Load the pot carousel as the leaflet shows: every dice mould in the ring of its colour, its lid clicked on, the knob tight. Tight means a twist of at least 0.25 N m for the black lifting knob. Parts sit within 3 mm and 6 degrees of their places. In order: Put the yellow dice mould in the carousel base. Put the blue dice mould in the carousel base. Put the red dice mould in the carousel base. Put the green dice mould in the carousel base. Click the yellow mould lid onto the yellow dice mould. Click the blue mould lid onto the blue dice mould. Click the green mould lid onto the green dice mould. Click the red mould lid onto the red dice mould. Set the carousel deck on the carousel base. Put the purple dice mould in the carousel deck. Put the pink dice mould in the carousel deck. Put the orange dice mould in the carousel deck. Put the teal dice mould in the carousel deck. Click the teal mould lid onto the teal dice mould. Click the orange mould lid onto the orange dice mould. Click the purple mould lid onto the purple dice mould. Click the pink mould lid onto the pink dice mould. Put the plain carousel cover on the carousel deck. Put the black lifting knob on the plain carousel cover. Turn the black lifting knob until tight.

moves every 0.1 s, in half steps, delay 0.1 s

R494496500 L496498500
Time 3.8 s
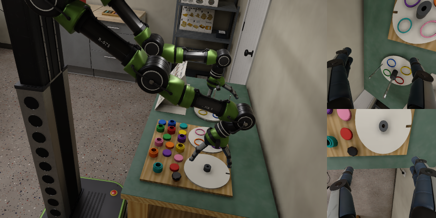C533 R563679437500600500600500491126t500425646i512574647m488574647e499593443 L594671545547588496412548508126t500575645i512426647m488426647e496608554

B499501498
B498502492
B496505483
B494507474
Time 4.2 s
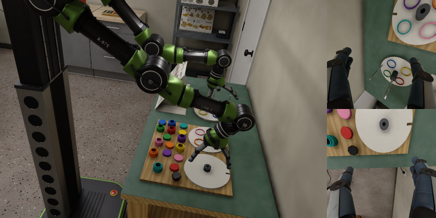C533 R561679435500600500599500489126t500425646i512574647m488574647e498593442 L594671542547588495413547510126t500575645i512426647m488426647e496609553

B492510466
B490512459
B488514451
B487516444
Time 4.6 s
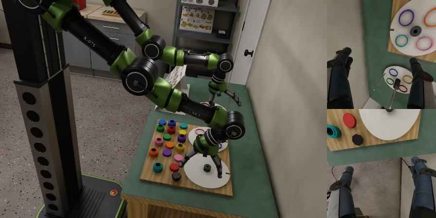C533 R549679423500600500598500478126t500425646i512574647m488574647e488593438 L593671527546588490414548519126t500575645i512426647m488426647e497609549

B486519438
B485520433
B484521428
B483522424
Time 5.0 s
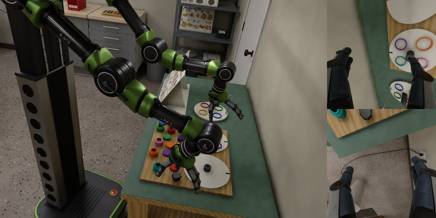C533 R525679406500600500592500460126t500425646i512574647m488574647e469593432 L588671499543588481419547535126t500575645i512426647m488426647e498609540

B482523421
B482524420
B481525418
B481525418
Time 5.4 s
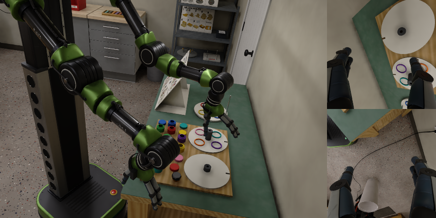C533 R492679392500600500579500439126t500425646i512574647m488574647e444593431 L575671467538588471430547554126t500575645i512426647m488426647e497609529

B482524418
B482524420
B482523422
B483522426
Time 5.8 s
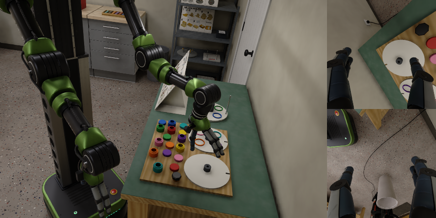C533 R455679387500600500562500422126t500425646i512574647m488574647e418592436 L554671439529588463446547569126t500575645i512426647m488426647e494608517

B485520430
B485519435
B486518440
L500498502 B488516447
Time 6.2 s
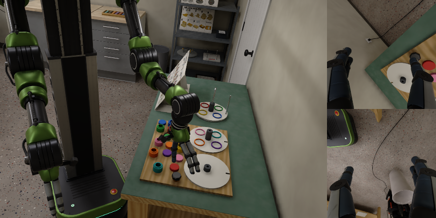C533 R423679389500600500544500410126t500425646i512574647m488574647e397592445 L531671420521588458461547579126t500575645i512426647m488426647e488608508

B490513454
B491511461
B492509469
B494506478
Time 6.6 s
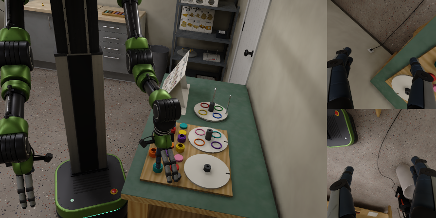C533 R404679394500600500532500405126t500425646i512574647m488574647e384592454 L515671410515588455472547583126t500575645i512426647m488426647e484608503

B497504486
hold
hold
hold
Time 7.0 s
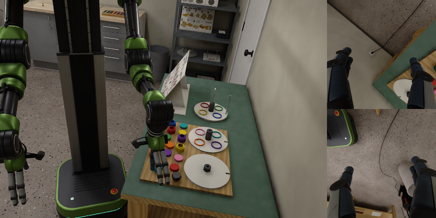C533 R399679396500600500529500404126t500425646i512574647m488574647e380592457 L511671408514588454475548584126t500575645i512426647m488426647e482608502

hold
hold
hold
R495514514498500500500t500508500i500492500m500492500 L537480505494476498500t500497501i500502501m500502501
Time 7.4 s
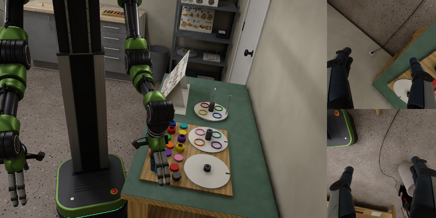C533 R399679396500600500529500404126t500425646i512574647m488574647e380593457 L511671408514588454475548584126t500575645i512426647m488426647e482608502

R494534521496500498500t500512500i500488500m500488500 L577466508490454499500t500489504i500509503m500509503
R494548525494500498500t500511500i500489500m500489500 L605454511486438499500t500496501i500503501m500503501
R494550527494500498500t500510499i500490499m500490499 L610450519486434501500t500488504i500509503m500509503
R492550529494500498500t500511500i500489500m500489500 L604446526486434501500t500503497i500498498m500498498
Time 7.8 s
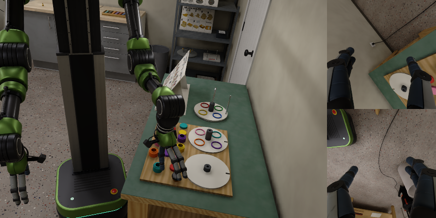C533 R398685398501600498529498404107t500437646i512561647m488561647e380596459 L524665409527585455454552571120t500568648i512431648m488431648e486608503

R490552531t500511500i500489500m500489500 L601444532486434501500t500498500i500502500m500502500
R490550531496500498500t500512500i500488500m500488500 L597444538486434503500t500490502i500508502m500508502
R490548531t500511500i500489500m500489500 L596446544486434503500t500504498i500497498m500497498
R489546533t500511500i500489500m500489500 L594450550488434505500i500495498m500495498
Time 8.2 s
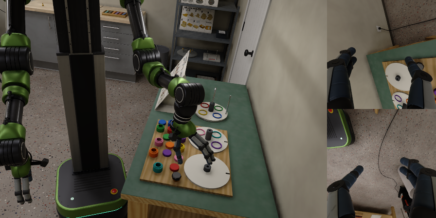C533 R397695403501600496529495404079t500451646i512548647m488548647e378601463 L543656415543582462429556542109t500562649i512436649m488436649e492608506

R489544533498500500500t500511500i500488500m500488500 L591452555489434507500
R487542537t500503500i500498500m500498500 L587452555487436507500
R487540539t500514497i500489498m500489498 L583452557487436507500
R485540543t500502500i500499500m500499500 L575452560487438509500
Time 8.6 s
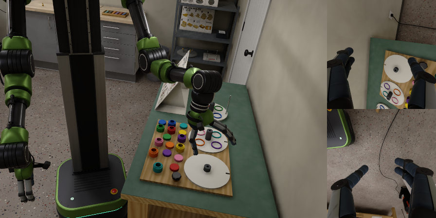C533 R395703408501600495529495404060t500461646i512538647m488538647e377605467 L559647425552582475417555506124t500571645i512430647m488430647e498608509

R486540547502500500500t500514497i500488498m500488498 L571452562487438511500
R484538549t500499501i500499501m500499501 L565454565487438511500
R484536551504500502500 L564454567487438513500
R482536554504500502500i500503501m500503501 L558458570487438513500
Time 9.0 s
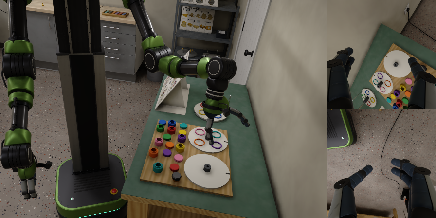C533 R393711416501600496529496404044t500470645i512531646m488531646e375611473 L572639436553584489418548469125t500571645i512430647m488430647e504607512

R484536555506500502500 L552458570487440515500
R483536558508500501500 L546460571487440515500
R483534560508500501500 L540458569485442515500
R481532562508500503500 L534460567485442517500
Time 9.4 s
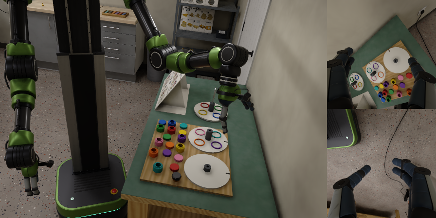C533 R390718426500600500529500404049t500466645i512532647m488532647e374616479 L582632449547588501432537436125t500571645i512430647m488430647e510607516

R481530562510500503500 L530460568485444517500
R479526562510500503500 L526460568484444519500
R479526564512500503500 L521458566484444519500
R477524568512500503500 L517458565484446521500
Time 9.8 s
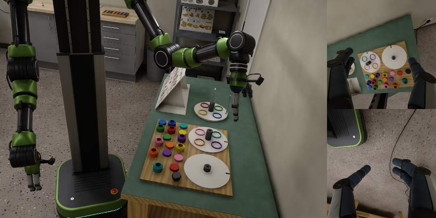C533 R387723435498600505529506404049t500466645i512533647m488533647e372619484 L586626459537593507452525416125t500571645i512430647m488430647e514607521

R478522570512500503500 L515458563484446521500
R478522570512500503500 L513456563482448522500
R477520566512500503500 L509456557482452520500
R484514547 L503468540487468513500
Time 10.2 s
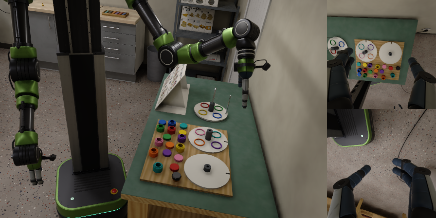C533 R383728449496599514529514405049t500466645i512533647m488533647e370623490 L590618472520598505485508401125t500571645i512430647m488430647e519606526

R492506525504500502500 L500482520495484506500
hold
hold
L498498500500500500500
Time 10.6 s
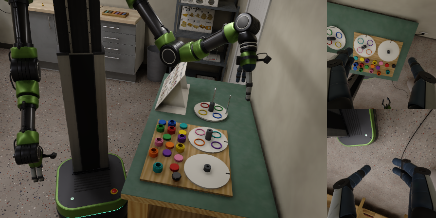C533 R382729453495598517528517406049t500466645i512533647m488533647e370624493 L590615475515599503495504400125t500571645i512430647m488430647e520606529

hold
L496498502
R496496504
R494496504 L496498502
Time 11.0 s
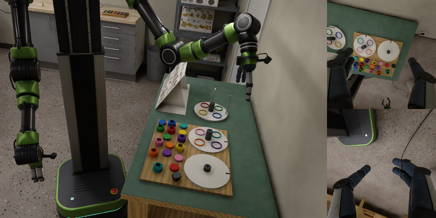C533 R382729453495598517528517406049t500466645i512533647m488533647e370624493 L590615475515599503495504400125t500571645i512430647m488430647e521606529

hold
hold
hold
L479524508500506502500t500495500i500504500m500504500
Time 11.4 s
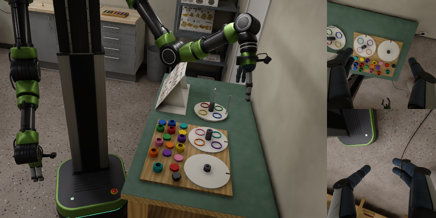C533 R381729453495598517528517406049t500466645i512533647m488533647e369625494 L590615475515599503495504400125t500571645i512430647m488430647e520606529

L459550515500512502500t500487500i500511500m500511500
L441580521500518504500i500511500m500511500
L434592523500522506500t500488500i500510500m500510500
L432600526500524506500t500488500i500510500m500510500
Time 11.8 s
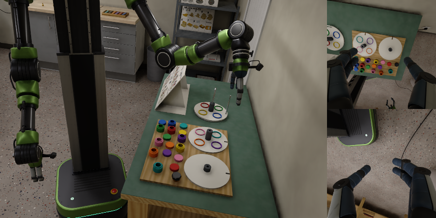C533 R381729453495598517528517406049t500466645i512533647m488533647e369625494 L583625477513599502488504401102t500559645i512440647m488440647e515611532

L432602526500524506500t500488500i500511500m500511500
L434606525500524506500t500488500i500511500m500511500
L432608524500524506500t500488500i500511500m500511500
L432608524500524506500t500488500i500511500m500511500
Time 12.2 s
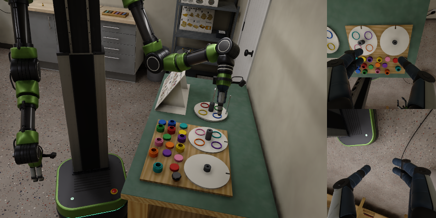C533 R381729453495598517528517406049t500466645i512533647m488533647e369625493 L571644482510600501473503404075t500545646i512453647m488453647e504621538

L432606524500524506500t500495500i500511500m500511500
L434606523500522506500t500495500i500510500m500510500
L434608523500522506500t500496500i500505500m500505500
L434608521500522506500i500502499m500502499
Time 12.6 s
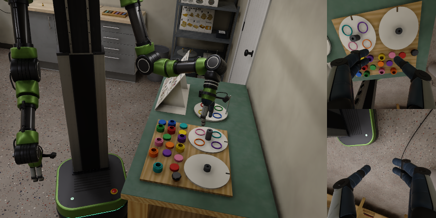C533 R381729453495598517528517406049t500466645i512533647m488533647e369625493 L560664485506600500459503409054t500536646i512465647m488465647e493627545

L432606522500524506500t500489498i500507498m500507498
L432602524500524506500t500499500i500502500m500502500
L432602526500524506500t500502500
L434602523500522506500i500498501m500498501
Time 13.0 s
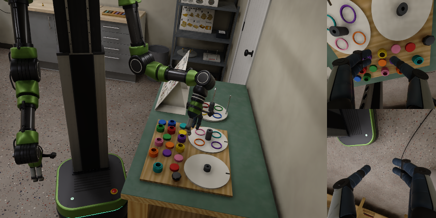C533 R381729453495598517528517406049t500466645i512533647m488533647e369625493 L548683489503600500446501416044t500530645i512469646m488469646e484630550

L441598521500520504500
L459580515500514502500
L477560510500508502500
L490534505
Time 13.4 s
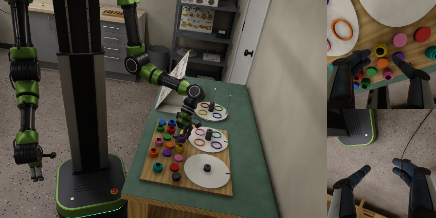C533 R381729453495598517528517406049t500466645i512533647m488533647e369625493 L539700492500600500437500422049t500533645i512468647m488468647e479631553

hold
hold
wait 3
L498498502
L496496502
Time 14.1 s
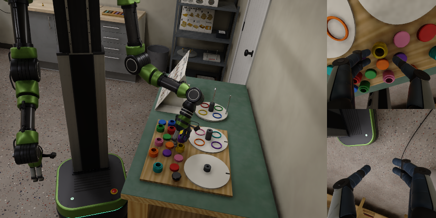C533 R381729453495598517528517406049t500466645i512533647m488533647e369624493 L538703492500600500436500423049t500533645i512468647m488468647e479631553

hold
hold
hold
L504522504498500498500
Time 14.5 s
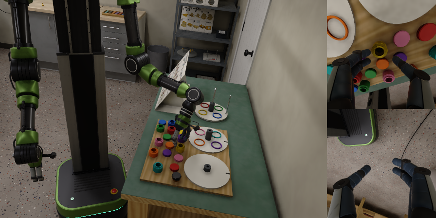C533 R381729453495598517528517406049t500466645i512533647m488533647e369624493 L538703493500600500436500423049t500533645i512468647m488468647e478631553

L508544503i500501500m500501500
L508548503t500496499i500504499m500504499
L504536502t500497500i500504500m500504500
L500520502t500496500i500505500m500505500
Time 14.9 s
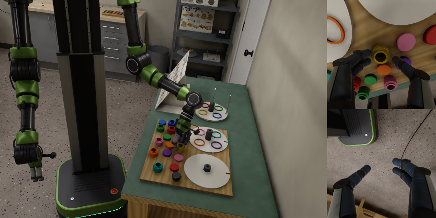C533 R381729453495598517528517406049t500466645i512533647m488533647e369624493 L539709493500600499436500423045t500532645i512470646m488470646e480631552

L498510502t500496501i500505500m500505500
Lt500496500i500505500m500505500
L498500502t500501500i500500499m500505500
Lt500488497i500509498m500509498
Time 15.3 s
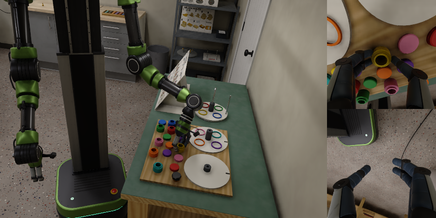C533 R381729453495598517528517406049t500466645i512533647m488533647e369624493 L539711493500600499436500423039t500529646i512473647m488474647e481631552

L498496504t500476491i500519494m500518494
L501470510t500470488i500522493m500521492
L506442524500496500500t500477491i500518494m500517494
L512424549500494500500t500479492
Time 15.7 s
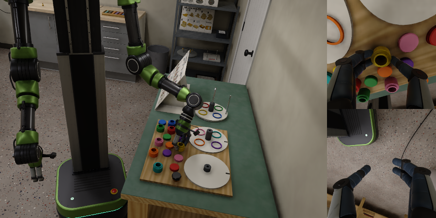C533 R381729453495598517528518406049t500466645i512533647m488533647e369624493 L539709494500600499436500423035t500526644i512474646m488475646e480631552

L516424577500490500500t500477492i500520494m500519494
L526432596500488500500t500474490i500523493m500521493
L533442606500486500500t500471488i500525491m500524491
L539452609500486500500t500470486i500526490m500525490
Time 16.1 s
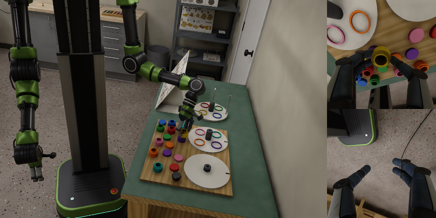C533 R381729453495598517528517406049t500466645i512533647m488533647e369625493 L542697505500600499440499420035t500526644i512474646m488475646e475632557

L543460611502486500500
L545468613502486500500t500470487
L547476615502486500500
L549486614502484500500
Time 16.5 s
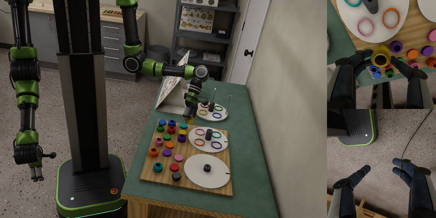C533 R381729453495598517528517406049t500466645i512533647m488533647e369624493 L551689527501600498449499414034t500525644i512474646m488475646e475632560

L551494614502484500500
L555502612502484500500
L559510608502486500500
L561518607502486500500
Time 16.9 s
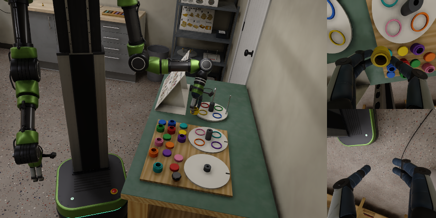C533 R381729453495598517528517406049t500466645i512533647m488533647e369624493 L560688547501600499457499410034t500525644i512474646m488475646e480632562

L561524605502486500500
L559528608500486500500
L557530608500486500500
L552536602502486498500
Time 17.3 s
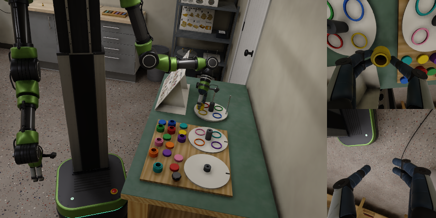C533 R381729453495598517528517406049t500466645i512533647m488533647e369624493 L571693566500600499465499406034t500525644i512474646m488475646e491629567

L546540591502486498500
L531544562
L517540537
L505528514502498500500
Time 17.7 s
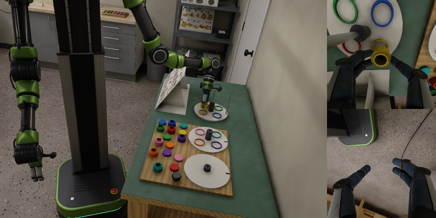C533 R381729453495598517528517406049t500466645i512533647m488533647e369624493 L579701580500600499472499404034t500525644i512474646m488475646e502624574

hold
Lt500473489i500525491m500524491
L498498500500500498500t500479493i500521493m500519493
Lt500481494i500520494m500518494
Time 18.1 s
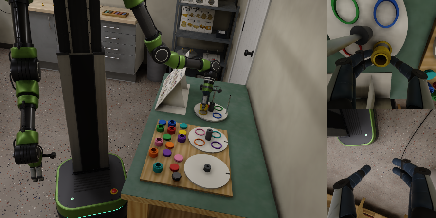C533 R381729453495598517528517406049t500466645i512533647m488533647e369624493 L579704581500600500473500404034t500526644i512474646m488475646e505623575

L498498502t500480494
L498500502i500519494
L496512498
L496526496
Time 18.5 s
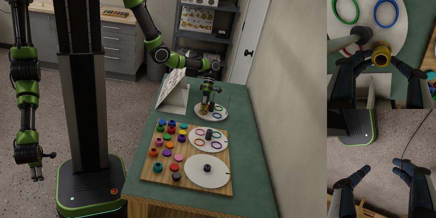C533 R381729453495598517528517406049t500466645i512533647m488533647e369624493 L579704581501600499473500404035t500526644i512474646m488476646e504623575

L496530496
L498526498
L498520500
L498514500
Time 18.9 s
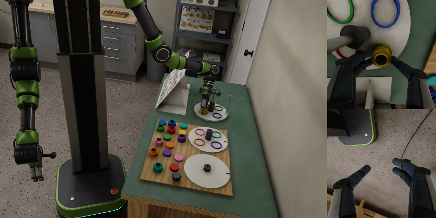C533 R381729453495598517528517406049t500466645i512533647m488533647e369624493 L579709580501600499473500404035t500526644i512474646m488476646e506622575

L498508500
hold
Lt500476491i500521493m500520493
Lt500472489i500524492m500522492
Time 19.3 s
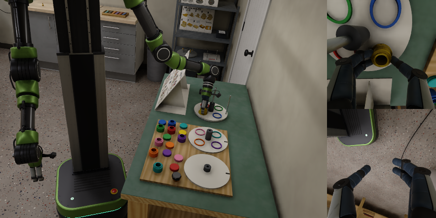C533 R381729453495598517528517406049t500466645i512533647m488533647e369624493 L579711580501600500473500404035t500527644i512474646m488476646e507622575

Lt500470487i500526491m500524491
Lt500477492i500520494m500519494
L498500502t500492498i500507498m500507498
L498498502t500501500i500499500m500499500
Lt500502500i500498500m500498500
L498496502t500503500i500497500m500497500
L496490502t500503500i500496500m500496500
L496482500t500503500
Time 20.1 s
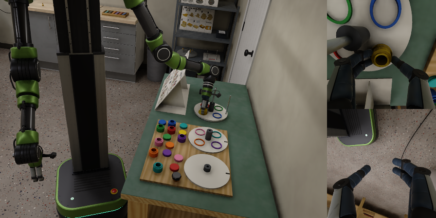C533 R381729453495598517528517406049t500466645i512533647m488533647e369624493 L579711580501600500473500404040t500530645i512472646m488474646e507622575

L487460491500494500500m500496500
L478442480500488500500i500498500m500497500
L459434459500478500500t500501501
L441436441500470500500t500501501
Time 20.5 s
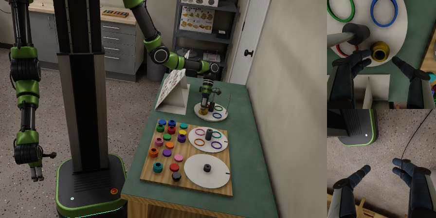C533 R381729453495598517528517406049t500466645i512533647m488533647e369624493 L578706580501600500475500403046t500532645i512469646m488470646e502624574

L428444426500466500500
L419452420498462500500m500499500
L411468421498460500500
L406484425498460502500
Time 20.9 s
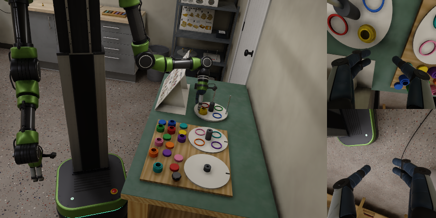C533 R381729453495598517528517406049t500466645i512533647m488533647e369624493 L567695567501600500495500400048t500533645i512468646m488468646e483631567

L404500430498460500500
L404510432498460500500
L402516436498460500500
L401520440498460500500
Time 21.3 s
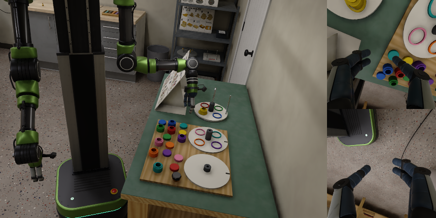C533 R381729453495598517528517406049t500466645i512533647m488533647e369624493 L550694554501600500520500402048t500533645i512468646m488468646e461633563

L406532452500462500500
L417544465500468500500
L444548478500478500500
L471542490498488498500
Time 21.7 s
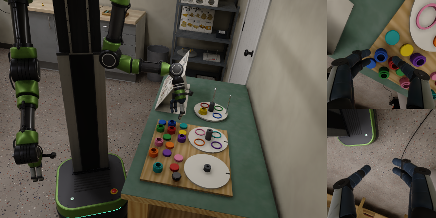C533 R381729453495598517528517406049t500466645i512533647m488533647e369624493 L536698545500600500540500409048t500533645i512468646m488468646e442630564

L492528499
hold
L498504502500500500500
hold
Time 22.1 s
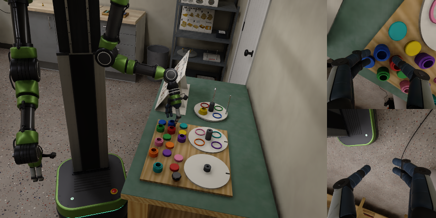C533 R381729453495598517528517406049t500466645i512533647m488533647e369624493 L530705542501600500547499412048t500533645i512468646m488468646e438630565

hold
L500514500
L500530498t500498500i500502501m500502501
L500536496t500495499i500503500m500503500
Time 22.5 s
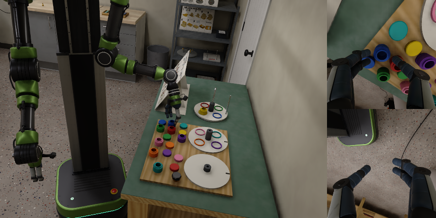C533 R381729453495598517528517406049t500466645i512533647m488533647e369624493 L530706542501600500547500412048t500533645i512468646m488468646e438630565

L500530498t500497500
L500518500t500495500i500505500m500505500
Lm500505500
L500502502t500496500i500504500
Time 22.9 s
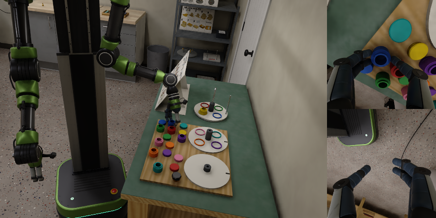C533 R381729453495598517528517406049t500466645i512533647m488533647e369624493 L530711542501600500547500412040t500528645i512472646m488472646e440630565

Lt500499500i500501500m500501500
Lt500486496i500510498m500510498
L502496500t500474490i500520494m500520494
L514474499500494502500t500467484i500526490m500526490
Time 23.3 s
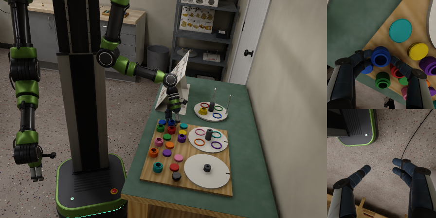C533 R381729453495598517528517406049t500466645i512533647m488533647e369624493 L530711542501600500547500412036t500526645i512473647m488474647e440630565

L532448495500488500500t500469485i500526490
L558430493500480500500t500470486i500528490m500527490
L582428491500474500500
L604438492500470500500
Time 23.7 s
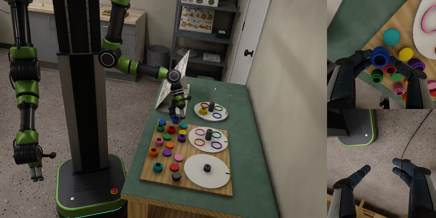C533 R381729453495598517528517406049t500466645i512533647m488533647e369624493 L537703541500600500555500416034t500524644i512473646m488474646e442631565

L614450493500466500500
L620458500500464500500
L623464508500464500500
L620472520500464500500
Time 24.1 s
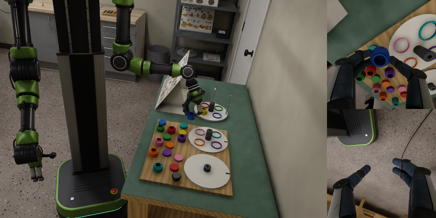C533 R381729453495598517528517406049t500466645i512533647m488533647e369624493 L558694540500600500571500429034t500524644i512473646m488474646e458633564

L617484533500464498500
L616496541500464498500
L616506545500462498500
L613512553500462498500
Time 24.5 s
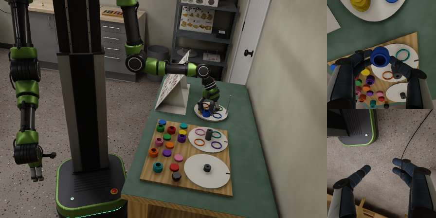C533 R381729453495598517528517406049t500466645i512533647m488533647e369624493 L579692545500600500585500447034t500524644i512473646m488474646e476632562

L604516564502464498500
L587516581502464498500
L568514593502464498500
L540520601500464498500
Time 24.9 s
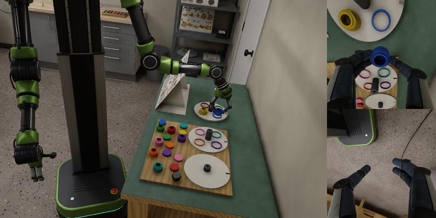C533 R381729453495598517528517406049t500466645i512533647m488533647e369624493 L597695557500600500595500468034t500524644i512473646m488474646e494628562

L518530599500468498500
L502538574500478500500
L496538545502488500500
L496526520502494500500
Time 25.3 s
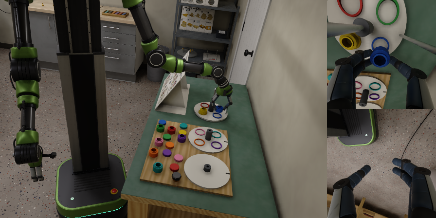C533 R381729454495598517528517406049t500466645i512533647m488533647e369624493 L601701572500600499599500485034t500524644i512473646m488474646e500626567

Lt500471487i500529489m500528489
hold
hold
L498514500
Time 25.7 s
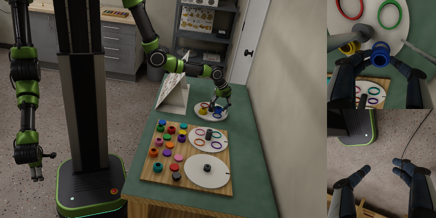C533 R381729453495598517528517406049t500466645i512533647m488533647e369624493 L601704574500600500599500487034t500524644i512473646m488474646e501625567

L500528500
L500534500
L500528500
L498520500
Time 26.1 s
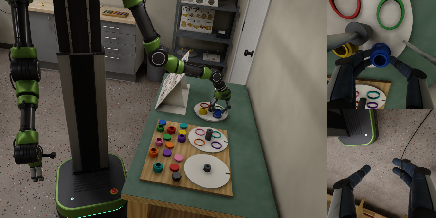C533 R381729453495598517528517406049t500466645i512533647m488533647e369624493 L601708574500600500599500487034t500524644i512473646m488474646e503625567

L498514500
hold
hold
hold
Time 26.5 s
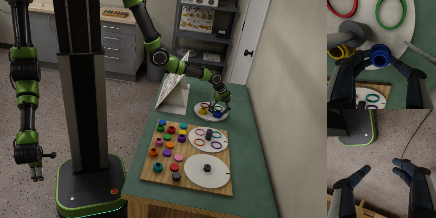C533 R381729453495598517528517406049t500466645i512533647m488533647e369624493 L602711574500600500599500487033t500524644i512473646m488474646e504624567

L498504502
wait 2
L496502500t500478492i500522493m500521493
L496500500t500492498i500508498m500507498
Lt500501500i500499500m500499500
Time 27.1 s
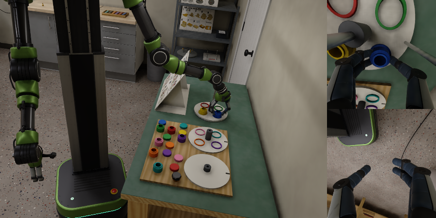C533 R381729453495598517528517406049t500466645i512533647m488533647e369624493 L602711574500600500599500487034t500524644i512473646m488474646e505624567

L496496502t500502500i500498500m500498500
L496492500t500502500i500497500m500497500
L496482498500502498500t500503500i500496500m500496500
L489466483500508498500t500505500i500496500m500495500
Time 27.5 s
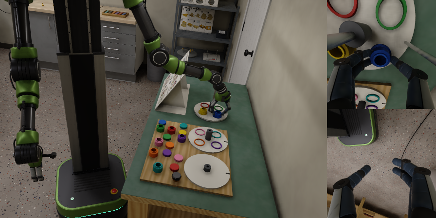C533 R381729453495598517528517406049t500466645i512533647m488533647e369624493 L601710574500600500599500487039t500527644i512471646m488472646e504624567

L475456464500518500500t500505501i500498500m500497500
L457464439500530500500
L442482422500538500500
L431494413498542500500
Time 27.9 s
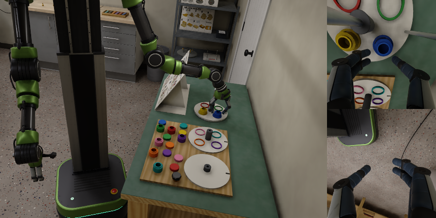C533 R381729453495598517528517406049t500466645i512533647m488533647e369624493 L598704568500600501597500477048t500532645i512468646m488468646e498627565

L427494414498542500500t500501500
L417486422498544500500
L410478433498544500500
L403478442498544500500
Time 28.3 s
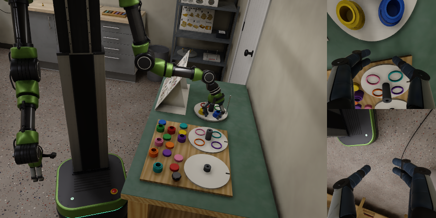C533 R381729453495598517528517406049t500466645i512533647m488533647e369624493 L585703553501600500588500453049t500533645i512468646m488468646e485631562

L399484448498542500500
L394492452500544500500
L392496457500544502500
L392498457498544502500
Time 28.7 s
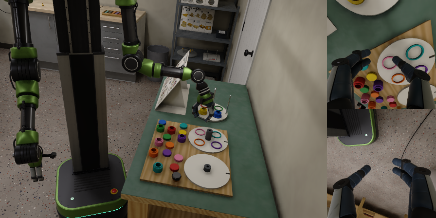C533 R381729453495598517528517406049t500466645i512533647m488533647e369624493 L568700542501600500572499431049t500534645i512468646m488468646e470633562

L392496459498542502500
L392496459498542500500
L390498461498544500500
L393506463498544500500
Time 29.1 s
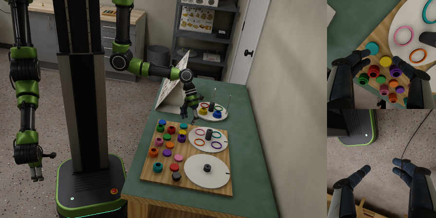C533 R381729453495598517528517406049t500466645i512533647m488533647e369624493 L549700534501600500551500414049t500534645i512468646m488468646e455633564

L403514468500540502500
L428524476500530502500
L457530485498518502500
L481524493498510500500
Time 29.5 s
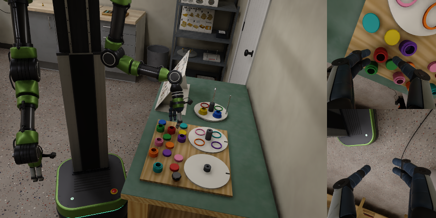C533 R381729453495598517528517406049t500466645i512533647m488533647e369624493 L532702528501600500529500404049t500534645i512468646m488468646e445631568

hold
hold
hold
hold
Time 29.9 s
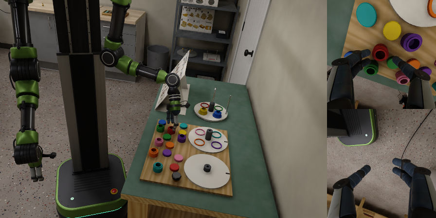C533 R381729453495598517528517406049t500466645i512533647m488533647e369624493 L529705527501600499524499403049t500534645i512468646m488468646e444631569

L500516504
L500532504500500502500t500497500i500502500m500502500
L500538504t500495500i500504500m500504500
L500530502t500497500i500503500m500503500
L498516502t500495500i500505500m500505500
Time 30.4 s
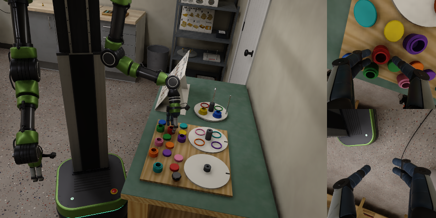C533 R381729453495598517528517406049t500466645i512533647m488533647e369624493 L529708527500600500524500403047t500532645i512468646m488468646e446631568

L498508500t500495500i500505500m500505500
hold
Lt500498500i500501500m500501500
Lt500486495i500511497m500511497
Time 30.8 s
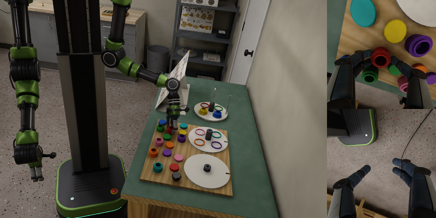C533 R381729453495598517528517406049t500466645i512533647m488533647e369624493 L529711527500600500524500403038t500528646i512472647m488473647e446631568

L500496504t500474489i500521493m500520493
L509472511t500468485i500527491m500526491
L520444522500502500500i500527491
L540428545500504500500i500528490m500527490
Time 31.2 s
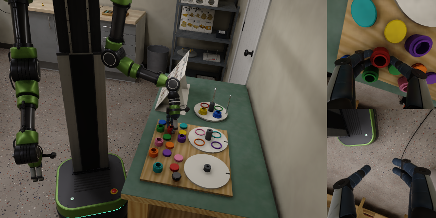C533 R381729453495598517528517406049t500466645i512533647m488533647e369624493 L530710528500600500524500403034t500524644i512473646m488474646e446631568

L558430566500506500500t500471487
L573440582500506500500
L580452590502508500500
L584458595502508500500
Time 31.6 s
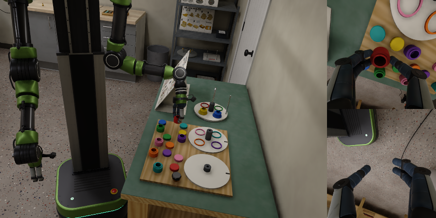C533 R381729453495598517528517406049t500466645i512533647m488533647e369624493 L539698538500600499521499402034t500524644i512473646m488474646e450632564

L584462599502508500500
L581466604500508500500
L577472606500508500500
L577482608502508500500
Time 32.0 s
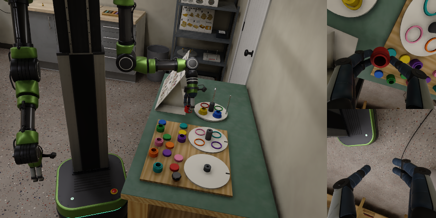C533 R381729453495598517528517406049t500466645i512533647m488533647e369624493 L554692555500600499517499401034t500524644i512473646m488474646e465633563

L577494606502508500500
L575504606502508502500
L573512604502508500500
L569520607502508500500
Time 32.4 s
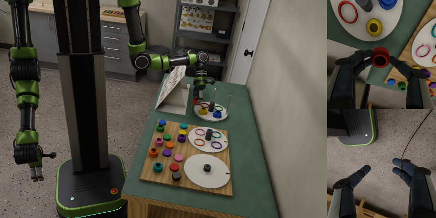C533 R381729453495598517528517406049t500466645i512533647m488533647e369624493 L567690574500600499512499401034t500524644i512473646m488474646e483631568

L567526605500508500500
L560534601500508500500
L554542594
L538544567502504498500
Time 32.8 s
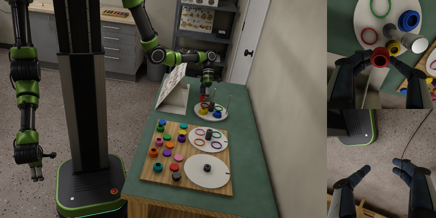C533 R381729453495598517528517406049t500466645i512533647m488533647e369624493 L580695593499600499507499400034t500524644i512473646m488474646e501624578

L519540539
L505526516
hold
hold
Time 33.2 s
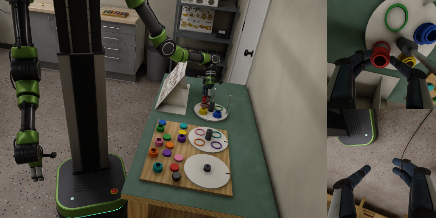C533 R381729454495598517528517406049t500466645i512533647m488533647e369624493 L585703602500600500505500400034t500524644i512473646m488474646e511617585

hold
hold
L500516498
L500532494
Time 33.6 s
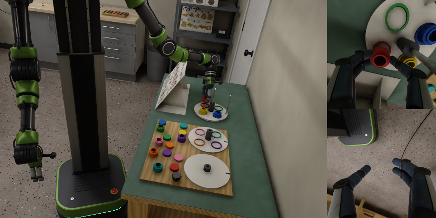C533 R381729453495598517528517406049t500466645i512533647m488533647e369624493 L585703602500600500505500400034t500524644i512473646m488474646e511617585

L500536494
L498530496
L498522500
L498516500
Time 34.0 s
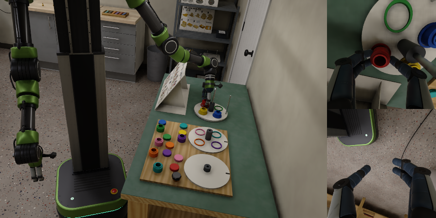C533 R381729453495598517528517406049t500466645i512533647m488533647e369624493 L586708601500600500505500400034t500524644i512473646m488474646e514615586

hold
hold
hold
hold
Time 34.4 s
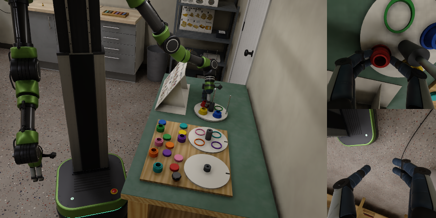C533 R381729453495598517528517406049t500466645i512533647m488533647e369624493 L586711601500600500505500400034t500524644i512473646m488474646e516614587

Lt500485495i500515496m500514496
L496500500t500499500i500501500m500501500
Lt500501500i500499500m500499500
L496498500t500502500i500497500m500497500
L496492500t500503500i500496500m500496500
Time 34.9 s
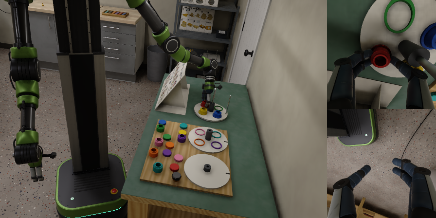C533 R381729453495598517528517406049t500466645i512533647m488533647e369624493 L586711601500600500505500400037t500526644i512472646m488473646e516614587

L496482500
L494456495498502500500
L485430485t500503500m500498500
L471418462500504500500t500503501
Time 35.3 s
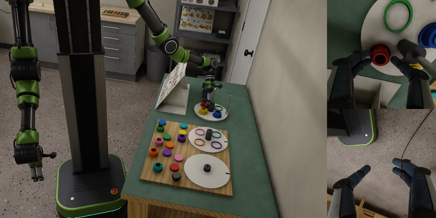C533 R381729453495598517528517406049t500466645i512533647m488533647e369624493 L585708600500600500505500400043t500529644i512468646m488469646e513616585

L455422437500506500500t500503501
L441438415500506500500t500502501
L432456403500508500500
L427472396500508502500t500501500
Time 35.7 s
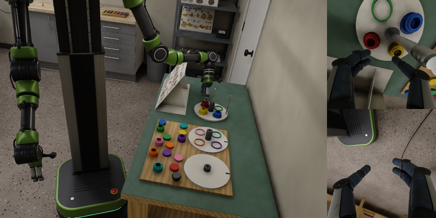C533 R381729453495598517528517406049t500466645i512533647m488533647e369624493 L579694591500600500502500400047t500532645i512468646m488468646e500625577

L425482394498508502500
L423492396498508502500
L422502402498508500500
L418510406498508500500
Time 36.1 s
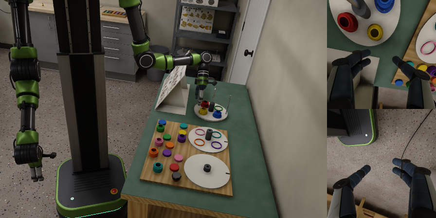C533 R381729453495598517528517406049t500466645i512533647m488533647e369624493 L567691572500600500497500400048t500533645i512468646m488468646e484631568

L412516411498506500500
L407522413498508500500
L401526416498508500500
L399526420498508500500
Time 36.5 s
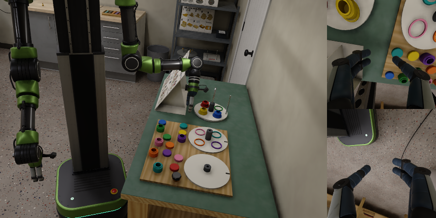C533 R381729453495598517528517406049t500466645i512533647m488533647e369624493 L552693555500600500492500400048t500533645i512468646m488468646e468633563

L398524426498508500500
L396520430498508500500
L392516435498508500500
L393518439498506500500
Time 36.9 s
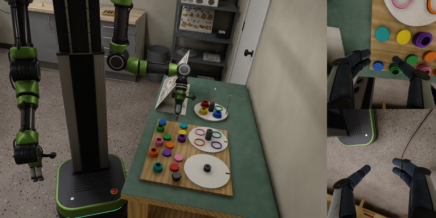C533 R381729453495598517528517406049t500466645i512533647m488533647e369624493 L534698541500600500487500401048t500533645i512468646m488468646e451632564

L399522446498506500500
L427530464
L456532481498504500500
L483526493
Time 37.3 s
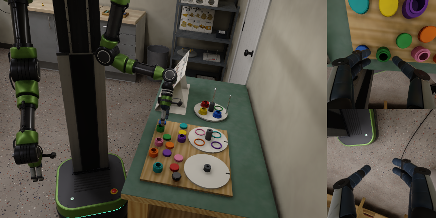C533 R381729453495598517528517406049t500466645i512533647m488533647e369624493 L516702531500600500483500401048t500533645i512468646m488468646e438629570

hold
L500504500500500500500
hold
hold
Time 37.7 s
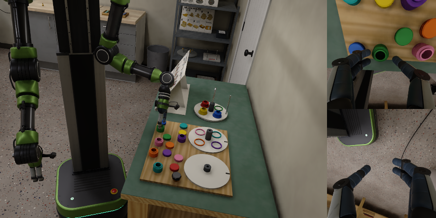C533 R381729453495598517528517406049t500466645i512533647m488533647e369624493 L514705529500600499483499402048t500533645i512468646m488468646e437629570

L498514504
L498528504
L498534504t500495499i500504500m500503500
L500528504t500497500i500503500
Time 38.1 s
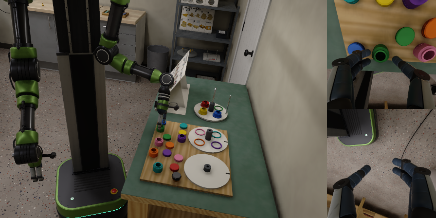C533 R381729453495598517528517406049t500466645i512533647m488533647e369624493 L514707530500600500483500402048t500533645i512468646m488468646e438629570

L502516502t500496500i500504500m500504500
Lt500496500i500505500m500504500
L500502502t500496500m500504500
Lt500501500i500499500m500504500
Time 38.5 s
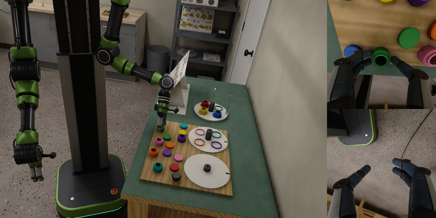C533 R381729453495598517528517406049t500466645i512533647m488533647e369624493 L514711530500600500483499402040t500529645i512472646m488472646e439629570

Lt500493499i500505499m500505499
L500496502t500480494i500515496m500514497
L509470507500496500500t500469487i500524492m500522493
L521442516500490500500t500468485i500526491m500525491
L545426536500480500500i500528490m500527490
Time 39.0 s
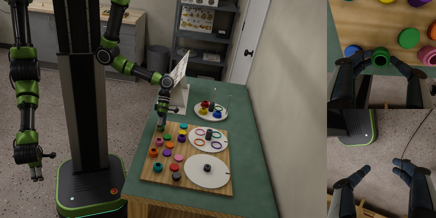C533 R381729453495598517528517406049t500466645i512533647m488533647e369624493 L515710530500600500483500401035t500526644i512473646m488474646e439629570

L569428555500472500500
L586434565500466500500t500470487
L590438569502464500500
L592440567502464500500
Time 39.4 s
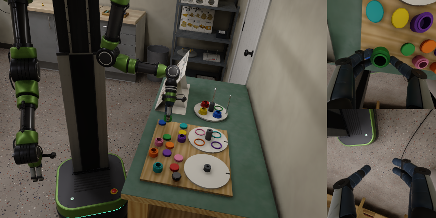C533 R381729453495598517528517406049t500466645i512533647m488533647e369624493 L525697538500600499498499400034t500525644i512473646m488474646e441630565

L592438565502466500500
L591436563502466500500t500472488i500526491m500525491
L591434563502464500500t500478492i500522493m500520493
L593438561500464500500t500479493i500521494m500519494
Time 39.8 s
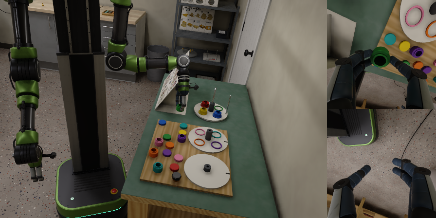C533 R381729453495598517528517406049t500466645i512533647m488533647e369624493 L542687550500600500520500402034t500525644i512473646m488474646e453632562

L597442560500464498500
L599444560500464498500
L599444562502464500500
L599446562502464500500
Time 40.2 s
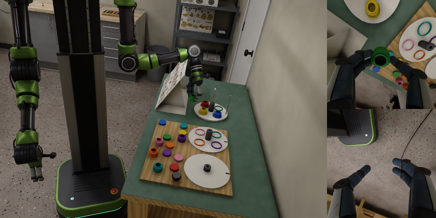C533 R381729453495598517528517406049t500466645i512533647m488533647e369624493 L557677559500600499539499408035t500525644i512473646m488474646e468633563

L599450560502464500500
L601454562500462498500
L602458564500462498500t500477491i500522493m500520493
L600462568500462498500t500474489i500524491m500523492
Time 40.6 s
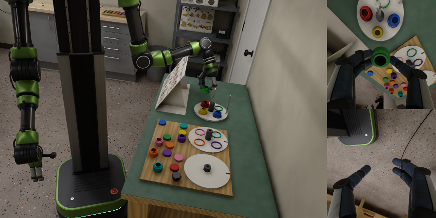C533 R381729453495598517528517406049t500466645i512533647m488533647e369624493 L577667571500600500561500421035t500525644i512473646m488474646e485631567

L598468572502462500500t500471487i500527490m500524491
L592488575502462500500t500470486i500529489
L584514575502464498500t500470487
L565554565500470498500m500524491
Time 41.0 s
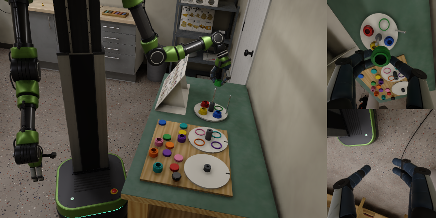C533 R381729453495598517528517406049t500466645i512533647m488533647e369624493 L595662584499600500578500438034t500525644i512473646m488476646e501625573

L546586550500476498500
L529612536502482498500
L518620523502486498500
L507624513502490498500
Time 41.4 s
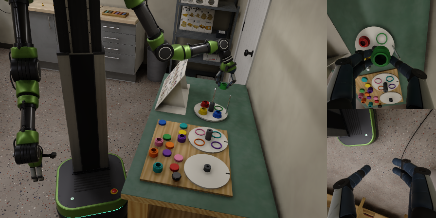C533 R381729453495598517528517406049t500466645i512533647m488533647e369624493 L606675594499600499587500451034t500525644i512473646m488476646e509620577

L503618508
L498606506500496498500
L498586504500496498500
L496554502
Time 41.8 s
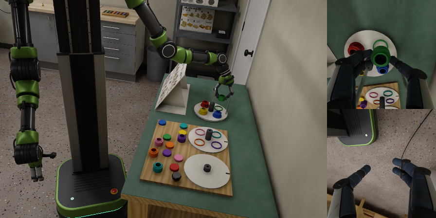C533 R381729453495598517528517406049t500466645i512533647m488533647e369624493 L608696596499600500590501456034t500525644i512473646m488476646e513618579

hold
L496504500502500498500
Lt500476491i500525492m500520494
Lt500480493i500522493m500516495
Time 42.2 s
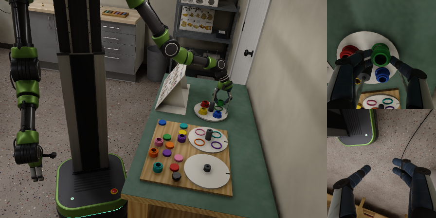C533 R381729453495598517528517406049t500466645i512533647m488533647e369624493 L608704596500600500590500457033t500525644i512473646m488476646e516616579

L496500500
L494506495504500502500
L489512489508500503500
L491516491508500503500
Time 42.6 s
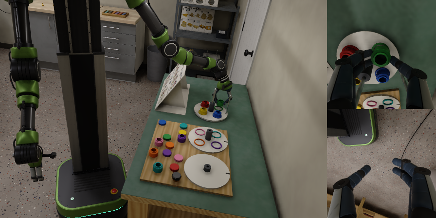C533 R381729453495598517528517406049t500466645i512533647m488533647e369624493 L607704595500600501590500457034t500525644i512473646m488476646e515616579

L494520495
L496520500
L496520502
L498518502
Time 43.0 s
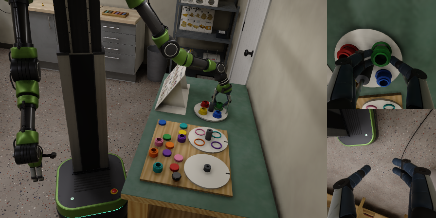C533 R381729453495598517528517406049t500466645i512533647m488533647e369624493 L606708594498600505590504457034t500525644i512473646m488476646e516616578

L500514502
hold
hold
Lt500476491i500525491m500519494
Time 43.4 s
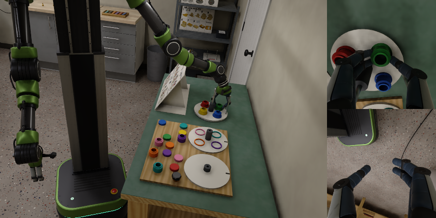C533 R381729453495598517528517406049t500466645i512533647m488533647e369624493 L607711594498600505590503457034t500525644i512473646m488476646e518614579

Lt500473489i500527490m500521493
Lt500470487i500529488m500524491
Lt500477491i500523492m500518494
Lt500492498i500508498m500506499
L496498500t500501500i500499500m500499500
Lt500502500i500498500m500498500
L496496500t500503500i500497500m500497500
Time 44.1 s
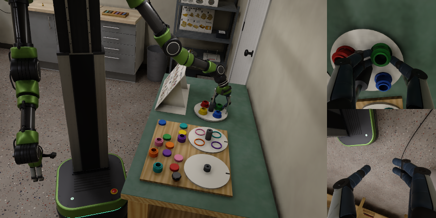C533 R381729453495598517528517406049t500466645i512533647m488533647e369624493 L607710594498600505590503457037t500527644i512471647m488474646e518614578

L496490500t500504500i500496500m500496500
L496478500i500497500
L496450500m500497500
L496420502500502500500t500502501m500497500
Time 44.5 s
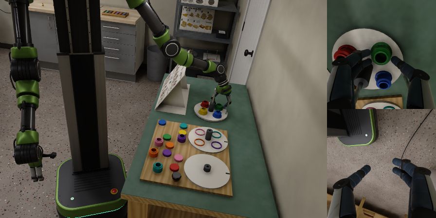C533 R381729453495598517528517406049t500466645i512533647m488533647e369624493 L606708594498600505590504457045t500531644i512468647m488471646e517615578

L496396498t500502501
L492384497500504500500t500502501m500498501
L487376493
L485372493498504500500
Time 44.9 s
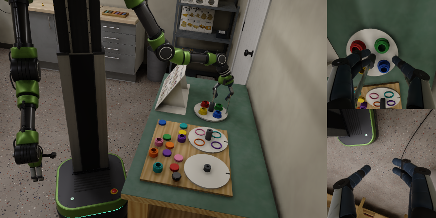C533 R381729453495598517528517406049t500466645i512533647m488533647e369624493 L606690593499600505589503455048t500533645i512468647m488468646e510620576

L481370490498506500500
L473374484498508500500
L453394470498510502500
L434420453498514502500
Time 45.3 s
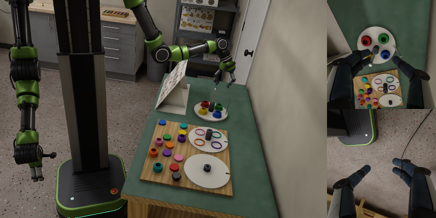C533 R381729453495598517528517406049t500466645i512533647m488533647e369624493 L602668591500600504588502452049t500533645i512468647m488467647e505623575

L418458434498518502500
L409492421498522502500
L409518415498522502500
L413528413498522500500
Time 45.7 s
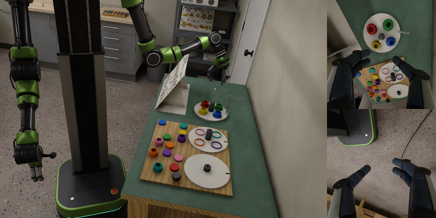C533 R381729453495598517528517406049t500466645i512533647m488533647e369624493 L588661579500600504582502443049t500533645i512468647m488467647e495627570

L417536412496522500500
L421542412496520500500
L425552414496520500500
L429558416498520500500
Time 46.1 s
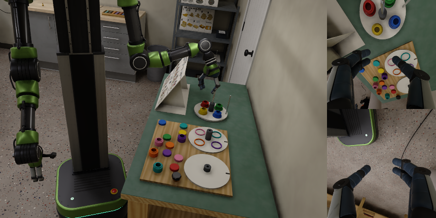C533 R381729453495598517528517406049t500466645i512533647m488533647e369624493 L576667565500600503575502434049t500533645i512468647m488467647e480632565

L433564415498520500500
L435566417498518500500
L435568419498518500500
L435570419496518500500
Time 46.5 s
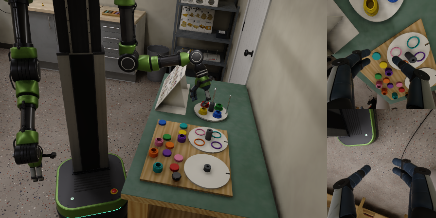C533 R381729453495598517528517406049t500466645i512533647m488533647e369624493 L562680547501600502565501424049t500533645i512468647m488467647e467633563

L435570419496518500500
L435570421496518500500
L438572427498518500500
L442570434498516500500
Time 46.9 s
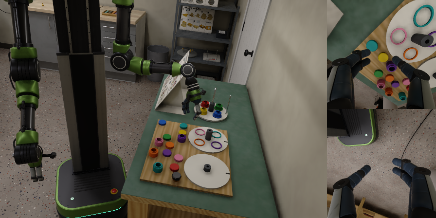C533 R381729453495598517528517406049t500466645i512533647m488533647e369624493 L551693533500600501556501417049t500533645i512468647m488467647e458633564

L458562455498512500500
L474550476
L489530493
hold
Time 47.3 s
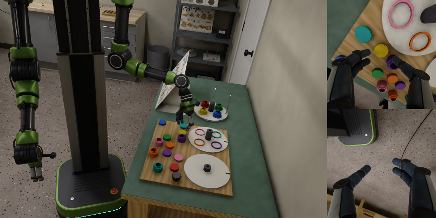C533 R381729453495598517528517406049t500466645i512533647m488533647e369624493 L545703525500600500551500414049t500533645i512468647m488467647e455633566

hold
hold
L500526502
L500552504498500498500m500501500
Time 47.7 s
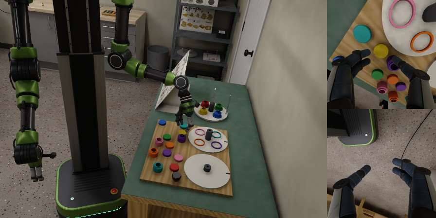C533 R381729453495598517528517406049t500466645i512533647m488533647e369624493 L544704525500600500550500414049t500533645i512468647m488467647e455633566

L502558504t500495499i500503499m500504499
L502542504t500497500i500503500m500504500
L500522502t500495500i500505500m500505500
Lt500496500m500505500
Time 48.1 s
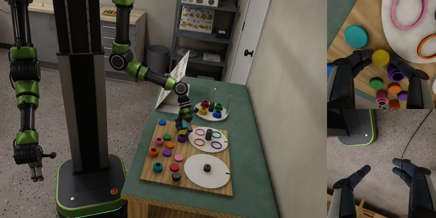C533 R381729453495598517528517406049t500466645i512533647m488533647e369624493 L545714525501600499551499414043t500530645i512470646m488471647e457633565

L498502500t500496500i500504500m500505500
Lt500501500i500504500m500501500
Lt500501500i500504500
L500498502500502500500t500495499i500502499m500504499
L505474508500504500500t500488497i500507498m500509498
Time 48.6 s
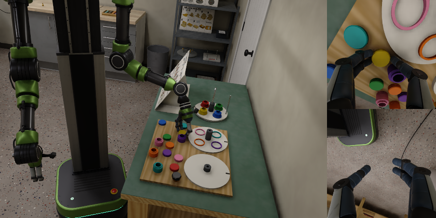C533 R381729453495598517528517406049t500466645i512533647m488533647e369624493 L545714525501600499550499414040t500529645i512474646m488471646e457633565

L516446519500510500500t500481494i500513496m500514496
L535432541500520500500i500514496m500514496
L553434564500528500500i500515496m500515496
L568444577498534500500
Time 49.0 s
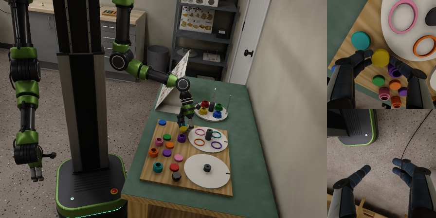C533 R381729453495598517528517406049t500466645i512533647m488533647e369624493 L548707528501600500545499411035t500525644i512474646m488472646e458633564

L573452584500536500500
L570464591500538502500
L564472597502538502500
L560478601500540500500
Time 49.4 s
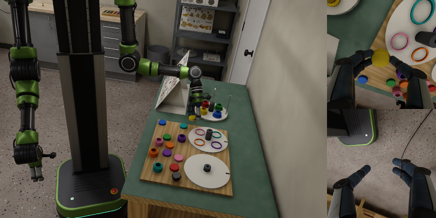C533 R381729453495598517528517406049t500466645i512533647m488533647e369624493 L560698542501600499525499403035t500525644i512474646m488473646e470633563

L559482604500540500500
L557484606500540500500
L557488608502540500500
L553494606502538500500
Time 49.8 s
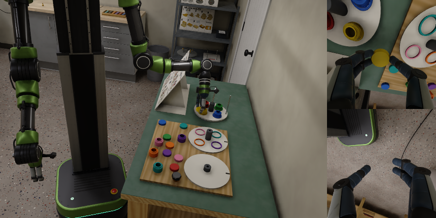C533 R381729453495598517528517406049t500466645i512533647m488533647e369624493 L570695558500600498503498400035t500525644i512474646m488473646e486630566

L544502597502534502500
L528516572502526502500
L513524541500516500500
L501520518
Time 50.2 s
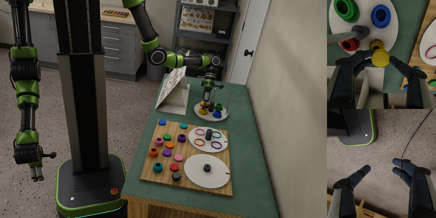C533 R381729453495598517528517406049t500466645i512533647m488533647e369624493 L579696578500600499479499402035t500525644i512474646m488473646e501625573

hold
L496502502
hold
hold
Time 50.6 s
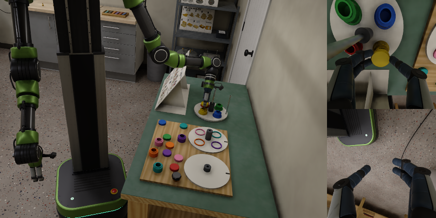C533 R381729453495598517528517406049t500466645i512533647m488533647e369624493 L580698580500600499476499403035t500525644i512474646m488473646e503624574

L498516500
L498532498
L498538498
L500530498
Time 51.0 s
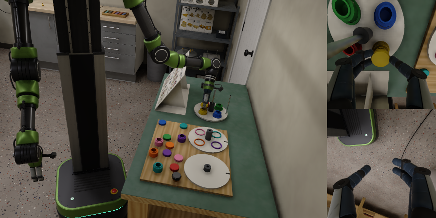C533 R381729453495598517528517406049t500466645i512533647m488533647e369624493 L580701580500600499476499403035t500525644i512474646m488473646e504623574

L500522500
L498518500
L496518500
L496518500
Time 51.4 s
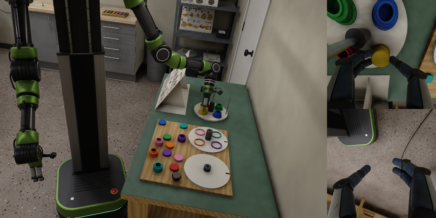C533 R381729453495598517528517406049t500466645i512533647m488533647e369624493 L580706580500600499476499403035t500525644i512474646m488473646e506622575

L496518500
L496516500
hold
Lt500483495i500513497
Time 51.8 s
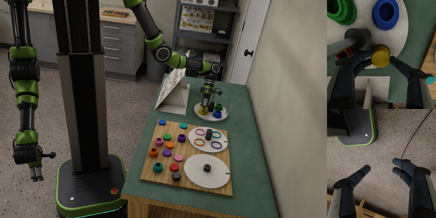C533 R381729453495598517528517406049t500466645i512533647m488533647e369624493 L580707580500600499476499403035t500525644i512475646m488473646e507622575

hold
L496514500t500487496i500510498m500510498
L496508500t500496499i500503500m500504500
L496502500t500501500i500499500m500499500
L496498500t500502500i500498500m500498500
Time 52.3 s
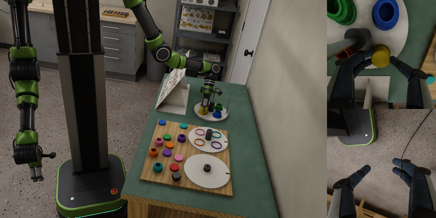C533 R381729453495598517528517406049t500466645i512533647m488533647e369624493 L580707580500600499476499403036t500526644i512474646m488473646e507622575

L496496500t500503500i500497500m500497500
L496488500t500503500i500497500m500497500
L494480498500498500500
L485460491500492500500t500502500i500498500m500499500
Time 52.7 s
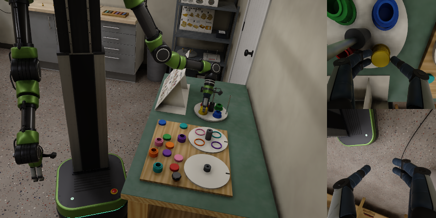C533 R381729453495598517528517406049t500466645i512533647m488533647e369624493 L580706580500600499476499403042t500529644i512471646m488470646e506622575

L470444478500486500500t500503501i500498501m500499501
L449440462500474500500
L429448446500466500500t500502501i500498500
L418458434500460500500i500499500
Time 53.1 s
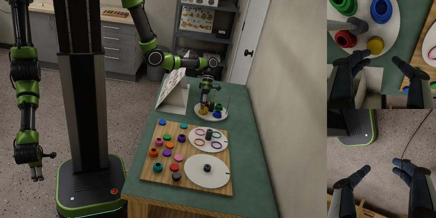C533 R381729453495598517528517406049t500466645i512533647m488533647e369624493 L574697575500600499487499401047t500532645i512468647m488468646e497627572

L414462429500458500500
L412466427500458500500
L412472427500458500500
L410488435500458500500
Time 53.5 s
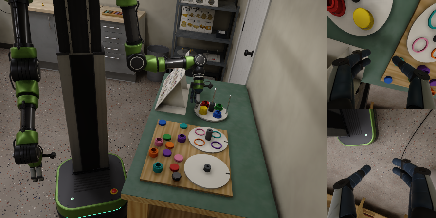C533 R381729453495598517528517406049t500466645i512533647m488533647e369624493 L560691562500600500512500401048t500533645i512468647m488468647e475632565

L407506445498458500500
L402526456498458500500
L399538464500458500500
L393544471500458500500
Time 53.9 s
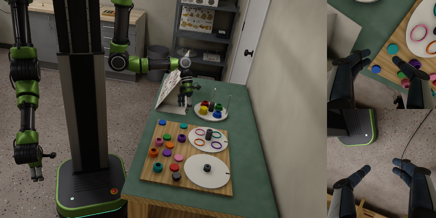C533 R381729453495598517528517406049t500466645i512533647m488533647e369624493 L543692552500600500538500407048t500533645i512468647m488468647e454633562

L392542477500458500500
L394544481500460498500
L404548484500464498500
L431548490500474500500
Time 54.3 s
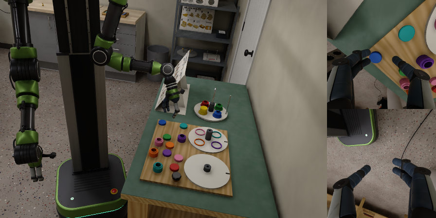C533 R381729453495598517528517406049t500466645i512533647m488533647e369624493 L527699547500600501558501418048t500533645i512468647m488468647e432628563

L461542495500484500500
L486526501
hold
L500504502
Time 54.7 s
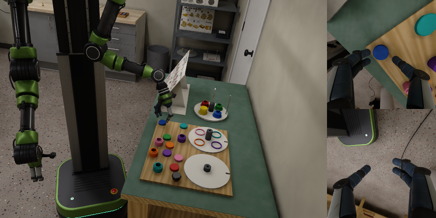C533 R381729453495598517528517406049t500466645i512533647m488533647e369624493 L517707546500600501567501426048t500533645i512468647m488468647e424624567

hold
hold
hold
hold
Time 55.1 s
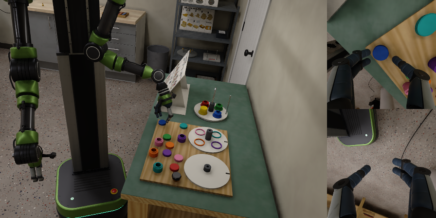C533 R381729453495598517528517406049t500466645i512533647m488533647e369624493 L517707546500600501567501426048t500533645i512468647m488468647e425624567

hold
L502500502
hold
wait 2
L498516502498500500500
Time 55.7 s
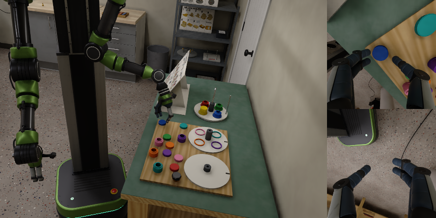C533 R381729453495598517528517406049t500466645i512533647m488533647e369624493 L518707546500600501567501426048t500533645i512468647m488468647e425625566

L496532504498500498500
L496538504t500495499i500504499m500503499
L498530502t500497500i500503500m500503500
L500518502t500495500i500505500m500505500
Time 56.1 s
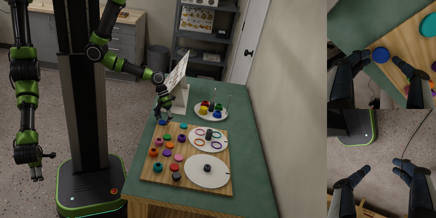C533 R381729453495598517528517406049t500466645i512533647m488533647e369624493 L517712546500600500567500426047t500532645i512468646m488468646e425625566

Lt500496500i500504500
L500504502t500496500i500505500m500504500
Lt500501500m500500501
Lt500496499i500503499m500503499
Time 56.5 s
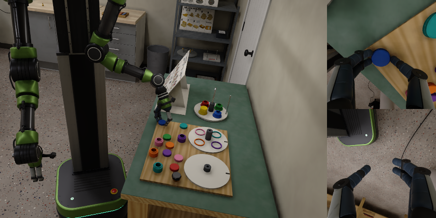C533 R381729453495598517528517406049t500466645i512533647m488533647e369624493 L517714546501600500567500426039t500528645i512472646m488472646e426625566

L502498500t500489497i500508498m500508498
L510474501498496500500t500482494i500513496m500513496
L526448504498492500500t500482494i500513496m500514496
L555434508500486500500t500488497i500510498m500511498
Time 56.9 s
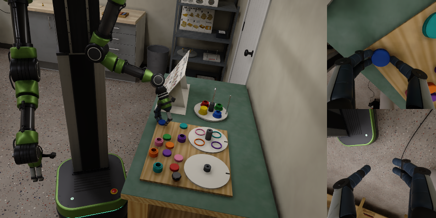C533 R381729453495598517528517406049t500466645i512533647m488533647e369624493 L518713546500600500568499427037t500526645i512473646m488472646e426625566

L581436511500482500500t500489498
L604446518500476500500
L614456525500474500500t500489497
L617462533500474500500
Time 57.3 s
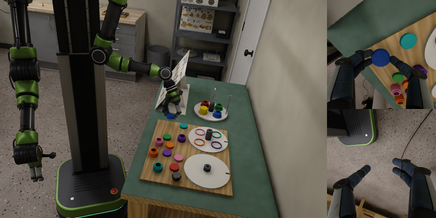C533 R381729453495598517528517406049t500466645i512533647m488533647e369624493 L530702548501600499575499434036t500526645i512474646m488473646e433628564

L614464539500474500500
L612466545500474500500
L612470545502474500500
L610478545502474500500
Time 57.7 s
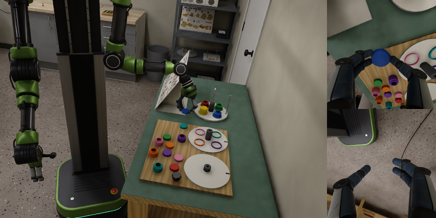C533 R381729453495598517528517406049t500466645i512533647m488533647e369624493 L551695554500600499585499447036t500526645i512474646m488473646e450632563

L610486547500472500500t500487496
L610494547500472498500t500486496i500511497m500512497
L610498547500472498500t500484495i500513497m500514496
L610498545502474498500t500483495m500515496
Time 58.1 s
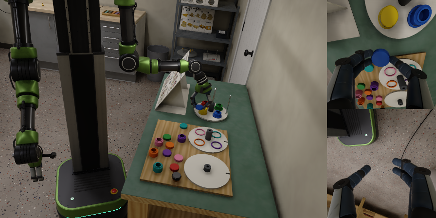C533 R381729453495598517528517406049t500466645i512533647m488533647e369624493 L571693562500600499593500462036t500526645i512474646m488473646e469633563

L610498547502474500500
L606504546502474500500i500513496
L598512542500476498500
L571522530500482498500
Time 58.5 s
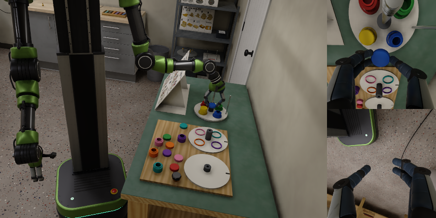C533 R381729453495598517528517406049t500466645i512533647m488533647e369624493 L591693570500600500598500478036t500526645i512474646m488473646e489630566

L542528519500488498500
L517522509
hold
Lt500489497i500509498m500511497
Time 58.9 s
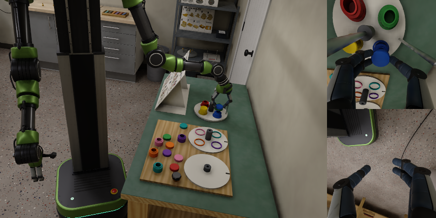C533 R381729453495598517528517406049t500466645i512533647m488533647e369624493 L601698574500600500599500487036t500526645i512474646m488473646e500626567

hold
hold
hold
hold
hold
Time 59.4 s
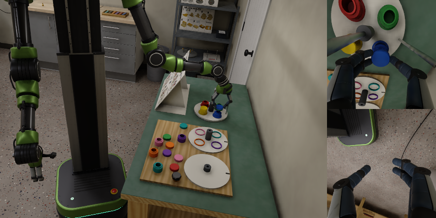C533 R381729453495598517528517406049t500466645i512533647m488533647e369624493 L602698574500600500599500487036t500526645i512474646m488473646e500626567

L496496500
hold
hold
hold
L496516502
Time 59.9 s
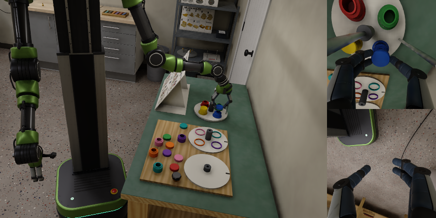C533 R381729453495598517528517406049t500466645i512533647m488533647e369624493 L601698574500600500599500487036t500526645i512474646m488473646e500626567

L496534500
L494538500
L496532500
L496522502
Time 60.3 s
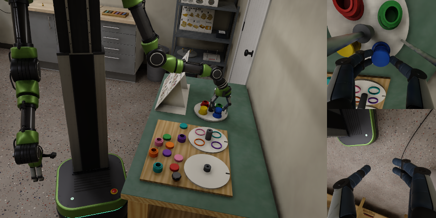C533 R381729453495598517528517406049t500466645i512533647m488533647e369624493 L601704574500600500599500487036t500526645i512474646m488473646e501626567

L498518502
L498518502
L498520502
Lt500487496i500510497m500512497
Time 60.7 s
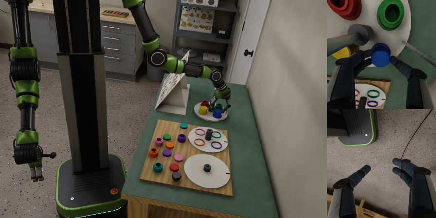C533 R381729453495598517528517406049t500466645i512533647m488533647e369624493 L601706574501600500599499487036t500526645i512474646m488473646e502625567

Lt500486496i500512497m500514497
Lt500484495i500513497m500515497
L496514500
hold
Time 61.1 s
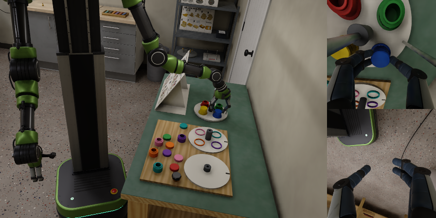C533 R381729453495598517528517406049t500466645i512533647m488533647e369624493 L601707574501600500599499487035t500526644i512474646m488473646e503625567

Lt500488497i500510498m500511498
L496506500t500496499i500503499m500504499
L496500500t500501500i500499500m500499500
L496498500t500502500i500498500m500498500
L496494500t500503500i500497500m500497500
L496488500t500503500i500497500m500497500
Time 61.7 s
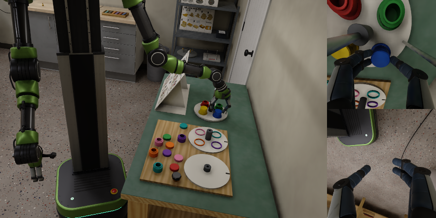C533 R381729453495598517528517406049t500466645i512533647m488533647e369624493 L601707574501600500599499487039t500528644i512473646m488471646e502625567

L496480498
L493464483500504500500t500503500i500498500
L487450461500508500500t500503501i500498501m500499501
L476454432500514500500
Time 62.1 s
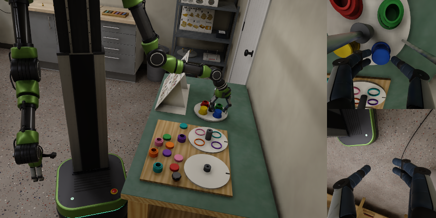C533 R381729453495598517528517406049t500466645i512533647m488533647e369624493 L601704573500600500599500486045t500531644i512470646m488468646e500626567

L464468409500518500500
L449480394500522500500i500499500
L439486391500522500500
L429486395500522500500
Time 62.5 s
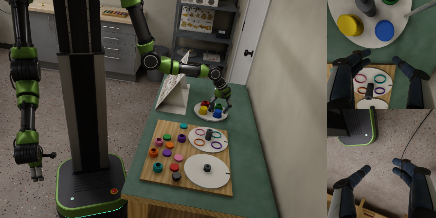C533 R381729453495598517528517406049t500466645i512533647m488533647e369624493 L596697558501600500597500476049t500533645i512468647m488467647e493628563

L422486402498522500500
L414486409498522500500
L409490413498522500500
L405496417500524500500
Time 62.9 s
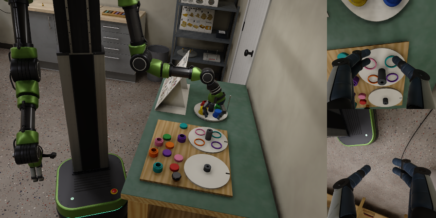C533 R381729453495598517528517406049t500466645i512533647m488533647e369624493 L583695540501600500593499463049t500533645i512467647m488468647e481631560

L403502422500524502500
L400510428498522502500
L394514436498522502500
L387516449498522500500
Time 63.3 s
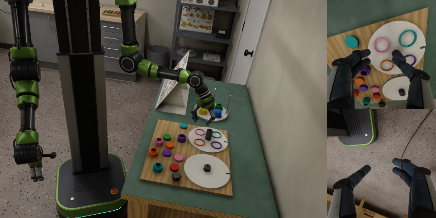C533 R381729453495598517528517406049t500466645i512533647m488533647e369624493 L566695525501600501587500450049t500533645i512467647m488468647e469633561

L382514459498522500500
L379512470498522500500
L378512476498522502500
L380516484500522502500
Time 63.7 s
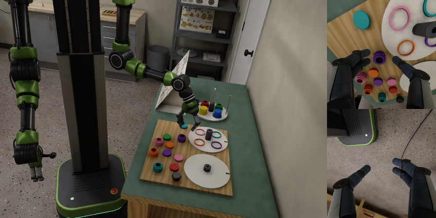C533 R381729453495598517528517406049t500466645i512533647m488533647e369624493 L545698517501600500579499439049t500533645i512467647m488468647e455633567

L391522489500520502500
L419528495498514500500
L452532498498510500500
L478524502
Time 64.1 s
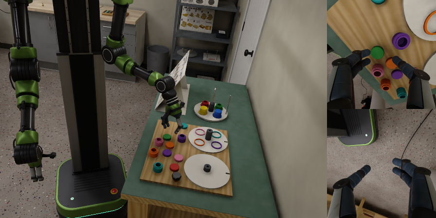C533 R381729453495598517528517406049t500466645i512533647m488533647e369624493 L526702514501600501571500430049t500533645i512467647m488468647e445630576

hold
hold
hold
hold
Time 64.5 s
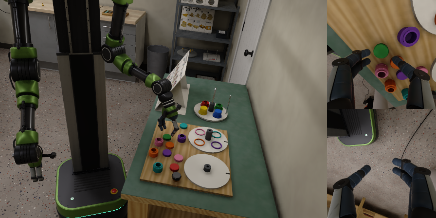C533 R381729453495598517528517406049t500466645i512533647m488533647e369624493 L523705514501600500570500428049t500533645i512467647m488468647e444630578

L500526502
L502552502500500502500
L502554502t500495499i500504499m500504499
L502538500t500497500i500504500m500504500
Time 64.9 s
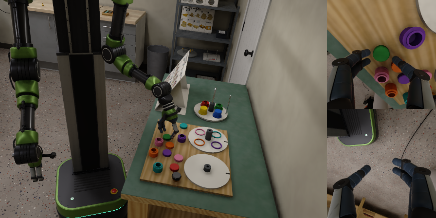C533 R381729453495598517528517406049t500466645i512533647m488533647e369624493 L523710514500600500570500428049t500533645i512467647m488468647e445630577

L500518502t500495500i500505500m500505500
L500508502t500496500i500504500m500504500
Lt500496500i500505500m500505500
Lt500501500i500501500m500501500
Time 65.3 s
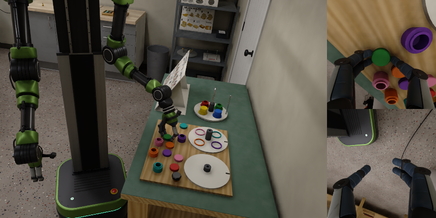C533 R381729453495598517528517406049t500466645i512533647m488533647e369624493 L524714514500600500570500428040t500529645i512472646m488472647e447631576

Lt500493499i500504499m500505499
L502498502t500486496i500509497m500509497
L516476503500498500500t500480493i500513496m500514496
L537448505500496500500t500482494
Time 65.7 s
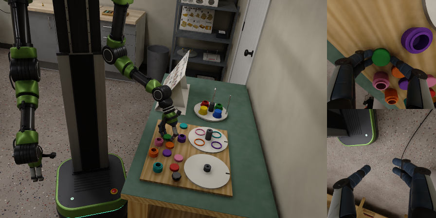C533 R381729453495598517528517406049t500466645i512533647m488533647e369624493 L524714514500600500570500428037t500528645i512474646m488474646e447631576

L567432513500494500500i500514497m500514497
L590430521500492500500m500514496
L605436534500490500500i500515496
L610438543500490500500
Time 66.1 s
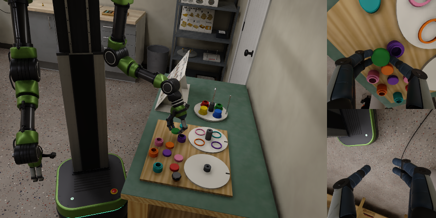C533 R381729453495598517528517406049t500466645i512533647m488533647e369624493 L536703516500600500572500431035t500526644i512473646m488474646e449632572

L603436554500492500500
L593430561500492500500
L580424570502492498500
L568422577502490498500
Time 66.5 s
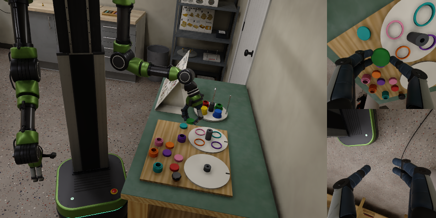C533 R381729453495598517528517406049t500466645i512533647m488533647e369624493 L554691526499600499576500435035t500526644i512474646m488474646e458633565

L559422583502490500500
L553424588500492500500
L556426592500492500500
L556430594502492500500
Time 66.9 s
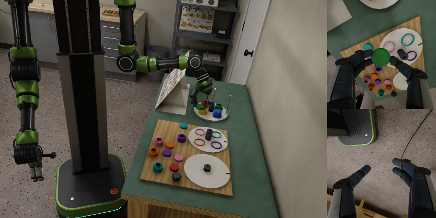C533 R381729453495598517528517406049t500466645i512533647m488533647e369624493 L565677540500600499580499439035t500526644i512474646m488474646e466633562

L562436595502490500500
L568442597502490500500
L574454600500490500500
L580464600500490500500
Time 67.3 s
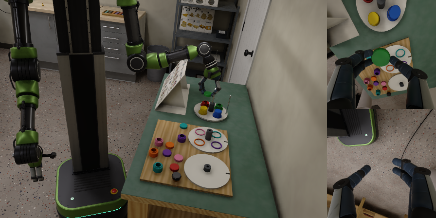C533 R381729453495598517528517406049t500466645i512533647m488533647e369624493 L577666557500600500583500444035t500526644i512474646m488474646e477632563

L584474599500490500500
L586482597502490500500
L584490595502490500500
L580500594502490500500
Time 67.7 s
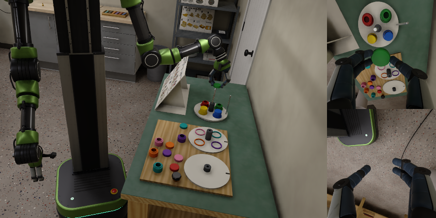C533 R381729453495598517528517406049t500466645i512533647m488533647e369624493 L592662575500600499586500449035t500526644i512474646m488474646e493628568

L572524592502490498500
L559552585500490498500
L537584565
L520606545500496498500
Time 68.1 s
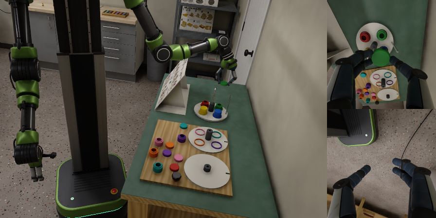C533 R381729453495598517528517406049t500466645i512533647m488533647e369624493 L605668591499600499589500455035t500526644i512474646m488474646e507622575

L508620523502496498500
L503620510
L498606502
L494586500
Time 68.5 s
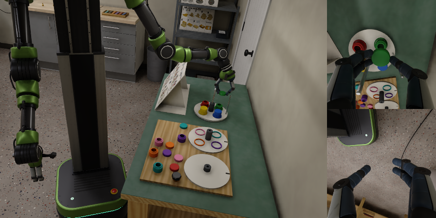C533 R381729453495598517528517406049t500466645i512533647m488533647e369624493 L607689595499600500590500457035t500526644i512474646m488474646e511619578

L494552500
hold
hold
L496500500
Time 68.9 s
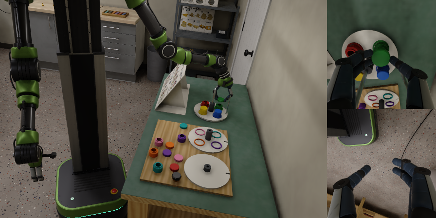C533 R381729453495598517528517406049t500466645i512533647m488533647e369624493 L607698595500600500590500457035t500526644i512474646m488474646e512618578

hold
L496502500
L496516500
L496532500
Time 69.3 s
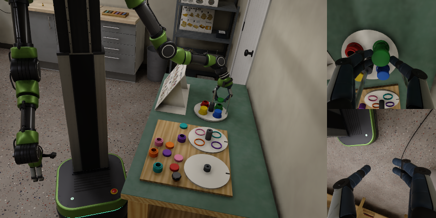C533 R381729453495598517528517406049t500466645i512533647m488533647e369624493 L607699595500600500590500457035t500526644i512474646m488474646e512618578

L496538500
L498532500
L498524500
L498518500
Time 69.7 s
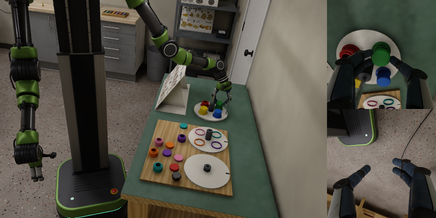C533 R381729453495598517528517406049t500466645i512533647m488533647e369624493 L607705595500600500590500457035t500526644i512474646m488474646e515617579

L498518500t500485496m500515496
L498518500
L498518500
hold
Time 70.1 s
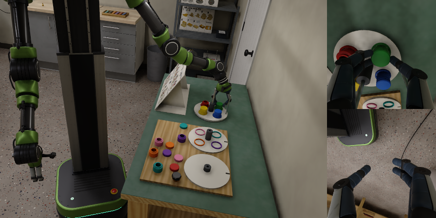C533 R381729453495598517528517406049t500466645i512533647m488533647e369624493 L607707595500600500590500457035t500526644i512474646m488474646e517615580

hold
hold
L496508498t500487497i500510498m500510498
L496502498t500496499i500504499m500504499
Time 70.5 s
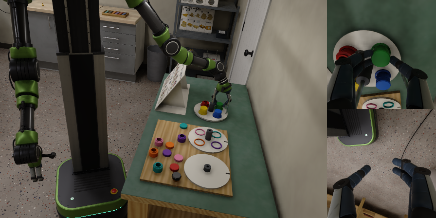C533 R381729453495598517528517406049t500466645i512533647m488533647e369624493 L607707595500600500590500457035t500526644i512474646m488474646e518614580

L496500498t500501500i500499500m500499500
L496498498t500502500i500498500m500498500
L496492498t500503500i500497500m500497500
L496480500t500503500i500497500m500497500
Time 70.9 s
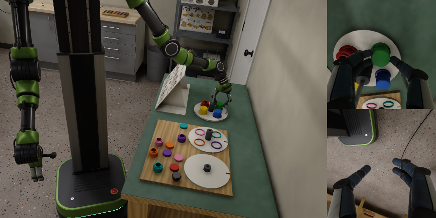C533 R381729453495598517528517406049t500466645i512533647m488533647e369624493 L607707595500600500590500457040t500528644i512472646m488472646e516615579

L496448500
L496416500500502500500t500502500m500498500
L494390497500504500500t500502501i500498501
L493376493500506500500t500502501m500498501
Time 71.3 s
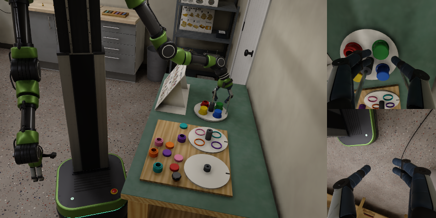C533 R381729453495598517528517406049t500466645i512533647m488533647e369624493 L607697595500600500590500456045t500531644i512469646m488469646e512618578

L489370489500508500500t500502501
L485368485500510502500
L476372472498514502500
L468382456498518502500
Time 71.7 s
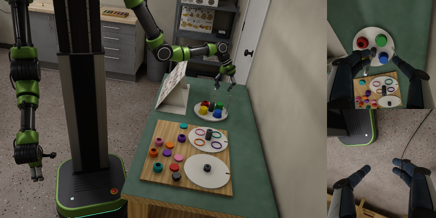C533 R381729453495598517528517406049t500466645i512533647m488533647e369624493 L605674592501600501587500451049t500533646i512468647m488467647e507621576

L456410433498524502500
L447438414500530502500
L438472399500534502500
L435492391500536500500
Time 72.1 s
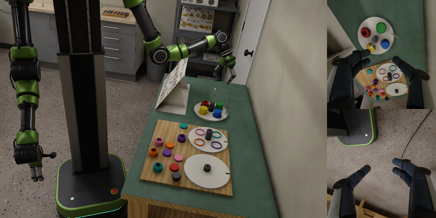C533 R381729453495598517528517406049t500466645i512533647m488533647e369624493 L599660582500600500581500441049t500533646i512468647m488467647e503624573

L435508387498536500500
L435512387498536502500
L435516387498536502500
L435520387498536502500
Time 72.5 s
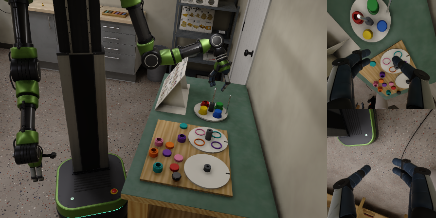C533 R381729453495598517528517406049t500466645i512533647m488533647e369624493 L587660559500600500564500423049t500533646i512468647m488467647e494628566

L434526385498536500500
L436532385498536500500
L439534387498534500500
L441536388498534500500
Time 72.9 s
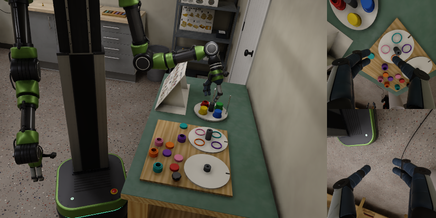C533 R381729453495598517528517406049t500466645i512533647m488533647e369624493 L576665539500600500545500411049t500533646i512468647m488467647e486631562

L443542392498534500500
L443546396498534500500
L442550398500534500500
L438552399500534500500
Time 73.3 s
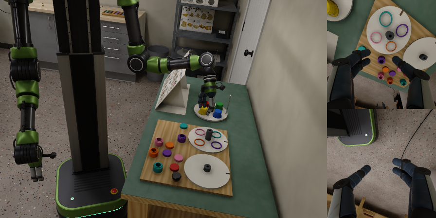C533 R381729453495598517528517406049t500466645i512533647m488533647e369624493 L566673519500600500525500403049t500533646i512468647m488467647e480632559

L437552397498532500500
L439554397498532500500
L440550399498532500500
L440548399498534500500
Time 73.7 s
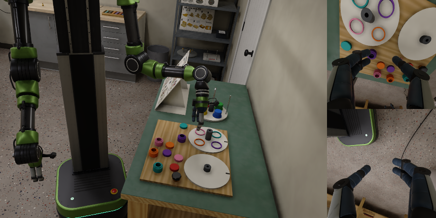C533 R381729453495598517528517406049t500466645i512533647m488533647e369624493 L556683500500600501505501400049t500533646i512468647m488467647e478632556

L436546399498534500500
L433544397498534500500
L431540395498534500500
L431538395498534500500
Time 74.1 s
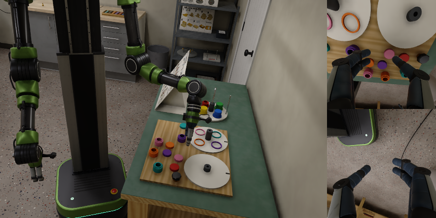C533 R381729453495598517528517406049t500466645i512533647m488533647e369624493 L544692481500600501484501401049t500533646i512468647m488467647e479631552

L432542401498534500500
L437546411498530500500
L453546436498522500500
L471542462498514500500
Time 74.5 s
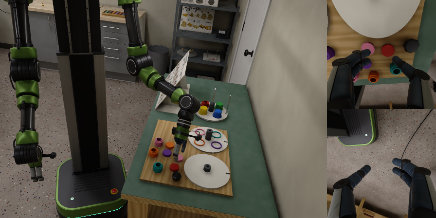C533 R381729453495598517528517406049t500466645i512533647m488533647e369625493 L534699466500600501466501406049t500533646i512468647m488467647e482629544

L487528487
hold
hold
L498498502
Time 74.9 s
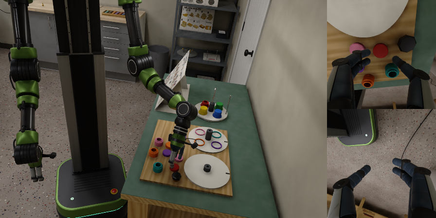C533 R381729453495598517528517406049t500466645i512533647m488533647e369625494 L531705460500600500460500408049t500533646i512468647m488467647e483628540

hold
L498504500
L500526502
L502550504498500500500t500499500m500501500
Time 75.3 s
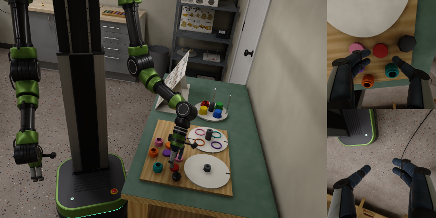C533 R381729453495598517528517406049t500466645i512533647m488533647e369625493 L531705460500600500460500408049t500533646i512468647m488467647e483628540

L502552506t500495499i500503499m500504499
L502538504t500496500i500503500m500504500
L500518502t500495500i500505500m500505500
L500508502t500496500i500504500m500505500
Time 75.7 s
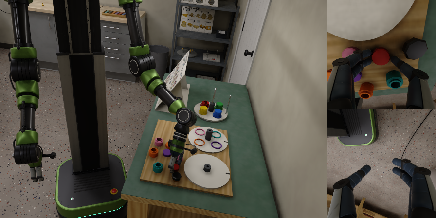C533 R381729453495598517528517406049t500466645i512533647m488533647e369625493 L531713461500600499460499408043t500530645i512469646m488470647e485627538

Lt500495500i500505500m500505500
Lt500501500i500500501m500505500
Lt500501500m500505500
L500500504t500495499i500503499m500504499
L508478519t500486497i500508498m500509498
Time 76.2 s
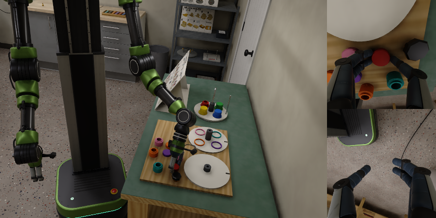C533 R381729453495598517528517406049t500466645i512533647m488533647e369624493 L531714461500600500460500408040t500529646i512472647m488472647e486627538

L517456541t500480493i500514496m500513496
L534448573500496500500i500515496m500514496
L544458603500494500500t500482494i500516496m500515496
L548472620500494500500m500516496
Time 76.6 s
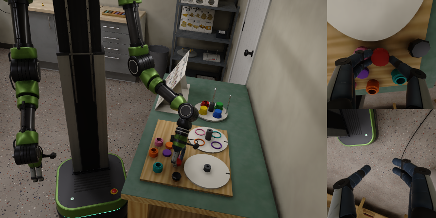C533 R381729453495598517528518406049t500466645i512533647m488533647e369625493 L534708467500600499461499408035t500524645i512473647m488472647e483629543

L548482624500494500500
L548484624500494500500
L548484624502494500500
L546480625502494500500
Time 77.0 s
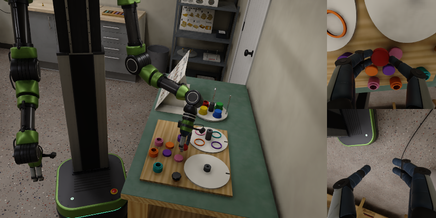C533 R381729454495598517528517406049t500466645i512533647m488533647e369625493 L543704488500600498465498406035t500524645i512473647m488473647e479631553

L544476627502494500500
L542474627502494500500
L544474627502494500500
L548478626502494500500
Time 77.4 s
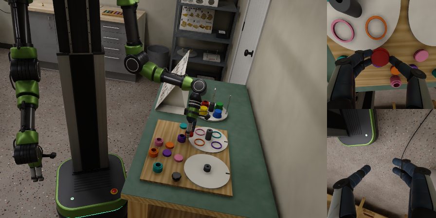C533 R381729453495598517528517406049t500466645i512533647m488533647e369624493 L551700511500600498468498405035t500524645i512473647m488473647e477632558

L548482626502494500500
L550486624502494500500
L548488626502494500500
L548492626502494500500
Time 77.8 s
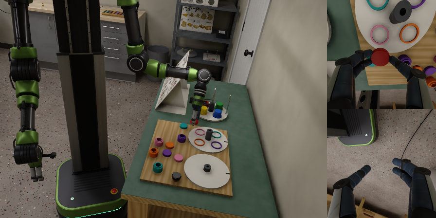C533 R381729453495598517528517406049t500466645i512533647m488533647e369624493 L560697533500600498472498404035t500524645i512473647m488473647e480632561

L550494626502494500500
L552494626502494500500
L552492626502494500500
L550492626502494500500
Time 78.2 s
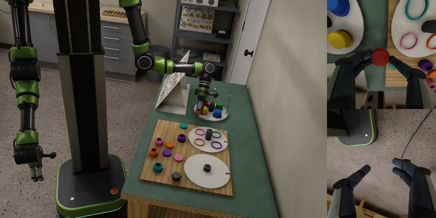C533 R381729453495598517528517406049t500466645i512533647m488533647e369624493 L569696555500600498475498403035t500524645i512473647m488473647e488630565

L546492625502494500500
L544490625502494500500
L542490625502494500500
L540494623502494500500
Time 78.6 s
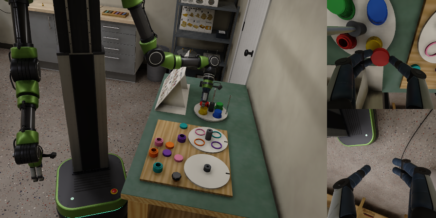C533 R381729453495598517528517406049t500466645i512533647m488533647e369624493 L578695578500600499479499402035t500524645i512473647m488473647e499626573

L536502615
L527514588500496500500
L517520557
L506516528
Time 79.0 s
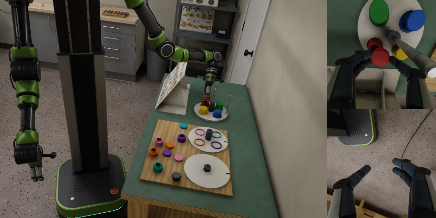C533 R381729453495598517528517406049t500466645i512533647m488533647e369624493 L584696598500600499482499402035t500524645i512473647m488473647e511618583

L501508510
hold
L498498500
hold
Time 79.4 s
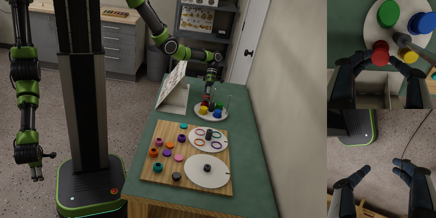C533 R381729453495598517528517406049t500466645i512533647m488533647e369624493 L585698601500600499483499402035t500524645i512473647m488473647e514615585

L498500502
L498516500
L498534496
L498538496
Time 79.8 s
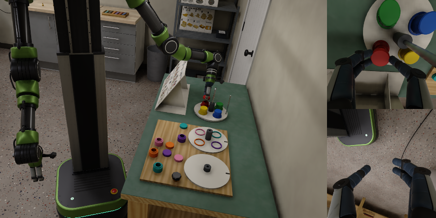C533 R381729453495598517528517406049t500466645i512533647m488533647e369624493 L585700601500600499483499402035t500524645i512473647m488473647e514615586

L498532496
L498522500t500484495i500517495
L498518500
L498518502
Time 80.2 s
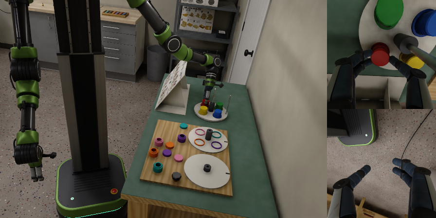C533 R381729453495598517528517406049t500466645i512533647m488533647e369624493 L586706601500600499483499402035t500525645i512473647m488473647e518612587

L498518500
L498518500
L498516498500500500500
Lt500482494i500514497m500514497
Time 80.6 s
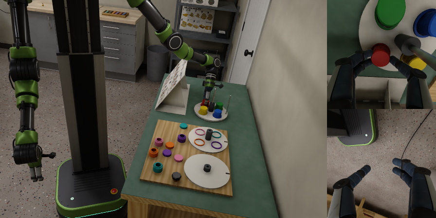C533 R381729453495598517528517406049t500466645i512533647m488533647e369624493 L586707601500600499483499402035t500525645i512474646m488474646e520610588

hold
hold
L496508498t500491498i500507499m500507499
L498500500t500501500i500501500m500501500
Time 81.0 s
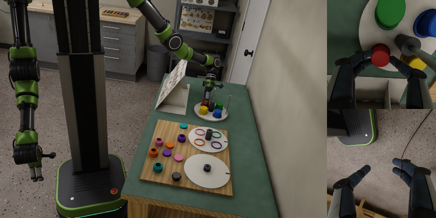C533 R381729453495598517528517406049t500466645i512533647m488533647e369624493 L586707601500600500483500402035t500525644i512474646m488473646e520610588

L498498500t500502500i500499500m500499500
L496496500t500503500i500498500m500498500
L496490498t500503500i500497500m500497500
L494480498t500503500i500496500m500497500
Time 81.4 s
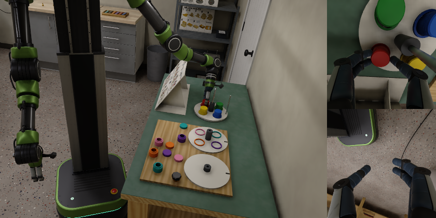C533 R381729453495598517528517406049t500466645i512533647m488533647e369624493 L586707601500600500483499402040t500528645i512471646m488471646e519612587

L489458491500496500500m500497500
L478440480500492500500i500499500
L462430457500488500500t500502500m500499500
L447432436500482500500t500503501
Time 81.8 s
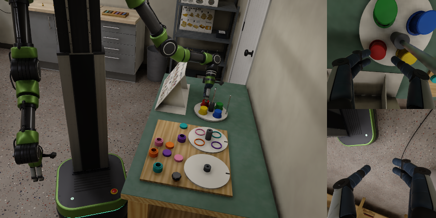C533 R381729453495598517528517406049t500466645i512533647m488533647e369624493 L584699598500600500486499401046t500531645i512468646m488468646e512617584

L441444415500478500500i500499500
L444454398500476500500
L457464389500476500500
L470472384498476500500
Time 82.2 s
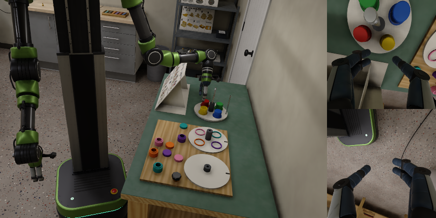C533 R381729453495598517528517406049t500466645i512533647m488533647e369624493 L575689583500600500499500400049t500533646i512468646m488468646e495627574

L484480381498476500500
L492484378498476500500
L500490376500474500500
L504494375500474500500
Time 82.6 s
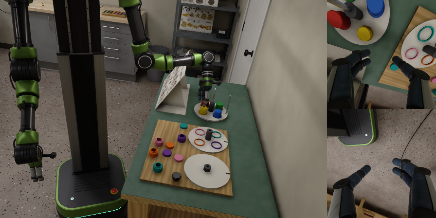C533 R381729453495598517528517406049t500466645i512533647m488533647e369624493 L572686561500600500514500401049t500533646i512468646m488468646e486631566

L506502377498474500500
L508506381498476498500
L512510381498476498500
L514512382500476498500
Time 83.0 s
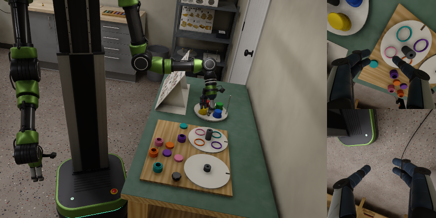C533 R381729453495598517528517406049t500466645i512533647m488533647e369624493 L574687539499600501529501404049t500533646i512468646m488468646e483631562

L517520388500476498500
L514532403500478498500
L509538433498486498500
L505536465498492498500
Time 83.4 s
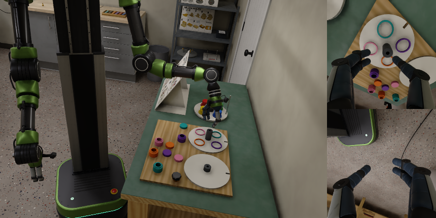C533 R381729453495598517528517406049t500466645i512533647m488533647e369624493 L577691519499600501542501409049t500533646i512468646m488468646e487630557

L501526490
hold
hold
hold
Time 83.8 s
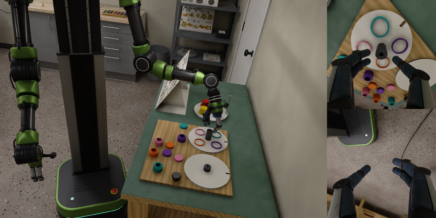C533 R381729453495598517528517406049t500466645i512533647m488533647e369625493 L578695516500600500545500410049t500533646i512468646m488468646e488630556

L498526498
L500550496t500496500i500504500m500504500
L500560498t500495500i500505500
L500550502t500495500m500504500
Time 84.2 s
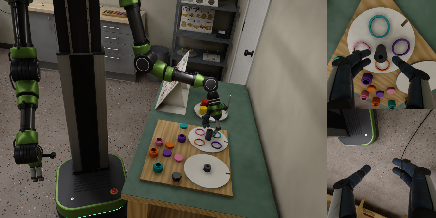C533 R381729453495598517528517406049t500466645i512533647m488533647e369624493 L578700516500600500544500410048t500533646i512468646m488468646e489629555

L498534502t500495500i500505500m500504500
L496520502t500495500i500504500m500504500
Lt500499500i500501500m500501500
Lt500494498i500504499m500504499
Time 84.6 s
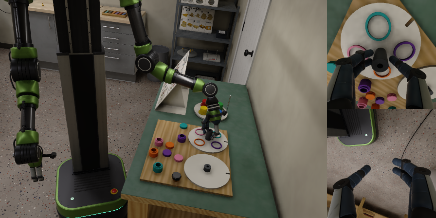C533 R381729453495598517528517406049t500466645i512533647m488533647e369624493 L578707516500600500544500410036t500526646i512474646m488474646e491629555

Lt500499500i500502500m500502500
Lt500494499i500504500m500503500
Lt500499501i500501501
Lt500496501i500504501m500504501
L498498502t500496500i500504500
Lt500498500i500501500m500504500
Lt500501500m500506500
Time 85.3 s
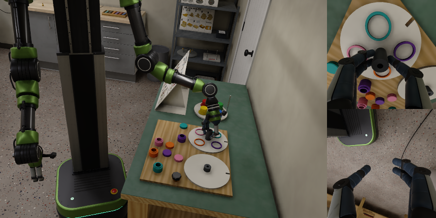C533 R381729453495598517528517406049t500466645i512533647m488533647e369624493 L578707516500600500544500410025t500521646i512478647m488479647e491629555

Lt500493497i500506498m500505498
Lt500480492i500517495m500514495
Lt500474489i500520493m500518493
Lt500476489
L498494502t500476489i500519493m500517493
L498474502i500520493m500518493
L498446504t500476488i500521492
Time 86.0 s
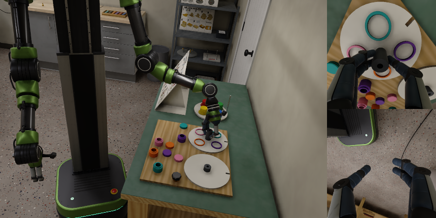C533 R381729453495598517528517406049t500466645i512533647m488533647e369624493 L578707516500600500544500410021t500518645i512480647m488481646e491629555

L499414510t500473486i500523490m500521491
L500392522498502500500t500471484i500526489m500523490
L501386542t500470484i500527488m500525489
L503392564500504500500
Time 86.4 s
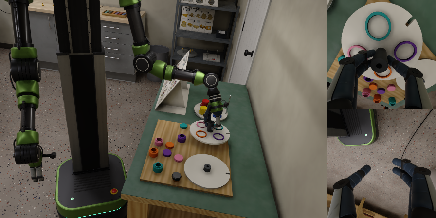C533 R381729453495598517528518406049t500466645i512533647m488533647e369625493 L578695517500600500544500410020t500518644i512479647m488481646e488630556

L509406586
L516416597500506500500
L524420600
L526422600500506500500
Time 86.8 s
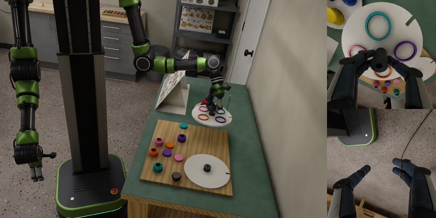C533 R381729453495598517528517406049t500466645i512533647m488533647e369624493 L580678531501600499542499409020t500517644i512479647m488481646e487630559

L522426603
L519434609502506500500
L515446615
L518456619502506502500
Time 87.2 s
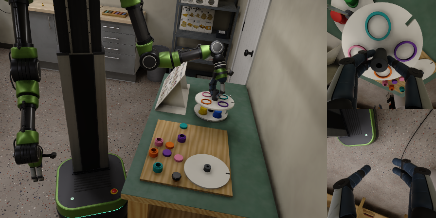C533 R381729453495598517528517406049t500466645i512533647m488533647e369624493 L584666549501600499539499408020t500517644i512479647m488482646e493629563

L520466621500506502500
L524474622500506500500
L528484618500506500500
L529494610
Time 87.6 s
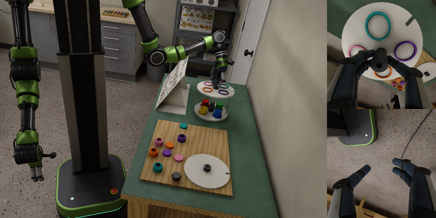C533 R381729453495598517528517406049t500466645i512533647m488533647e369624493 L589659573500600499536499407020t500517644i512479647m488482646e500626570

L525504584502504500500
L517512557
L506510530
hold
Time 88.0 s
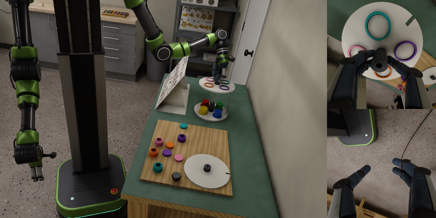C533 R381729454495598517528517406049t500466645i512533647m488533647e369624493 L593661587500600500533500406020t500517644i512479647m488482646e507622577

hold
hold
hold
L496500500502500500500
L496506498504502500500t500471485i500528487
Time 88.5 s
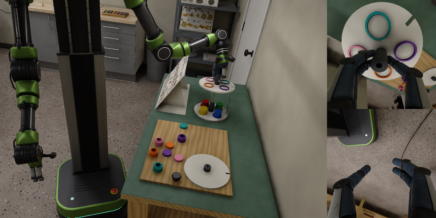C533 R381729453495598517528517406049t500466645i512533647m488533647e369624493 L593661588500600500534500406020t500517644i512479647m488482646e507621577

L496508496506504502500
L494508497508504501500
L496508498
L496510500504500500500
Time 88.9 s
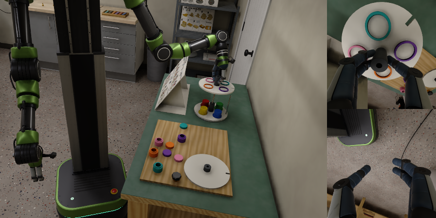C533 R381729453495598517528517406049t500466645i512533647m488533647e369624493 L593663587500600503532503405020t500517644i512479647m488482646e507622576

L496510500
L496508500
L498508500
L498508500
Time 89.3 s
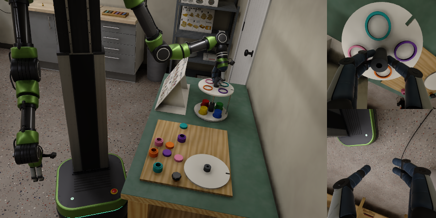C533 R381729453495598517528517406049t500466645i512533647m488533647e369624493 L593666587499600505532505405020t500517644i512479647m488482646e506622576

L498510500
L496510500
L496510500
L496508500
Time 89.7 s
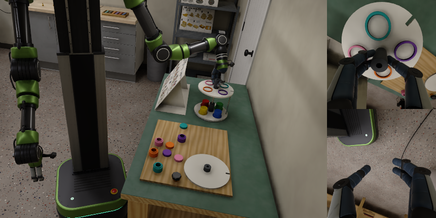C533 R381729453495598517528517406049t500466645i512533647m488533647e369624493 L593668587499600505532505405020t500517644i512479647m488482646e506622576

L498508502
L498510502
L498510502
L496508500
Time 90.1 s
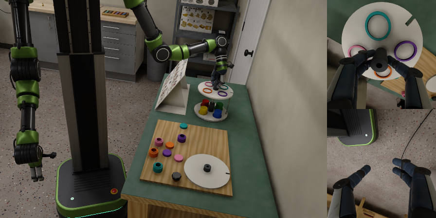C533 R381729453495598517528517406049t500466645i512533647m488533647e369624493 L593671587500600505532505405020t500517644i512479647m488482646e506622576

L496508500
L496508500
L498508500
L498508502
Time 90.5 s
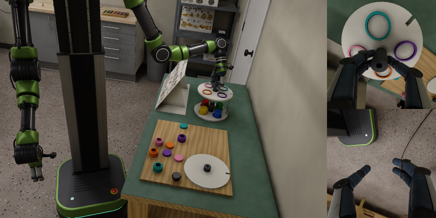C533 R381729453495598517528517406049t500466645i512533647m488533647e369624493 L593673587500600505532505405020t500517644i512479647m488482646e505623576

L496510502
L496510502t500472486i500529487
L496508502
hold
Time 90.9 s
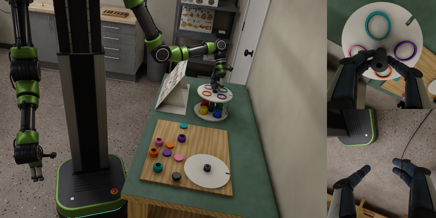C533 R381729453495598517528517406049t500466645i512533647m488533647e369624493 L593675587499600505532505405020t500517644i512479647m488482646e505623575

hold
hold
L498524500
L498554502
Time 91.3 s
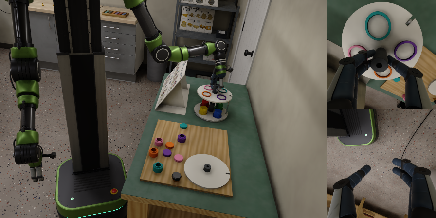C533 R381729453495598517528517406049t500466645i512533647m488533647e369624493 L593676587500600505532505405020t500518644i512479647m488482646e505623576

L496574502
L496574502
L496558502
L496536500
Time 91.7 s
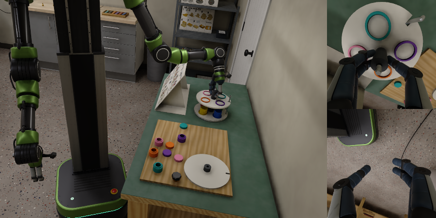C533 R381729453495598517528517406049t500466645i512533647m488533647e369624493 L593688587499600505532505405020t500518644i512479647m488482646e506622576

L498514500
hold
hold
hold
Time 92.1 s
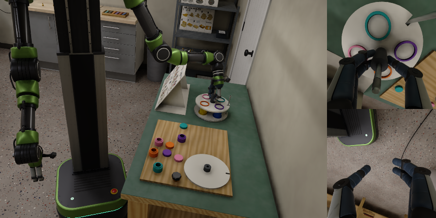C533 R381729453495598517528517406049t500466645i512533647m488533647e369624493 L593693587500600505532505405020t500517644i512479647m488482646e506622576

L496500500t500479491i500523491m500519492
L496498500t500493498i500508498m500507498
Lt500501500i500499500m500499500
L496496500t500502500i500498500m500498500
L496492500t500503500i500497500m500497500
L494484500t500504500i500497500m500496500
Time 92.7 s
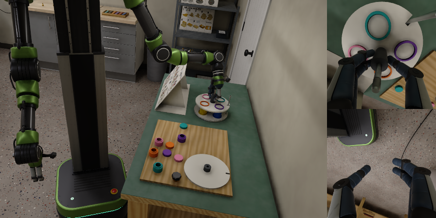C533 R381729453495598517528517406049t500466645i512533647m488533647e369624493 L593693587500600505532505405024t500519645i512477647m488480647e506622576

L478470498500498500500t500512500i500489499m500488500
L455462492500494500500t500511501i500492500
L426476476498488500500
L406498457498484500500m500497500
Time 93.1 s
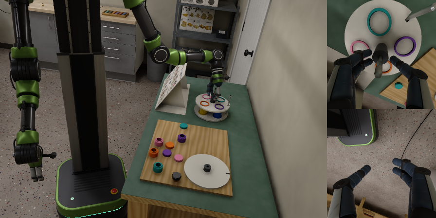C533 R381729453495598517528517406049t500466645i512533647m488533647e369624493 L590688586500600505533505406043t500530645i512469647m488471647e502624575

L400512436498482500500t500502500
L407516419498482498500
L420514408498482498500
L430514399498482500500
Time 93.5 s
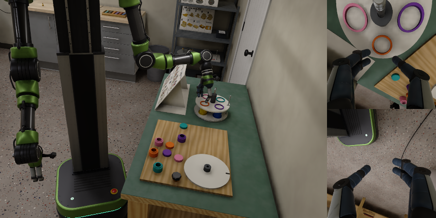C533 R381729453495598517528517406049t500466645i512533647m488533647e369624493 L573689576500600504543504410049t500533645i512468647m488468647e483631568

L437512395496482500500
L439512393496482500500
L439514391496482498500
L437516391498482498500
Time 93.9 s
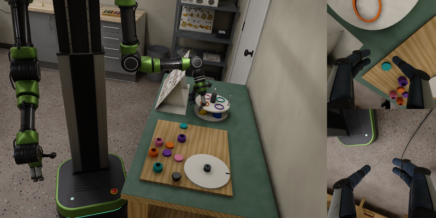C533 R381729453495598517528517406049t500466645i512533647m488533647e369624493 L562692557499600503553503415049t500533645i512468647m488468647e468633563

L439522391498482498500
L441524392496482498500
L445524390496482498500
L453520389496482498500
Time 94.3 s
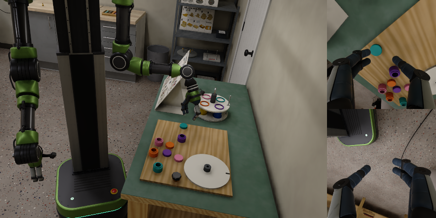C533 R381729453495598517528517406049t500466645i512533647m488533647e369624493 L551695537500600502562502422049t500534645i512468647m488468647e456633564

L461522391496484498500
L468526398496484500500
L478532426
L486532457498494500500
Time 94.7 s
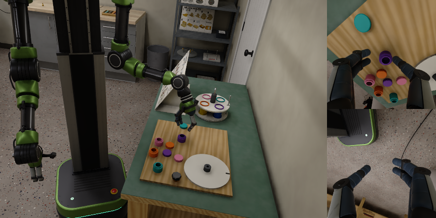C533 R381729453495598517528517406049t500466645i512533647m488533647e369624493 L545699519500600501569501428049t500534645i512468647m488468647e455633567

L495524482
L496512496498498498500
hold
hold
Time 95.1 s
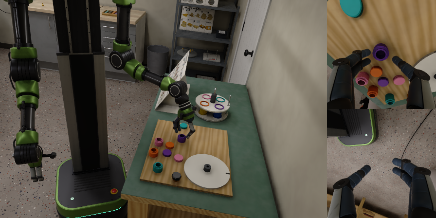C533 R381729453495598517528517406049t500466645i512533647m488533647e369624493 L543704511500600500572500431049t500534645i512468647m488468647e457633567

L500498502500500500500
hold
hold
hold
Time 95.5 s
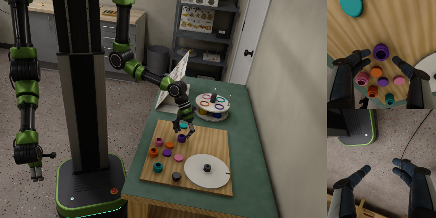C533 R381729453495598517528517406049t500466645i512533647m488533647e369624493 L542704511500600500572500431049t500534645i512468647m488468647e457633567

hold
L498516502
L500532500i500501499
L500538500t500496499i500504499m500504499
L500530502t500497500m500504500
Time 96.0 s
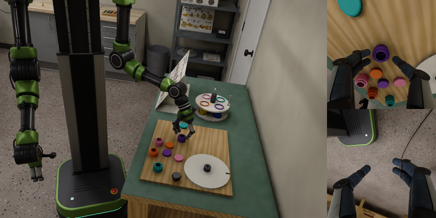C533 R381729453495598517528517406049t500466645i512533647m488533647e369624493 L543707511500600500572500431049t500534645i512468647m488468647e458633566

Lt500495500i500505500m500505500
L500506504t500496500i500504500m500504500
L498502502t500496500i500504500m500505500
Lt500501500i500504500m500501500
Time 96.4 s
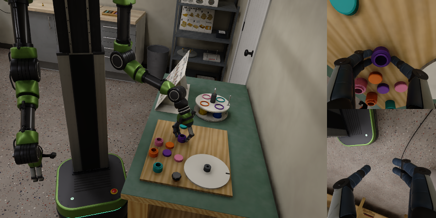C533 R381729453495598517528517406049t500466645i512533647m488533647e369624493 L543711511500600500572500431039t500529645i512473646m488472646e459633566

Lt500494499i500504499m500505499
L500496504t500481494i500514496m500514496
L511470511500496500500t500469487i500522492m500523492
L524444524500492500500t500468485i500525491m500525491
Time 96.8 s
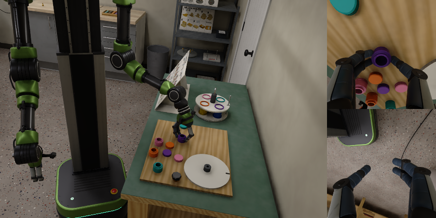C533 R381729453495598517528517406049t500466645i512533647m488533647e369624493 L543711511500600500572500431036t500527645i512474646m488474646e458633566

L544432547498484500500t500469486i500526490m500527490
L560436569500478500500i500527490
L573444586500474500500
L580454594500472500500
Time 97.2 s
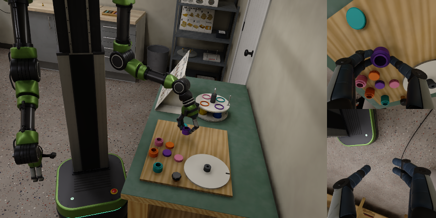C533 R381729453495598517528517406049t500466645i512533647m488533647e369624493 L549701518500600499578499437034t500525644i512474646m488474646e458633565

L582464598500472500500
L586472597502472500500
L588476597502472500500
L590476599502472500500
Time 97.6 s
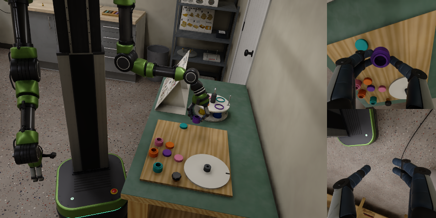C533 R381729453495598517528517406049t500466645i512533647m488533647e369624493 L564694535500600499587499451034t500525644i512474646m488474646e465633563

L590472599502472500500
L588468597502472498500
L588466593502472498500
L588466591502472500500
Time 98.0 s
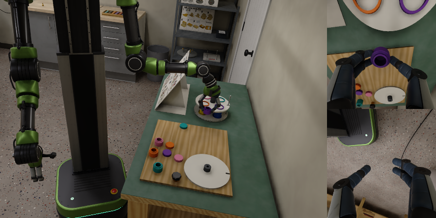C533 R381729453495598517528517406049t500466645i512533647m488533647e369624493 L578691550500600499594500465034t500525644i512474646m488474646e478632562

L586470589502472500500
L577478586500474500500
L558496568500480498500
L536512543500486498500
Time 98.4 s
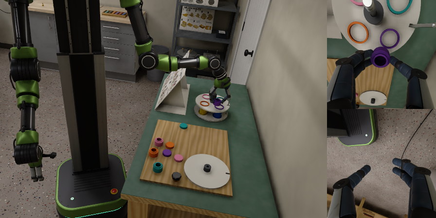C533 R381729453495598517528517406049t500466645i512533647m488533647e369624493 L596685568500600500599500484034t500525644i512474646m488474646e493629565

L514514521
hold
L498500502
hold
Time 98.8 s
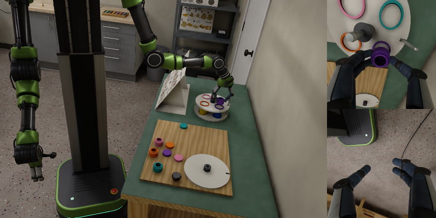C533 R381729453495598517528517406049t500466645i512533647m488533647e369624493 L601687574500600499600500490034t500525644i512474646m488474646e498627567

hold
L498514502t500471488
L498528502
L498534502
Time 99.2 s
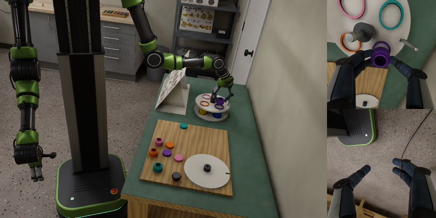C533 R381729453495598517528517406049t500466645i512533647m488533647e369624493 L601687574500600500599500490034t500525644i512474646m488474646e498627567

L498528500
L498520500
L498514500
L496508500
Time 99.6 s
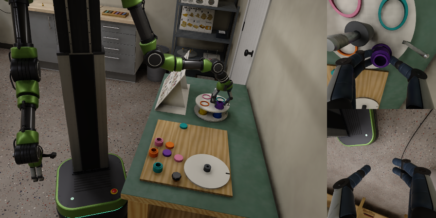C533 R381729453495598517528517406049t500466645i512533647m488533647e369624493 L601694574500600500599500490034t500525644i512474646m488474646e498627567

hold
hold
Lt500485495i500514496m500514496
L498500502t500499500i500501500m500501500
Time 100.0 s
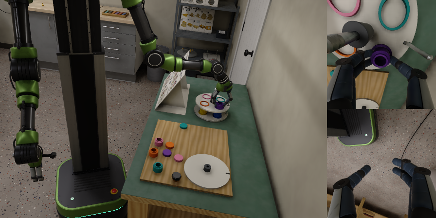C533 R381729453495598517528517406049t500466645i512533647m488533647e369624493 L601694574501600500599499490034t500525644i512474646m488474646e498626567

L498498502t500501500i500499500m500499500
L498496502t500502500i500497500m500497500
L498492500t500503500i500496500m500496500
L496484498i500496500m500496500
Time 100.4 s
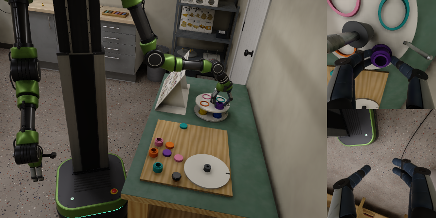C533 R381729453495598517528517406049t500466645i512533647m488533647e369624493 L601694574500600500599500490039t500528644i512472646m488472646e498626567

L485466485500504500500t500502500
L471454466500510500500t500502500i500498500m500498500
L451464438500518500500t500503501
L437486417500524500500i500499500
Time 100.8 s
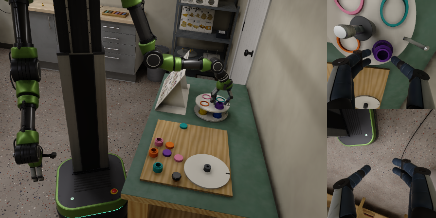C533 R381729453495598517528517406049t500466645i512533647m488533647e369624493 L599690571500600500599499488045t500530644i512469646m488469646e496628566

L430504401500526500500t500502501
L431510397500526500500
L429512397500528500500
L428512402500528500500
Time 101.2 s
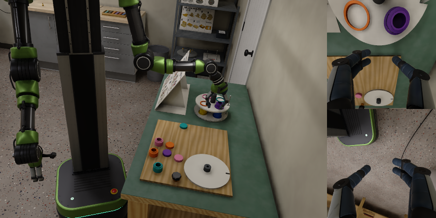C533 R381729453495598517528517406049t500466645i512533647m488533647e369624493 L588689555501600500596499473048t500533645i512468646m488468646e485631562

L424516402498528500500
L422520402498526500500
L418526404498526500500
L414530411498526502500
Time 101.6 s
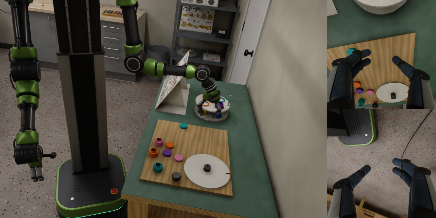C533 R381729453495598517528517406049t500466645i512533647m488533647e369624493 L575692537501600501590499457048t500533645i512468646m488468646e474633561

L413532415498526502500
L411530417498526500500
L407528421498528500500
L400522426498528500500
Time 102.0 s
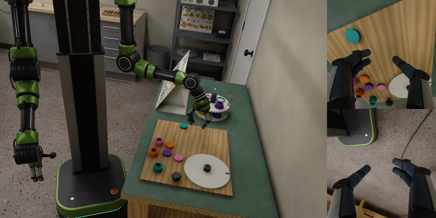C533 R381729453495598517528517406049t500466645i512533647m488533647e369624493 L560698520500600500582500443048t500533645i512468646m488468646e466633562

L392516435500528500500
L385510443500526500500
L380504454498526500500
L379498464498528502500
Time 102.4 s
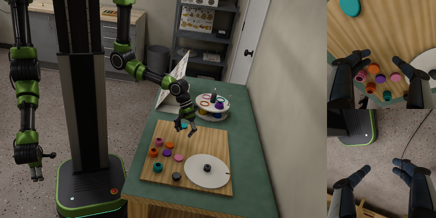C533 R381729453495598517528517406049t500466645i512533647m488533647e369624493 L541701508501600501571500430048t500533645i512468646m488468646e457633567

L379498474498528502500
L386502481498526502500
L413514489498518500500
L443522495498512500500
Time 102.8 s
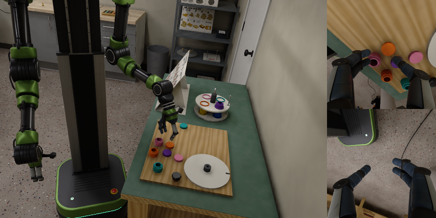C533 R381729453495598517528517406049t500466645i512533647m488533647e369624493 L523701502501600501560500420048t500533645i512468646m488468646e450631577

L474518498
hold
hold
L498500502
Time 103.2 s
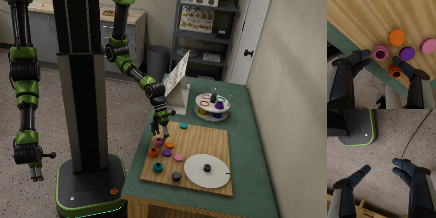C533 R381729453495598517528517406049t500466645i512533647m488533647e369624493 L513704501501600500554499416048t500533645i512468646m488468646e449630580

hold
L498502502
L500518504500500502500
L500534504
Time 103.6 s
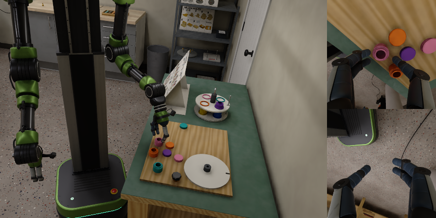C533 R381729453495598517528517406049t500466645i512533647m488533647e369624493 L513705501501600500554499416048t500533645i512468646m488468646e449630580

L500538502t500495499i500503500m500503500
L500530502t500497500
L500518502t500495500i500505500m500505500
Lt500496500i500504500m500505500
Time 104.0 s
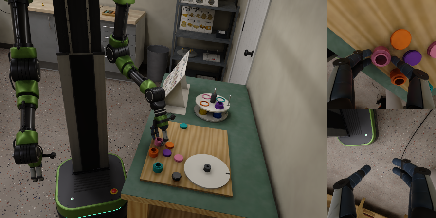C533 R381729453495598517528517406049t500466645i512533647m488533647e369624493 L513711501500600500554500416043t500530645i512470646m488470646e450631579

Lt500496500i500504500m500505500
Lt500501500i500504500m500499500
Lt500499500i500500501m500501500
L502496502t500486496i500509498m500510497
L516474503500498500500t500474490i500518494m500520494
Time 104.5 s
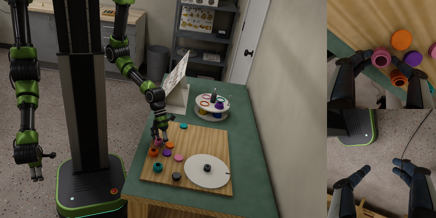C533 R381729453495598517528517406049t500466645i512533647m488533647e369624493 L513711501500600500554500416039t500528645i512473647m488473647e450631579

L535448505500494500500t500476491
L565434513500490500500i500519494m500520494
L588436523500486500500
L603444536500484500500
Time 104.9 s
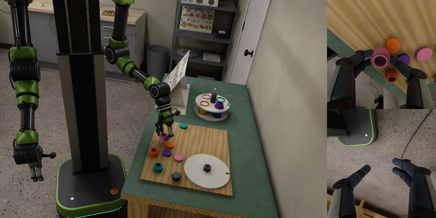C533 R381729453495598517528517406049t500466645i512533647m488533647e369624493 L520703502500600500557500418034t500525644i512474647m488474646e450631577

L606448548500484500500t500475491i500522493m500523493
L597446562502484500500t500474490i500523492m500524492
L584440573502484500500t500473488i500524491m500525491
L571434583502484500500t500470486i500527490m500527490
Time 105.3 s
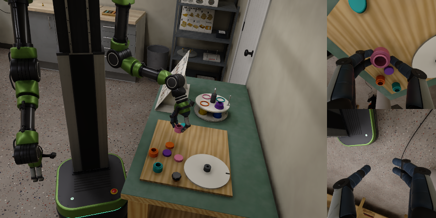C533 R381729453495598517528517406049t500466645i512533647m488533647e369624493 L539694511499600500565500424034t500525644i512474646m488474646e453632569

L561430589502484500500
L554428594502484498500
L548428596502484498500t500470487
L544432599500484500500
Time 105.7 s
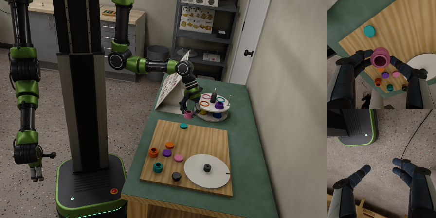C533 R381729453495598517528517406049t500466645i512533647m488533647e369624493 L550681527500600500572500431033t500524644i512474646m488474646e455633566

L542438599500484500500
L542444601502484500500
L543452603502484500500
L545458609502484500500
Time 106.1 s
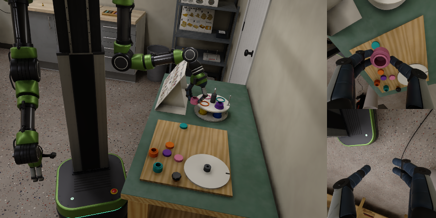C533 R381729453495598517528517406049t500466645i512533647m488533647e369624493 L558671544500600499579500439033t500524644i512474646m488474646e459633563

L549462612502484500500
L551468614502482500500
L555472614500482500500
L556482616500482500500
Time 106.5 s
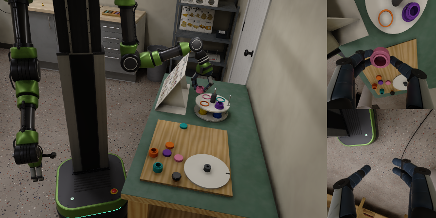C533 R381729453495598517528517406049t500466645i512533647m488533647e369624493 L567664564500600499585500447033t500524644i512474646m488474646e469633563

L558492616502482500500
L556504616502482500500
L555516612502482500500
L546540603502484500500
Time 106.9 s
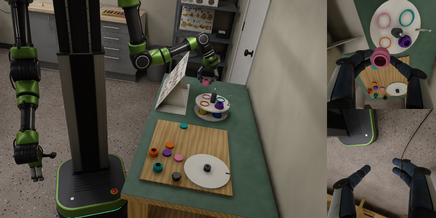C533 R381729453495598517528517406049t500466645i512533647m488533647e369624493 L577664585500600499590500457033t500524644i512474646m488474646e481631568

L539564589502486500500
L529588566502490500500
L522600542500492498500
L512592521
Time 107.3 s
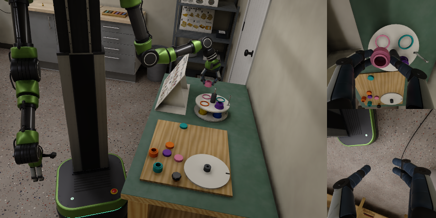C533 R381729453495598517528517406049t500466645i512533647m488533647e369624493 L584673599499600500593501464033t500524644i512474646m488474646e489629573

L503572508502496498500
L500540500
L498518498
hold
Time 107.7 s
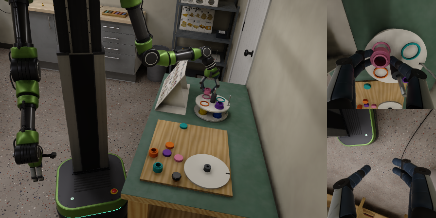C533 R381729453495598517528517406049t500466645i512533647m488533647e369624493 L586688601499600500594501467033t500524644i512474646m488474646e490629574

L496500500
hold
L498500500t500471488i500527489
L498512500
L498524500
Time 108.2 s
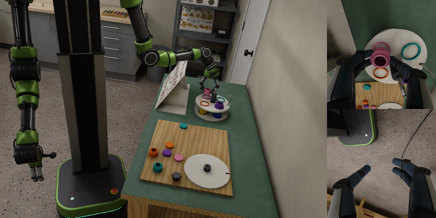C533 R381729453495598517528517406049t500466645i512533647m488533647e369624493 L586688601500600500594500467033t500524644i512474646m488474646e490629574

L498530500
L498526502
L498520502
L498514502
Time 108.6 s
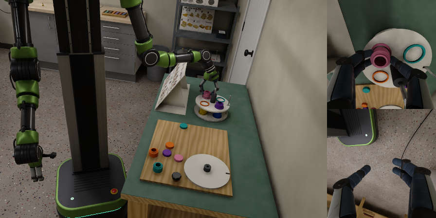C533 R381729453495598517528517406049t500466645i512533647m488533647e369624493 L586692601499600500594501466033t500525644i512475646m488474646e490629574

hold
hold
hold
Lt500485495i500514496m500514496
L498498500t500499500i500501500m500501500
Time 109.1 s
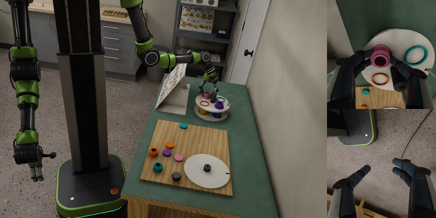C533 R381729453495598517528517406049t500466645i512533647m488533647e369624493 L586695601500600500594500467033t500525644i512475646m488474646e491628574

L498496500t500501500i500499500m500499500
L498494500t500502500i500497500m500497500
L498490500t500503500i500497500m500496500
L496480502t500504500i500495500m500496500
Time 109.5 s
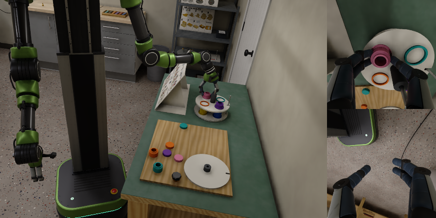C533 R381729453495598517528517406049t500466645i512533647m488533647e369624493 L586694601500600500594500467039t500527645i512472647m488472646e491629574

L496454502500502500500t500505501
L494426500500504500500
L489400491500506500500i500499500
L478388480498510500500
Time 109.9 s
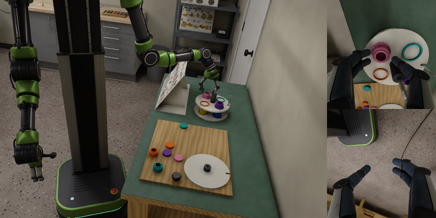C533 R381729453495598517528517406049t500466645i512533647m488533647e369624493 L586688601500600500594500466047t500532645i512468647m488468646e490629574

L463394459498516500500
L447408442498520500500
L432436423500526502500
L421462412500528502500
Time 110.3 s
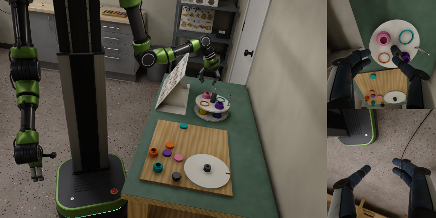C533 R381729453495598517528517406049t500466645i512533647m488533647e369624493 L580669595501600500591499458048t500533645i512468647m488468646e486630571

L418488402500532502500
L419504398498532500500
L425516396498532500500
L431520395498530502500
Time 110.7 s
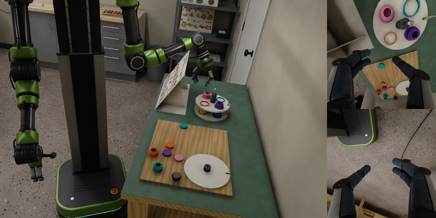C533 R381729453495598517528517406049t500466645i512533647m488533647e369624493 L569665580500600501583500444048t500533645i512468647m488468646e473633565

L437524393498530502500
L441526392498530500500
L443530392498532500500
L441532390498530500500
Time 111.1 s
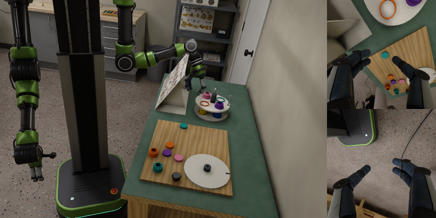C533 R381729453495598517528517406049t500466645i512533647m488533647e369624493 L556669558500600501569501428048t500533645i512468647m488468646e460633562

L439534393498530500500
L435536395498530500500
L433538397498530500500
L433540397498530500500
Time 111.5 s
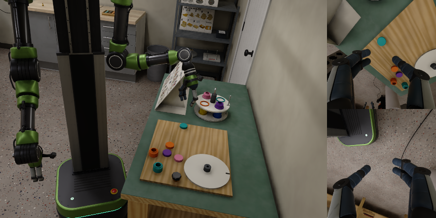C533 R381729453495598517528517406049t500466645i512533647m488533647e369624493 L545675539500600501554501416048t500533645i512468647m488468646e452632564

L431542397498530500500
L433542397496530500500
L432542399496530500500
L432540401498528500500
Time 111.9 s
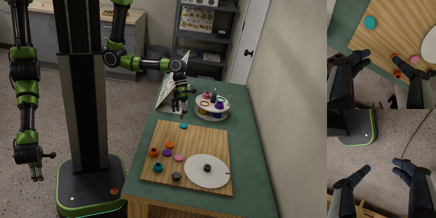C533 R381729453495598517528517406049t500466645i512533647m488533647e369624493 L535681522500600501539501408048t500533645i512468647m488468646e448632570

L430538403498528500500
L430538401498530500500
L430542403498530502500
L430544403498530502500
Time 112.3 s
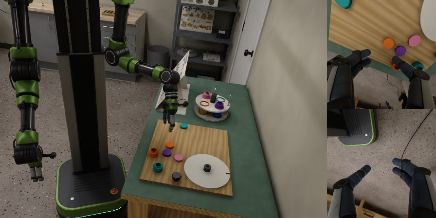C533 R381729453495598517528517406049t500466645i512533647m488533647e369624493 L521690502500600501520501402048t500533645i512468647m488468646e451632573

L436550407498528500500
L441554415496526500500
L459552439496518500500
L475544464498512502500
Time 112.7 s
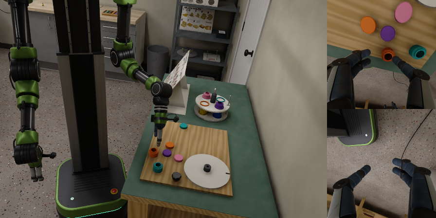C533 R381729453495598517528517406049t500466645i512533647m488533647e369624493 L510699485501600501502501400048t500533645i512468647m488468646e458633571

L489526485
L496512496
L498502500498500500500
hold
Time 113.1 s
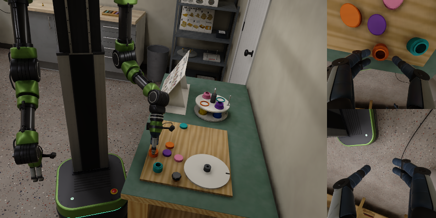C533 R381729453495598517528517406049t500466645i512533647m488533647e369624493 L507705480500600500497500400048t500533645i512468647m488468646e460633568

L500498502
hold
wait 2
L502498502
hold
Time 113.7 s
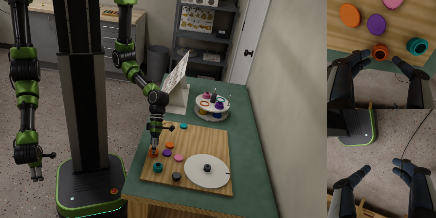C533 R381729453495598517528517406049t500466645i512533647m488533647e369624493 L507705480500600500497500400048t500533645i512468647m488468646e460633568

hold
hold
L498518504
L498534506
L498538506t500495499i500503499m500503499
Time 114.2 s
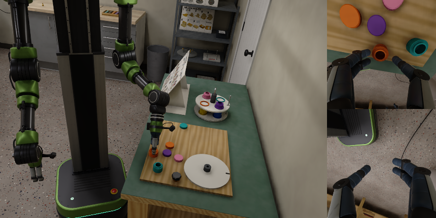C533 R381729453495598517528517406049t500466645i512533647m488533647e369624493 L507705480500600500497500400048t500533645i512468647m488468646e460633568

L500528502t500497500i500503500m500503500
L500518502t500495500i500505500m500504500
L498510502t500496501m500504501
Lt500496500i500504500m500504500
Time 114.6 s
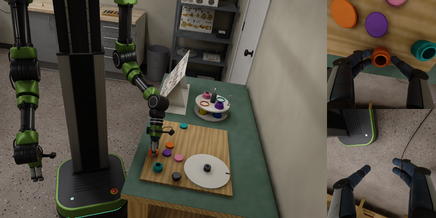C533 R381729453495598517528517406049t500466645i512533647m488533647e369624493 L507711481500600500497500400042t500529645i512471646m488471646e461633567

Lt500501500i500504500m500499500
Lt500499500i500500501m500501500
L500496504t500485496i500509498m500511498
L511472517t500473490i500518494m500520494
L525448536
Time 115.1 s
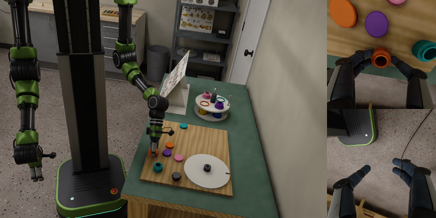C533 R381729453495598517528517406049t500466645i512533647m488533647e369624493 L507712481500600500497500400039t500528646i512473647m488472647e461633567

L547440562i500519494m500521494
L563448583t500475490i500521493m500523493
L574462598t500472488i500524491m500525491
L579470604t500470486i500526490m500528490
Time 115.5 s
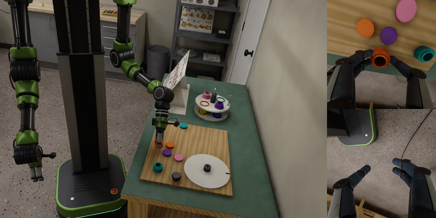C533 R381729453495598517528517406049t500466645i512533647m488533647e369624493 L514703490500600499497499400034t500524645i512474646m488473647e457633570

L579476604t500469486i500527490
L577476602m500528490
L577476604
L575476606
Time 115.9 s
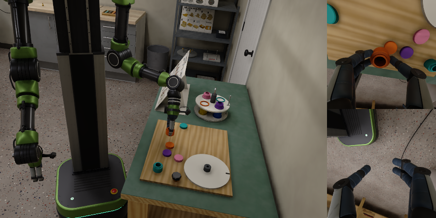C533 R381729453495598517528517406049t500466645i512533647m488533647e369624493 L528698508500600499497499400034t500524644i512474646m488473646e454632568

L575478606
L575478606
L575480604
L575480602
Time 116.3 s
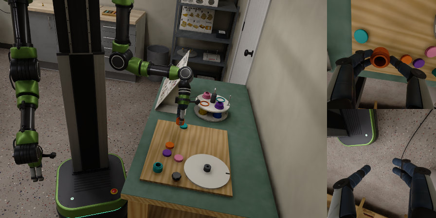C533 R381729453495598517528517406049t500466645i512533647m488533647e369624493 L541694527500600499497499400034t500524644i512474646m488473646e458633564

L577480604
L579478606
L579476608
L579474610
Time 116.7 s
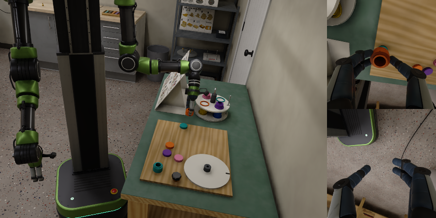C533 R381729453495598517528517406049t500466645i512533647m488533647e369624493 L554690546500600499497499400034t500524644i512474646m488473646e469633563

L577474610
L575476608
L571482607
L569490603
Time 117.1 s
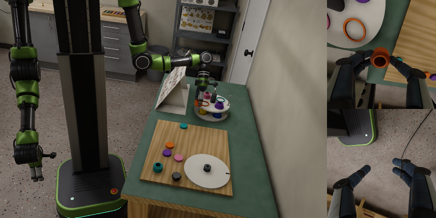C533 R381729453495598517528517406049t500466645i512533647m488533647e369624493 L568686565500600499497499400033t500524644i512474646m488473646e485631567

L553504580
L532514554
L514514525
hold
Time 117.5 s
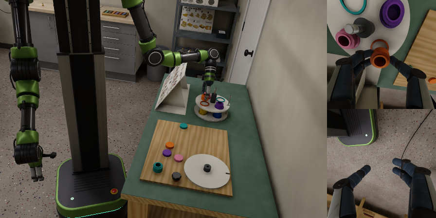C533 R381729454495598517528517406049t500466645i512533647m488533647e369624493 L579687580499600499497499400033t500524644i512474646m488473646e497627573

L498500502
hold
hold
hold
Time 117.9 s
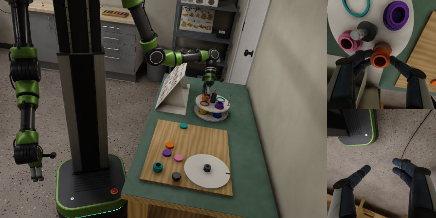C533 R381729453495598517528517406049t500466645i512533647m488533647e369624493 L579688581500600500497500400033t500524644i512474646m488473646e498626573

hold
hold
L496498500
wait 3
L498514498
L498528494
L498532494
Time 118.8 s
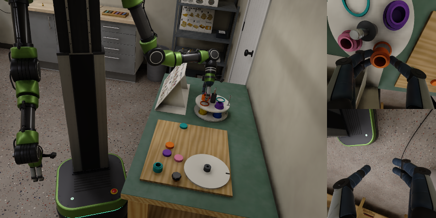C533 R381729453495598517528517406049t500466645i512533647m488533647e369624493 L579688581500600500497500400033t500524644i512474646m488473646e498626573

L498526496
L498520498
L498514500500498498500
L498508500
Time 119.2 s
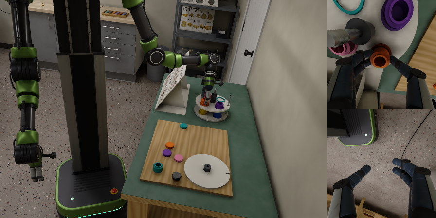C533 R381729453495598517528517406049t500466645i512533647m488533647e369624493 L579694580500600500497500400033t500524644i512474646m488473646e498626573

hold
hold
Lt500470487i500527489m500528489
hold
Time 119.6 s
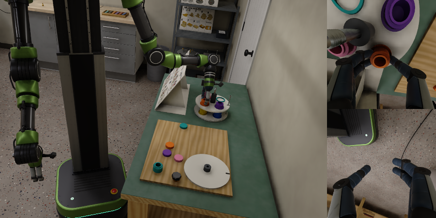C533 R381729453495598517528517406049t500466645i512533647m488533647e369624493 L579695580501600500498500400033t500524644i512474646m488473646e498626573

Lt500477491i500521493m500522493
Lt500492498i500507499m500507499
L496498500t500501500i500499500m500499500
L496496500t500501500i500497500m500497500
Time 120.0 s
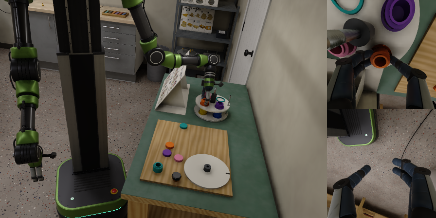C533 R381729453495598517528517406049t500466645i512533647m488533647e369624493 L579695580500600500498500400034t500525645i512475646m488473646e498626573

L496496500t500502500i500497500m500497500
L498490500t500503500i500496500m500496500
L496480500t500506500i500495500m500495500
L491456491i500497500m500497500
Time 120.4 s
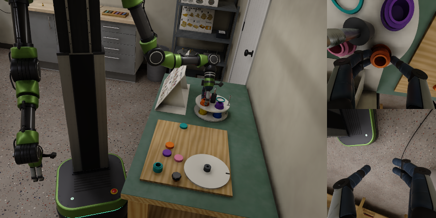C533 R381729453495598517528517406049t500466645i512533647m488533647e369624493 L579694580500600500498500400041t500528645i512471646m488470646e498626573

L484436475500498500500m500499500
L470434446500496500500
L455446421500494500500
L444464400500494500500
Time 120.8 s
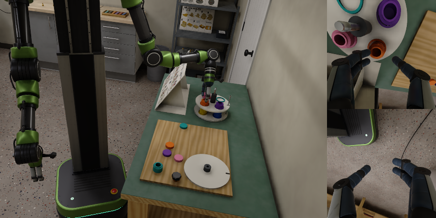C533 R381729453495598517528517406049t500466645i512533647m488533647e369624493 L578687577501600500498500400048t500533645i512468646m488467646e494628571

L439478391498494500500
L437490389498494500500
L437500389498492500500
L437508391498492500500
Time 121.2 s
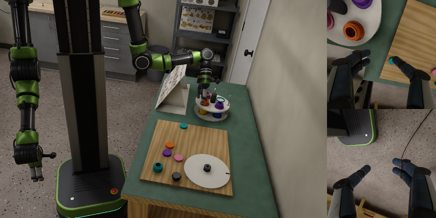C533 R381729453495598517528517406049t500466645i512533647m488533647e369624493 L567681556501600500502500400049t500533645i512468646m488467646e481631565

L435514393498492500500
L439518393498492500500
L441522392498494500500
L443524390498494500500
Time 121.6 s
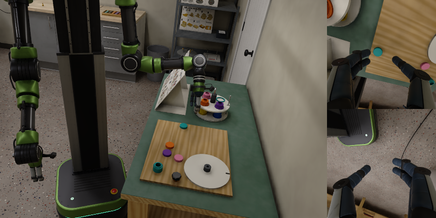C533 R381729453495598517528517406049t500466645i512533647m488533647e369624493 L556683536500600500508500400049t500533645i512468646m488467646e470633562

L441524390498494500500
L441526388498492500500
L441530388498492500500
L441528388498492498500
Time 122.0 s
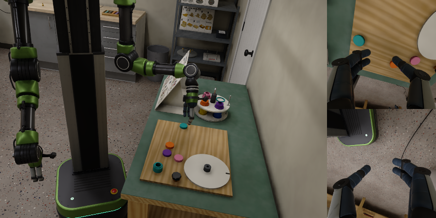C533 R381729453495598517528517406049t500466645i512533647m488533647e369624493 L546687516500600500512500401049t500533645i512468646m488467646e464633563

L441524388498492498500
L439524391498492498500
L437524393498494500500
L435520391498494500500
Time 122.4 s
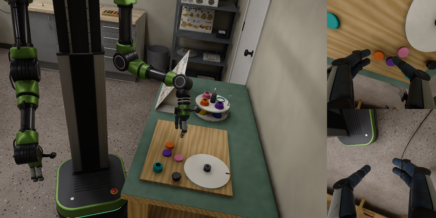C533 R381729453495598517528517406049t500466645i512533647m488533647e369624493 L536692496501600501517500401049t500533645i512468646m488467646e463633563

L433514391498494500500
L433514389498492500500
L435518389498492500500
L437524393498492500500
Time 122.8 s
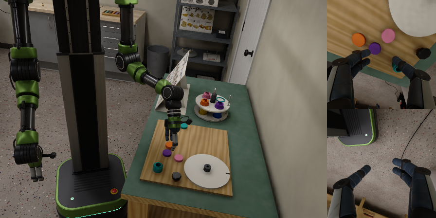C533 R381729453495598517528517406049t500466645i512533647m488533647e369624493 L524696476501600501521500402049t500533645i512468646m488467646e466633560

L442530404498494500500
L456534431498496500500
L473534458
L487524483498498500500
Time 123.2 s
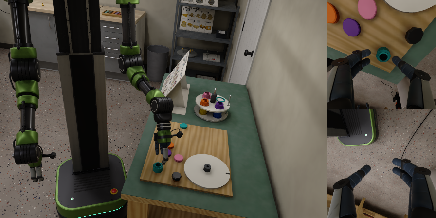C533 R381729453495598517528517406049t500466645i512533647m488533647e369625493 L515701458501600500525500403049t500533645i512468646m488467646e470632551

hold
L498502502
hold
hold
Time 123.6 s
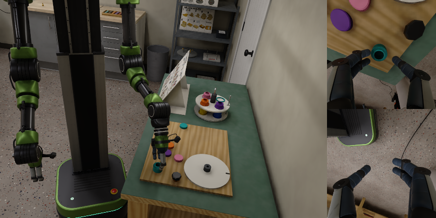C533 R381729453495598517528517406049t500466645i512533647m488533647e369625493 L513704456501600500526500403049t500533645i512468646m488467646e471632549

L496518504
L495536508t500498500i500502500m500503500
L495540508t500495500i500504500m500504500
L497532506t500498500i500503500m500503500
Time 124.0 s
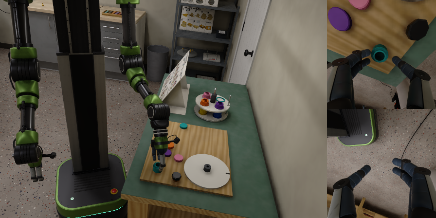C533 R381729453495598517528517406049t500466645i512533647m488533647e369625493 L512707456501600500525500403048t500533645i512468646m488468646e471632549

L498518504t500496500i500504500m500505500
L498508502t500496500i500504500m500505500
Li500504500
Lt500502500i500499500m500504500
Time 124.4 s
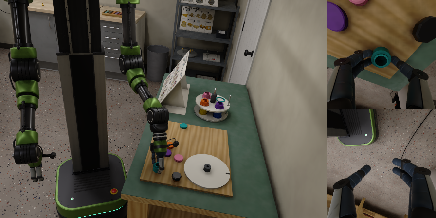C533 R381729453495598517528517406049t500466645i512533647m488533647e369625493 L512712457501600500525500403039t500528645i512472646m488473646e471632549

Lt500493499i500506499m500506499
L500494504t500480493i500516495m500515495
L505468514500498500500t500471488i500523493m500521493
L514440529500496500500t500477492i500518495m500517495
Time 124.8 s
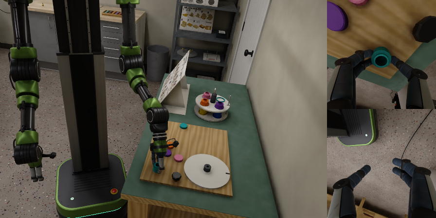C533 R381729453495598517528517406049t500466645i512533647m488533647e369625493 L512712457501600500525500403037t500528645i512473646m488475646e471632549

L530426554500492500500i500519494m500518494
L544430577500488500500t500477492i500521494m500520494
L556440592500484500500t500474489i500524492m500522492
L564448597500484500500t500471487i500526491m500525491
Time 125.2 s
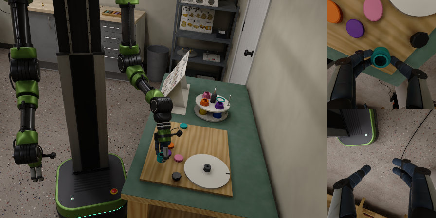C533 R381729453495598517528517406049t500466645i512533647m488533647e369625493 L517701465501600499530499404035t500525644i512473646m488475646e468633556

L566452601502484500500t500469486i500527490m500526490
L566454601502484500500t500470487
L567452603502484500500
L569450603502484500500
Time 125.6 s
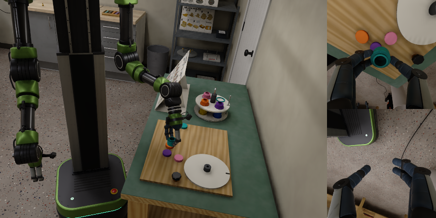C533 R381729453495598517528517406049t500466645i512533647m488533647e369624493 L528692483500600499539499408034t500525644i512473646m488475646e463633563

L571450603502484500500
L570452601502484500500
L570452599502484500500
L570450599502484500500
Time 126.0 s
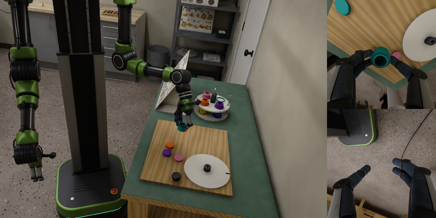C533 R381729453495598517528517406049t500466645i512533647m488533647e369624493 L540683501500600499548499412034t500525644i512473646m488475646e461633565

L572448598502484500500
L574448600502484498500
L572452600502484498500
L573454602502482500500
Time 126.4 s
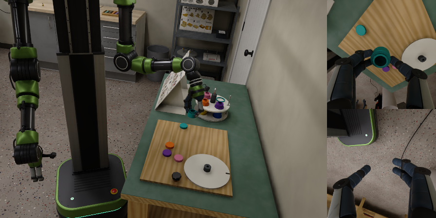C533 R381729453495598517528517406049t500466645i512533647m488533647e369624493 L553674518500600500556500417034t500525644i512473646m488475646e464633563

L570458601500482500500
L572460600500484500500
L568464599502484500500
L566466601502484500500
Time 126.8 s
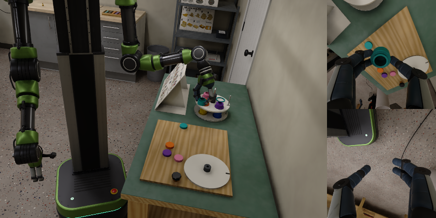C533 R381729453495598517528517406049t500466645i512533647m488533647e369624493 L566667536500600499565499424034t500525644i512473646m488475646e472633562

L567470603502482500500
L569472605502482500500
L571474607502484500500
L571478607500484500500
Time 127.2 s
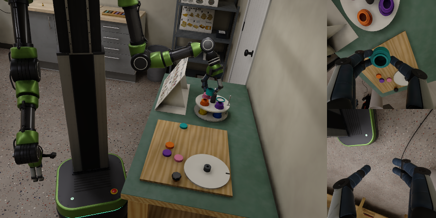C533 R381729453495598517528517406049t500466645i512533647m488533647e369624493 L577662552500600500572500430034t500525644i512473646m488475646e484631564

L571486607500482498500
L573494606502482498500
L571508605502484498500
L568526601502484500500
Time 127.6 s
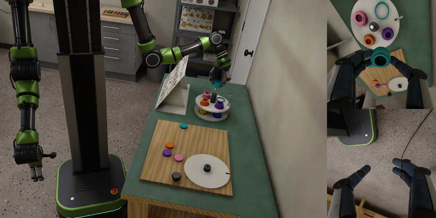C533 R381729453495598517528517406049t500466645i512533647m488533647e369624493 L592659573500600500579500439034t500525644i512473646m488475646e496627569

L559552589500486500500
L550574576500486498500
L535596557502490498500
L521606540502492498500
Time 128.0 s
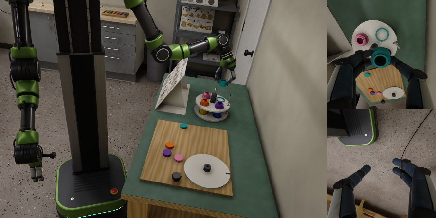C533 R381729453495598517528517406049t500466645i512533647m488533647e369624493 L603667590499600499585500447034t500525644i512473646m488475646e507622575

L508596523
L503576510
L498546504502498498500
hold
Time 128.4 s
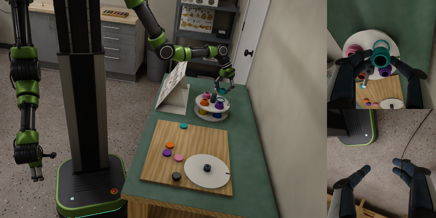C533 R381729453495598517528517406049t500466645i512533647m488533647e369624493 L607684595500600500587500450034t500525644i512473646m488475646e510620578

L496504500
hold
hold
L498516500
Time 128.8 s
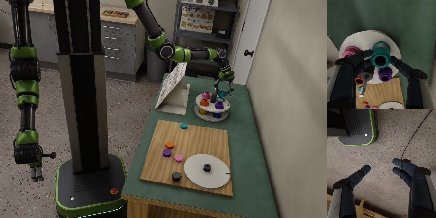C533 R381729453495598517528517406049t500466645i512533647m488533647e369624493 L607687595500600501587500450034t500525644i512473646m488475646e510620578

L498532498
L496536498
L496530500
L498522500
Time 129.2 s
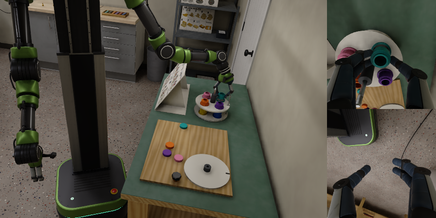C533 R381729453495598517528517406049t500466645i512533647m488533647e369624493 L607691595500600501587500451034t500525644i512473646m488475646e511619578

L498516502
L498508502
hold
hold
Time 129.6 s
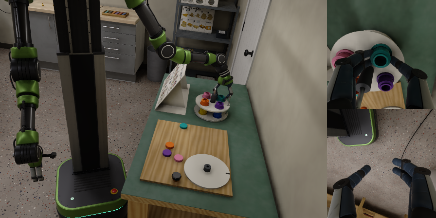C533 R381729453495598517528517406049t500466645i512533647m488533647e369624493 L607695595500600501587500450034t500525644i512473646m488475646e512619578

hold
Lt500485495i500515496m500514496
L498500500t500501500i500501500m500501500
L496498500t500501500i500499500m500499500
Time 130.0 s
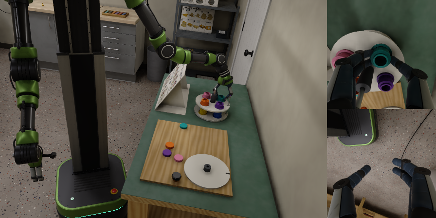C533 R381729453495598517528517406049t500466645i512533647m488533647e369624493 L607695595500600501587500450034t500525644i512473646m488475646e512619578

L496496500t500502500i500497500m500497500
L498490502t500502500i500496500m500496500
L498480502t500502500
L498456500t500502500m500497500
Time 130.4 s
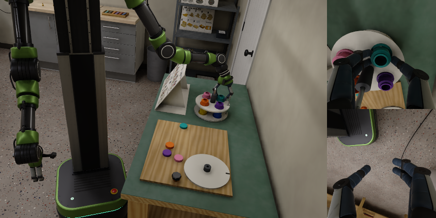C533 R381729453495598517528517406049t500466645i512533647m488533647e369624493 L607694595500600501587500451042t500529644i512470646m488472646e511619578

L494428498t500502500m500497500
L490402495t500503501i500499500
L479388490
L468384479t500502501
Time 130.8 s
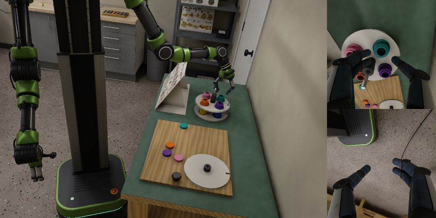C533 R381729453495598517528517406049t500466645i512533647m488533647e369624493 L606681594501600501587500451046t500532645i512468646m488469646e509621577

L455392464498502500500
L436414449m500499500
L417440437
L406468427
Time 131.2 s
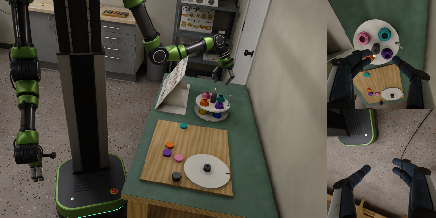C533 R381729453495598517528517406049t500466645i512533647m488533647e369624493 L597664587501600500586499450048t500533645i512468646m488468646e502624574

L403488424
L405510419498502502500
L409528419
L415548423
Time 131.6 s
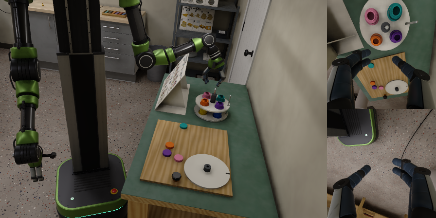C533 R381729453495598517528517406049t500466645i512533647m488533647e369624493 L581662573501600500586499449049t500533645i512468646m488468646e486630567

L424562426
L428576430500502500500
L432582433
L433586437
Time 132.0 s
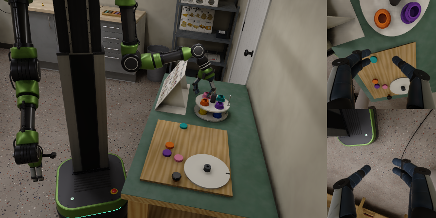C533 R381729453495598517528517406049t500466645i512533647m488533647e369624493 L568674559501600500586500449049t500533645i512468646m488468646e470633563

L435584441498502500500
L433586443
L435588447
L438592455
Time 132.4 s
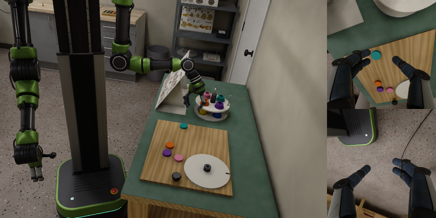C533 R381729453495598517528517406049t500466645i512533647m488533647e369624493 L556689548500600500585500448049t500533645i512468646m488468646e457633563

L447592462
L462578475
L477558488
L490532497
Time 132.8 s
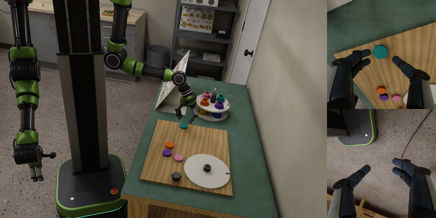C533 R381729453495598517528517406049t500466645i512533647m488533647e369624493 L548703542500600500585500448049t500533645i512468646m488468646e450632565

hold
hold
hold
L502514502
L504530500t500498500i500502500m500502500
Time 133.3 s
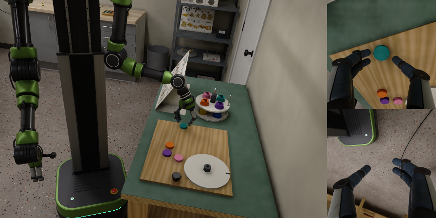C533 R381729453495598517528517406049t500466645i512533647m488533647e369624493 L547708541500600500585499448049t500533645i512468646m488468646e449632565

L504534500t500495499i500503500m500503500
L502528500t500497500
L500516502t500496500i500505500m500504500
L500508502t500496500m500504500
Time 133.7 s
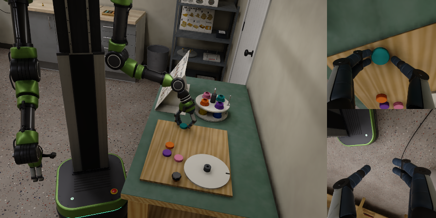C533 R381729453495598517528517406049t500466645i512533647m488533647e369624493 L548712541500600500585499448044t500530645i512470646m488469646e451632565

Lt500496500i500505500m500504500
Lt500501500m500499500
Li500505500m500499500
L502496502
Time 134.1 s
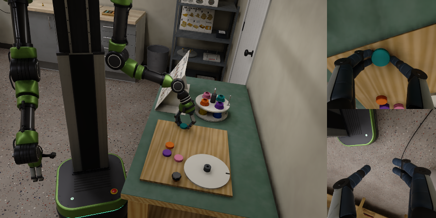C533 R381729453495598517528517406049t500466645i512533647m488533647e369624493 L548714541500600500585500448040t500528645i512472647m488472646e452632565

L508472503i500505500
L519446509i500501500
L544428521t500492498i500504499m500506499
L567424533t500485496i500509497m500511498
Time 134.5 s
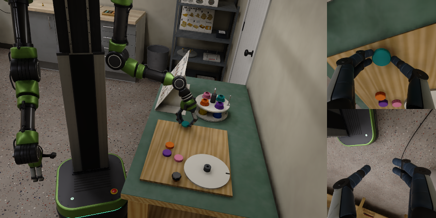C533 R381729453495598517528517406049t500466645i512533647m488533647e369624493 L549710541500600500585499448040t500530645i512475647m488471646e452632565

L585426537t500481494i500514495m500514496
L593428537t500486496i500512496m500510497
L597428536t500489497i500511497m500509498
L595428538
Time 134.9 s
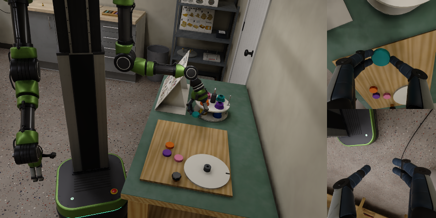C533 R381729453495598517528517406049t500466645i512533647m488533647e369624493 L565695548501600499585499448035t500526644i512475646m488474646e462633563

L596428540
L596430544
L598436546
L599444552
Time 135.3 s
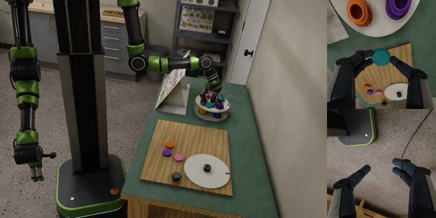C533 R381729453495598517528517406049t500466645i512533647m488533647e369624493 L583683555500600499585499448035t500526644i512475646m488474646e479632563

L597452558
L594458565
L583466578
L570472591
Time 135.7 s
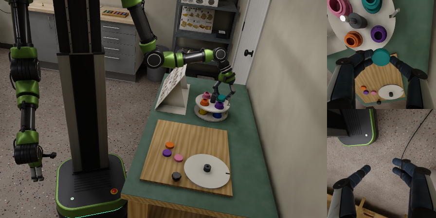C533 R381729453495598517528517406049t500466645i512533647m488533647e369624493 L600675566500600499585500448035t500526644i512475646m488474646e498627566

L545478607
L524488616
L503516610
L492542593
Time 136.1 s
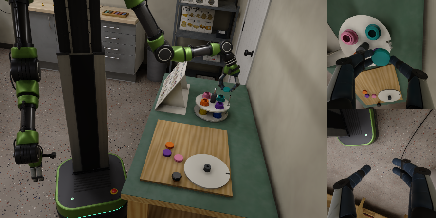C533 R381729453495598517528517406049t500466645i512533647m488533647e369624493 L608672585500600499585499448035t500526644i512475646m488474646e509621573

L489554561
L492548531
L495530510t500488497i500512497m500510497
hold
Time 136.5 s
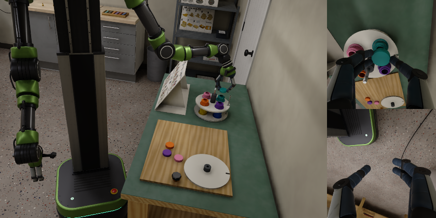C533 R381729453495598517528517406049t500466645i512533647m488533647e369624493 L607681595500600499585499448035t500526644i512475646m488474646e510620578

Lm500510498
Lt500489497i500511497m500509498
hold
L498500502500500502500
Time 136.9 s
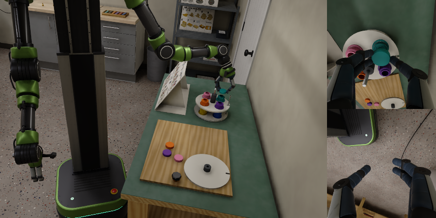C533 R381729453495598517528517406049t500466645i512533647m488533647e369624493 L607682595500600500585499448036t500527644i512475646m488474646e510620578

L500514504497500510500
L500528504491500517500
L500530506493500515500
L498524504495500508500t500487497i500512497m500511498
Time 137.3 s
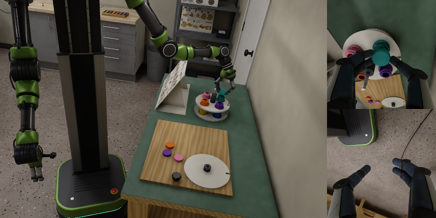C533 R381729453495598517528517406049t500466645i512533647m488533647e369624493 L607685595494600497585504448036t500527644i512475646m488474646e514617579

L496512502t500489498i500511497m500509498
L496502502500500500500
hold
hold
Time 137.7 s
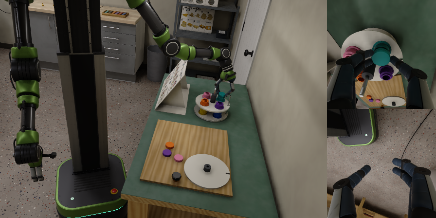C533 R381729453495598517528517406049t500466645i512533647m488533647e369624493 L607688595491600496585505448036t500527645i512475646m488474646e517615581

L498498500
L498500500
hold
L496504500
L494508500
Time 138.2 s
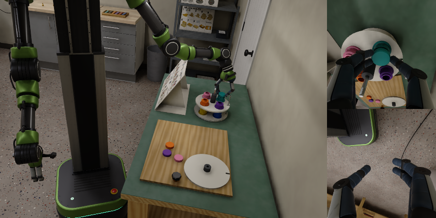C533 R381729453495598517528517406049t500466645i512533647m488533647e369624493 L607688595491600496585505448036t500527645i512475646m488474646e517615580

L494514500
L496518502
L498518502
L498516500t500488496m500510497
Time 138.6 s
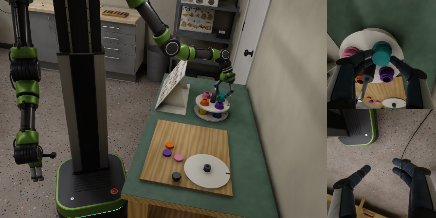C533 R381729453495598517528517406049t500466645i512533647m488533647e369624493 L607690595492600496585505447036t500527645i512475646m488474646e517615581

Lt500486496i500512497m500511497
Lt500484495i500514496m500512497
L496510500i500515496m500514497
hold
L496508500t500488497i500512497m500510498
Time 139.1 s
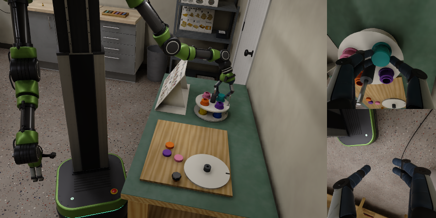C533 R381729453495598517528517406049t500466645i512533647m488533647e369624493 L607691595492600496585505448035t500526644i512475646m488474646e518614581

L496502500t500496499i500504499m500504499
L496496500t500501500i500499500m500499500
L496494500t500502500i500498500m500498500
L496492500t500503500i500497500m500497500
L496486500t500503500i500497500m500497500
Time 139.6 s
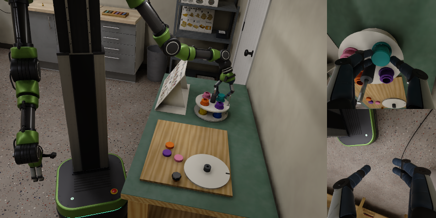C533 R381729453495598517528517406049t500466645i512533647m488533647e369624493 L607691595491600496585505447039t500528644i512473646m488472646e517615581

L494478500t500503500i500497500m500497500
L485456493500502500500i500497500
L471436484500506500500t500502500
L443430465500510498500t500502501i500498500
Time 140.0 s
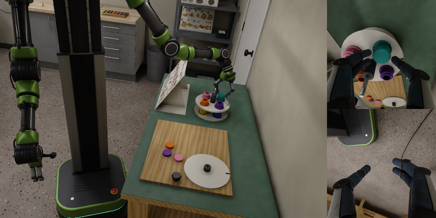C533 R381729453495598517528517406049t500466645i512533647m488533647e369624493 L606688595491600496585505447045t500531644i512470646m488469646e515616580

L417442447500512498500m500499501
L398460432500514498500
L392476427500516498500
L393494420500516498500
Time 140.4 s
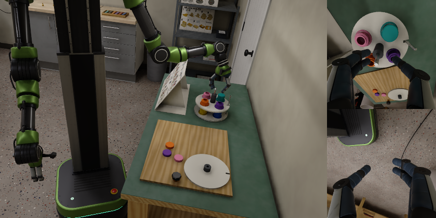C533 R381729453495598517528517406049t500466645i512533647m488533647e369624493 L596677588493600497582504443048t500533645i512468646m488468646e501625574

L399504416500516500500
L406512407498516500500
L410514405498516498500
L416518401500516498500
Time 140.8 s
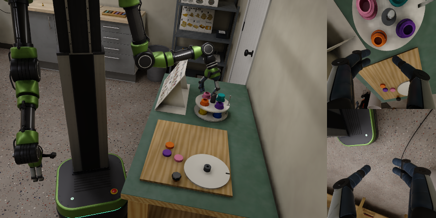C533 R381729453495598517528517406049t500466645i512533647m488533647e369624493 L576676571494600498575503434049t500533645i512468646m488467647e483631567

L421522398500516498500
L427526396500516498500
L431530395498516498500
L435534393498516498500
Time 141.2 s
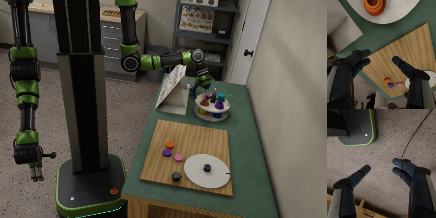C533 R381729453495598517528517406049t500466645i512533647m488533647e369624493 L563680553496600499568502427049t500533645i512468646m488467647e468633563

L435534393498516498500
L437536391500516498500
L439536391500516496500
L439540393498516496500
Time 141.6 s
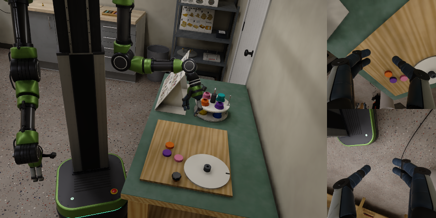C533 R381729453495598517528517406049t500466645i512533647m488533647e369624493 L551687533497600500561502420049t500533645i512468646m488467647e458633564

L435540395498516496500
L429542397498516498500
L426544400498516498500
L426548408498514498500
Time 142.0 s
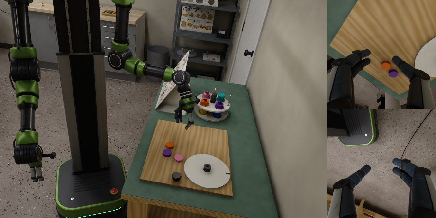C533 R381729453495598517528517406049t500466645i512533647m488533647e369624493 L540694514499600500552501415049t500533645i512468646m488467647e455633567

L433554421498512498500
L452554448498510498500
L471548470
L489530489
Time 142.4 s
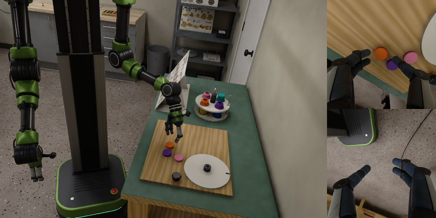C533 R381729453495598517528517406049t500466645i512533647m488533647e369624493 L529703499500600500545500411049t500533645i512468646m488467647e456633569

hold
hold
hold
L498518506500500500500
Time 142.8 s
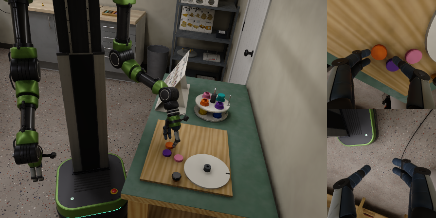C533 R381729453495598517528517406049t500466645i512533647m488533647e369624493 L527707497500600500544500410049t500533645i512468646m488467647e457633569

L497536510m500501500
L497540510t500495499i500503500m500504499
L498532506t500497500m500504500
L500518502t500495500i500505500m500505500
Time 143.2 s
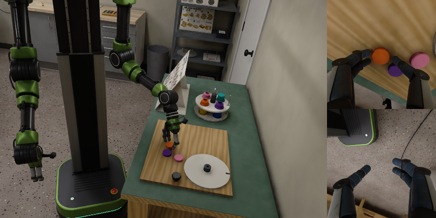C533 R381729453495598517528517406049t500466645i512533647m488533647e369624493 L527712498500600500544500410047t500532645i512468646m488468647e457633569

Lt500496500i500505500m500505500
Lt500496500
Lt500496500i500505500m500505500
Lt500501500i500505500m500501500
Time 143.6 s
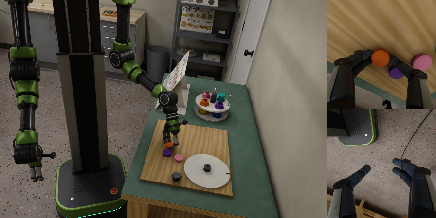C533 R381729453495598517528517406049t500466645i512533647m488533647e369624493 L527714498500600500544500410039t500527645i512472647m488471647e458633568

L500500502i500505500
L507476509t500496499i500503499m500504499
L518446519t500488497i500509498m500509498
L533424539t500481494i500512496m500513496
L547420560t500482494i500514496m500514496
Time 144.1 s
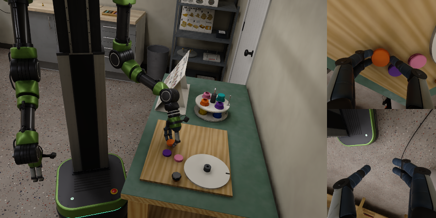C533 R381729453495598517528518406049t500466645i512533647m488533647e369624493 L529708500500600500544500410036t500526645i512473646m488472646e457633569

L558426578m500515496
L563436587i500514496
L562444593
L558450596
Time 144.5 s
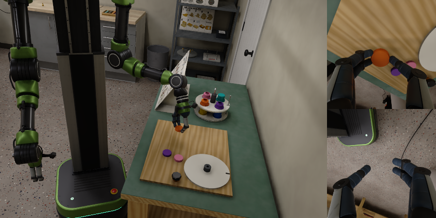C533 R381729453495598517528517406049t500466645i512533647m488533647e369624493 L539696514500600499544499410035t500525644i512474646m488473646e454633568

L556452600
L556454602
L555458606
L553464608
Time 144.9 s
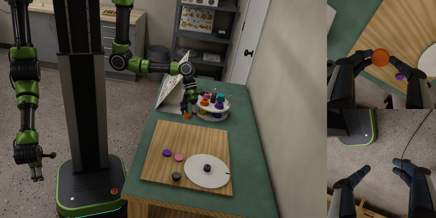C533 R381729453495598517528517406049t500466645i512533647m488533647e369624493 L549687531500600499544499410035t500525644i512474646m488473646e457633564

L555470608
L555478606
L561482605
L565482605
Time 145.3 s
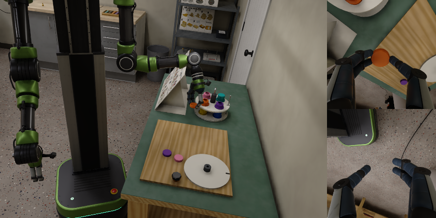C533 R381729453495598517528517406049t500466645i512533647m488533647e369624493 L558683548500600499544499410035t500525644i512474646m488473646e464633563

L571480607
L571480605
L568488601
L562500591
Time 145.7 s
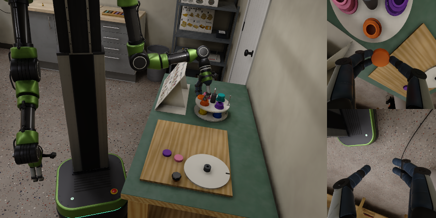C533 R381729453495598517528517406049t500466645i512533647m488533647e369624493 L572680569500600499544499410035t500525644i512474646m488473646e479632566

L544512567
L526520542
L510516519
hold
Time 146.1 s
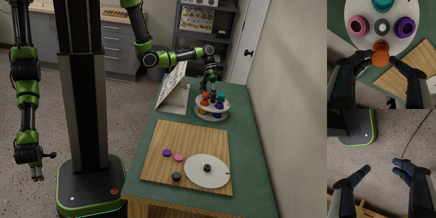C533 R381729453495598517528517406049t500466645i512533647m488533647e369624493 L580682580500600499544499410035t500525644i512474646m488473646e490629571

hold
hold
L496516498
L496532494
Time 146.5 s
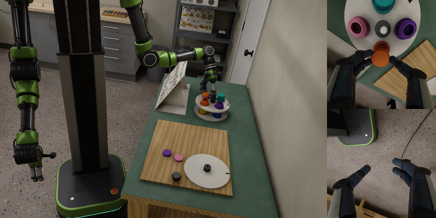C533 R381729453495598517528517406049t500466645i512533647m488533647e369624493 L580683581500600500544500410035t500525644i512474646m488473646e490629571

L496538494
L498530496
L498522498
L498516500
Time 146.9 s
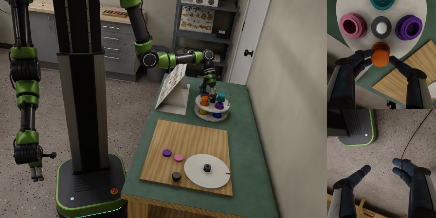C533 R381729453495598517528517406049t500466645i512533647m488533647e369624493 L580689580500600500544500410035t500525644i512474646m488473646e490629571

L496516500
L496516500
hold
L496512500
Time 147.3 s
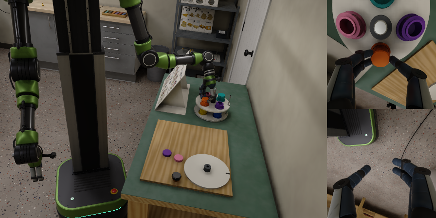C533 R381729453495598517528517406049t500466645i512533647m488533647e369624493 L580691580501600500544500410035t500525644i512474646m488473646e490629571

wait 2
L496504500t500492498i500507499m500508499
L496498500t500501500i500501500m500501500
L496494500t500501500i500499500m500499500
L498492500t500502500i500497500m500497500
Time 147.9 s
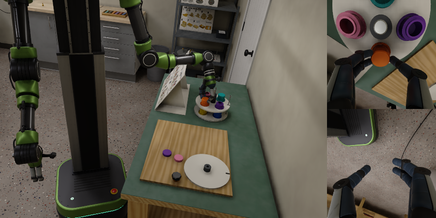C533 R381729453495598517528517406049t500466645i512533647m488533647e369624493 L580691580500600500544500410037t500527645i512473646m488472646e490629571

L498488502t500503500i500496500m500496500
L496480498t500503500
L482470481i500498500m500499500
L466464457t500503500
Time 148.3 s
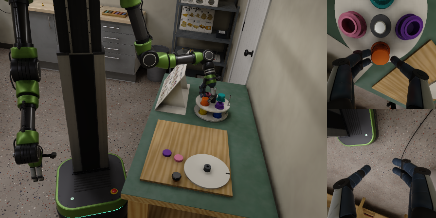C533 R381729453495598517528517406049t500466645i512533647m488533647e369624493 L580689579500600500544500410044t500530645i512469646m488468646e490629571

L450476428500502500500m500499500
L438496407t500503501i500499500
L431512395500502500500
L429518393500502500500
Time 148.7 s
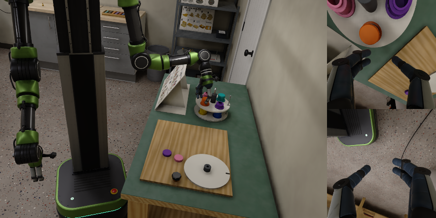C533 R381729453495598517528517406049t500466645i512533647m488533647e369624493 L573685568500600500544500410047t500532645i512469646m488468646e481632566

L431518391
L435516391498502500500
L437512391498502500500
L437512391
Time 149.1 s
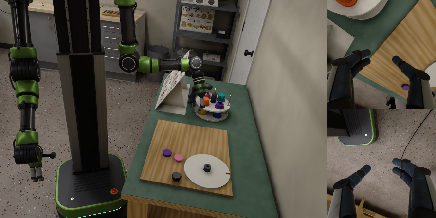C533 R381729453495598517528517406049t500466645i512533647m488533647e369624493 L559689546500600501542501409049t500533646i512468646m488468646e467633563

L437516391498502498500
L437522389498504498500
L437526389
L439530389
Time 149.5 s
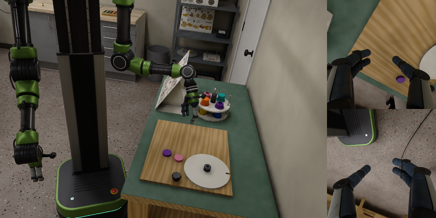C533 R381729453495598517528517406049t500466645i512533647m488533647e369624493 L550691528501600501541500409049t500533646i512468646m488468646e459633564

L439532389498502500500
L437532387
L435528389498502500500
L435524393498502500500
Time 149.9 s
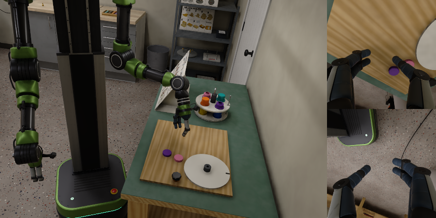C533 R381729453495598517528517406049t500466645i512533647m488533647e369624493 L538698505501600501540501408049t500533646i512468646m488468646e458633566

L434526399498502500500
L436528407498502500500
L450534432
L471534460498502500500
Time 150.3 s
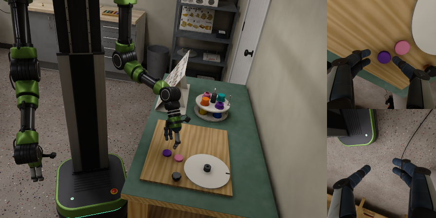C533 R381729453495598517528517406049t500466645i512533647m488533647e369624493 L526703487501600501539501408049t500533646i512468646m488468646e461633566

L487524483
hold
hold
hold
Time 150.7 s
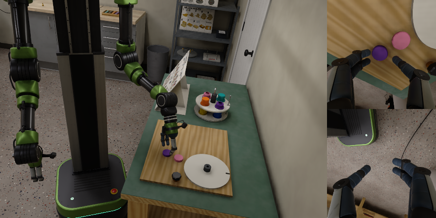C533 R381729453495598517528517406049t500466645i512533647m488533647e369624493 L524707483501600500538500408049t500533646i512468646m488468646e463633564

L498520504
L496536504t500498500i500502500m500503500
L494540504500500502500t500495499i500503500
L496530502t500497500
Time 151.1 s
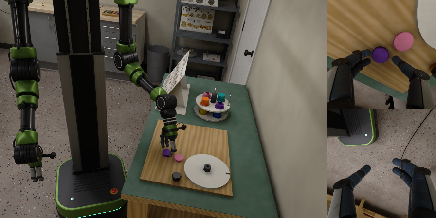C533 R381729453495598517528517406049t500466645i512533647m488533647e369624493 L523711484501600500538500408047t500533646i512469646m488469646e463633564

L498518502t500495500i500504500m500505500
L498508502t500496500i500504500
L498504504t500496500i500504500m500505500
L498504504500500500500t500501500i500504500m500501500
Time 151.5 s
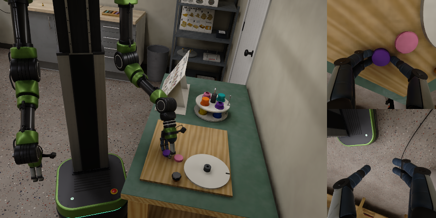C533 R381729453495598517528517406049t500466645i512533647m488533647e369624493 L523714483500600500538500408039t500529645i512473646m488473646e464633563

L498504504t500496499i500502500m500503500
L500500506t500488497i500506499m500508498
L509478513500504500500t500481494i500511497m500513497
L520452526500508500500t500482494i500512496m500513496
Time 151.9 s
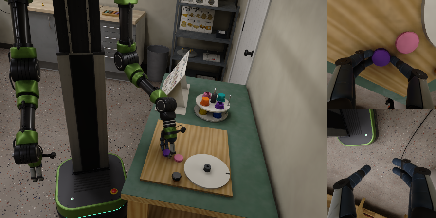C533 R381729453495598517528517406049t500466645i512533647m488533647e369624493 L523714484500600500538500408036t500527645i512474646m488474646e464633563

L542436553500514500500t500483494i500514496m500515496
L560436577500520500500t500483495i500515496
L574448592500524500500
L578456596500524500500
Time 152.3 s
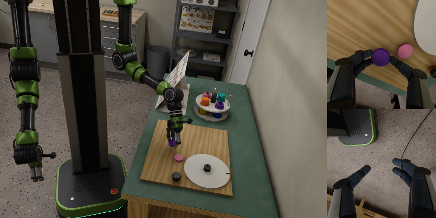C533 R381729453495598517528517406049t500466645i512533647m488533647e369624493 L531704494500600499529500404035t500526644i512474646m488474646e461633565

L578460594500524500500
L578460592502526500500
L576460596502526500500
L578462600502526500500
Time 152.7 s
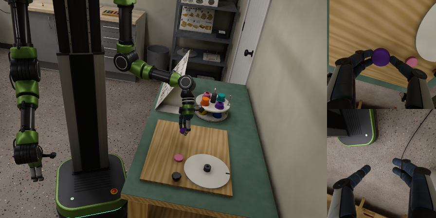C533 R381729453495598517528517406049t500466645i512533647m488533647e369624493 L545696510500600499514499401035t500526644i512474646m488474646e463633563

L579466602502526500500
L582470600502526500500
L584472597502526500500
L584474595502524500500
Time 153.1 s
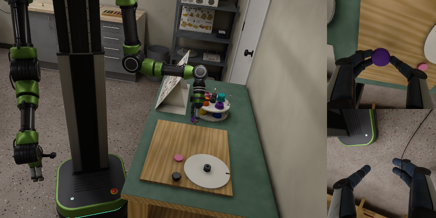C533 R381729453495598517528517406049t500466645i512533647m488533647e369624493 L560691528500600499498499400035t500526644i512474646m488474646e473633561

L582472596502524500500
L582472596502526500500
L582470598500526500500
L582468598500526500500
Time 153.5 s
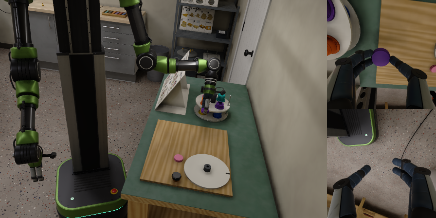C533 R381729453495598517528517406049t500466645i512533647m488533647e369624493 L573687543500600499484500401035t500526644i512474646m488474646e489630562

L582466596500524500500
L582468594502524500500
L582474594502524500500
L578482590502524500500
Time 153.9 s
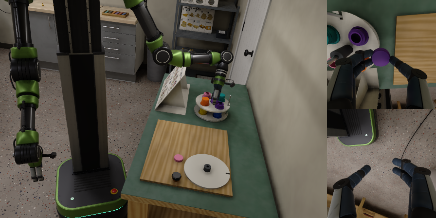C533 R381729453495598517528517406049t500466645i512533647m488533647e369624493 L590681563500600499467499405035t500526644i512474646m488474646e508622568

L558498570502518500500
L536510545500512500500
L514512521
L505504508
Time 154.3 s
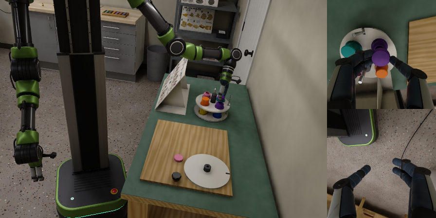C533 R381729453495598517528517406049t500466645i512533647m488533647e369624493 L600682574499600499457499410035t500526644i512474646m488474646e523611574

L498500502
hold
hold
L500516500
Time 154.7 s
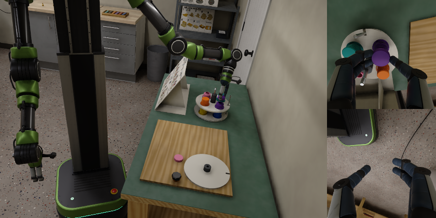C533 R381729453495598517528517406049t500466645i512533647m488533647e369624493 L600682574500600499457499410035t500526644i512474646m488474646e525610575

L500534500
L500540500
L500532500
L500522500
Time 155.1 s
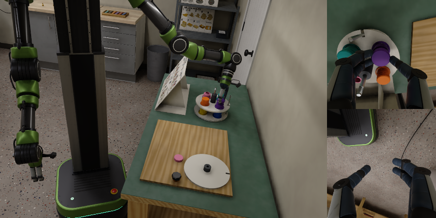C533 R381729453495598517528517406049t500466645i512533647m488533647e369624493 L601688574499600499457499410035t500526644i512474646m488474646e527608575

L498518500
L494518500
L494520502
L494516502
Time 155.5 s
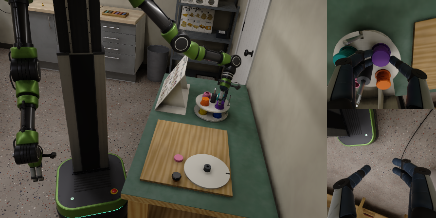C533 R381729453495598517528517406049t500466645i512533647m488533647e369624493 L601691574500600500457500410035t500526644i512474646m488474646e529606575

hold
hold
L496506502t500488497i500511498m500511498
L494498502t500496499i500504499m500504499
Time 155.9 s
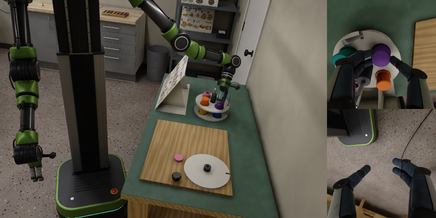C533 R381729453495598517528517406049t500466645i512533647m488533647e369624493 L601691574500600500457500410035t500526644i512474646m488475646e529605575

L494496502t500501500i500499500m500499500
L496494500t500502500i500498500m500498500
L496488500t500502500i500497500m500497500
L494482498500500500500t500503500i500496500m500496500
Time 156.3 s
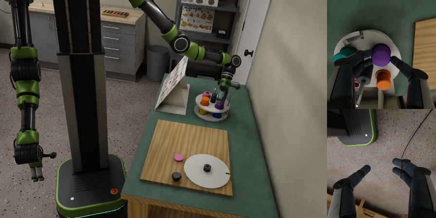C533 R382729453495598517528517406049t500466645i512533647m488533647e369624493 L601691574500600500457500410039t500529645i512472646m488473646e528607575

L483468483500498500500
L469458462500494500500t500502500
L451466436500488500500t500502500i500498500m500498500
L435482415500484500500
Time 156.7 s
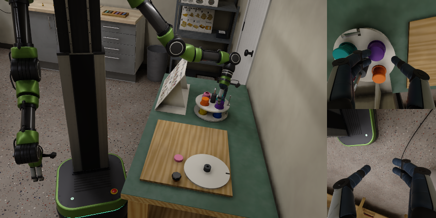C533 R381729453495598517528517406049t500466645i512533647m488533647e369624493 L598685570500600500459500409045t500531645i512469646m488469646e523611573

L426498402500482500500t500502501
L423506398500480500500
L423510398500480500500i500499501
L426512400498480500500m500499501
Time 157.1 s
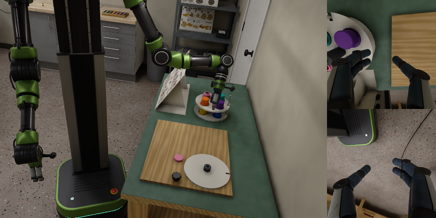C533 R381729453495598517528517406049t500466645i512533647m488533647e369624493 L586685553500600501470501405048t500533646i512468646m488468646e507623566

L428514400498482500500
L430516399498482500500
L432518399500482500500
L430520399500480500500
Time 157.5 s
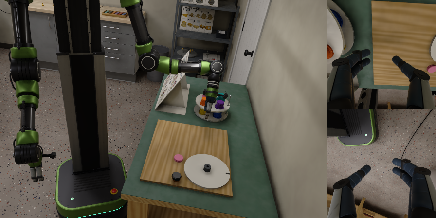C533 R381729453495598517528517406049t500466645i512533647m488533647e369624493 L573688534500600500481500402050t500534646i512467647m488467647e493629560

L430526399498482498500
L432530399498482498500
L432534399498482498500
L432534399498482500500
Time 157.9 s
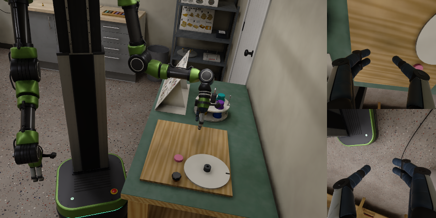C533 R381729453495598517528517406049t500466645i512533647m488533647e369624493 L562693516500600501493501400050t500534646i512467647m488467647e482631558

L432532399498482500500
L432528399498480500500
L432524399498480498500
L432522399498482498500
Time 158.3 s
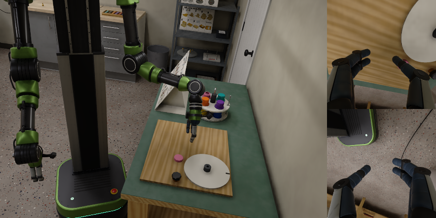C533 R381729453495598517528517406049t500466645i512533647m488533647e369624493 L550698497500600501505501400050t500534646i512467647m488467647e475632557

L436524403498482500500
L443530410498484500500
L458534433498488500500
L473534460
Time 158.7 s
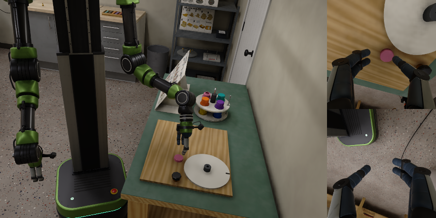C533 R381729453495598517528517406049t500466645i512533647m488533647e369624493 L539704480500600501515501401050t500534646i512467647m488467647e474632554

L489522483500496500500
hold
hold
hold
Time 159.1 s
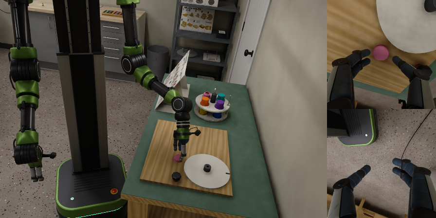C533 R381729453495598517528517406049t500466645i512533647m488533647e369625493 L537707476500600501518501402050t500534646i512467647m488467647e474632552

L500516504498500498500
L502532504496500498500t500499500i500501500m500501500
L502536502t500495499i500504499m500504499
L502528502t500496500i500504500m500504500
L500518500t500495500i500505500m500505500
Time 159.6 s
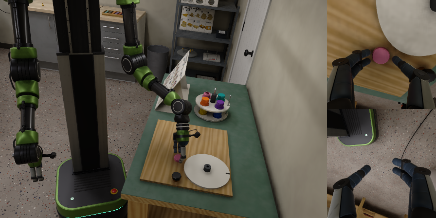C533 R381729453495598517528517406049t500466645i512533647m488533647e369625493 L537712476500600499518499402047t500532646i512468647m488468647e475632552

L498508502t500496500i500505500m500505500
Lt500495500i500505500m500505500
Lt500499500i500505500m500501500
L498504500t500501500i500505500
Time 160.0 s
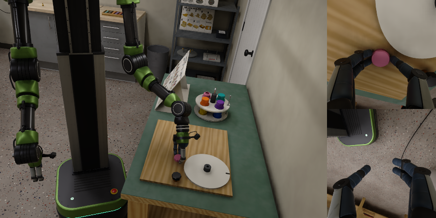C533 R381729453495598517528517406049t500466645i512533647m488533647e369624493 L537714476501600499518499402039t500527646i512472647m488471647e476632551

L498498502t500493498i500505499m500505499
L501474518498496500500t500486495i500511497m500511497
L509448537498492500500t500480493i500515496m500515496
L519428567500484500500t500482494m500515496
L527426590500480500500
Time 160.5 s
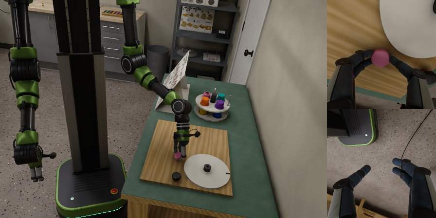C533 R381729453495598517528518406049t500466645i512533647m488533647e369624493 L538710479500600499520499402035t500525644i512474647m488472646e473632554

L533432608500476500500
L535440612500474500500
L537444613502472500500
L538446615502472500500
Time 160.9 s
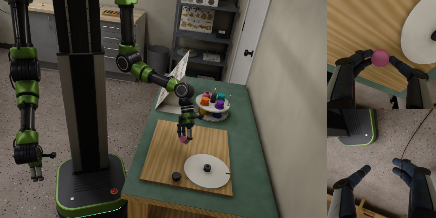C533 R381729454495598517528517406049t500466645i512533647m488533647e369625493 L543698496501600498533498406035t500525644i512474647m488472646e466633561

L539444615502472500500
L539444615502474500500
L542442617502474500500
L542444619502474500500
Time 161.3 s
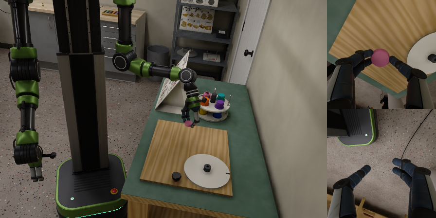C533 R381729453495598517528517406049t500466645i512533647m488533647e369624493 L550688516501600499549498413035t500525644i512474647m488472646e461633564

L542446621502472500500
L540450621502472500500
L538454621502472500500
L538456621502472500500
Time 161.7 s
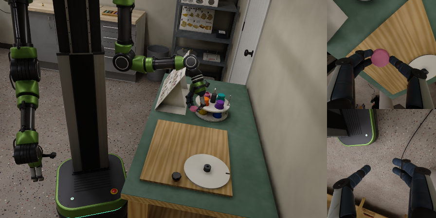C533 R381729453495598517528517406049t500466645i512533647m488533647e369624493 L557678537501600499563498422035t500525644i512474647m488472646e461633563

L538462621502472500500
L538466621502472500500
L540472623502472500500
L544474625502472502500
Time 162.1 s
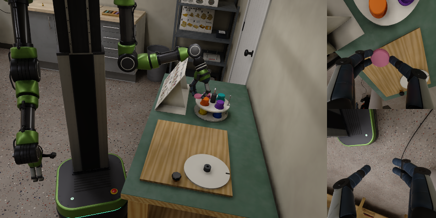C533 R381729453495598517528517406049t500466645i512533647m488533647e369624493 L564672558501600499575498434035t500525644i512474647m488472646e466633563

L550480622500472500500
L554486620500472500500
L560498616502470500500
L561512611502472500500
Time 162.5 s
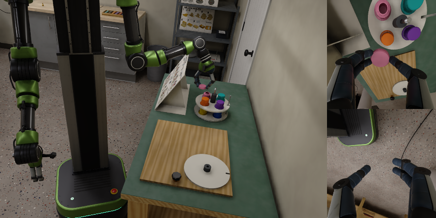C533 R381729453495598517528517406049t500466645i512533647m488533647e369624493 L571668577501600499584499446035t500525644i512474647m488472646e477632567

L558538598502474500500
L551562580502478500500
L534568553502484500500
L516558529t500484496i500515496m500516496
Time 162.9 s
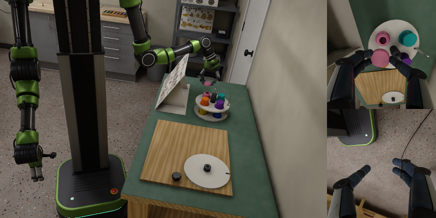C533 R381729453495598517528517406049t500466645i512533647m488533647e369624493 L583674598500600499593499463035t500525644i512474647m488472646e488629573

L503536510
hold
hold
L498500500500500498500
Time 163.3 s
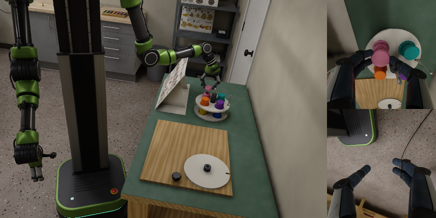C533 R381729453495598517528517406049t500466645i512533647m488533647e369624493 L586682601500600500594500466035t500526645i512474647m488473646e490629574

hold
hold
L498518502
L500534504
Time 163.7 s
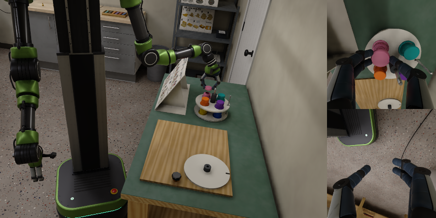C533 R381729453495598517528517406049t500466645i512533647m488533647e369624493 L586682601501600500594499466035t500526645i512474647m488473646e490629574

L500540502
L500530502
L498522500
L498518500
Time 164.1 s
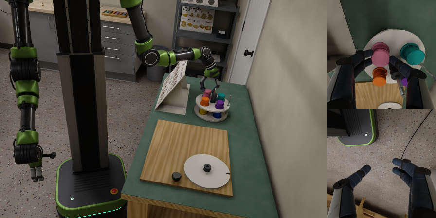C533 R381729453495598517528517406049t500466645i512533647m488533647e369624493 L586688601501600500594499466035t500526645i512474647m488473646e490629574

L496518500
L496520500
L496520500
L496518500t500482494i500513496m500513497
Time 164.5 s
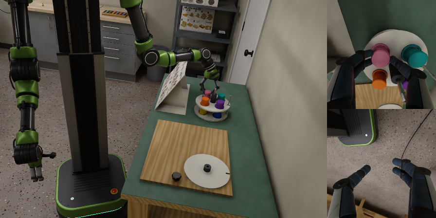C533 R381729453495598517528517406049t500466645i512533647m488533647e369624493 L586690602501600500594499466035t500526645i512475646m488474646e491628574

hold
hold
hold
L496502502t500492498i500507498m500508498
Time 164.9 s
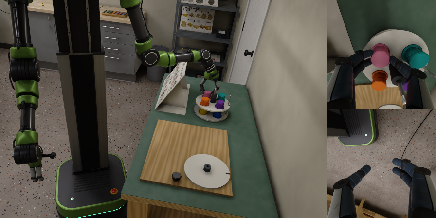C533 R381729453495598517528517406049t500466645i512533647m488533647e369624493 L586691601502600500594498466035t500525645i512474646m488473646e490629574

L494496502t500501500i500501500m500501500
L496494502t500502500i500499500m500499500
L496492502t500502500i500497500m500497500
L498488502t500503500i500496500m500496500
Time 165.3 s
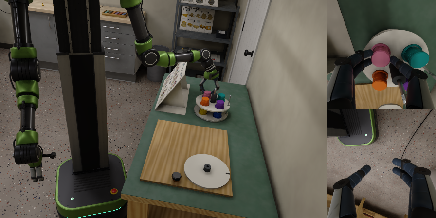C533 R381729453495598517528517406049t500466645i512533647m488533647e369624493 L586691601501600500594499466038t500528645i512473646m488472646e490629574

L498478500t500503500i500496500m500496500
L498452498t500503500m500498500
L497426492500502500500t500503500
L496402480500504500500
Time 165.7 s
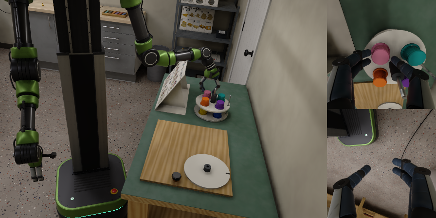C533 R381729453495598517528517406049t500466645i512533647m488533647e369624493 L586687601501600500594499466045t500531645i512469646m488468646e490629574

L495390464500506500500
L491394443500508500500
L488408423500510502500
L488430403500512502500i500499500
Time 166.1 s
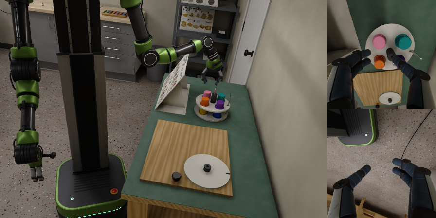C533 R381729453495598517528517406049t500466645i512533647m488533647e369624493 L586669596502600500593499463048t500533645i512469646m488468646e489629572

L489450389498514502500t500501501i500499501
L490472378498516500500
L488488377498516500500
L488502377498516500500
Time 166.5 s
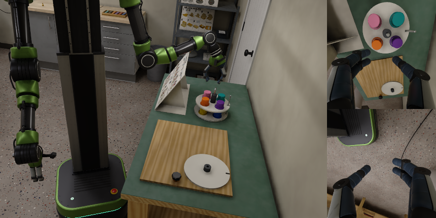C533 R381729453495598517528517406049t500466645i512533647m488533647e369624493 L584659576501600500590499456049t500534646i512467647m488468646e488630568

L488510379498516500500
L488516379498516500500
L486522379500516500500
L482530379500516500500
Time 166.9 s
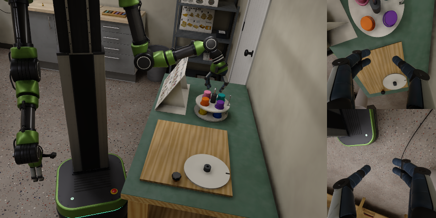C533 R381729453495598517528517406049t500466645i512533647m488533647e369624493 L583660554501600500585499447049t500534646i512467647m488468646e486631563

L480536377498514500500
L478540377498514500500
L480542379498514498500
L480546383498516498500
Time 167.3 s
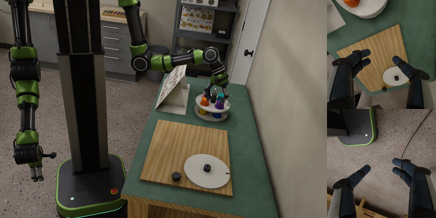C533 R381729453495598517528517406049t500466645i512533647m488533647e369624493 L580667532500600500580500439049t500534646i512467647m488468646e484631559

L481548385498516498500
L481550387498514500500
L481550387500514500500
L481548387500514500500
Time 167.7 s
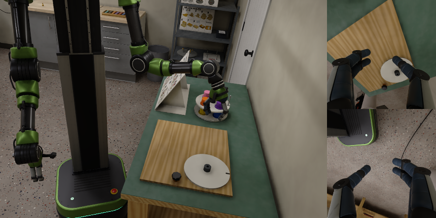C533 R381729453495598517528517406049t500466645i512533647m488533647e369624493 L578674513501600500574500433049t500534646i512467647m488468646e485630554

L479546387498514500500
L477546388498514500500
L477548388498514498500
L479550387498516498500
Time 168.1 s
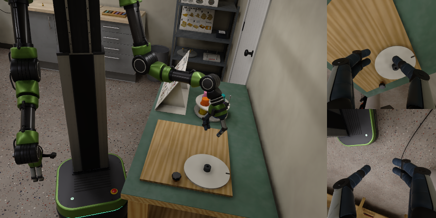C533 R381729453495598517528517406049t500466645i512533647m488533647e369625493 L574685490500600500567500426049t500534646i512467647m488468646e489629548

L479552387498516498500
L479556391498514500500
L480558403498512500500
L485552433498508500500
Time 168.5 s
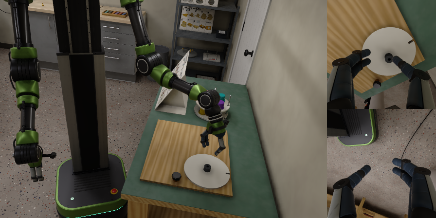C533 R381729453495598517528517406049t500466645i512533647m488533647e369625493 L571695470500600500560500420049t500534646i512467647m488468646e494624538

L491542461
L495526484498502498500
hold
hold
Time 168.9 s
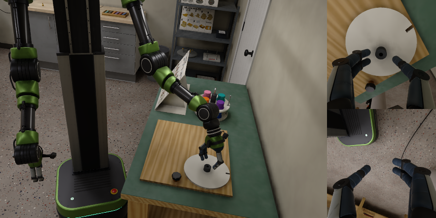C533 R381729453495598517528517406049t500466645i512533647m488533647e369625494 L569703460500600500557500418049t500534646i512467647m488468646e499620530

L498498504500500500500
hold
L498500502
L498514500
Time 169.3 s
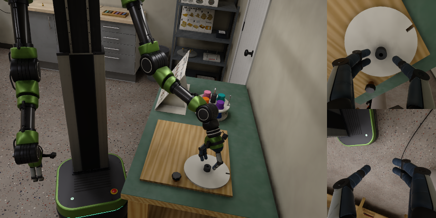C533 R381729453495598517528517406049t500466645i512533647m488533647e369625494 L569704460500600500557500418049t500534646i512467647m488468646e499620530

L498530500t500495500i500505500m500504501
L498536500t500495499i500504499m500503500
L496532502t500486496i500511497m500510498
L496522502500502500500t500495500i500505500m500506500
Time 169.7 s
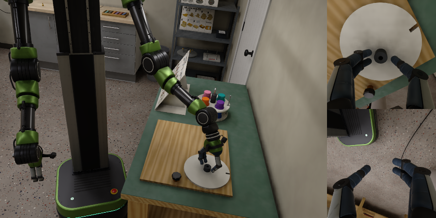C533 R381729453495598517528517406049t500466645i512533647m488533647e369625493 L569709460500600500557500418042t500529645i512471646m488471647e501619529

L496514502t500497501i500504501
L496506502t500496500i500504500m500504500
Lt500484495i500512497m500513497
Lt500501500i500500501m500501500
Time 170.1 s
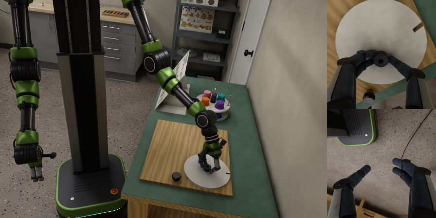C533 R381729453495598517528517406049t500466645i512533647m488533647e369625494 L569712460500600500556500417028t500522645i512478646m488478646e502617527

Lt500502501i500498501
Lt500491497i500508498m500508498
Lt500477490i500518493m500518493
Lt500469484i500525490m500525490
Lt500471485i500523490
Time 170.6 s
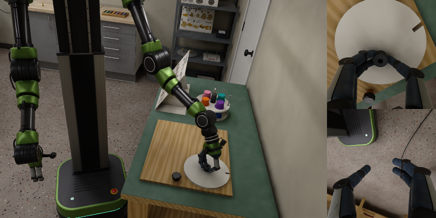C533 R381729453495598517528517406049t500466645i512533647m488533647e369625494 L569712460500600500556500417022t500520644i512480646m488481646e502617527

Li500524490
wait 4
L498494500
hold
hold
hold
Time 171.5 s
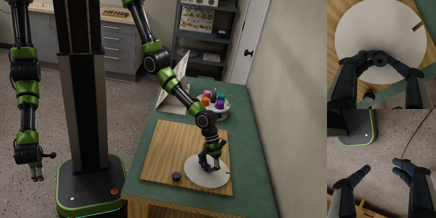C533 R381729453495598517528517406049t500466645i512533647m488533647e369625494 L569712460500600500556500417021t500519643i512480646m488481646e502617527

L499472508
L499450516
L503426542
L505414566
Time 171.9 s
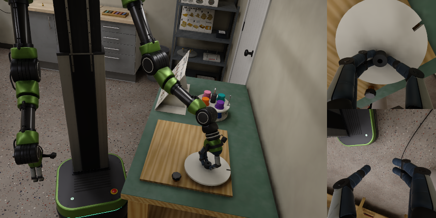C533 R381729453495598517528518406049t500466645i512533647m488533647e369625494 L569708460500600500556500417021t500519643i512480646m488481646e500619530

L509416588500502500500
L510424601
L515436609500504500500
L517442611
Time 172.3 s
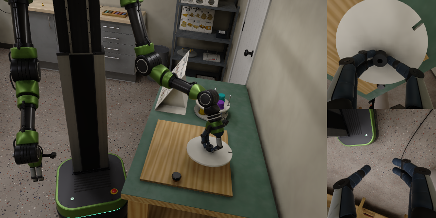C533 R381729453495598517528517406049t500466645i512533647m488533647e369625494 L571693477501600500555499417021t500519643i512480646m488481646e493626541

L521444613500504502500
L523446614502504502500
L528448616
L530450616502504500500
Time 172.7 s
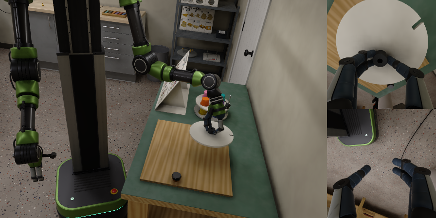C533 R381729453495598517528518406049t500466645i512533647m488533647e369625493 L575683496500600500553499415021t500518643i512480646m488481646e488629550

L532456616
L531460614500504500500
L530460616
L528460620
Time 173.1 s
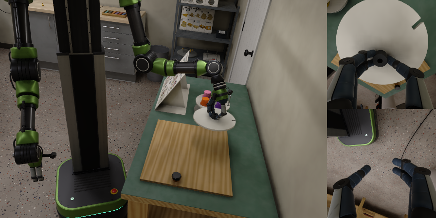C533 R381729453495598517528517406049t500466645i512533647m488533647e369625493 L580676517500600499552499414021t500518643i512480646m488481646e488630555

L526462622502502500500
L522462623502504500500
L520464623
L518466623500504500500t500473487i500525489m500523490
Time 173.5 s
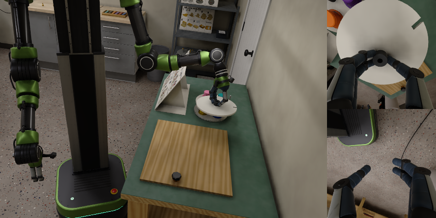C533 R381729453495598517528517406049t500466645i512533647m488533647e369624493 L585669539500600500550500413021t500518643i512480646m488482646e491629560

L518472625
L518478625500504500500
L516484627
L516488625502504500500
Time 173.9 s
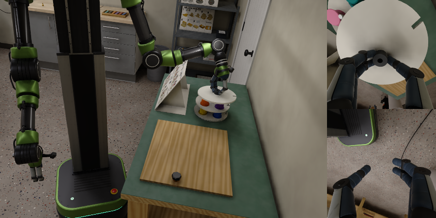C533 R381729453495598517528517406049t500466645i512533647m488533647e369624493 L589665561500600499548499412021t500518643i512480646m488482646e495628566

L516492623
L515496615502504500500
L511504591
L507508564
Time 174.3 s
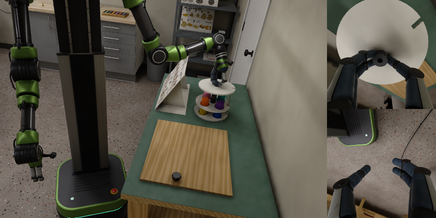C533 R381729453495598517528517406049t500466645i512533647m488533647e369624493 L592665582500600500546500411021t500518643i512480646m488482646e501625573

L503506532500500500500
hold
hold
hold
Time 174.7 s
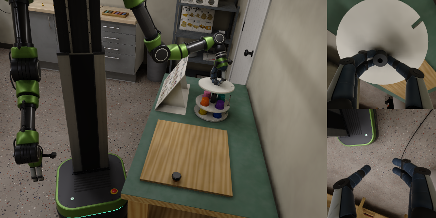C533 R381729453495598517528517406049t500466645i512533647m488533647e369624493 L593666588500600500546500411021t500518643i512480646m488482646e504623576

L498496502
L498498502502502500500
L500500500504506500500
L500504498508512501500
L500506496508514501500
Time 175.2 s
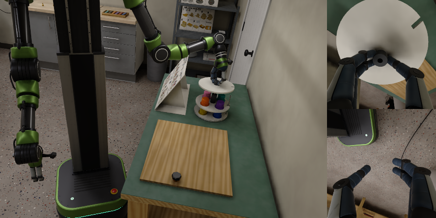C533 R381729453495598517528517406049t500466645i512533647m488533647e369624493 L593667588500600501545501411021t500518643i512480646m488482646e504623576

L500508498506510502500
L498508498
L496508500
L496508500
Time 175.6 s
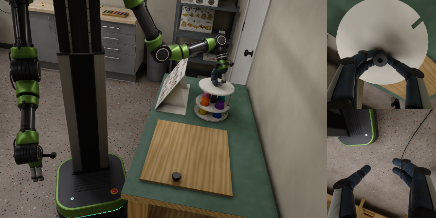C533 R381729453495598517528517406049t500466645i512533647m488533647e369624493 L593669587499600505539505408021t500518643i512480646m488482646e505623576

L496508500
L496508500
L498508500t500474488
L498508502
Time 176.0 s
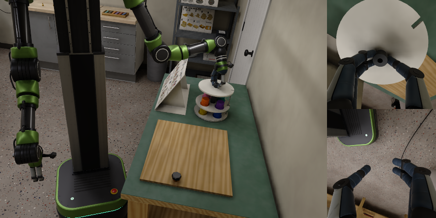C533 R381729453495598517528517406049t500466645i512533647m488533647e369624493 L593671587499600505539505408021t500518643i512480646m488482646e505623575

L498508502
L498508502
L498508500
L498508500
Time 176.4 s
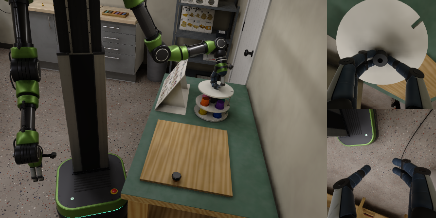C533 R381729453495598517528517406049t500466645i512533647m488533647e369624493 L593673587499600505539505408021t500518643i512480646m488482646e505623575

L498510502
L498510502
L498510502
L498508500
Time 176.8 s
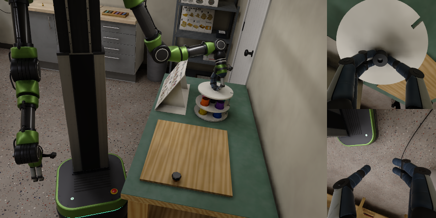C533 R381729453495598517528517406049t500466645i512533647m488533647e369624493 L593675587499600505539505408021t500518643i512480646m488482646e505623575

L498508502
L498510502
L498510502
L500508502
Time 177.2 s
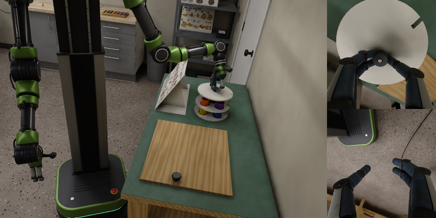C533 R381729453495598517528517406049t500466645i512533647m488533647e369624493 L593678587499600505539505408021t500518643i512480646m488482645e505623575

L500504500
hold
hold
L498502502
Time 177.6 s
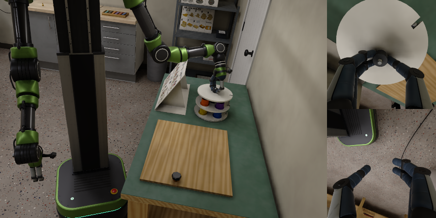C533 R381729453495598517528517406049t500466645i512533647m488533647e369624493 L593679587499600505539505408021t500518643i512480646m488482646e505623575

L498506502
L498506502i500526488m500523489
hold
hold
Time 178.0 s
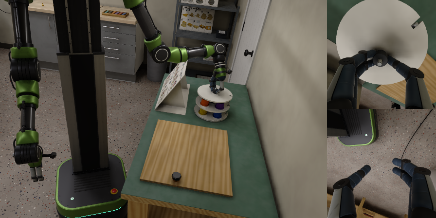C533 R381729453495598517528517406049t500466645i512533647m488533647e369624493 L593680587499600505539505408021t500518643i512480646m488482645e505623575

hold
Lt500486495i500514495m500512495
L500494502t500499500i500501500m500500501
L500492502t500501500i500499500m500499500
L500490502t500502500i500498500m500498500
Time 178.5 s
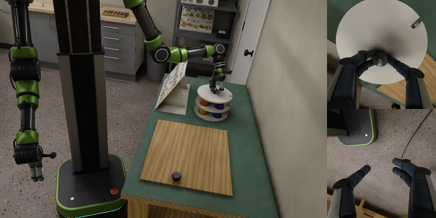C533 R381729453495598517528517406049t500466645i512533647m488533647e369624493 L593680587499600505539505408023t500520644i512479646m488481646e505623575

L498486500t500503499i500497499m500497499
L496480498t500508500i500492500m500491500
L489458491t500512501i500491500m500488500
L482436477t500509502
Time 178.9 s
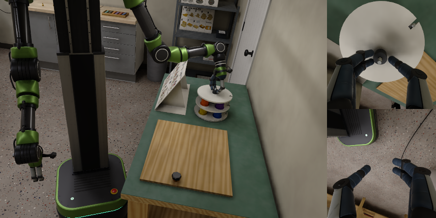C533 R381729453495598517528517406049t500466645i512533647m488533647e369624493 L593678587499600505539505408035t500526644i512474646m488474646e505623575

L468426454i500496500m500495500
L454430429
L443444412t500501500
L438456401498502500500
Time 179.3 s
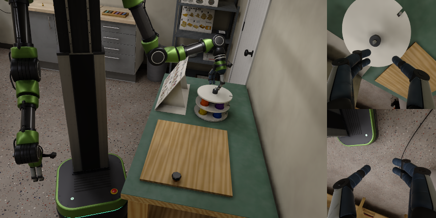C533 R381729453495598517528517406049t500466645i512533647m488533647e369624493 L588666578500600505539505408048t500533645i512468646m488467646e500625572

L437470397
L437482393
L439496389
L438508385498502500500
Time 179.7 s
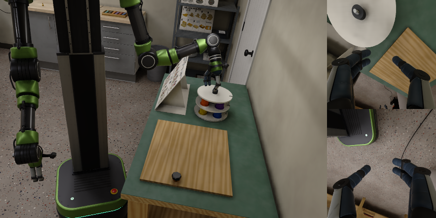C533 R381729453495598517528517406049t500466645i512533647m488533647e369624493 L577661559500600505539504408049t500534645i512468646m488467646e490629566

L440518384496502500500
L441524388
L445530390
L447534390
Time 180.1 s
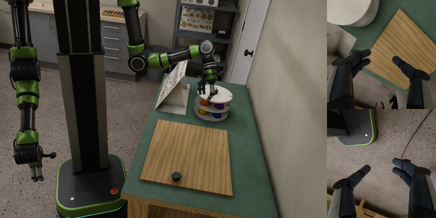C533 R381729453495598517528517406049t500466645i512533647m488533647e369624493 L567664538500600504538503407049t500534645i512468646m488467646e480632561

L451538390498502500500
L453538389
L455540391
L455542389496502500500
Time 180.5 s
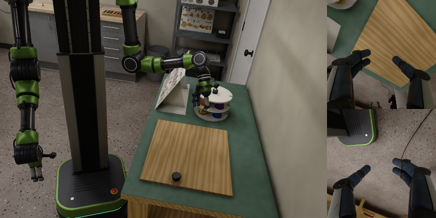C533 R381729453495598517528517406049t500466645i512533647m488533647e369624493 L559671517500600504537503407049t500534645i512468646m488467646e474633560

L455542389
L455538389
L455536389
L455536389
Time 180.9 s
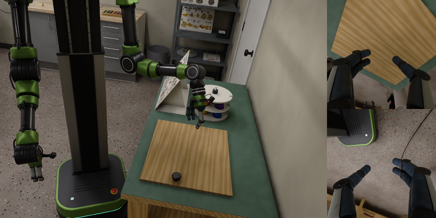C533 R381729453495598517528517406049t500466645i512533647m488533647e369624493 L551679497499600503536503407049t500534645i512468646m488467646e473633558

L459536389496502498500
L461538387
L461538387
L461534387
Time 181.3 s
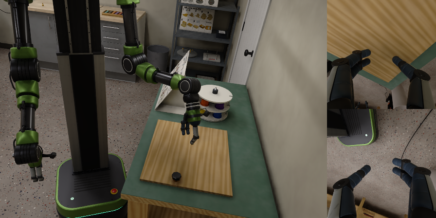C533 R381729453495598517528517406049t500466645i512533647m488533647e369624493 L545685479500600502536502407049t500534645i512468646m488467646e475632553

L459536387
L457540387496502500500
L459548393
L464554405
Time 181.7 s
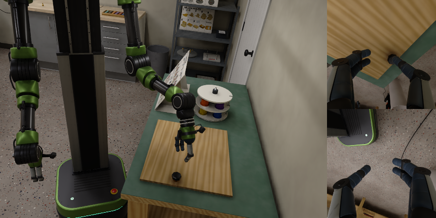C533 R381729453495598517528517406049t500466645i512533647m488533647e369625493 L537693456500600501535501406049t500534645i512468646m488467646e480630542

L474552432
L483544461
L491526485
hold
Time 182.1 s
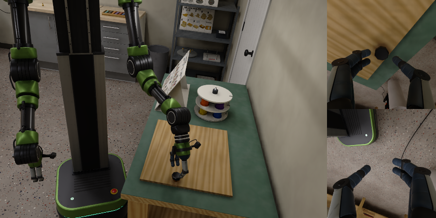C533 R381729453495598517528517406049t500466645i512533647m488533647e369625494 L533702444500600501535501406049t500534645i512468646m488467646e483626532

hold
L500498502
hold
L500500502
L498510500500506498500
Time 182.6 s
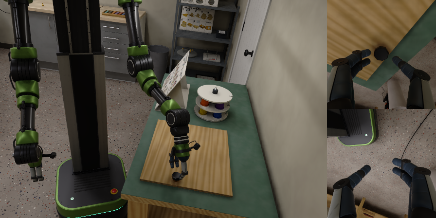C533 R381729453495598517528517406049t500466645i512533647m488533647e369625494 L533703444500600500535500406049t500534645i512468646m488467646e483626532

L494522500500510498500
L494526500500512498500
L496524502500512500500t500498500i500501500m500502500
L498520502498514500500t500496499i500503500m500503500
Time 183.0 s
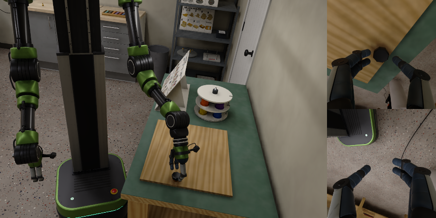C533 R381729453495598517528517406049t500466645i512533647m488533647e369625493 L533706444500600500531500405049t500534645i512468646m488467646e484625531

L498518502498514500500t500497500
L498512502t500496500i500504500m500504500
L500506502t500496501i500504501m500504501
L500502502t500496500i500504500m500504500
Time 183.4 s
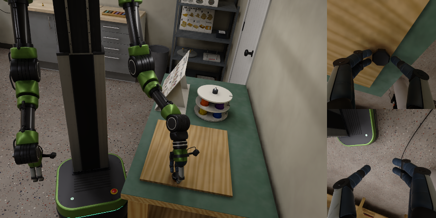C533 R381729453495598517528517406049t500466645i512533647m488533647e369625494 L532710444500600500523500403043t500530645i512470646m488470646e485625530

Lt500496500i500505500m500504500
Lt500495500i500501500m500505500
L500494504t500499500i500501500m500501500
L507472517500496500500t500487496i500511497m500510497
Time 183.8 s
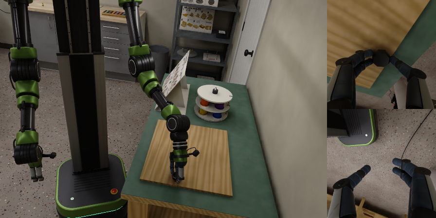C533 R381729453495598517528517406049t500466645i512533647m488533647e369625494 L532710444500600499523499403035t500526646i512474647m488474647e485625530

L517448537500490500500t500476489i500520493m500519493
L532438568500480500500t500477490i500519494m500518494
L544442595500474500500t500477491i500520494m500519494
L553454614502470500500t500475489i500523492m500522492
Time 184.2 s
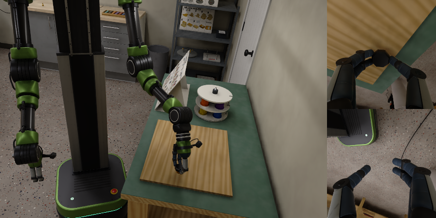C533 R381729453495598517528518406049t500466645i512533647m488533647e369625494 L536702451500600499530499405032t500523644i512475646m488475646e483627536

L554460620502470500500t500472487i500525490m500524491
L554464620502470500500t500471486i500526490m500525490
L552466618500470500500
L552466616502468500500t500472487
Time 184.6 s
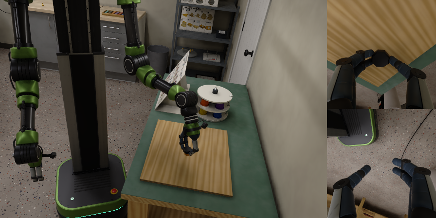C533 R381729453495598517528517406049t500466645i512533647m488533647e369625493 L545696470500600499545499411031t500523644i512475646m488475646e478631548

L547464615502468500500
L547460615502468500500
L550458616502470498500
L550458616502470500500
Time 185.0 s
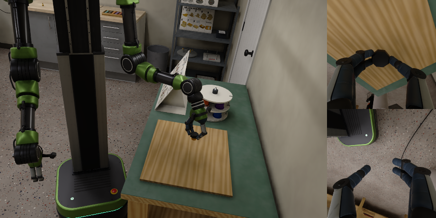C533 R381729453495598517528517406049t500466645i512533647m488533647e369624493 L555689493500600499564499423031t500523644i512475646m488475646e473632556

L549460614502470500500
L549462614502470500500
L552464616502470500500
L552462616502468498500
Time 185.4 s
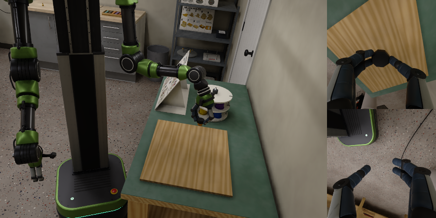C533 R381729453495598517528517406049t500466645i512533647m488533647e369624493 L564682513500600500577500436031t500523644i512475646m488475646e471633559

L550464618500468498500
L548466620502468500500
L548470622502470500500
L548470620502470500500
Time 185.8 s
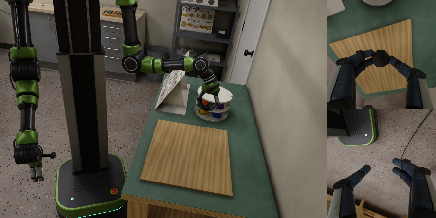C533 R381729453495598517528517406049t500466645i512533647m488533647e369624493 L573676534500600500588499452031t500523644i512475646m488475646e473633561

L548468620502470500500
L546466619502468500500
L544466619502468500500
L544470619500468500500
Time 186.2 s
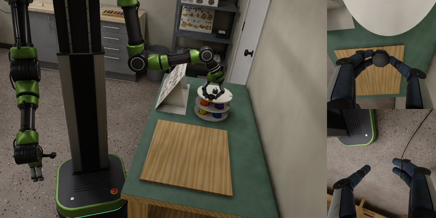C533 R381729453495598517528517406049t500466645i512533647m488533647e369624493 L581671555500600500595500470031t500523644i512475646m488475646e479632562

L544472621500470500500
L544474621502470500500
L541478615502472500500
L532488592502476498500
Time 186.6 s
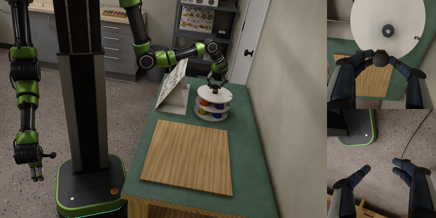C533 R381729453495598517528517406049t500466645i512533647m488533647e369624493 L589666577500600500599500489031t500523644i512475646m488475646e488630566

L519496567502484498500
L507500536502490498500
hold
hold
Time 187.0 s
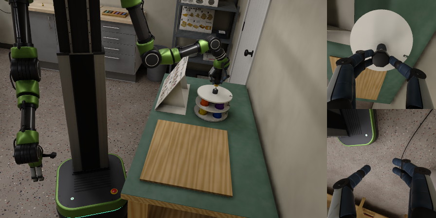C533 R381729453495598517528517406049t500466645i512533647m488533647e369624493 L593666588501600500600499499031t500523644i512475646m488475646e493628569

hold
L498498502
L498500502500500502500
L500508500500500506500
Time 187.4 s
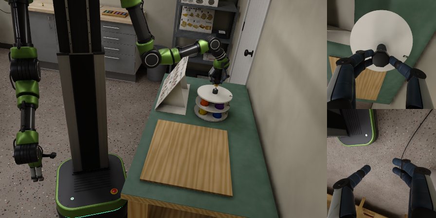C533 R381729453495598517528517406049t500466645i512533647m488533647e369624493 L593666588501600501600499499031t500523644i512475646m488475646e493628569

L502514496503500508500
L502516496
L500514498500500504500
L498512500
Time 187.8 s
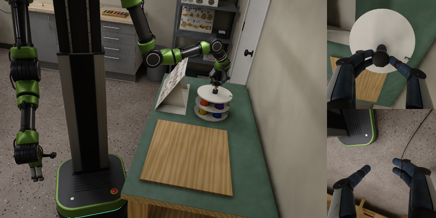C533 R381729453495598517528517406049t500466645i512533647m488533647e369624493 L594668587497600502600503499031t500523644i512475646m488475646e495628569

L498510500
L498508502
L498508500t500473488i500527489m500526490
hold
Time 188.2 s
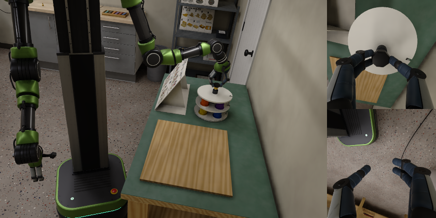C533 R381729453495598517528517406049t500466645i512533647m488533647e369624493 L594670587496600501600504499031t500523644i512475646m488475646e495627569

hold
hold
L496500500498544496500t500474490i500526490m500524491
L494500500495586492500t500476491i500525491
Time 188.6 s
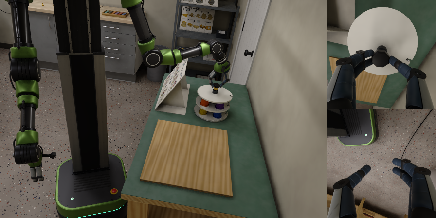C533 R381729453495598517528517406049t500466645i512533647m488533647e369624493 L594671587496600502600504499031t500523644i512475646m488475646e495627569

L494500500495616492500t500477491i500524491m500522492
L494500500496624494500i500522492
L496500500498628498500t500477491m500520493
L496500500498628500500
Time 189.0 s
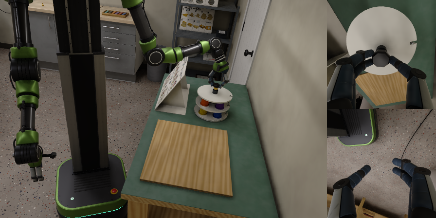C533 R381729453495598517528517406049t500466645i512533647m488533647e369624493 L593671587500600501582501443031t500524644i512476646m488476646e497626573

L496500500498628500500i500521493
L496500500496620500500t500483494i500516495m500515495
L498500500496590500500t500494499i500506499m500505499
Lt500501500i500499500m500499500
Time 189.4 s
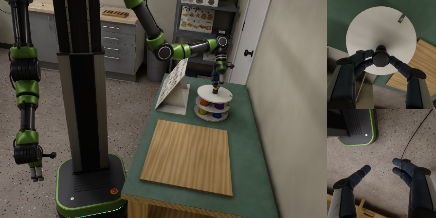C533 R381729453495598517528517406049t500466645i512533647m488533647e369624493 L593671588501600500510500401032t500524644i512475646m488475646e508621577

L498500500500482502500t500502500i500498500m500498500
L498498500500424502500t500503500i500497500m500497500
L498498500500388500500
L498496502500376498500m500499500
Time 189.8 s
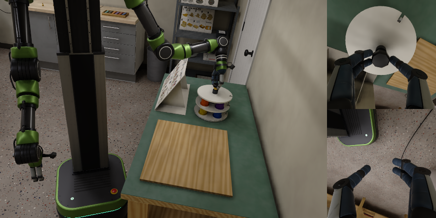C533 R381729453495598517528517406049t500466645i512533647m488533647e369624493 L593671587500600500525500403038t500527645i512472646m488472646e509620578

L498496502500374498500
L498496502500374498500t500501500
L498498502500374498500t500502500i500499500m500499500
L500498502502380498500t500497501i500503501m500503501
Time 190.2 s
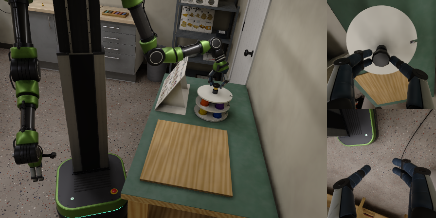C533 R381729453495598517528517406049t500466645i512533647m488533647e369624493 L593671587499600500581501441039t500528645i512471646m488472646e498626573

L500498502502412498500t500502501i500504501
L500498500502450498500m500504500
L498498500500478498500i500501500m500505500
L498498500500496498500t500486496i500510497m500509497
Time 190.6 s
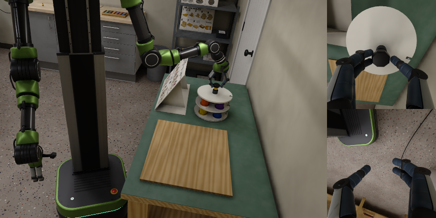C533 R381729453495598517528517406049t500466645i512533647m488533647e369624493 L593671587500600500600500496039t500530646i512474647m488473647e493628570

L496498500500536500500t500473490i500519493m500519494
L498498500500582500500t500467485i500526490m500526490
L498498500500614500500t500471487i500524491m500523491
L496496500500624498500t500473489m500523492
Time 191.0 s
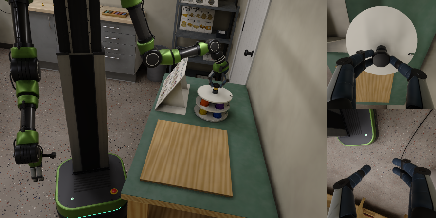C533 R381729453495598517528517406049t500466645i512533647m488533647e369624493 L593671587500600500595501469031t500524644i512476646m488476646e494628570

L496496500498626498500t500474489i500523492m500522492
L498496502498628498500t500475490
L498496502498628500500i500522493m500521493
L498496502498622500500t500481493i500516495m500516495
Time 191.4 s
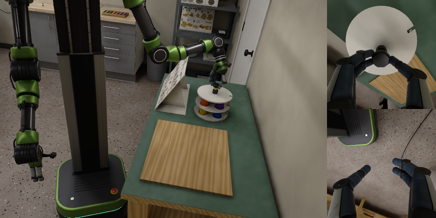C533 R381729453495598517528517406049t500466645i512533647m488533647e369624493 L593671588500600500545500411031t500524644i512476646m488476646e502624575

L498496500498590500500t500493498i500506499m500506499
L498496500498548500500t500501500i500499500m500499500
L500496502500482500500t500502500i500498500m500498500
L500498502500424500500t500503500i500497500m500497500
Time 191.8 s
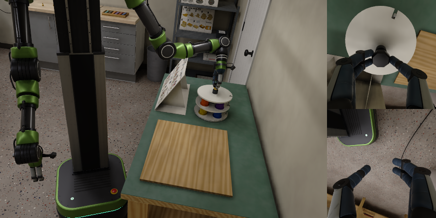C533 R381729453495598517528517406049t500466645i512533647m488533647e369624493 L593671588500600499498499400035t500525644i512474647m488474646e511619578

L498498502500388500500
L496498500500376500500
L498498500500374498500
L498498502500374498500
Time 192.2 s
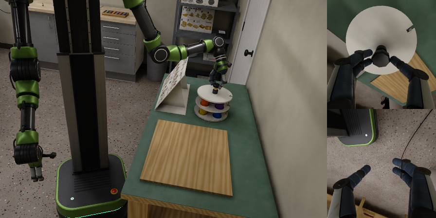C533 R381729453495598517528517406049t500466645i512533647m488533647e369624493 L593671587499600500560500420040t500528644i512472647m488471646e503624576

L498498502502372498500t500501501i500499500m500499500
L498498500502380498500t500499501i500504500m500504500
L500498500502414496500t500502501i500505500m500505500
L498498500502452496500i500505500
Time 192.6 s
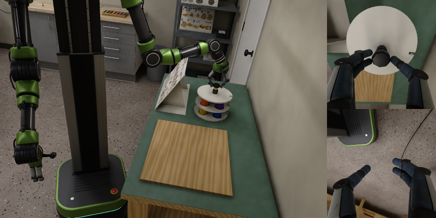C533 R381729453495598517528517406049t500466645i512533647m488533647e369624493 L593671587499600500599500483039t500528645i512473647m488473646e494628571

L498498500500476498500t500500501i500501500m500500501
L498498500500494500500t500491498i500506498m500506498
L498498500500536502500t500479493i500515495m500515495
L498498498500582502500t500471487i500523491m500524491
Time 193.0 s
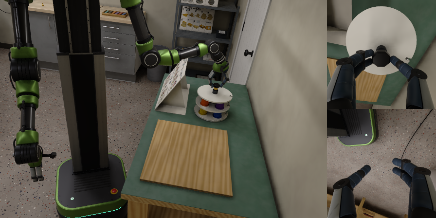C533 R381729454495598517528517406049t500466645i512533647m488533647e369624493 L593671587501600500600499497034t500526645i512475646m488475647e492628569

L498498498500614500500t500477491i500519494m500519494
L496496500498626498500t500485495i500514496m500514496
L496496500498628498500
L496496500498628498500t500482494i500516495m500517495
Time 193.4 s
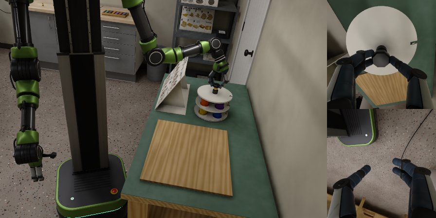C533 R381729453495598517528517406049t500466645i512533647m488533647e369624493 L593671588500600500576500435032t500524644i512476646m488475646e497626573

L498496500498626500500t500484495i500514496m500514496
L498496500498620500500t500488496i500511497m500511497
L498496500498590500500t500496499i500504499m500504499
L498496500498556500500t500501500i500499500m500499500
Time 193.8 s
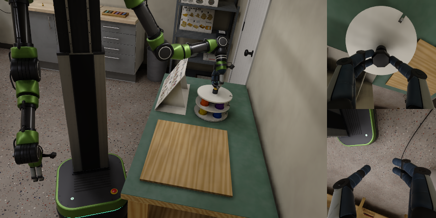C533 R381729453495598517528517406049t500466645i512533647m488533647e369624493 L593671588500600500511500401032t500524644i512476646m488475646e508621578

L498496500498526500500t500502500i500498500m500498500
Lt500503500i500498500m500498500
hold
Lt500501500i500499500m500499500
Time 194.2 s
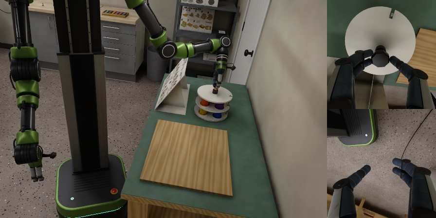C533 R381729453495598517528517406049t500466645i512533647m488533647e369624493 L593671587500600499493499400038t500527644i512473646m488472646e512618579

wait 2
Li500499500
L496500502t500501501i500498500m500499500
L496500504t500502501
Lt500503501
L498500502
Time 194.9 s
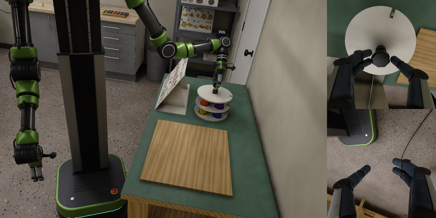C533 R381729453495598517528517406049t500466645i512533647m488533647e369624493 L593671588500600499493499400041t500529645i512471646m488471646e512618579

hold
hold
hold
L498496502502456500500
L500496504502412500500
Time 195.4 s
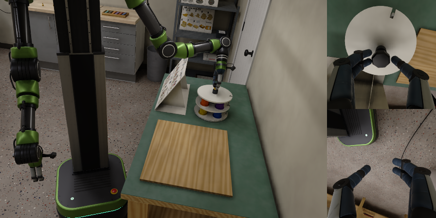C533 R381729453495598517528517406049t500466645i512533647m488533647e369624493 L593671588500600499493499400043t500531645i512471646m488471646e512618579

L498496502500382500500
L498496500500376498500
L498496500500374498500
L498498500500374498500
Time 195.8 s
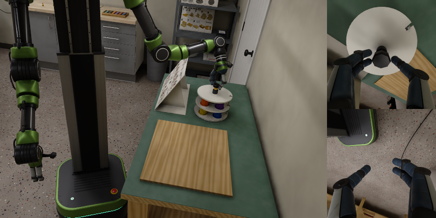C533 R381729453495598517528517406049t500466645i512533647m488533647e369624493 L593671588499600500552500415043t500531645i512471646m488471646e503623576

L498498500500374498500
L500498500502380498500t500496500i500504500m500504500
L500498502502414496500
L498498502502450498500t500496500i500504500m500504500
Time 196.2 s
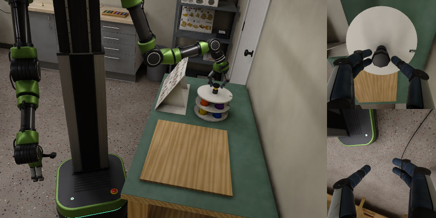C533 R381729453495598517528517406049t500466645i512533647m488533647e369624493 L593671588499600500597501475042t500530645i512471646m488471646e494628571

L496498502500478498500t500496500i500504500m500499500
L498498500500494500500t500500501i500500501m500501500
L498498500500536500500t500493498i500506499m500507499
L498498500500582500500t500483494i500514496m500515496
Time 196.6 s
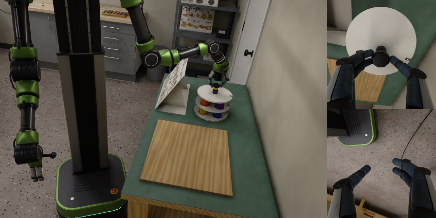C533 R381729453495598517528517406049t500466645i512533647m488533647e369624493 L594671588501600500600499498036t500526645i512474647m488472647e493628570

L498498500500614500500t500475489i500520493m500520493
L498496502500624500500t500482493i500514495m500514495
L498496502500626498500t500484494i500512496m500513496
L496496502498628498500t500485495
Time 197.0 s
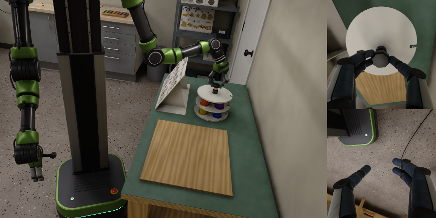C533 R381729453495598517528517406049t500466645i512533647m488533647e369624493 L593671588499600501582501443031t500524644i512477646m488475646e498626573

L496494502498628500500t500482494i500513496m500514496
L498494502498622500500t500486495i500511497m500512497
L498494502498590500500t500495499i500504499m500504499
L498496502498548500500t500501500i500499500m500499500
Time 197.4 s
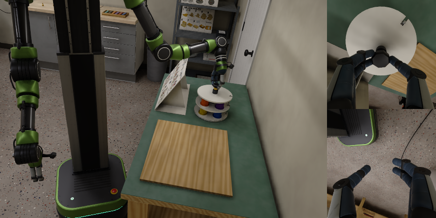C533 R381729453495598517528517406049t500466645i512533647m488533647e369624493 L593671588501600500518500402031t500524644i512477646m488475646e508621578

L498496502500482500500t500502500i500498500m500498500
L498496502500424502500t500503500i500497500m500497500
L498498502500388500500i500497500m500497500
L496498502500376500500
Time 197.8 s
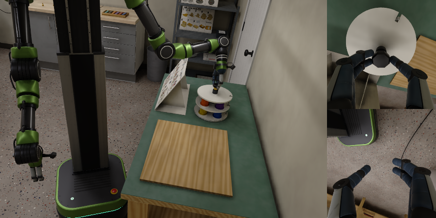C533 R381729453495598517528517406049t500466645i512533647m488533647e369624493 L594671588500600500516500401037t500527645i512475646m488473646e509620578

L496498500500374498500m500499500
L496498500500374498500
L498498500500374498500i500498500
L498498502500380498500t500497500i500504500m500503500
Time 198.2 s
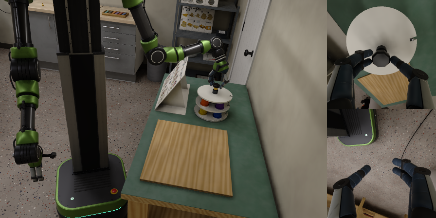C533 R381729453495598517528517406049t500466645i512533647m488533647e369624493 L593671588499600500581500441040t500529645i512473646m488471646e498626573

L500498502502412498500t500497500m500504500
L498498500502450498500t500501500m500504500
L498498500502478498500i500499500m500504500
L498498500500496498500t500495499i500504499
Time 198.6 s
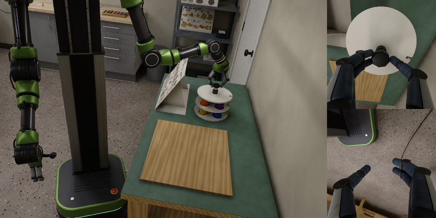C533 R381729453495598517528517406049t500466645i512533647m488533647e369624493 L594671588500600500600500495036t500527645i512475647m488473646e493628570

L498500500500536500500t500481494i500514496m500513496
L498500500500580500500t500471488i500523492m500522492
L498500500500612500500t500470486i500525490m500524491
L496498500500624500500t500472488i500524491
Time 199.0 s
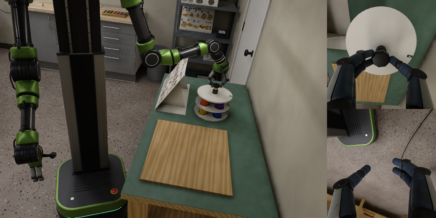C533 R381729453495598517528517406049t500466645i512533647m488533647e369624493 L593671588500600500599500486032t500525644i512476646m488475646e494628571

L496498502498628500500t500473489i500523492m500523492
L496496502498628500500t500474489m500522492
L496496502498628500500i500522492
L496496502498622498500t500480493i500517495m500517495
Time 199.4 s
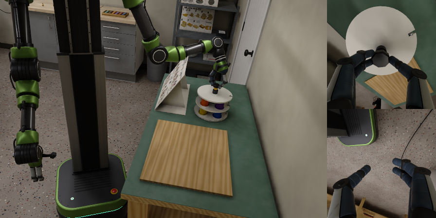C533 R381729453495598517528517406049t500466645i512533647m488533647e369624493 L593671588500600501554501416031t500524643i512477646m488476646e503624575

L498498502498592500500t500493498i500506499m500506499
L498498502498548500500t500501500i500499500m500499500
L498498504500482500500t500502500i500498500m500498500
L498498504500424500500t500502500i500497500m500497500
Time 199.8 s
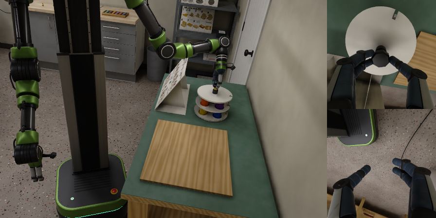C533 R381729453495598517528517406049t500466645i512533647m488533647e369624493 L593671588500600500498500400033t500525644i512476646m488475646e511619578

L498498502500388500500
L498498500500376500500t500501500
L498498500500374498500
L498498502500372498500
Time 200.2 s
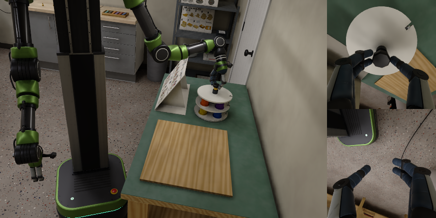C533 R381729453495598517528517406049t500466645i512533647m488533647e369624493 L593671588500600500552500414039t500528644i512473646m488472646e503624576

L498498502500372498500i500499500
L500498500500380498500t500499501i500503500m500503500
L500498500502410496500t500498501i500504500m500504500
L500496500502446498500t500501501
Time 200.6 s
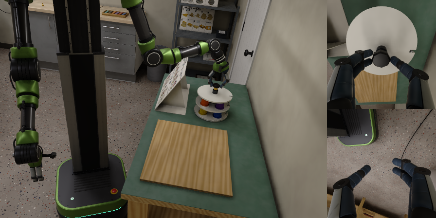C533 R381729453495598517528517406049t500466645i512533647m488533647e369624493 L593671588499600499597501476039t500528644i512473646m488472646e494628571

L498496502502474498500i500499500m500499500
Lt500489497i500509498m500509498
L498498500t500476491i500519494m500519494
Lt500469485i500526490m500526490
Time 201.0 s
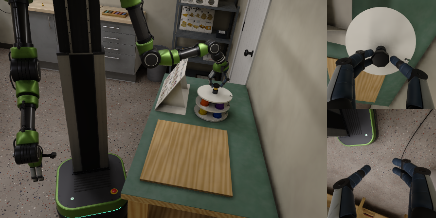C533 R381729453495598517528517406049t500466645i512533647m488533647e369624493 L594671588501600500600499501035t500526645i512475646m488473646e493628569

Lt500473488i500523491m500524491
L498498498500508500500t500475490i500523492m500524492
L496498498500544500500t500476490i500522492
L494498498500586502500t500477491m500523493
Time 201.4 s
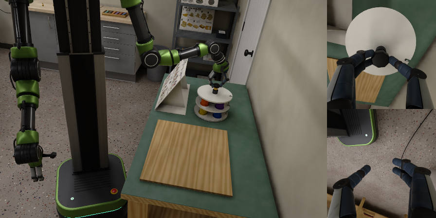C533 R381729453495598517528517406049t500466645i512533647m488533647e369624493 L594671588501600501600499500030t500523643i512477646m488475646e493628569

L494498498498616500500i500521493m500522493
L494498498498626500500i500520493m500521493
L494498498498630500500t500477491i500519493m500520493
L494498498498630500500t500478492i500519494
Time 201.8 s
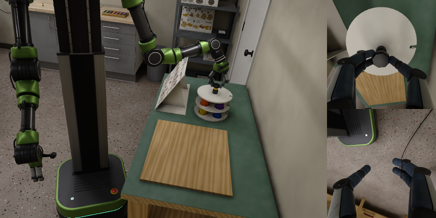C533 R381729453495598517528517406049t500466645i512533647m488533647e369624493 L593671588500600501588500452030t500524644i512477646m488476646e497627573

L494498500498630500500i500518494m500520494
L494498500498624500500t500483495i500514496m500515496
L494498500496592500500t500494499i500505499m500505499
Lt500501500i500499500m500499500
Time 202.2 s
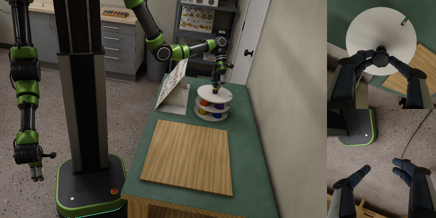C533 R381729453495598517528517406049t500466645i512533647m488533647e369624493 L593671588501600501528501404031t500524644i512477646m488475646e508621577

L496500502498482502500t500502500i500498500m500498500
L496500502500426502500t500503500i500497500m500497500
L496498500500388500500
L498496500500376500500
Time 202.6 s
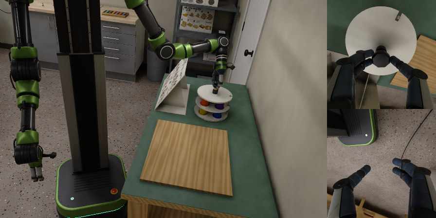C533 R381729453495598517528517406049t500466645i512533647m488533647e369624493 L593671588500600500516500401037t500527644i512474646m488473647e509620578

L498496500500372498500
L500498500500372498500t500500499
L500498502502374498500
L500496500502380498500t500498501i500504500m500504500
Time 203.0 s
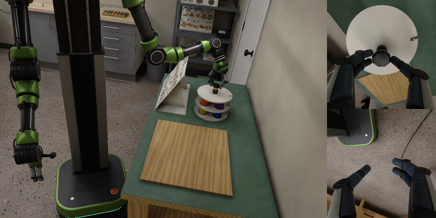C533 R381729453495598517528517406049t500466645i512533647m488533647e369624493 L593671587499600500581501441039t500528644i512473647m488471647e498626573

L500496500502414496500i500505500m500505500
L500498500502450496500t500503502m500505500
L498498500500478498500t500496499i500504499m500503499
L498498500500494500500t500483495i500513496m500513496
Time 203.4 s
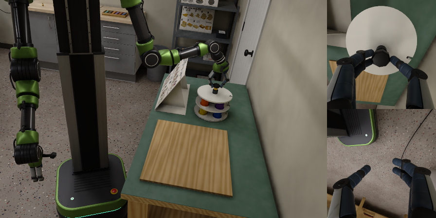C533 R381729453495598517528517406049t500466645i512533647m488533647e369624493 L593671587500600500600500494036t500528645i512475647m488475647e493628570

L498498500500536500500t500472488i500522492m500521492
L498498498500582500500t500473488i500523491m500522492
L496498498500614500500t500474489m500522492
L496496498498626500500t500476491i500522492m500522493
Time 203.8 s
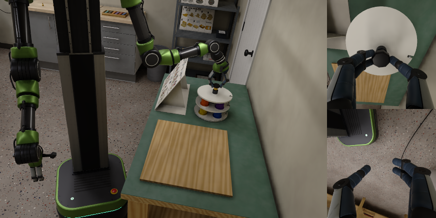C533 R381729453495598517528517406049t500466645i512533647m488533647e369624493 L593671588500600501598500478031t500525644i512477646m488476646e494628570

L496496500498628498500m500521493
L496496500498628498500t500477491
L496496500498626500500i500521493m500520493
L496496500498620500500t500483494i500516495m500515495
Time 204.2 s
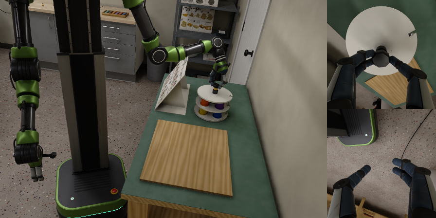C533 R381729453495598517528517406049t500466645i512533647m488533647e369624493 L593671588500600501554500416031t500525644i512477646m488476646e502624575

L496498500498590500500t500494499i500505499m500505499
L496498500498550500500t500501500i500499500m500499500
L496498500498482500500t500502500i500498500m500498500
L498498502500424500500t500503500i500497500m500497500
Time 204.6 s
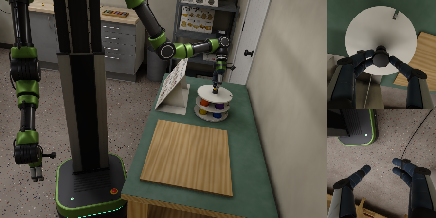C533 R381729453495598517528517406049t500466645i512533647m488533647e369624493 L593671588501600500498500400033t500526644i512476647m488475646e511619578

L498500502500388500500
L498498502500374500500
L498498500500372498500t500500499
L498498502500372498500t500499500i500498500m500499500
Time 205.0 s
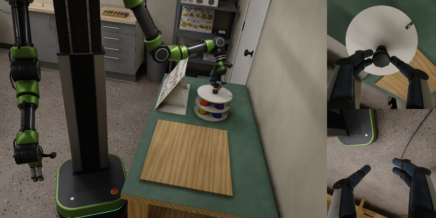C533 R381729453495598517528517406049t500466645i512533647m488533647e369624493 L593672588499600500551501414039t500528644i512473647m488472646e503624576

L500498502500372498500t500499500
L500496502500380496500t500499502i500504500m500504500
L500496500502412496500t500503501
L498496500502450496500i500505500m500504500
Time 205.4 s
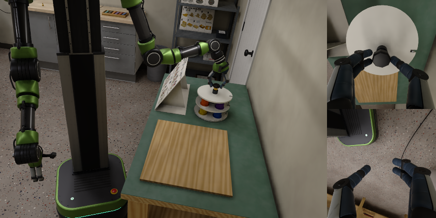C533 R381729453495598517528517406049t500466645i512533647m488533647e369624493 L593672587499600500597501475039t500528645i512472647m488472646e494628571

L498498500502478498500t500499500i500501500m500499500
L498498500500496500500t500487497i500508498m500507498
L498500500500536500500t500475492i500517494m500517495
L498500500500580500500t500472489i500522492m500521493
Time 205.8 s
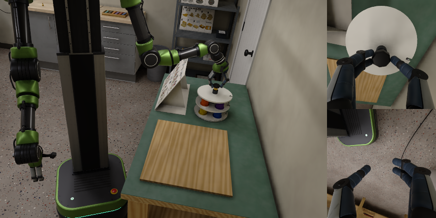C533 R381729453495598517528517406049t500466645i512533647m488533647e369624493 L593671587501600500600499497035t500527645i512476647m488475646e492628569

L496498500500612500500t500475490i500520493m500519494
L496498500500624500500t500480494i500517495m500516496
L496498500498628500500t500480493m500516495
L496496500498628500500t500478492i500518494m500517494
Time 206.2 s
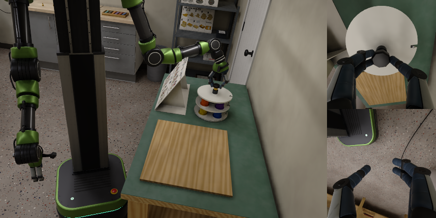C533 R381729453495598517528517406049t500466645i512533647m488533647e369624493 L593672587500600501582501443032t500525644i512477646m488477646e497627573

L496498500498628500500t500482494i500516495m500515496
L496498500498622500500t500485496i500513497m500512497
L498496498498592500500t500495499i500504499m500504499
L498498500498556500500t500501500i500499500m500499500
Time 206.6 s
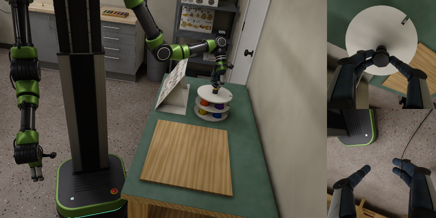C533 R381729453495598517528517406049t500466645i512533647m488533647e369624493 L593672588500600501518501402032t500525644i512477646m488476646e508621577

L498498500498524500500t500502500i500498500m500498500
Lt500504500i500498500m500498500
Li500498500m500498500
Lt500501500
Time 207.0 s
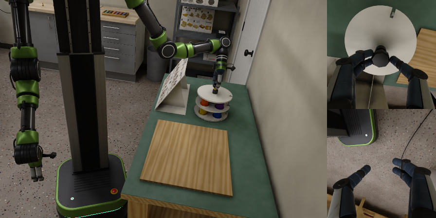C533 R381729453495598517528517406049t500466645i512533647m488533647e369624493 L593672588500600500493500400037t500528645i512474647m488473646e512618579

hold
L498498502500492500500
L498498504500456500500i500498500m500499500
L498498504500416500500t500501501m500498500
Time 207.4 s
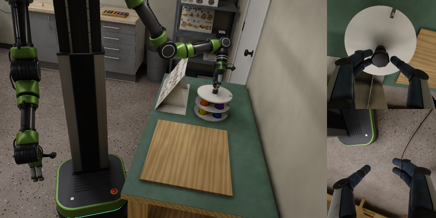C533 R381729453495598517528517406049t500466645i512533647m488533647e369624493 L593672587500600500497500400040t500529645i512472647m488472646e512618579

L498496504500386498500
L498496502500376498500t500502501
L498496500500374498500t500501500
L500496500500374498500
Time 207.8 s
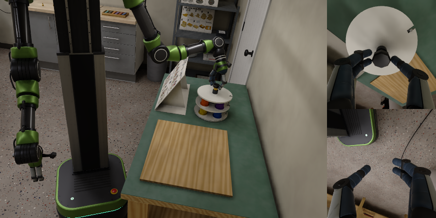C533 R381729453495598517528517406049t500466645i512533647m488533647e369624493 L593671588500600500560500420043t500531646i512471647m488471647e503624576

L500498502502374498500
L500498502502380498500t500496500i500505500m500504500
L498496502502414498500t500495500m500505500
L498496500502450498500i500506500m500505500
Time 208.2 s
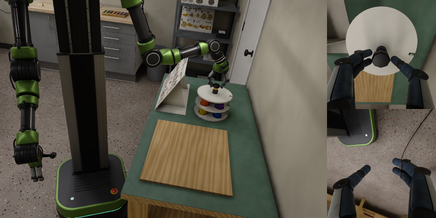C533 R381729453495598517528517406049t500466645i512533647m488533647e369624493 L593671588500600500599500483040t500529645i512473647m488472647e494628571

L496498500500478498500t500495500i500504500m500505500
L498498500500494498500t500490497i500508498m500508498
L496500500500536500500t500479492i500516494m500516495
L496500500500582502500t500475490i500520493m500520493
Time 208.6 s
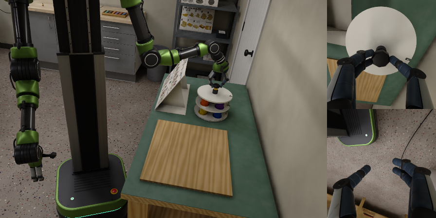C533 R381729453495598517528517406049t500466645i512533647m488533647e369624493 L593671588501600500600499498034t500526645i512476647m488475647e493628569

L496498500500614500500t500479491i500517494m500517494
L496498500500626500500t500480492i500516495m500516495
L496498500498628498500t500481493i500515495m500515495
L496498500498628500500
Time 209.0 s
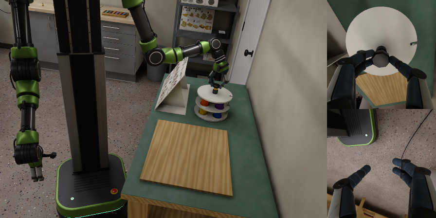C533 R381729453495598517528517406049t500466645i512533647m488533647e369624493 L593671588500600501582501443031t500524644i512477646m488476646e497626573

L496498502498628500500i500516495m500516495
L496498502498622500500t500485495i500512496m500512496
L496498502498592500500t500495499i500504499m500504499
L496498502498550500500t500501500i500499500m500499500
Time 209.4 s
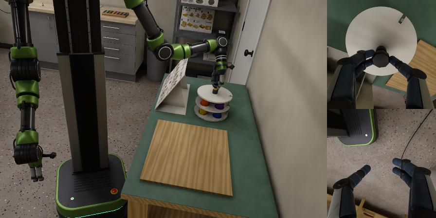C533 R381729453495598517528517406049t500466645i512533647m488533647e369624493 L593672588501600500511500401032t500525644i512477646m488476646e508621578

L498498502498484500500t500502500i500498500m500498500
L498498502500426500500t500503500i500497500m500497500
L498498502500388500500i500497500m500497500
L496498500500376500500
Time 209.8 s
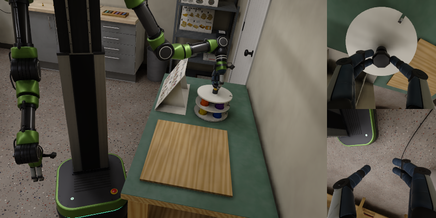C533 R381729453495598517528517406049t500466645i512533647m488533647e369624493 L593672588500600500525500403038t500528645i512474646m488473646e509620578

L498496500498374498500
L498496502500374498500i500499500
L498498502500372498500
L500498502500380498500t500497501i500504500m500503500
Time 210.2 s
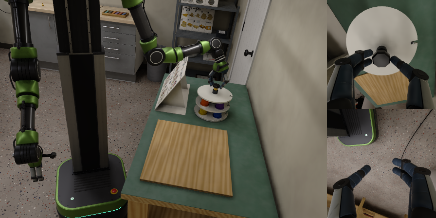C533 R381729453495598517528517406049t500466645i512533647m488533647e369624493 L593671588499600500586500449040t500529645i512473646m488471646e498626573

L500498500502414496500m500504500
L500496500502452498500t500499500i500505500m500504500
L498498500502476500500t500502500i500499500m500501500
L498498500500494500500t500488496i500509497m500508498
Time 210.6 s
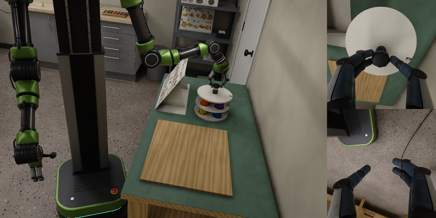C533 R381729453495598517528517406049t500466645i512533647m488533647e369624493 L593671588500600500600500496036t500527645i512475647m488474646e493628570

L498498500500536500500t500476491i500518494m500517495
L498498500500582500500t500469486i500525491m500524491
L496498500500614500500t500472488i500523492m500522492
L496496500498624498500t500473489i500522492
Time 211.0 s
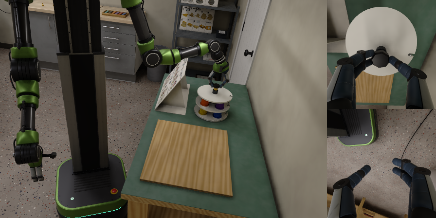C533 R381729453495598517528517406049t500466645i512533647m488533647e369624493 L594672588500600501595501469031t500524644i512477646m488475646e494628571

L496496500498626498500t500475490i500521493m500521493
L496496500498628500500i500520493m500520493
L496496500498628500500t500476491m500520494
L496496500498622500500t500482494i500515496m500515496
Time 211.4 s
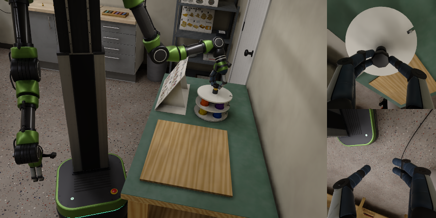C533 R381729453495598517528517406049t500466645i512533647m488533647e369624493 L593672588500600501545501411031t500524644i512477646m488475646e502624575

L496496502498592500500t500494498i500505499m500505499
Lt500501500i500499500m500499500
L496498504498482500500t500502500i500498500m500498500
L498498502500424500500t500502500i500497500m500497500
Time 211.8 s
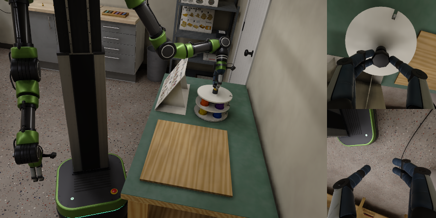C533 R381729453495598517528517406049t500466645i512533647m488533647e369624493 L593671588500600500498500400034t500526644i512476646m488474646e511619578

L496498502500388500500i500497500m500497500
L496498502500376500500t500501500m500498500
L498498500500372498500
L500498502500372498500
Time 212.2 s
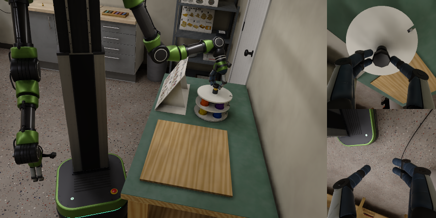C533 R381729453495598517528517406049t500466645i512533647m488533647e369624493 L593671588499600500560500420040t500529644i512473646m488471646e503624576

L500498502500374498500
L500498502500380498500t500498501i500504500m500503500
L500498500502410496500t500497501m500504500
L498498500502444496500t500497501i500504500m500504500
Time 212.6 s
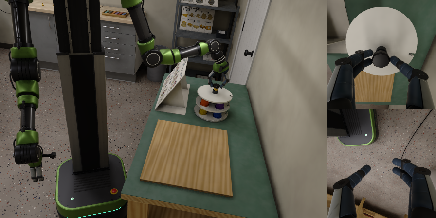C533 R381729453495598517528517406049t500466645i512533647m488533647e369624493 L593672588499600500599500483038t500528645i512474646m488473646e494628571

Lt500496500i500499500m500499500
L498498500500492500500t500490497i500509498m500508498
Lt500479491i500518494m500518494
Lt500473488i500523492m500523493
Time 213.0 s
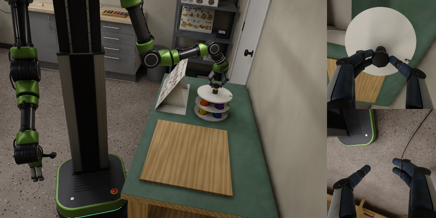C533 R381729453495598517528517406049t500466645i512533647m488533647e369624493 L594672588501600500600499500033t500524645i512476646m488474646e493628569

Lt500476490i500521493m500521494
L496498500500506500500t500478491i500521493
L494498498500542500500
L494498498500584500500t500479492i500520494m500520494
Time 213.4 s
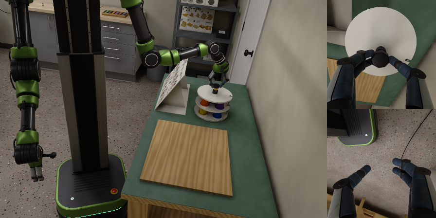C533 R381729453495598517528517406049t500466645i512533647m488533647e369624493 L594672588500600500600500497031t500523644i512477646m488475646e493628569

L494498498500614500500t500479492i500518494m500518494
L494498498498626500500m500517495
L494498498498630500500t500479492i500517494
L494498498498630500500
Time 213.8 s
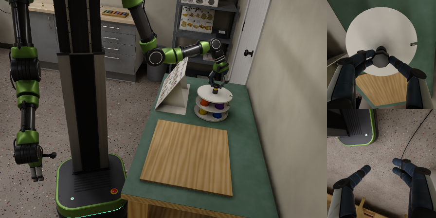C533 R381729453495598517528517406049t500466645i512533647m488533647e369624493 L594672588500600501577501436031t500524644i512478646m488476646e497627573

L494498498498630500500
L492498501496622500500t500484495i500513496m500513496
L492498501496592500500t500495499i500504499m500504499
Lt500501500i500499500m500499500
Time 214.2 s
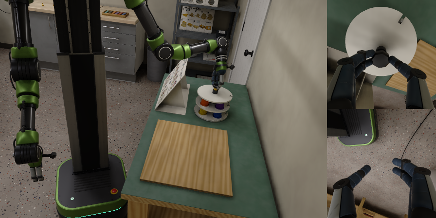C533 R381729453495598517528517406049t500466645i512533647m488533647e369624493 L593672588501600500510500401031t500524644i512477646m488475646e508621577

L494498500500482502500t500502500i500498500m500498500
L494498502500424502500t500503500i500497500m500497500
L494498502500388500500m500497500
L496498500500374500500t500502500i500498500
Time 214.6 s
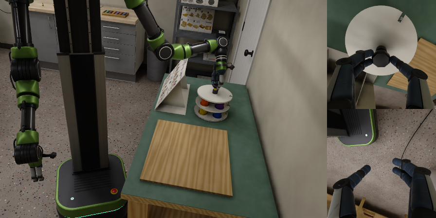C533 R381729453495598517528517406049t500466645i512533647m488533647e369624493 L593672588500600500524500403038t500528645i512474646m488472646e508621578

L498498500500372498500m500499500
L500498500500372498500
L500498502500372498500
L500496502500380496500t500497500i500504500m500503500
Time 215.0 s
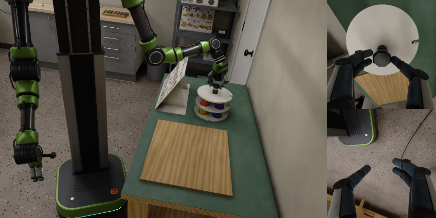C533 R381729453495598517528517406049t500466645i512533647m488533647e369624493 L593672587499600500586501449041t500529645i512473646m488471646e497626573

L500494502502414496500t500497501i500505500m500504500
L500496500502452496500t500501501m500504500
L498496502502476498500i500500501m500504500
L496496502500494500500t500495499i500503499
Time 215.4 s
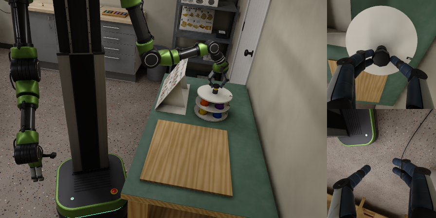C533 R381729453495598517528517406049t500466645i512533647m488533647e369624493 L593671587501600500600499496037t500529646i512476647m488475646e493628570

L496498500500536500500t500486496i500510497m500508498
L496498500500582502500t500484495i500512496m500510497
L496498500500614500500t500483494i500512496m500511496
L496498500500624500500t500482494i500513496m500512496
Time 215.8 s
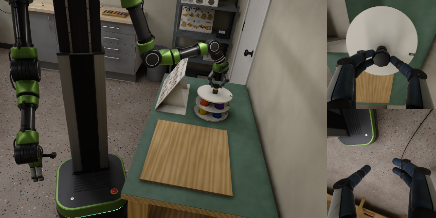C533 R381729453495598517528517406049t500466645i512533647m488533647e369624493 L593671587500600500597500478033t500527645i512477646m488477646e493628570

L496498500498628498500t500480493i500515495m500513496
L496498500498628500500t500478492i500517494m500515495
L496498500498628500500t500476491i500519494m500517495
L496498500498622500500t500481494i500515496m500514496
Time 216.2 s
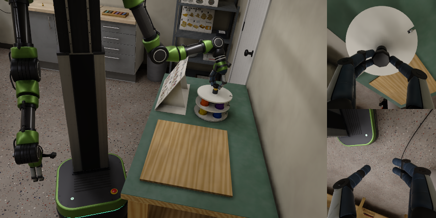C533 R381729453495598517528517406049t500466645i512533647m488533647e369624493 L593672588500600501554501416032t500526644i512477646m488477646e502624575

L496498498496592500500t500494499i500505499m500505499
L496498500t500501500i500499500m500499500
L496498500498482500500t500502500i500498500m500498500
L496498502500424500500t500503500i500497500m500497500
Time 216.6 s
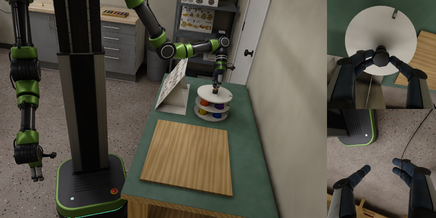C533 R381729453495598517528517406049t500466645i512533647m488533647e369624493 L593672588501600499498499400035t500527645i512476646m488475646e511619578

L496498502500388500500t500503500
L498496500500374500500t500502500
L498496500500372498500t500500499i500499500m500499500
L500498500500372498500t500500501i500497500m500498500
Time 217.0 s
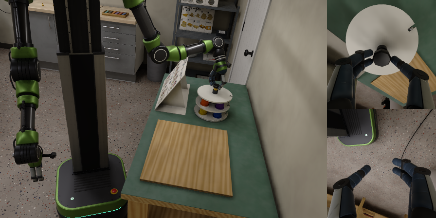C533 R381729453495598517528517406049t500466645i512533647m488533647e369624493 L593672588499600500559501420040t500530645i512473647m488473646e503624576

L500498502500372498500
L502498502500378498500t500502501i500504500m500504500
L502496502502412496500i500505500m500504500
L500496500502450496500i500505500
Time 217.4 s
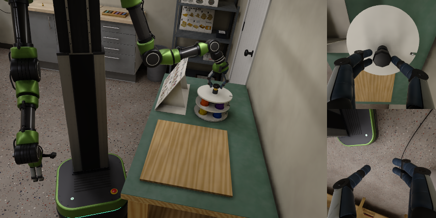C533 R381729453495598517528517406049t500466645i512533647m488533647e369624493 L593672587499600499599501483041t500531645i512473647m488473646e494628571

L498498500502478498500t500499500i500501500m500500501
L498498500502496498500t500491498i500505498m500505499
L498498500500536500500t500479494i500514496m500514496
L498498500500582500500t500470488i500523492m500522492
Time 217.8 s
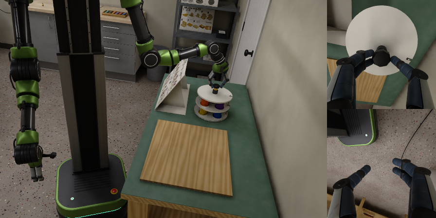C533 R381729453495598517528517406049t500466645i512533647m488533647e369624493 L593672587501600500600499496035t500528645i512476646m488476646e492629569

L498498502500612500500t500477491i500519494m500517494
L498496502500624500500t500481494i500515495m500513496
L498496502498628498500t500481494i500516495m500514496
L498496502498628498500t500479492i500518493m500516494
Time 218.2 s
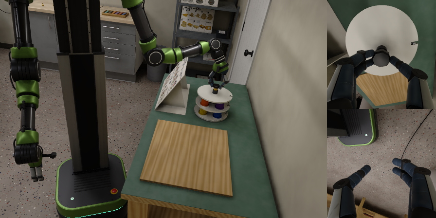C533 R381729453495598517528517406049t500466645i512533647m488533647e369624493 L593672587500600501576501435032t500526644i512477646m488477646e497627573

L498496500498628500500t500476491i500520493m500518494
L498496500498622500500t500481493i500516495m500515495
L498496500498592500500t500493499i500506499m500505499
L498496500498556500500t500501500i500499500m500499500
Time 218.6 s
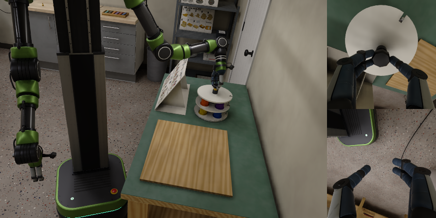C533 R381729453495598517528517406049t500466645i512533647m488533647e369624493 L593672588501600500510500401032t500526644i512477646m488477646e508621577

Lt500502500i500498500m500498500
L498496500500510502500t500503500i500497500m500497500
hold
Lt500501500
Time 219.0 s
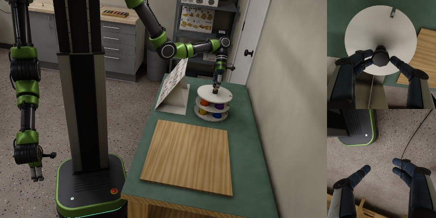C533 R381729453495598517528517406049t500466645i512533647m488533647e369624493 L593672588500600500493500400038t500529644i512473646m488474646e512618578

Lt500499500
L496500502500492500500
L498500504500456500500
L498502504500414500500
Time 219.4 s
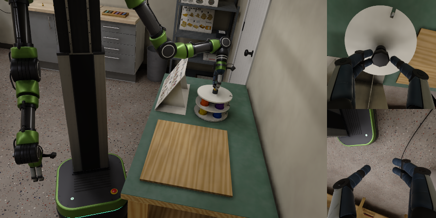C533 R381729453495598517528517406049t500466645i512533647m488533647e369624493 L593672588500600500496500400039t500528644i512473646m488473646e512618578

L498500502500386498500t500501500i500498500m500498500
L498498500500376498500t500502501m500497500
L498496500500374498500i500498500
L498498500500372498500
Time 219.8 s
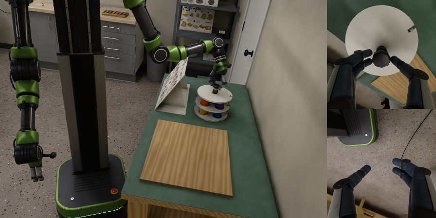C533 R381729453495598517528517406049t500466645i512533647m488533647e369624493 L593672588500600500560500420041t500530645i512471646m488471646e503624576

L498498500500372498500t500501500
L500498500502380498500t500496500i500504500m500504500
L500498502502414496500i500505500
L500498502502452496500t500495500m500504500
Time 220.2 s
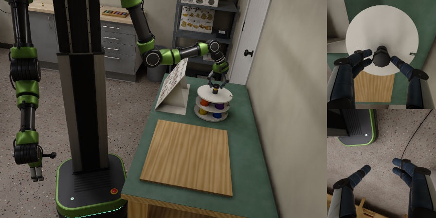C533 R381729453495598517528517406049t500466645i512533647m488533647e369624493 L593672587499600500599501483040t500529645i512472646m488472646e494628571

L498500502500478498500t500499500i500505500m500504500
L498498502500494500500i500501500m500500501
L496498502500536502500t500488496i500509497m500509497
L496498500500582502500t500476491i500518494m500518494
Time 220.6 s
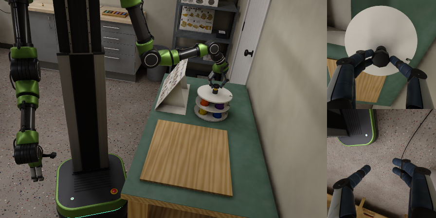C533 R381729453495598517528517406049t500466645i512533647m488533647e369624493 L593672588501600500600499497036t500527645i512475647m488474647e492628569

L496498500500614500500t500470487i500522492m500522492
L496496500500624498500t500472488i500520493m500519493
L496496500498628498500t500473489i500520493m500520493
L496496502498628498500
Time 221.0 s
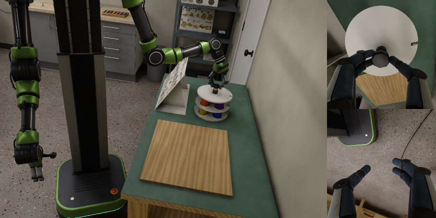C533 R381729453495598517528517406049t500466645i512533647m488533647e369624493 L593672588500600501577501436032t500525644i512477646m488476646e497627573

L496496502498630500500t500474490m500519494
L496496502498624500500t500480493i500515496m500514496
L496496502498592500500t500493498i500505499m500505499
L496496502496550500500t500501500i500499500m500499500
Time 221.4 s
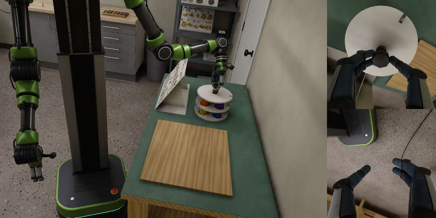C533 R381729453495598517528518406049t500466645i512533647m488533647e369624493 L593672588501600501511501401032t500525644i512477646m488476646e508621577

L498498502498482500500t500502500i500498500m500498500
L498498502500426500500t500503500i500497500m500497500
L498498502500390500500
L496498500500376500500
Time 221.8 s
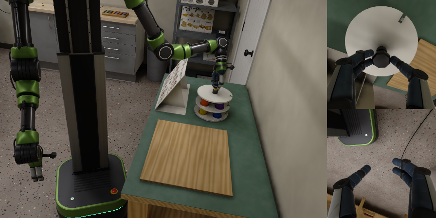C533 R381729454495598517528517406049t500466645i512533647m488533647e369624493 L593672588500600500525500403038t500529645i512474646m488473646e508621578

L498496500500374498500i500497500m500498500
L498498500500374498500m500498500
L498498502500374498500t500501500
L498498502500380498500t500497501i500504500m500503500
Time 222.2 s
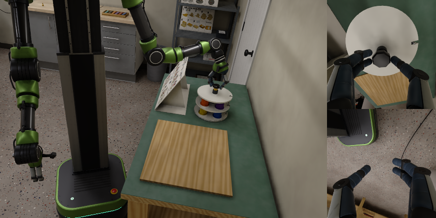C533 R381729453495598517528517406049t500466645i512533647m488533647e369624493 L593672588499600500586501449041t500530645i512471646m488471646e498626573

L500498502500412496500
L500498500502450498500t500496501m500504501
L498498500502478500500t500501500i500504500m500504500
L498498500502496500500t500499500i500500501m500501500
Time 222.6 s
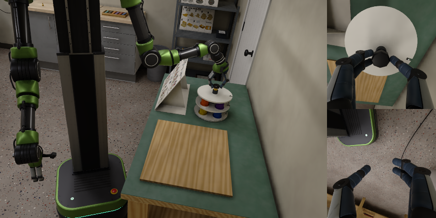C533 R381729453495598517528517406049t500466645i512533647m488533647e369624493 L593672588500600500600500496036t500527646i512475646m488474647e493628570

L498498502500536500500t500487496i500509498m500509498
L498500500500582500500t500475490i500518494m500517494
L498498500500612500500t500471487i500523491m500522492
L496498502498624500500t500474489i500520493m500519493
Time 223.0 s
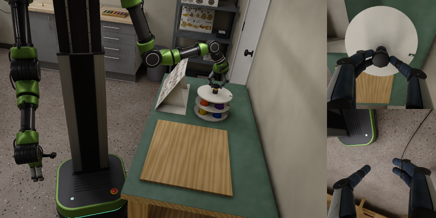C533 R381729453495598517528517406049t500466645i512533647m488533647e369624493 L593672588500600501598500478033t500525645i512476646m488476646e494628571

L496498502498628498500t500475490
L496496502498630498500t500476491m500519494
L496496504498630498500m500518494
L496496504498622500500t500482494i500515496m500514496
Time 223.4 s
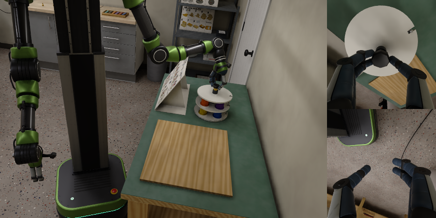C533 R381729453495598517528517406049t500466645i512533647m488533647e369624493 L593672587501600501546501411032t500525644i512476646m488476646e502624575

L496496504498592500500t500494498i500505499m500505499
L498496504498550502500t500501500i500499500m500499500
L498498504498484502500t500501500i500498500m500498500
L498498502500426500500t500502500i500496500m500496500
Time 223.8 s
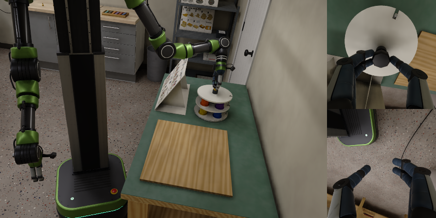C533 R381729453495598517528517406049t500466645i512533647m488533647e369624493 L593672588501600500499500400034t500527645i512476646m488476646e511619578

L498498502500390500500
L496498502500376500500
L498498500500374498500
L498498500500374498500
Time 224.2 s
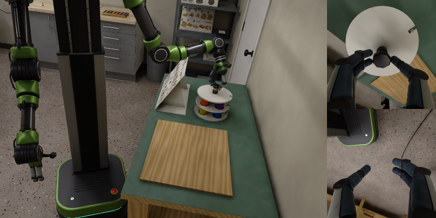C533 R381729453495598517528517406049t500466645i512533647m488533647e369624493 L593672588499600500560501420040t500529645i512472646m488472646e503624576

L498498500500374498500
L498498502500380498500t500497500i500504500m500503500
L500498500502410496500t500497501i500505500m500504500
L500498500502444496500t500497501
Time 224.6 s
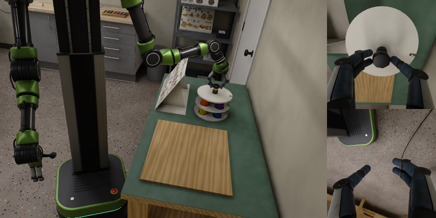C533 R381729453495598517528517406049t500466645i512533647m488533647e369624493 L593672588499600500599501483038t500528645i512474646m488473646e494628571

Lt500501500i500501500m500500501
L498498500500490500500t500489496i500509497m500509497
Lt500478491i500518494m500518494
L498498500500500500500t500480493i500516495m500516495
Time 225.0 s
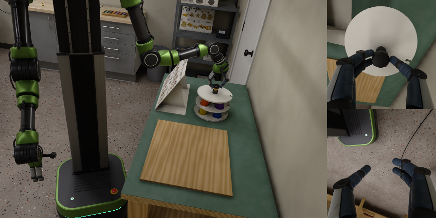C533 R381729453495598517528517406049t500466645i512533647m488533647e369624493 L593672588501600500600499500034t500526645i512476646m488475646e492628569

Li500516495m500516495
L496496500500508500500
L496494498500544500500
L496494498500584500500
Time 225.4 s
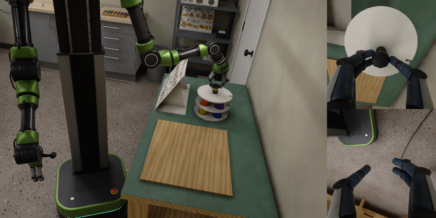C533 R381729453495598517528517406049t500466645i512533647m488533647e369624493 L594672588500600501600500497032t500525644i512476646m488476646e493628569

L494492498500614500500t500480493i500517495m500516495
L494492498498624500500t500477491i500519494m500518494
L494492498498628500500t500474490i500521493m500520493
L494492498498628500500t500474489m500521493
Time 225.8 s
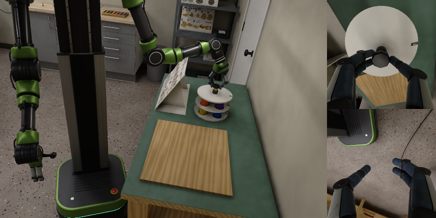C533 R382729453495598517528517406049t500466645i512533647m488533647e369624493 L593672588500600501582501443032t500525644i512476646m488476646e497627573

L494492500498628500500m500520493
L494492500496622500500t500481493i500516495m500515495
L494492500496592500500t500493499i500506499m500505499
Lt500501500i500499500m500499500
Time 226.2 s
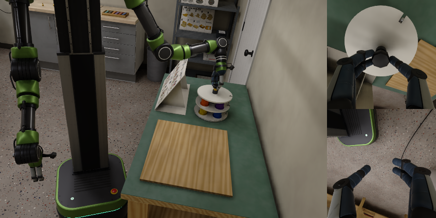C533 R381729453495598517528517406049t500466645i512533647m488533647e369624493 L593672588500600500510500401032t500525644i512476646m488476646e508621577

L496492500500482500500t500502500i500498500m500498500
L496494500500424500500t500503500i500497500m500497500
L496496500500388500500
L496498500500376500500
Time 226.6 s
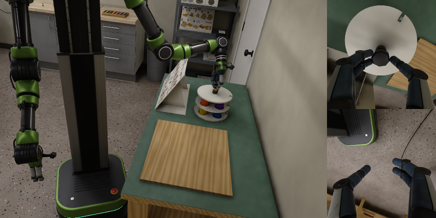C533 R381729453495598517528517406049t500466645i512533647m488533647e369624493 L593672588500600500525500403038t500528645i512473647m488473646e508621578

L498500500500372500500t500500499
L500500502500372498500t500501500i500498500m500499500
L500500502500372498500m500498500
L500498502502380496500t500502501i500505500m500504500
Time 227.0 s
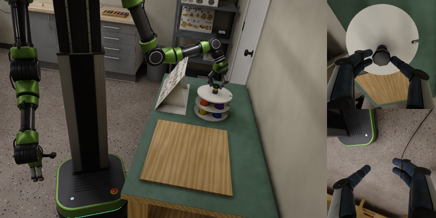C533 R381729453495598517528517406049t500466645i512533647m488533647e369624493 L593672587499600500586501449041t500529644i512472647m488472646e497626573

L500496502502414496500i500505500
L500496502502452496500i500505500
L498498502500478498500t500499500i500501499m500499500
L498498500500492500500t500491498i500507498m500505499
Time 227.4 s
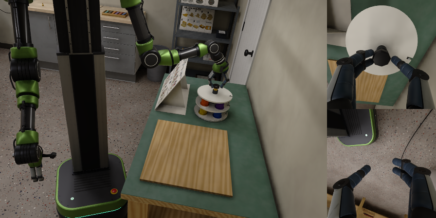C533 R381729453495598517528517406049t500466645i512533647m488533647e369624493 L593672587501600500600499496039t500531645i512475647m488475646e492628570

L498498500500528500500t500480494i500515495m500514496
L498498500500564500500t500471488i500524491m500523492
L498498500500590500500t500478492i500520493m500517494
L498498500500600500500t500481493i500518494m500514495
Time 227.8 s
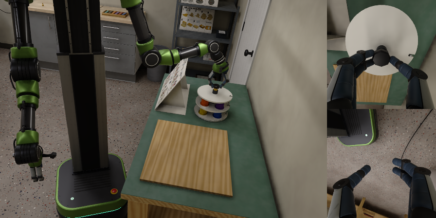C533 R381729453495598517528517406049t500466645i512533647m488533647e369624493 L593672587500600500597500475031t500525644i512477646m488478646e493628570

L498496500500602498500t500482494
L498496500498598498500t500488496i500512496m500509497
L500496500498574498500t500496499i500504499m500503499
L500498500498542500500t500501500i500499500m500499500
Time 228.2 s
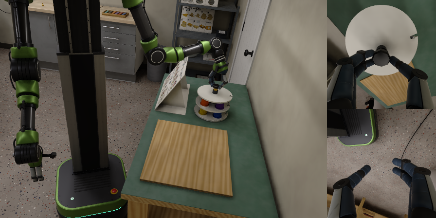C533 R381729453495598517528517406049t500466645i512533647m488533647e369624493 L593672587500600500565500424032t500525644i512476646m488478646e499626574

L500498502500488500500t500502500i500499500m500499500
L500498502500440500500t500503500i500498500m500498500
L498498502500410500500
L496498502500400498500t500502500
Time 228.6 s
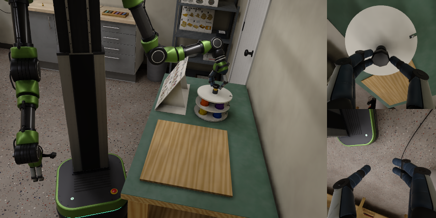C533 R381729453495598517528517406049t500466645i512533647m488533647e369624493 L593672587500600500568500427037t500528644i512474646m488474646e500625574

L496498502500398498500t500501500
L496498502500404498500t500499502i500504501m500499501
L498498500500426498500t500498502
L498496500502454498500t500497501i500505500
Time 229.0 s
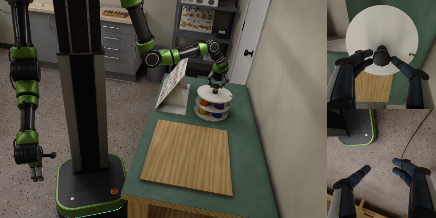C533 R381729453495598517528517406049t500466645i512533647m488533647e369624493 L593672587500600500599500485038t500529645i512474647m488473647e493628570

L498498502502478500500t500500501i500501499m500501499
Lt500488496i500510496m500511497
L498498502500498500500t500476491i500519493m500520494
Lt500470486i500524491m500522492
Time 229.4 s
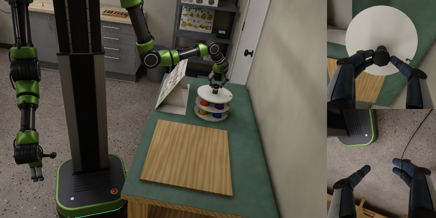C533 R381729453495598517528517406049t500466645i512533647m488533647e369624493 L593672587500600500600500500033t500527645i512476646m488477646e492629569

Lt500473488i500523492m500519493
Lt500474489m500520493
Lm500520494
L496496502500514498500t500471487i500526491m500523492
L496496502500540500500t500470486i500527490
L496496502500562500500t500469486m500523491
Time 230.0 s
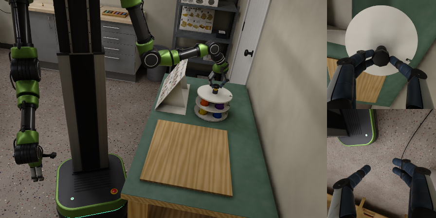C533 R381729453495598517528517406049t500466645i512533647m488533647e369624493 L593672587500600500600500498031t500525644i512477646m488477646e492628569

L496496504500574498500
L496496504500572498500
L498496504500562498500
L498496504498552498500
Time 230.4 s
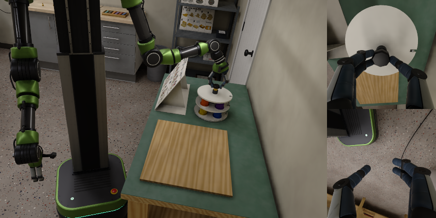C533 R381729453495598517528517406049t500466645i512533647m488533647e369624493 L593672587500600500593500464031t500525644i512477646m488478645e495627572

L498496504498546498500
L498496502500544498500
L498496502500544500500
L498496502500544500500
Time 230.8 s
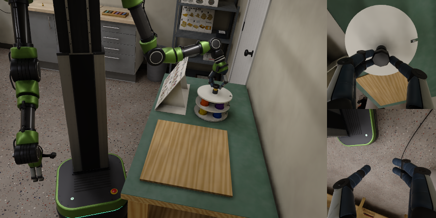C533 R381729453495598517528517406049t500466645i512533647m488533647e369624493 L593672587500600500575500434031t500525644i512477646m488478645e498626574

L498496504498544500500
L498496504498536498500
hold
L500496504500510498500
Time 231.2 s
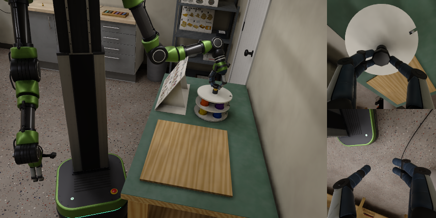C533 R381729453495598517528517406049t500466645i512533647m488533647e369624493 L593672587500600500557500418030t500525644i512477646m488479645e501624575

hold
hold
L502494504500500500500t500477491i500521493m500516495
L502492504500498500500t500492498i500508499m500505499
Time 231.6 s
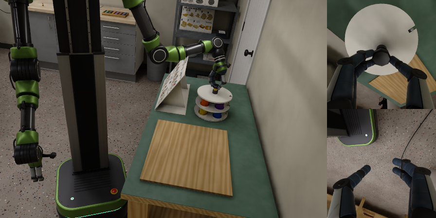C533 R381729453495598517528517406049t500466645i512533647m488533647e369624493 L592672587500600500554500416030t500525644i512477646m488480645e502624575

Lt500501500i500499500m500499500
L502486504t500502500i500498500m500498500
L500466502500498498500t500503500i500497500m500497500
L494444500t500503500i500496500m500497500
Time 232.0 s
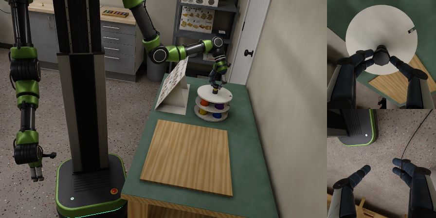C533 R381729453495598517528517406049t500466645i512533647m488533647e369624493 L593671588500600500555500417036t500528644i512474647m488476646e502624575

L478430498500492500500t500507501i500492500m500491500
L459426495500486500500
L439424493500480500500
L427428488500478500500m500497500
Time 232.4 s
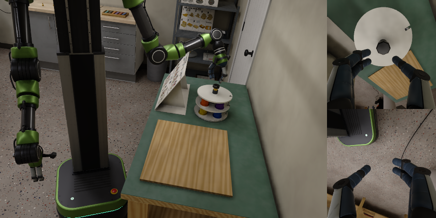C533 R381729453495598517528517406049t500466645i512533647m488533647e369624493 L590660587501600500559500419047t500533645i512468647m488470646e500625575

L427438486500478500500
L437452487498482502500
L459470493498488502500
L480486498
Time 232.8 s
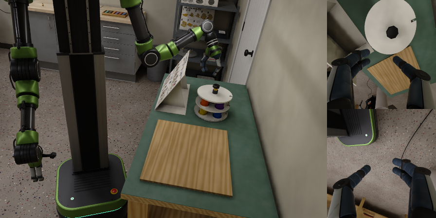C533 R381729453495598517528517406049t500466645i512533647m488533647e369624493 L578649585501600500569499428051t500535645i512466647m488467646e491629572

hold
hold
hold
hold
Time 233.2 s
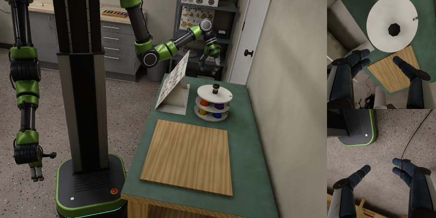C533 R381729453495598517528517406049t500466645i512533647m488533647e369624493 L576648584500600500571499430051t500535645i512466647m488467646e490629572

hold
hold
hold
hold
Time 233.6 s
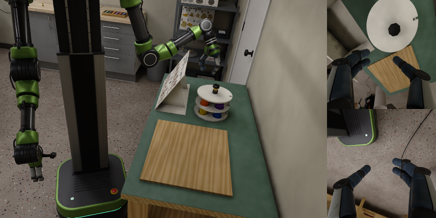C533 R381729453495598517528517406049t500466645i512533647m488533647e369624493 L576648584500600500571500429051t500535645i512466647m488467646e490629572

hold
hold
hold
hold
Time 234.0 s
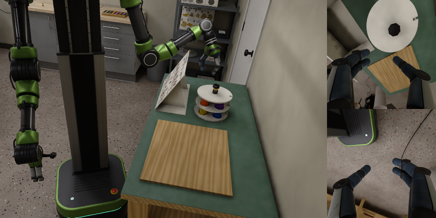C533 R381729453495598517528517406049t500466645i512533647m488533647e369624493 L576648584500600500571500429051t500535645i512466647m488467646e490629572

done
